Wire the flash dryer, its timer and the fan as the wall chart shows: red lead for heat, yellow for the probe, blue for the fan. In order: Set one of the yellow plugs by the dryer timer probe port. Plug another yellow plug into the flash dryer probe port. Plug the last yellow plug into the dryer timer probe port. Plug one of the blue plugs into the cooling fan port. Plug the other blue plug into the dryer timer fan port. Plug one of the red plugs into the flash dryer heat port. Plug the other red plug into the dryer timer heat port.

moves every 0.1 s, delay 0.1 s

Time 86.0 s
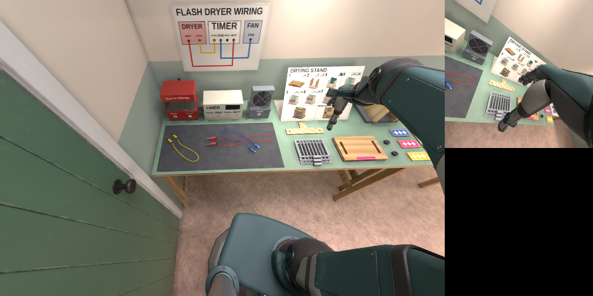C557 R592599350501600500539500592096t515488623i521606624m504606625e550527242 E522557

hold
E506500
E522500
E545499
E573498
E601498
E626497
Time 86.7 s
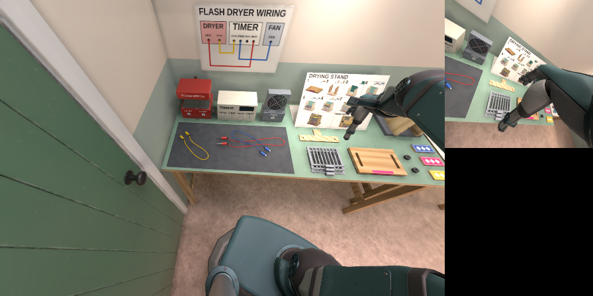C556 R607599335501600500551500586096t515488623i521606624m504606625e551527235 E530557

E647497
E663496
E675496
E682496
E683496
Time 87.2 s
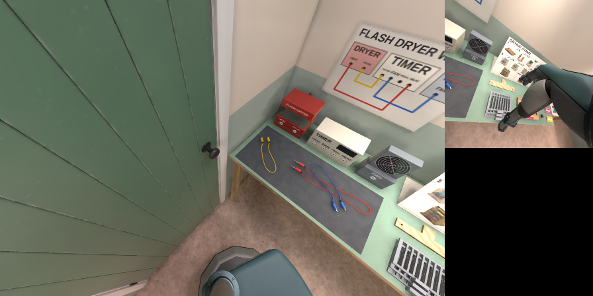C555 R648600235500600499596500528096t515488623i521606624m504606625e538528200 E573556

E678496
E667496
E650497
E630497
E606498
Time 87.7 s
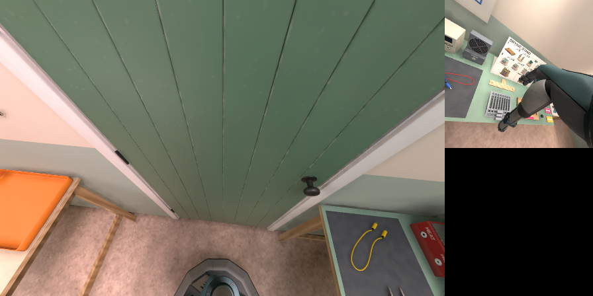C554 R591600117500600499581500442096t515488623i521606624m504606625e496528183 E625555

E578498
E548499
hold
hold
hold
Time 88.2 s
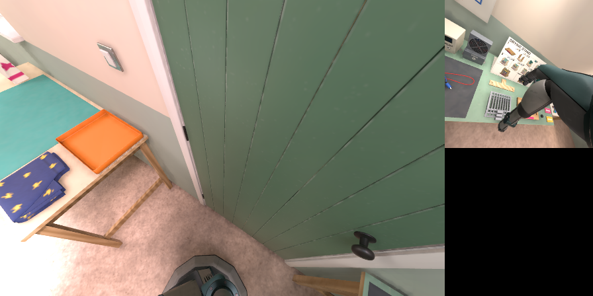C554 R538600090499600500551500414096t515488623i521606624m504606625e477528188 E648554

hold
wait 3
E494500
E481499
E461498
E439496
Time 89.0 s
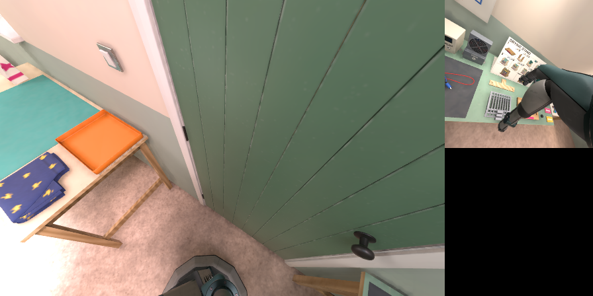C554 R542600092499600500554500416096t515488623i521606624m504606625e478528187 E647554

E416495
E395494
E375493
E357491
E342490
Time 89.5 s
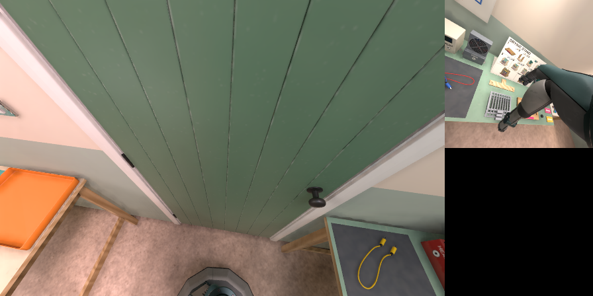C552 R603601127500600499587500451096t515488623i521606624m504606625e502529182 E619553

E329489
E318489
E310489
E306489
E304488
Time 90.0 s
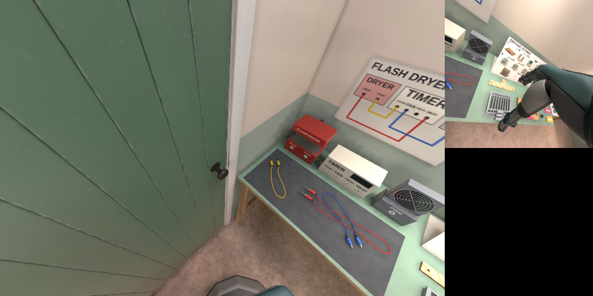C549 R646602249500600499592500539096t515488623i521606624m504606625e541530203 E567549

E306488
E310488
E318489
E328490
E342491
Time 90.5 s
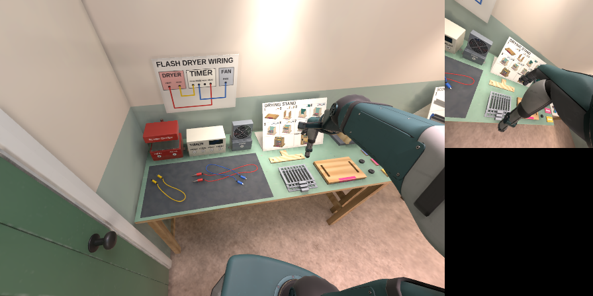C545 R565603364501600500518500598096t515488623i521606624m504606625e547531250 E510546

E357492
E375492
E395493
E416495
E439497
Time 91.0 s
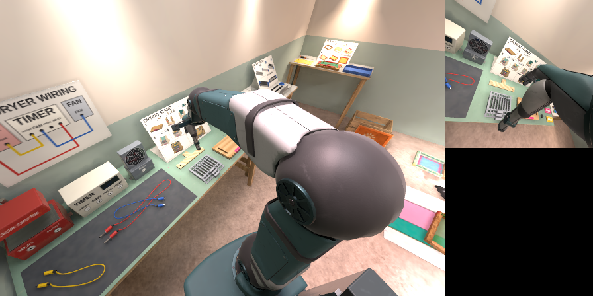C543 R465604374501600500451500587096t515488623i521606624m504606625e524532275 E470544

E463498
hold
hold
hold
hold
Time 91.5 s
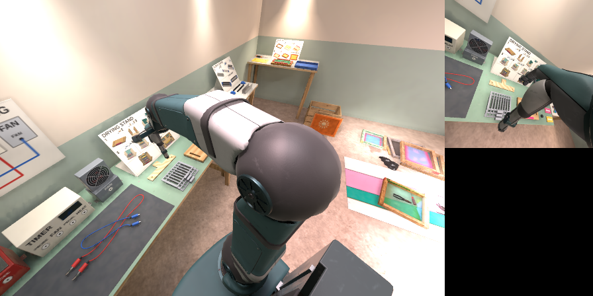C542 R441604366501600500437500577096t515488623i521606624m504606625e516532278 E460543

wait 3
Ri499500500m500496500
Ri497500500m500476497
Ri496500500m501450480
Ri495500500m502446456
Rm502466457
Rm501488474
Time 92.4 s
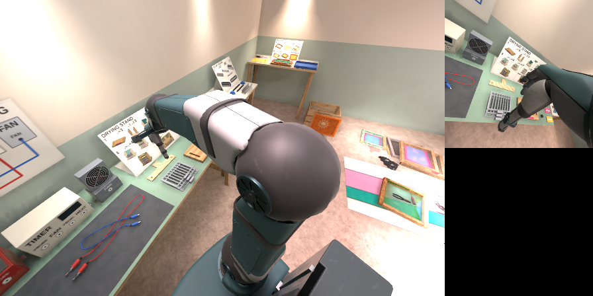C542 R441604366501600500437500577078t515488623i517605624m505556604e516532279 E460543

hold
Rm500499495
Rt500501501i500498501
R502502502500502501500t500512502i500483502
R504505506499505502500t500512501
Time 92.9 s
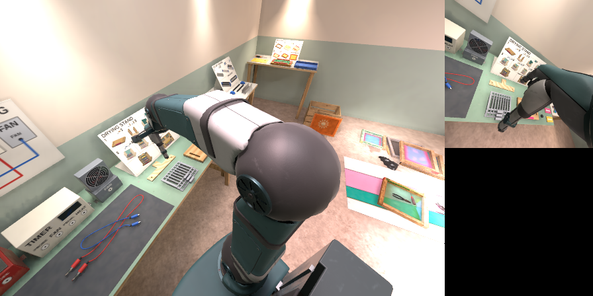C542 R441604366500600500437500577072t515488623i515605624m506544576e516532279 E460543

R506509510499507503500t500513501i500487500
R507511513499508503500i500491499
R509512515498509504500i500490500
R510513517498510504500t500503498i500488500
R511515519498511505500t500507499i500488500
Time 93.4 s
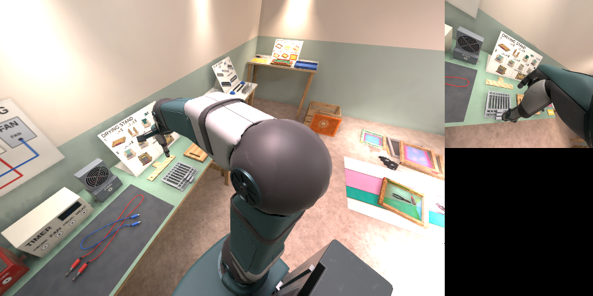C542 R444608371495600498446499584044t515504625i515583625m506544575e514532280 E460543

R512516520499512505500t500510500i500493500
R512517521499513506500t500511500i500495500
R513518521498513506500t500511500i500496500
R514519522498513506500t500510500
R515520523499514507500t500502499i500495499m500500499
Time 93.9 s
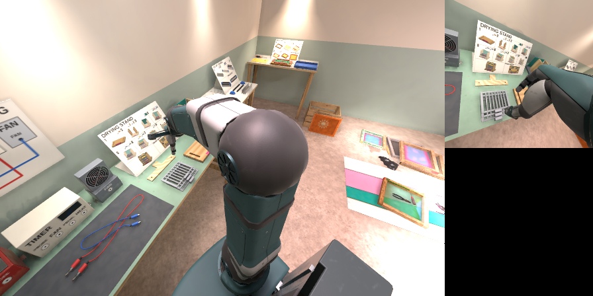C542 R448616380485599497466498594026t515517625i515571626m506544575e511532286 E460543

R516520525499515507500t501511498i502486497m500500497
R516520526499515507500t500504499i500496499m500500499
R516521526499515507500t501515497i501489497m500500498
R517522526499515508500t499499501i498508502m500500502
R518522527499515508500
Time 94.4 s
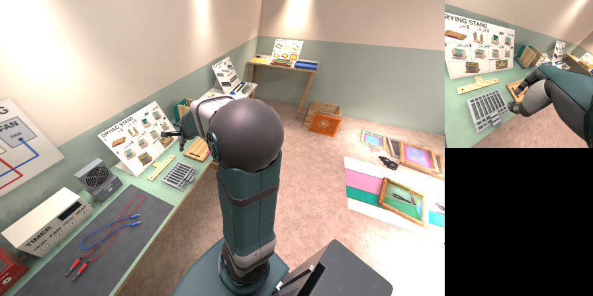C542 R455627393472596499491498600009t516528623i516560624m506544573e507533295 E460543

R518522528499515508500
R517523527499514508500
R516522526500514508500
R516522525500514508500i500501500
R516522525500513508500
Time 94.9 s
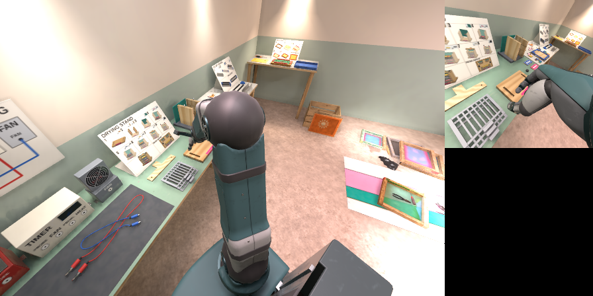C542 R462638406459591506517501599016t515525624i515568626m506544575e505537308 E460543

R516522525500513508500
R515522524500512508500
R515521522500512508500
R514519522500511507500
R514518521500510507500
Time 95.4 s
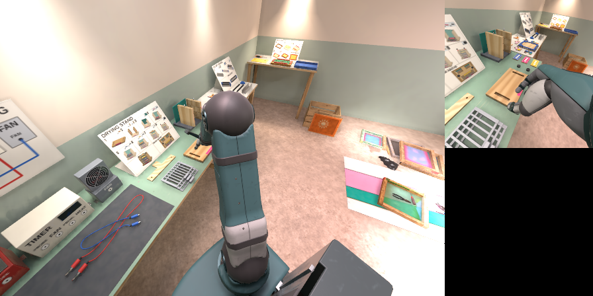C542 R469649419449585516538506592016t515525624i515569626m506544575e503543322 E460543

R512517520500510507500
R512516519500509507500
R511515518500508506500
R510514515500507505500
R510512514501507505500
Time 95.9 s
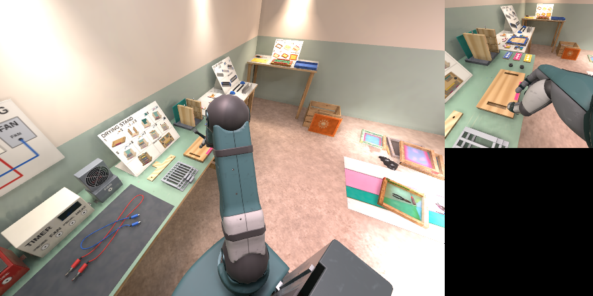C542 R474657429443578524552512585016t515525624i515569626m506544575e503550332 E460543

R509511513501506505500
R508511512500505504500
R506508508500504503500
hold
hold
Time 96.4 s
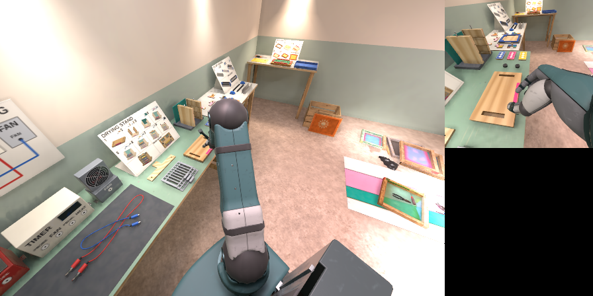C542 R478663435440574531559516579016t515525624i515569626m506544575e504555338 E460543

hold
hold
B496500500
B485500500
B471500500
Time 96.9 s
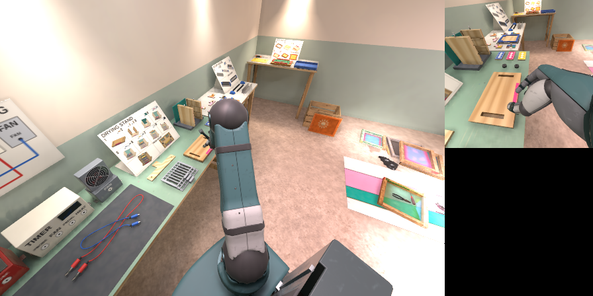C543 R478663435440574531560516579016t515525624i515569626m506544575e504555339 E460543

B456500500
B446500500
B439500500
B437500500
B437500501
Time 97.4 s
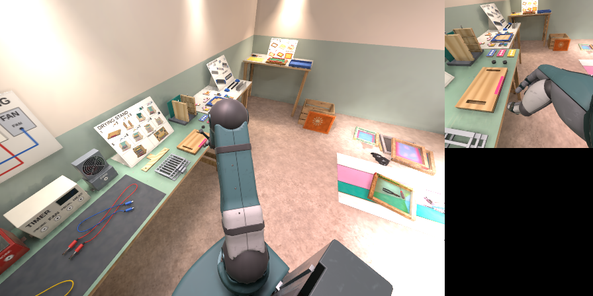C542 R478663436440573531560516579016t515525624i515569626m506544575e502555341 E460543

B443500501
B452500500
B465500500
B479500500
B492500502
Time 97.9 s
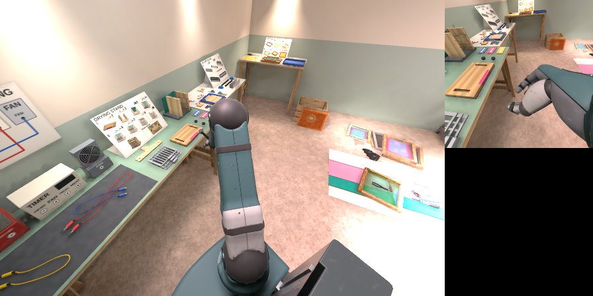C542 R478663436440573531560516579016t515525624i515569626m506544575e503555340 E460543

B499500507
B501500516
B501500527
R499499499 B500500537
B500500546
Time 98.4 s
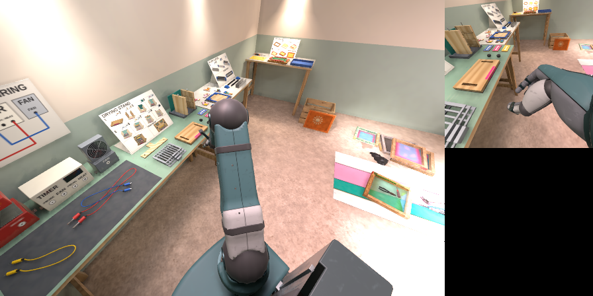C542 R478663436440573531560516579016t515525624i515569626m506544575e505555339 E460543

R499500500 B500500554
B500500561
B500500567
B500500573
R499500500 B500500578
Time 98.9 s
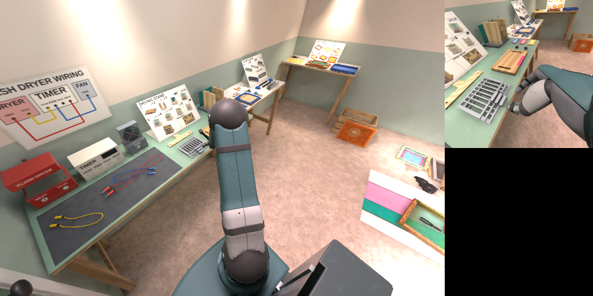C542 R478663436440573531559516579016t515525624i515569626m506544575e506555339 E460543

B500500582
B500500585
B500500587
B500500587
B500500586
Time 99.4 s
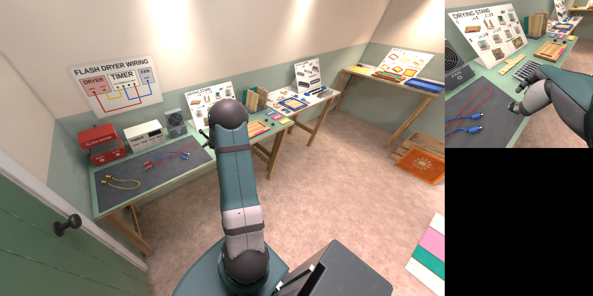C542 R478663436439573531559516579016t515525624i515569626m506544575e506555339 E460543

B500500584
B500500581
B500500577
B500500572
B500500566
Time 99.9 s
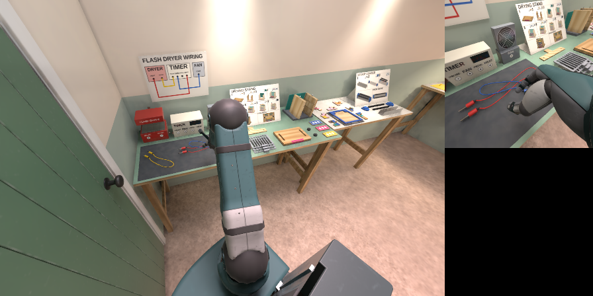C542 R478663436440573531559516579016t515525624i515569626m506544575e506555339 E460543

B500500559
B500500552
R501500500 B500500543
B500500534
B500500524
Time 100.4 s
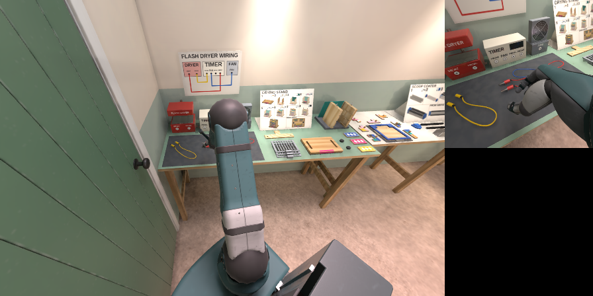C542 R478663436440573531560516579016t515525624i515569626m506544575e505555339 E460543

B500500515
R501500500
hold
hold
hold
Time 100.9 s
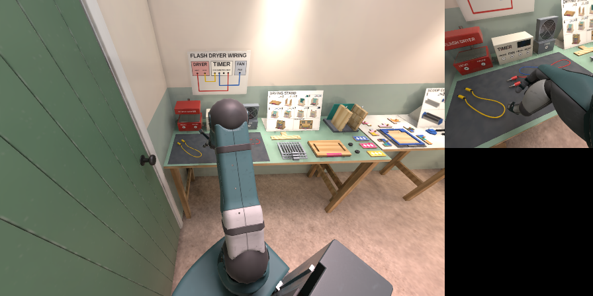C542 R478663436440573531560516579016t515525624i515569626m506544575e504555339 E460543

hold
B505500500
B517500500
B532500500
B545500500
B555500500
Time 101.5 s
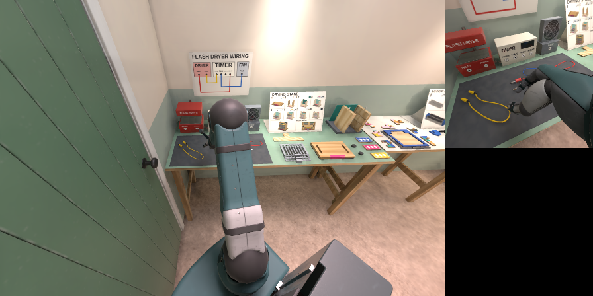C542 R478663436440573531560516579016t515525624i515569626m506544575e505555337 E460543

B562500500
B563500500
B560500500
B553500500
B542500500
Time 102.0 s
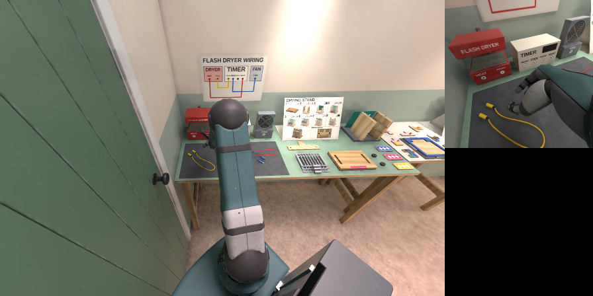C542 R478663436440573531560516579016t515525624i515569626m506544575e506555336 E460543

B528500500
B513500500
hold
hold
hold
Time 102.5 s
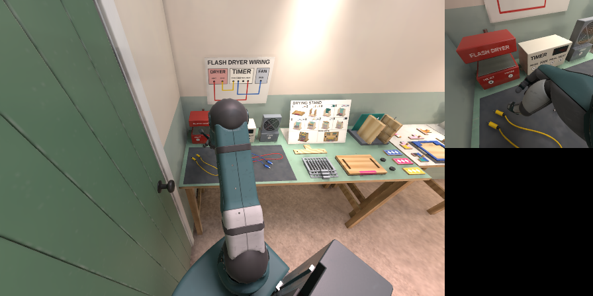C542 R478663436440573531560516579016t515525624i515569626m506544575e504555339 E460543

hold
hold
hold
R495503502500499500500t500503499i500496499
R489507504501498500500t501513497i502486496m500500498
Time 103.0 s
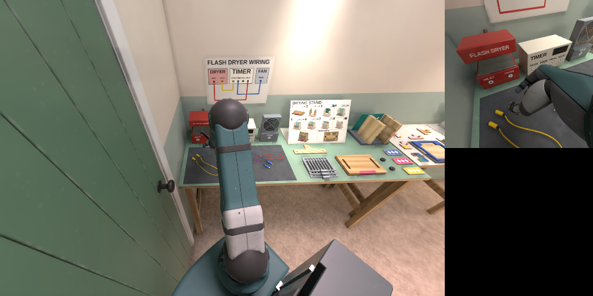C542 R478663436440573531560516579016t515525624i515568626m506544575e504555339 E460543

R485511505501498501500t500504499i500495499m500500499
R483512506502498501500t501513497i502488497m500500498
R481514507502498501500t500496502i499505502m500500501
R481517507501497501500t500504499i500496499m500500499
R483520507501498501500t499493502i498508502m500500501
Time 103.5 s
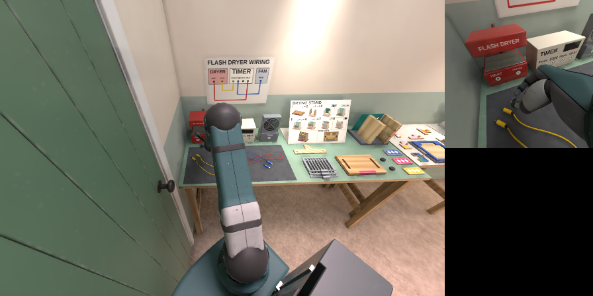C542 R470669439438572530556515581002t516534623i516559624m506544573e501560343 E460543

R486522505501498501500
R490523504
R493523503501499500500
R495522502i500501500
R496520502500499500500
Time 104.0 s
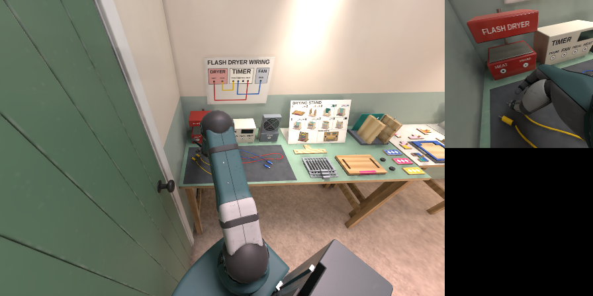C542 R464681441436571529554514583010t515529624i515564625m506544574e497569350 E460543

R497518501
R498515501
R499509500
hold
hold
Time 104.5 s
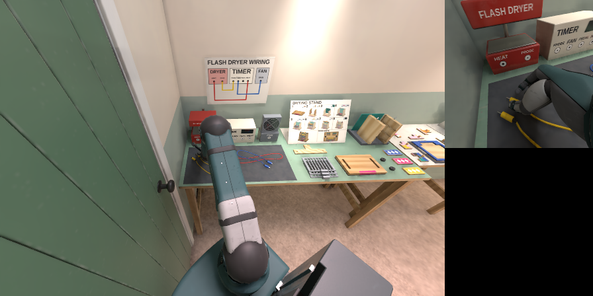C542 R463688442436571529553514583010t515529624i515564625m506544574e495576353 E460543

hold
R501502500
R501505500
R501508500
R501509500
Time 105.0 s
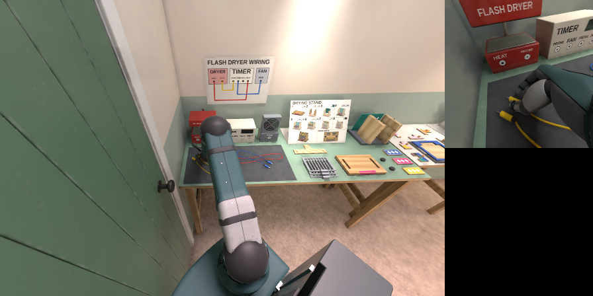C542 R463689442436571529553514583010t515529624i515564625m506544574e495576354 E460543

R501508500
R501507500
hold
hold
hold
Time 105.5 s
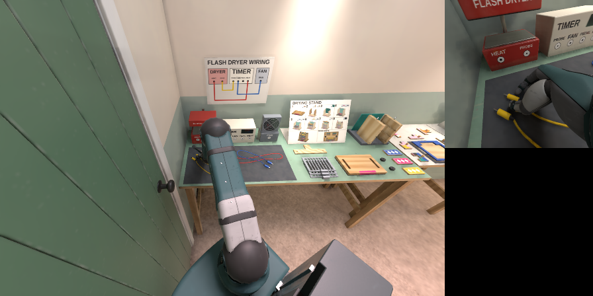C542 R463692442436571529553514583010t515529624i516564625m506544574e495579355 E460543

Rt500505500i500497500
hold
Rt500505500i500497500
Rt500504500i500496500
Rt500504500i500496500
Rt500504500i500496500
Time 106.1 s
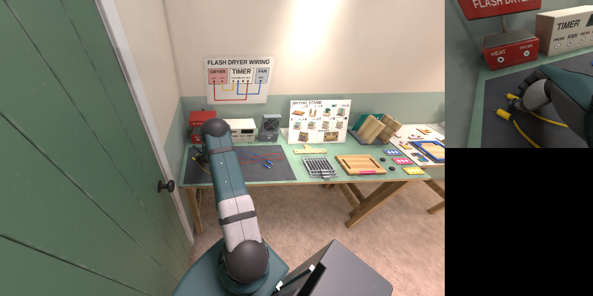C542 R463692442436571529554514583003t515535624i516561625m506544574e495579355 E460543

Rt500499500i500495500
Ri500497500
Rt500504499i500497499
R499501500t501510497i501494497m500500497
Rt501512497i501493497
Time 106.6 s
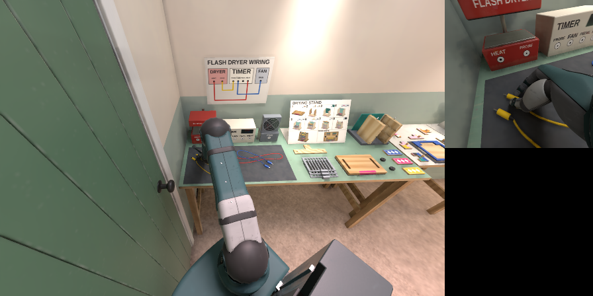C542 R463692442436571529554514583000t515536624i516558626m506544574e495579355 E460543

Rt500507498i501495498m500500497
Ri501494498m500500497
R500498500t501514495i502487495m500500497
R500494500t502524490i504477490m500500497
R500489500t503526488i505475488m500500497
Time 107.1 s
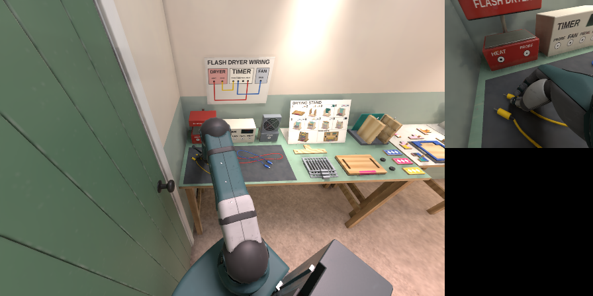C542 R463692442436571529553514583000t516540623i516554624m506544569e495579355 E460543

R500488500500500500500t502519491i504482491m500500497
R501486500t502520490i503481490m500500497
R501488500t500498502i500502502m500499508
R501490500t500499502
R501494501t500500502i500500502
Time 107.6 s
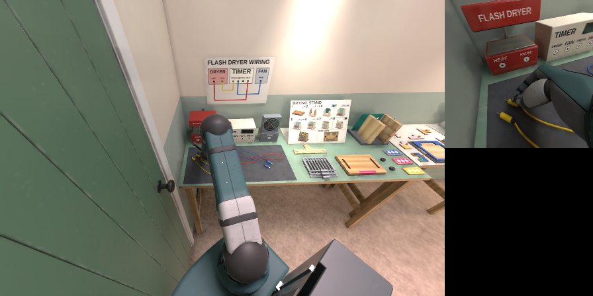C542 R463686442436571529554514583000t515542623i517554625m507543570e496574353 E460543

R503496500500501501500i500496500
R504497501499502502500t501507497i501492497m500501500
R505497501499503502500t502521492i503480491m500500497
R506497501498504503500t504531485i506471484
R508497501497505503500t504532484i506470483m500500497
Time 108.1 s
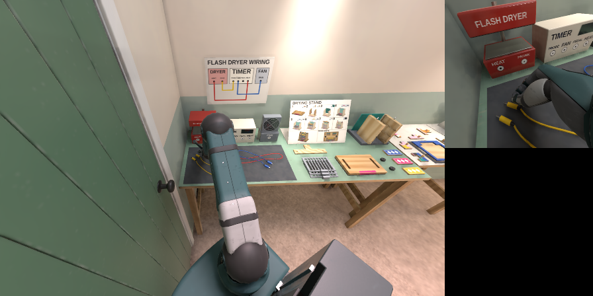C542 R465684442436570531556516581000t515543624i518552625m506544573e497573352 E460543

R510497501497506504500i505470483m500500497
R511498502497507505500m500500497
R512499502496508506500m500500497
R513499502496509507500m500500497
R514498502496510507500m500500497
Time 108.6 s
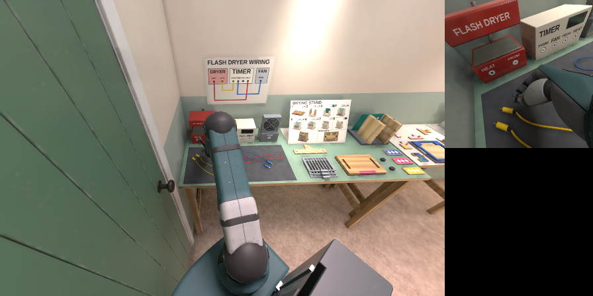C542 R470682443433566534563526573000t512545623i517552625m506544568e499571351 E460543

R516498503495511508500m500500497
R518498504495512508500m500500497
R519499505495512508500m500501498
R520499505495513508500m500501498
R520499506495513509500
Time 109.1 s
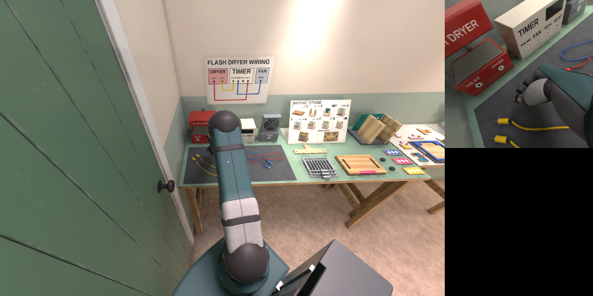C542 R479681445432560543572541556000t512545623i517552625m507544564e502570351 E460543

R520498506495513509500
R520499506495513508500
R520499505496513508500
R520500505496512507500
R520500506496511506500
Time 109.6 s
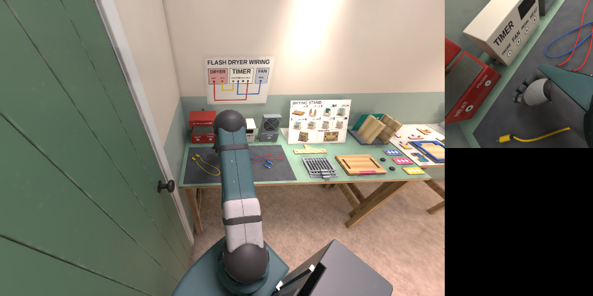C542 R488681448435553554575556535000t512545623i517552625m507545563e506570352 E460543

R520499507497511506500
R519499507498510505500
R518499507498509504500
R517500508498507503500
R515500508498506503500
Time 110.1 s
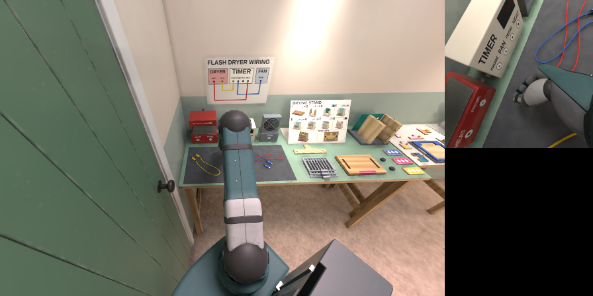C542 R498680452440550562574565519000t512545623i517552625m507545563e510571353 E460543

R514501507499505502500
R514501507500504501500
R513501506
R512502507500501500500
R511504507500501499500
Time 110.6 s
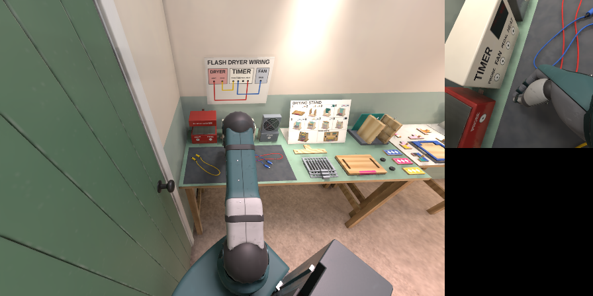C542 R505681455443550566574566513000t512545623i517552625m507545563e513573354 E460543

R511506508
R510506509500500499500
R509506508500500499500
R508506507500500499500
R508505507500499499500
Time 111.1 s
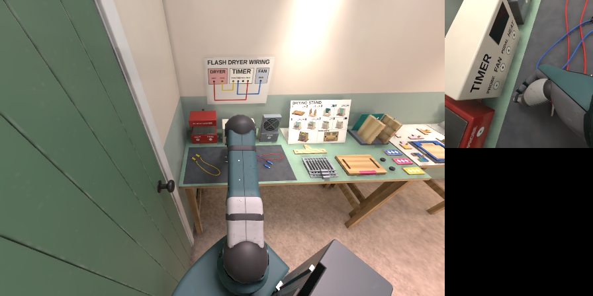C542 R510684459445551566575565513000t512545623i517552625m507545563e515577356 E460543

R508504507500499498500
R506503505
R503501503
hold
hold
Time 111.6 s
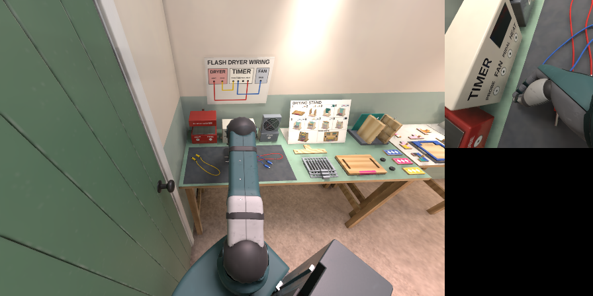C542 R512685462445552565576564513000t512545623i517552625m507545563e516580358 E460543

hold
R496498496t507526487i505474486m500500501
R493496492500499500500t505510495i502489494m500498503
R490493490500498500500t504491500i499506499m500499507
R490493490500498500500t503484501i498513500
R488494489500498500500m500500504
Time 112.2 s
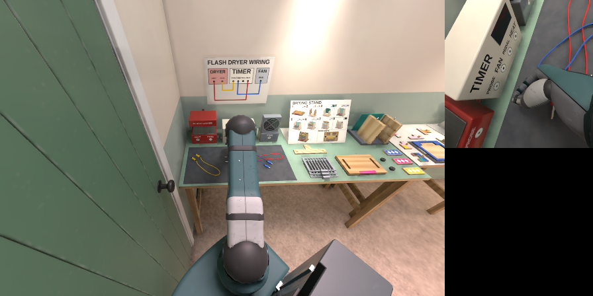C542 R510683459444552565576564515000t514541623i517554624m507543568e515578357 E460543

R486495490500498500500t500491501m500500502
R485497490500497500500m500500502
R486499491500497499500m500500502
R486499491501496499500m500500502
R485499491502494498500m500500502
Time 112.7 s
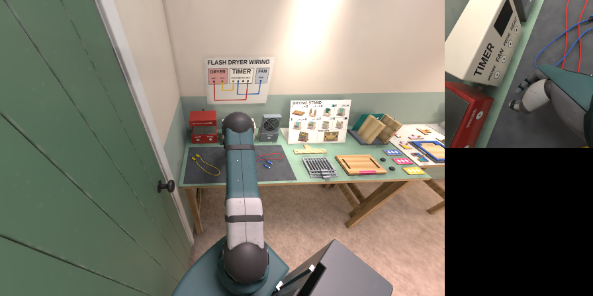C542 R503682454441552562575563518010t515529625i515565625m507543572e512573354 E460543

R484499491502492496500m499500502
R483500492503491495500
R482500494503490494500
R481500495504489493500
R481499494505487492500
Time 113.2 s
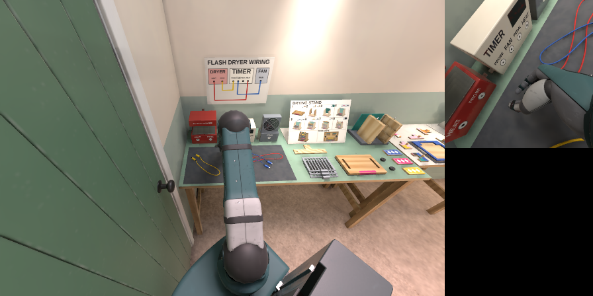C542 R494681450437554555576556533010t515529625i515565625m506543574e509571353 E460543

R482500493506487491500
R482500494506486490500
R481500494506486490500
R481500495507485489500
R481499496508485489500
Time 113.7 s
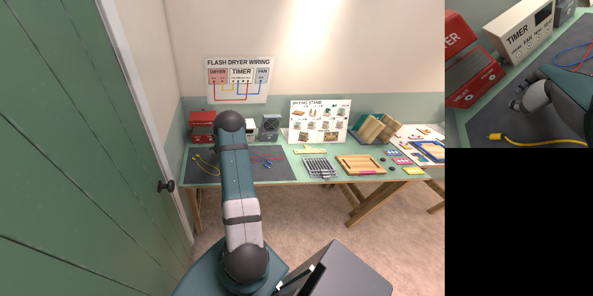C542 R485682446434560545574538556010t515529625i515565625m506543574e506571352 E460543

R481499496507486489500
R481499496507487490500
R482500496506488491500
R483500497506489491500
R484500497506490492500
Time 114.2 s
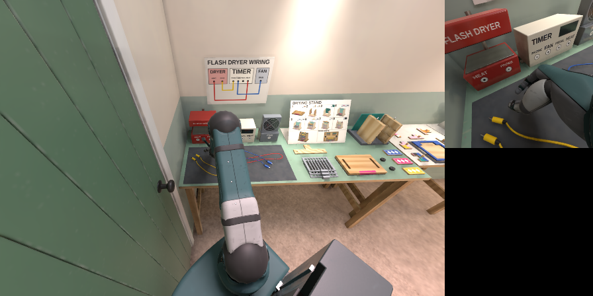C542 R476682444436567538563517576010t515529625i515565625m506543574e502571352 E460543

R484500497505491493500
R485500497504493495500
R486499498503494496500
R487500498502495497500
R488500498501496498500
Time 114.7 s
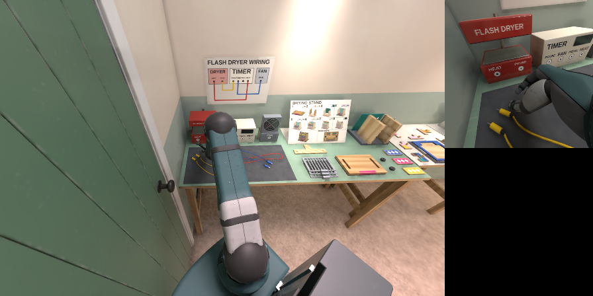C542 R469682443439571534553505585010t515529625i515565625m506543574e499572352 E460543

R489503498501497499500
R490506498
R491511499500498500500
R492514499
R493515499
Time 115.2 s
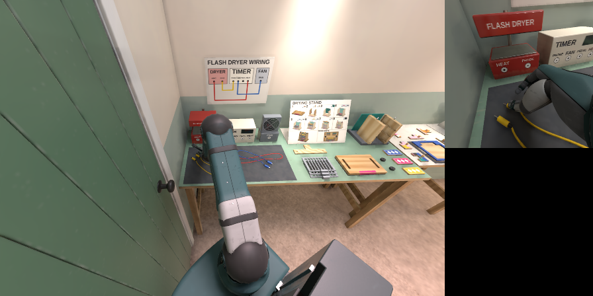C542 R464685442439572532549503587010t515529625i515565625m506543574e496574353 E460543

R495514499
R497509499
R499503499500500500500
hold
hold
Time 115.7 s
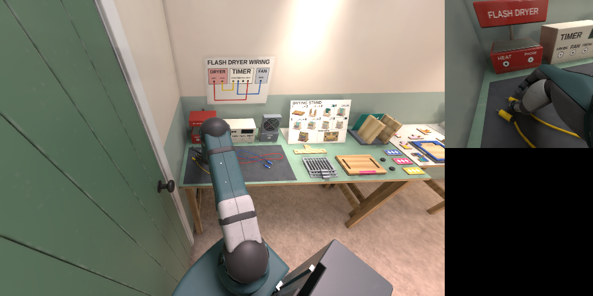C542 R462690442438572531549504587010t515529625i515565625m506543574e495578354 E460543

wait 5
R500501500
R500503500
R500505500
R500505500
R500505499
R501505499
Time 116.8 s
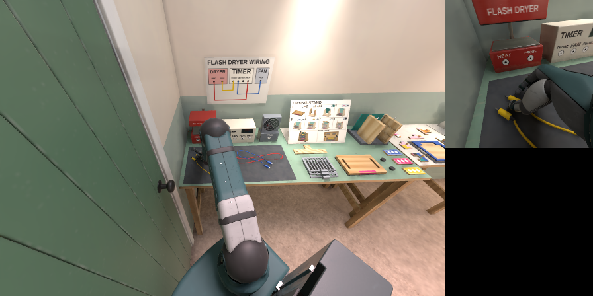C542 R462691442438572531549504587010t515529625i515565625m506543574e495579355 E460543

R501505499
R500504500
hold
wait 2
Rt500506500i500497501
hold
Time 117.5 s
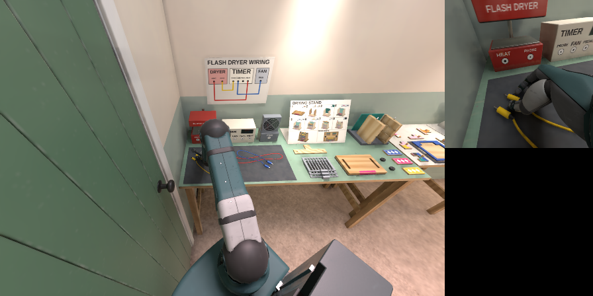C542 R462693442438572532549503587010t515529625i515565625m506543574e494580356 E460543

Rt500506500i500496500
Rt500505500i500493500
Rt500500499
Ri501492499
Rt500498500i501490499
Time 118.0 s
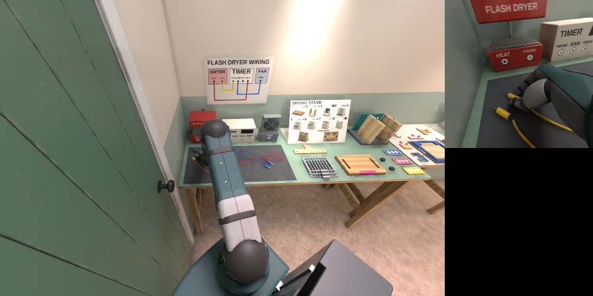C542 R463692442438572532549503587001t515536625i515561627m506543574e494580356 E460543

R498503498t500501500i501494498
R499501498t500507499i501492497m501500498
R499498499t501509498i501492497m501500497
R499494499
R500491499t501506498i501495498m500500497
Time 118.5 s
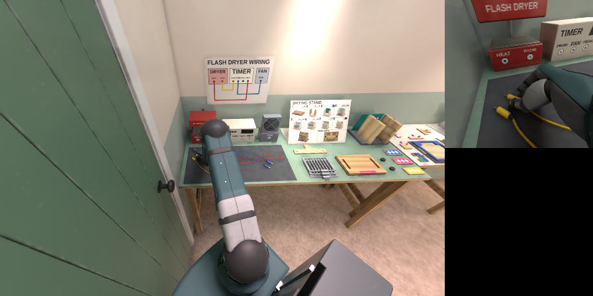C542 R463692442438572532549504587000t515535625i516556626m506543572e495580355 E460543

R500490499t501505499m500500497
R500490500m500500497
R500490500
R500491500i500495499
R500494500
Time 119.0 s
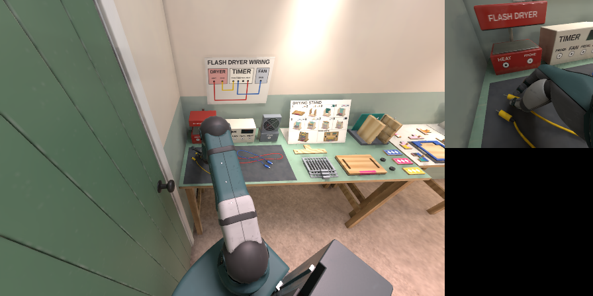C542 R463688441438572532549504587000t515535625i516556626m507543568e495576353 E460543

R500497500
R500498500
hold
hold
hold
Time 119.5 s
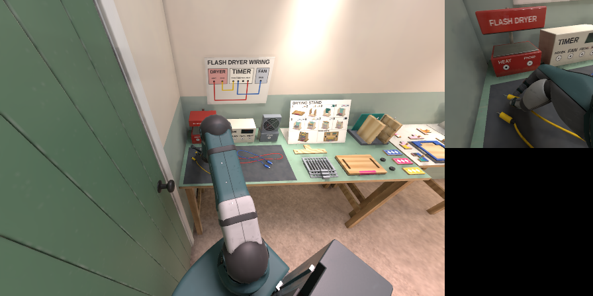C542 R463686441438572531549504587000t515535625i516557626m507543568e495575353 E460543

R500500500500501501500
R501500500499502502500
R502500499498503503500
R503499499497504504500
R504499499496504504500
R504499499496505505500
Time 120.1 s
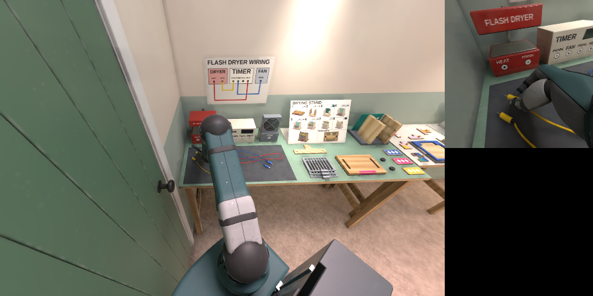C542 R463686441436570532552508585000t515535625i516557626m507543568e496574353 E460543

R505499499495506506500
R505498499495507506500
R506498499495507507500
R507499499495508507500
R508499499494509507500
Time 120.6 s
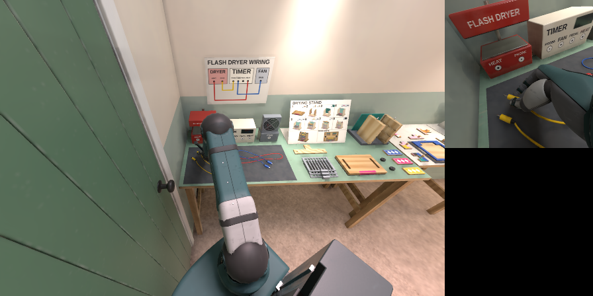C542 R466685441433566534559520578000t515535625i516557626m507543568e497573352 E460543

R509498500493509507500
R510498501494510507500
R510498501494510508500
R511499501494510507500
R511499501493510507500
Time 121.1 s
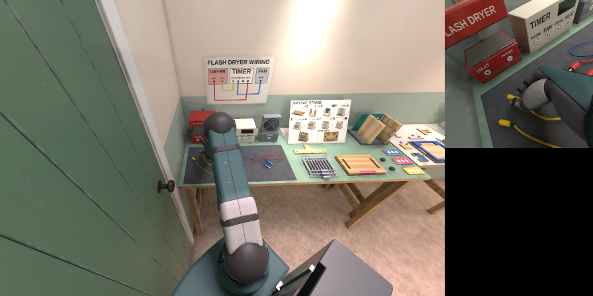C542 R470684441430561538567537564000t515535625i516557626m507543568e499571351 E460543

R512499502493511507500
R513498503494511507500
R513498504495511506500
R513498504495510506500
R514499504494510505500
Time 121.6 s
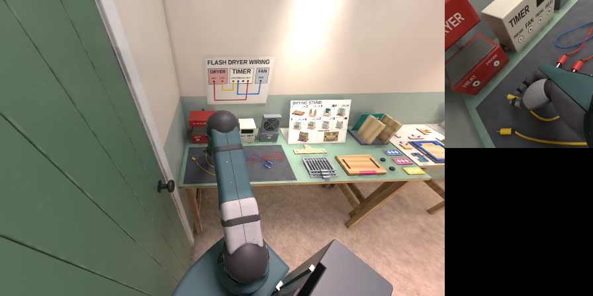C542 R476683442431556545572551546000t515535625i516557626m507543568e501570351 E460543

R515499505495510505500
R516499507495510505500
R515499508496510504500
R515499508496509504500
R516499508497508503500
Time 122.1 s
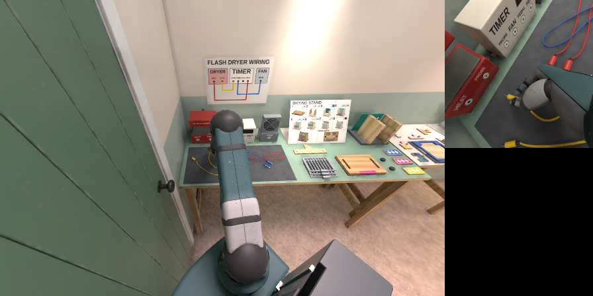C542 R483682445434554552573562529000t515535625i516557626m507543568e504570351 E460543

R516500507497508503500
R516500508497507503500
R515500508497507502500
R516500508498506502500
R516499508498506502500
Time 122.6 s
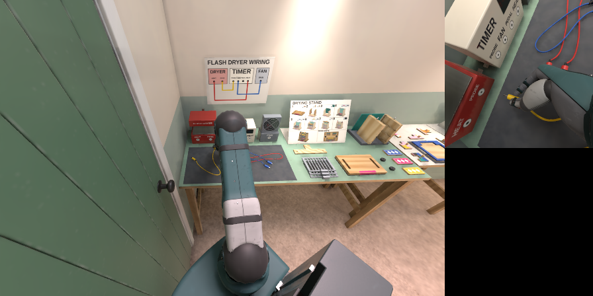C542 R491682450439554558573567515000t515535625i516557626m507543568e507571353 E460543

R516499508499505501500
R515499508499504501500
R515499507499504501500
R514499508499503500500
R513500508500503500500
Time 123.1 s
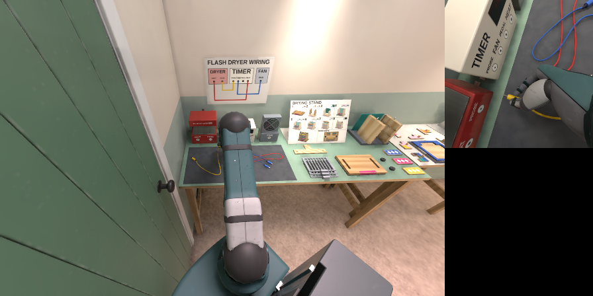C542 R499682454442554562572569507000t515535625i516557626m507543568e510573354 E460543

R513501508
R513501507500502500500
R512501508500501499500
R512502509
R512504509
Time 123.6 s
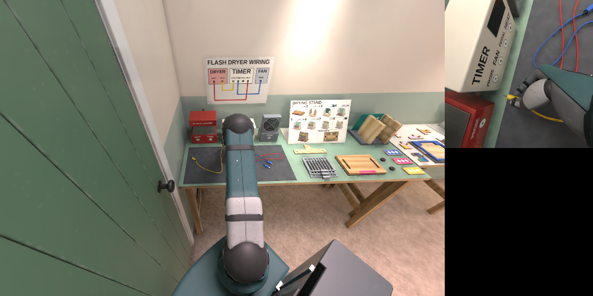C542 R505682458445554563572569505000t515535625i516557626m507543568e513576356 E460543

R511504509500500499500
R510503509
R509504508500500499500
R508503507
R507502506501500499500
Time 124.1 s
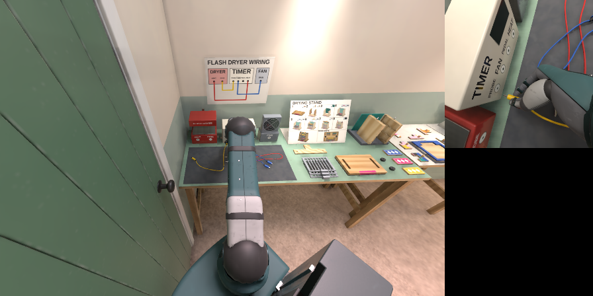C542 R511684462446555563574568504000t515535625i516557626m507543568e515580358 E460543

R505501505
R504501504500500499500
hold
hold
hold
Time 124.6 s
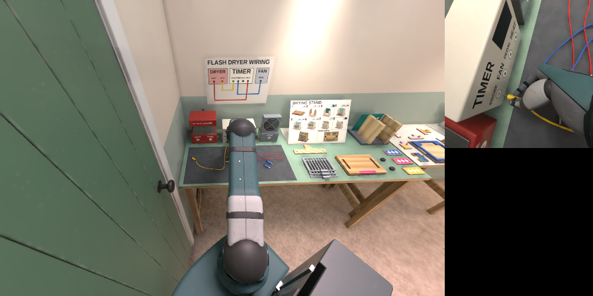C542 R513685465446555563574567505000t515535625i516557626m507543568e516582359 E460543

hold
hold
hold
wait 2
R500499501501499500500
R499499503502499499500
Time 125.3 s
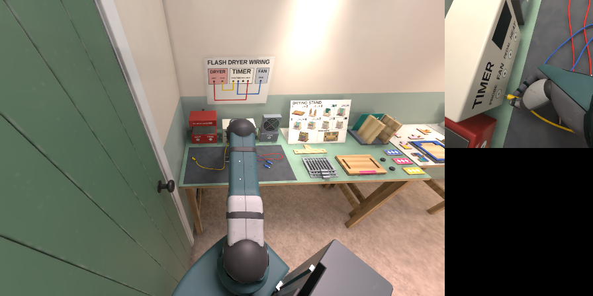C542 R513685465446555563574567505000t515535625i516557626m507543568e516582359 E460543

R499499504
R499499505501500500500
R500499504
R500500503
R500500502
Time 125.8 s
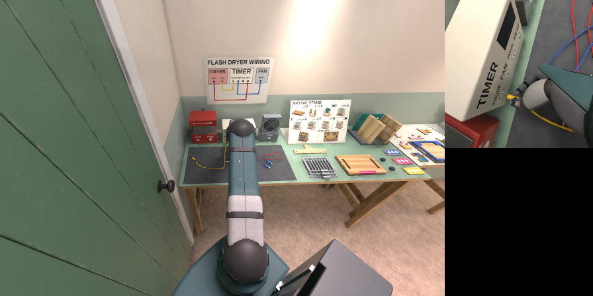C542 R513684467446554564575566507000t515535625i516557626m507543568e516583359 E460543

hold
hold
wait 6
R501500501
R501501501
hold
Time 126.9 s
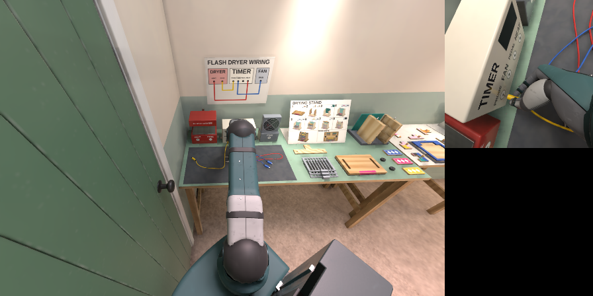C542 R513685467446554564575566507000t515535625i516556626m507543568e516584360 E460543

R500500501
R500499502
hold
R500500502
R500500502
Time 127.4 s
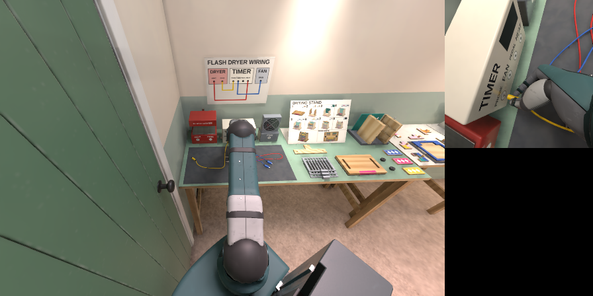C542 R513685468446554564575566507000t515535625i516556626m507543568e516585360 E460543

R500500502
R500500502i501496499
hold
Rt499503501i500499501m500500506
hold
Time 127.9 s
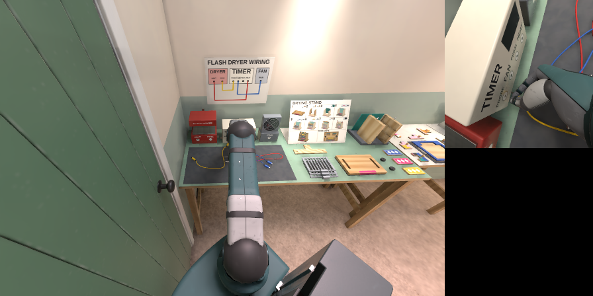C542 R513685469446554564575566507000t516539624i517551625m507543568e516585360 E460543

Rt500504500i500499500
Rt500504499i500495499
Rt501508497i502491497m500500498
Rm500500497
Rt500506498i500496498m500500497
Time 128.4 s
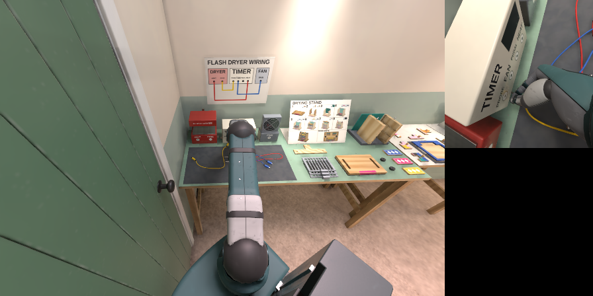C542 R513685469446554564575566507000t515540625i517550625m507543573e516585360 E460543

Rt500504499i499501500
Rm500500501
Rm500500502
Rm500500503
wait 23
R499499497
R499499495
R499497492
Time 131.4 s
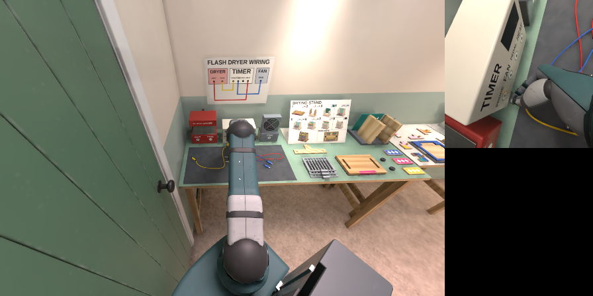C542 R513684468446554564575566507000t515539625i517550625m507543574e516585360 E460543

R499497490
R498496489
R497496488
R497495487500499500500
R497495486
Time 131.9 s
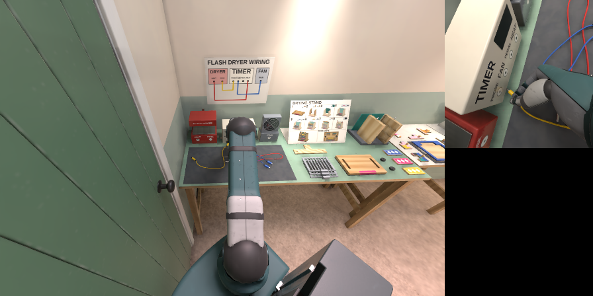C542 R512683463446554564574566507000t515539625i517550625m507543574e516580358 E460543

R496496487
R495498488500499500500
R494498489500497499500
R494498488500496498500t500504499
R493497488501495497500
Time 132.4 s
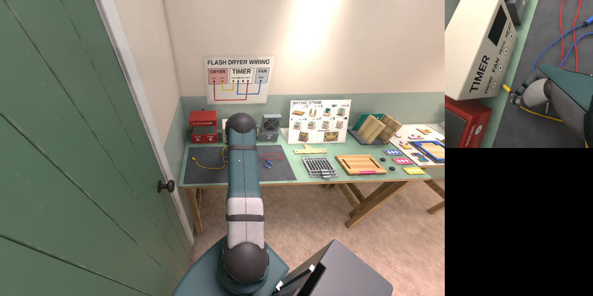C542 R510681456444555563575565509000t515539625i517550625m507543574e515574355 E460543

R491497488501494497500
R490497489501493496500
R489498490502491495500
R488499491502489494500
R488498492503488493500
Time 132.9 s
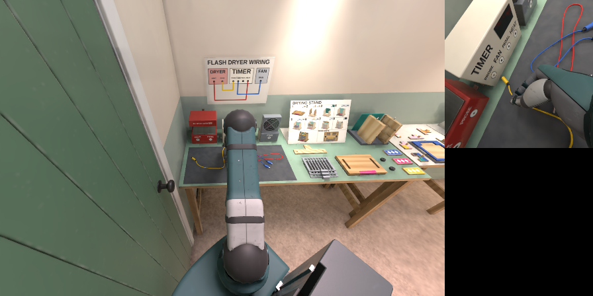C542 R505680450441557557578559521000t515539625i517550625m507543574e513570352 E460543

R488498492503488492500
R487498493503487492500
R485498494504486491500
R484497494504485490500
R483497494504484490500
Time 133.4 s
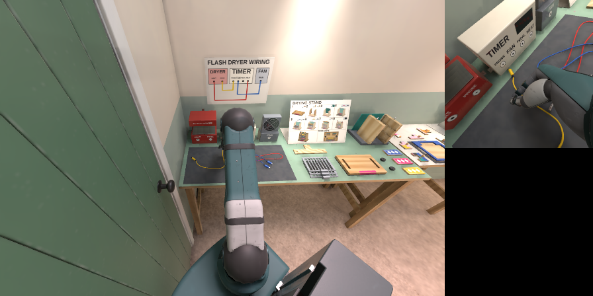C542 R498679447438563546578546542000t515539625i517550625m507543574e511568351 E460543

R482497495504484489500
R480498496504484490500
R480499496505485490500
R481499495505485490500
R480498495504486490500
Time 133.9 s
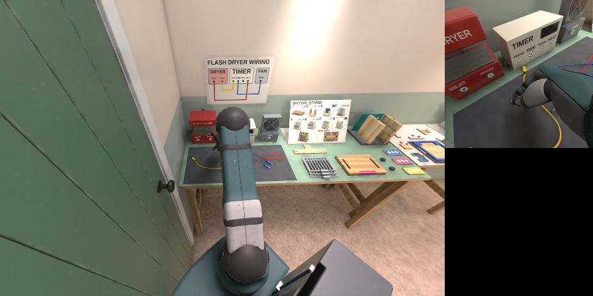C542 R489679444439572534570528566000t515539625i517550625m507543574e508566349 E460543

R479497496504487491500
R480498497504488492500
R480499496503489493500
R481499495503490494500
R481499495503491495500
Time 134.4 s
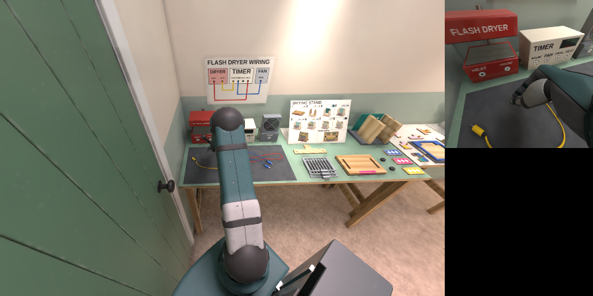C542 R480678441444579526556514581000t515539625i517550625m507543574e504566348 E460543

R481499494502492496500
R482500494502493497500
R483500494501494498500
R484500495501495499500
R485500495500496499500
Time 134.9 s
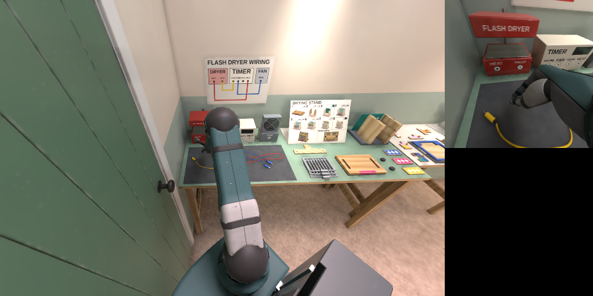C542 R471678438446582521546507588000t515539625i517550625m507543574e500565348 E460543

R485502495500497500500
R485503495500497500500
R485504495
R485504496500498500500
R487503497500498500500
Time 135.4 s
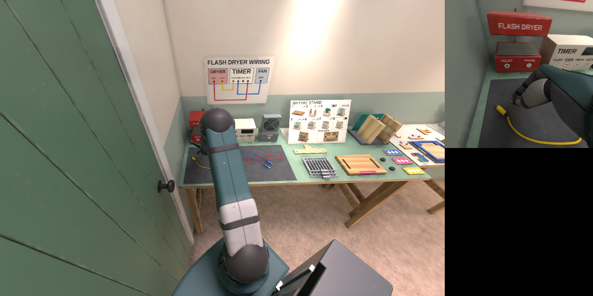C542 R464679436446582519542507591000t515539625i517550625m507543574e497566347 E460543

R490503498500498500500
R492502498
R494502498500499500500
R496501499t500505499
hold
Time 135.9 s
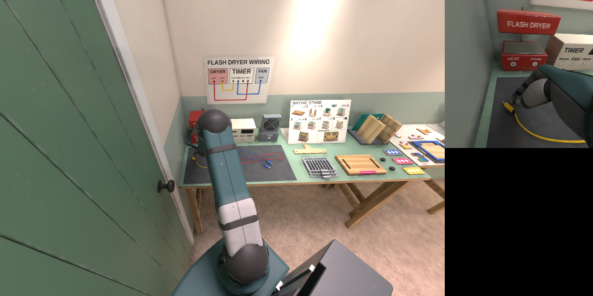C542 R459680435445582517539507592000t515539625i517550625m507543574e495567347 E460543

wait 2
Rt501503500i500502501
Rt500493501i498515503
Rt501480502i498528503
Rt500461500i498547499
Rt501458498i500537498
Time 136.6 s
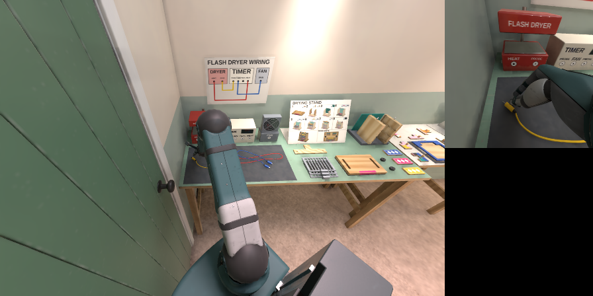C542 R459680435445582517539507592005t515533627i515563628m507543574e494567347 E460543

Rt500469496
Rt500483496i501513496
hold
hold
Rt500512501i500487501
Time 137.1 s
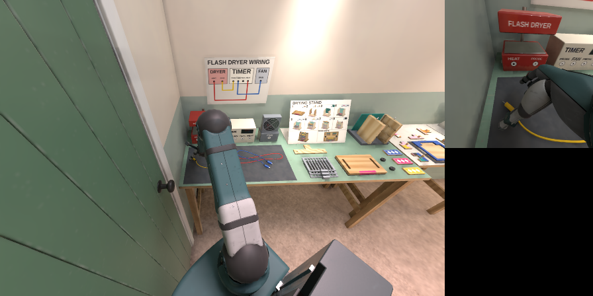C542 R459680435445582517539507592069t515489623i515603624m507543574e494567347 E460543

Rt500516499i500482496
Rt500515497i500484494
Rt500511490i501486483
Rt501512484i501489487
Rt501510486i501490491
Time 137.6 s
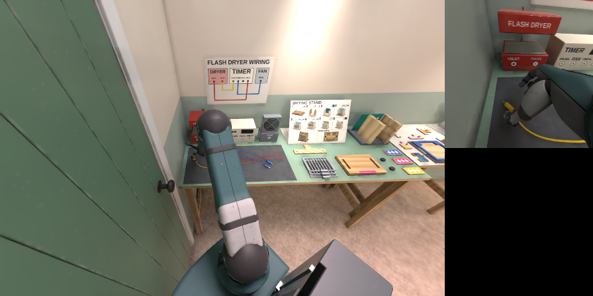C542 R459680435445582517539507592041t515507620i516582616m507543574e494567347 E460543

Rt501512492i501490498
Rt500510497i500495500
Rt501510499i501495500
Rt500499499i500499499
Rt499498499i500497498m500500498
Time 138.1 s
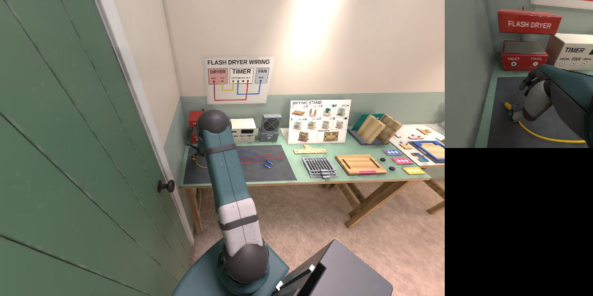C542 R459680435445582517539507592017t517524607i517569608m507543574e494567347 E460543

Rt500499500i500498500m499500501
Rt500503500i500498501
Rt501504500
Rt500501500
Rt500502500i500497499m500500499
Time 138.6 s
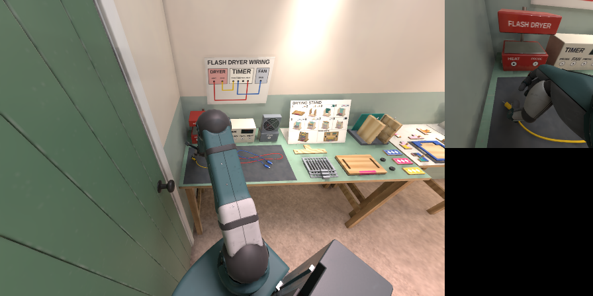C542 R459680435445582517539507592015t517525606i517567608m506543574e494567347 E460543

Rt500499500i500499499m500501500
Rt500502500i500497499m500500499
Ri500501500m500500501
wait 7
R499502500500499499500
R498503500500498499500
R496505500500497498500
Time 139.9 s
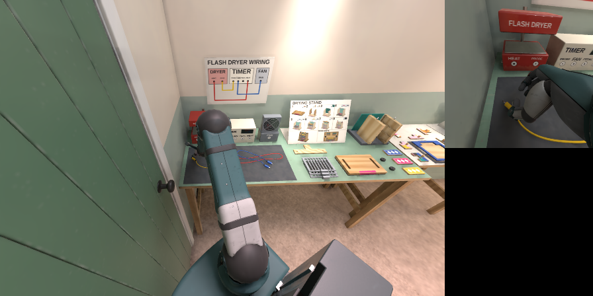C542 R459681435445582517538507592012t517528606i518566607m506543574e494567348 E460543

R494506501501496497500
R493509501501496497500
R493510501500495497500
R493512500500495496500
R494512501501496497500
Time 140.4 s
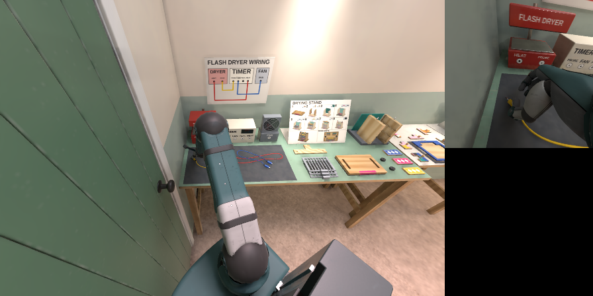C542 R456685435449585514532504595012t517528606i518566607m506543574e493570349 E460543

R495513501501497498500
R497513501500498498500
R498513500
R500512500
R500511499
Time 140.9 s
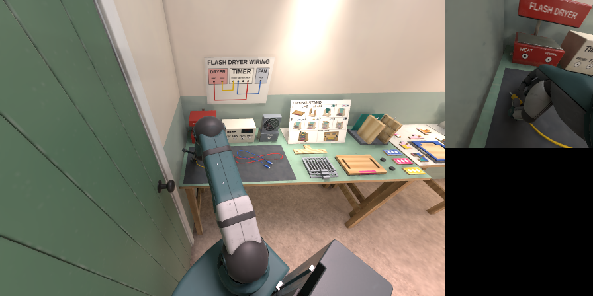C542 R454692436451587512528503596012t517528606i518566607m506543574e491575352 E460543

R501509499
R500507500
R500505500
hold
hold
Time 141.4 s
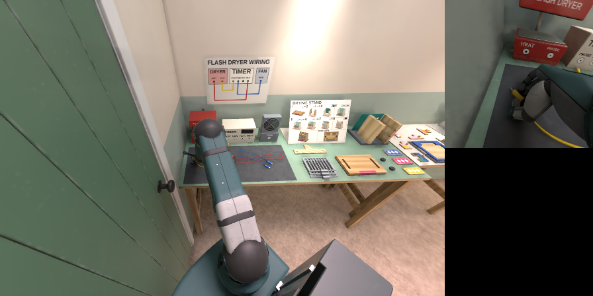C542 R454696435451586512528503596012t517528606i518566607m506543574e490578353 E460543

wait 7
R500500500501499500500
R500501500502499499500
R500501500502499499500
R500501500502499500500
R500501500502499500500
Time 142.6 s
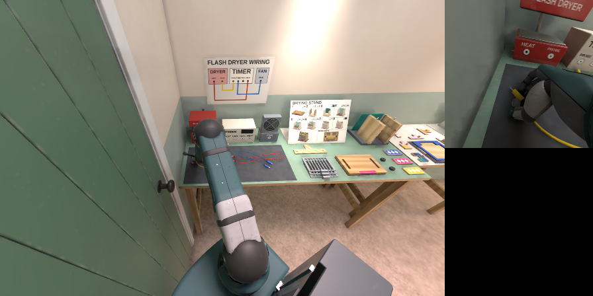C542 R454696435452587513527501596012t517528606i518566607m506543574e490579353 E460543

hold
R500500500501499499500
hold
R500500500
hold
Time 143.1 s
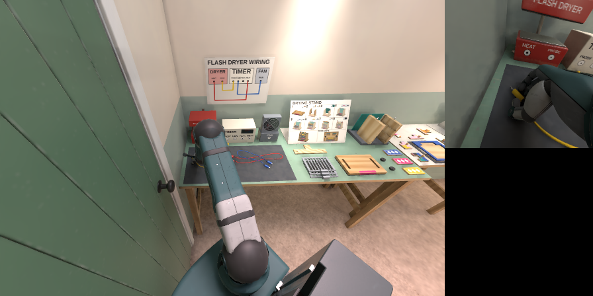C542 R454696435452587514525498597012t517528606i518566607m506543574e490579354 E460543

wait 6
R500501500
hold
R500501500
R500501500
hold
hold
Rt501500501
hold
hold
Rt500499501
hold
Rt500504500i500495500
hold
Rt500504500
Rt500503500i501495500
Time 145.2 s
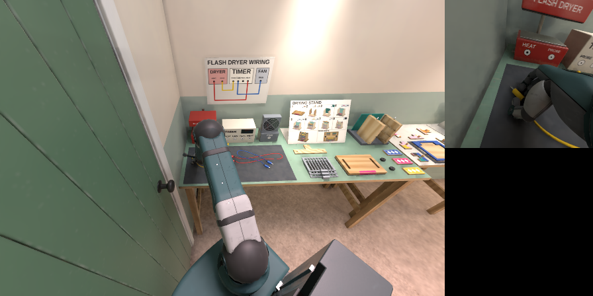C542 R454697435452587514525498597008t518530606i518563608m506543574e490579354 E460543

Ri501495500
Rt499500500i500495500
Rt499497500
Rt499501499i500499499m500500499
Rt500503498i501498498m500500497
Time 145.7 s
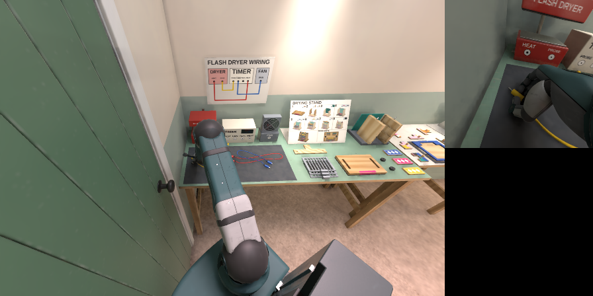C542 R454697436452587514526498597004t518532606i518558608m506543574e490580354 E460543

hold
Rt500503499i500497499m500500497
Ri500498500m500500497
Rt500500501m500500497
hold
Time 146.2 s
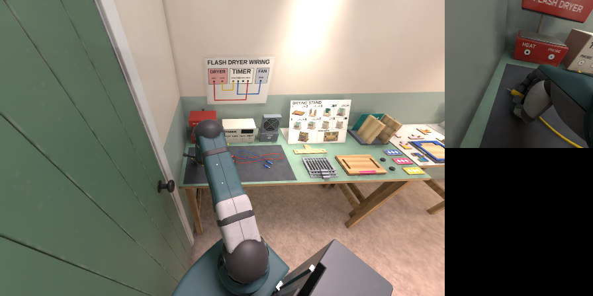C542 R454697435452587514526498597001t518534605i518557608m506543570e490580354 E460543

Rm500501498
Rm500501499
hold
hold
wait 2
R500499500
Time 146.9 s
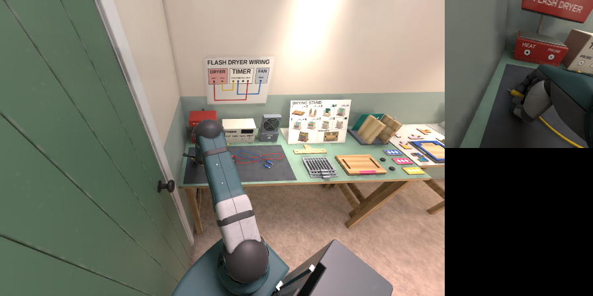C542 R454697435452587514526498597002t518534606i519557608m506544568e490580354 E460543

R500498500
R500496501t500502500i500497499
R500495500
R500496500
R500497499
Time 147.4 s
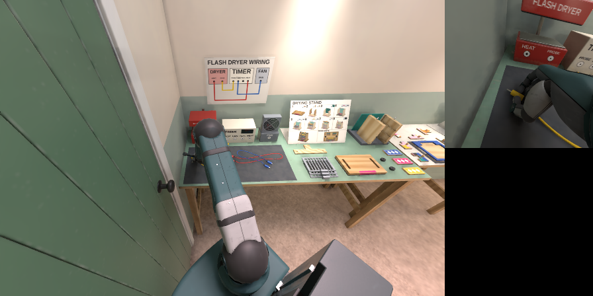C542 R454695436452587514526498597002t518534607i518557608m506544568e490579353 E460543

hold
hold
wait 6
Rt501503498
Rt501504498i501496498m500500499
Rm500500498
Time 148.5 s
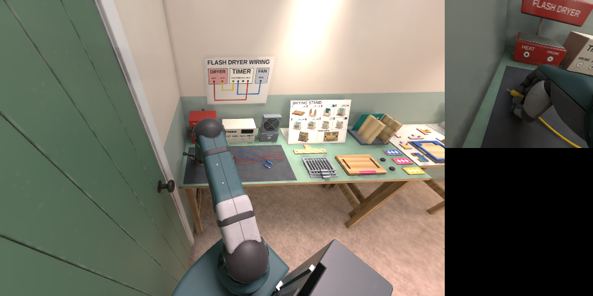C542 R454695435452587514526498597002t518534607i518557608m506544568e490578353 E460543

Rm500500497
Rt501504499i501496498
hold
hold
hold
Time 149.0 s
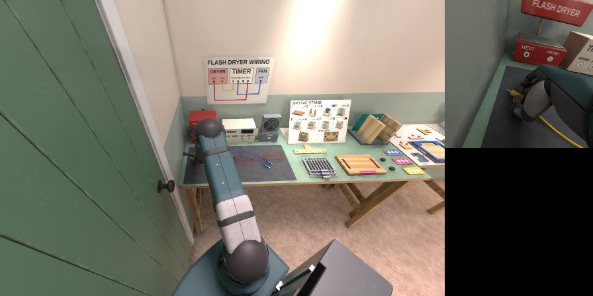C542 R454695435452587514526498597001t518534606i519556608m506544565e490578353 E460543

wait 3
R501497500
R501494501
R502490501
R502488501500501500500
R503485501
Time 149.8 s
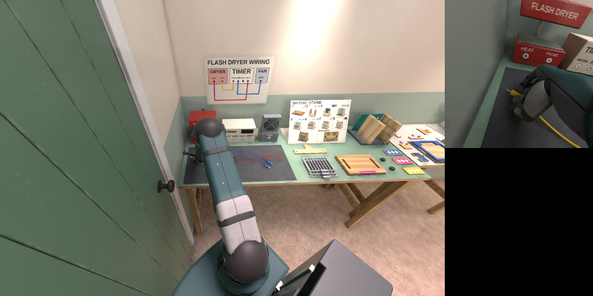C542 R455693436452587514526498597001t518534606i519557608m506544564e491576352 E460543

R503483501
R503479502500501500500
R503478502
R504474504500501500500
R504472505
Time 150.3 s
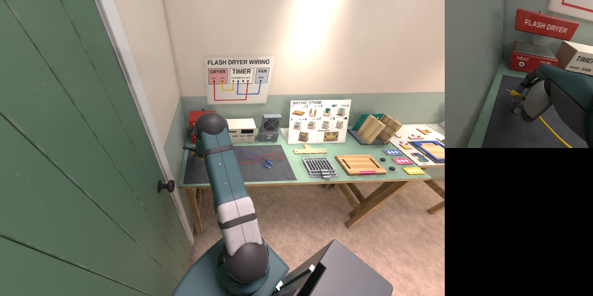C542 R456683436452587515527498596001t518535606i519557608m506544564e493570349 E460543

R504470505500501500500
R504468504
R505465503500501500500
R506464503
R505463504500501500500
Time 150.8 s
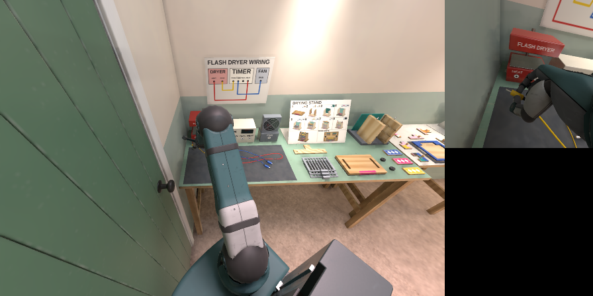C542 R459668439452587516529498596001t518535606i519556608m506544564e496561343 E460543

R504463506
R504462506500501500500
R505461506
R504461506500501500500
R504461506
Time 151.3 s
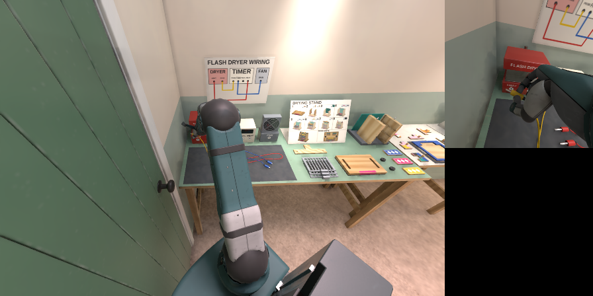C542 R461648441453586517530498595001t518535606i519556608m506544564e499553335 E460543

R504461506500501500500
R504462506
R504463506
R503464505
R502466504499500500500
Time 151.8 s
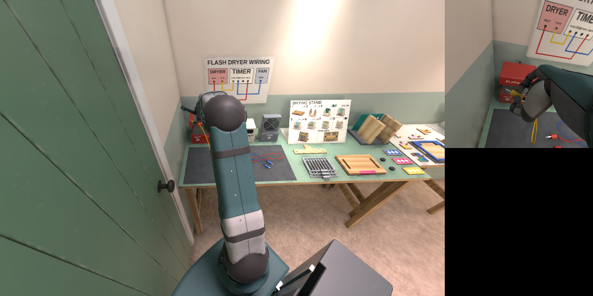C542 R463629444453587518532498595001t518535606i519556608m506544564e501548329 E460543

R500467504
R497470504500500500500
R494472505
R492474505500499500500
R492476505
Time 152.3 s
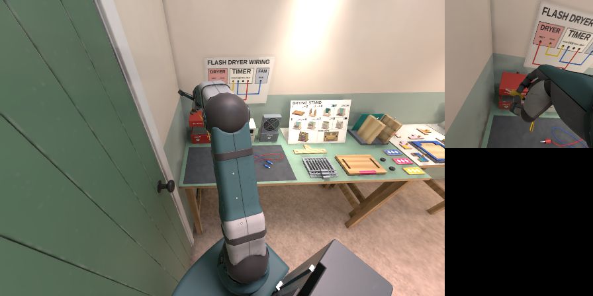C542 R463612446453587517532498595000t518535606i519556608m506544564e502546327 E460543

R493479505
R494482505
R495485504500499500500
R496487503
R497490502
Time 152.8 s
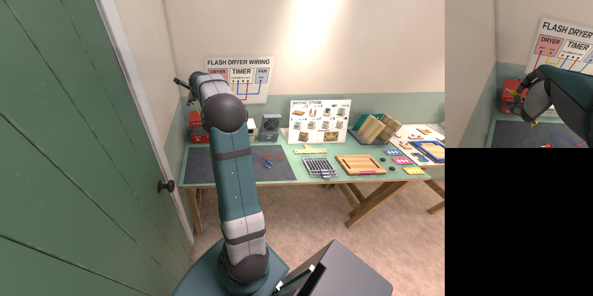C542 R459602449453587516530498595000t518535607i519556608m506544564e501547327 E460543

R497493501
R498495501
R499497501
R499497500
R499496500
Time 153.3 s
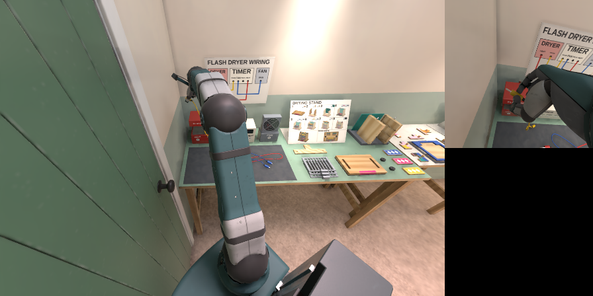C542 R458599450453587516530499595000t518535607i519556608m506544564e501547328 E460543

R499495500
R499495500
R499494501
R499492501
R498492501
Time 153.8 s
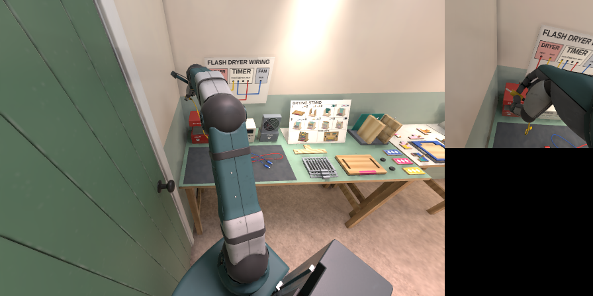C542 R458596450453587516530499595000t518535607i519556608m506544564e501547328 E460543

R498492501
R498492501
R498491501500499500500
R498491501
R498492500
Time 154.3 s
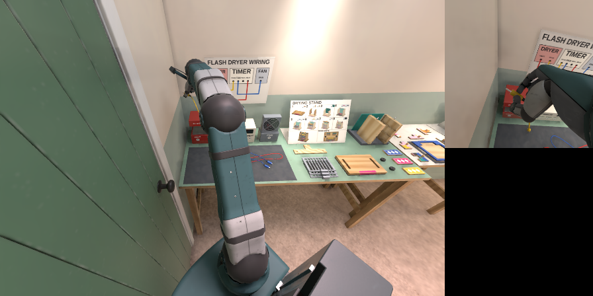C542 R457592450453587516530498596000t518535607i519556608m506544564e500547328 E460543

R498492500
R499492500
R499493500
R499494501
R498495501
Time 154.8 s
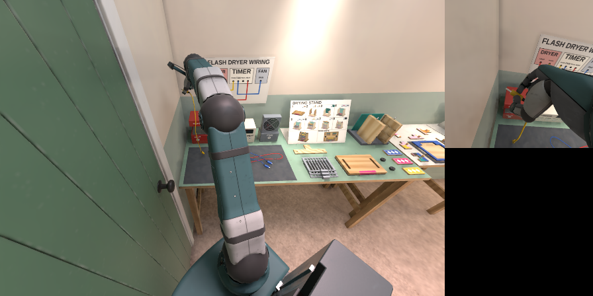C542 R456588451453587516529499596000t518535607i519556608m506544564e500548329 E460543

R499496500
R499497500
R500498500
hold
hold
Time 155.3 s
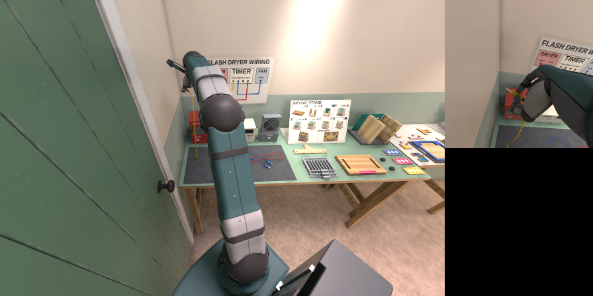C542 R455586451452587516529499596000t518535607i519556608m506544564e500548329 E460543

hold
hold
hold
hold
hold
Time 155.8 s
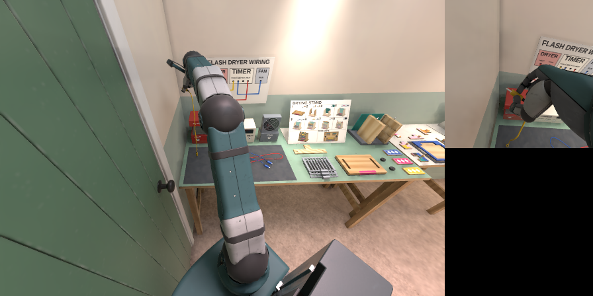C542 R455586451452587516529499596000t518535607i519556608m506544564e500548329 E460543

hold
hold
hold
hold
hold
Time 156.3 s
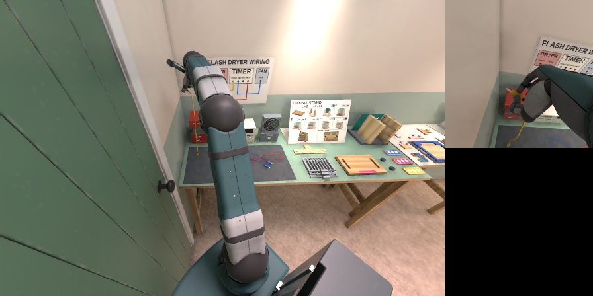C542 R455586451452587516529499596000t518535607i519556608m506544564e500548329 E460543

R502499499
R505499498
R508500497500501500500
R509500496
R510501495500501500500
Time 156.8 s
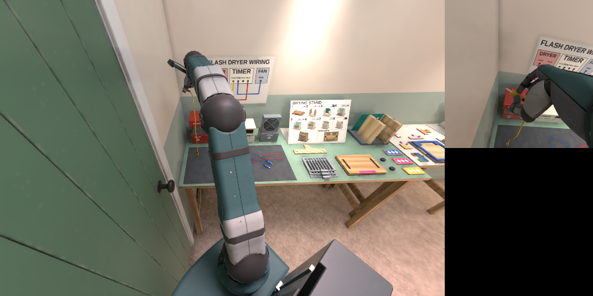C542 R457586450453587516530498595000t518535607i519556608m506544564e501547328 E460543

R512501494500501500500
R514501494500502500500
R515501494500502500500
R516502493500502500500
R517502492500502500500
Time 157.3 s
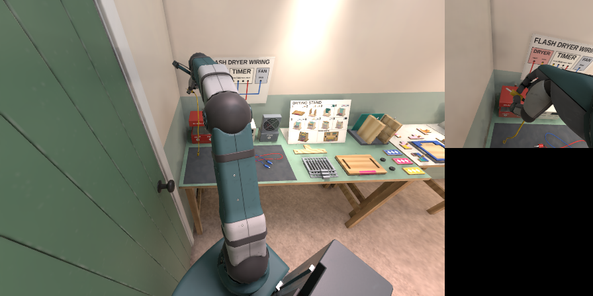C542 R463587447453587518532498595000t518535607i519556608m506544564e503544324 E460543

R519502492500503500500
R520503492500503500500
R520504490499503500500
R520505489499503499500
R522506488500503499500
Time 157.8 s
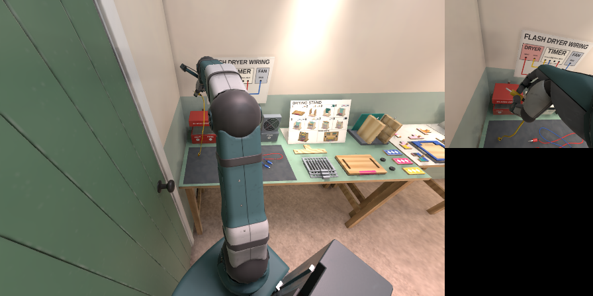C542 R472588443454586520537498593000t518535607i519556608m506544564e506540318 E460543

R523507489500503500500
R522507489500504500500
R523509489500504500500
R524511487500504499500
R525514486499504499500
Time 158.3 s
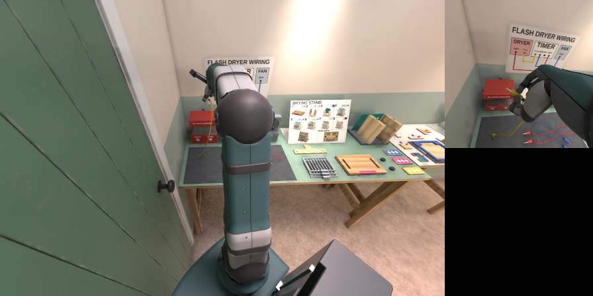C542 R483592437455586523542498591000t518535607i519556608m506544564e510537311 E460543

R525517486499504500500
R525521485500505500500
R524525484500504500500
R521526484500504499500t501505498i500495498m500501499
R516528487i500495497
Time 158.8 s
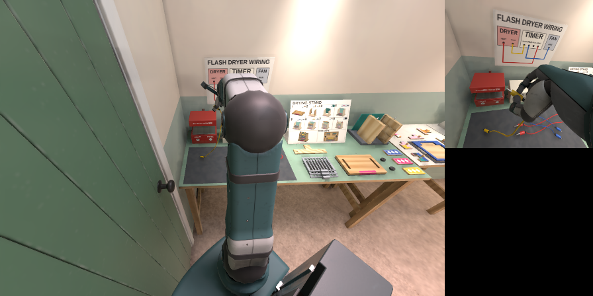C542 R495601430457586526549498587000t518535607i519556608m506544564e512535304 E460543

R510529489499502500500t502507497i501494497
R504530491499501500500t501504498i501496498m500500499
R500531491
R496533490500499499500
R494534489
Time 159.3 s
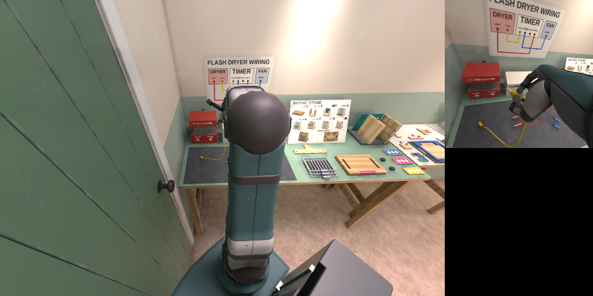C542 R499616424458587527551499586001t519534607i519556608m506545563e513535304 E460543

R492536488500498500500
R492537488
R491537489500498500500
R491537491500498500500
R492536493
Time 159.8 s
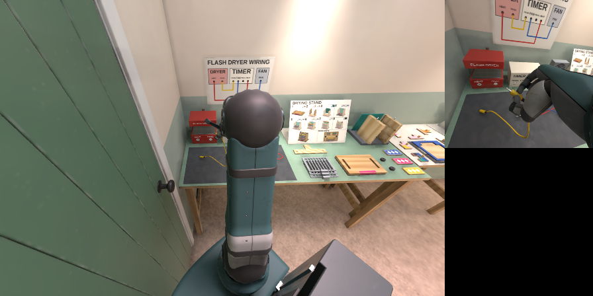C542 R496635418457587525549498587001t519534607i519556608m506545563e512537309 E460543

R493535496500499500500
R493532500500499500500
R494531505500499500500
R494529511500499500500
R495529515
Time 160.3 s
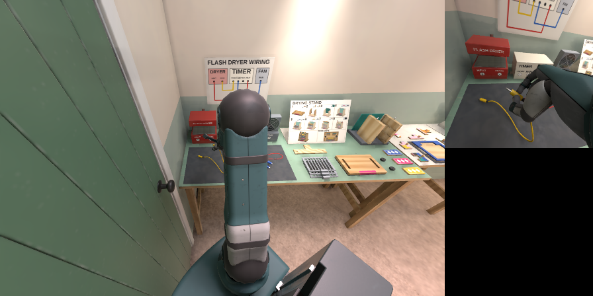C542 R492652417456587524546498589001t519534607i519556608m506545563e510542321 E460543

R495528519
R496528521t500505497m500500501
R496526523
R496524524500500500500i501495497
R496522523t501507497i501494497m500500499
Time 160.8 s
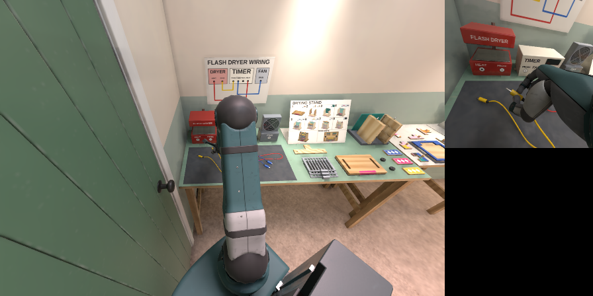C542 R489667427456587524545499589001t519535607i519556608m506545563e508552336 E460543

R497520521t501507496
R499519519501500500500t501508496i501493496
R500518518
R500517517t501506497i501494497
R500515518t500504498i500496498
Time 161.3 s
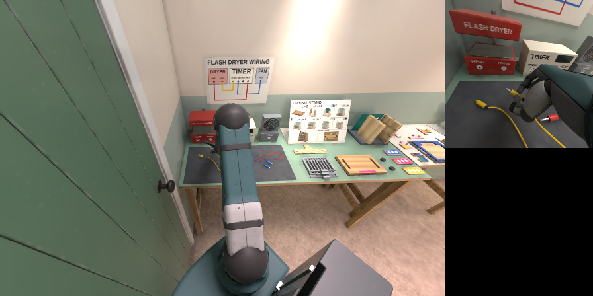C542 R488677437456587524545499589001t519535607i519556608m506545563e507563346 E460543

R501514518
R501513517m500500501
R502511516
R502510515500501500500
R502510514
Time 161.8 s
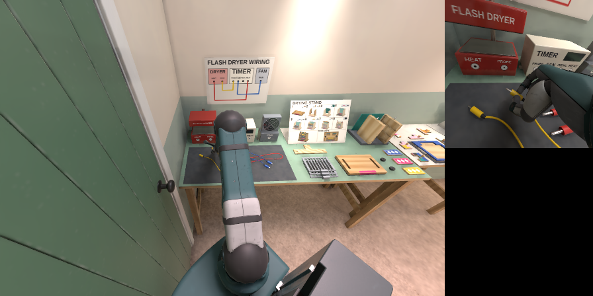C542 R488684446456587524545498589001t519535607i519556608m506545563e506572353 E460543

R502509513
R502508511
R501507510
R501506509
R501505508
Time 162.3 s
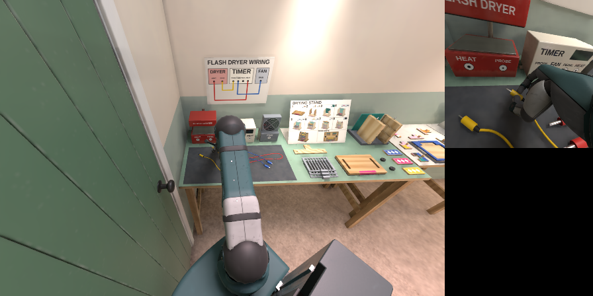C542 R489689453456587524546499589001t519535607i519556608m506545563e507578357 E460543

R501504506
R501503505501500500500
hold
hold
hold
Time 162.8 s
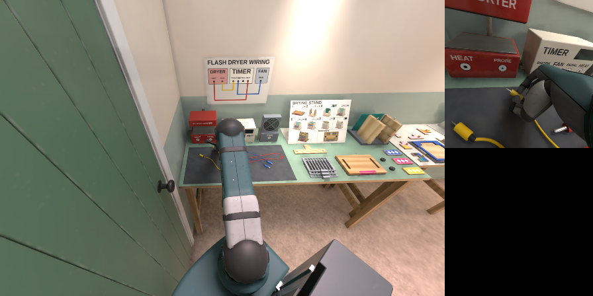C542 R489691456457587525546498589001t519535607i519556608m506545563e507581358 E460543

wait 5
R500501500500501501500
R500502500t500503498i501497498m500500501
R500503500500501501500
R500504500501501501500t500503499i500498499m500500502
R500506501501501501500m500499503
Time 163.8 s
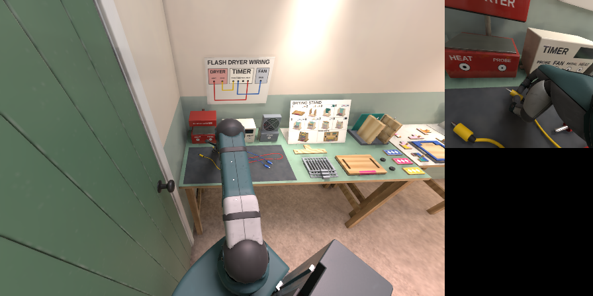C542 R489692456456586525547498588001t519534606i519556608m506545564e507582358 E460543

R500507501501501502500
R500507501t500502499m500500502
R500506500
R500505500500500500500m500500501
R500505500
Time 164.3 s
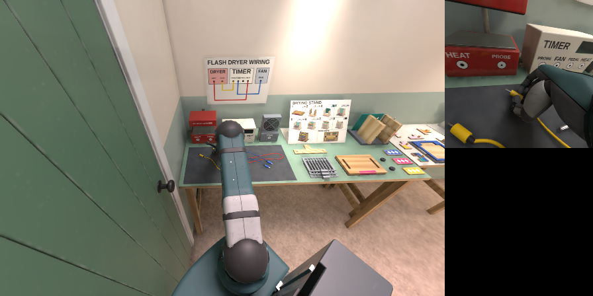C542 R489695456455585527549498587000t519535607i519556608m506544567e507585360 E460543

R500505500
hold
hold
R500502500
Rt500503499
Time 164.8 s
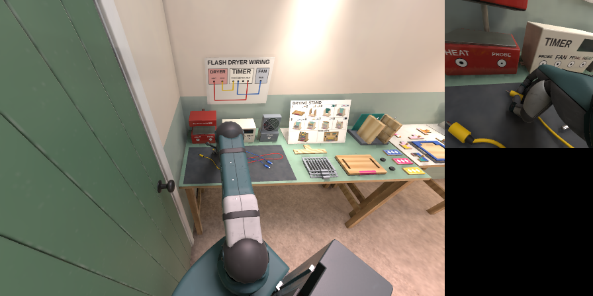C542 R489696456455585527549498587000t519535606i519556608m506544567e507586360 E460543

Ri501497499
Rm500501499
Rt500504498i501496498m500501498
Rt499503499i500497499
Rt500501500i500499500m500499500
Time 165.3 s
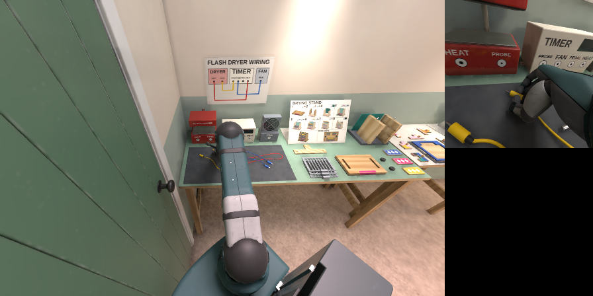C542 R489696457455585527549498587001t519535606i519556608m506544566e507586360 E460543

Rt500499500i500501500m500499501
Rt500497500i500503500
R500502499t500495500i500505500m500500501
Rt499493502i499509500m500500504
Rt499497500i499507500m500500505
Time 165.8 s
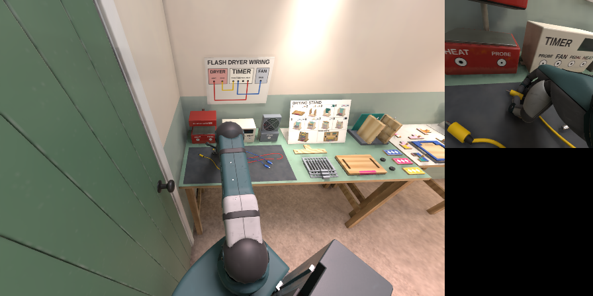C542 R489697456455585527549498587004t519532606i519559608m506544567e507586360 E460543

Ri499503500m500500505
Rt498501499m500500504
hold
hold
R501500500
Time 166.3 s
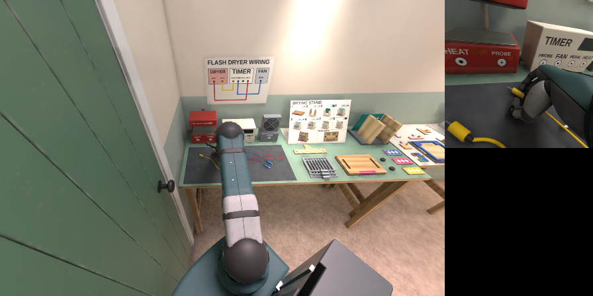C542 R489697456455585527549498587010t518529606i518565608m506543573e507586360 E460543

hold
R501500499
hold
hold
hold
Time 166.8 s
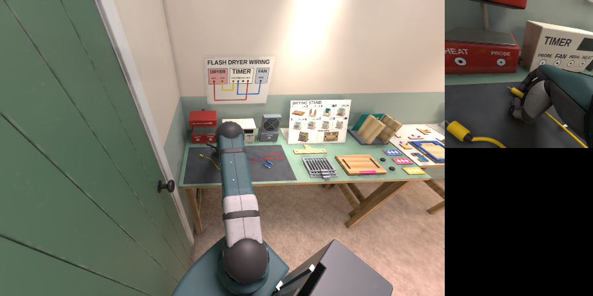C542 R489697456455585527549498587009t517530606i518565608m506543574e507586360 E460543

Rt500505500i500495500
hold
Ri501495500
Ri501495500
Ri500495500
Rt500498500i500499499
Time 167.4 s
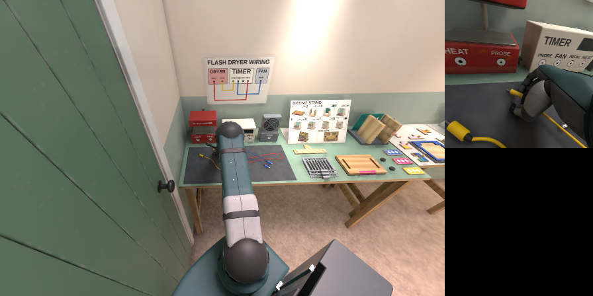C542 R489697456455585527549498587002t517534606i518559608m506543574e507586360 E460543

Rt500500499i500498498m500500499
Rt501501499i501498498m500500497
Rt501502499
Rt501503499i501497499m500500497
Rt500503499m500500497
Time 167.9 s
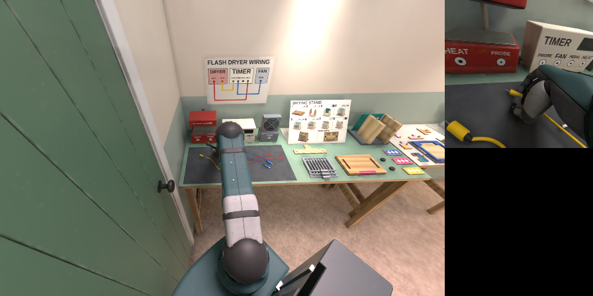C542 R489697456455585527549498587001t518534606i519557607m506543571e507586360 E460543

Rm500500497
Ri500497499m500500497
Rt500503499i500496499m500500497
R500498500m500500497
R500496500
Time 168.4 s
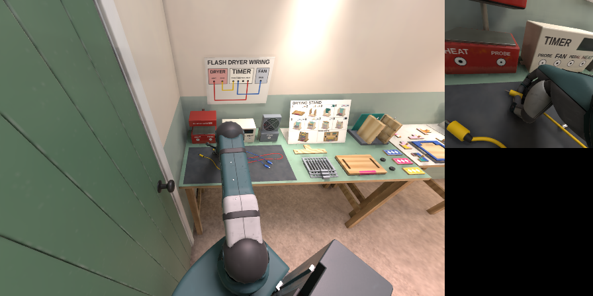C542 R489697456455585527549498587001t518534606i519557608m506544567e507586360 E460543

R501495500
R501494500
R500493500
R500492500
R500493500
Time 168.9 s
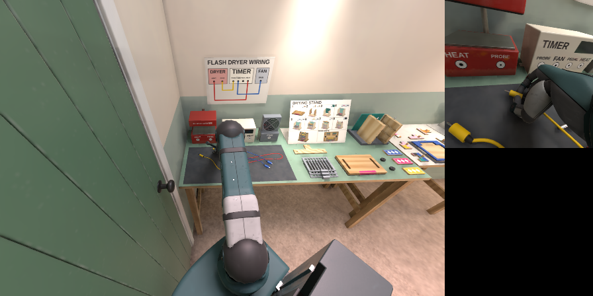C542 R489694456455585527549498587000t517534606i519556608m506543565e507584359 E460543

R500496500
hold
hold
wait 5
R500499500499502502500
R500499500498503503500
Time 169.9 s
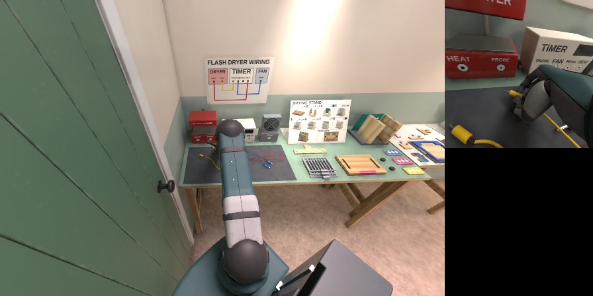C542 R489692456455585527549498587000t517534606i519556608m506543565e507582359 E460543

R501498500497505504500
R501498500496506506500
R501498500496507507500
R500498500495508508500
R501498500494510509500
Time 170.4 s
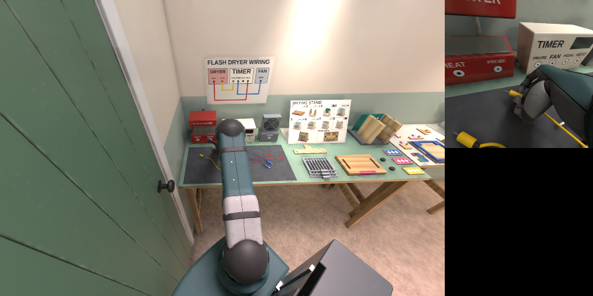C542 R489692456450582527556507582000t517534606i519556608m506543565e507582358 E460543

R501497500493511509500
R501497500493512510500
R500497500492513510500
R499498500492513510500
R499498501492514510500
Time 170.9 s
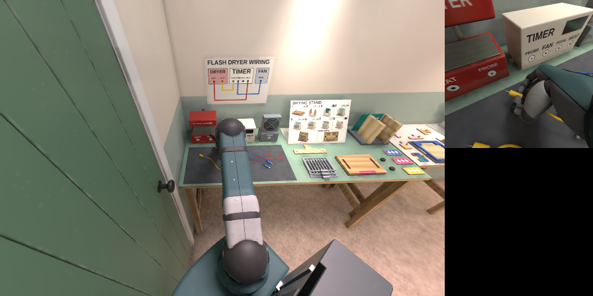C542 R489690456442576528568527568000t517534606i519556608m506543565e507581358 E460543

R499498501492514510500
R498497501492515510500
R498498501492515509500
R497498501492514508500
R497499501492513508500
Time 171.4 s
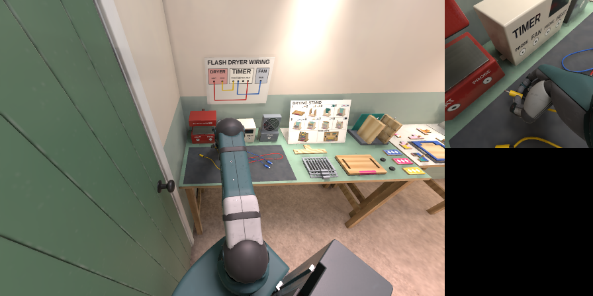C542 R488689457436569534576548544000t517534606i519556608m506543565e506581358 E460543

R497499502493513507500
R497499502494513506500
R496498503494512506500
R495499503494510505500
R495499503495509504500
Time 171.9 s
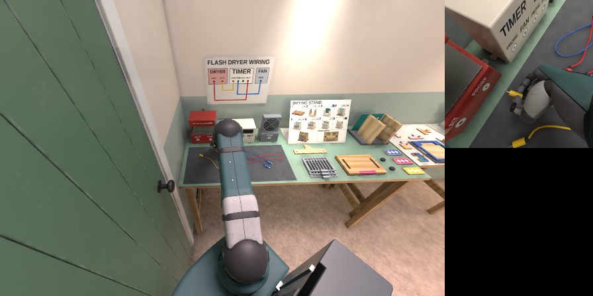C542 R486688458436566541576562519000t517534606i519556608m506543565e505583359 E460543

R495500502496508503500
R495499502496507503500
R495499503497506502500
R495499503498505502500
R496500503498503501500
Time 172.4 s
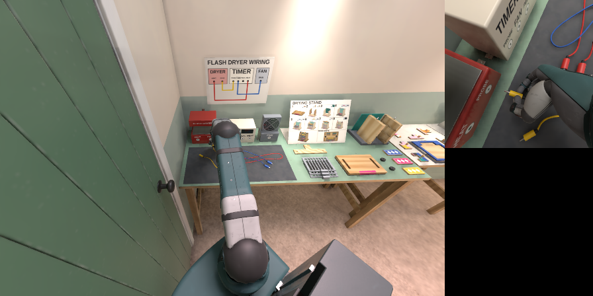C542 R484688459438565544574567504000t517534606i519556608m506543565e503585359 E460543

R496500503498502501500
R496500503499502501500
R496500503
R497500504
R497500505
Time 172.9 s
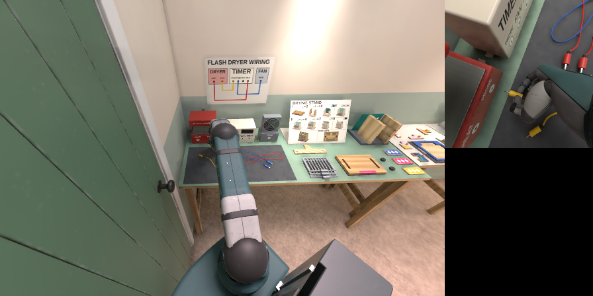C542 R482688461439565545573569499000t517534606i519556608m506543565e502587360 E460543

R497501506
R497501507
R498502508
R498502507
R499501506
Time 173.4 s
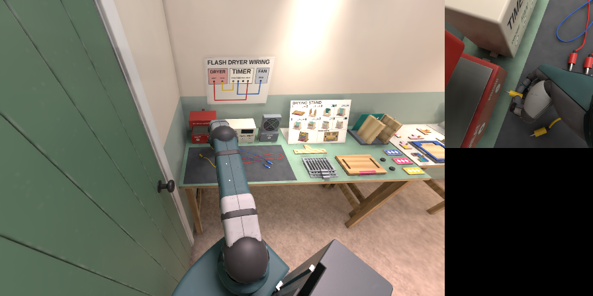C542 R480688464439565545572569499000t517534606i519556608m506543565e502591361 E460543

R499499504
R500500502
hold
hold
hold
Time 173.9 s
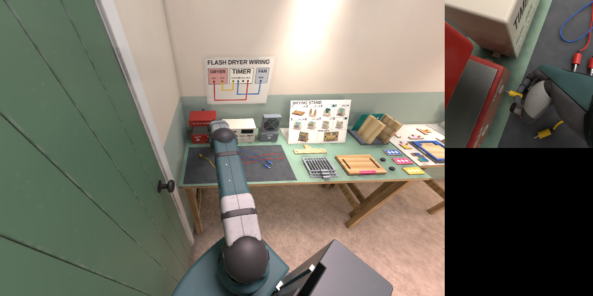C542 R480688466439565545572569500000t517534606i519556608m506543565e502594362 E460543

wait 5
R500500500500501500500
hold
R500500501501502501500
R500500501501502501500
R500500502501502501500
R500500502501502501500
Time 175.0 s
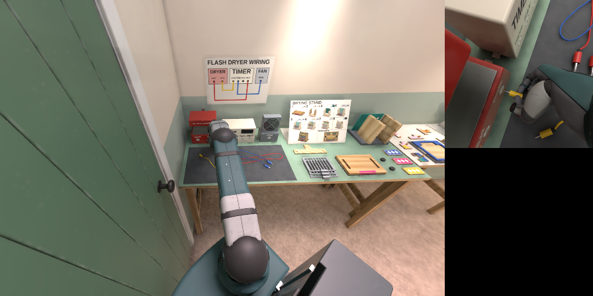C542 R480688467439564548572570498000t517534606i519556608m506543565e502594362 E460543

R500500502501502501500
hold
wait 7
R499500500501501500500
hold
R499499501
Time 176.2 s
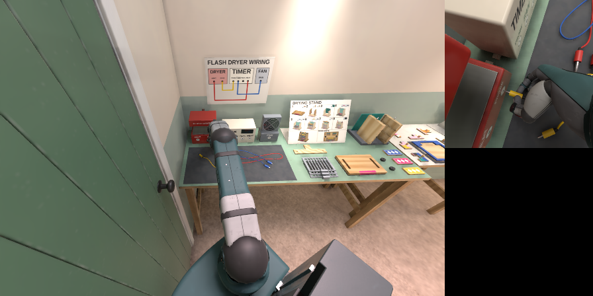C542 R480688467439562550571571498000t517534606i519556608m506543565e502594362 E460543

R500499501500500500500
R500500501
hold
hold
hold
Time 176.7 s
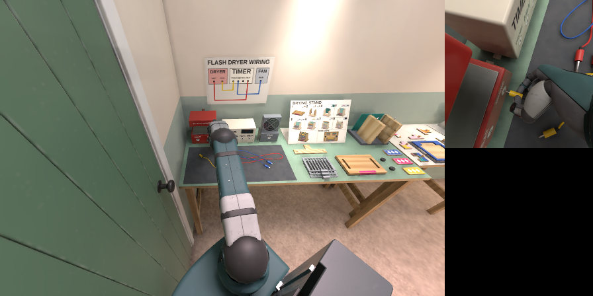C542 R480688468439562550570571498000t517534606i519556608m506543565e501594362 E460543

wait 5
R500499500
R500499501
hold
R500500501
hold
hold
hold
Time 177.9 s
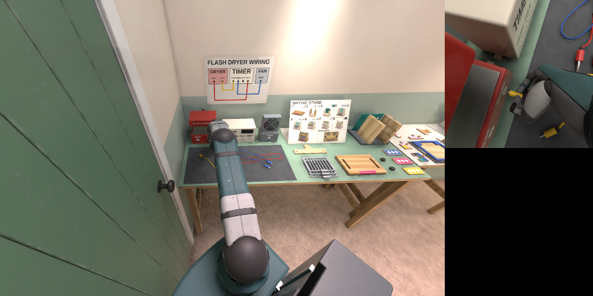C542 R480688468440562550570571498000t517534606i519556608m506543565e501594362 E460543

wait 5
R500500501
hold
R500500501
R500500501
R500500501
hold
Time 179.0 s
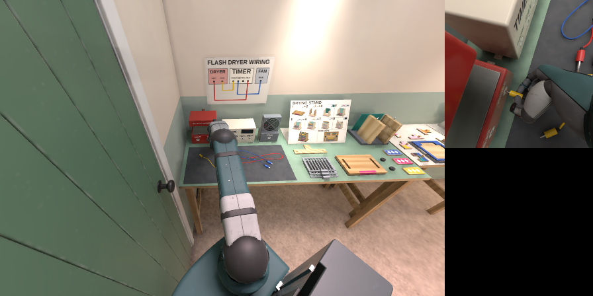C542 R480688469440562550570571498000t517534606i519556608m506543565e501595363 E460543

hold
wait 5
Rt502504498i501495497m500501500
Rt502508497i502493496
Rt502510496i502491495m500501499
hold
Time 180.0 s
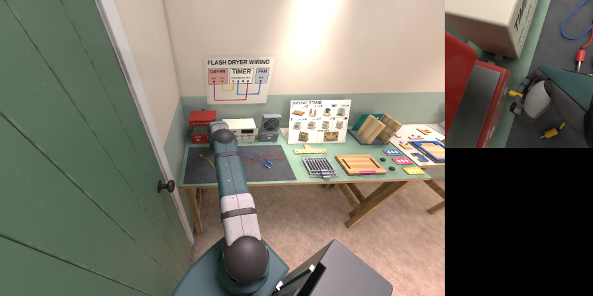C542 R480688469440562550570571498000t518535606i519556608m506544565e501595363 E460543

R500499501t501510495i501489494m500501498
hold
R500500502
Rt502508496i502491495
R500500501t502507496i502492495
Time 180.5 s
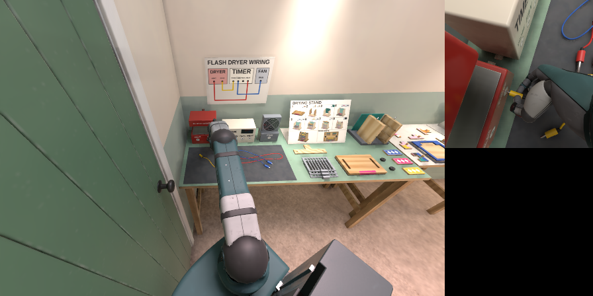C542 R480688469440562550570571498001t517535606i519556608m506545563e501595363 E460543

Rt502508496i501491495
Rt502509496i501490494
Rt502510495
hold
Ri500489493
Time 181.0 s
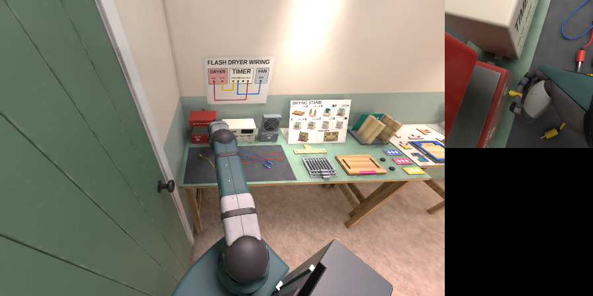C542 R480688469440562550570571497001t518535606i521556609m506545563e502595363 E460543

hold
hold
hold
R499498502
R498498503
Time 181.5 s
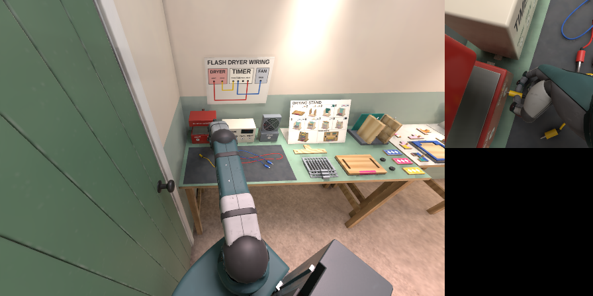C542 R480688469440562550570571497001t518535606i523556609m506545563e502595363 E460543

hold
R498499502
R499499502
hold
hold
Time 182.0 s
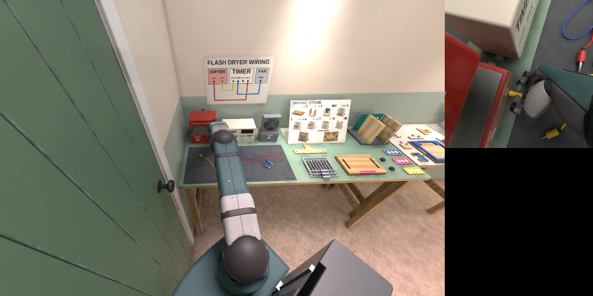C542 R480688470440562550570571497001t518535606i523556609m506545563e501596363 E460543

hold
hold
Rt503510495i498488493
hold
hold
R499500501
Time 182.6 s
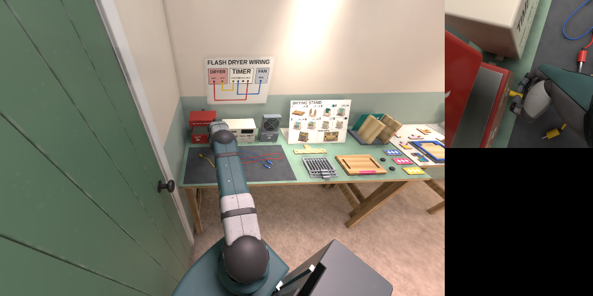C542 R480688470440562550570571497001t518535606i520556609m506545563e502596363 E460543

Ri501490493
hold
R499500502
R498498503i498488493
hold
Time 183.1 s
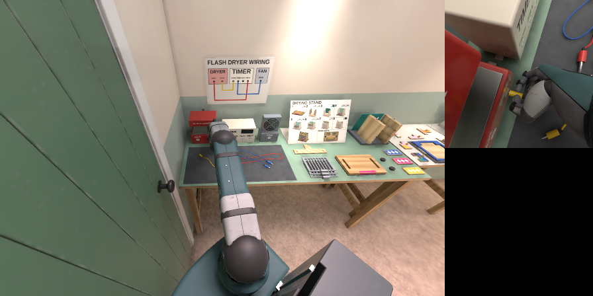C542 R480688470440562550570571497001t519535606i523556608m506545563e501597363 E460543

R498498504
R498498504t503511494i495488492
hold
R499500503
Rt504511494i499489494
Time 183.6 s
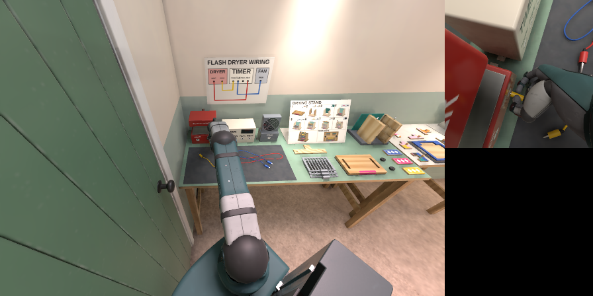C542 R480688471440562550570571497001t518535607i521556608m506545563e501598363 E460543

hold
hold
hold
hold
hold
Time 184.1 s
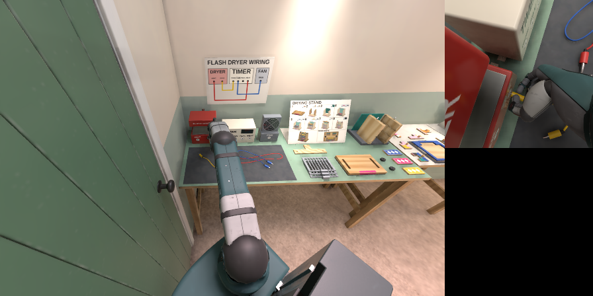C542 R480688471440562550570571498001t520534607i520556608m506545563e501598363 E460543

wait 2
Rt501508496i500493496
Rt500502499i500498499
Rt500499500i500501500
Rt500496502i500503500
Rt500493502i500507500m500500501
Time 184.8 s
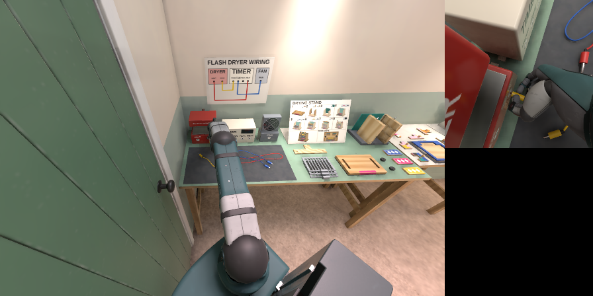C542 R480688471440562550570571498002t520534607i519557608m506545563e501598363 E460543

Rt499495500i499509500m500499505
R500500499t498498498i499507499m500499506
Ri499502499m500500506
Rm500500506
Rt499500500m500499505
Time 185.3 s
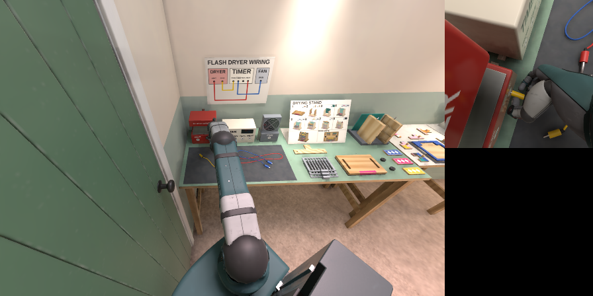C542 R480688471440562550570571498011t519529606i518566608m506545569e501598363 E460543

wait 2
Rm500500501
R500500499
R500500497
R500500495501499500500
R500500494
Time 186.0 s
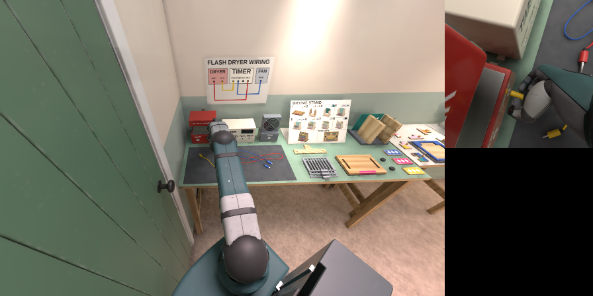C542 R480688470439562550570571498010t518529606i518565607m506544574e501597363 E460543

R500501493501498499500
R500501493
R500501493501498499500
R500500494
R500501495
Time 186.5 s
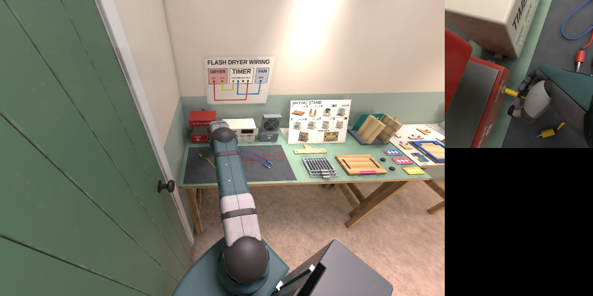C542 R480688467439561550571570501010t518529606i518565608m506544574e501593362 E460543

R500501497500499500500
R500500498
hold
R500500500500500500500
hold
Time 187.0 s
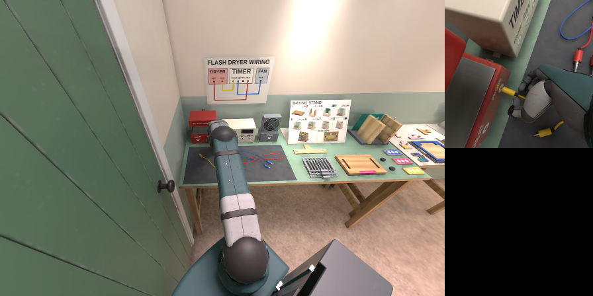C542 R480688466438561549571570502010t518529606i518565607m506544574e501591361 E460543

hold
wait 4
R500501500
R500502500
R499502501
R499501501
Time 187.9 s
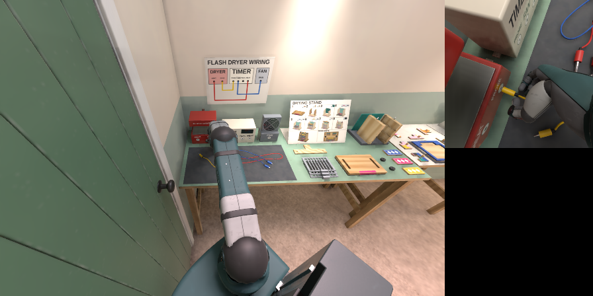C542 R480689466438561549571570502010t518529606i518565607m506544574e501592362 E460543

hold
hold
R500500500
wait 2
Rt500505500i500495500
hold
Ri500495500
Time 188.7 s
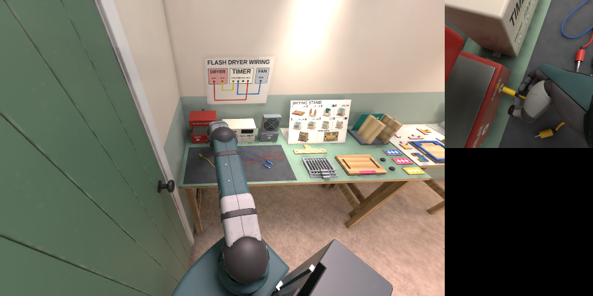C542 R479689466438561549571570502007t518531606i518563608m506544574e501592362 E460543

Ri501495500
Ri501495500
Rt500497500i501495500
Rt500496500i500495500
Ri500495500
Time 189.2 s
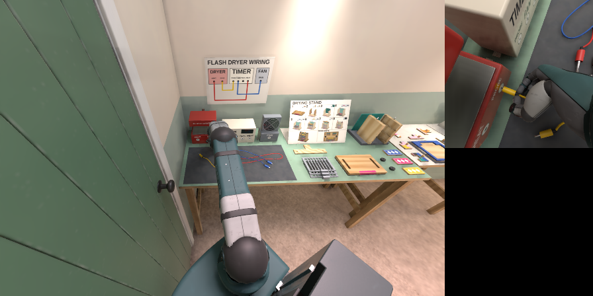C542 R479689466438561549571570502002t518533606i519555608m506544574e501592362 E460543

Rt500501500i500500499
Rt500505499i500499498m500500498
Rt500506498i500497498m500500497
Rt500505498m500500497
Rt500504498m500500497
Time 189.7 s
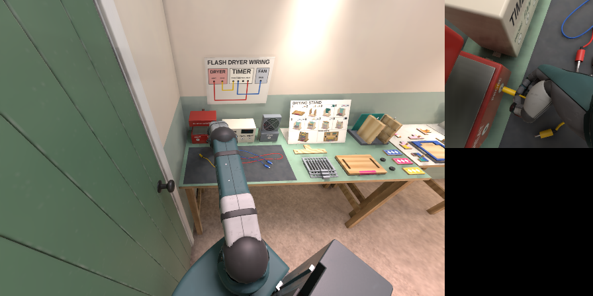C542 R479689466438561549571570502000t518535606i519553607m506544572e501592362 E460543

Rt501505498i501496498m500500497
Rm500500497
Rm500500497
Rt500505498m500500497
Rm500500497
Rm500500497
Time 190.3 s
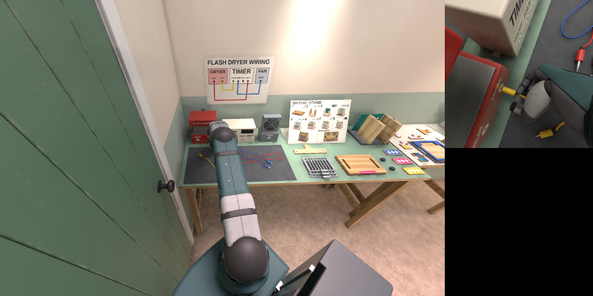C542 R479689466438561549571570502000t518535606i519553607m507544567e501592362 E460543

Rm500500497
Rt500503499i500497499
Rt500502500i500498500m500501499
Rm500500501
Rm500500502
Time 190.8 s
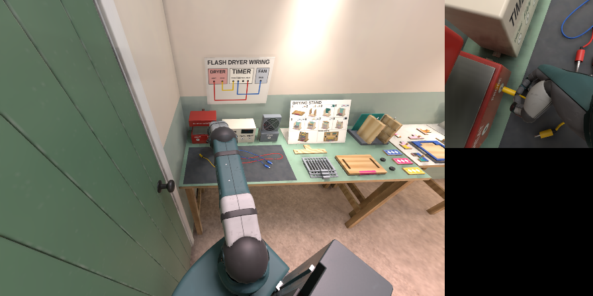C542 R479689466438561549571570502000t518535606i519553608m507545564e501592362 E460543

Rt500503499i500497499m500500503
R500499500t501504498i501496498m500500501
R500498500t501505498m500500499
R500498501i501495498m500500498
Rm500501498
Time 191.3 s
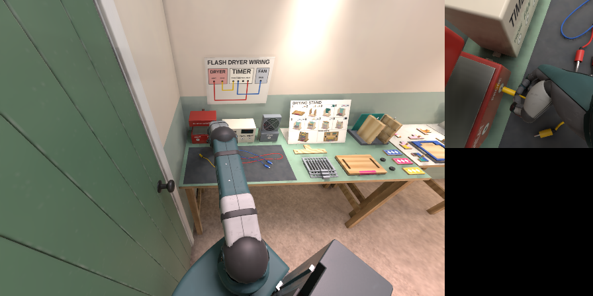C542 R479689466438561549571570502000t518535606i519553608m507544566e501592362 E460543

R499499502t501506497i501494497m500501498
R499499503
Rt500507497i501493496
R499499504t500508496i501492495
Rm500500499
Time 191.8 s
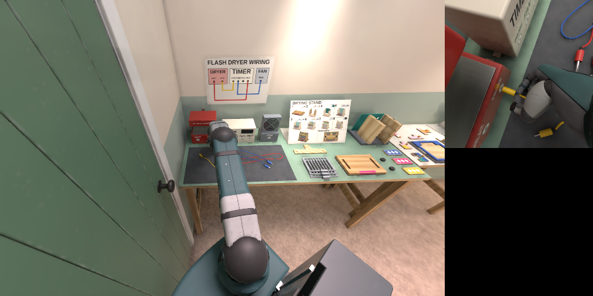C542 R479689466438562549571570502000t518536606i519553608m507545563e501592362 E460543

Rt501508496
hold
hold
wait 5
R500497504
R500496504
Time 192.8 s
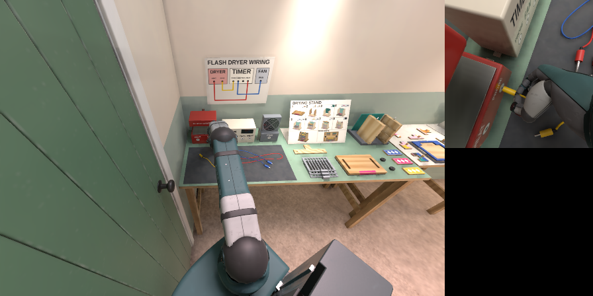C542 R479689466438562549571570502000t518536606i519552608m507545563e501593362 E460543

hold
R500497505
hold
R500497506
hold
R500497506
hold
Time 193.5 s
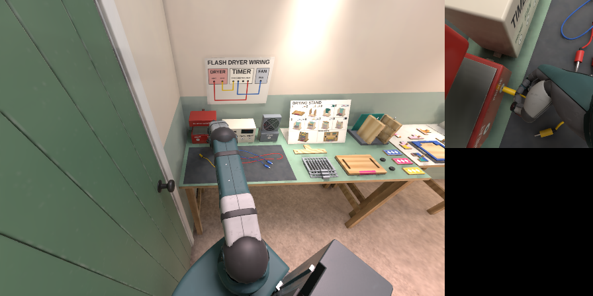C542 R479688467438562549571570502000t518536606i519553608m507545563e501593362 E460543

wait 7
R500496507
hold
R500497508
hold
hold
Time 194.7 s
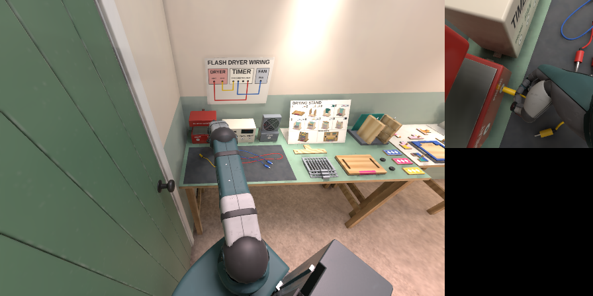C542 R480688467439562549572570501000t518536606i519553608m507545563e502593362 E460543

R500496507
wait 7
R500496507
hold
R500496508
hold
hold
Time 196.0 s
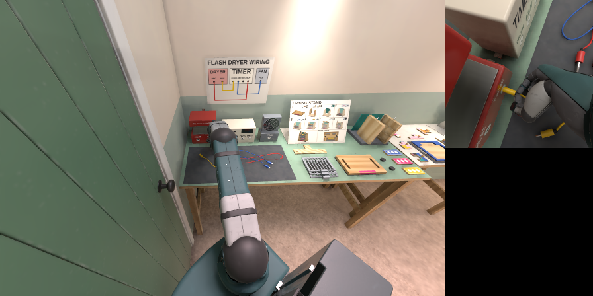C542 R480688468439562549572570502000t518536606i519553608m507545563e502594363 E460543

R500496507
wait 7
R500497506
R501498505t501506497i502492496
R501499503t501506498i502493497
R501499502i501493497
Rt500506498
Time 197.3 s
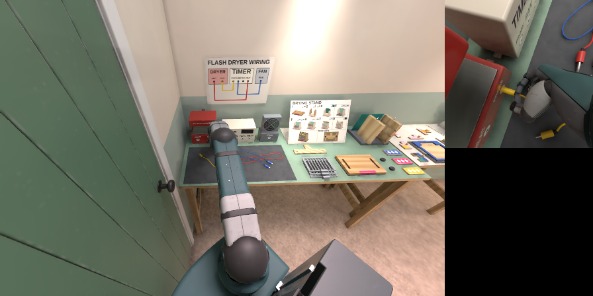C542 R480689467439562549572570502000t519536606i521553608m507545563e502594362 E460543

R500498502
R500498501
hold
hold
hold
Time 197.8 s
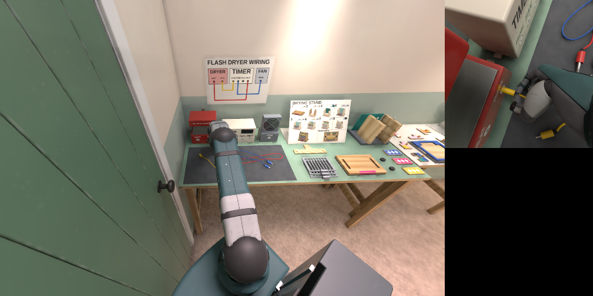C542 R480689467438562549571570502000t518536606i520553609m507545563e502593362 E460543

hold
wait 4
R500499500
hold
R501498499
hold
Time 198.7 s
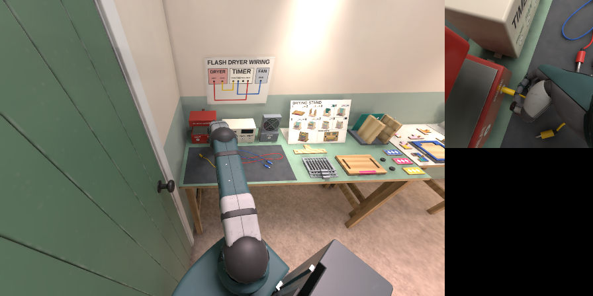C542 R480689467438562549571570502000t518536606i520553609m507545563e502593362 E460543

hold
hold
R500499499
hold
hold
hold
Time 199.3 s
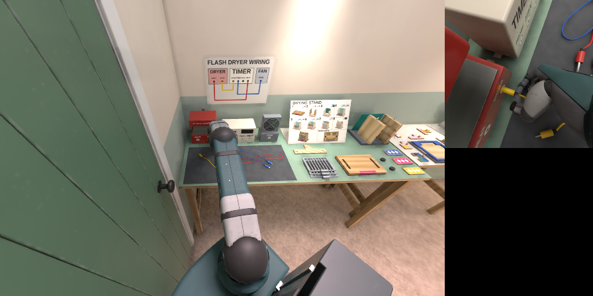C542 R480688467438562549571570502000t518536607i520553609m507545563e502592362 E460543

hold
Rt500505497i500494496m500500501
Rt499499500i499500497m500499504
Rt499494500i498509499m500498508
Rt499493499i498513499m500499510
Rt499492500i498512500
Rt500495500i499506500
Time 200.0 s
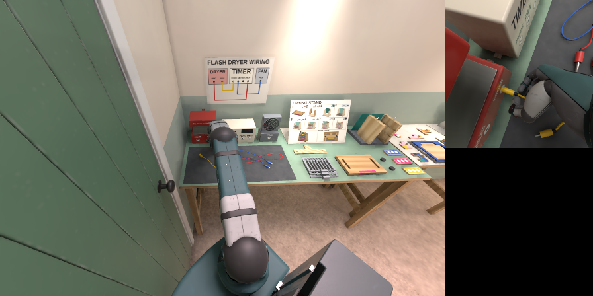C542 R480688467438561549571570502008t518530606i518563608m507543572e502592362 E460543

Rt500498500
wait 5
R501499499
R503498497
R504496496
R505496495500501500500
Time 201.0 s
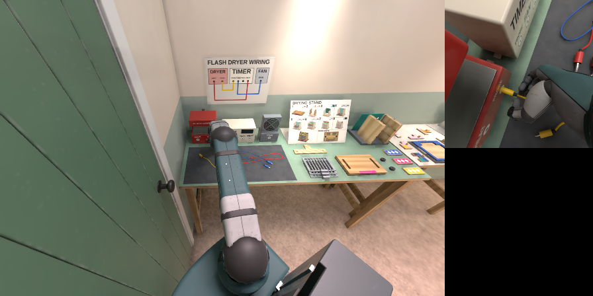C542 R480688466438561549572570502013t518527606i517566608m507544574e502591361 E460543

R506495494
R506494494
R506493494500501500500
R505495494
R504496495
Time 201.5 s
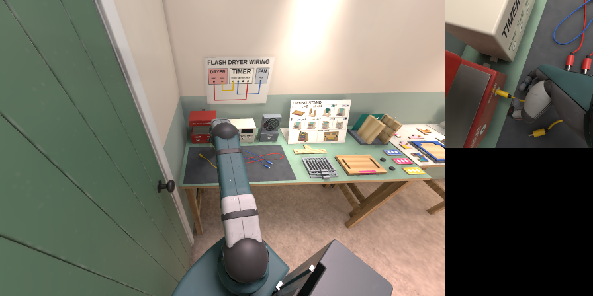C542 R483685463439561550571570501013t518527606i517566608m507544574e503586360 E460543

R502498495
R500498495500499500500
R498499496501498499500
R498500496501497499500
R498501495501496498500
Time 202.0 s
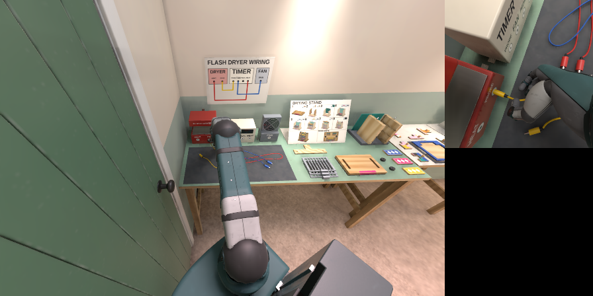C542 R484684461439561550572570502013t518527606i517566608m507544574e503583359 E460543

R497500495502494498500
R497500495503493497500
R496500495504492497500
R496500495504490496500
R496500495504489495500
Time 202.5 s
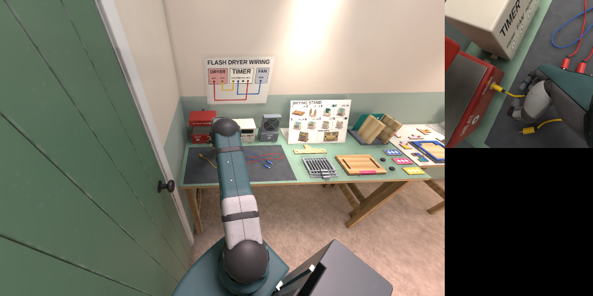C542 R482684458436562546574566513013t518527606i517566608m507544574e503581357 E460543

R497500496505488494500
R496499496506487494500
R496499495506486493500
R495499495507485492500
R494500494507485492500
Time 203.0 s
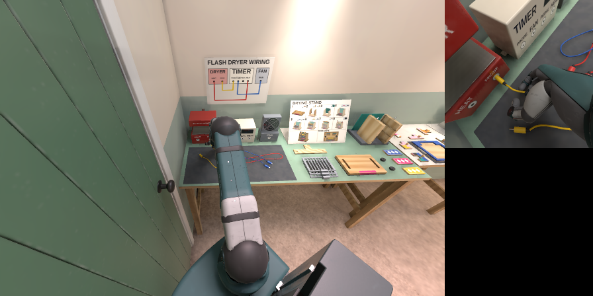C542 R480684456434565538575556535013t518527606i517567608m507544574e503578356 E460543

R493500495507484491500
R493499495508484491500
R494499495508484490500
R494499495508485490500
R493499496507485490500
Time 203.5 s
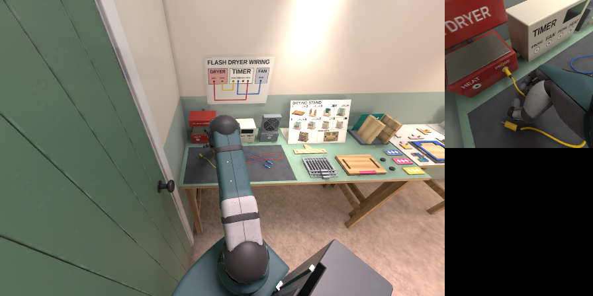C542 R477684453436572528569537562013t518527606i517567608m507544574e502576355 E460543

R493499496507486490500
R493500495507487491500
R493500494507488491500i500499500
R492500494507488492500
R493500495506489492500
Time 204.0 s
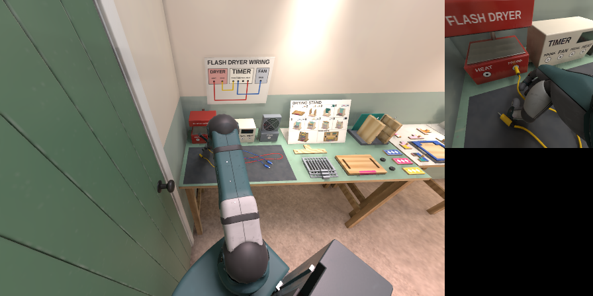C542 R474684450443579523556517581013t518527606i517567608m507544574e501575354 E460543

R493500495505491493500
R494499495504492494500
R494499496504493495500
R494500496503495496500
R494501495502496497500
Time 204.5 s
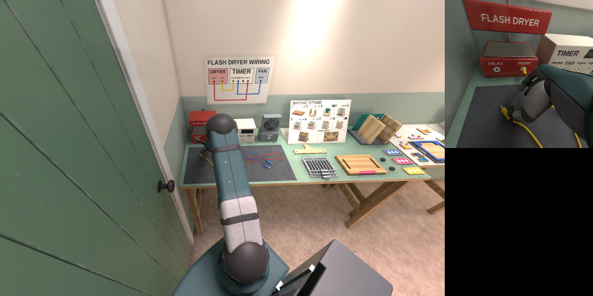C542 R471684448449584521543504590013t518527606i517566608m507544574e499574353 E460543

R495501495501497498500
R495501496501498499500
R495502496
R495505496500499500500
R496508496
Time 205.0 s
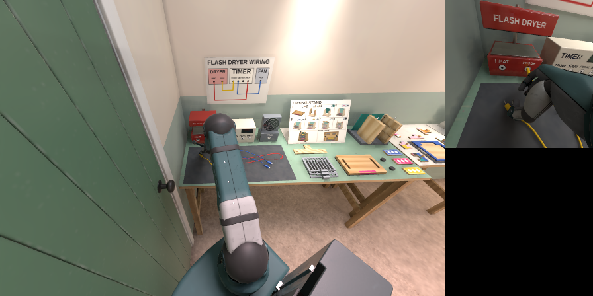C542 R469685446451585521539500592013t518527606i517566608m507544574e498574353 E460543

R496511497500499500500
R497512497
R497511498
R498511498
R498509498500499500500
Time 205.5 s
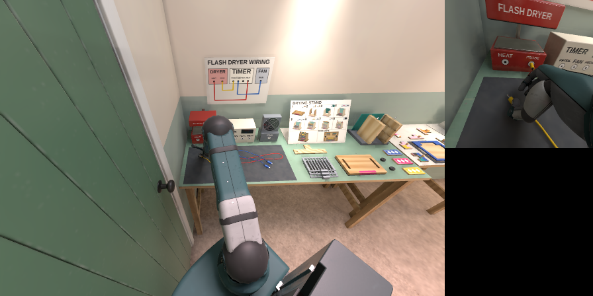C542 R467690444451585520538500593013t518527606i517566608m507544574e497577354 E460543

R498507498
R498506499
R499505499
hold
hold
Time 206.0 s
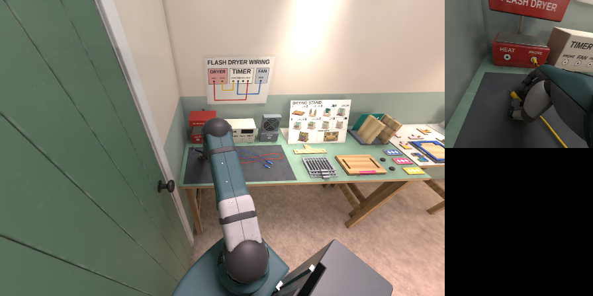C542 R466694443451585520537500593013t518527606i517566608m507544574e496579355 E460543

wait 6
R500501500
hold
R499503500
R499504500
R500505500
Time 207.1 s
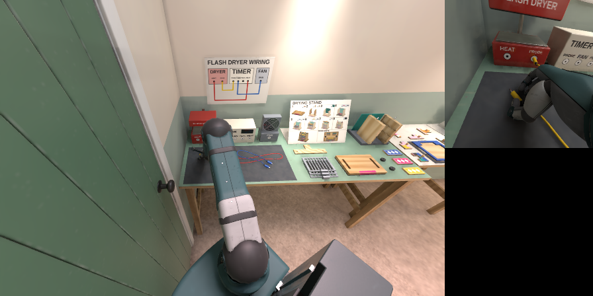C542 R466694443451585520537500593013t518527606i517566608m507544574e496580356 E460543

R500505500
R500504500
R499503500
R500502500
hold
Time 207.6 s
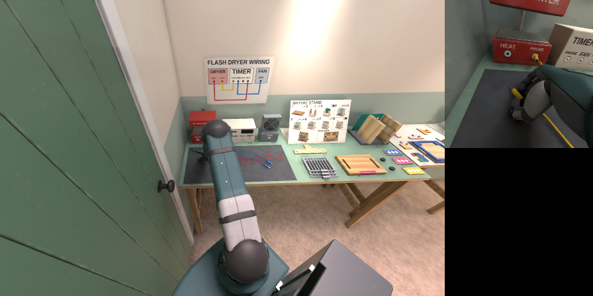C542 R466697443451585520537500593013t518527606i517566608m507544574e496581356 E460543

hold
hold
Rt500505500i500495500
hold
Ri501495500
Ri501495500
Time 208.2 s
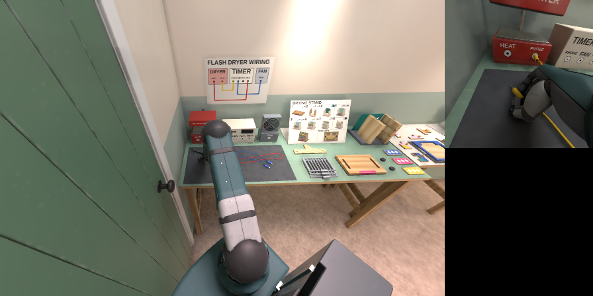C542 R466697443451585520537500593007t518531606i518562608m507544574e496581356 E460543

Rt500502500i501495500
Rt500498500i501495500
Rt500499500i500499500
Rt500501499i500498498m500500499
Rt500503499m500500497
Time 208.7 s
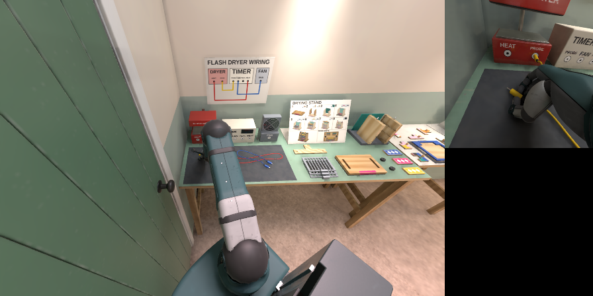C542 R466697443451585520537500593005t518531606i519558608m507544574e496581356 E460543

Rt500504499i500498499
Rt500502500i500499500m500500497
Rm500500497
Ri500498500
hold
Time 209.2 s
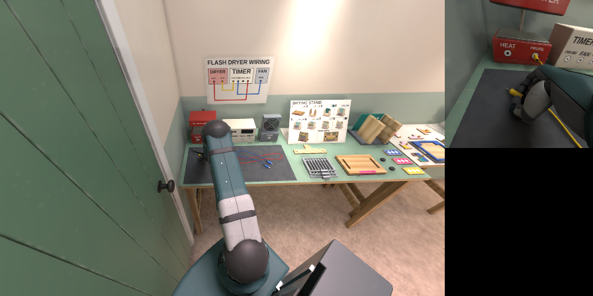C542 R466697443451585520537500593002t518534606i518558608m507544569e496581356 E460543

hold
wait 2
R500499500
R500497500
R500495501t500502499i501497499
R500493500
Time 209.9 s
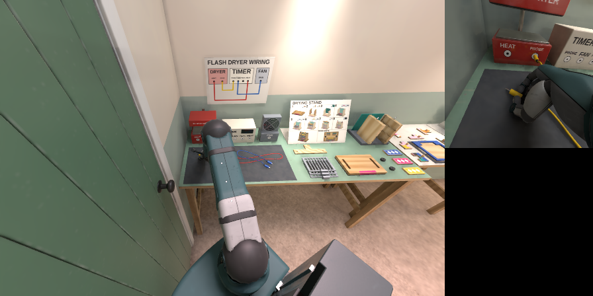C542 R466696443451585520537500593002t518534606i518557608m507544569e496581356 E460543

R500491500
R500491500
R500492501
R500493500
R501492500
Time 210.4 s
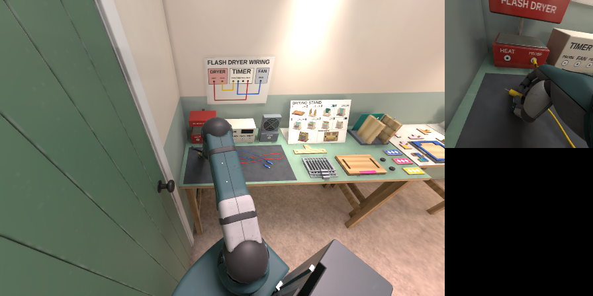C542 R466692443451585520537500593001t518534606i519557608m507544569e496578355 E460543

R502490500
R502489500
R502489500
R503490500499501500500
R504491500499502501500
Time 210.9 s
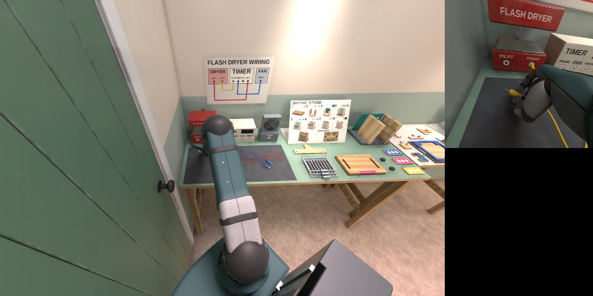C542 R467688443451585520537500593001t518534606i519557608m507544569e497575353 E460543

R506492500499503502500
R508493500498504503500
R510493500497506504500
R511493500496508506500
R513493500495510507500
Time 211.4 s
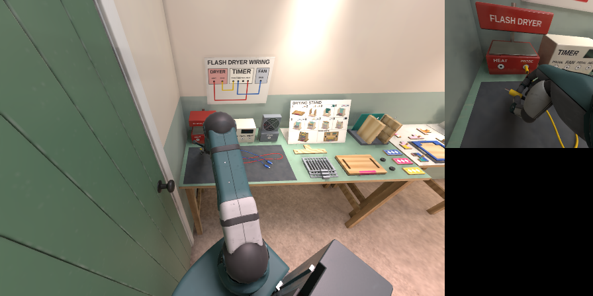C542 R470683443449583520543504590001t518534606i519557608m507544569e499571351 E460543

R515494501494512508500
R516494501493513509500
R517495501493514509500
R518497502493515509500
R519498503494515509500
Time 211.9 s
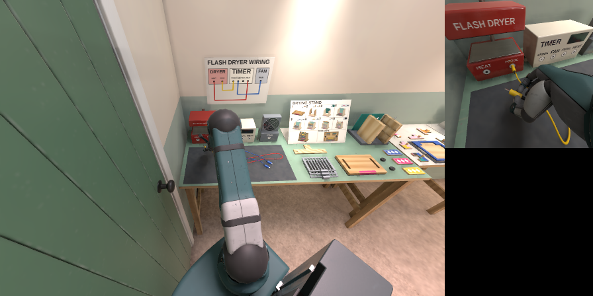C542 R477680444441578524559521578001t518534606i519557608m507544569e502568350 E460543

R518499504494515509500
R517500504494514508500
R518502505494515508500
R520502506494515508500
R520503507494516508500
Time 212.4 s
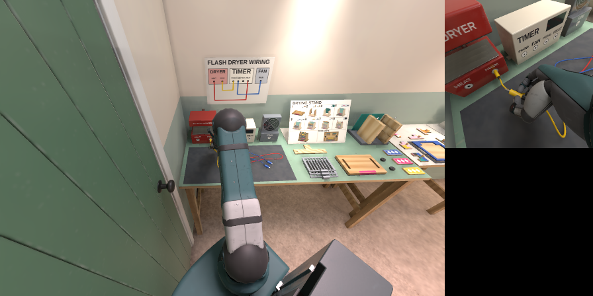C542 R486680446437571532572539557001t518534606i519557608m507544569e506568351 E460543

R520504508494516508500
R519505509495516508500
R519504510496514507500
R519504511496513506500
R517505511497511504500
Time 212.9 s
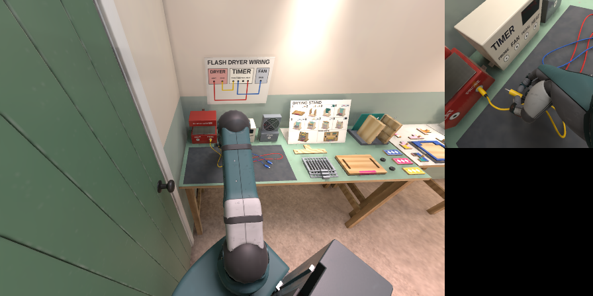C542 R495681450437565543578554532001t518534606i519557608m507544569e509571353 E460543

R515505511498508503500
R514504511499506502500
R513504512499504501500
R512504512500502500500
R511505512500501499500
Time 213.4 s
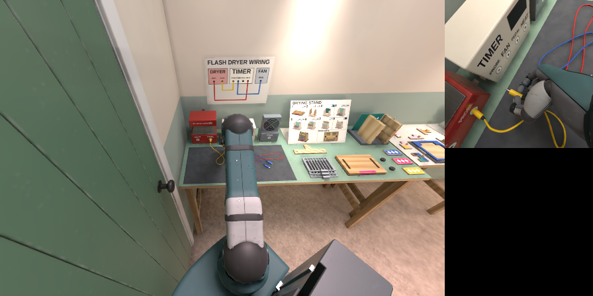C542 R503684456440563549578560519001t518534606i519557608m507544569e512577356 E460543

R510505512
R509506512
R508506511
R507505510501500499500
R506504509
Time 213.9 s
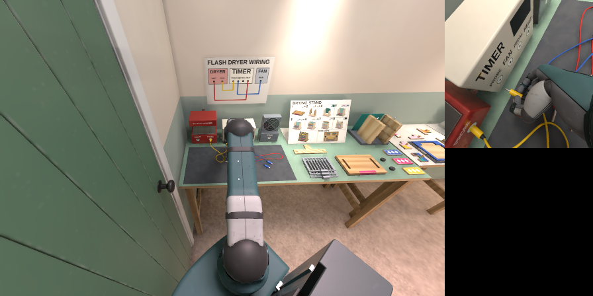C542 R508687462441564549579559518001t518534606i519557608m507544569e514583359 E460543

R505503507500499499500
R504502505
hold
hold
R501500500
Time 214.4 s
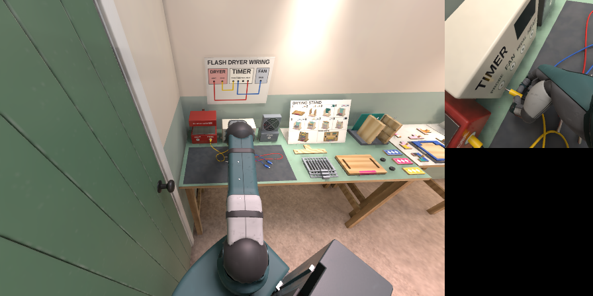C542 R510688466441565549579558519001t518534606i519557608m507544569e515587361 E460543

hold
hold
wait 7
R500500501499500500500
R500500502497501500500
R500499503497501501500
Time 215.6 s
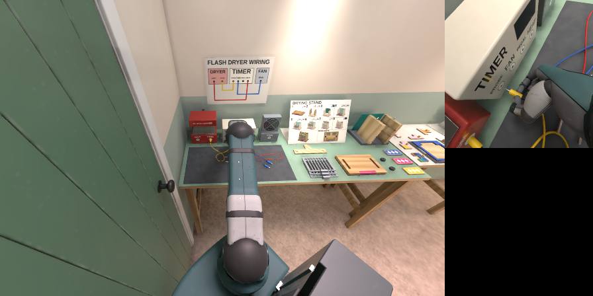C542 R510688466441565548579558518001t518534606i519557608m507544569e516587361 E460543

R500499504496501501500
R500500503496501501500
R500500503496501500500
R500500503497501500500
R500500502497501500500
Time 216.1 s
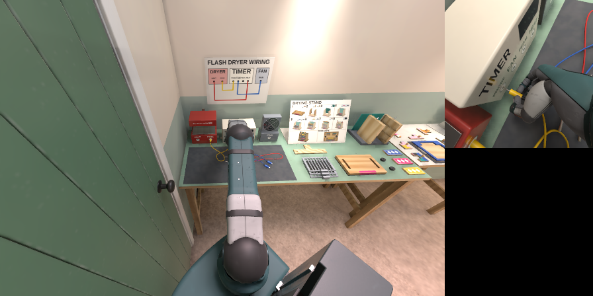C542 R510688467442567545579560513001t518534606i519557608m507544569e516590362 E460543

R500500501
R500500501499500500500
hold
R500500500
hold
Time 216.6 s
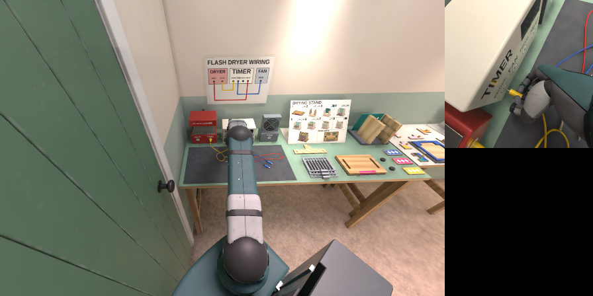C542 R510688468442568544579560511001t518534606i519557608m507544569e516592362 E460543

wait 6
R500499501
R500499502
R500500502
R500501502
hold
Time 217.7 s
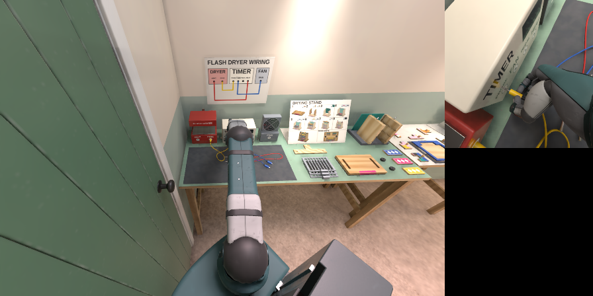C542 R510688469442568544579560511001t518534606i519557608m507544569e516592363 E460543

R500500501
R500500501
R500500501
hold
hold
hold
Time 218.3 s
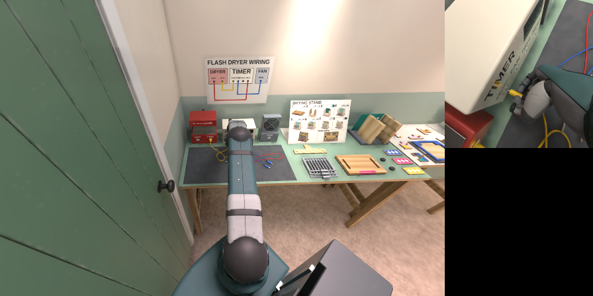C542 R510688469442568544579560511001t518534606i519557608m507544569e516593363 E460543

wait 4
R499499500
R499499501t501503499i500496497m500500499
R499499501m500500498
Rt501504499i501495497m500500497
R499499502m500500497
hold
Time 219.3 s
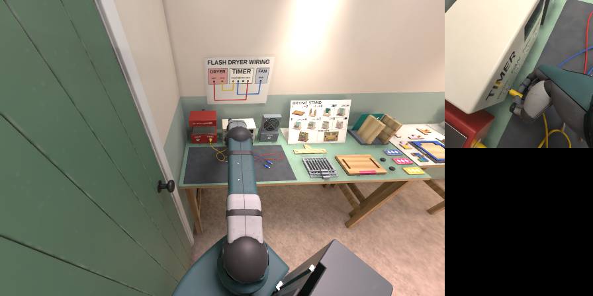C542 R510688469442568544579561511001t518534606i519557608m507544567e515593363 E460543

R499500503m500501498
Rt501505498i501494497
Rt501506498i501493497
R500499502t501507497i501492496m500500499
Rt501507497
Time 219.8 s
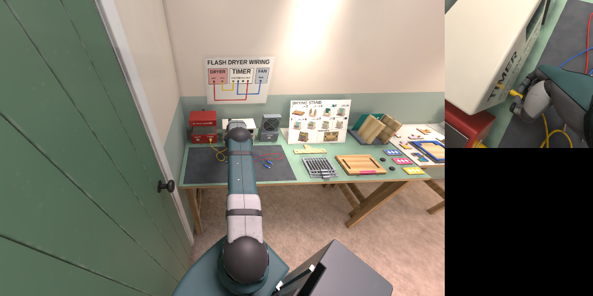C542 R510688470442568544579561511001t518534606i519556608m507545564e515594363 E460543

R499499501500500500500t502508496i502491494
R499499501i502491495
hold
hold
hold
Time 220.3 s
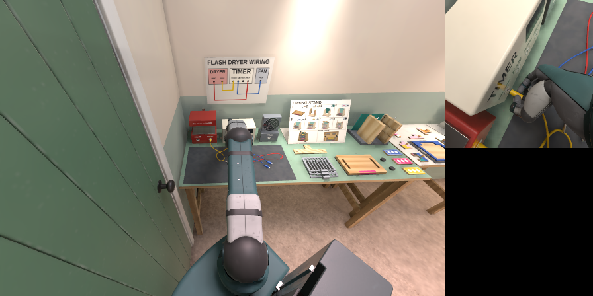C542 R510688470442568544579561511001t518535606i519556608m507545563e515594363 E460543

hold
hold
R500499502
R500499503
hold
R499499502
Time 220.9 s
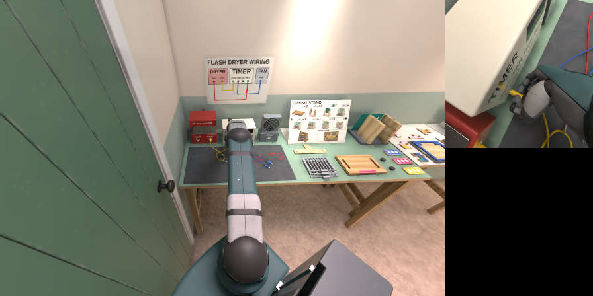C542 R510688471442568544579561511001t518535606i519557608m507545563e515594363 E460543

R499499502
hold
hold
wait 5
R500498502
R500498503
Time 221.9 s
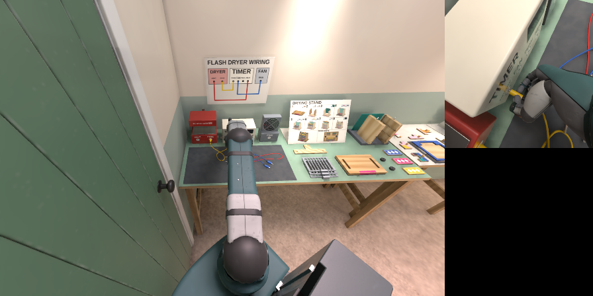C542 R510688471442568544579561510001t518535606i519557608m507545563e515595363 E460543

hold
R499499502
hold
hold
Rt501505498i501493496
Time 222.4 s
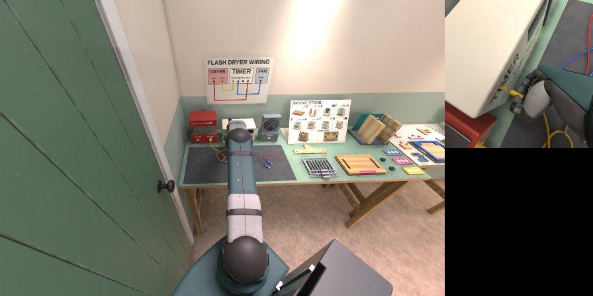C542 R510688471442568544579561510001t518535606i519556608m507545563e515595363 E460543

Rt500501500i500498499
Rt500499500i500501500
Rt500496501i500504500
Rt500494501i500507500m500500501
Rt500493502i499509500m500499505
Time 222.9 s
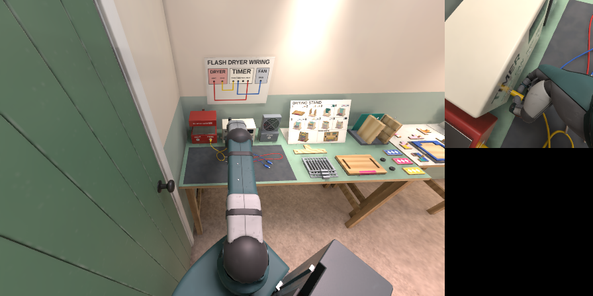C542 R510688471442568544579561511004t518533606i519559608m507545563e515595363 E460543

Rt499497500i499505500m500500506
Ri499502499m500500506
Rm499500506
hold
Rm500499503
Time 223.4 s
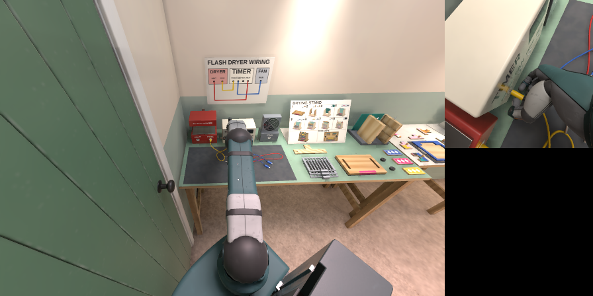C542 R510688471442568544579561511011t517528607i518565608m506544572e515595363 E460543

R500500499
R500501497i500499500m500500501
R500501494
R500502493
R500502492
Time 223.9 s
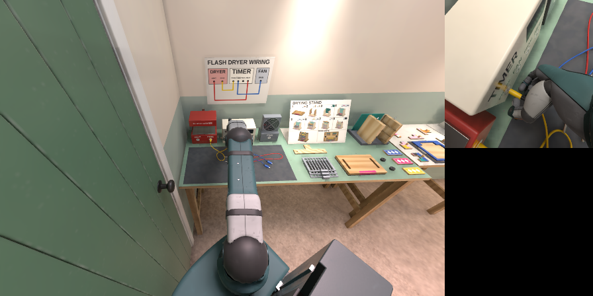C542 R510688470442568544579561511011t517528607i518565608m506544574e515594363 E460543

R500502493
R500501495
R500501496
hold
hold
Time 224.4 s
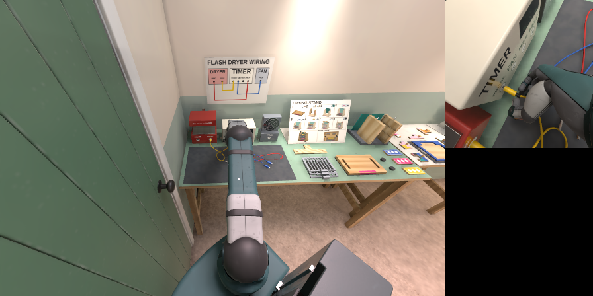C542 R510689467442568544579561511011t517528607i518565608m506544574e515591362 E460543

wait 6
R500499499
R499498499
hold
hold
hold
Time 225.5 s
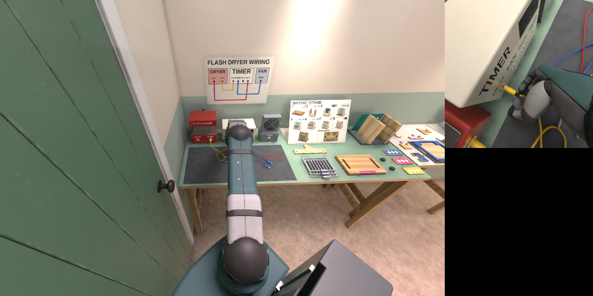C542 R509689467442568544579561511011t517528607i518565608m506544574e515590362 E460543

Rt500505500i500495500
hold
Ri500495500
Rt500502500i500495500
Ri500495500
Rt500498500i500495500
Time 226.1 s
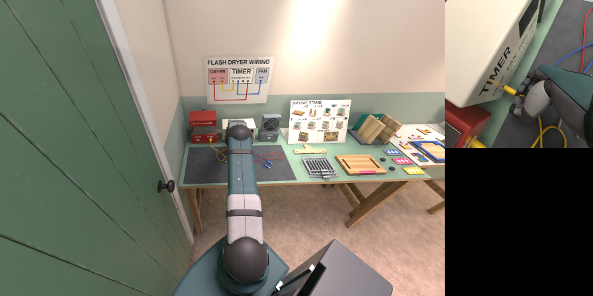C542 R509689467442568544579561511002t517534607i518559608m506544574e515590362 E460543

Rt500496500i501495500
Ri501495500
Rt500502499i500499499
Rt501506498i501497497m500500498
Rt501508497i501495496m500500497
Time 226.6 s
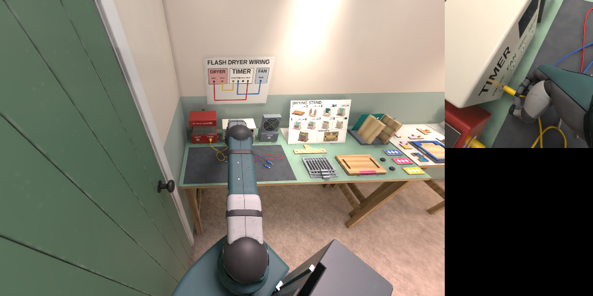C542 R509689467442568544579561511002t517532606i519554608m506544574e515590362 E460543

Rt501507497i501494496m500500497
Rt500505499i500495498m500500497
Rt500502499i500497499m500500497
Rt500502499m500500497
R500500500t500504498i501496498m500500497
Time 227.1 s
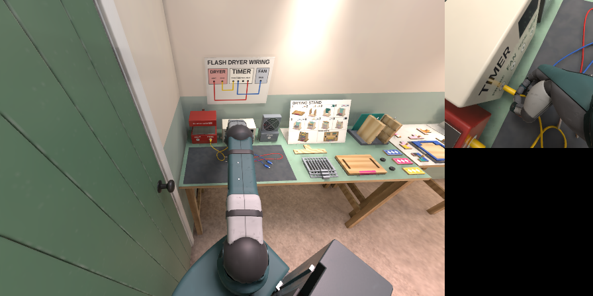C542 R509689467442568544579561511000t518535606i519553607m506544569e515590362 E460543

Rt500504499m500500497
Rt500503499i501497499m500500497
hold
R500500501t500504499i500496498m500501498
R500499502t500505498i500495497
R500499503i501494497
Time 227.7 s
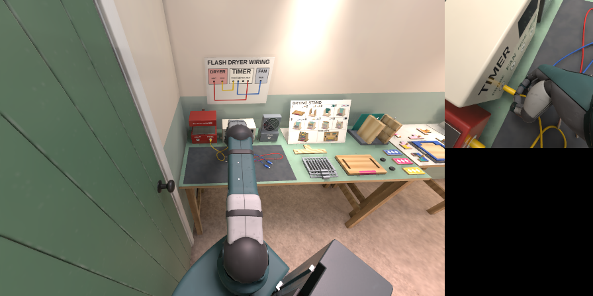C542 R509689467442568544579561511000t518536606i519553608m506544565e515590362 E460543

Rt500506497m500500499
R499499504t501507497i502493496
R499499505i502492496
R500498506t501508497i501492496
R500497507
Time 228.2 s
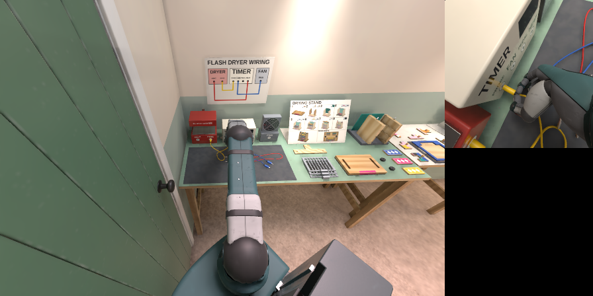C542 R509689467442568544579561510000t519536606i522553608m506545563e515591363 E460543

R499496507t499508496
hold
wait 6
R499497505
R499497506
hold
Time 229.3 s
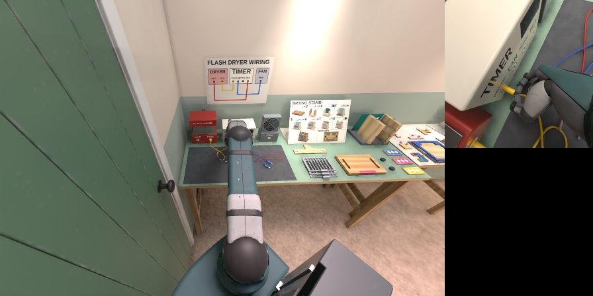C542 R510689468442568544579561510000t519536606i521553608m506545563e515592363 E460543

R499496507
hold
R499496508
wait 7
R499497506
R500498504
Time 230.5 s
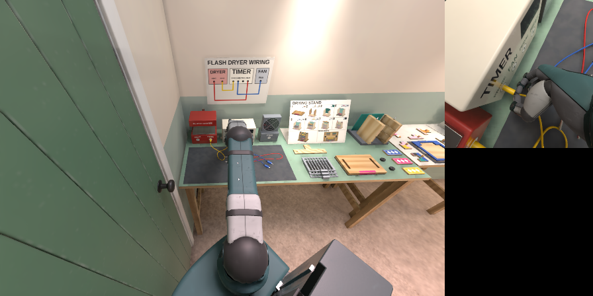C542 R510689468442568544579561510000t519536606i521553608m506545563e515592363 E460543

R500499502t500506497i499493496
R500500501i499494497
R500500499500500500500t500505498
R501500498
R501500498t500504498i500495497
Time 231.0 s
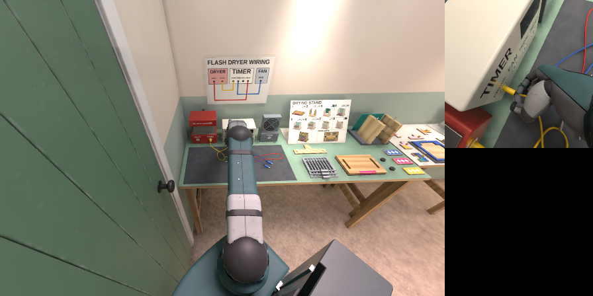C542 R510689468442568544579561510000t518536606i520553608m506545563e515592362 E460543

Rt500503499i500496498
R500500498m500500501
Rt500504498i501495497
Rt500505498
Ri501494497
Rt500506497m500500499
hold
Ri501494496
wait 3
Rt500503498i501498497m500500502
Rt499496501i499507499m500499507
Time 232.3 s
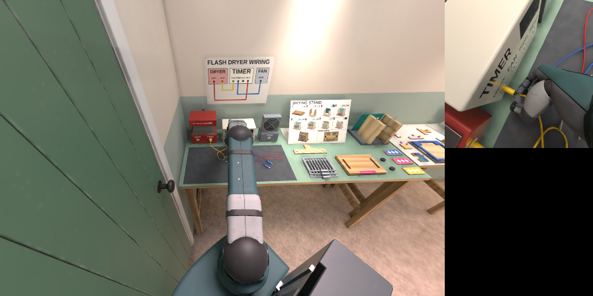C542 R510689467442568544579561511000t518536606i519552608m506545563e515591362 E460543

Rt499494498i498513499m500499506
Rt499491501i498513500m500499508
Rm500500505
Rt500496501m500500504
hold
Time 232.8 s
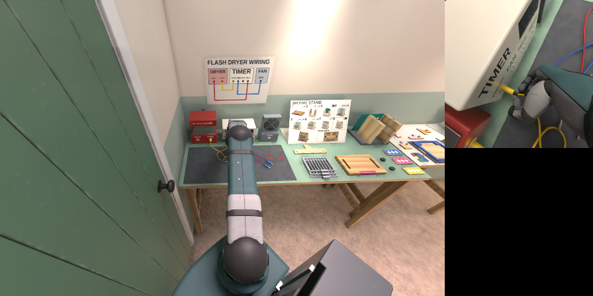C542 R510689467442568544579561510012t517528607i517567608m506543572e515591362 E460543

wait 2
R500500499
R502498497
R504494495500501500500
R508490493
R510487490500502500500
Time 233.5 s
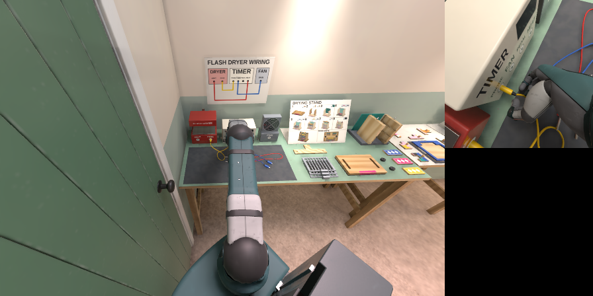C542 R511688466442568544579561510013t517527606i517568608m506543574e516589362 E460543

R511484486500502500500
R511482484500502500500i500499500
R511479481
R511476479499502500500
R509474478
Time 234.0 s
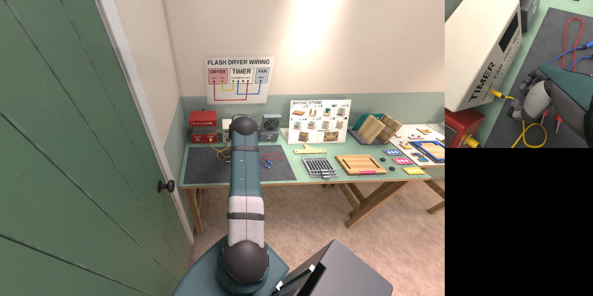C542 R516680459443568546579561508013t517527606i517567608m506543574e518578356 E460543

R506473478
R503473479500500500500
R501474480
R500477482
R499481484499500500500
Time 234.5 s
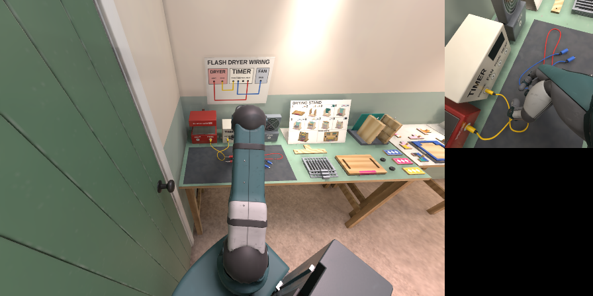C542 R519666448444568548579561506013t517527606i517567608m506543574e519563347 E460543

R498485488
R498489491
R498494495
hold
hold
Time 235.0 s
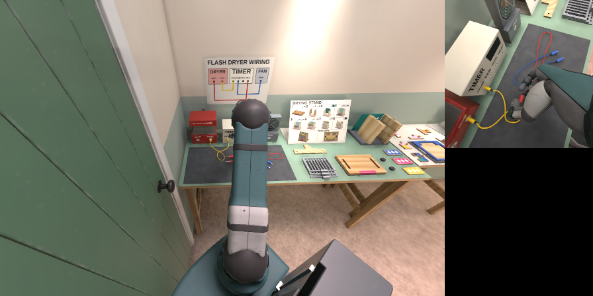C542 R519659442444568547579561506013t517527606i517567608m506543574e518556341 E460543

hold
hold
B493500500
B479500500
B463500500
B451500500
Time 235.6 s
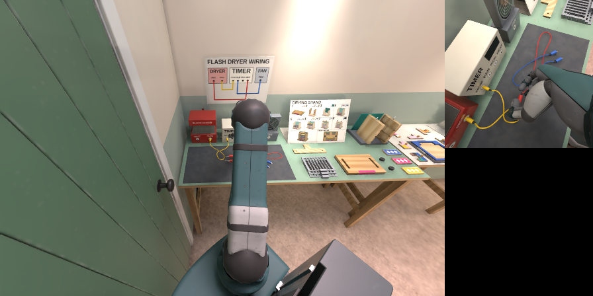C543 R519660442444569547579561506013t517527606i517567608m506543574e519556339 E460543

B443500499
B441500499
B443500499
B451500500
B463500500
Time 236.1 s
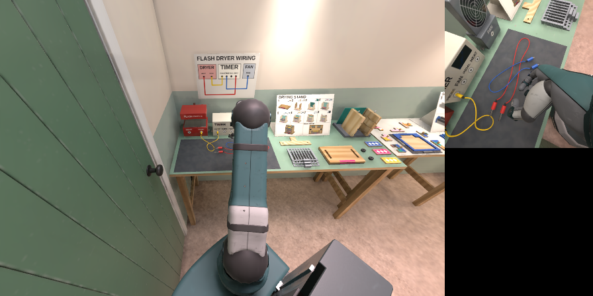C542 R518659442444568547579561506013t517527606i517567608m506543574e518556341 E460543

B479500500
B492500498
B500500491
B501500480
R502499500 B501500468
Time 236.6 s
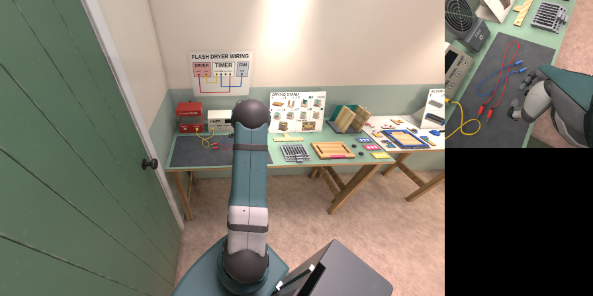C542 R518659442444568547579561506013t517527606i517567608m506543574e519556340 E460543

B500500458
R501500500 B500500448
B500500440
B500500432
R501500500 B500500426
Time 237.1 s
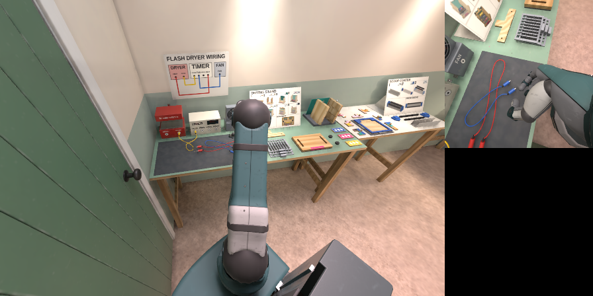C542 R519659442444568547579561506013t517527606i517567608m506543574e519556341 E460543

B500500421
B500500418
B500500416
B500500415
B500500416
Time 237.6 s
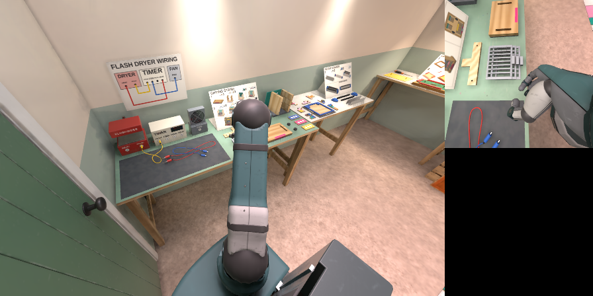C542 R519659442444568547579561506013t517527606i517567608m506543574e519556341 E460543

B500500419
B500500422
B500500428
B500500436
B500500444
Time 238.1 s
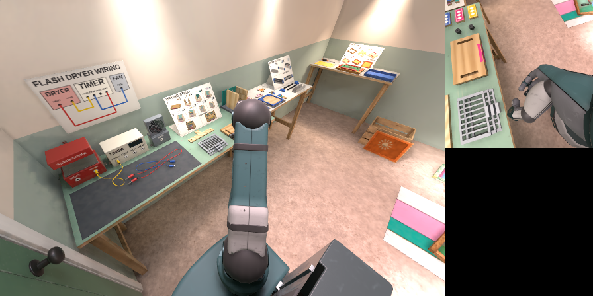C542 R519659442444568547579561506013t517527606i517567608m506543574e519556341 E460543

B500500453
R499500500 B500500462
B500500473
B500500484
R499500500 B502500494
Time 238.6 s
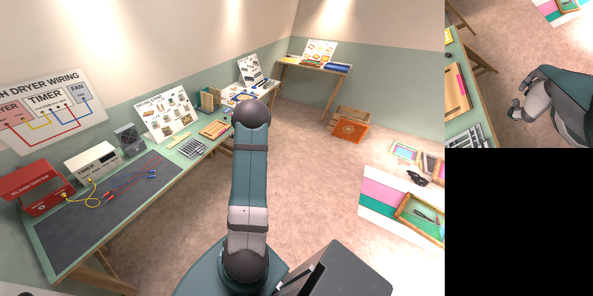C542 R519659442444568547579561506013t517527606i517567608m506543574e518556341 E460543

B509500500
R499500500 B520500501
B533500501
B545500500
B554500500
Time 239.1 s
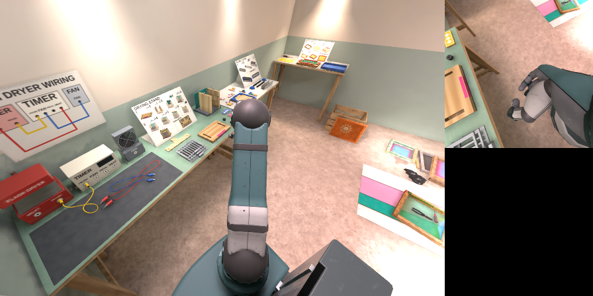C542 R518659442444568547579561506013t517527606i517567608m506543574e518556341 E460543

B561500499
B567500499
B570500499
B569500499
B566500499
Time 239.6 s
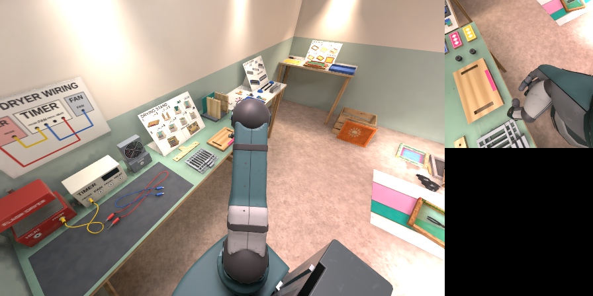C542 R518659442444568547579561506013t517527606i517567608m506543574e518556341 E460543

B561500500
B554500500
B545500500
B533500499
B521500500
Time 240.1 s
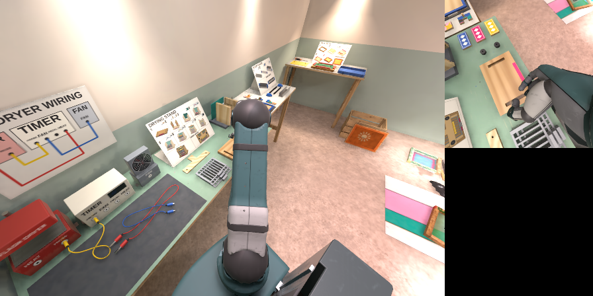C542 R519659442444568547579561506013t517527606i517567608m506543574e519556340 E460543

hold
hold
hold
hold
hold
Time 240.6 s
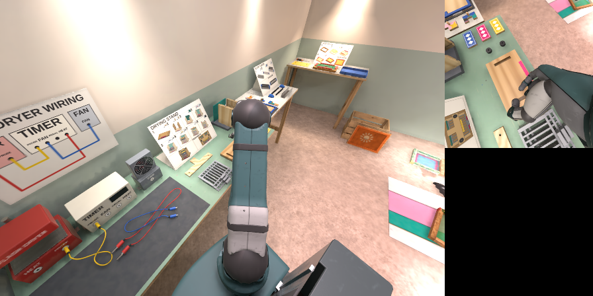C542 R518659442444568547579561506013t517527606i517567608m506543574e518556341 E460543

E503501
E520506
E550515
E586525
E615533
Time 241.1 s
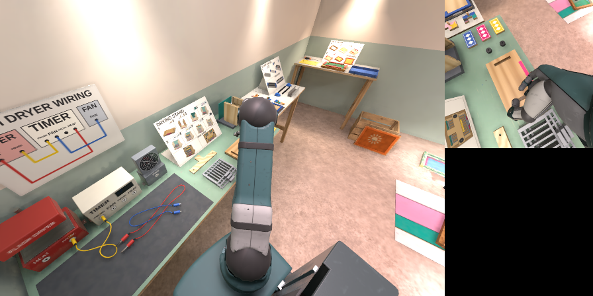C544 R532659441447568551579561501013t517527606i517567608m506543574e525556339 E464544

E630537
E626536
E605530
E570520
hold
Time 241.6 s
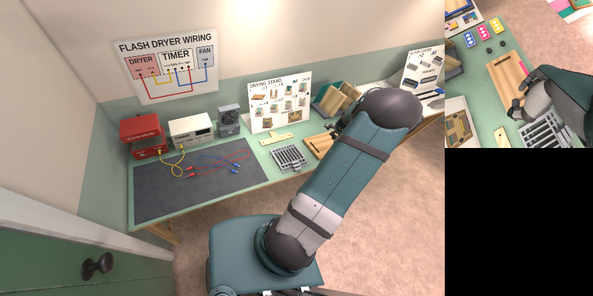C553 R646656388485568572566561455013t517527606i517567608m506543574e583553308 E498554

hold
hold
hold
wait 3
Rt500498503i499503504
Rt501490512i498513513
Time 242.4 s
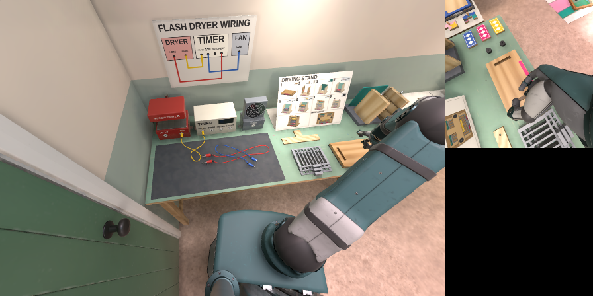C556 R664655368495568573560561447013t517527606i517567608m506543574e592552297 E506556

Rt502476517i498527516
Rt499471514i499530511
Rt498473505i501523502
Ri501511499
Rt498492498
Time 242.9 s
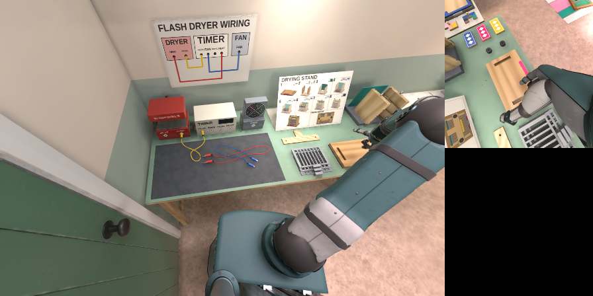C556 R664655368495568573560561447061t517496625i515602625m506543574e592552297 E506556

Ri500503499
Rt499500500i500499500
Rt499516501i499489501
R499500500499499500500i500487501
R498500500499497500500t500513500i500486500
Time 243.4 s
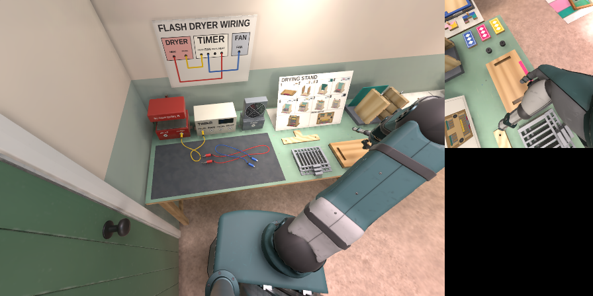C556 R664655368495568573560561447064t515493624i515601625m506543574e592552297 E506556

R497499500499497499500t500511500i500487500
R496499500499496499500t500514500i500487500
R496500500498496499500t500514500i500487500
R496501500498496500500t500511500i500488500
R496500500498496499500t500509500i500488500
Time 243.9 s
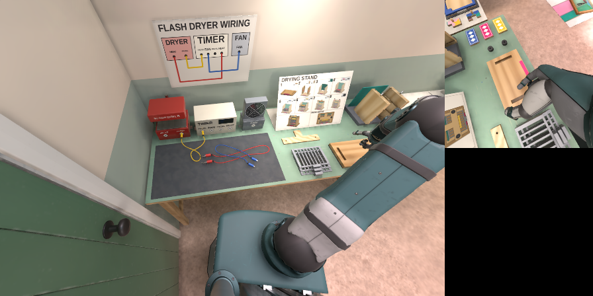C556 R663655368491570571563559450030t515516624i515579625m506543574e591551297 E506556

R495500500498495499500t500508500i500494500
R495500500498494499500t500502500i500496500
R495500500497494499500t500503500i500497500
R494499500497493499500
R493499500497493499500t501507499i501494499m500500498
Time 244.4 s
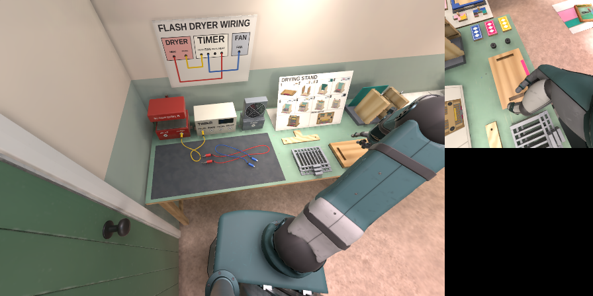C556 R660655368486573567568556453016t515525625i515568625m506543574e591551297 E506556

R493499500497493499500t500503500i500498500m500500501
R493499500497492499500t500506499i500495499m500500499
R493499500497492499500t499498500i499502500m500500501
R492500500497492499500t500498500
R492500500497491499500
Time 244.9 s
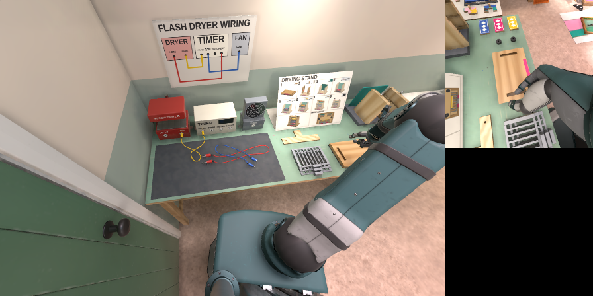C556 R657655367479576561575553460007t515531624i516563625m507543573e589550297 E506556

R491500500496490499500
R491500500496490499500
R490500500497490499500
R490500500497489498500
R489500500496489499500
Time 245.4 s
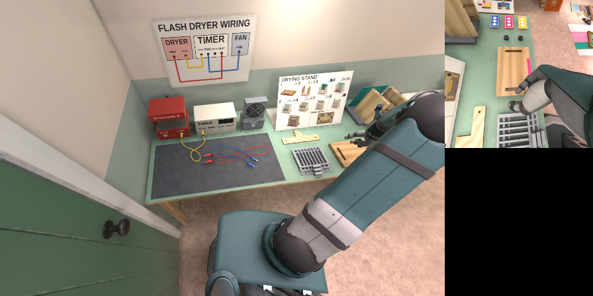C556 R652655367471580552582549471011t515528624i515566625m507543574e588549297 E506556

R489500500496488499500
R489500501496488499500
R489500501496488499500
R489500501496487499500
R489500501496487499500
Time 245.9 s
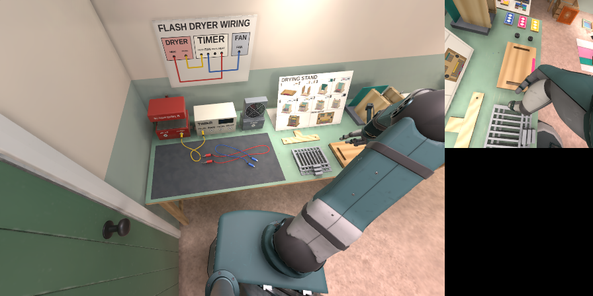C556 R646655366463584539588545485011t515528624i515566625m507543574e586548297 E506556

R488500501496486499500
R487499500496486499500
R486499500495486499500
R486500500495486499500
R486501500495485499500
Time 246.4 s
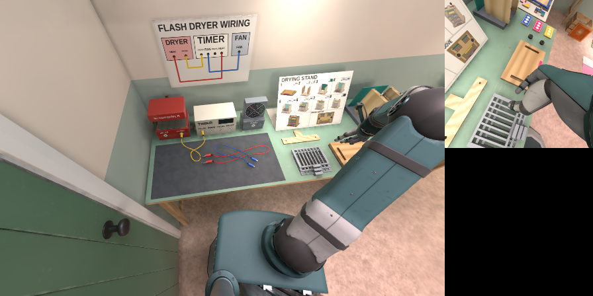C556 R640655366457588523590543504011t515528624i515566625m507543574e585547298 E506556

R486501501496484499500
R486500501495484499500
R485500501495484500500
R485500501495484500500
R485500501496484500500
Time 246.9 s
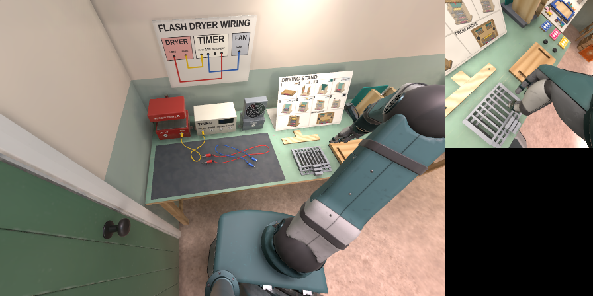C556 R633656365455589503587543525011t515528624i515566625m507543574e583547299 E506556

R485500501496483499500
R484500500496483500500
R484500500495483500500
R484500500496483500500
R485501500496482500500
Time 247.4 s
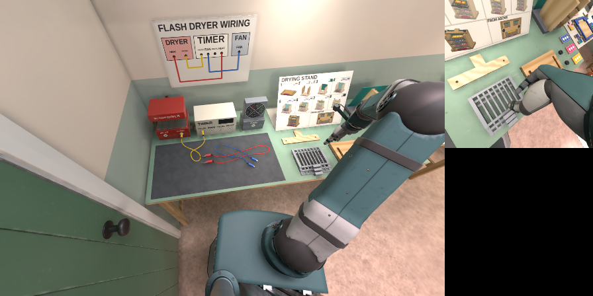C556 R625656365457589483576545546011t515528624i515566625m507543574e580547300 E506556

R484501500496481500500
R484500501496482501500
R483500500496482501500
R482501500496481501500
R482502500496481501500
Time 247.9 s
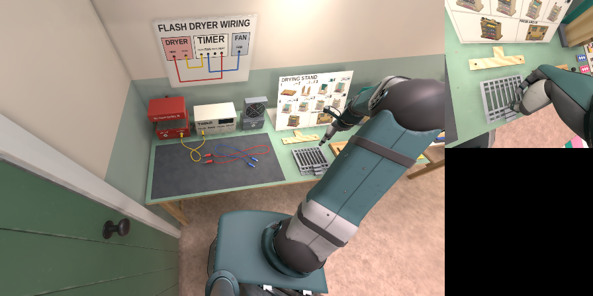C556 R617656364466587464558550565011t515528624i515566625m507543574e578547302 E506556

R482502500496481501500
R483502499496481501500
R483501499496481501500
R482501499496481502500
R482501500496480502500
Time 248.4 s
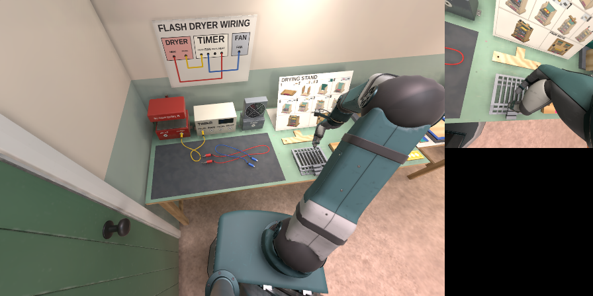C556 R609657363480583449532555577011t515528624i515566625m507543574e575547304 E506556

R482502500496480502500
R483501499496481502500
R483501499496481502500
R483501499496481502500
R483502499496480502500
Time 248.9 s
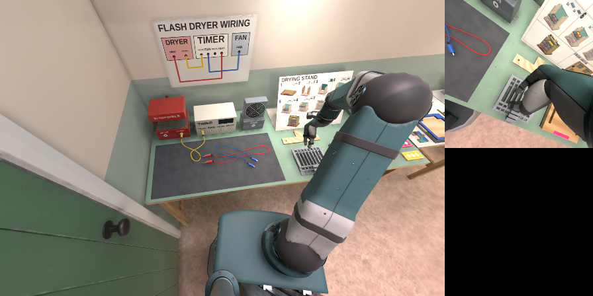C556 R600657362497579439503561579011t515528624i515566625m507543574e571547307 E506556

R483502498496481503500
R483501498496481503500
R483501498496481503500
R483501498497481503500
R483502498497481503500
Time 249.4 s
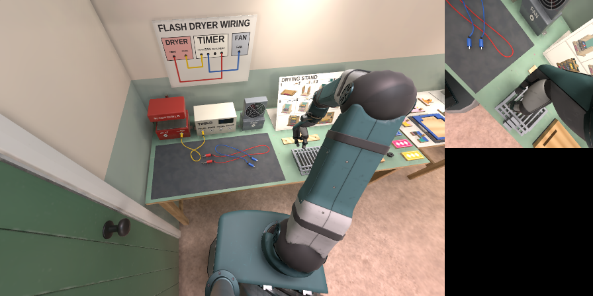C556 R592658361515575436473566571011t515528624i515566625m507543574e567548310 E506556

R484502497496481503500
R484502497496481504500
R484502497496482504500
R484501497496482504500
R485501497497482504500
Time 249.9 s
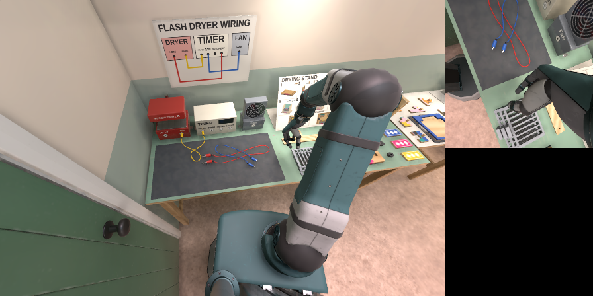C556 R584659360532573440448567553011t515528624i515566625m507543574e563548312 E506556

R485501497497482504500
R485502497496483504500
R484502497496483504500
R485502498496483504500
R489501498497487503500
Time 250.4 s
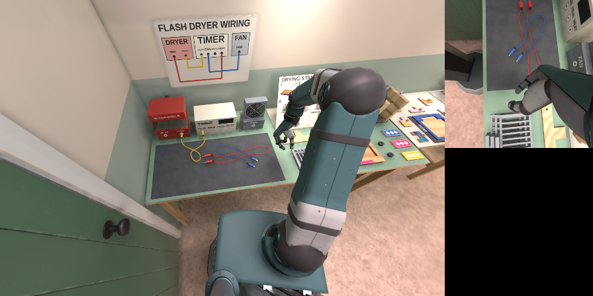C556 R576659359545572448430565529011t515528624i515566625m507543574e559549313 E506556

R496500499498493502500
hold
hold
R500500500500500500500
R494501499498493502500
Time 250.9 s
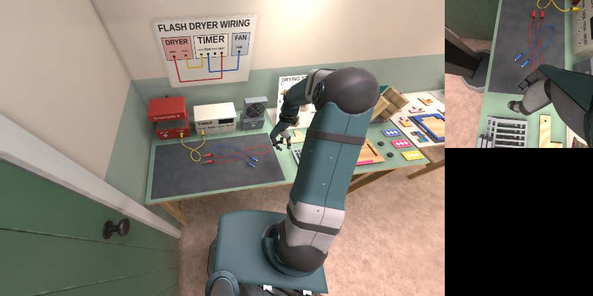C556 R574659359549572451425564518011t515528624i515566625m507543574e557549314 E506556

R488502497496486504500
R485502497495483505500
R485501497495482505500
R486500497495482506500
R486501496494482506500
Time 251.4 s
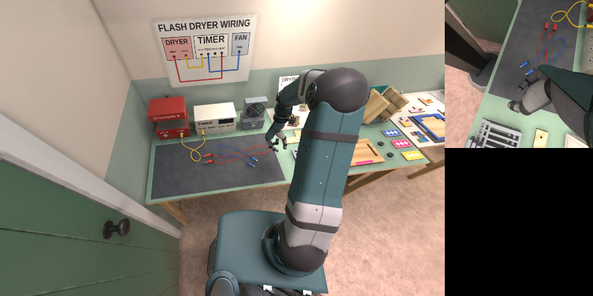C556 R568660358555573459419559497011t515528624i515566625m507543574e554550316 E506556

R486502496494483506500
R486503497494483506500
R487503497493483507500
R487503497493483507500
R487503497493484507500
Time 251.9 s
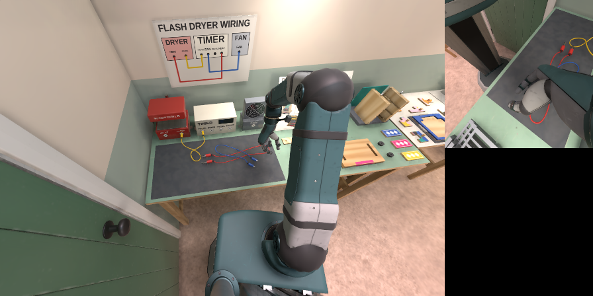C556 R561661357558575469419548466011t515528624i515566625m507543574e550552319 E506556

R487503497494485506500
R489502498494486506500
R489502498494487506500
R490503498494487506500
R490503498494488506500
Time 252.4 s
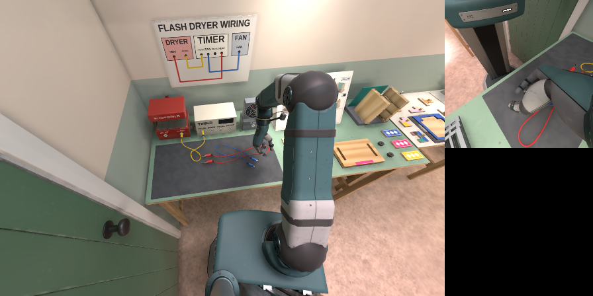C556 R554663356556579475427533441011t515528624i515566625m507543574e545555322 E506556

R491503498494488506500
R491504498494489506500
R491505499495490506500
R491505499495491505500
R492505498495492505500
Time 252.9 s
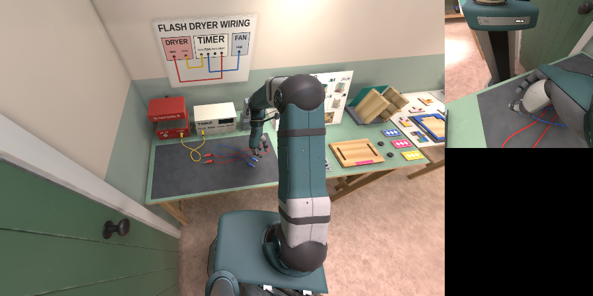C556 R549665355552583478438519424011t515528624i515566625m507543574e542559325 E506556

R492504499495492504500
R492504499496493504500
R492505499496493504500
R493505498497494504500
R494505498497494503500
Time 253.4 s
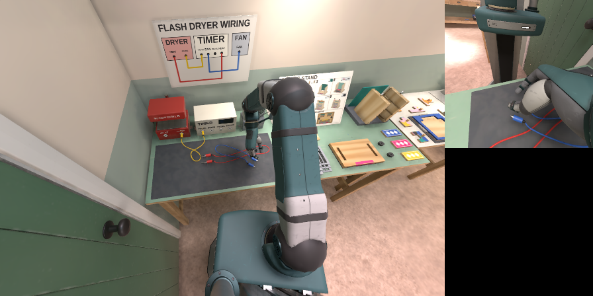C556 R545667355548585478448508415011t515528624i515566625m507543574e539562327 E506556

R494504498497495503500
R494504499497496502500
R495504499498496502500
R496504499499497502500
R496504499499497502500
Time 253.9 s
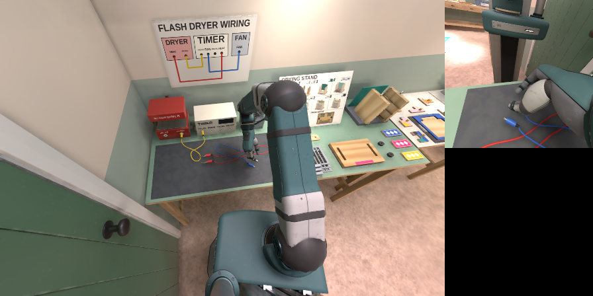C556 R541670354546586478455501411011t515528624i515566625m507543574e536565329 E506556

R496505499499498501500
R496505499499498501500
R497505499499498501500
R497504500
R497504500500499500500
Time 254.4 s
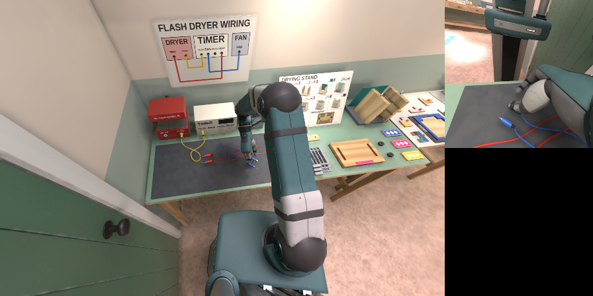C556 R539672354545587479459499409011t515528624i515566625m507543574e535566329 E506556

R497505500500499500500
R498506499
R498508499500499500500
R498509500
R499510500
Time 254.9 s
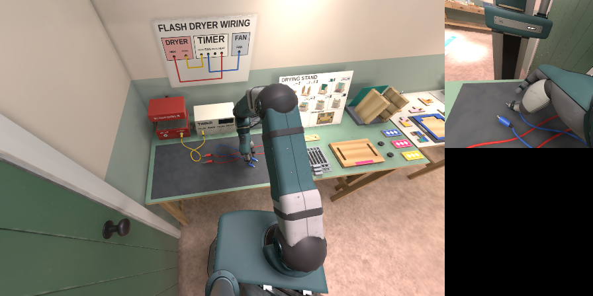C556 R538675353546587479461498408011t515528624i515566625m507543574e533568331 E506556

R499511499
R500510499
R499509500
R499508500
R499507499500499500500
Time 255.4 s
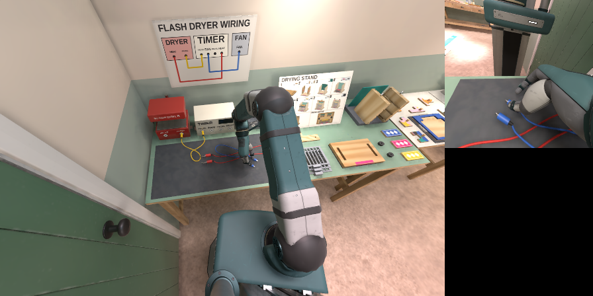C556 R537680353546586479461499408011t515528624i515566625m507543574e532572332 E506556

R500505500
R500504500
hold
R500501500
hold
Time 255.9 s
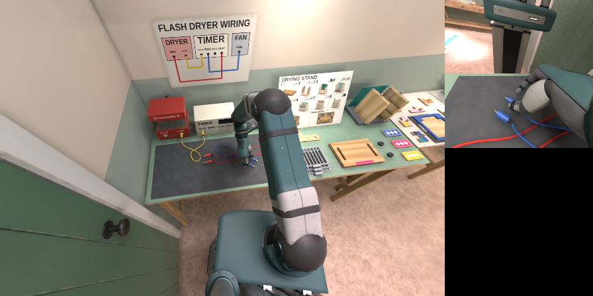C556 R537683353546587480462498408011t515528624i515566625m507543574e532573333 E506556

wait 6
R499505500
R497510500500499500500
R498511500
R499510500
R500507500
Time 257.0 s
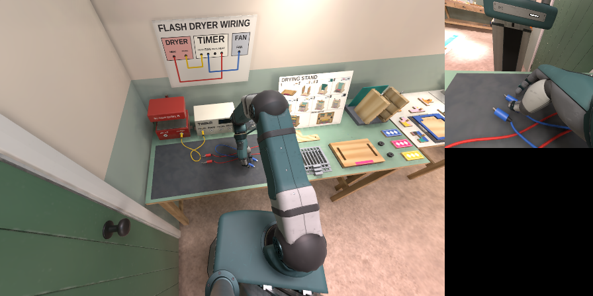C556 R536686353546586480462498407011t515528624i515566625m507543574e531576334 E506556

R500505500
R500503500
R500502500
hold
hold
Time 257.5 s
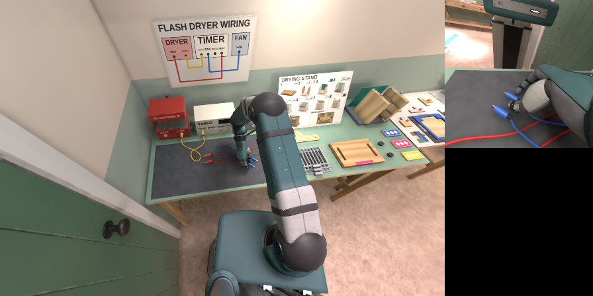C556 R536688354546587480463499407011t516528624i515566625m507543574e531577335 E506556

hold
Rt499499500
hold
Rt498499501
hold
Rt499504500i500497500
R502502499t499505500
Rt499506500i500497501
Rt499506500i500497501
Rt499507499i500496500
Rt499509499i501493500
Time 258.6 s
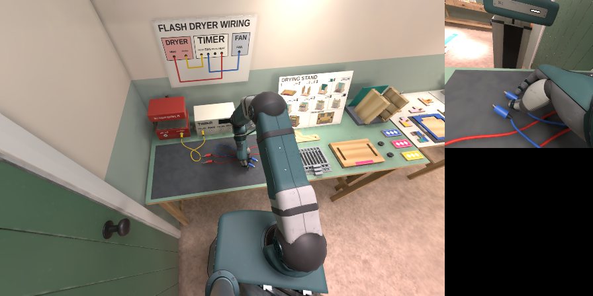C556 R536688354546587481462499407008t516530625i515562626m507543574e531577335 E506556

Rt499509499i501494500
Rt499509499i501494500
Rt499507498i500496499
Rt499511496i501493497m500500498
Rt499512496i501492497m500500497
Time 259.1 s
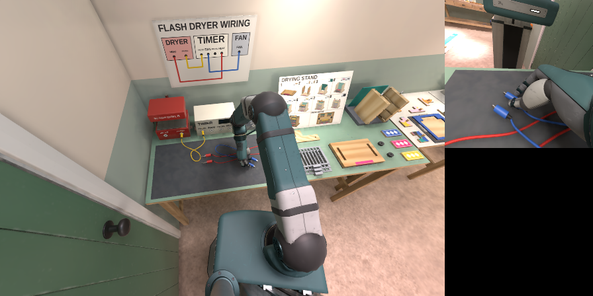C556 R536688354546587481462499407003t516532626i516557626m507543574e531577335 E506556

Ri501493497m500500497
Rm500500497
R501501499m500500497
R502500499
R502499499m500500497
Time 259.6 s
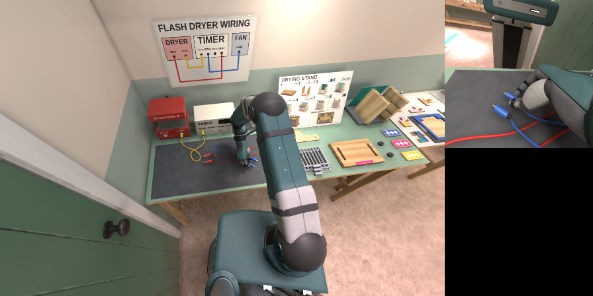C556 R536688354546587481462499407002t516533625i516556625m507543569e531577335 E506556

R501497499
R500495500t501508498i501494499m500500497
R500493501t502506499i501495499m500501499
R500492501
R500491501i501494498m500500501
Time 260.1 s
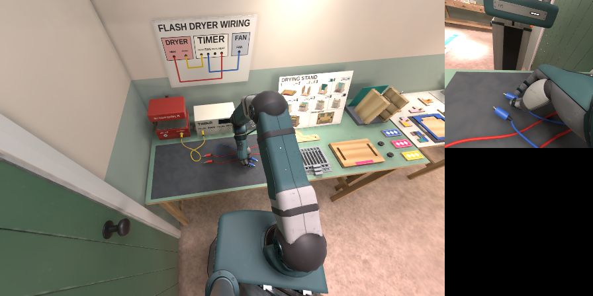C556 R536686353546587480462498407002t515534625i516558626m507544566e531576334 E506556

R500490500m500500502
R500490500
R500489499
R500488499
R500488500
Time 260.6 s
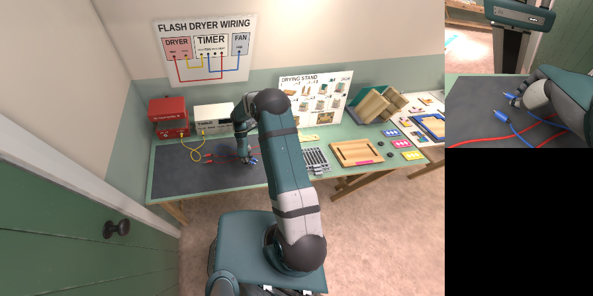C556 R536681353546587480462499407002t515534625i516558626m507544568e532573333 E506556

R500490500
hold
hold
hold
hold
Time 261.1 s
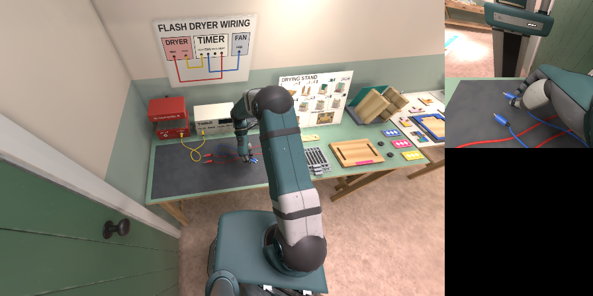C556 R536677353546587480463499407002t515534625i516558626m507544568e532570331 E506556

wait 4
R501499500
R500498500
R500497500501501499500
R500497501502501499500
R500497501503502499500
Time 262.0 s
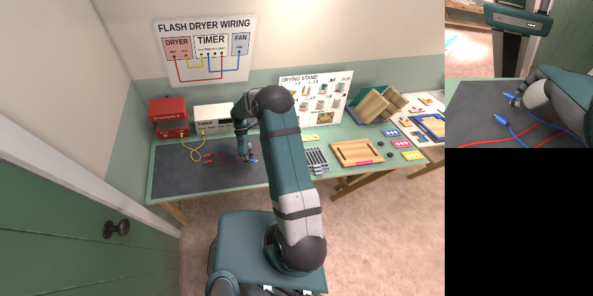C556 R536676353546586480462500408002t515534625i516558626m507544568e532569331 E506556

R499497501503502498500
R499496501503502498500
R499495501503502498500
R500494500504503498500
R499494501504503498500
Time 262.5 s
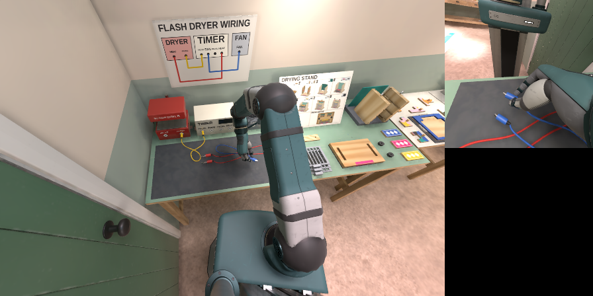C556 R536674354548586483458506409002t515534625i516558626m507544568e532567329 E506556

R499494502504503498500
R499494502504503498500
R499493501505504498500
R499492502505504497500
R499493503505505497500
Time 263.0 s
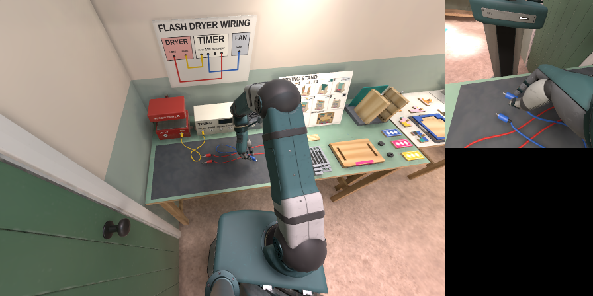C556 R535671355551585487454515413002t515534625i516558626m507544568e532563326 E506556

R499494503505505497500
R499494502506505497500
R499494501506506497500
R500494502506506497500
R500496503505507497500
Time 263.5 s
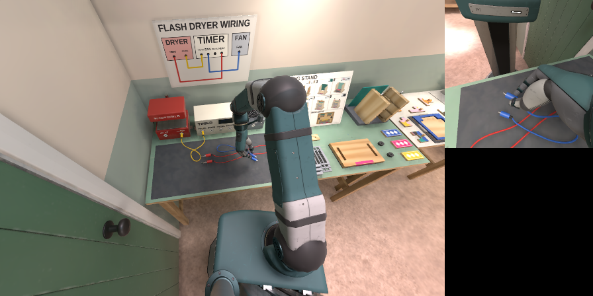C556 R535668356555583491447526419002t515534625i516558626m507544568e532559323 E506556

R500497502505507497500
R500498502505508496500
R500498502505508496500
R500499503505508496500
R500499503506509496500
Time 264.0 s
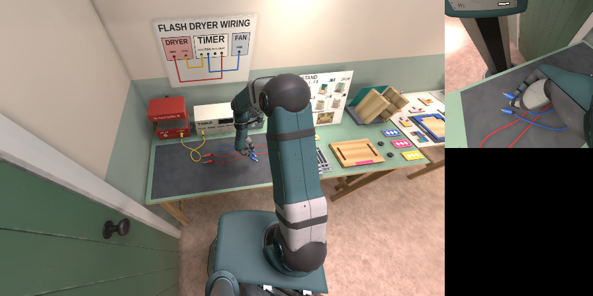C556 R535667358559580490439537430002t515534625i516558626m507544568e533556321 E506556

R500498503506509496500
R499498503506509496500
R499498503505510496500
R500499503505511496500
R501499504505511496500
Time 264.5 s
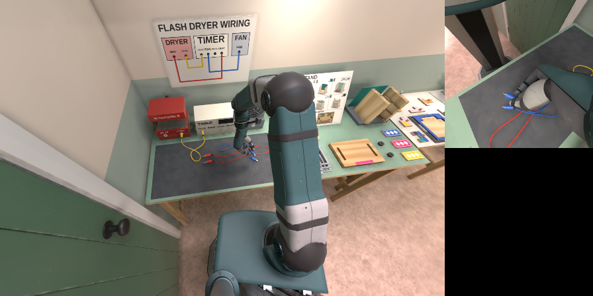C556 R534666359563577487431548445002t515534625i516558626m507544568e533554320 E506556

R501499503506511496500
R500498504506512496500
R500498504506512496500
R500498504505512496500
R500498503505513497500
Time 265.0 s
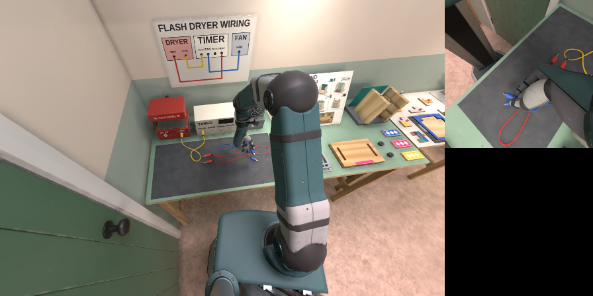C556 R535665361565574481425557466002t515534625i516558626m507544568e534553318 E506556

R500498503505513497500
R501498503505514497500
R501499503505514497500
R501499503505515497500
R501499503505515497500
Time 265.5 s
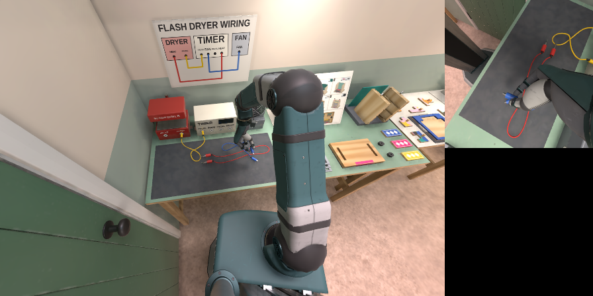C556 R535664362564572472424564489002t515534625i516558626m507544568e535552317 E506556

R501499504505515497500
R501499504505515497500
R500499504505516497500
R501499504505516497500
R501499504505516498500
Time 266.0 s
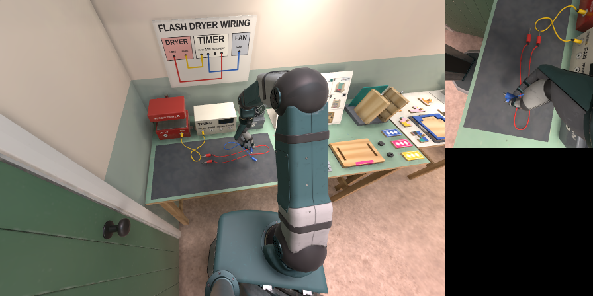C556 R535664363558571461428568516002t515534625i516558626m507544568e537550316 E506556

R502499504504517498500
R502498504504517498500
R502499504504517498500
R501499504505517498500
R502499504505517498500
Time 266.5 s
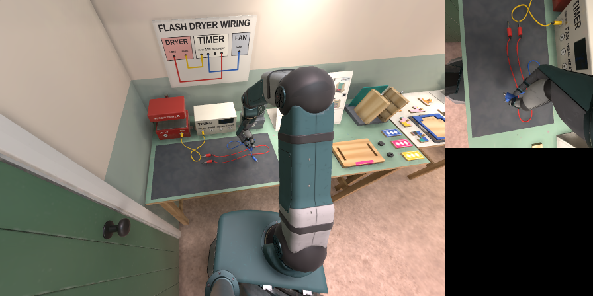C556 R535663365548572450440568541002t515534625i516558626m507544568e538549315 E506556

R502499504504517499500
R503499504504517499500
R503499504505517499500
R503499504505517499500
R502499504504518499500
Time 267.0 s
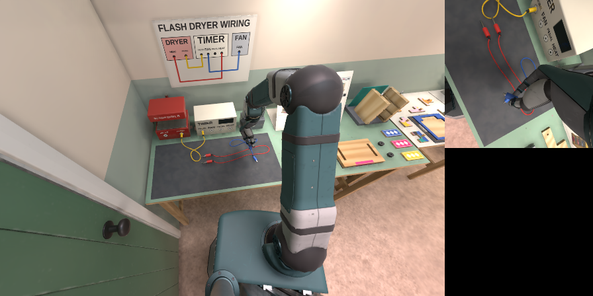C556 R536663367533576443457565563002t515534625i516558626m507544568e540548313 E506556

R502500504504518500500
R503500504505517500500
R504500504505517500500
R504500504504517500500
R504500505504517500500
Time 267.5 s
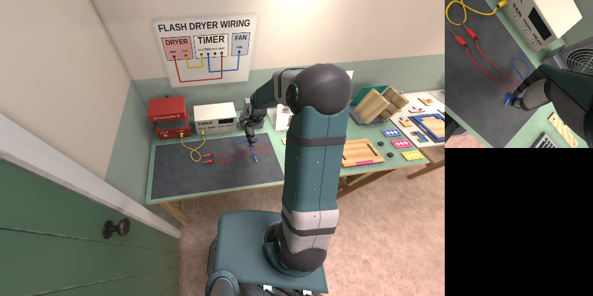C556 R537663369515580442480560577002t515534625i516558626m507544568e542546312 E506556

R504500504504517501500
R504500503504517501500
R504501503504517501500
R504501503504517501500
R504501503504517501500
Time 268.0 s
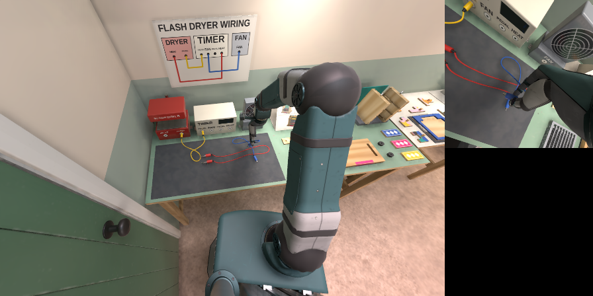C556 R538663371497584446504555584002t515534625i516558626m507544568e544545310 E506556

R505501502504517501500
R505501503504516502500
R505501503503516502500
R504501504503516502500
R504501504504516502500
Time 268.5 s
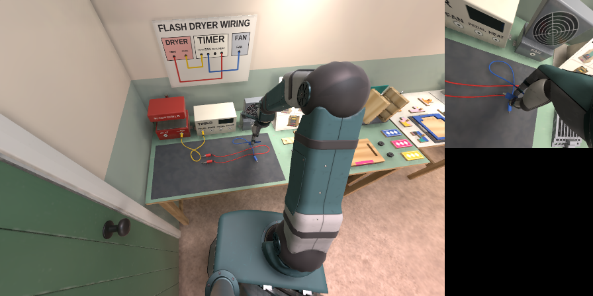C556 R539664373479586454527550582002t515534625i516558626m507544568e546543308 E506556

R505501503504515502500
R505501503503515502500
R505502503503514502500
R503502502502509501500
hold
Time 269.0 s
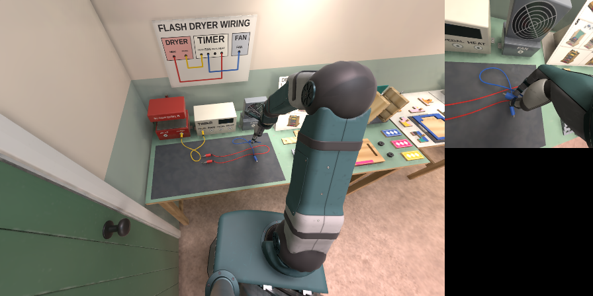C556 R541665375466588467546547575002t515534625i516558626m507544568e547543307 E506556

hold
R500500500500500500500
R501500500500501500500
R502500501501506501500
R504501502503511502500
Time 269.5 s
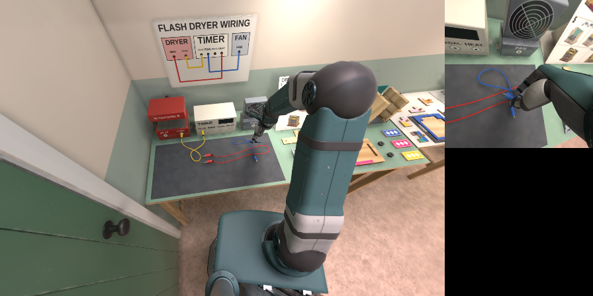C556 R541665375464588468548546574002t515534625i516558626m507544568e547542307 E506556

R504501504503514503500
R504502504503514503500
R504503504503514503500
R504503504504513503500
R505502504504513503500
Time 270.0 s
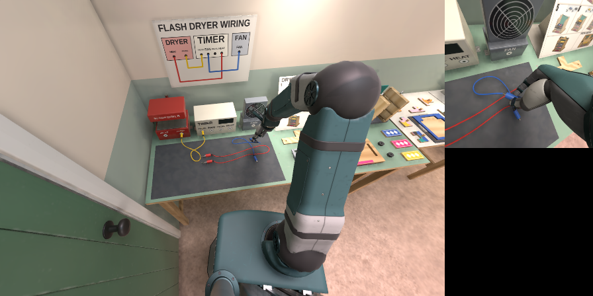C556 R543666378454587483563545563002t515534625i516558626m507544568e548542307 E506556

R505502504503513503500
R504503505503512503500
R504503505503512503500
R504503505503512503500
R504503505503511503500
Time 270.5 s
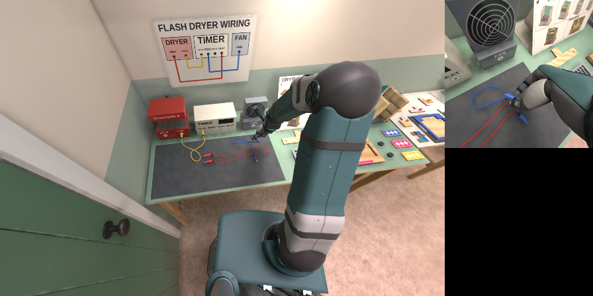C556 R544667381447585499573546551002t515534625i516558626m507544568e549543307 E506556

R503503505503511503500
R503502505503511503500
R504503505503511503500
R504505506504511503500
R504508507504511504500
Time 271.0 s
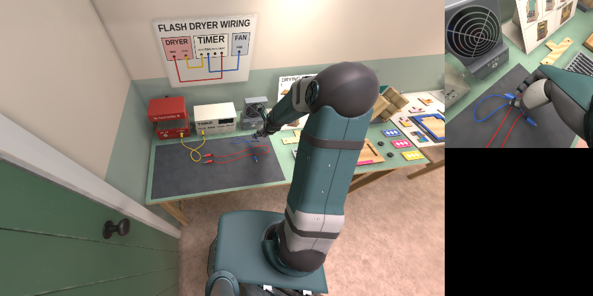C556 R546669384444582514579548539002t515534625i516558626m507544568e549543308 E506556

R504509508504511504500
R504509509503511504500
R504509509503510504500
R504510508503509503500
R504509509503509503500
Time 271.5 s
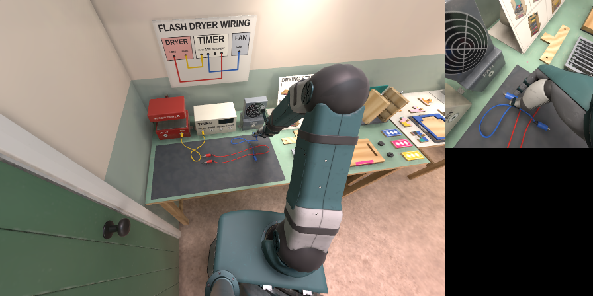C556 R547673389442576529582551527002t515534625i516558626m507544568e550547312 E506556

R504508509503508503500
R503507510503507503500
R503507509502506502500
R504507509501505502500
R504506509501504501500
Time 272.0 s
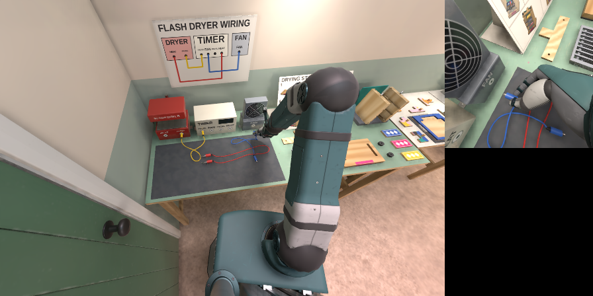C556 R549677394443572540582555518002t515534625i516558626m507544568e551551317 E506556

R504505509501503501500
R503504508
R502503508500501500500
R501502508
R500502509
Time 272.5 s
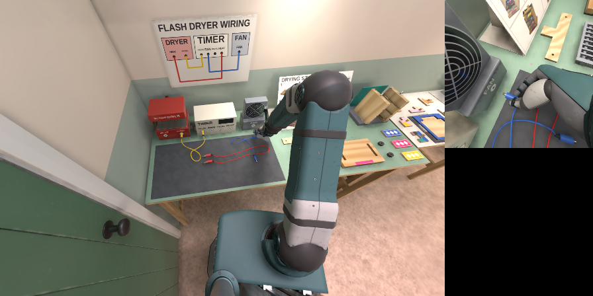C556 R550679399443571542582556516002t515534625i516558626m507544568e551554320 E506556

R499503509
R498503508500500500500
R498501507
R498501505
R499501503
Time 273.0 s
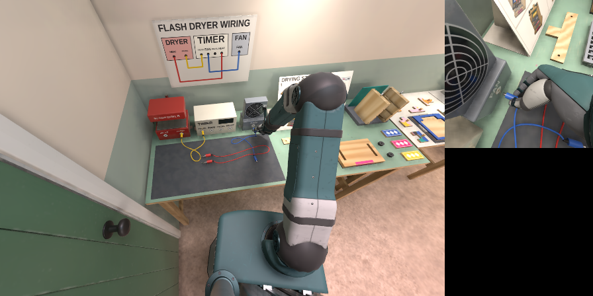C556 R550680403443571542581556516002t515534625i516558626m507544568e551556322 E506556

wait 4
R500500500500500500500
hold
hold
hold
R501500502500502501500
R502499503500504502500
R501499504
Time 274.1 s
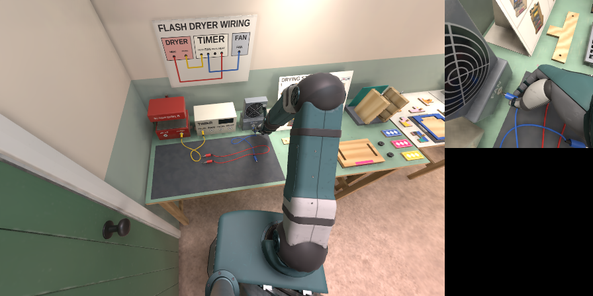C556 R549681404443570543581556515002t515534625i516558626m507544568e551557323 E506556

R500500504
R500500504
R500499503
R500499502
hold
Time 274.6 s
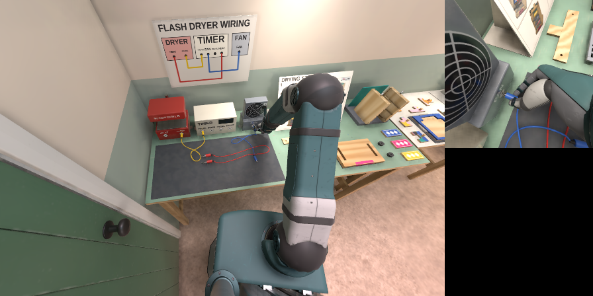C556 R550681406443570544581557513002t515534625i516558626m507544568e551558324 E506556

hold
hold
hold
hold
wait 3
R500500501499500500500
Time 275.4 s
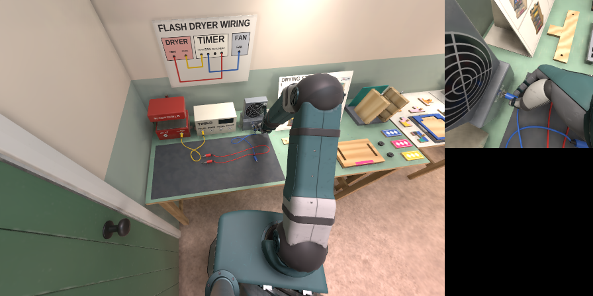C556 R550681406443570544581557513002t515534625i516558626m507544568e551558324 E506556

R500500501498500500500
R500500502
hold
R500500502
hold
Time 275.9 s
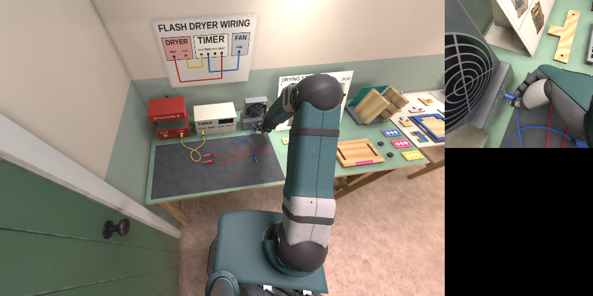C556 R550681406443570543581558512002t515534625i516558626m507544568e551558324 E506556

hold
hold
Rt503507498i501494498
Rt503508498i501493498
Ri501492498m500500499
Rt503509497i501492497m500500498
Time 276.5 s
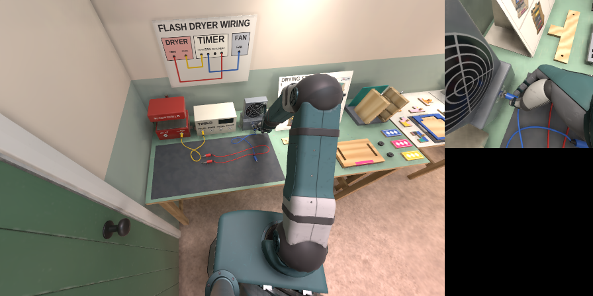C556 R550681407443570543581558512002t515534625i516558626m507544568e551558324 E506556

hold
Rt504512496i502489496m500500498
R500500499m500500498
R500500498499500500500t504513496i502487496m500500497
Rt503512497i502488496
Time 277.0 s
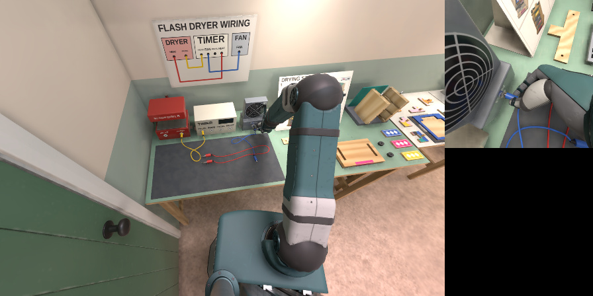C556 R550681406443570543581558512001t516535625i516557626m507544565e551558324 E506556

R501500499499501500500t502508498i501492498
R501500499t501507498i500494498m500500501
hold
Rm500500502
Ri501493498
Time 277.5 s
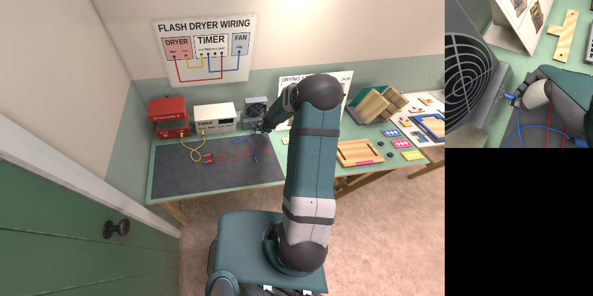C556 R550681406443571542581558511002t516534625i516557626m507544565e551558324 E506556

hold
hold
hold
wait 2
R500500501499500500500
R500500502
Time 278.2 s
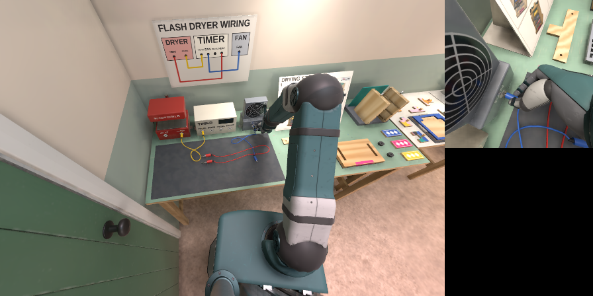C556 R550681406443571542581558511001t517534625i516557626m507544565e551558324 E506556

R500500502499499500500
R500500501
R500500502
R500500502
Ri501492497m500500501
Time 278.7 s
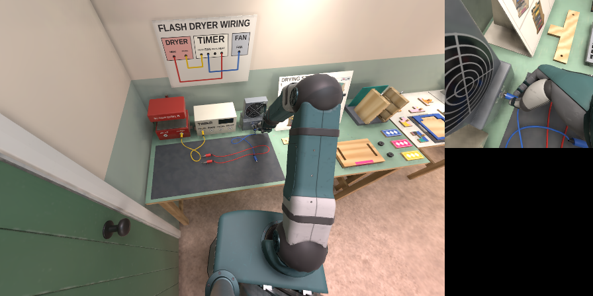C556 R550681407443571541581558511001t516535625i516557626m507544565e551558324 E506556

R500499502t502508498i502491497m499500500
Rt502510497i502490496m500500499
Rt502511497i502489496m500500498
Rt502512497i502488496
Rt502513496i502487495m500501498
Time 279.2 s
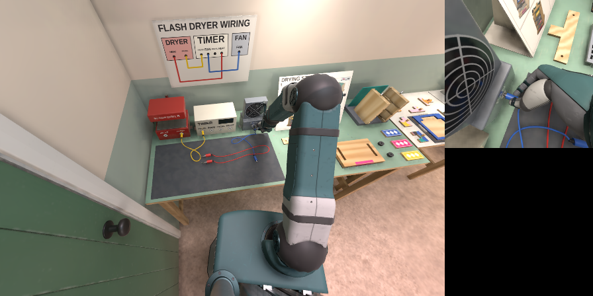C556 R550680407443571541581558511001t516535625i516557626m507544565e551558324 E506556

hold
hold
hold
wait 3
R499501501t503511497i502489496
Rt503510497
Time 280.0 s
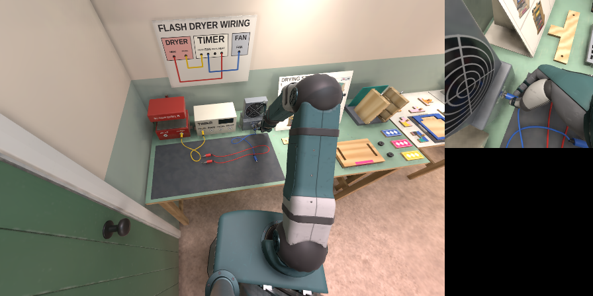C556 R550680407443571541581558511001t516535625i516557625m507546563e551558324 E506556

R499501502i501490497
Rt502509498i501491497
hold
Rt502508498i501491497
hold
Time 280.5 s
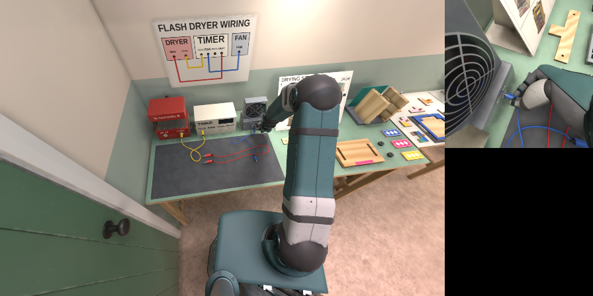C556 R549681407443571541581558511001t516535625i516557626m507545563e551559325 E506556

Ri501492497m500499501
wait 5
R500500502t503509497i502490497
R500500503
Rm500500499
R500499503
R500499503
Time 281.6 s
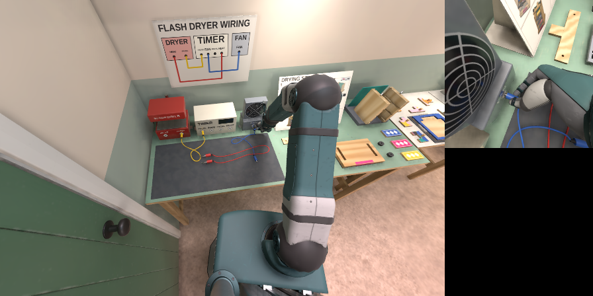C556 R549681407443571541581558511001t516535625i516557626m507545564e551559325 E506556

hold
hold
hold
hold
hold
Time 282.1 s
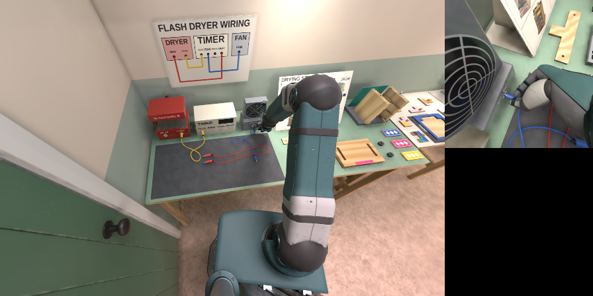C556 R549681408443571541581558511000t516536625i516556626m507545563e551559325 E506556

Rt500503500i500497499m500500501
Ri500497499m500500502
Rt498504499
Rt498501499i500501500m500500502
Rt498494500i499507501m500498504
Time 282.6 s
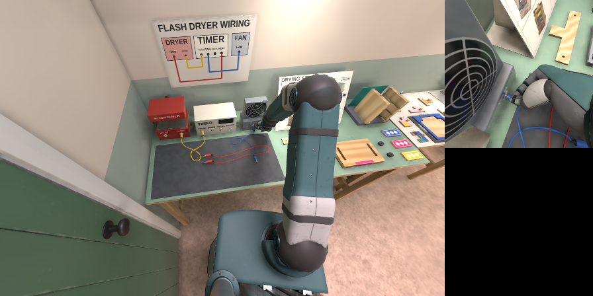C556 R550680408443571541581558511000t517540624i517552624m507544564e551559325 E506556

Rt498489501i498512501m500499507
Rt498489501i498512501m500500504
Rt499492500i499508500m500500503
Rt500497500i500503500m499500502
Rm499500503
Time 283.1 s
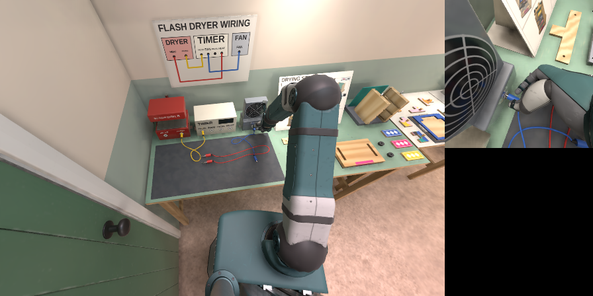C556 R549681408443571541581558511010t515529624i515565625m507544571e551559325 E506556

hold
Rm500500502
Ri500499500
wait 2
R500500498
R500500496501500500500
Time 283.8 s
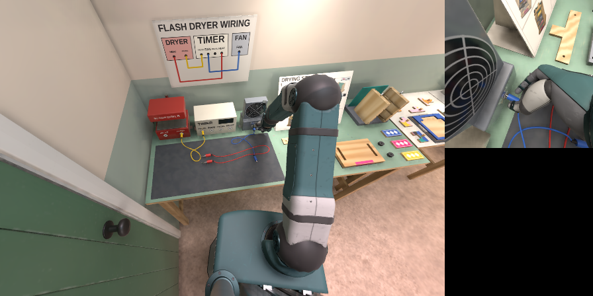C556 R549681408443571541581558511011t515528624i515565625m506543574e551559325 E506556

R499500494
R499501493501500500500
R499501492
R499502492
R500502494
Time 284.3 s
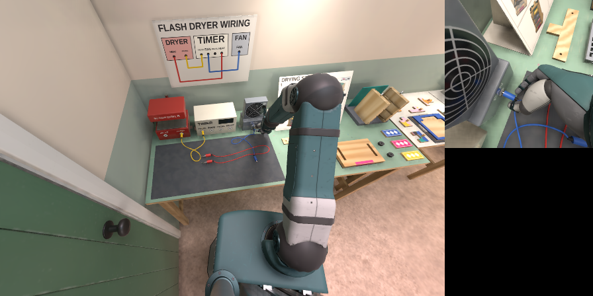C556 R549681405443571542581558512011t515528624i515565625m506543574e551558324 E506556

R500502495
hold
hold
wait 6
R500501500
R500502500
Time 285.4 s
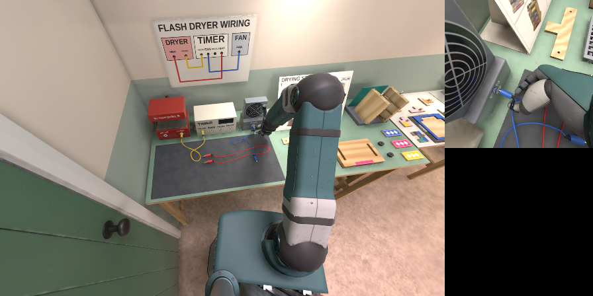C556 R549682403443571542581558512011t515528624i515565625m506543574e551557323 E506556

R500503500
hold
R500501500
hold
hold
hold
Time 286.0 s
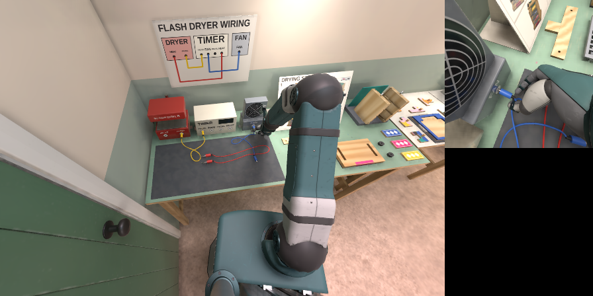C556 R549683403443571542581558512011t515528624i515565625m506543574e551558324 E506556

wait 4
Rt500505500i500495500
hold
Rt500505500i500495500
Rt500505500i501494500
Rt500504500i501495500
Rt500505500i501494500
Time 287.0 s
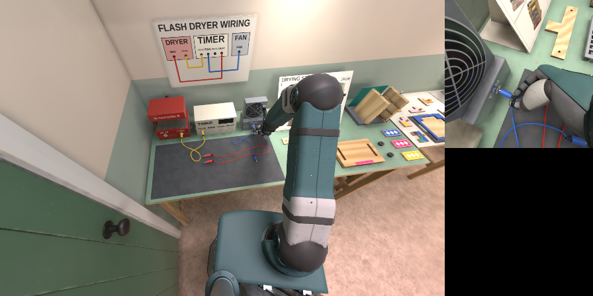C556 R549683403443571542581558512001t515534625i516558626m506543574e551558324 E506556

Rt500505500i501494500
Rt500506500i500499500
Rt500507499i500500499
Rt500509499i500500499
Rt500506498i500494498
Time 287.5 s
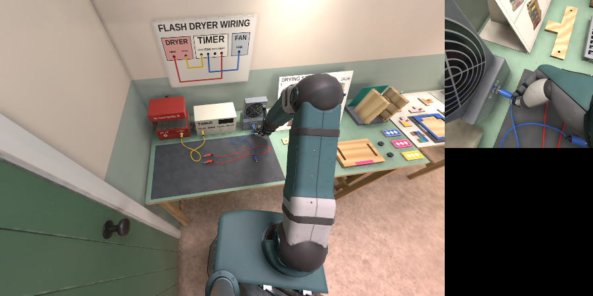C556 R549682403443571542581558512000t515537626i516555627m506543574e551558324 E506556

Rt501510497i501489497m500500499
Rt501514495i502485495m500500497
hold
R500499501m500500497
Rm500500497
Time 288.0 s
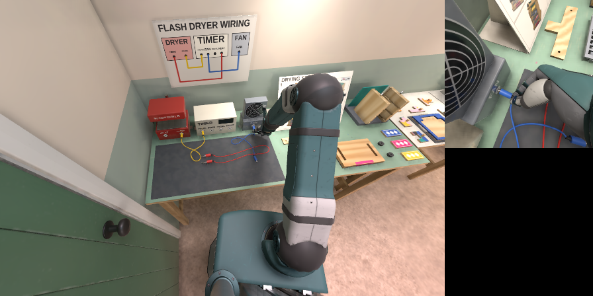C556 R549682403443571542581558512000t514538625i516555626m506543572e551558324 E506556

R501498501m500500497
R501497500m500500497
R501496501m500500497
Rt502513496m500500497
R500498501m500500497
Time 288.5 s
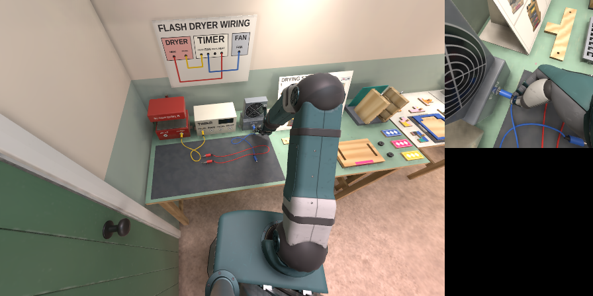C556 R550681403443571542581558511000t514538625i516555626m506543567e551557323 E506556

Rm500500497
Rm500501498
hold
Rm500501499
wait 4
R499500502
R499499503t502516495i503482494
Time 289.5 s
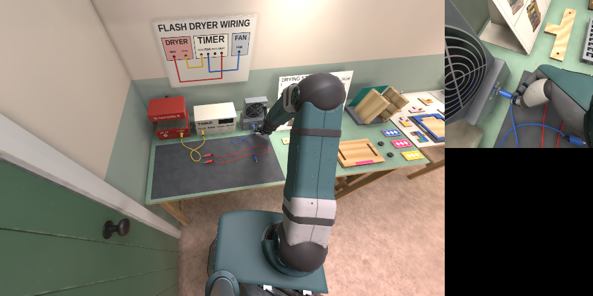C556 R550681403443571542581558511000t514538625i516555626m506545563e551557323 E506556

Rt502517494
R499498504
R499499505i503482493
R499499505
R499500505
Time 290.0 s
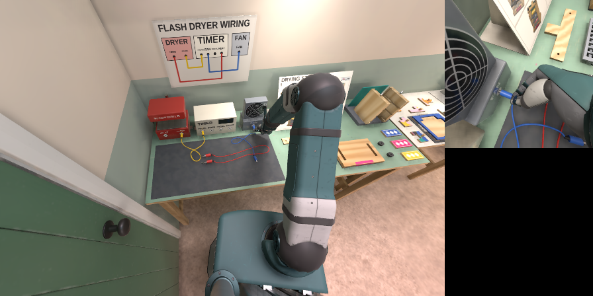C556 R550681404443571542581558511000t513539625i516555626m506545563e551557324 E506556

R499500505
hold
R498499504
hold
hold
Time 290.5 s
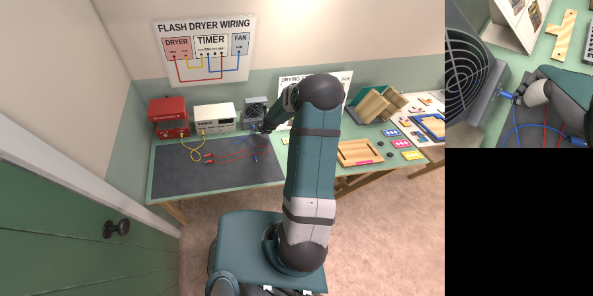C556 R550681404443571542581558511000t512539625i516554626m506545563e551558324 E506556

R499500504501500500500
hold
hold
hold
R498499503
hold
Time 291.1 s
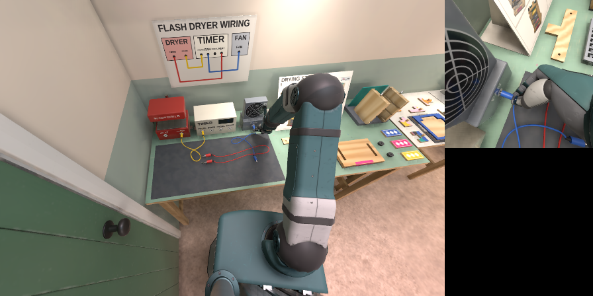C556 R550681404443571542581558511000t512539625i516554626m506545563e551558324 E506556

R498499504
hold
R498499505
Rt504512496i502486495
R498499506t504509497i502489496m500500502
Rm500499503
R497499506
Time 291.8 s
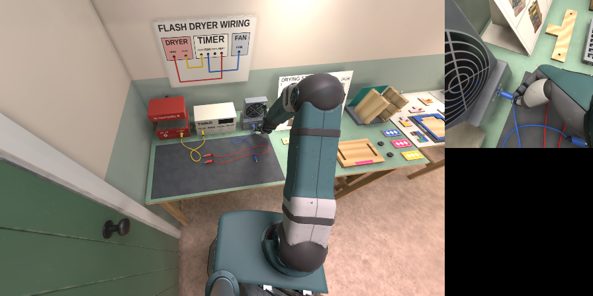C556 R550681405443571542581558511000t512539625i516554626m506545563e551558324 E506556

R497499506m500500503
hold
R498499505
hold
hold
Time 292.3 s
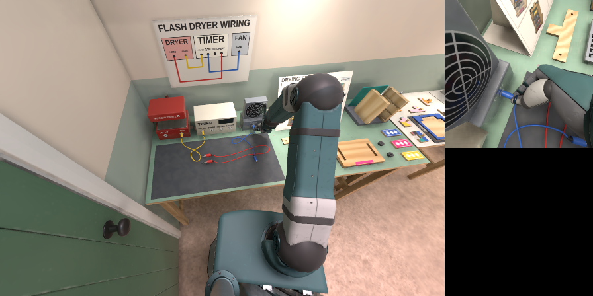C556 R549680406443571542581558511000t514540624i516554626m506544567e551558324 E506556

hold
hold
hold
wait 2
R498500504
R498501504
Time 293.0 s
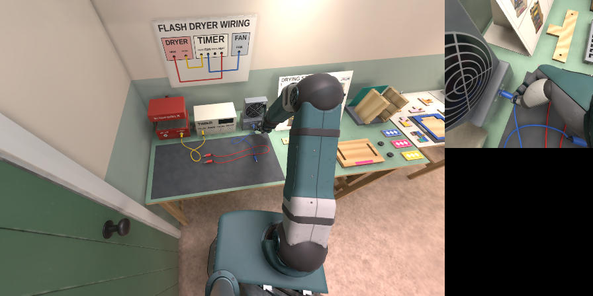C556 R549680406443571542581558511000t514541624i516554626m506544567e551558324 E506556

R498501505
hold
hold
R498501505
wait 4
R498501504
R499501502
R499501501
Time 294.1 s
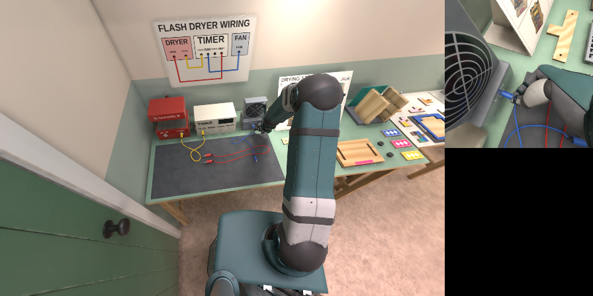C556 R549680406443571542581558511000t514541624i516554626m506544567e551558324 E506556

R499502500
R499502499
R499502499i502490497
R499501498
R500501498m500500499
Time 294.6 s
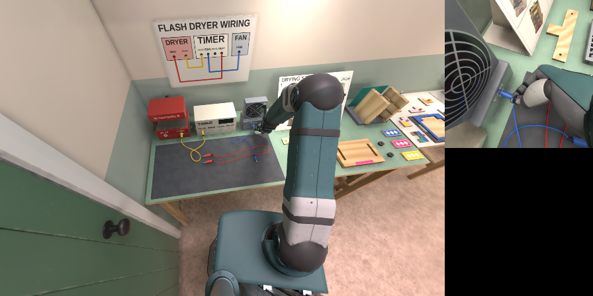C556 R549681405443571542581558512000t515540624i517553626m506544567e551558324 E506556

R500501498
R500501498
hold
hold
hold
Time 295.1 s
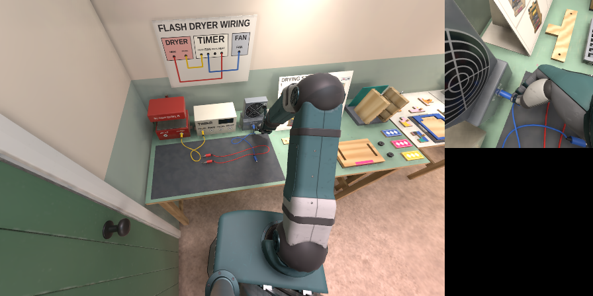C556 R550681404443571542581558512000t516542624i517550625m506544567e551557323 E506556

Rt500508498i501492497
Ri501491497m500500499
Rt500509497m500500498
Rm500500497
Rt500510497i501491497
Rt500508497i501492497
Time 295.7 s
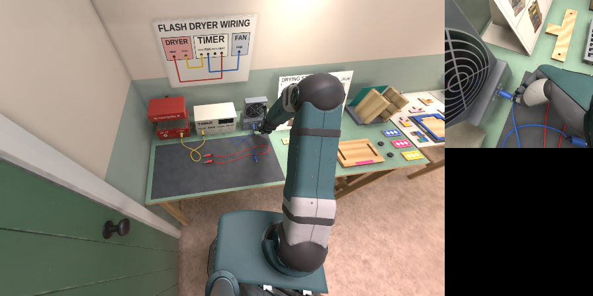C556 R550681404443571542581558512000t516542624i517549625m506544565e551557323 E506556

Rt500500499i500501500m500500504
Rt499491500i498513502m500501507
Rt499488500i498516502m500501508
Ri498516501m500500506
Ri498516499m500499504
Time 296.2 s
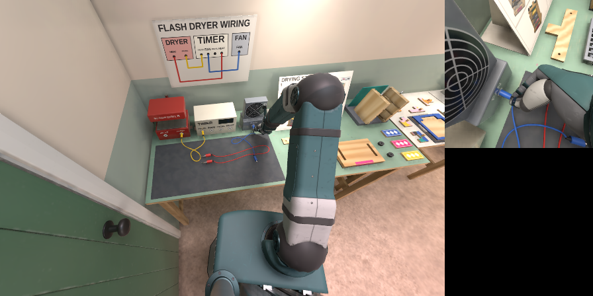C556 R550681404443571542581558512003t515533624i516557627m506545571e551557323 E506556

Ri499509499
Ri500501499
hold
hold
hold
hold
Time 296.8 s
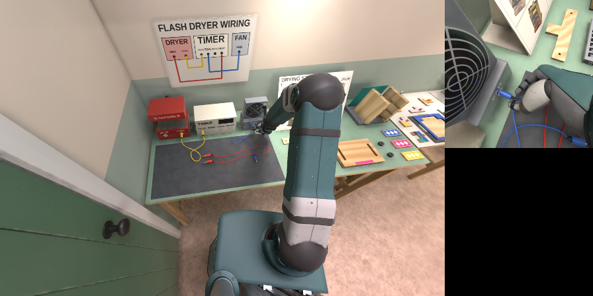C556 R549681404443571542581558512010t515529624i515565626m506544574e551557323 E506556

hold
R499501500
hold
R498502500
hold
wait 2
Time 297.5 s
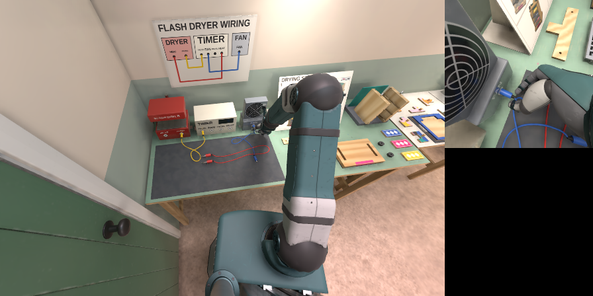C556 R549681404443571542581558512010t515529624i515565626m506544574e551558324 E506556

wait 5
Rt500505500i500495500
hold
Rt500505500i500494500
Rt500504500i501494500
Rt500504500i501494500
Rt500505500i501494500
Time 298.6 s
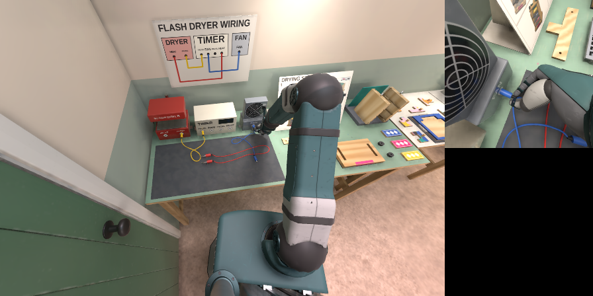C556 R549681404443571542581558512000t515535625i516557626m506544574e551558324 E506556

Rt500505500i500499500
R500500500t500506500i500499499
Rt500507499
Rt500509499
Rt501507499i501497499
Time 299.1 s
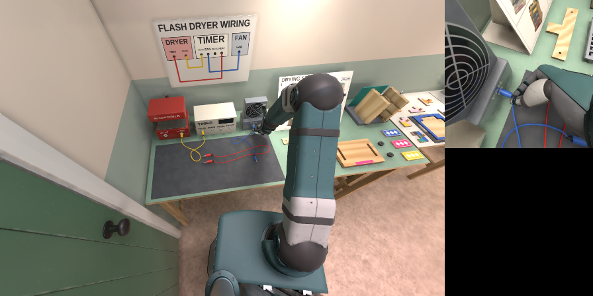C556 R549681404443571542581558512000t514539625i516558626m506544574e551558324 E506556

Rt501507498i501492498
Rt502510496i502487496m500500497
Rt502513495i502484495
R501500501t502514495m500500497
R501499501m500500497
R500499502t502515495i503485495m500500497
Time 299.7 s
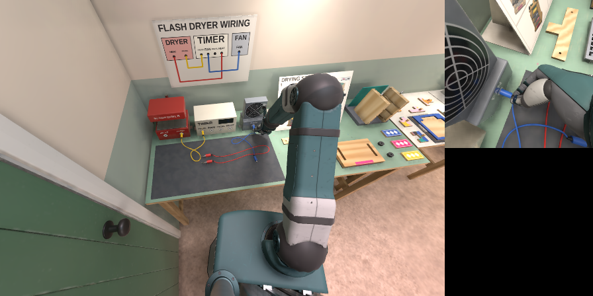C556 R549681404443571542581558512000t514540625i516557626m506544571e551558324 E506556

R500499503m500500497
R500499504m500500497
R500499506m500500497
R499499506m500500497
R499499506m500500497
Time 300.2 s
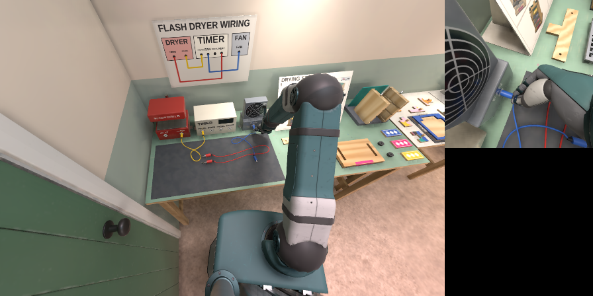C556 R549681405443571542581558511000t512540625i517556626m506544566e551558324 E506556

R498500506t504513495i501486495m500501498
R498500506t504509497i501491497
Rm500500502
Rm500499503
Ri501491497
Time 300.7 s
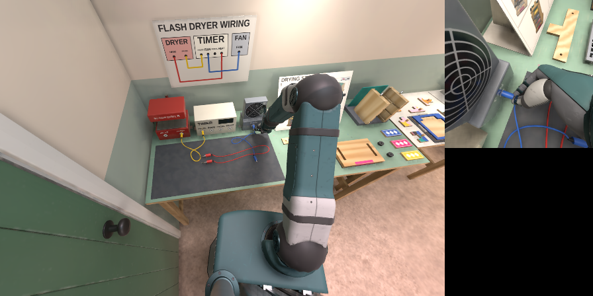C556 R549681406443571542581558511000t511541624i516556626m506545565e551558325 E506556

hold
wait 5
R498499504
hold
R498498504
hold
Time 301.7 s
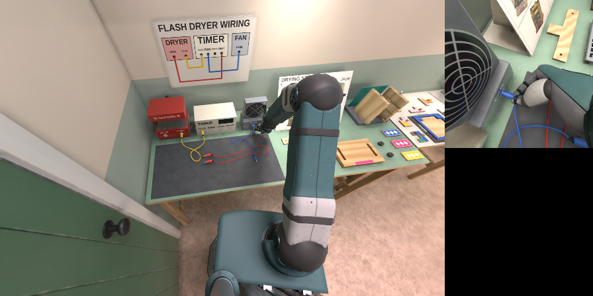C556 R549681406443571542581558511000t512541624i516556626m506544566e551558324 E506556

R497498505
R497498505
R498498505501500500500
hold
hold
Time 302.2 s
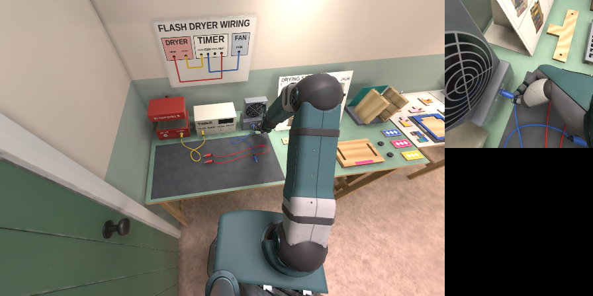C556 R549680406443571542581558511000t513541624i516557626m506544566e551558324 E506556

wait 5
R498499505
hold
R497498506
hold
hold
hold
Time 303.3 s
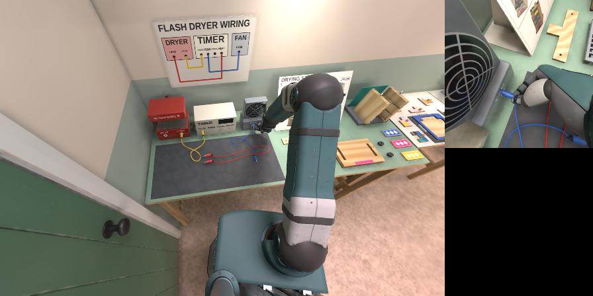C556 R549680406443571542580558511000t513542624i516557626m506544566e551558324 E506556

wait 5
R498500504
R498500503m500500501
R499501502
R499501501m500500499
R499501499t502507498i502491497
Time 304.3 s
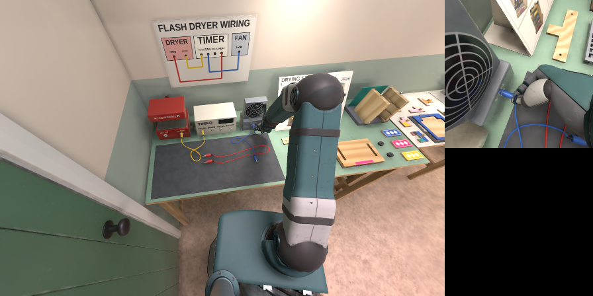C556 R549680406443571542581558511000t514542624i516556626m506544567e551557324 E506556

R499501498i501492497
R500501498t501506499i501493498
R500501498t501505498i501494498m500500501
R500500498
Rm500500502
hold
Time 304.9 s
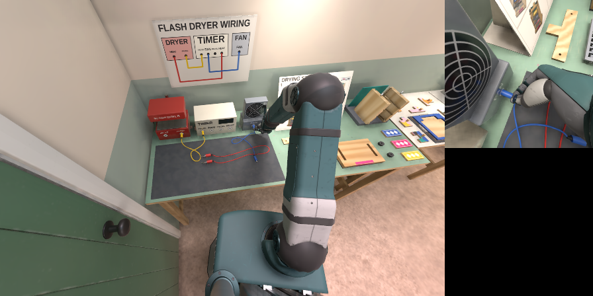C556 R549680405443571542581558512000t515541625i516555626m506544566e551557323 E506556

Rt500505499
Rm500500501
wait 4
Ri500496499
Rt500501499i500499499m500500502
Rt499493500i499505500m500500504
Rt499488500i499510500m500500505
Rt499487500i499510500m500499503
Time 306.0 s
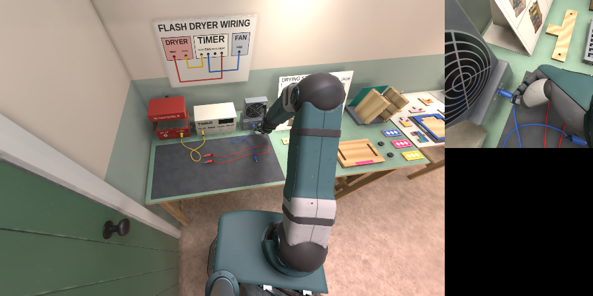C556 R549680404443571542581558512000t516539625i516557625m506544571e551557323 E506556

Rt500492500m500500502
R500500500
Ri500501500
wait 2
R501498499
R502496498500501500500
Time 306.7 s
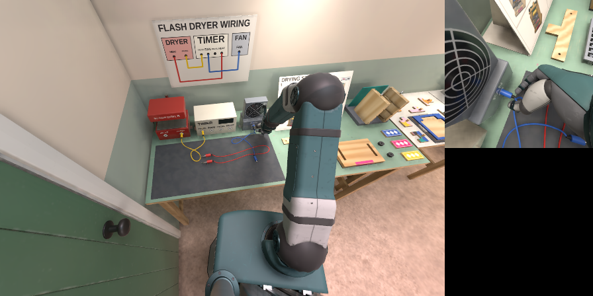C556 R549680404443571542581558512011t515528625i515565625m506544574e551557323 E506556

R504495495
R506494493500501500500
R508491492500502500500
R509490491
R509490490500502500500
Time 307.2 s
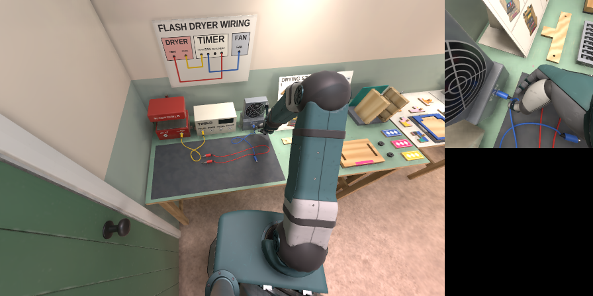C556 R551677402444570543581558510011t515528625i515565625m506544574e552554320 E506556

R508491490500502500500
R507491492
R506491493500501500500
R506493494500501500500
R505496496
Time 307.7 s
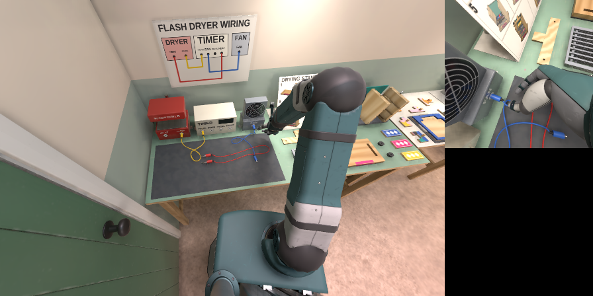C556 R555672397445570545581558508011t515528625i515565625m506544574e553550316 E506556

R503498498
hold
R500500500
hold
hold
Rt500496501i499506502
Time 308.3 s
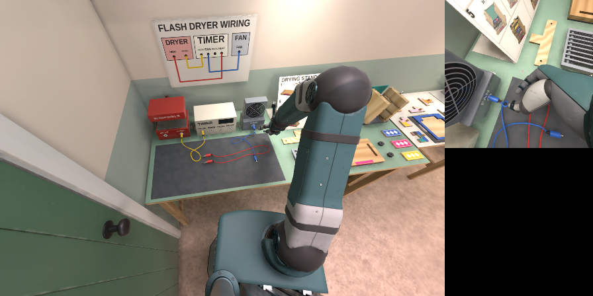C556 R557671396446571546581558507011t515528625i515565625m506544574e554549314 E506556

Rt500484502i499519502
Rt500471501i500530500
Rt500467498i500530498
Rt500474496i501522496
hold
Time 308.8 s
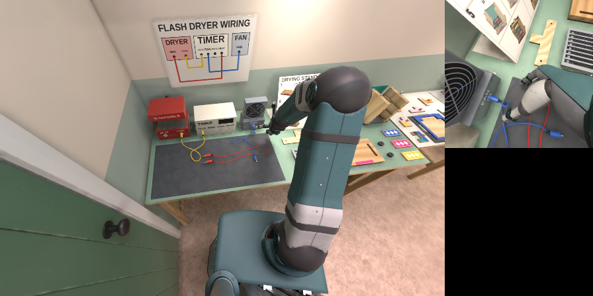C556 R557671396446571546581558507059t515497625i515598626m506544574e554549314 E506556

hold
hold
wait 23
R499500499t500516502i499484501
R499499498499498499500t500517500i499482498
R498498497499495498500t500515497i500485494
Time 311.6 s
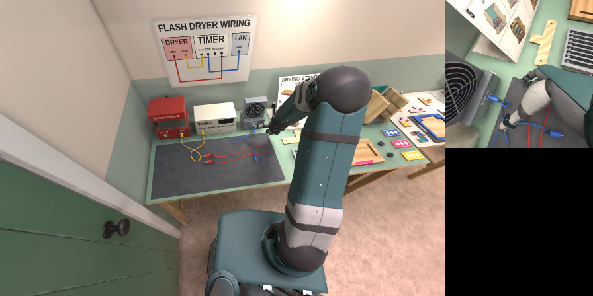C556 R556671396446571546581558507067t515491624i515601624m506544574e553549314 E506556

R498498496498492497500t500509492i501486483
R496498494497489496500t501511485i501489486
R495496493497487495500t501509486i502490491
R494496492497485494500t501511490i501491498
R494496492497483494500t500504496i500500499
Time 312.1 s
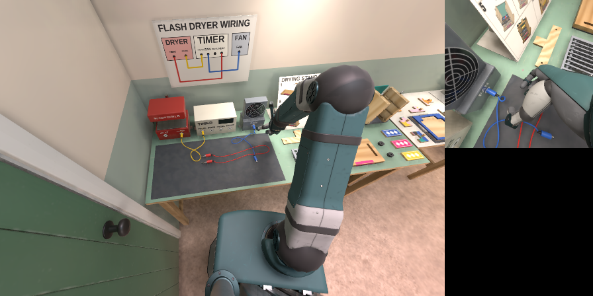C556 R555670393444575534583553518031t516514611i516576608m506544574e553547313 E506556

R494496492496482494500t500503498i500500499m500500498
R494496492496482494500t500504500i500498500m500499500
R494496492496482494500m500500501
R494497492496482494500m500500501
R494498492496482495500
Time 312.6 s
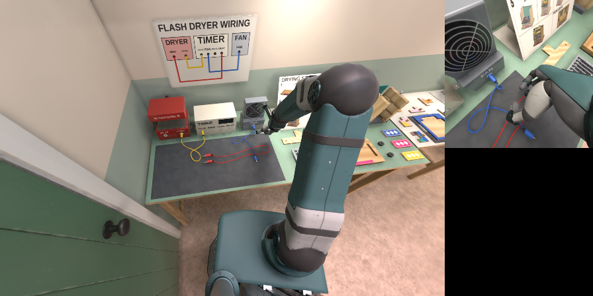C556 R552669388445583512579546540020t516522607i517571608m506543574e552545311 E506556

R494498493496482495500t500501499i500498499m500500499
R495498494496482495500t501502500i500499500m499500500
R496498495496482495500t500500499i500498499m500500499
R497499495496482496500i500501500m500500501
R497499495495482496500t500501500i500501500
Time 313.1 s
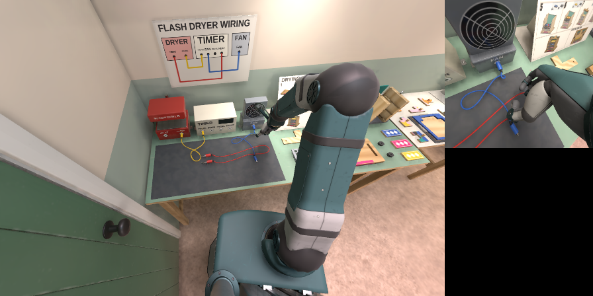C556 R550668384453588489567543561017t517524606i517568608m506544574e551545310 E506556

R497499495495482496500
R497500496496482496500
R497500496496481496500
R496500496496481497500
R496501495495481497500
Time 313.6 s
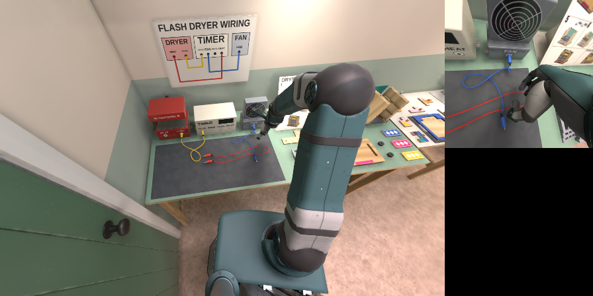C556 R549668381467589469547544576017t517525606i517569607m506544575e551546311 E506556

R496501495495481497500
R496500496496481497500
R496500496496481498500
R497501496495481498500
R497502497495481498500
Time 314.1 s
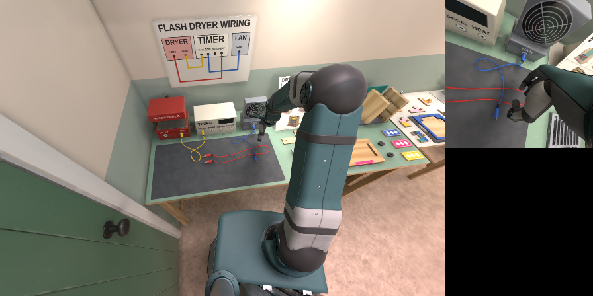C556 R548668378484587454522549585017t517525606i517569607m506544575e549547313 E506556

R497502497495480498500
R497501496495480499500
R497501495495481499500
R497502496496481499500
R497501496496480499500
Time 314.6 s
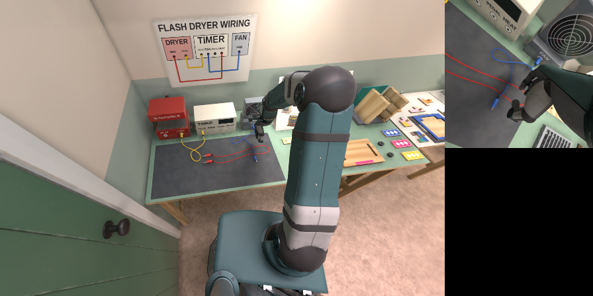C556 R547669375505583444494556583017t517525606i517569607m506544575e548549316 E506556

R497501496495480500500
R497501496495481500500
R497502496495481500500
R497502495495480501500
R497502495495480501500
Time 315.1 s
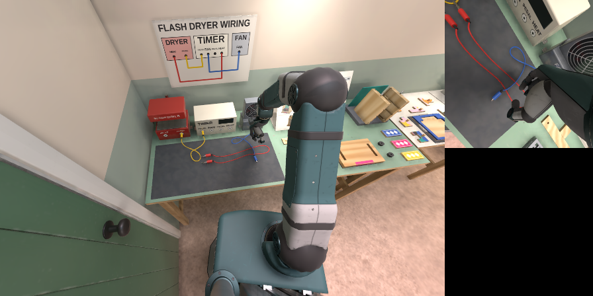C556 R546669373525578443467562571017t517525606i517569607m506544575e546551318 E506556

R497502496495480501500
R497502495495480501500
R498502495494481502500
R498502495494481502500
R498502495495480502500
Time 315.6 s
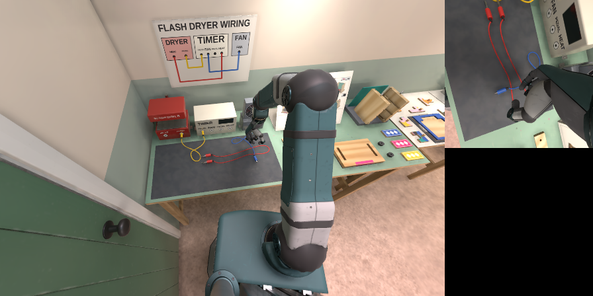C556 R546670371543574448444567549017t517525606i517569607m506544575e544553320 E506556

R498501494495480503500
R498502494494481503500
R498502494494481503500
R498503494494481504500
R498502494494481504500
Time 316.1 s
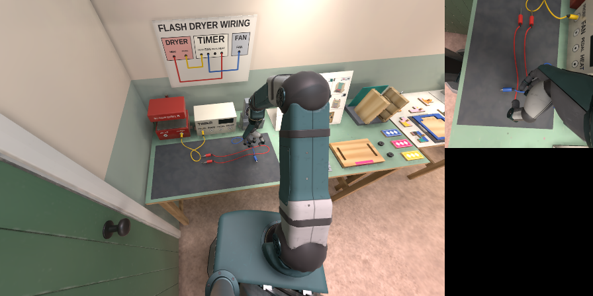C556 R545671369556572459428567520017t517525606i517569607m506544575e542555322 E506556

R499504494494481504500
R499505494494481505500
R499505494494481505500
R498504494493481505500
R499504495493482505500
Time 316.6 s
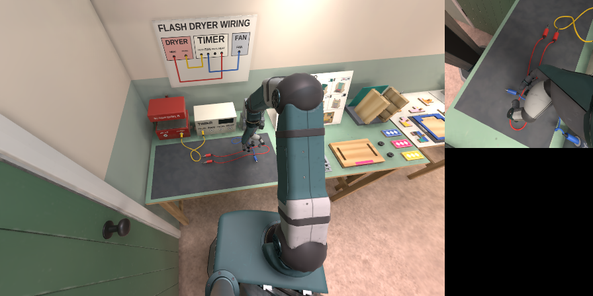C556 R544673366562573472422561487017t517525606i517569607m506544575e540557323 E506556

R500505495493482506500
R501506495493483506500
R501507495493483506500
R500507496493484506500
R500507497494485506500
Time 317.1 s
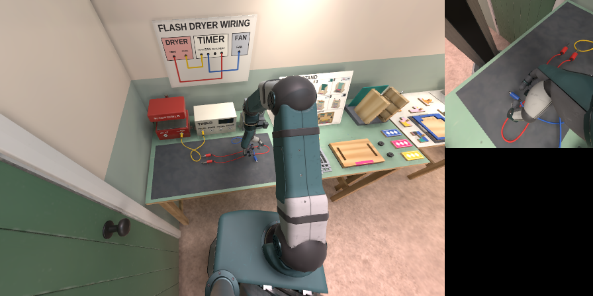C556 R544676364561577482425549456017t517525606i517569607m506544575e539561326 E506556

R500507498494487506500
R500507498494488506500
R501507498495489505500
R502507499496490505500
R502509499496492504500
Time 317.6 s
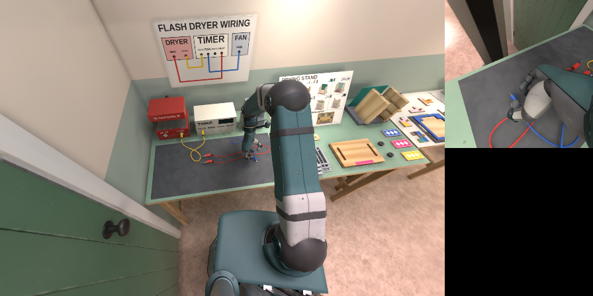C556 R544680363556582488434536434017t517525606i517569607m506544575e539565329 E506556

R502510499496494504500
R502509499496495503500
R502508499497495503500
R502507500498496503500
R501506500499497502500
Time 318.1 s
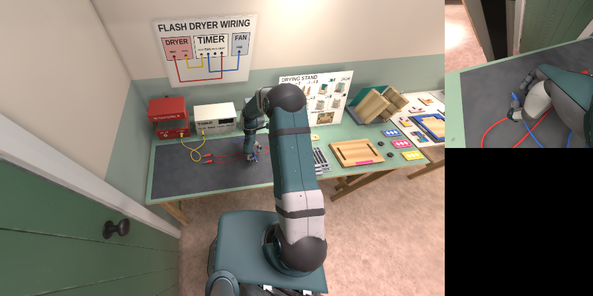C556 R545684362552585489440527425017t517525606i517569607m506544575e539569332 E506556

R501504500
R501502500499499501500
hold
R500500500500500500500
hold
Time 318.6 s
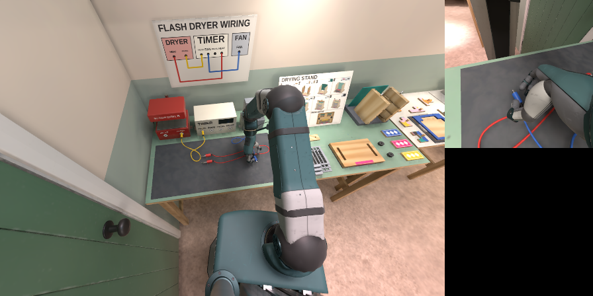C556 R546686362550586489442524422017t517525606i517569607m506544575e539571333 E506556

hold
hold
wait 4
R500502500
R499505501
R499507502
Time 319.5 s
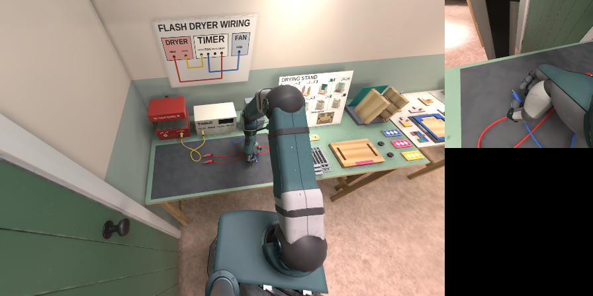C556 R546687362550586489442524423017t517525606i517569607m506544575e539571333 E506556

R500507502
R500506501
R500506500
R500505500
hold
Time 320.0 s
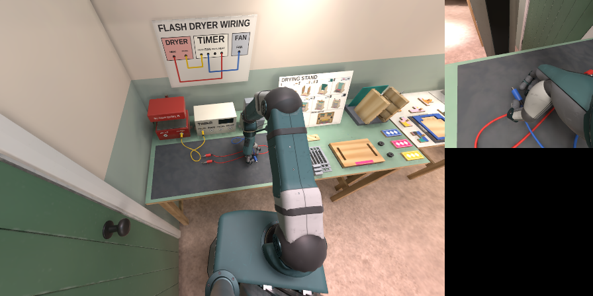C556 R545690363550586489442524423017t517525606i517569607m506544575e539574334 E506556

R500501500
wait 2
Rt501505500i501495500
hold
Ri500495500
Ri500495500
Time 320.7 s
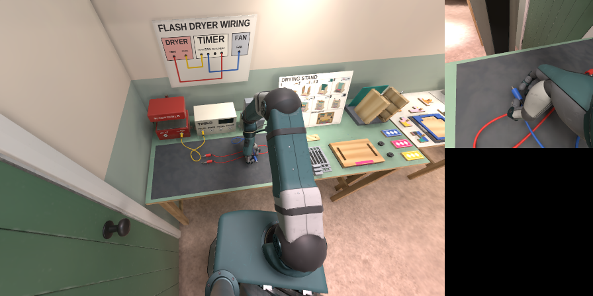C556 R545691363550586489442525423012t517528607i518566608m506544575e539574335 E506556

Rt500501500i500495500
Rt500502500i501495500
Rt500503500i501495500
Rt500499500i500499500
Rt500500499i500499499m500500498
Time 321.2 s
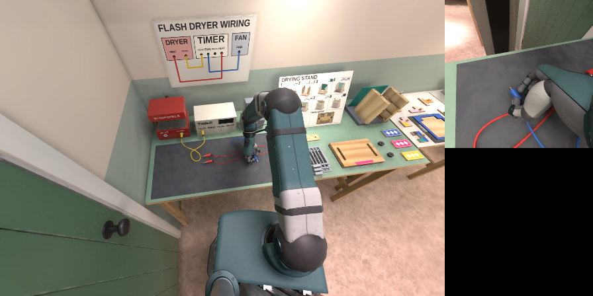C556 R545691363550586489442525423005t518531607i518559608m506544575e539574334 E506556

Rm500500497
Rt500503499i500498499m500500497
Rm500500497
Rm500500497
Ri500498500m500500497
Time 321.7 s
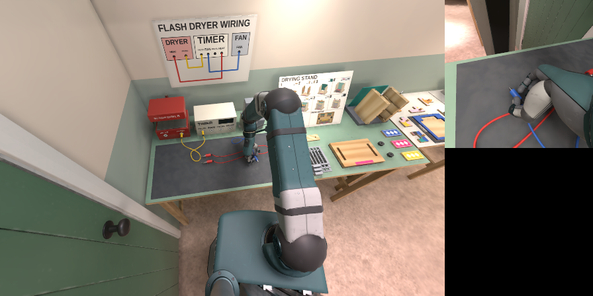C556 R545691363550586489442525423004t518532606i518558607m506544571e539574335 E506556

hold
R500501500t500502499
hold
Ri500499500
Rt499502499
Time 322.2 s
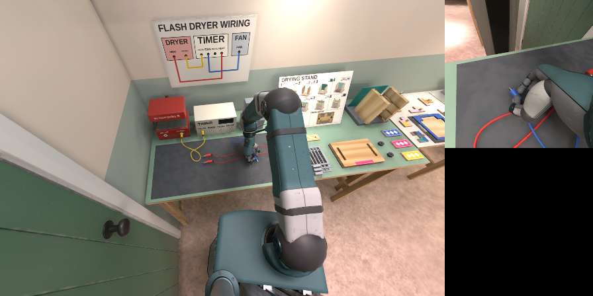C556 R545690363550586489442525423002t519533606i519556606m506544568e539574335 E506556

Rm500500499
hold
Rt499499501i499503501m500500502
Rt499496500i499507501m500499504
Rt499495502i499509502m500498504
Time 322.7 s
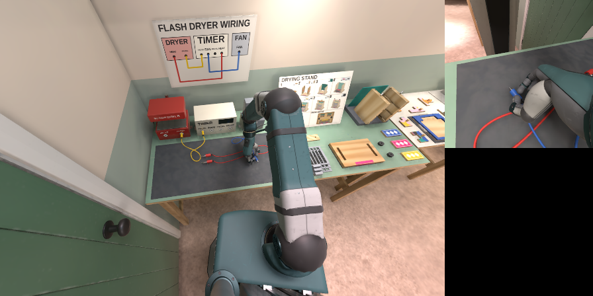C556 R545690363550586489442525423001t519534606i519556606m506544568e539574335 E506556

Rt499496500i499508501m500499503
Ri500503500m500500502
Ri500501500m500502502
R500500500499499501500
R500500500498498501500m500501501
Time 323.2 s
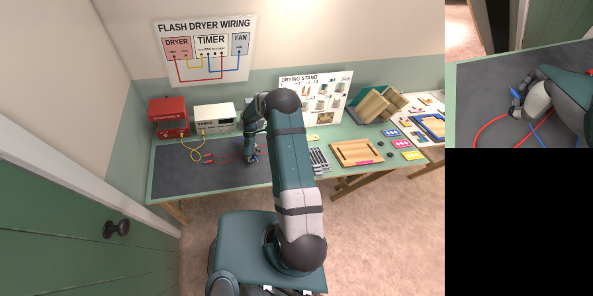C556 R545691363550586489442525423010t517529606i518565608m506543573e539574335 E506556

R500501500497498501500
R500501500496497502500
R500501500496497502500
R500501499496497502500
R499501498496497502500
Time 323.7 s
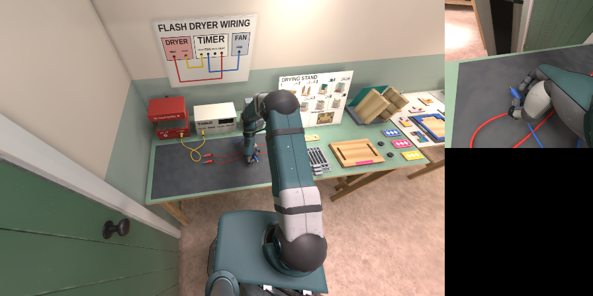C556 R545691363549586487445519419011t517529606i518565608m506544574e539577336 E506556

R498501496497497502500
R497501493498497501500
R497501491498497501500
R496501490497497501500
R496500491497497501500
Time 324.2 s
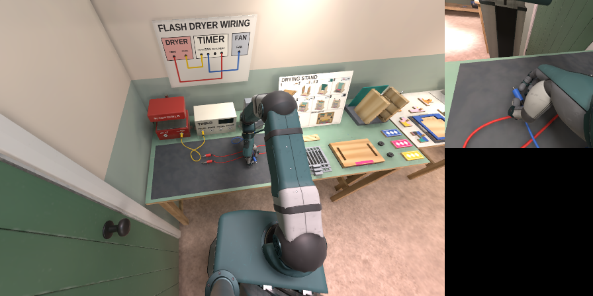C556 R544692360547587485448513415011t517529606i518565608m506544574e538578336 E506556

R497501492497496502500
R498501493496496502500
R499501493495496502500
R499501494495497502500
R499501495496497502500
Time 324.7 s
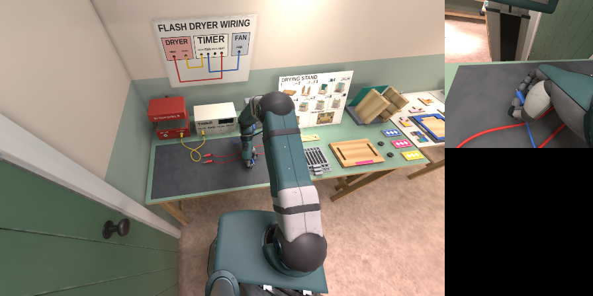C556 R543692356545587482454506412011t517529606i518565608m506544574e536578336 E506556

R499501496497497502500
R499501497497498502500
R499501498498499501500
hold
hold
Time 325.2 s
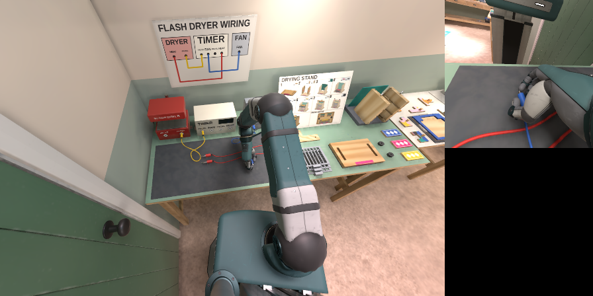C556 R542693354544588479458500409011t517529606i518565608m506544574e536580337 E506556

hold
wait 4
Rt500497500i500502500
Rt499492502i499507500
Rt499491502
Rt499491502
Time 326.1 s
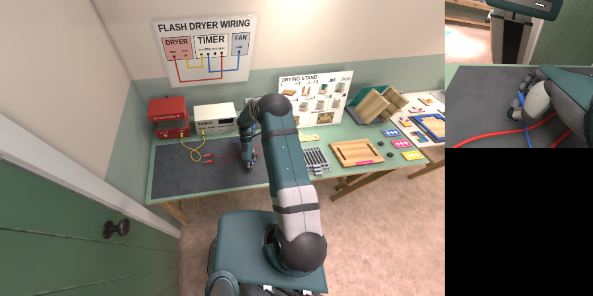C556 R542693354544588479458500409017t517525607i517570608m506544574e536580337 E506556

Rt499494500
R500500501500500500500t499496499
R499500502501500500500
R498499503502501499500t499499499
R498498504503501498500t500502500
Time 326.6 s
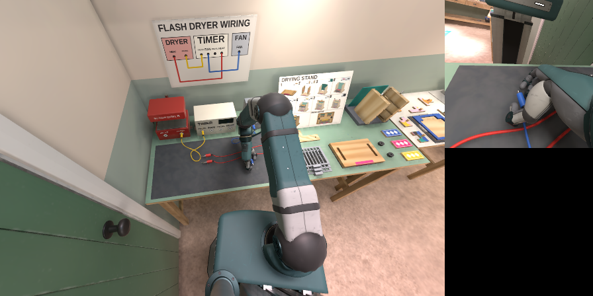C556 R542692355544588480458501409025t517518606i517572608m506544574e536579337 E506556

R498498505503502498500t500503500
R497498505504501499500t500503500
R497499505503501499500
R498499504502501499500
R499500502502501499500
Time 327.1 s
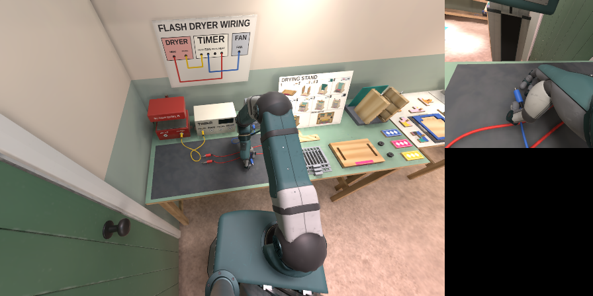C556 R540692357546587484455507411022t516521606i517572608m506544574e535578336 E506556

hold
hold
hold
hold
hold
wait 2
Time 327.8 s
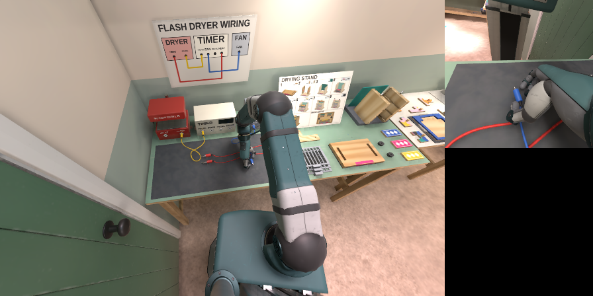C556 R540692358546587485455508411022t516521606i517572608m506544574e535578336 E506556

hold
Ri500499500
R500501500498499501500t501504500i500495500
R500502499497498501500
R500502499497498501500t501504500i501495500
R500501499498498501500i501495500
R499501499498498501500t500502500i500495500
R499501498497498501500t500498500i500499500
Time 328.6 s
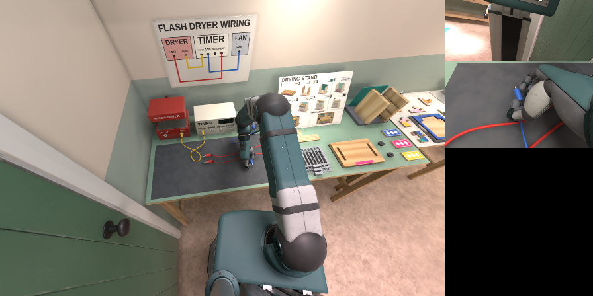C556 R540692357545588482457504410015t517525606i518566608m506544574e534579336 E506556

R499501498497498501500t499500499i500499498m500500499
R499500497497498501500i500499498m500500497
R499500498t500502499i500498499
Rt500502500m500500497
Rm500500497
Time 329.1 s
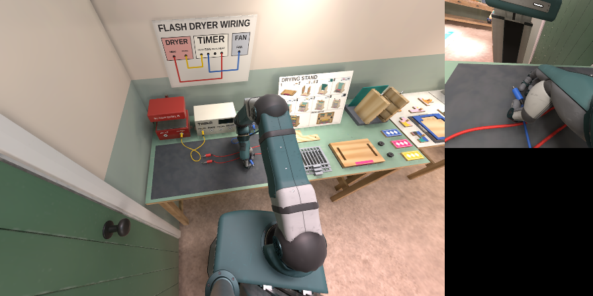C556 R539692356544587480460499408013t517525605i518564607m507544572e534581337 E506556

Ri500499500
Rt500501500i500498500m500500498
hold
Rt500501500
Rt500502500
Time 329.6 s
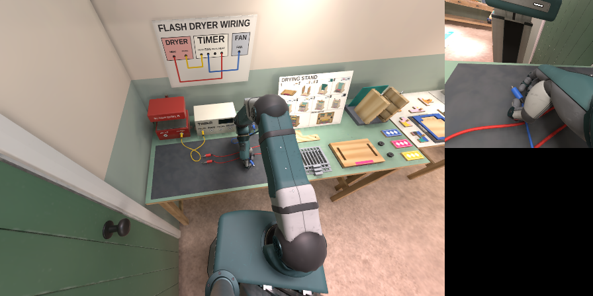C556 R539692356544587480460499408011t517527606i518562607m507544568e534581337 E506556

Ri500499500
Ri500498500
hold
hold
Ri500500499
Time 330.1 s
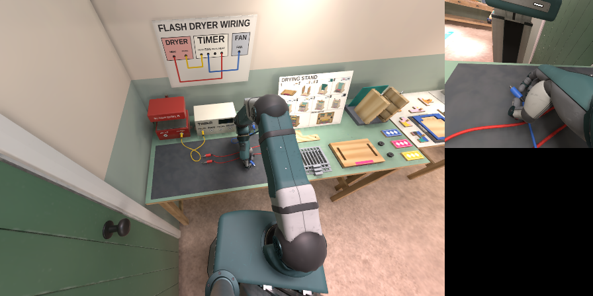C556 R539692356544587480460499408008t517529606i518561607m507544568e534581337 E506556

R501500499t500499500i500502500
R502500498t500498500i500503500
R503500498
R502500498500500500500i500502500
Rt500501500i499502500m500500503
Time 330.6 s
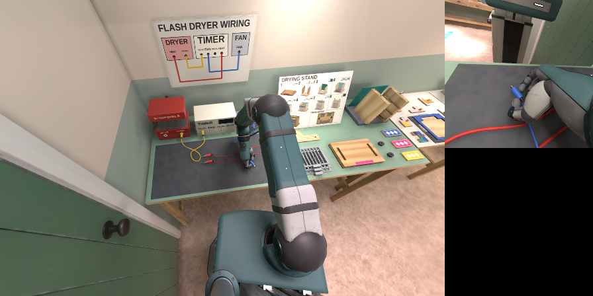C556 R540693356544588480459499409011t517527606i518563607m507544568e534581337 E506556

hold
hold
Rt501505501i501496501m500500504
hold
Ri500495500
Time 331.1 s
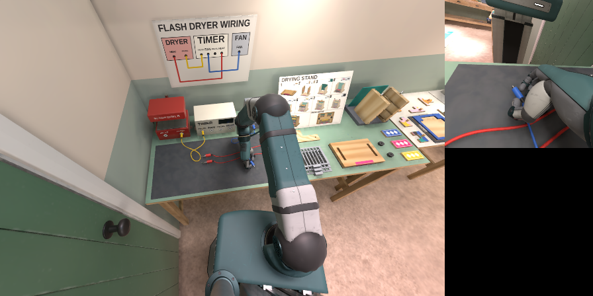C556 R540693355544588480459499409010t517529606i518564607m507544572e534580337 E506556

R500500500t500499499i500499499
Rt500501498i500498498m500500499
Rt500502498i501497498m500500497
Rt500501499i500499499
Rt500501500i500499500m500500497
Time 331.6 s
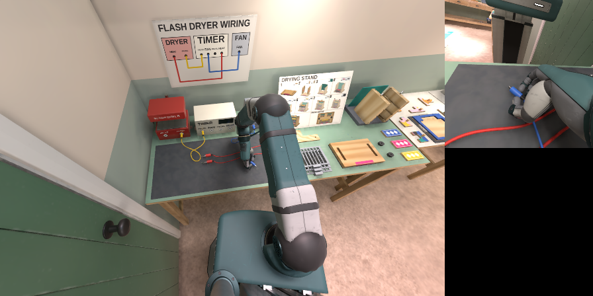C556 R540692355544588480459499409005t518532606i518560607m507544573e534580337 E506556

Ri500499500m500500497
Rm500500497
Rt500501500i500498500
hold
hold
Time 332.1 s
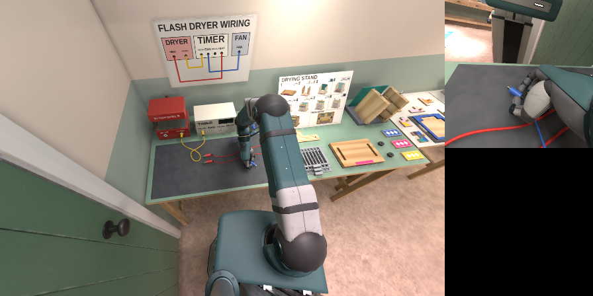C556 R540692355544588480459499409004t518532606i518560607m507544568e534580337 E506556

Rt500501500
Ri500498499
hold
Rt500502499
R500499500
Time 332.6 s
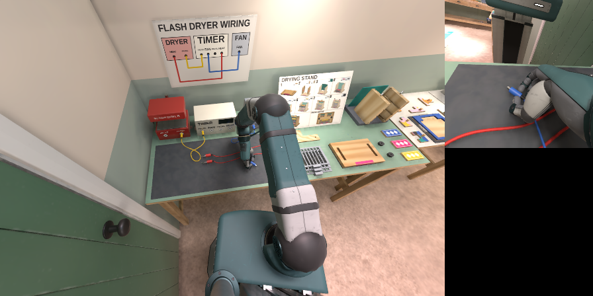C556 R540692355544588480459499409004t518533606i518560607m507544568e534580337 E506556

R500498500
R500497500
R500497500
R501495500
R501494500
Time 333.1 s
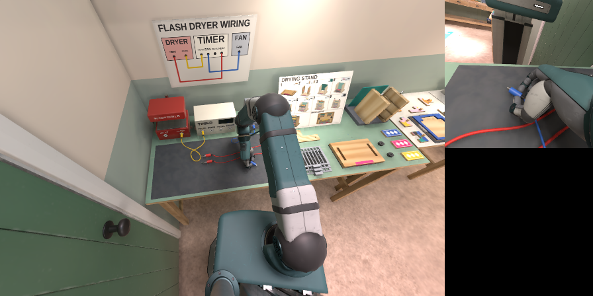C556 R540691355544588480459499409003t517533606i518560607m507544568e534580337 E506556

R501493500500500500500
R500492500
R500490500
R500489500
R500488500
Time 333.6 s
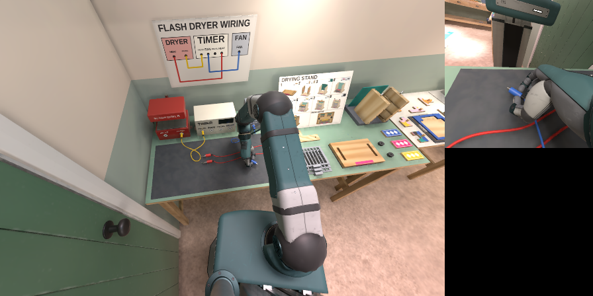C556 R540688355544588480459499409003t517533606i518560607m507544568e535577335 E506556

R499488499
R499488499
R500490499
R501494500
hold
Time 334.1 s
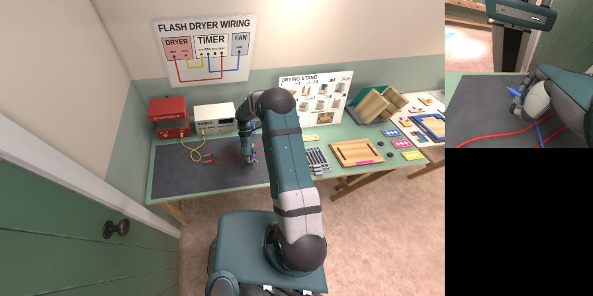C556 R540682355544588480459499409003t517533606i518560607m507544568e535573333 E506556

R500499500
hold
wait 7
R500499500501500499500
R499498500502501499500
R499497500502501499500
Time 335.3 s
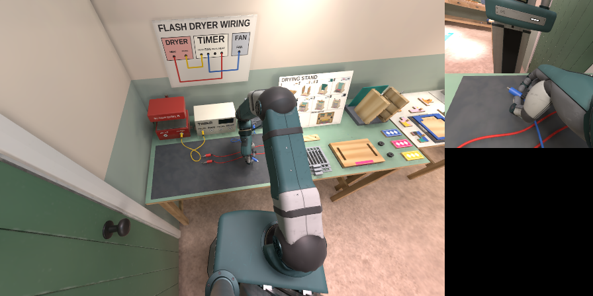C556 R540681355544588480459500409003t517533606i518560607m507544568e535572333 E506556

R499496501502502498500
R499495501503502498500
R499495501503502498500
R498494501504503498500
R498494501504503497500
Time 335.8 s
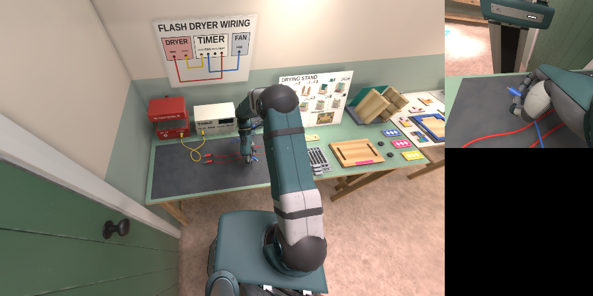C556 R540679356546587483456506410003t517533606i518560607m507544568e535569331 E506556

R498493500504503497500
R498492500504504497500t501501500i501497499
R498491501505504497500
R498491501505504497500
R498491501505505497500
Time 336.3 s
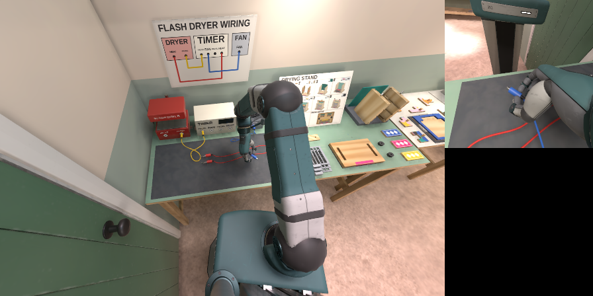C556 R538675356550585487451515414003t518533606i519559607m507544568e534565328 E506556

R498492501505505496500
R498493501506506496500
R498493501506506496500
R498494501506507496500
R498496501505507496500
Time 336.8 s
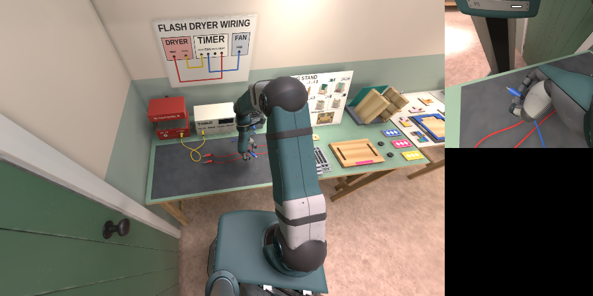C556 R537671357555583490444527422003t518533606i519559607m507544568e534560325 E506556

R497498502505508496500
R497498502505508496500
R497498502506509496500
R498498502506509496500
R498499502506510496500
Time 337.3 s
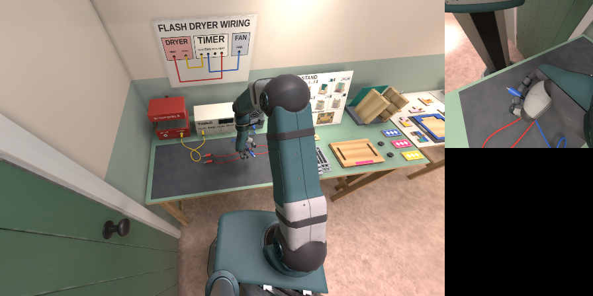C556 R536670358560579489436539434003t518533606i519559607m507544568e534557322 E506556

R497499502506510496500
R497498502505510496500
R497498502505511496500
R498498502506512495500
R498498503506513496500
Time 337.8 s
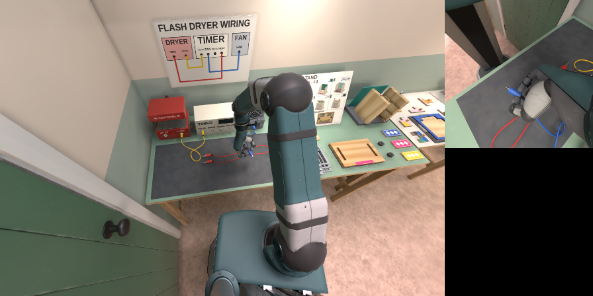C556 R535669358564575485429550450003t518533606i519559607m507544568e533555321 E506556

R498498503506513496500
R498499502506513496500
R498499502505513496500
R497498503505514496500
R497498504506515496500
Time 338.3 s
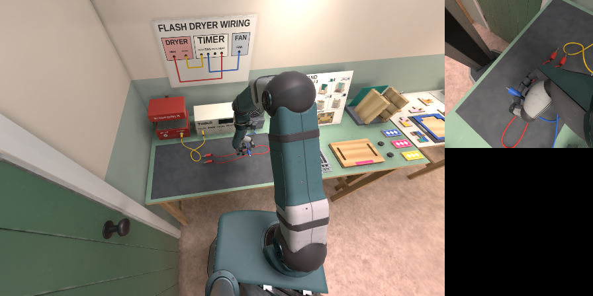C556 R533668360566572478425560473003t518533606i519559607m507544568e534554319 E506556

R498498503506515496500
R499498503506515497500
R499499504505516497500
R498499504505516497500
R498499503505517497500
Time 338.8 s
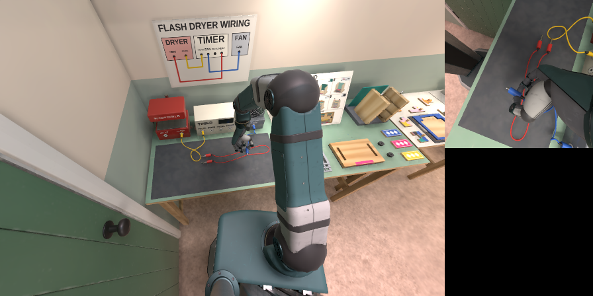C556 R532667361563570467425567500003t518533606i519559607m507544568e534552318 E506556

R498498503505517497500
R498499503505517497500
R498499504505518497500
R498499504505518498500
R498499503505518498500
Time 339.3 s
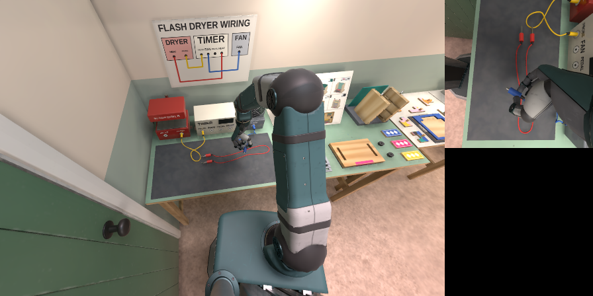C556 R530666362554570454434569528003t518533606i519559607m507544568e535551316 E506556

R498499503505518498500
R498499503505519498500
R498499504506519499500
R498499503505519499500
R498499503505519499500
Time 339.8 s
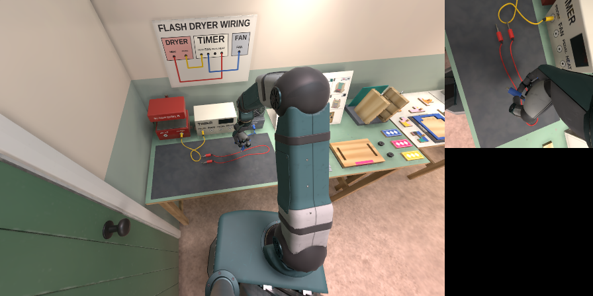C556 R529666364540574445450568554003t518533606i519559607m507544568e536549315 E506556

R498500504505519499500
R498499504505519500500
R497499503505519500500
R496499503505519500500
R496500503505519500500
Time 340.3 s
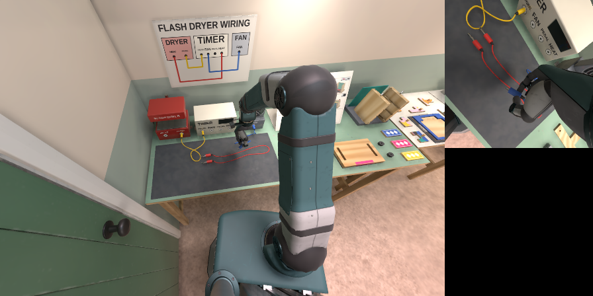C556 R526666365521578441473563573003t518533606i519558607m507544568e537547312 E506556

R497500504504519501500
R497500504504519501500
R497500504504518501500
R496501503504518502500
R496501503504518502500
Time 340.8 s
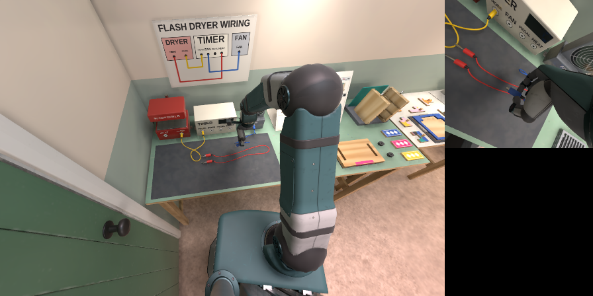C556 R524666367500582443498557582003t518533606i519558607m507544568e538545310 E506556

R496501503504519502500
R496501503504518502500
R496500503504518503500
R495500503504518503500
R495501503504517503500
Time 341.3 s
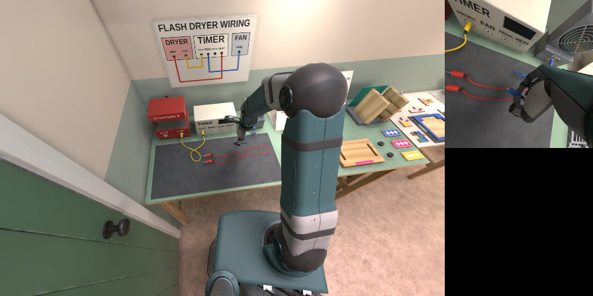C556 R521667369480586453524551582003t518533606i519558607m507544568e538544309 E506556

R495502503503517503500
R494503503503517503500
R493502503503516504500
R493502503504515504500
R494502503504515504500
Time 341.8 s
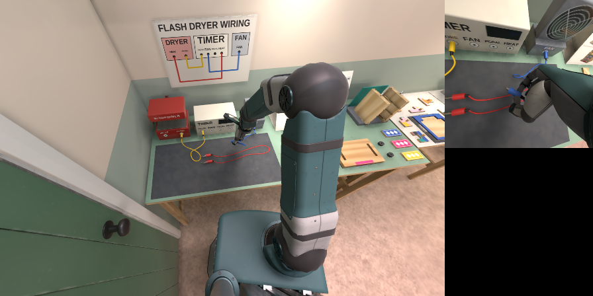C556 R517668372462586466544549575003t518533606i519558607m507544568e537543307 E506556

R494502503503515504500
R493501504503515504500
R493502504503515505500
R493502503503513504500
R496501502501508503500
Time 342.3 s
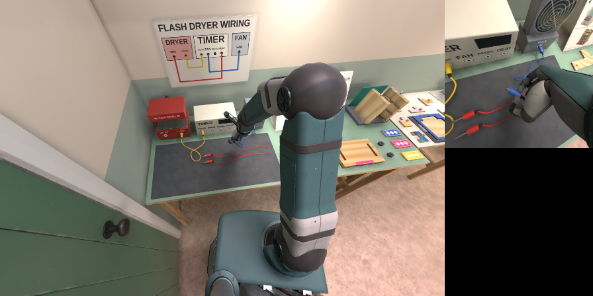C556 R513669374449584483559549564003t518533606i519558607m507544568e536543307 E506556

R498500501
hold
hold
R497501502501505502500
R494502504502510504500
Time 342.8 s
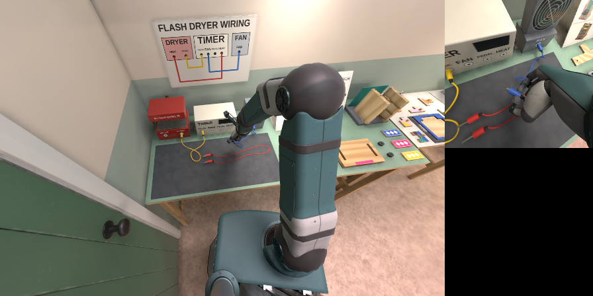C556 R512669375447583486562550561003t518533606i519558607m507544568e536543307 E506556

R492503504503513505500
R493503504503513505500
R493503504503512505500
R492503504502511505500
R491504503502511506500
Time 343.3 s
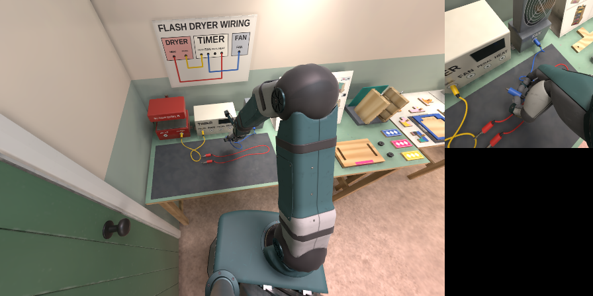C556 R508670378438579502569553549003t518533606i519558607m507544568e534544308 E506556

R490504504503512506500
R489506505503512507500
R488507505503511507500
R487508505502511507500
R487508506502511507500
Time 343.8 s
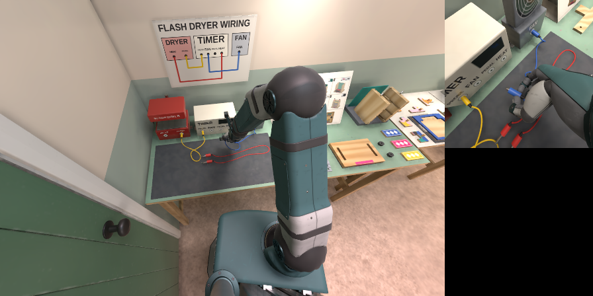C556 R502673380432571519572559537003t518533606i519558607m507544568e531546310 E506556

R486509506502510507500
R486509505502508506500
R487508506502507506500
R487508506502507506500
R487508507501506505500
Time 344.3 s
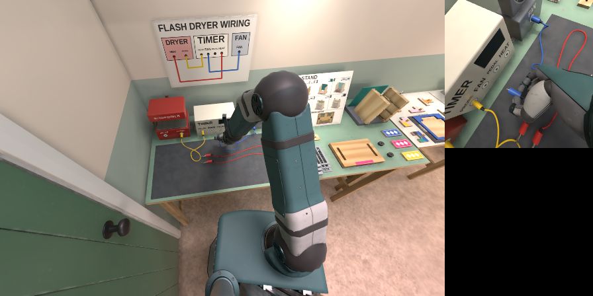C556 R495677384429562532570566528003t518533606i519558607m507544568e527550314 E506556

R488508507501504504500
R490507508501503503500
R491506507501502503500
R491505507500502502500
R492504506
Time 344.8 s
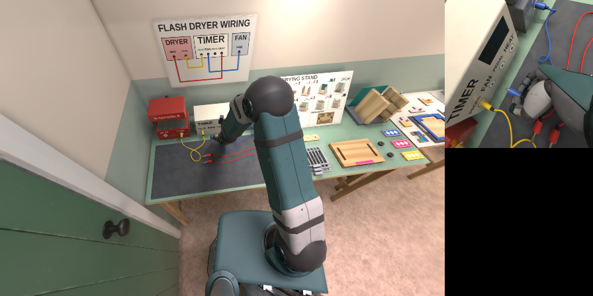C556 R489681388427557538567570525003t518533606i519558607m507544568e523555317 E506556

R494504507
R495503507
R496503508
R496502509
R497503508
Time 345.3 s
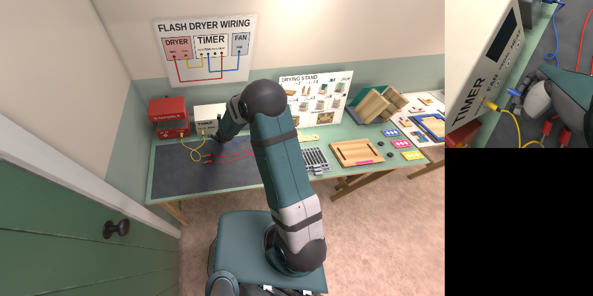C556 R486682392427557538567570524003t518533606i519558607m507544568e522558319 E506556

R497503507
R498502506
R498501505t501502499i500498500
hold
R500500501
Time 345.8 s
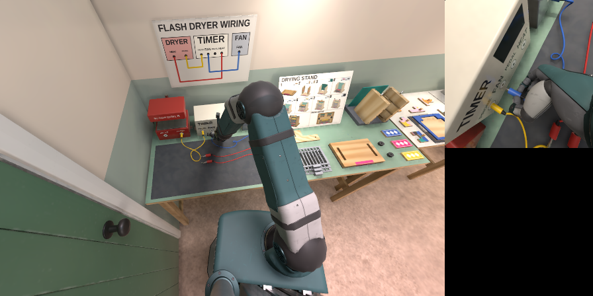C556 R485684395427557538567570524003t518533606i519558608m507544568e521560321 E506556

hold
hold
hold
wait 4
R501501501500503501500
R502502502500505502500t500503499i500497498
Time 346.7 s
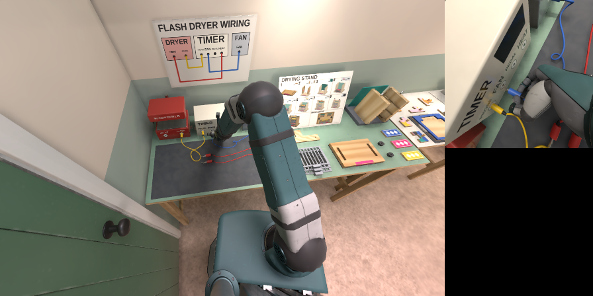C556 R485684396427557538567570524003t519533606i519558608m507544568e521561321 E506556

R502501504500504502500m500501498
R501500504t500504499i501496498
R500500503m500501498
R500500502m500500498
Ri500496498
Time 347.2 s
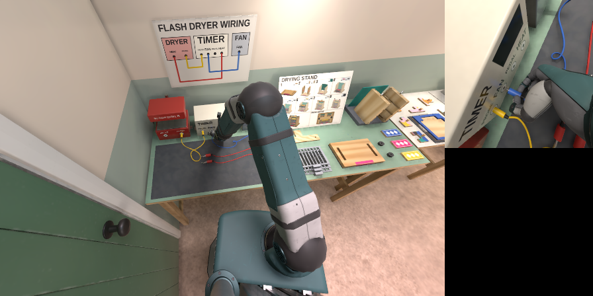C556 R485684397427555541566572521003t518534606i519558608m507545566e521561322 E506556

hold
hold
hold
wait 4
R500499501498500499500
R500498502497500499500
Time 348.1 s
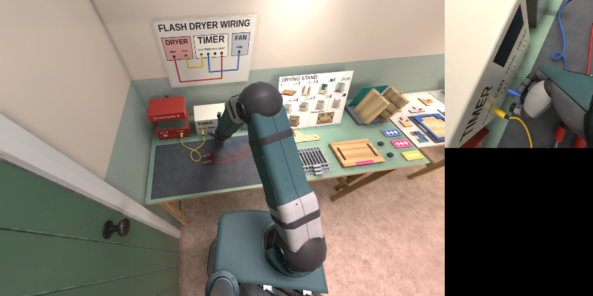C556 R485684397427555541566572521002t518534606i518558608m507544565e521562322 E506556

R500498503
R500499503
R500500502
R500500502
R500500502500500500500
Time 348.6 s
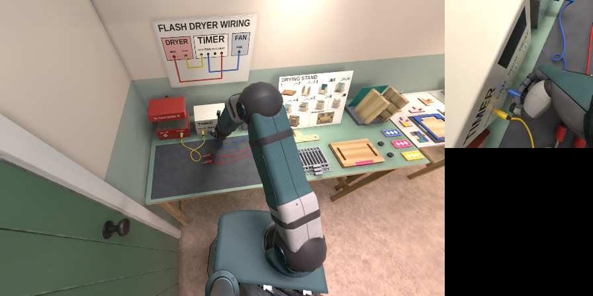C556 R485684398428557540567572519002t518534606i518558608m507544565e521562322 E506556

R500500503
hold
Rt501505498i501495498m500500499
Rt501506497i501494497
Ri501493497m500501499
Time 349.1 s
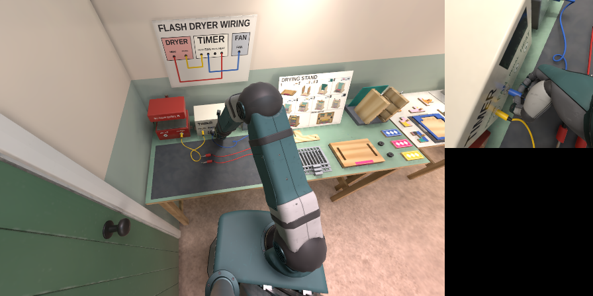C556 R485684399428557540567572519002t518534606i518558608m507544564e521562323 E506556

Rt501507497i501492496m500501499
hold
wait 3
R499499501
R498499502t501508497i502491495
hold
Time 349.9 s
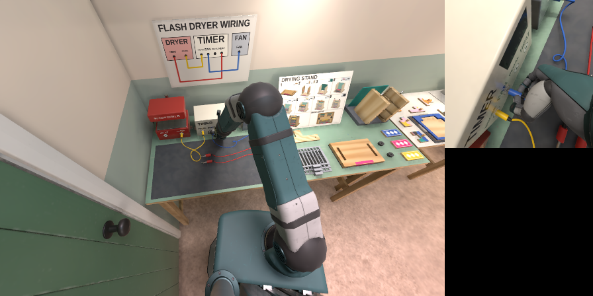C556 R486684399428557540567572519002t518535606i518558608m507545563e521562323 E506556

R498500502
R498499503
R497499504
hold
hold
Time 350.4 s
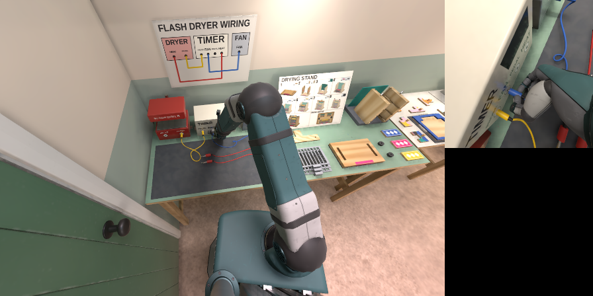C556 R485684400428557540567572518002t518535606i519558608m507545563e521562323 E506556

R498498503
hold
R498499503
hold
hold
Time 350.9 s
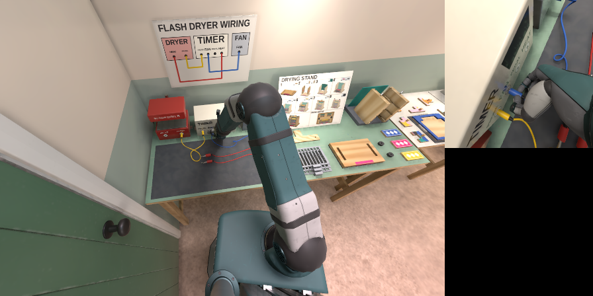C556 R485684400428557540567572518002t518535606i519558608m507545563e521562323 E506556

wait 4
R498499504
Rt502509496i502489493
R498498505
hold
R498498505
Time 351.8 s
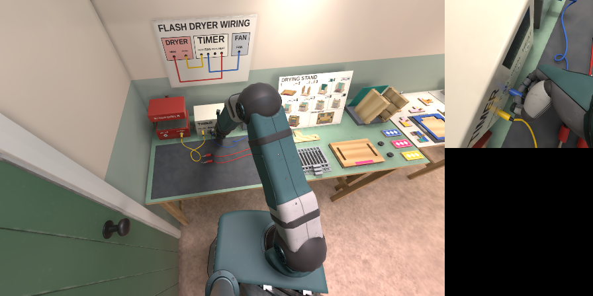C556 R485684400428557540567572518002t517535606i518558608m507545563e521563323 E506556

R498498506
R498499506
R497499507
hold
R498499504
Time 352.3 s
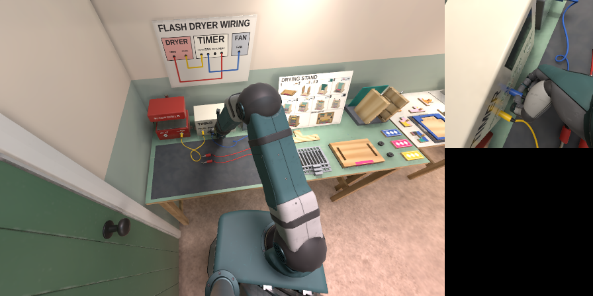C556 R485684401428557540567572518002t517535606i518558608m507545563e521563324 E506556

hold
hold
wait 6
R498498504
hold
R497498505
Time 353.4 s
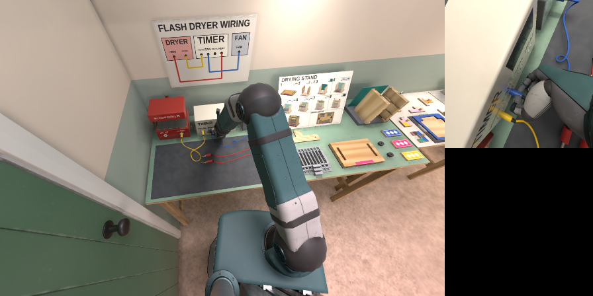C556 R485684401428557540567572518002t517535606i518558608m507545563e521563324 E506556

hold
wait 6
R498499503
R499499502t503506498i502490494
R499500501t503505499i502491495
R500500500t502504499i501492495
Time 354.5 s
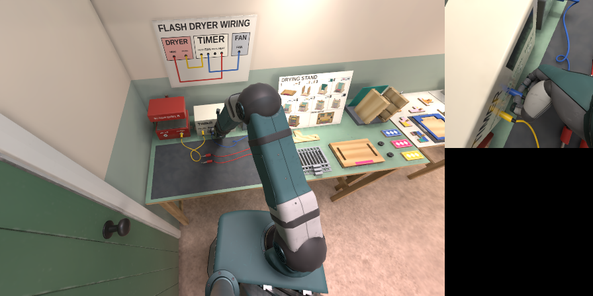C556 R485684401428557540567572518002t518535606i518558608m507545563e521563324 E506556

R500500499i501493496
Rt501503499
R500500499i501494496
Ri501494497
R500500499t500503499i501495497
Rt500502500i501496498
Rt500503499m500499501
Ri501495498
Ri501495497m499500500
Rm500500499
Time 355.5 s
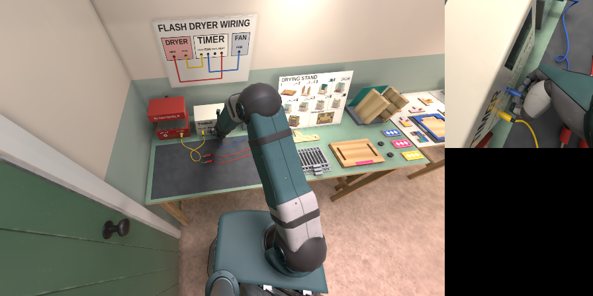C556 R485684401428557540567572519002t519534606i519558608m507545563e521563323 E506556

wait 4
Rt500501500i500498499
Rt500499500i500501500
Rt500497501i500503500
Rt500495501i500504500
Rt499494500i499506500m500499504
Rt499497500m500499506
Rt499499499m500500507
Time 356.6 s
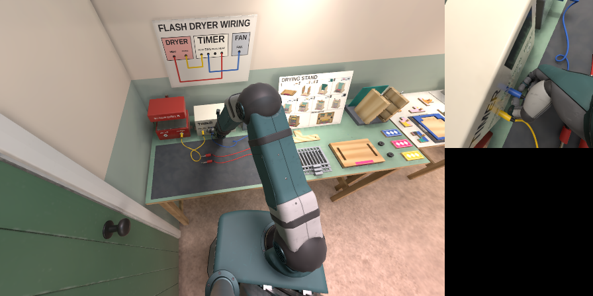C556 R485684401428557540567572519011t518528607i518564608m507544565e521563323 E506556

Rm500500506
Rm500500505
hold
Rm499500502
hold
Rm500500501
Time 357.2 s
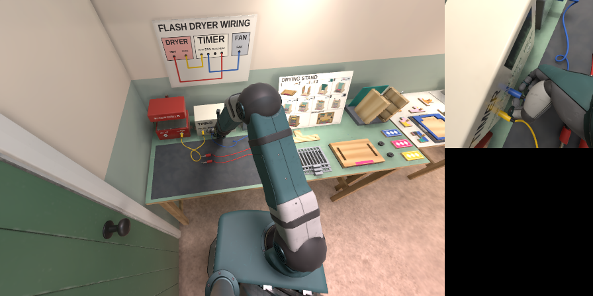C556 R485684401428557540567572519011t518528606i517566608m506543574e521563323 E506556

R501499499
R503498497
R505496495500501500500
R507494493
R509492491500501500500
R510492490500501500500
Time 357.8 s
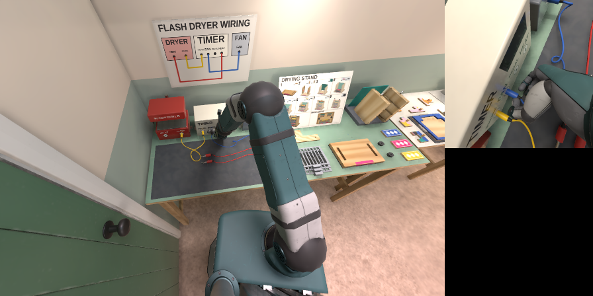C556 R487682399429557541567572518011t518528606i517566608m506543574e522561322 E506556

R511493491500501500500
R511493491500501500500
R510493491500501500500
R508493491500501500500
R507495493
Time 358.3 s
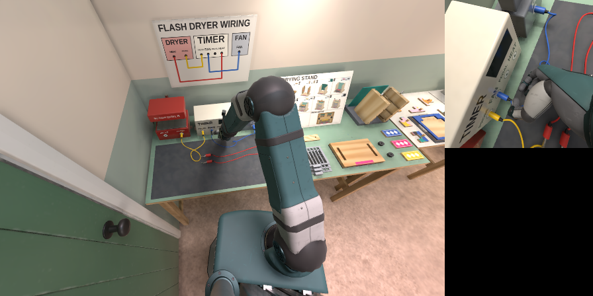C556 R492679394429557542568571517011t518528606i517566608m506543574e525556318 E506556

R505497495499501500500
R503499498
hold
hold
hold
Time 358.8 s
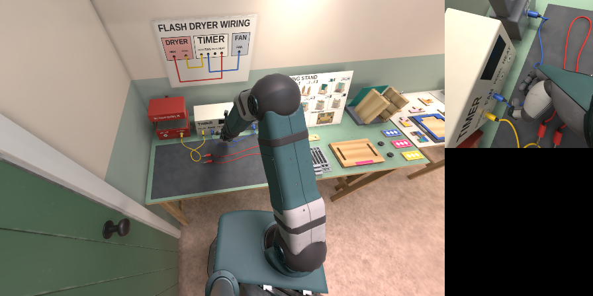C556 R494677392430557543568572516011t518528606i517566608m506543574e526554317 E506556

Rt500500501i500500501
Rt500497505i498505508
Rt500485515i497519516
Rt499470517i498532515
Rt499466511i500531507
Rt498475502
Ri501507498
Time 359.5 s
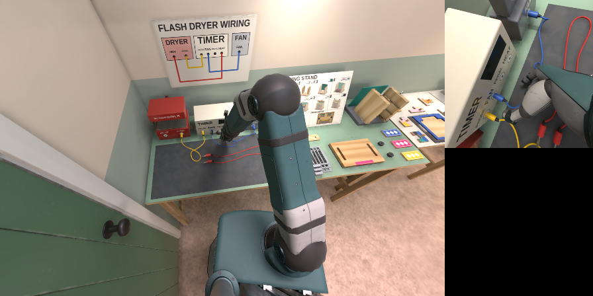C556 R494677392430557543568572516056t517501625i514599626m506543574e526554317 E506556

Rt499495499
hold
hold
R500499499501499500500t500504501i500495501
R500499499501498499500t500514502i500487501
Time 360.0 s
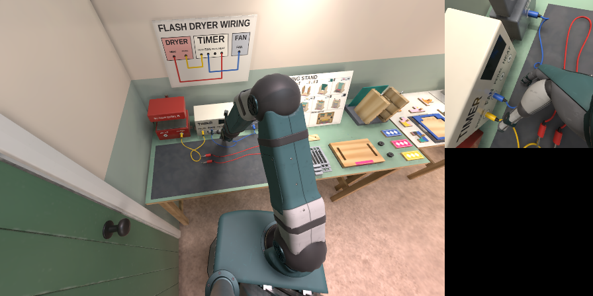C556 R494677392430557543568572516071t515488623i515603625m506543574e526554317 E506556

R499499499502496499500t500513501
R499499499502495498500t500512501
R498498498502494498500t500505499i500493499
R498498497503493497500t500504498i500490499
R498498497503492497500t500507499i500489500
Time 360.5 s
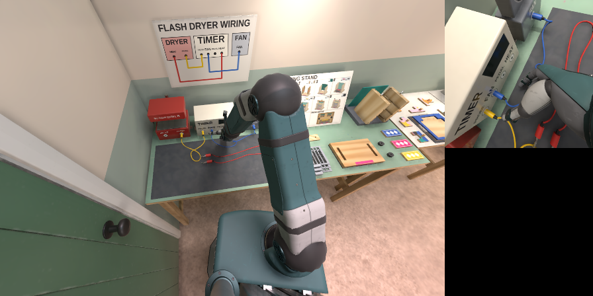C556 R494677391429558539569569522047t516504625i516588626m506543574e526553316 E506556

R498498496504491496500t500510500i500488500
R498498495504490496500t500511500i500488500
R497498495504490495500t500511500i500488500
R497498495505489495500t500509500i500495500
R497499494505488495500t500510500i500496500
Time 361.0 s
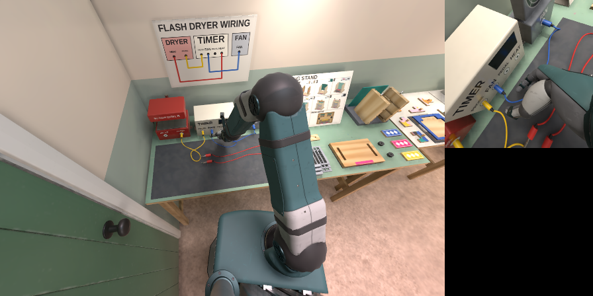C556 R492676389427561532568562538025t516516624i516569625m506543574e526552315 E506556

R497499493506488494500t500499500
R496498493506487494500t500503499i500493499m500500498
R496498493506487494500t500501500i500499500m499500500
R496498492506486493500t500506499i500497499m500500499
R495499491507486493500t500504500i500503500m500500501
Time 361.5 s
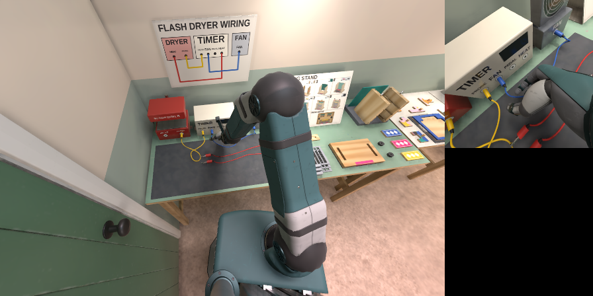C556 R491675385428566522564550559015t516523624i516563625m506543573e526551314 E506556

R495499490507486493500t500502500i500499500
R495499490507486493500t500504499i500496499m500500498
R494499491507486493500t500501500i499500500m500500501
R494499490507487493500i499503500m500500501
R494499490507487493500
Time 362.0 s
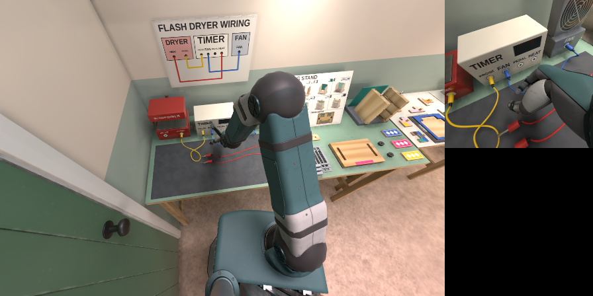C556 R489675380433573513552534578009t516528624i516561624m506543573e525550312 E506556

R494499490507487493500
R494499490507487493500
R494500490506488493500
R494501490506489494500
R495504491506490494500
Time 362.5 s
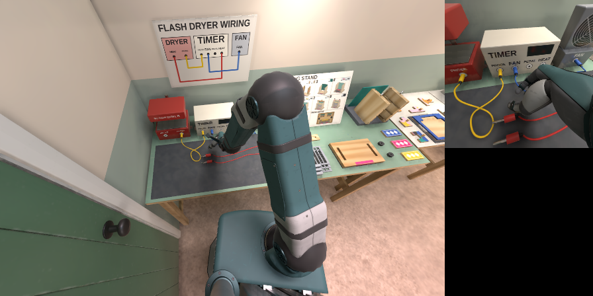C556 R486675375440580508536518592012t516528624i515565625m506544574e524549311 E506556

R495507491506490494500
R496509491505491495500
R496509491505492495500
R496510492505493496500
R496510493504493496500
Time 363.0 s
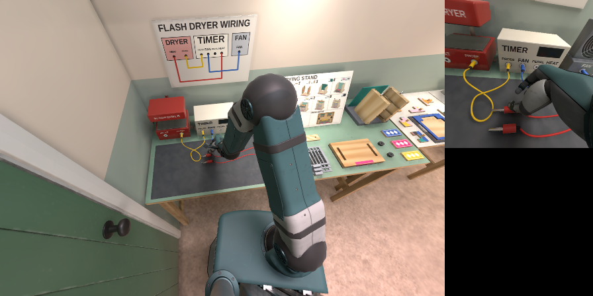C556 R485678371447585506521506598012t516528624i515565625m506544574e521551312 E506556

R496508495503494497500
R497506495503495497500
R498505496502497498500
R499504497502498499500
hold
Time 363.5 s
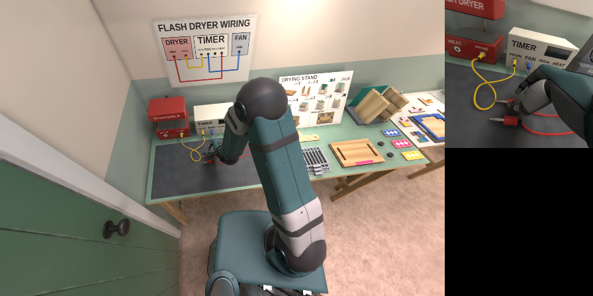C556 R483682368452587506511499599012t516528624i515565625m506544574e519554314 E506556

hold
hold
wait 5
R501505500499500500500
R502510501499501500500
R502512501
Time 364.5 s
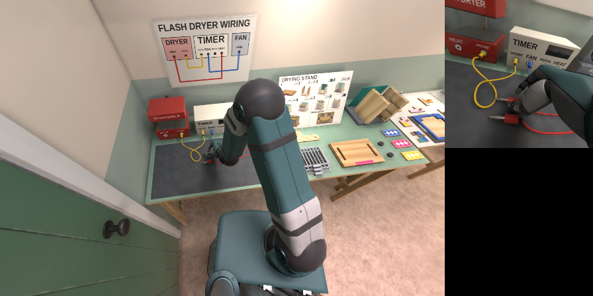C556 R483684368452588506511499599012t516528624i515565625m506544574e518555315 E506556

R501509501
R501506500
R500504500
R500503500
R500502500
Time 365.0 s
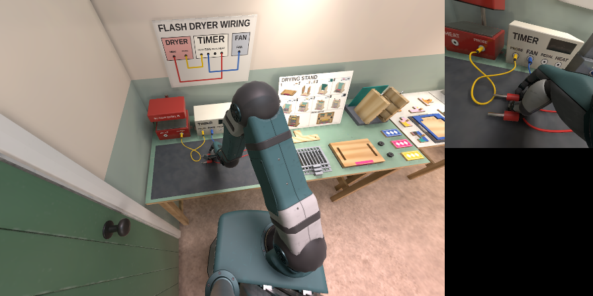C556 R483688368452587506511499599012t516528624i515565625m506544574e517558318 E506556

Rt499500500
R500501500
Rt499500501
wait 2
R500502500t499500500
hold
Rt499499500
hold
Rt499504500i500497500
Rt499505500
Ri500497501
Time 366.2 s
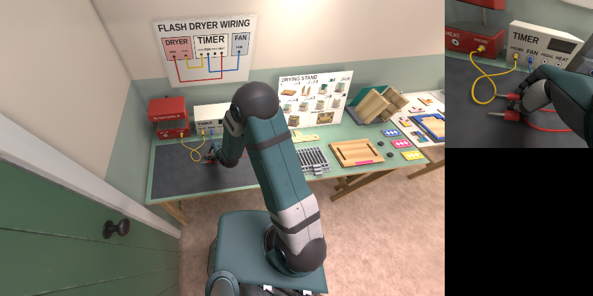C556 R483688368452587506511499599010t515529625i515564625m506544574e517558318 E506556

Rt500506500i501497501
Rt500507499i501495500
Rt500508499i501493499
Rt500506499i500497500
Rt500507498i500496499m500500499
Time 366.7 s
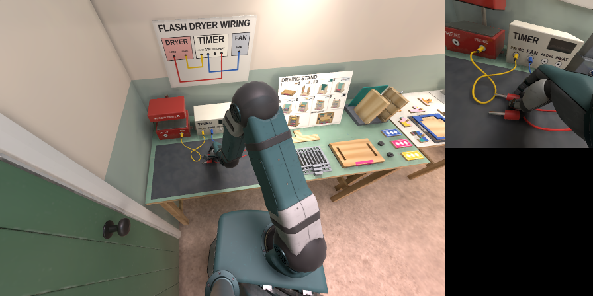C556 R483688368452587506511499599005t515531625i516559626m506544574e517558318 E506556

Rt500511496i501492497m500500497
Rt500512497
Rt500512497m500500497
Ri501493498m500500497
Rm500500497
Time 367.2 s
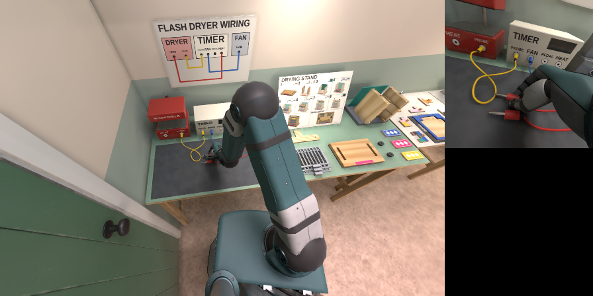C556 R483688368452587506511499599004t516532625i516558625m507544570e517558318 E506556

Rm500500497
hold
Rm500500497
R501501502
Rm500500497
R500499502
R500497501m500500497
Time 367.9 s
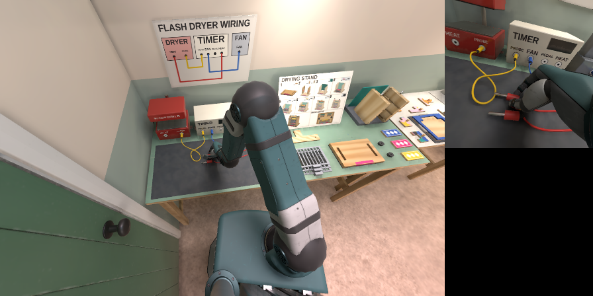C556 R483688368452587506511499599004t516532625i516558625m507544565e517558318 E506556

R501495500t500510497i501493498m500501498
R501494500t500507498i501495498m500501500
R501492500m500500502
R500491500m500499503
R500489500i501494499m500499503
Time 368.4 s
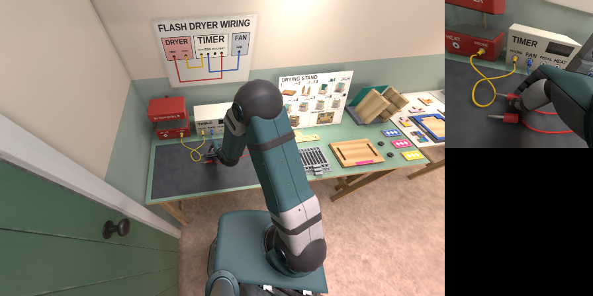C556 R484685368452587506511499599004t515533625i516560625m507545565e518556316 E506556

R500487500
R500487500
R500486500
R500486500
R500487501
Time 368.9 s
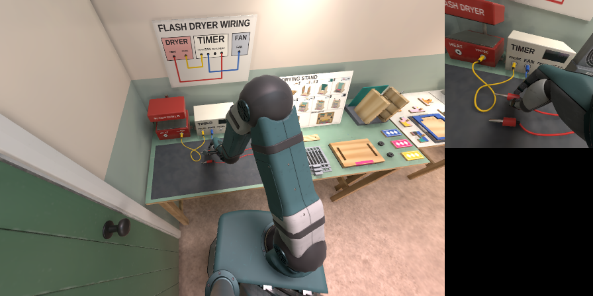C556 R484678368452587506511499599004t515533625i516560626m507544567e520551312 E506556

R500491501
R500493500
hold
R500498500
hold
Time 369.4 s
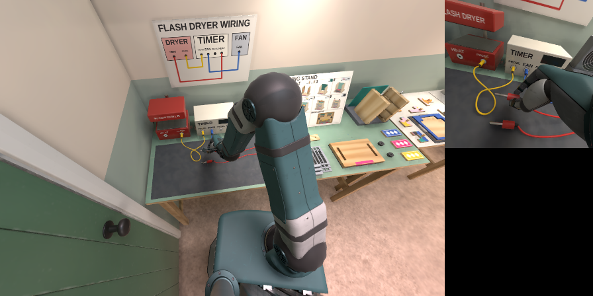C556 R484675368452587506511499599004t515533625i516560626m507544567e522548309 E506556

hold
R500500500
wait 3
Rt501505499m500500501
hold
R499500500
R498500499499501501500
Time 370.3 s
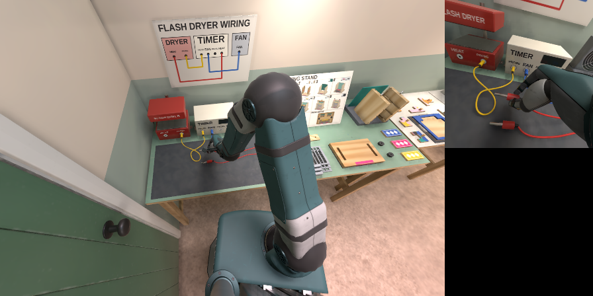C556 R484675368452587506511499599004t515533625i516560626m507544568e522548309 E506556

R497499499498501502500
R495498499498502502500
R492497499497503504500
R490497498495504505500
R489497499494505505500
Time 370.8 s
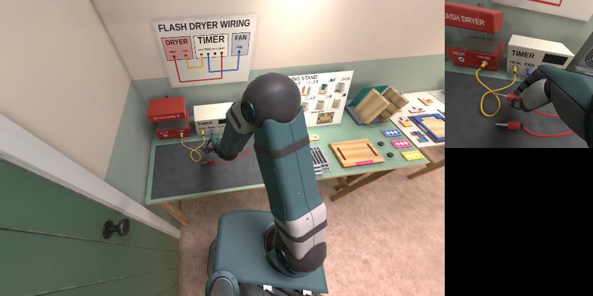C556 R481674367448585505515504599004t515533625i516560626m507544568e521548308 E506556

R488496499494506506500
R488496499495506506500
R488497498495506506500
R488497499494506506500
R487497499494506506500
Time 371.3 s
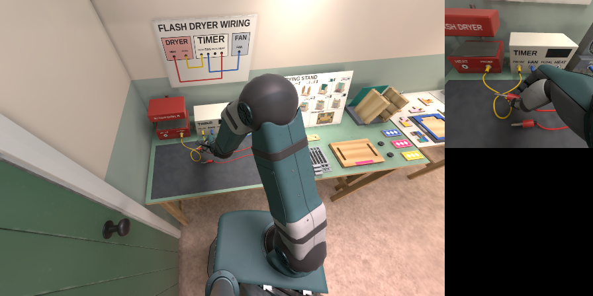C556 R474672367440580502524515596004t515533625i516560626m507544568e519547306 E506556

R487498499494506506500
R487499498494506506500
R486499499494506506500
R486498499494506506500
R487499500494507506500
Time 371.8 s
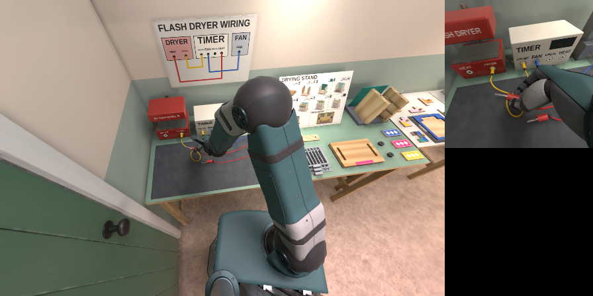C556 R467671366432573501532528590004t515533625i516560626m507544568e517547305 E506556

R487500500494507506500
R487500500494507506500
R487500499494507506500
R487501499494507505500
R487502500494507505500
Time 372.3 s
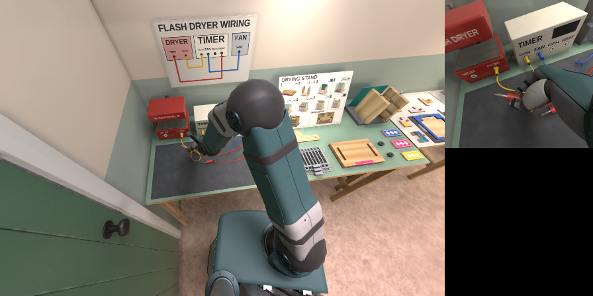C556 R460671366425566503540541582004t515533625i516560626m507544568e514548305 E506556

R487502500494507506500
R487501501495508506500
R488500501494508506500
R488501500494508506500
R487501500494508506500
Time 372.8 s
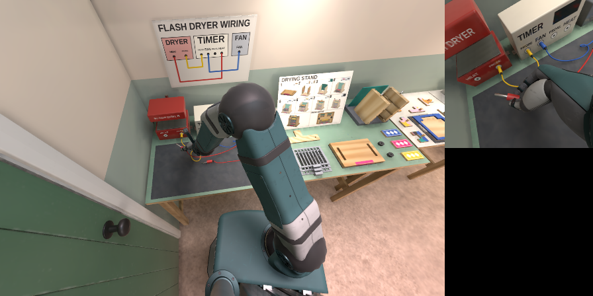C556 R453671367419559507545554571004t515533625i516560626m507544568e511550305 E506556

R487501500494508505500
R488501500494508505500
R488501500494508505500
R488501501494508505500
R487502501494508505500
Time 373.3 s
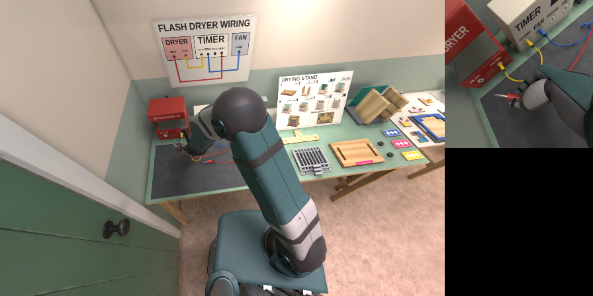C556 R447671367415552513549565558004t515533625i516560626m507544568e508552305 E506556

R488502501494508505500
R488501501494508505500
R489501501494508504500
R488502502494508504500
R489502502494508503500
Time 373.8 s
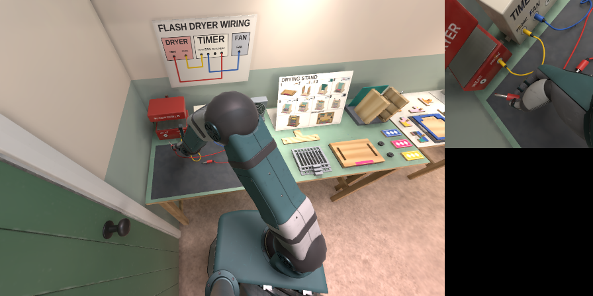C556 R440672368414547520551575543004t515533625i516560626m507544568e504554305 E506556

R489501502493508503500
R490501502492509502500
R490502504491510501500
R490503504490510500500
R489503504489511499500
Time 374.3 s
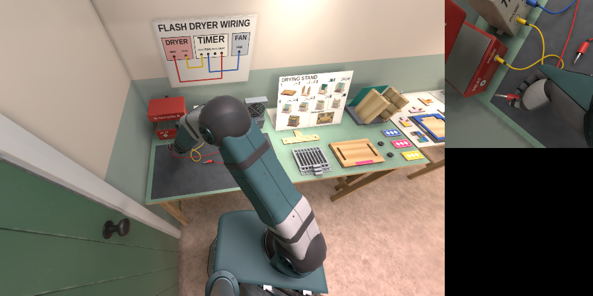C556 R435673370416547528553581524004t515533625i516560626m507544568e501557306 E506556

R489502504489511498500
R490503504490511498500
R491504504491510498500
R491505504492508497500
R491504504493506497500
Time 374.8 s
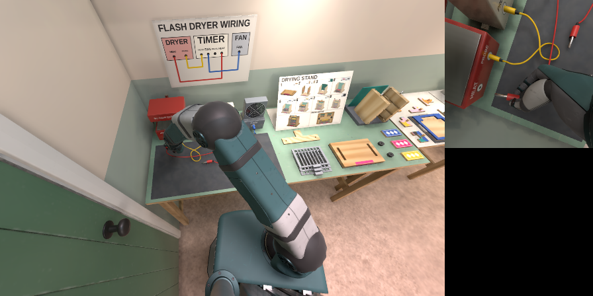C556 R430675372423555534558582499004t515533625i516560626m507544568e498561307 E506556

R492504505495505498500
R493504505
R494505505499501499500
R495504506
R496505507
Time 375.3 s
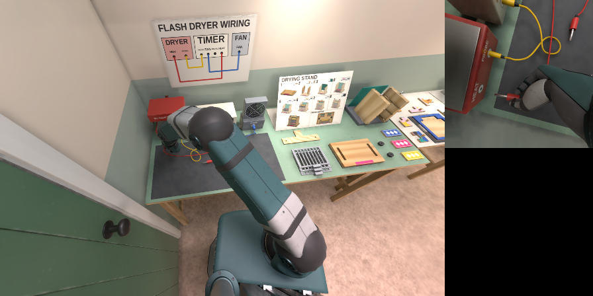C556 R426678375427559535560579490004t515533625i516560626m507544568e495567309 E506556

R496504508
R497503508
R498504507500501500500
R498504507
R498503506500500500500
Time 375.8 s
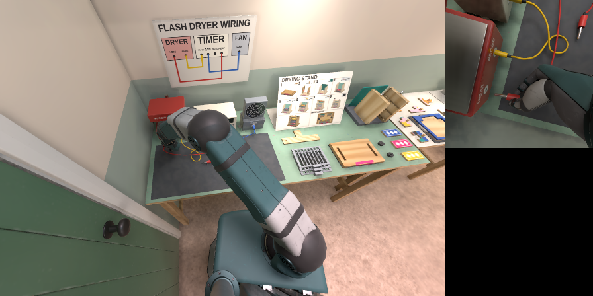C556 R425680379427559535560579490004t515533625i516560626m507544568e493571311 E506556

R498502505
hold
R500500502
R500499501
hold
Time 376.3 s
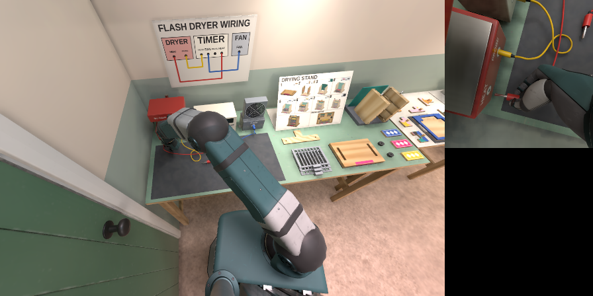C556 R424681381427559535560579490004t515533625i516560626m507544568e493573312 E506556

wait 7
R500500500500501501500
R500501500500503502500
R501501500501505503500
R501500500501505503500
R501500501500505503500
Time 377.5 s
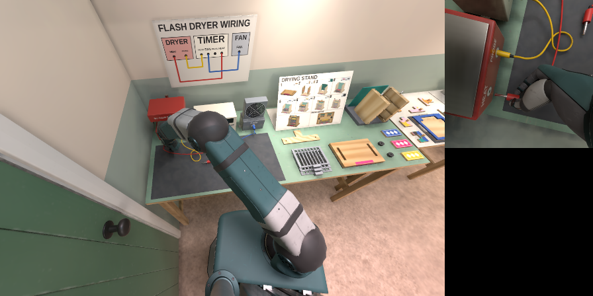C556 R424681381427557539557581488004t515533625i516560626m507544568e493573312 E506556

R501500502500504502500
R501500504
R500500504
R500500504
R500500503
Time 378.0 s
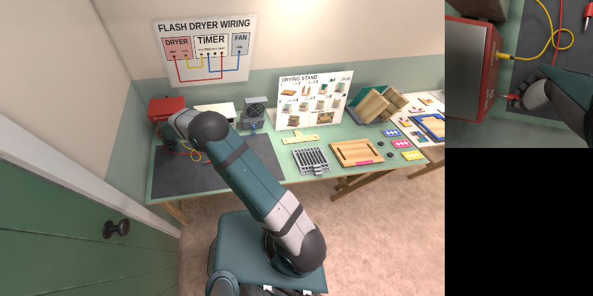C556 R424681382428555542555582486004t515533625i516560626m507544568e493573312 E506556

R500500502
hold
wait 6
R501499501
R501498501499500499500
R500498502
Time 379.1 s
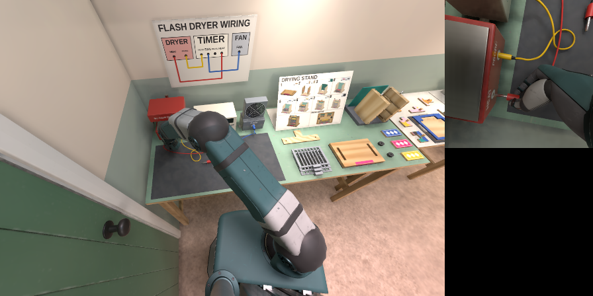C556 R424681383428555542555582486004t515533625i516560626m507544568e493574313 E506556

hold
R500500502
R500500502
R500500503
hold
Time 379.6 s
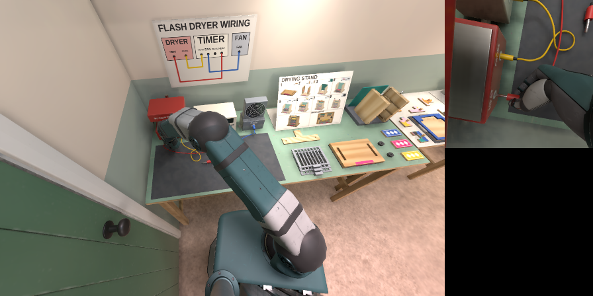C556 R424681384429556542556582485004t515533625i516560626m507544568e493574313 E506556

R500499502
R500499502
hold
hold
hold
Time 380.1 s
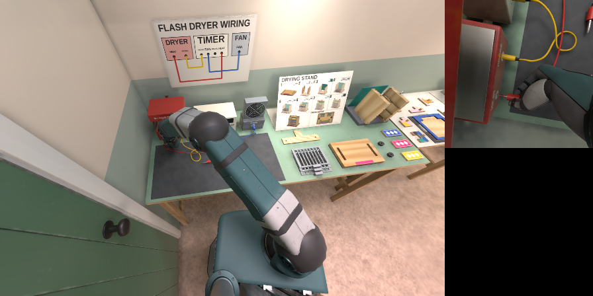C556 R424681385429556542556582485004t515533625i516560626m507544568e493575314 E506556

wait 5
R500500501t501507498i501493497m500500499
R499500502501500501500
hold
R500501502502499501500
R500501503503499502500
R500501503503499502500
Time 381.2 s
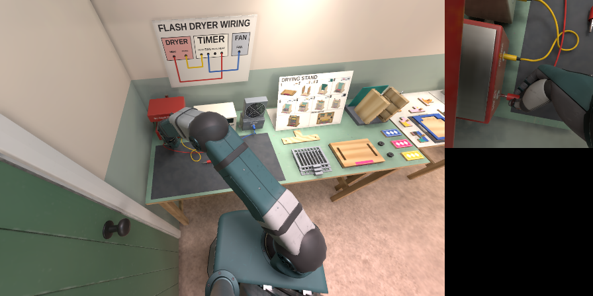C556 R424681386428555542555583487004t516533625i516559625m507544567e493575314 E506556

R500500503503499502500
R500500503503498502500
R500500504503498502500
R500500504503499502500t501508498i501492498m500500499
R500500504503499502500t501509498i501491498m500501498
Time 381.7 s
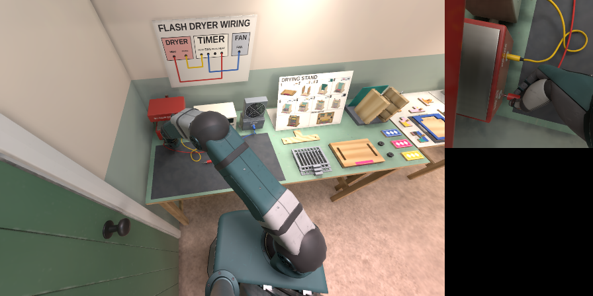C556 R424681387425550543552585493003t515533625i516559625m507544567e493575314 E506556

R500501504503499502500t503510497i502489497m500500497
Rt503511497i502488496m500501497
Rt503512496i502487495
Rt503513496i502486495
hold
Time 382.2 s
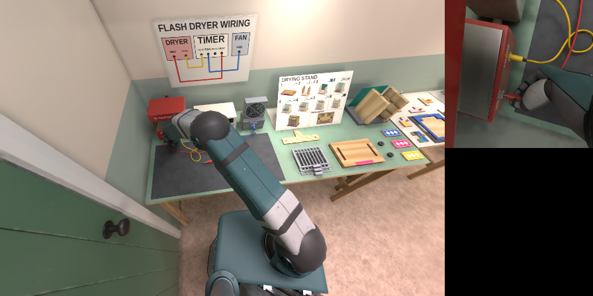C556 R424681388423547544551586496003t515534625i516559625m507545563e494575314 E506556

Ri502487496
hold
hold
hold
hold
Rt503510497i502490496
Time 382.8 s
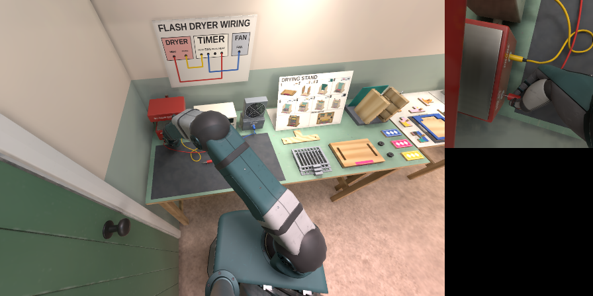C556 R424681388423547544551586496003t515534625i516559626m507545563e494575314 E506556

Rt501504499i501496499
Rt500499500i500501500
Rt500497500i499503500
Rt500495500i499504500
Rt500494500i499506500m500500503
Rt501497500m500499507
Ri500502500m500499504
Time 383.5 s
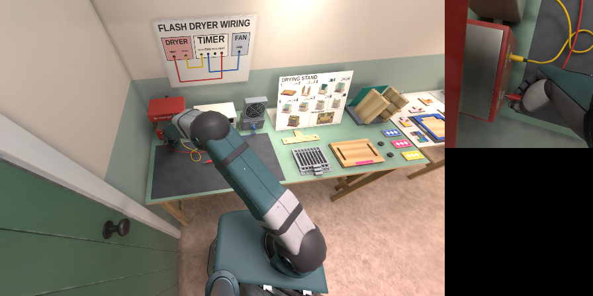C556 R424681389423547544550586496011t515529625i515564626m507545564e494575314 E506556

Rm499498505
Rm499499504
Rm500499504
hold
Rm500501502
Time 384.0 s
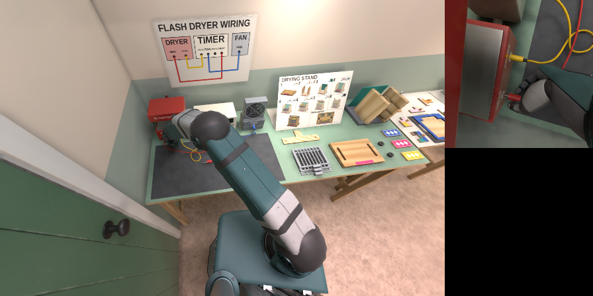C556 R424681389423547544550586496012t515528625i515566626m506543572e494575314 E506556

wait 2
R500500498m500500501
R500500497
R500500494
R500500492
R501500491500500501500
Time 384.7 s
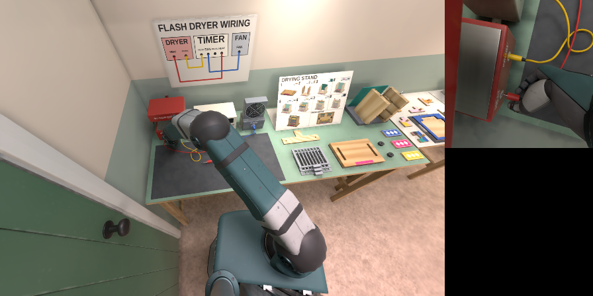C556 R424681387423547544550586496012t515528625i515566626m506543574e494574314 E506556

R501501490
R501501492
R500500494
R500500497
hold
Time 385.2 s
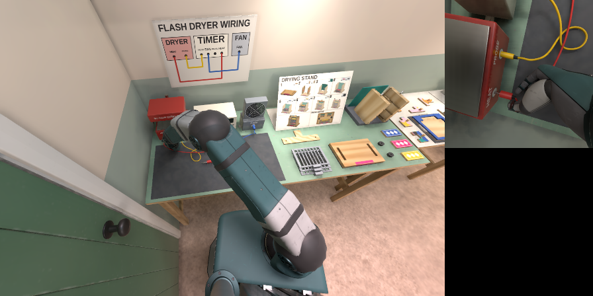C556 R424682383423546544550587496012t515528625i515566626m506543574e493572312 E506556

hold
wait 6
Rt500506500i501493500
R500499501
Rt500506500i501493500
Rt499505500i500493500
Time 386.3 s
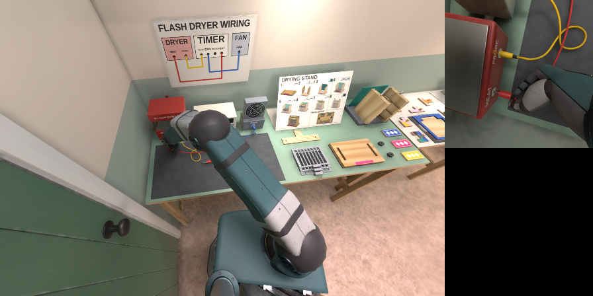C556 R424682383423546544550587496006t516532625i516561626m506543574e493572312 E506556

Rt499505500i500493500
Rt500505500i501493499
Rt500506500i500497499
Rt500508499
Rt500509499i500498499
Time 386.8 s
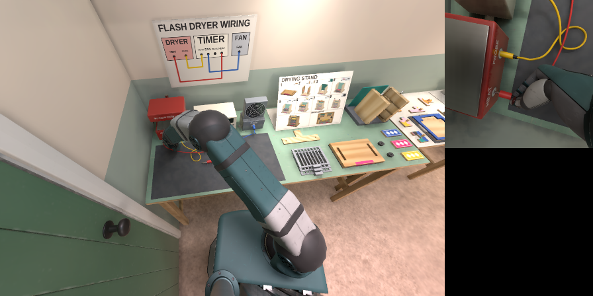C556 R424682383423546544550587496000t515536625i516556627m506543574e493572312 E506556

R501500501t501507499i501495499
R501500502t502509497i502489497m500500499
R500500503t502514494i503482494m500500497
R499499504t503518493i504479493
R499499504m500500497
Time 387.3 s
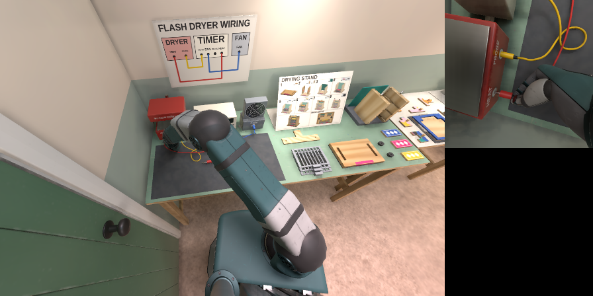C556 R424681384423546544550587496000t514539625i516556627m506543573e493572313 E506556

R499498506m500500497
R498497509m500500497
Rt500521493i493486494m500500497
R497496509t501523493m500500497
R497497507t502520495i496489496m500500497
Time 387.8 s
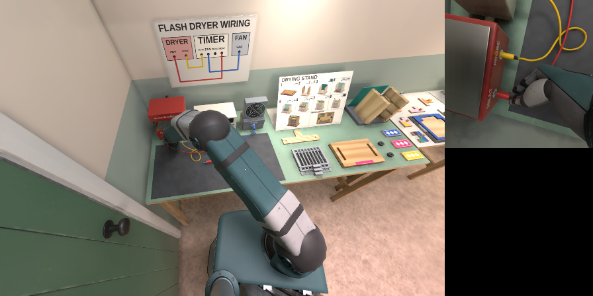C556 R424682385423547544550586495000t515536626i523549625m506543568e494573313 E506556

R497499504t504514497i501491497m500501498
Rt506515496i502489496
hold
hold
Rt505516495i502486495m500500501
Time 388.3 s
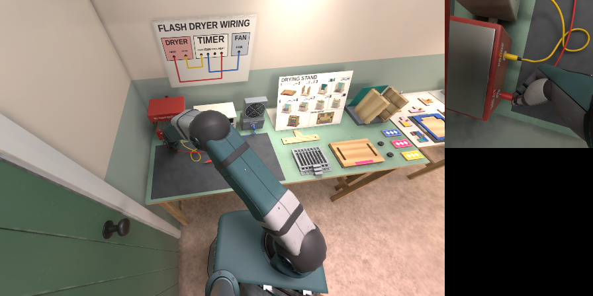C556 R424681386423547544550586496000t510539626i516553626m506544565e493573314 E506556

Rt506517495i503485495
Rt506518494i503484494m500500499
Rt506519494i503483494
Rt505521493i501482493
hold
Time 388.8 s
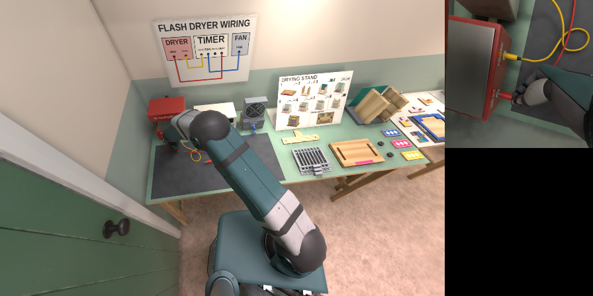C556 R424681386423547544550586496000t512539626i519552626m506544565e493573314 E506556

Rt503520494i497485494m500501499
Ri493490496
Rt502522493i495488495
Rt504518495i500490496
Rt505515496i500492497m500499502
R498499500
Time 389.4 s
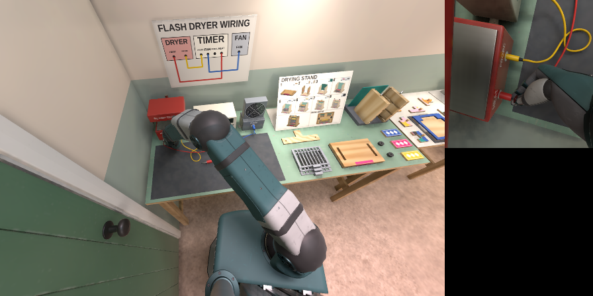C556 R424681387423546544550587496000t511538626i518549625m506545564e494574314 E506556

R497499501m500499503
R497499502
R496499503500499500500
R496499504
R496499504
R495499505500500500500
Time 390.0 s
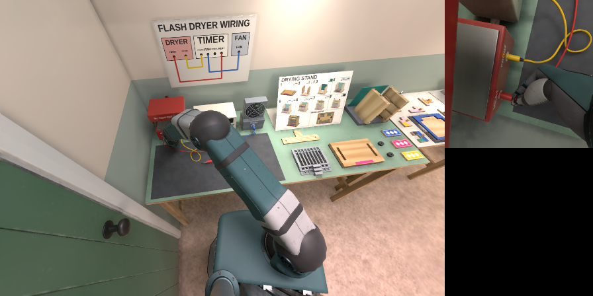C556 R424681387423547544550586496000t511538626i517550625m506544567e493574314 E506556

R495499506m500500501
hold
hold
hold
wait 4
R495500506
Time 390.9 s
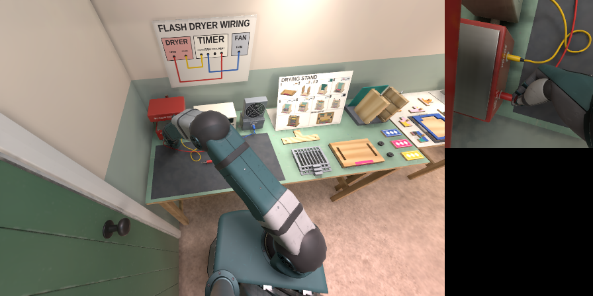C556 R424681388424548544551586495000t510538626i517550625m506544568e493575315 E506556

hold
R495499507
R495499507
R495499507
R495499507
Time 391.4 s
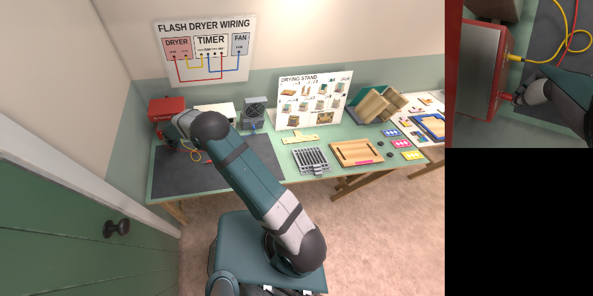C556 R423681388424548544551586495000t510538626i517550625m506544568e493575315 E506556

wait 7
R495500508
hold
R495500509
R495501509
hold
hold
hold
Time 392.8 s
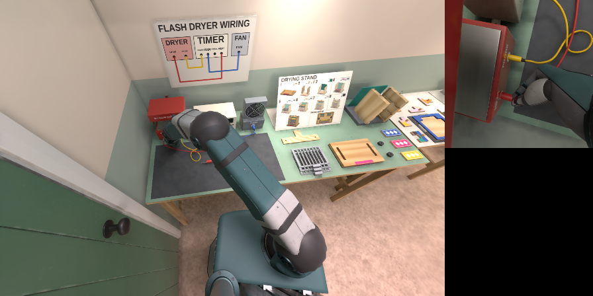C555 R423681389424548544551586495000t510538626i517549625m506544568e493575315 E506556

hold
hold
hold
hold
R495500509
hold
R496499509
R496499510501500500500
hold
R496499509
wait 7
R497499508501500501500
R497500506
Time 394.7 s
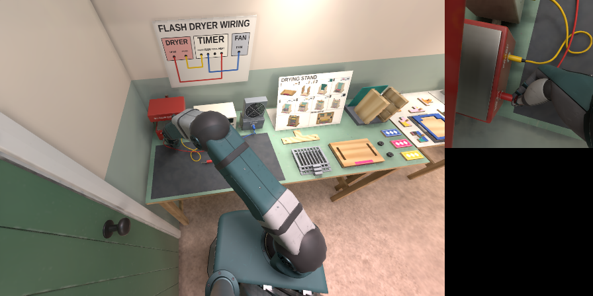C555 R424681389424548543552586496000t510538626i517549625m506544568e493575315 E506556

R498500504
R498500502m500500499
R498501501
R499501499
R500501498m500500499
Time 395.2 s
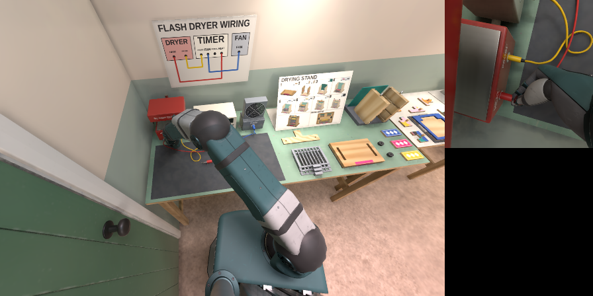C556 R424681388423547544551586496000t510538626i517549625m506544567e494574314 E506556

R500501498
R500501497500500500500m500500498
R500501497
R499501496
Rt504516496
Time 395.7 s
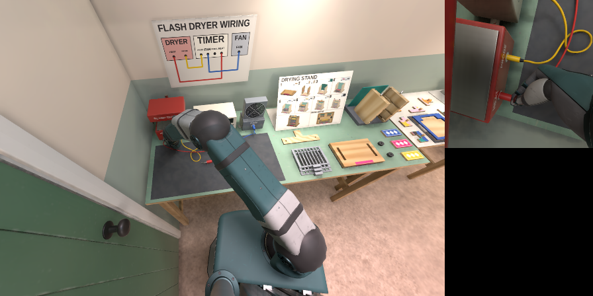C556 R424681387423547544550586496000t512537626i518548624m506544565e494574314 E506556

R500500498500500500500m500501499
hold
Rt504518495i501493497
hold
hold
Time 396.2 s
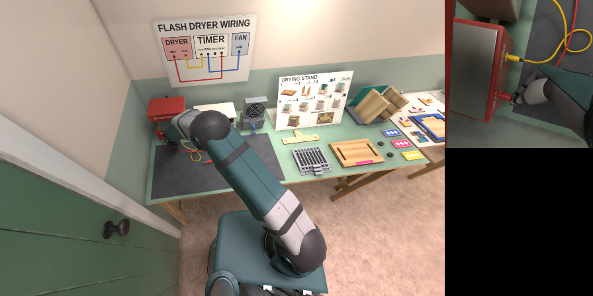C556 R424681387423547544550586496000t512537626i518547624m506545564e494574314 E506556

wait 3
Rt503512497i500501500m500499502
Rt503501498i498514503m500499506
Rt502490499i497520503m500498508
Rt502491498i497520502m500499507
Rt501491499i497521500m500500505
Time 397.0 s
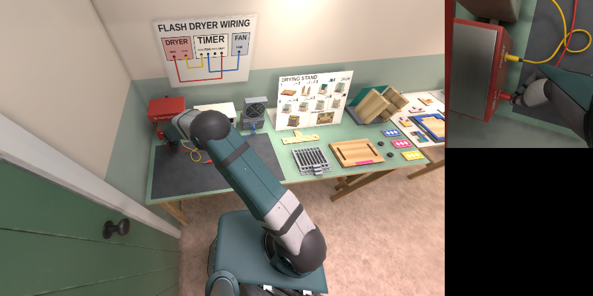C556 R424681387423547544550586496000t515536625i517552626m506543570e494574314 E506556

Ri499507499
Ri500501500
Ri500497500
hold
hold
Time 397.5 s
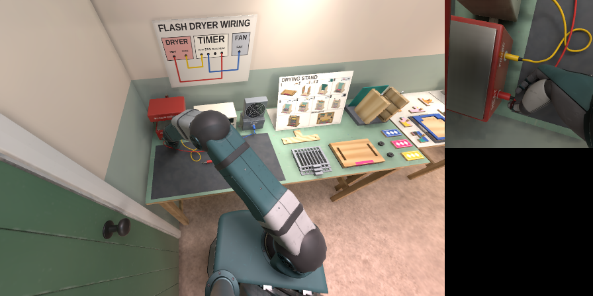C556 R424682386423547544550586496012t515527624i515566626m507543574e494574314 E506556

R502499498
R504498497
R506496496
R507495495
R508494493
R508493491
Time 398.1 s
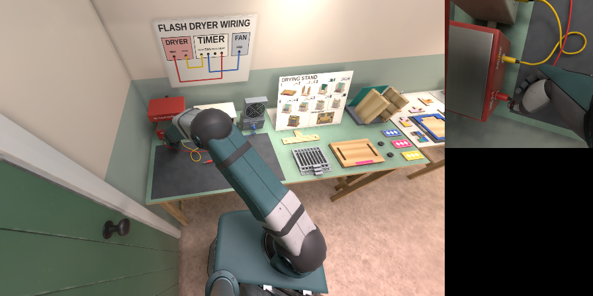C556 R426680385423547544550586496012t515527624i515566626m507543574e495571313 E506556

R508490491
R508490491
R508489491
R507490491
R506490492
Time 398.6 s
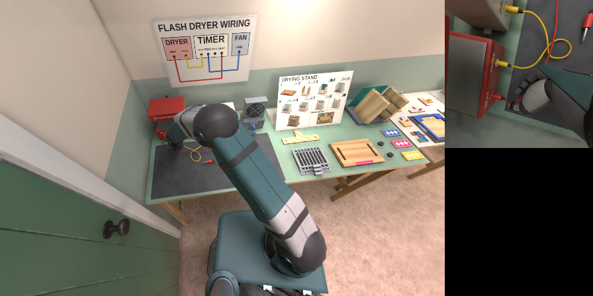C556 R430676380423547544550586496012t515527624i515566626m507543574e498565310 E506556

R505491493
R504494495
R502495497
R501498498
hold
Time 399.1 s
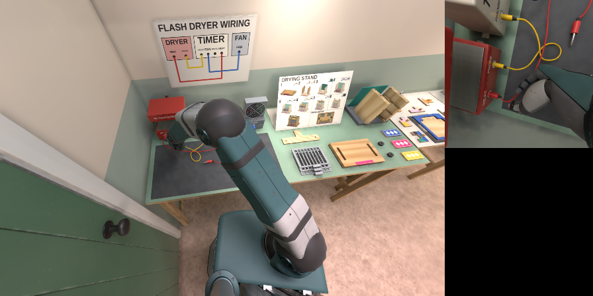C556 R433672377423547544550586496012t515527624i515566626m507543574e500560307 E506556

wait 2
Rt500499500i500502500
Rt499491502i499511502
Rt499477502i499524501
Rt500468500i500533498
Rt501470497i501527497
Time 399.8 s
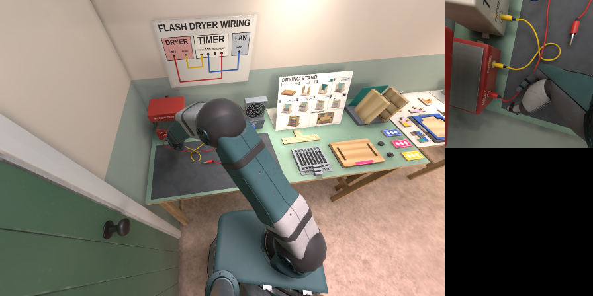C556 R433672377423547544550586496028t515518626i514578628m507543575e500560307 E506556

Ri501516496
hold
hold
hold
hold
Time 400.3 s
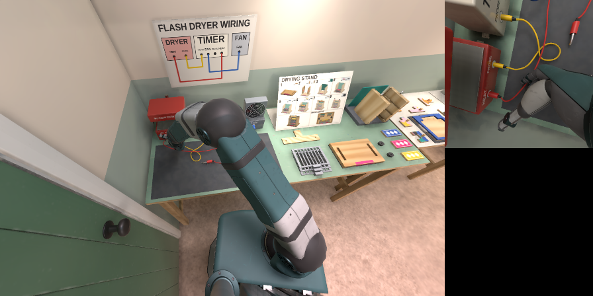C556 R433672377423547544550586496069t515488623i515601625m506543575e500560307 E506556

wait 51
R501499499501499500500t500511501i500494500
R503499499501497499500t500516500i500489500
R506500498502495498500t500514499i500489500
R508500497503493498500t500510494i500489491
R511499496505491498500t500511486i501488483
R514499495507489497500t500510485i501490484
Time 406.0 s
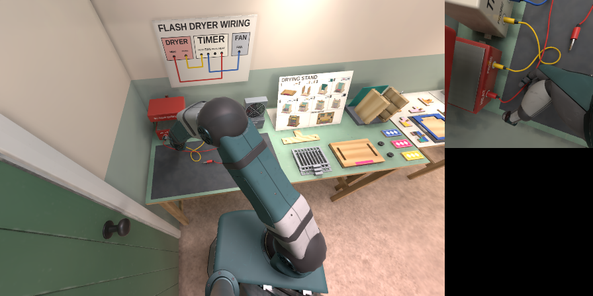C556 R434672376421547540552585502045t516505622i515588624m506543575e501559307 E506556

R517500494507487496500t500511488i501491490
R517500494508486495500t501512494i501490497
R517500494508486495500i501494500
R518499494508486494500t501503499i501495500
R518500494508486494500i500497500
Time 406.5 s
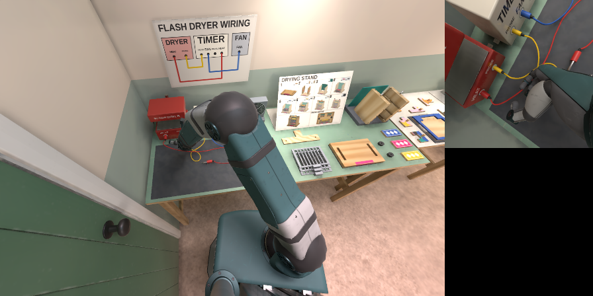C556 R442671372417549528555580525019t517523606i517570608m506543575e505555306 E506556

R518501494509486494500t500499500i500497500
R517501495509486494500t500502500
R517501495509487494500
R518500494508487494500i500497499m500500499
R518499494509487493500t500502500i500499500m499500500
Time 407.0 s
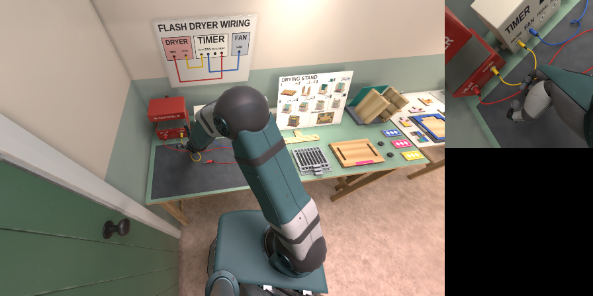C556 R451672369417554515554568550016t517525606i517567608m506543575e509552306 E506556

R518500496509487493500i500498500m500500499
R517501496509487493500i500501500m500500501
R516501495509487492500
R517501495509486492500
R517502495509486491500
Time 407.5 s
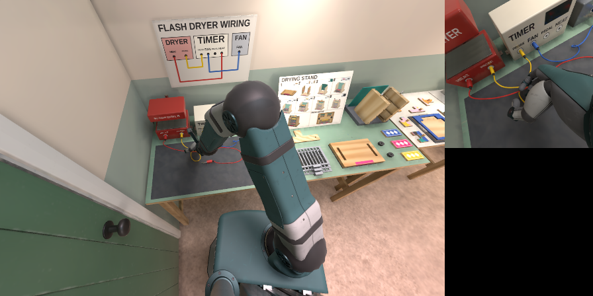C556 R460672366422563506547552572013t517527606i517566607m506543575e513549305 E506556

R517503495509486491500
R516503495509487492500m500500499
R516504495509487492500
R516505494509487491500
R516505495509488491500
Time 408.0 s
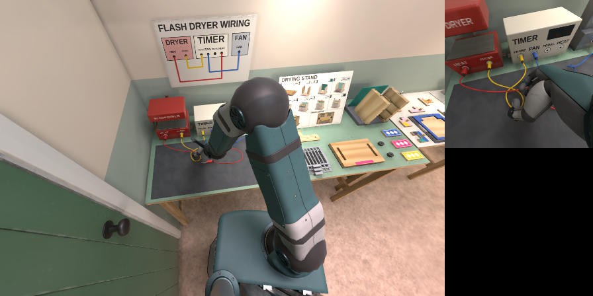C556 R469674363433574499534532589013t517527606i517567607m506543574e516548306 E506556

R516506495509489492500
R514506495508490493500
R513506495507491493500
R512506496507492494500
R511508497506493495500
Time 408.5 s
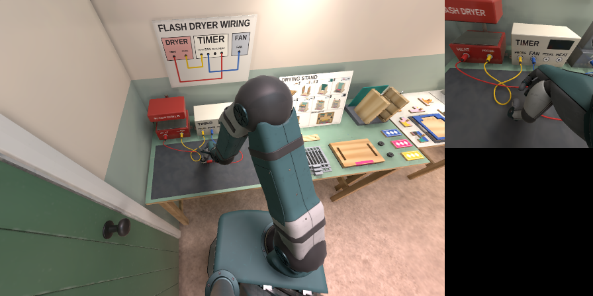C556 R477677360444583499519514597013t517527606i517567607m506543574e518548307 E506556

R509509497505495496500
R508511498504496496500
R507511498504496497500
R506511498504497498500
R505510499503498498500
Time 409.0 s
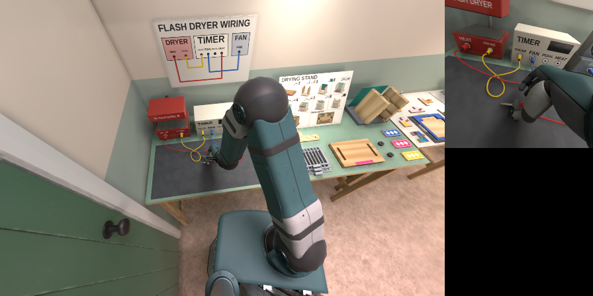C556 R482682359451587501510504599013t517527606i517567607m506543574e518552311 E506556

R505509499502498498500
R504507499502498499500
R503505499502499499500
R502503500
hold
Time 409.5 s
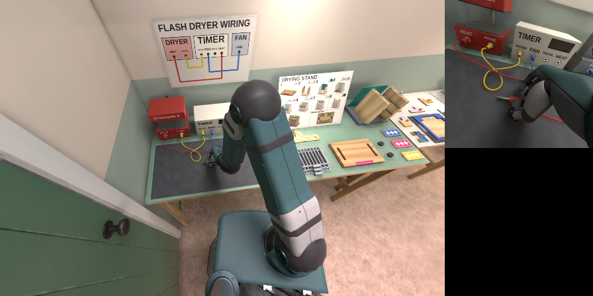C556 R484687358453588504507499600013t517527606i517567607m506543574e517555314 E506556

hold
R500500500
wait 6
R500505500
R500510500
R500512500
R500510500
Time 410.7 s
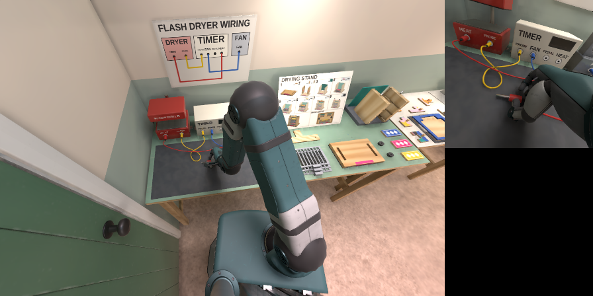C556 R484689358453588504507499600013t517527606i517567607m506543574e516557316 E506556

R500507500
R500504500
R500503500
hold
hold
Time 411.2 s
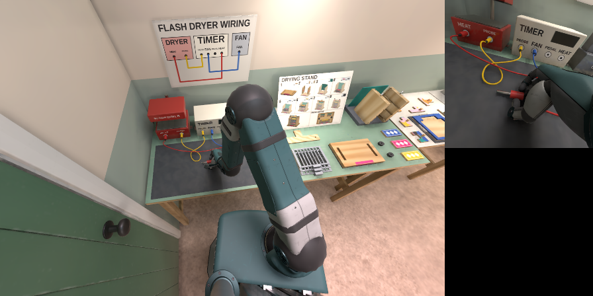C556 R484692359453588504507499600013t517527606i517567607m506543574e515560318 E506556

R500501500m500500501
hold
hold
hold
hold
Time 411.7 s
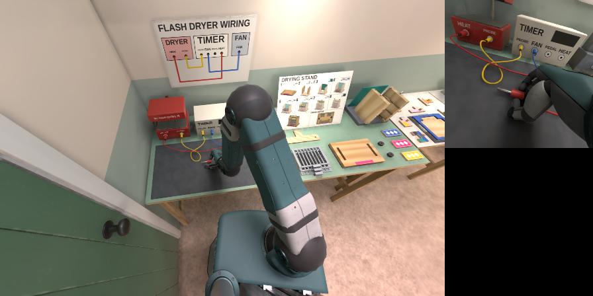C556 R484693359453588504507499600013t517527606i517567607m506543574e515560318 E506556

hold
Rt500500501
hold
Rt500503500i500497500
R500501500t500505500i500495500
hold
Ri500495500
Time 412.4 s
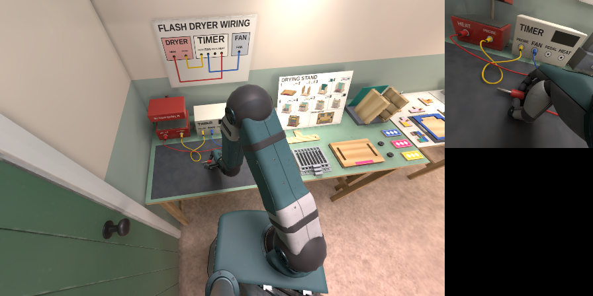C556 R484693359453588504507499600010t517529606i518564608m506543574e515560318 E506556

Rt500502500i501495500
Rt500502500i501495500
Rt500499499i500500499
Rt500501498i500498498m500500498
Rt500503498i500497498m500500497
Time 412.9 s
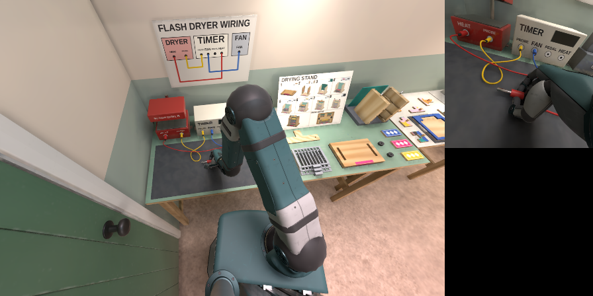C556 R484693359453588504507499600005t518531607i518560608m506543574e515560318 E506556

Rt500502499i500498499m500500497
Rt500501500i500499500m500500497
Rm500500497
Ri500498500m500500497
hold
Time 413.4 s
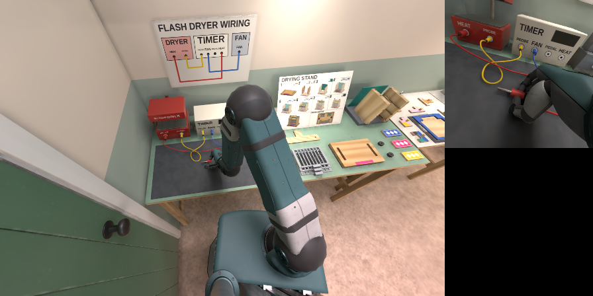C556 R484693359453588504507499600005t518532606i518560607m506543570e515561318 E506556

R500499500
R500497500
R500495500
R500494500
R500493500
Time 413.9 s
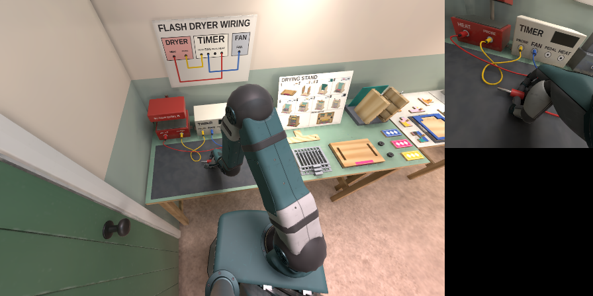C556 R484692359453588504507499600005t518532606i518560608m507543568e515560318 E506556

R500491499
R500489500
R500488501
R500488501
R500488500
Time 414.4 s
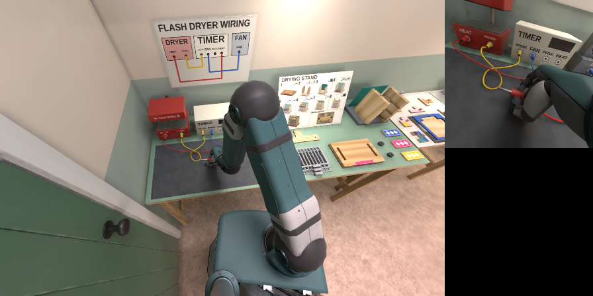C556 R484687359453588504507499600005t518532606i518560608m507543568e517555315 E506556

R500488499
R500489499
R500492500
R500494500
R500496500
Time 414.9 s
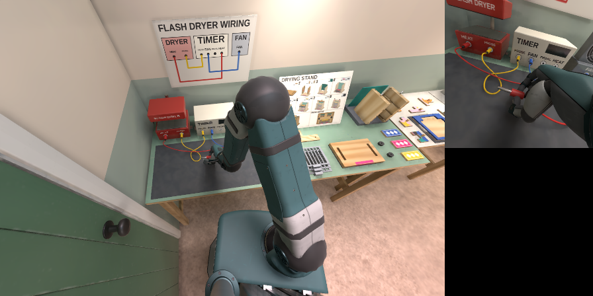C556 R484682359453588504507499600005t518532606i518560608m507543568e519551311 E506556

hold
hold
hold
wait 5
Ri501497498
R501500501499501501500t500501500i501496498m500501499
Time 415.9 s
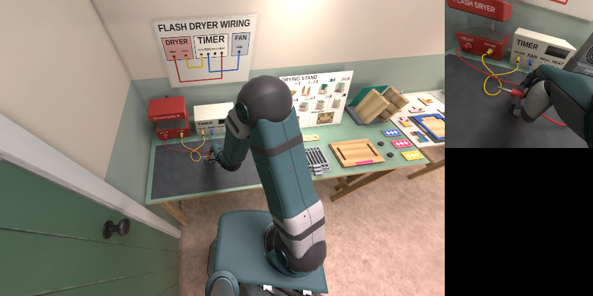C556 R484681359453588504507499600005t518532606i518560608m507543568e519550310 E506556

R502499502498502501500t500502500m500501498
R503498502498503501500t500503499i501495498m500501498
R504498503497504502500m500500498
R505498504496506503500m500500498
R506497505495507503500
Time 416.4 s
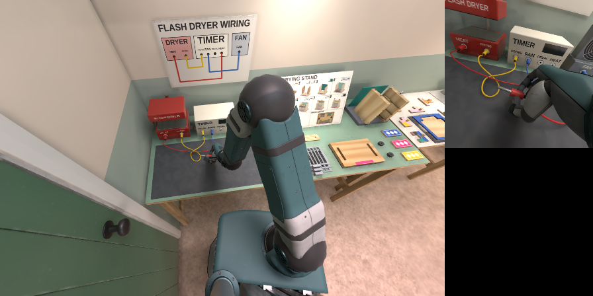C556 R485680359451587503512503599004t518532607i519559607m507544565e520549310 E506556

R507496506495508503500
R508496506494509503500
R508496507494509503500
R508496507494510503500
R508497507494510504500
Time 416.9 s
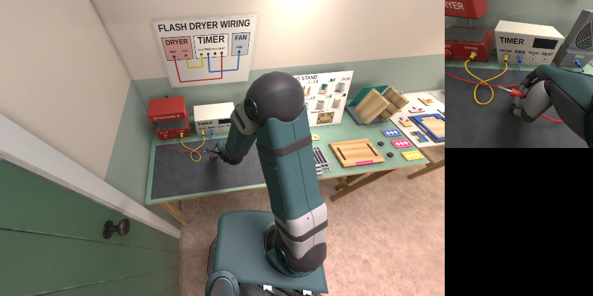C556 R488678362447584502526514596004t518532607i519559607m507544564e523548309 E506556

R508497508494510504500
R508497508494510503500
R509498507493510503500
R509498507494510503500
R508498508494510503500
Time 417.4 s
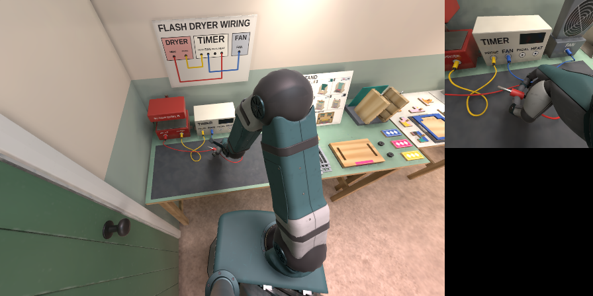C556 R492677366441581502541527587004t518532607i519559607m507544564e526546308 E506556

R508498508494510503500
R509499508494510503500
R509499508495510503500
R508499508495510503500
R508500508495511503500
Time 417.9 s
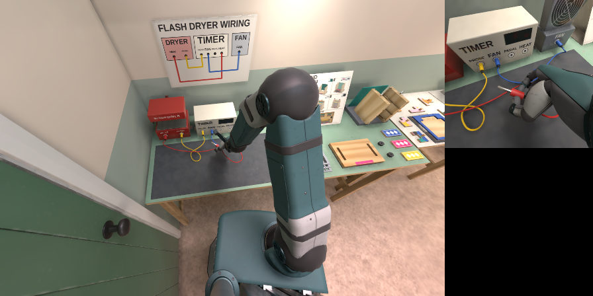C556 R496676370437578505553538575004t518532607i519559607m507544564e528546308 E506556

R508500508494511503500
R508500508494511503500
R508500508495511503500
R508501508495511503500
R509501508495511503500
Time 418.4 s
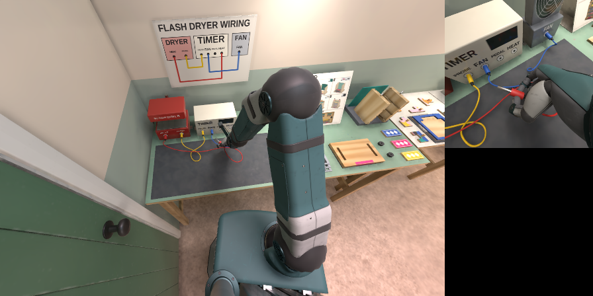C556 R499676374434574510564548560004t518532607i519559607m507544564e529546310 E506556

R508501508495511502500
R508501509495511502500
R507501509495511502500
R507501509495511502500
R508501509495511502500
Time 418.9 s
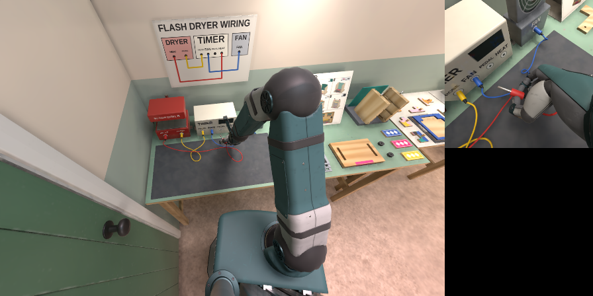C556 R503676379433572516571557542004t518532607i519559607m507544564e531547311 E506556

R508500509495511502500
R508500509495511502500
R507501510495510502500
R507502510496510502500
R507502510496509501500
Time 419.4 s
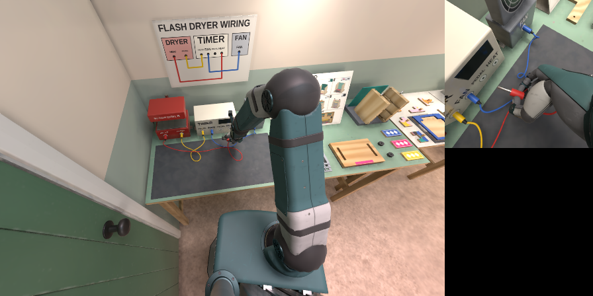C556 R506677384434571523575563522004t518532607i519559607m507544564e532549314 E506556

R507501510497509501500
R506501509497508501500
R506502509497507501500
R506504509497507501500
R506505510498507501500
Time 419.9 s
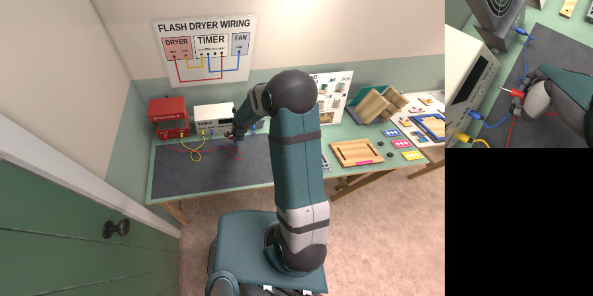C556 R510678389436571528575565508004t518532607i519559607m507544564e533551317 E506556

R505505510498506501500
R505506509498505501500
R504506507499504500500
R503507506499503500500
R501507505
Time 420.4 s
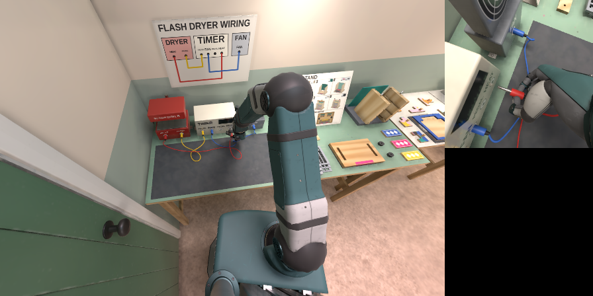C556 R512681393437571532575566499004t518532607i519559607m507544564e533555320 E506556

R501507504t501503498i500496499
R501507502
R500506502
R500504501
R500503501t499504499i501495498
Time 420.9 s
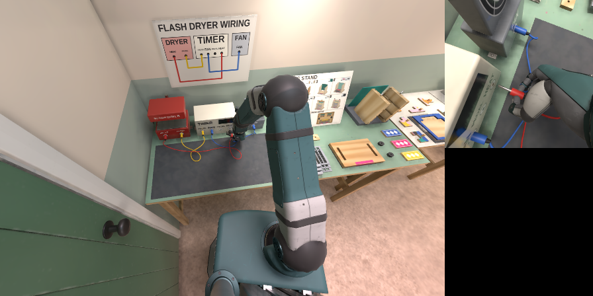C556 R512684395438571532575566498004t519533606i518559608m507544564e533558323 E506556

hold
hold
hold
hold
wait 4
R500500501t500504498i501494498
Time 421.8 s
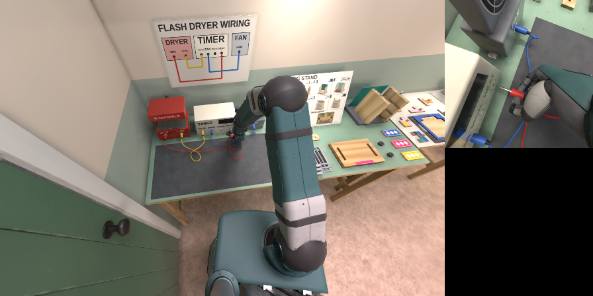C556 R512685395438571532575566498004t518533607i518559608m507544564e533559323 E506556

R500499502499499500500t500505497i501494497m500501499
R500499503498498499500
R500500504498498499500
R500500504
R500499503499499499500
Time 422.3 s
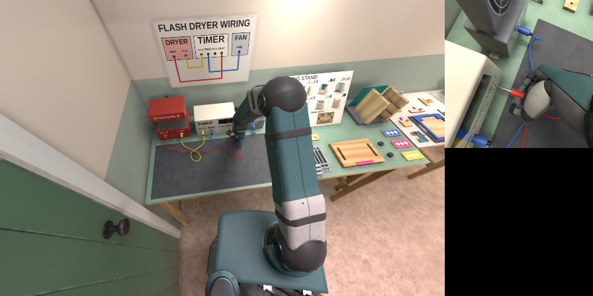C556 R512685396438573529575566498004t518533606i518559608m506545563e533559324 E506556

R500499502
hold
R500500501500500500500
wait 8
R501499500500499500500
R501499501499499500500
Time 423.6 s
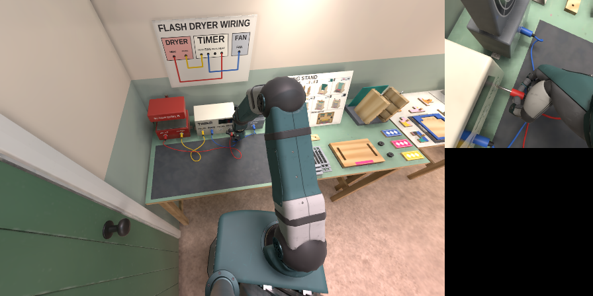C556 R512685397438573528576565498004t518533606i518559608m506545563e533560324 E506556

hold
R500500501
R500500502
R500500502
R500500502
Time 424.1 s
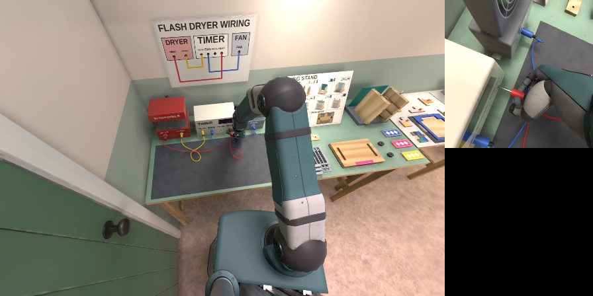C556 R512684398438574527576565498004t518533606i518559608m506545563e533560325 E506556

R500500502
R500500503
R500500503
R500500503500500500500
R499500503
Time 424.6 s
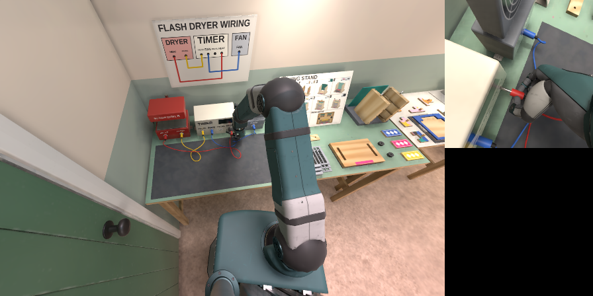C556 R512685399438574527576565498004t518533606i518559608m506545563e533561325 E506556

R499500504
hold
R500499503
R500499503
Ri501493497
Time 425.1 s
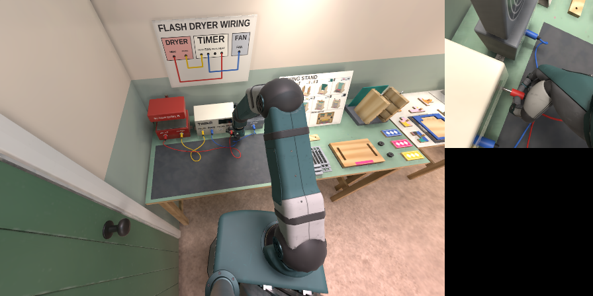C556 R512685400438574527576565498004t518533606i518559608m506545563e533562326 E506556

R500500502t501506497
Rt501507497i502491496
Rt501508496
Rt501510496i502489495
Rt501510495i502489494
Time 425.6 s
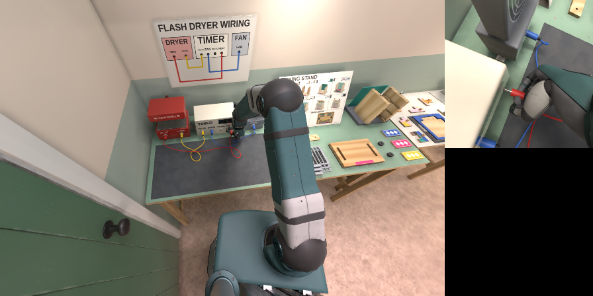C556 R512685401438574527576565498004t518533606i519558608m506545563e533562326 E506556

hold
hold
hold
R499500502
Rt502511495i501488493
R498499503
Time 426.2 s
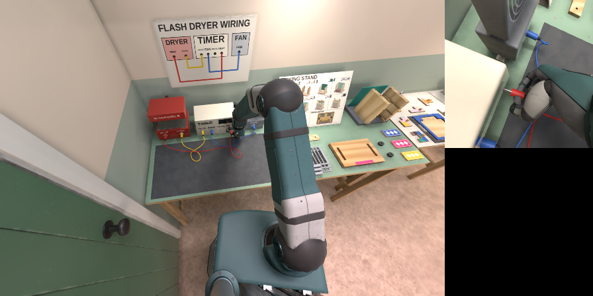C556 R512685401438574527576565498003t518534606i520558608m506545563e533562326 E506556

R498500503m500500499
R498500504
R499500504
R499500504
R499500504
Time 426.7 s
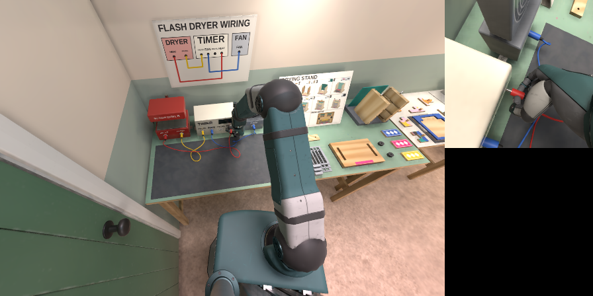C556 R511685402438574527576565498003t518534606i519558608m507545562e533563327 E506556

R499500505
R499500505
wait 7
R499500504
R499500505t503513494i503486492
R499500506t503514493
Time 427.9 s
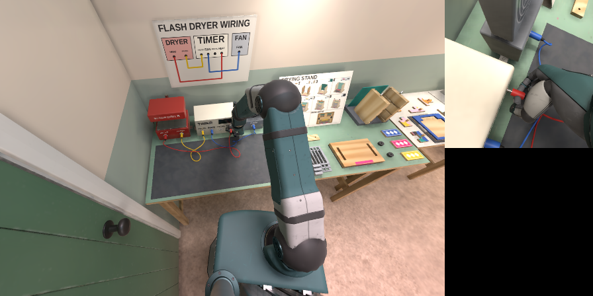C556 R511685403438574527576565498003t517534606i518558608m507545562e533563327 E506556

R499500507
R498500508
R498500508
R498500507
R499499507
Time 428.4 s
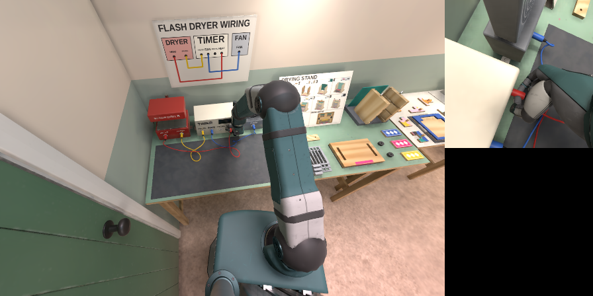C556 R511685405438574527576565498003t517534606i518558608m507545562e533564328 E506556

R499499507
R499500506
R499500506
hold
hold
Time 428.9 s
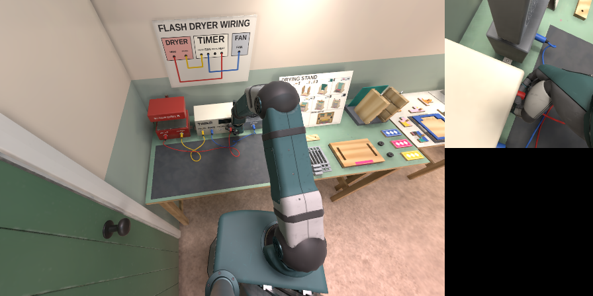C556 R511685406438574527576565498003t517534606i518558608m507545562e533565329 E506556

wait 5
R499500505
R499499506
hold
R498499507
hold
R498499507
hold
hold
hold
hold
Rt505513494
hold
hold
R498499505t506512495i503486492
R499499504t505511496i502487493
R499499503t505510496i502488494
R500500501i502489494
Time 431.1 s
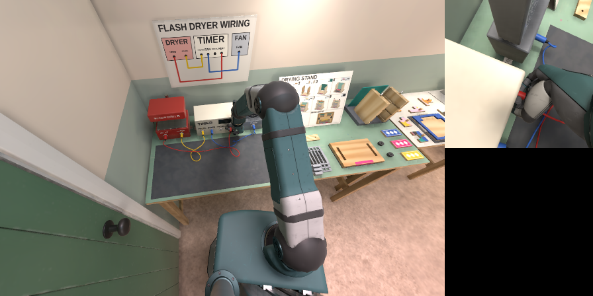C556 R511685406438574527576565498003t517534606i518558608m507545562e532565329 E506556

R500500500t504509496
R500500499i502490494
Rt504509497
R500500499t503508497i502490495
hold
R501500499
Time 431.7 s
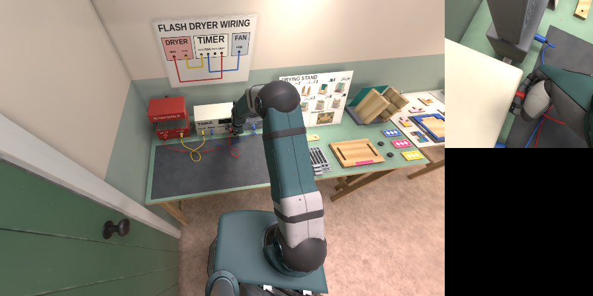C556 R511685405438574527576565498004t518533606i518558608m507545562e533564328 E506556

hold
hold
R500500499
hold
hold
hold
hold
R501500498
hold
hold
R501500497
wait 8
Rt501505498i501495497
Rt500501500i500499500
Rt500498500i500502500
Rt500496501i500504500
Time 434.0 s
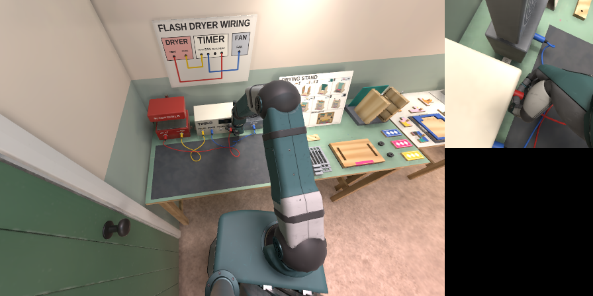C556 R511685405438574527576565498005t519532607i518558609m507545562e533564327 E506556

Rt499492500i499509499m500499502
Rt498492500i499509499m500498507
Rt498497499i499505499m500498507
Rt499501499m500499507
Rm500500505
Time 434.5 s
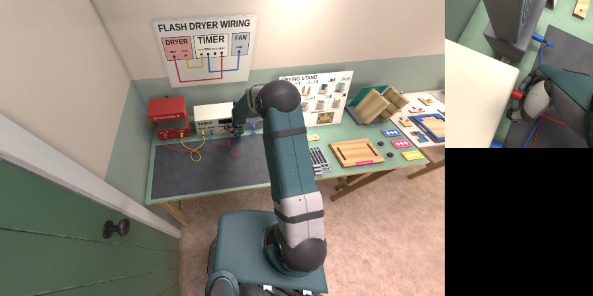C556 R511685404438574527576565498017t518524607i517568608m507543568e533564327 E506556

Rm500501504
R500499500
R501498500
R503497499
R504496498
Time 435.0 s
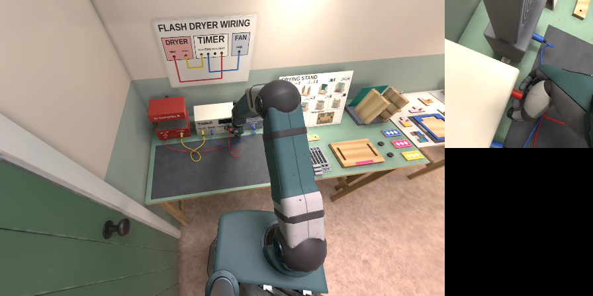C556 R511684404438574527576565498015t518526606i517568608m507544574e533564327 E506556

R505494497500501500500
R506493495
R507493494500501500500
R508492493500501500500
R508491492500502500500
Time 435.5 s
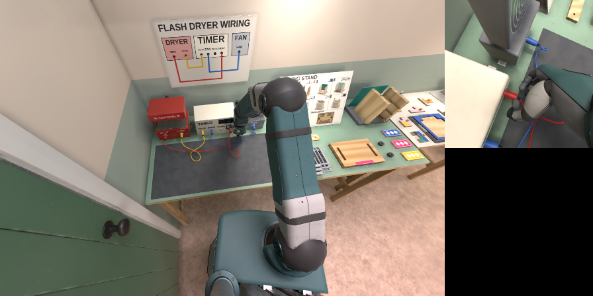C556 R514681402438574528576565497015t518526606i517568608m507544574e534561325 E506556

R508492490
R507493489
R506494489500501500500
R506494489
R505495491
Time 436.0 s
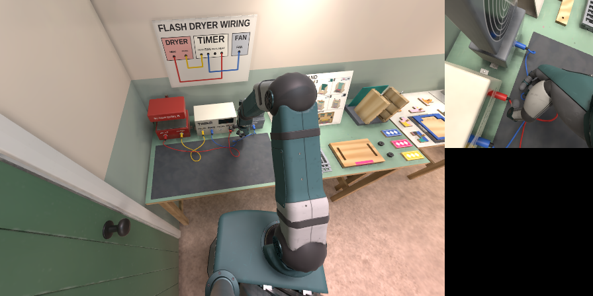C556 R518678397439573529576565496015t518526606i517568608m507544574e536555321 E506556

R503497494
R501499497
hold
hold
hold
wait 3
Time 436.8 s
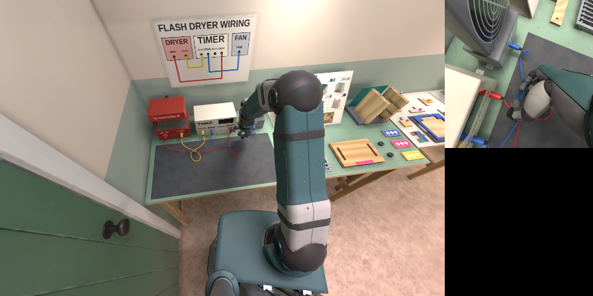C556 R519676395439574529576565495015t518526606i517568608m507544574e537553319 E506556

hold
R501498498t499496500i499504500
R502496497t498488505i498515507
R504492494t498484513i498523517
R506490491501499500500t499475517i499532514
R507485487t500473511
R508482485502498500500t502480503
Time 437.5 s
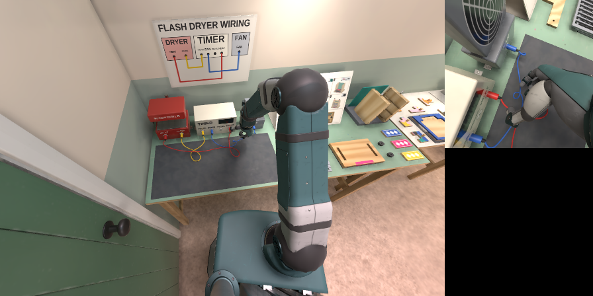C556 R521673392439573530576565496046t516508620i515595624m507544574e538551316 E506556

R509479483502498499500t499490499
R510479482502498499500
R511479481502498499500
R511480480502497499500
R510480480502497499500
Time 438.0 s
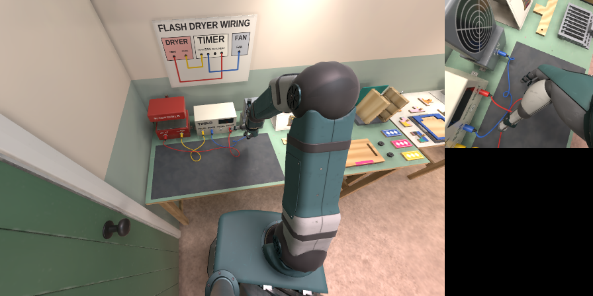C556 R525663384439573531577564501072t515488623i515605624m507544574e541542305 E506556

R510480480502496499500
R509481480502496499500
R509481479502496498500
R510482478502496498500
R510482478502496498500
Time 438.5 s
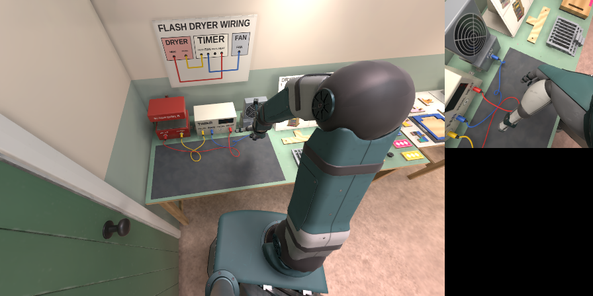C556 R530653373439573530578562508072t515488623i515605624m507544574e544534291 E506556

R510483479503496498500
R509485480503496498500
R508487482502497498500
R506489484501497498500
R504491488501497499500
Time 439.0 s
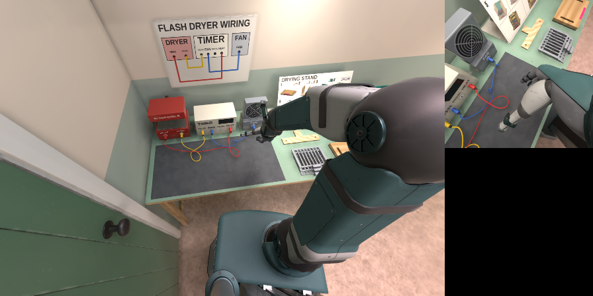C556 R535645363439574529579559517072t515488623i515605624m507544574e545529275 E506556

R503493491501498499500
R502496494
R502498496500499499500
hold
hold
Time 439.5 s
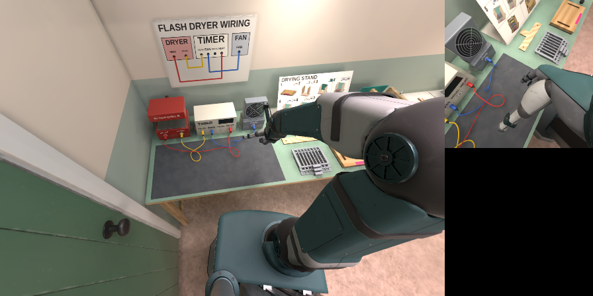C556 R536642358439574529580557520072t515488623i515605624m507544574e546528269 E506556

R500500500500500500500
hold
hold
hold
hold
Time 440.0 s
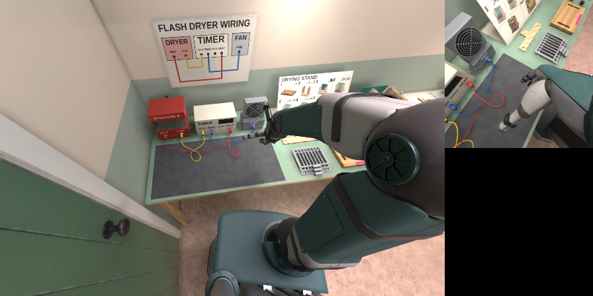C556 R537642358440574528580557520072t515488623i515605624m507544574e546528268 E506556

hold
hold
hold
hold
hold
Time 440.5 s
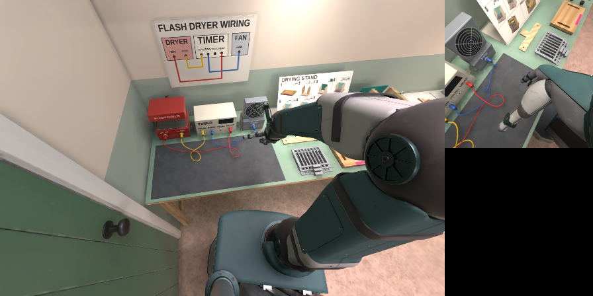C556 R537642358440574528580557520072t515488623i515605624m507544574e546528268 E506556

done
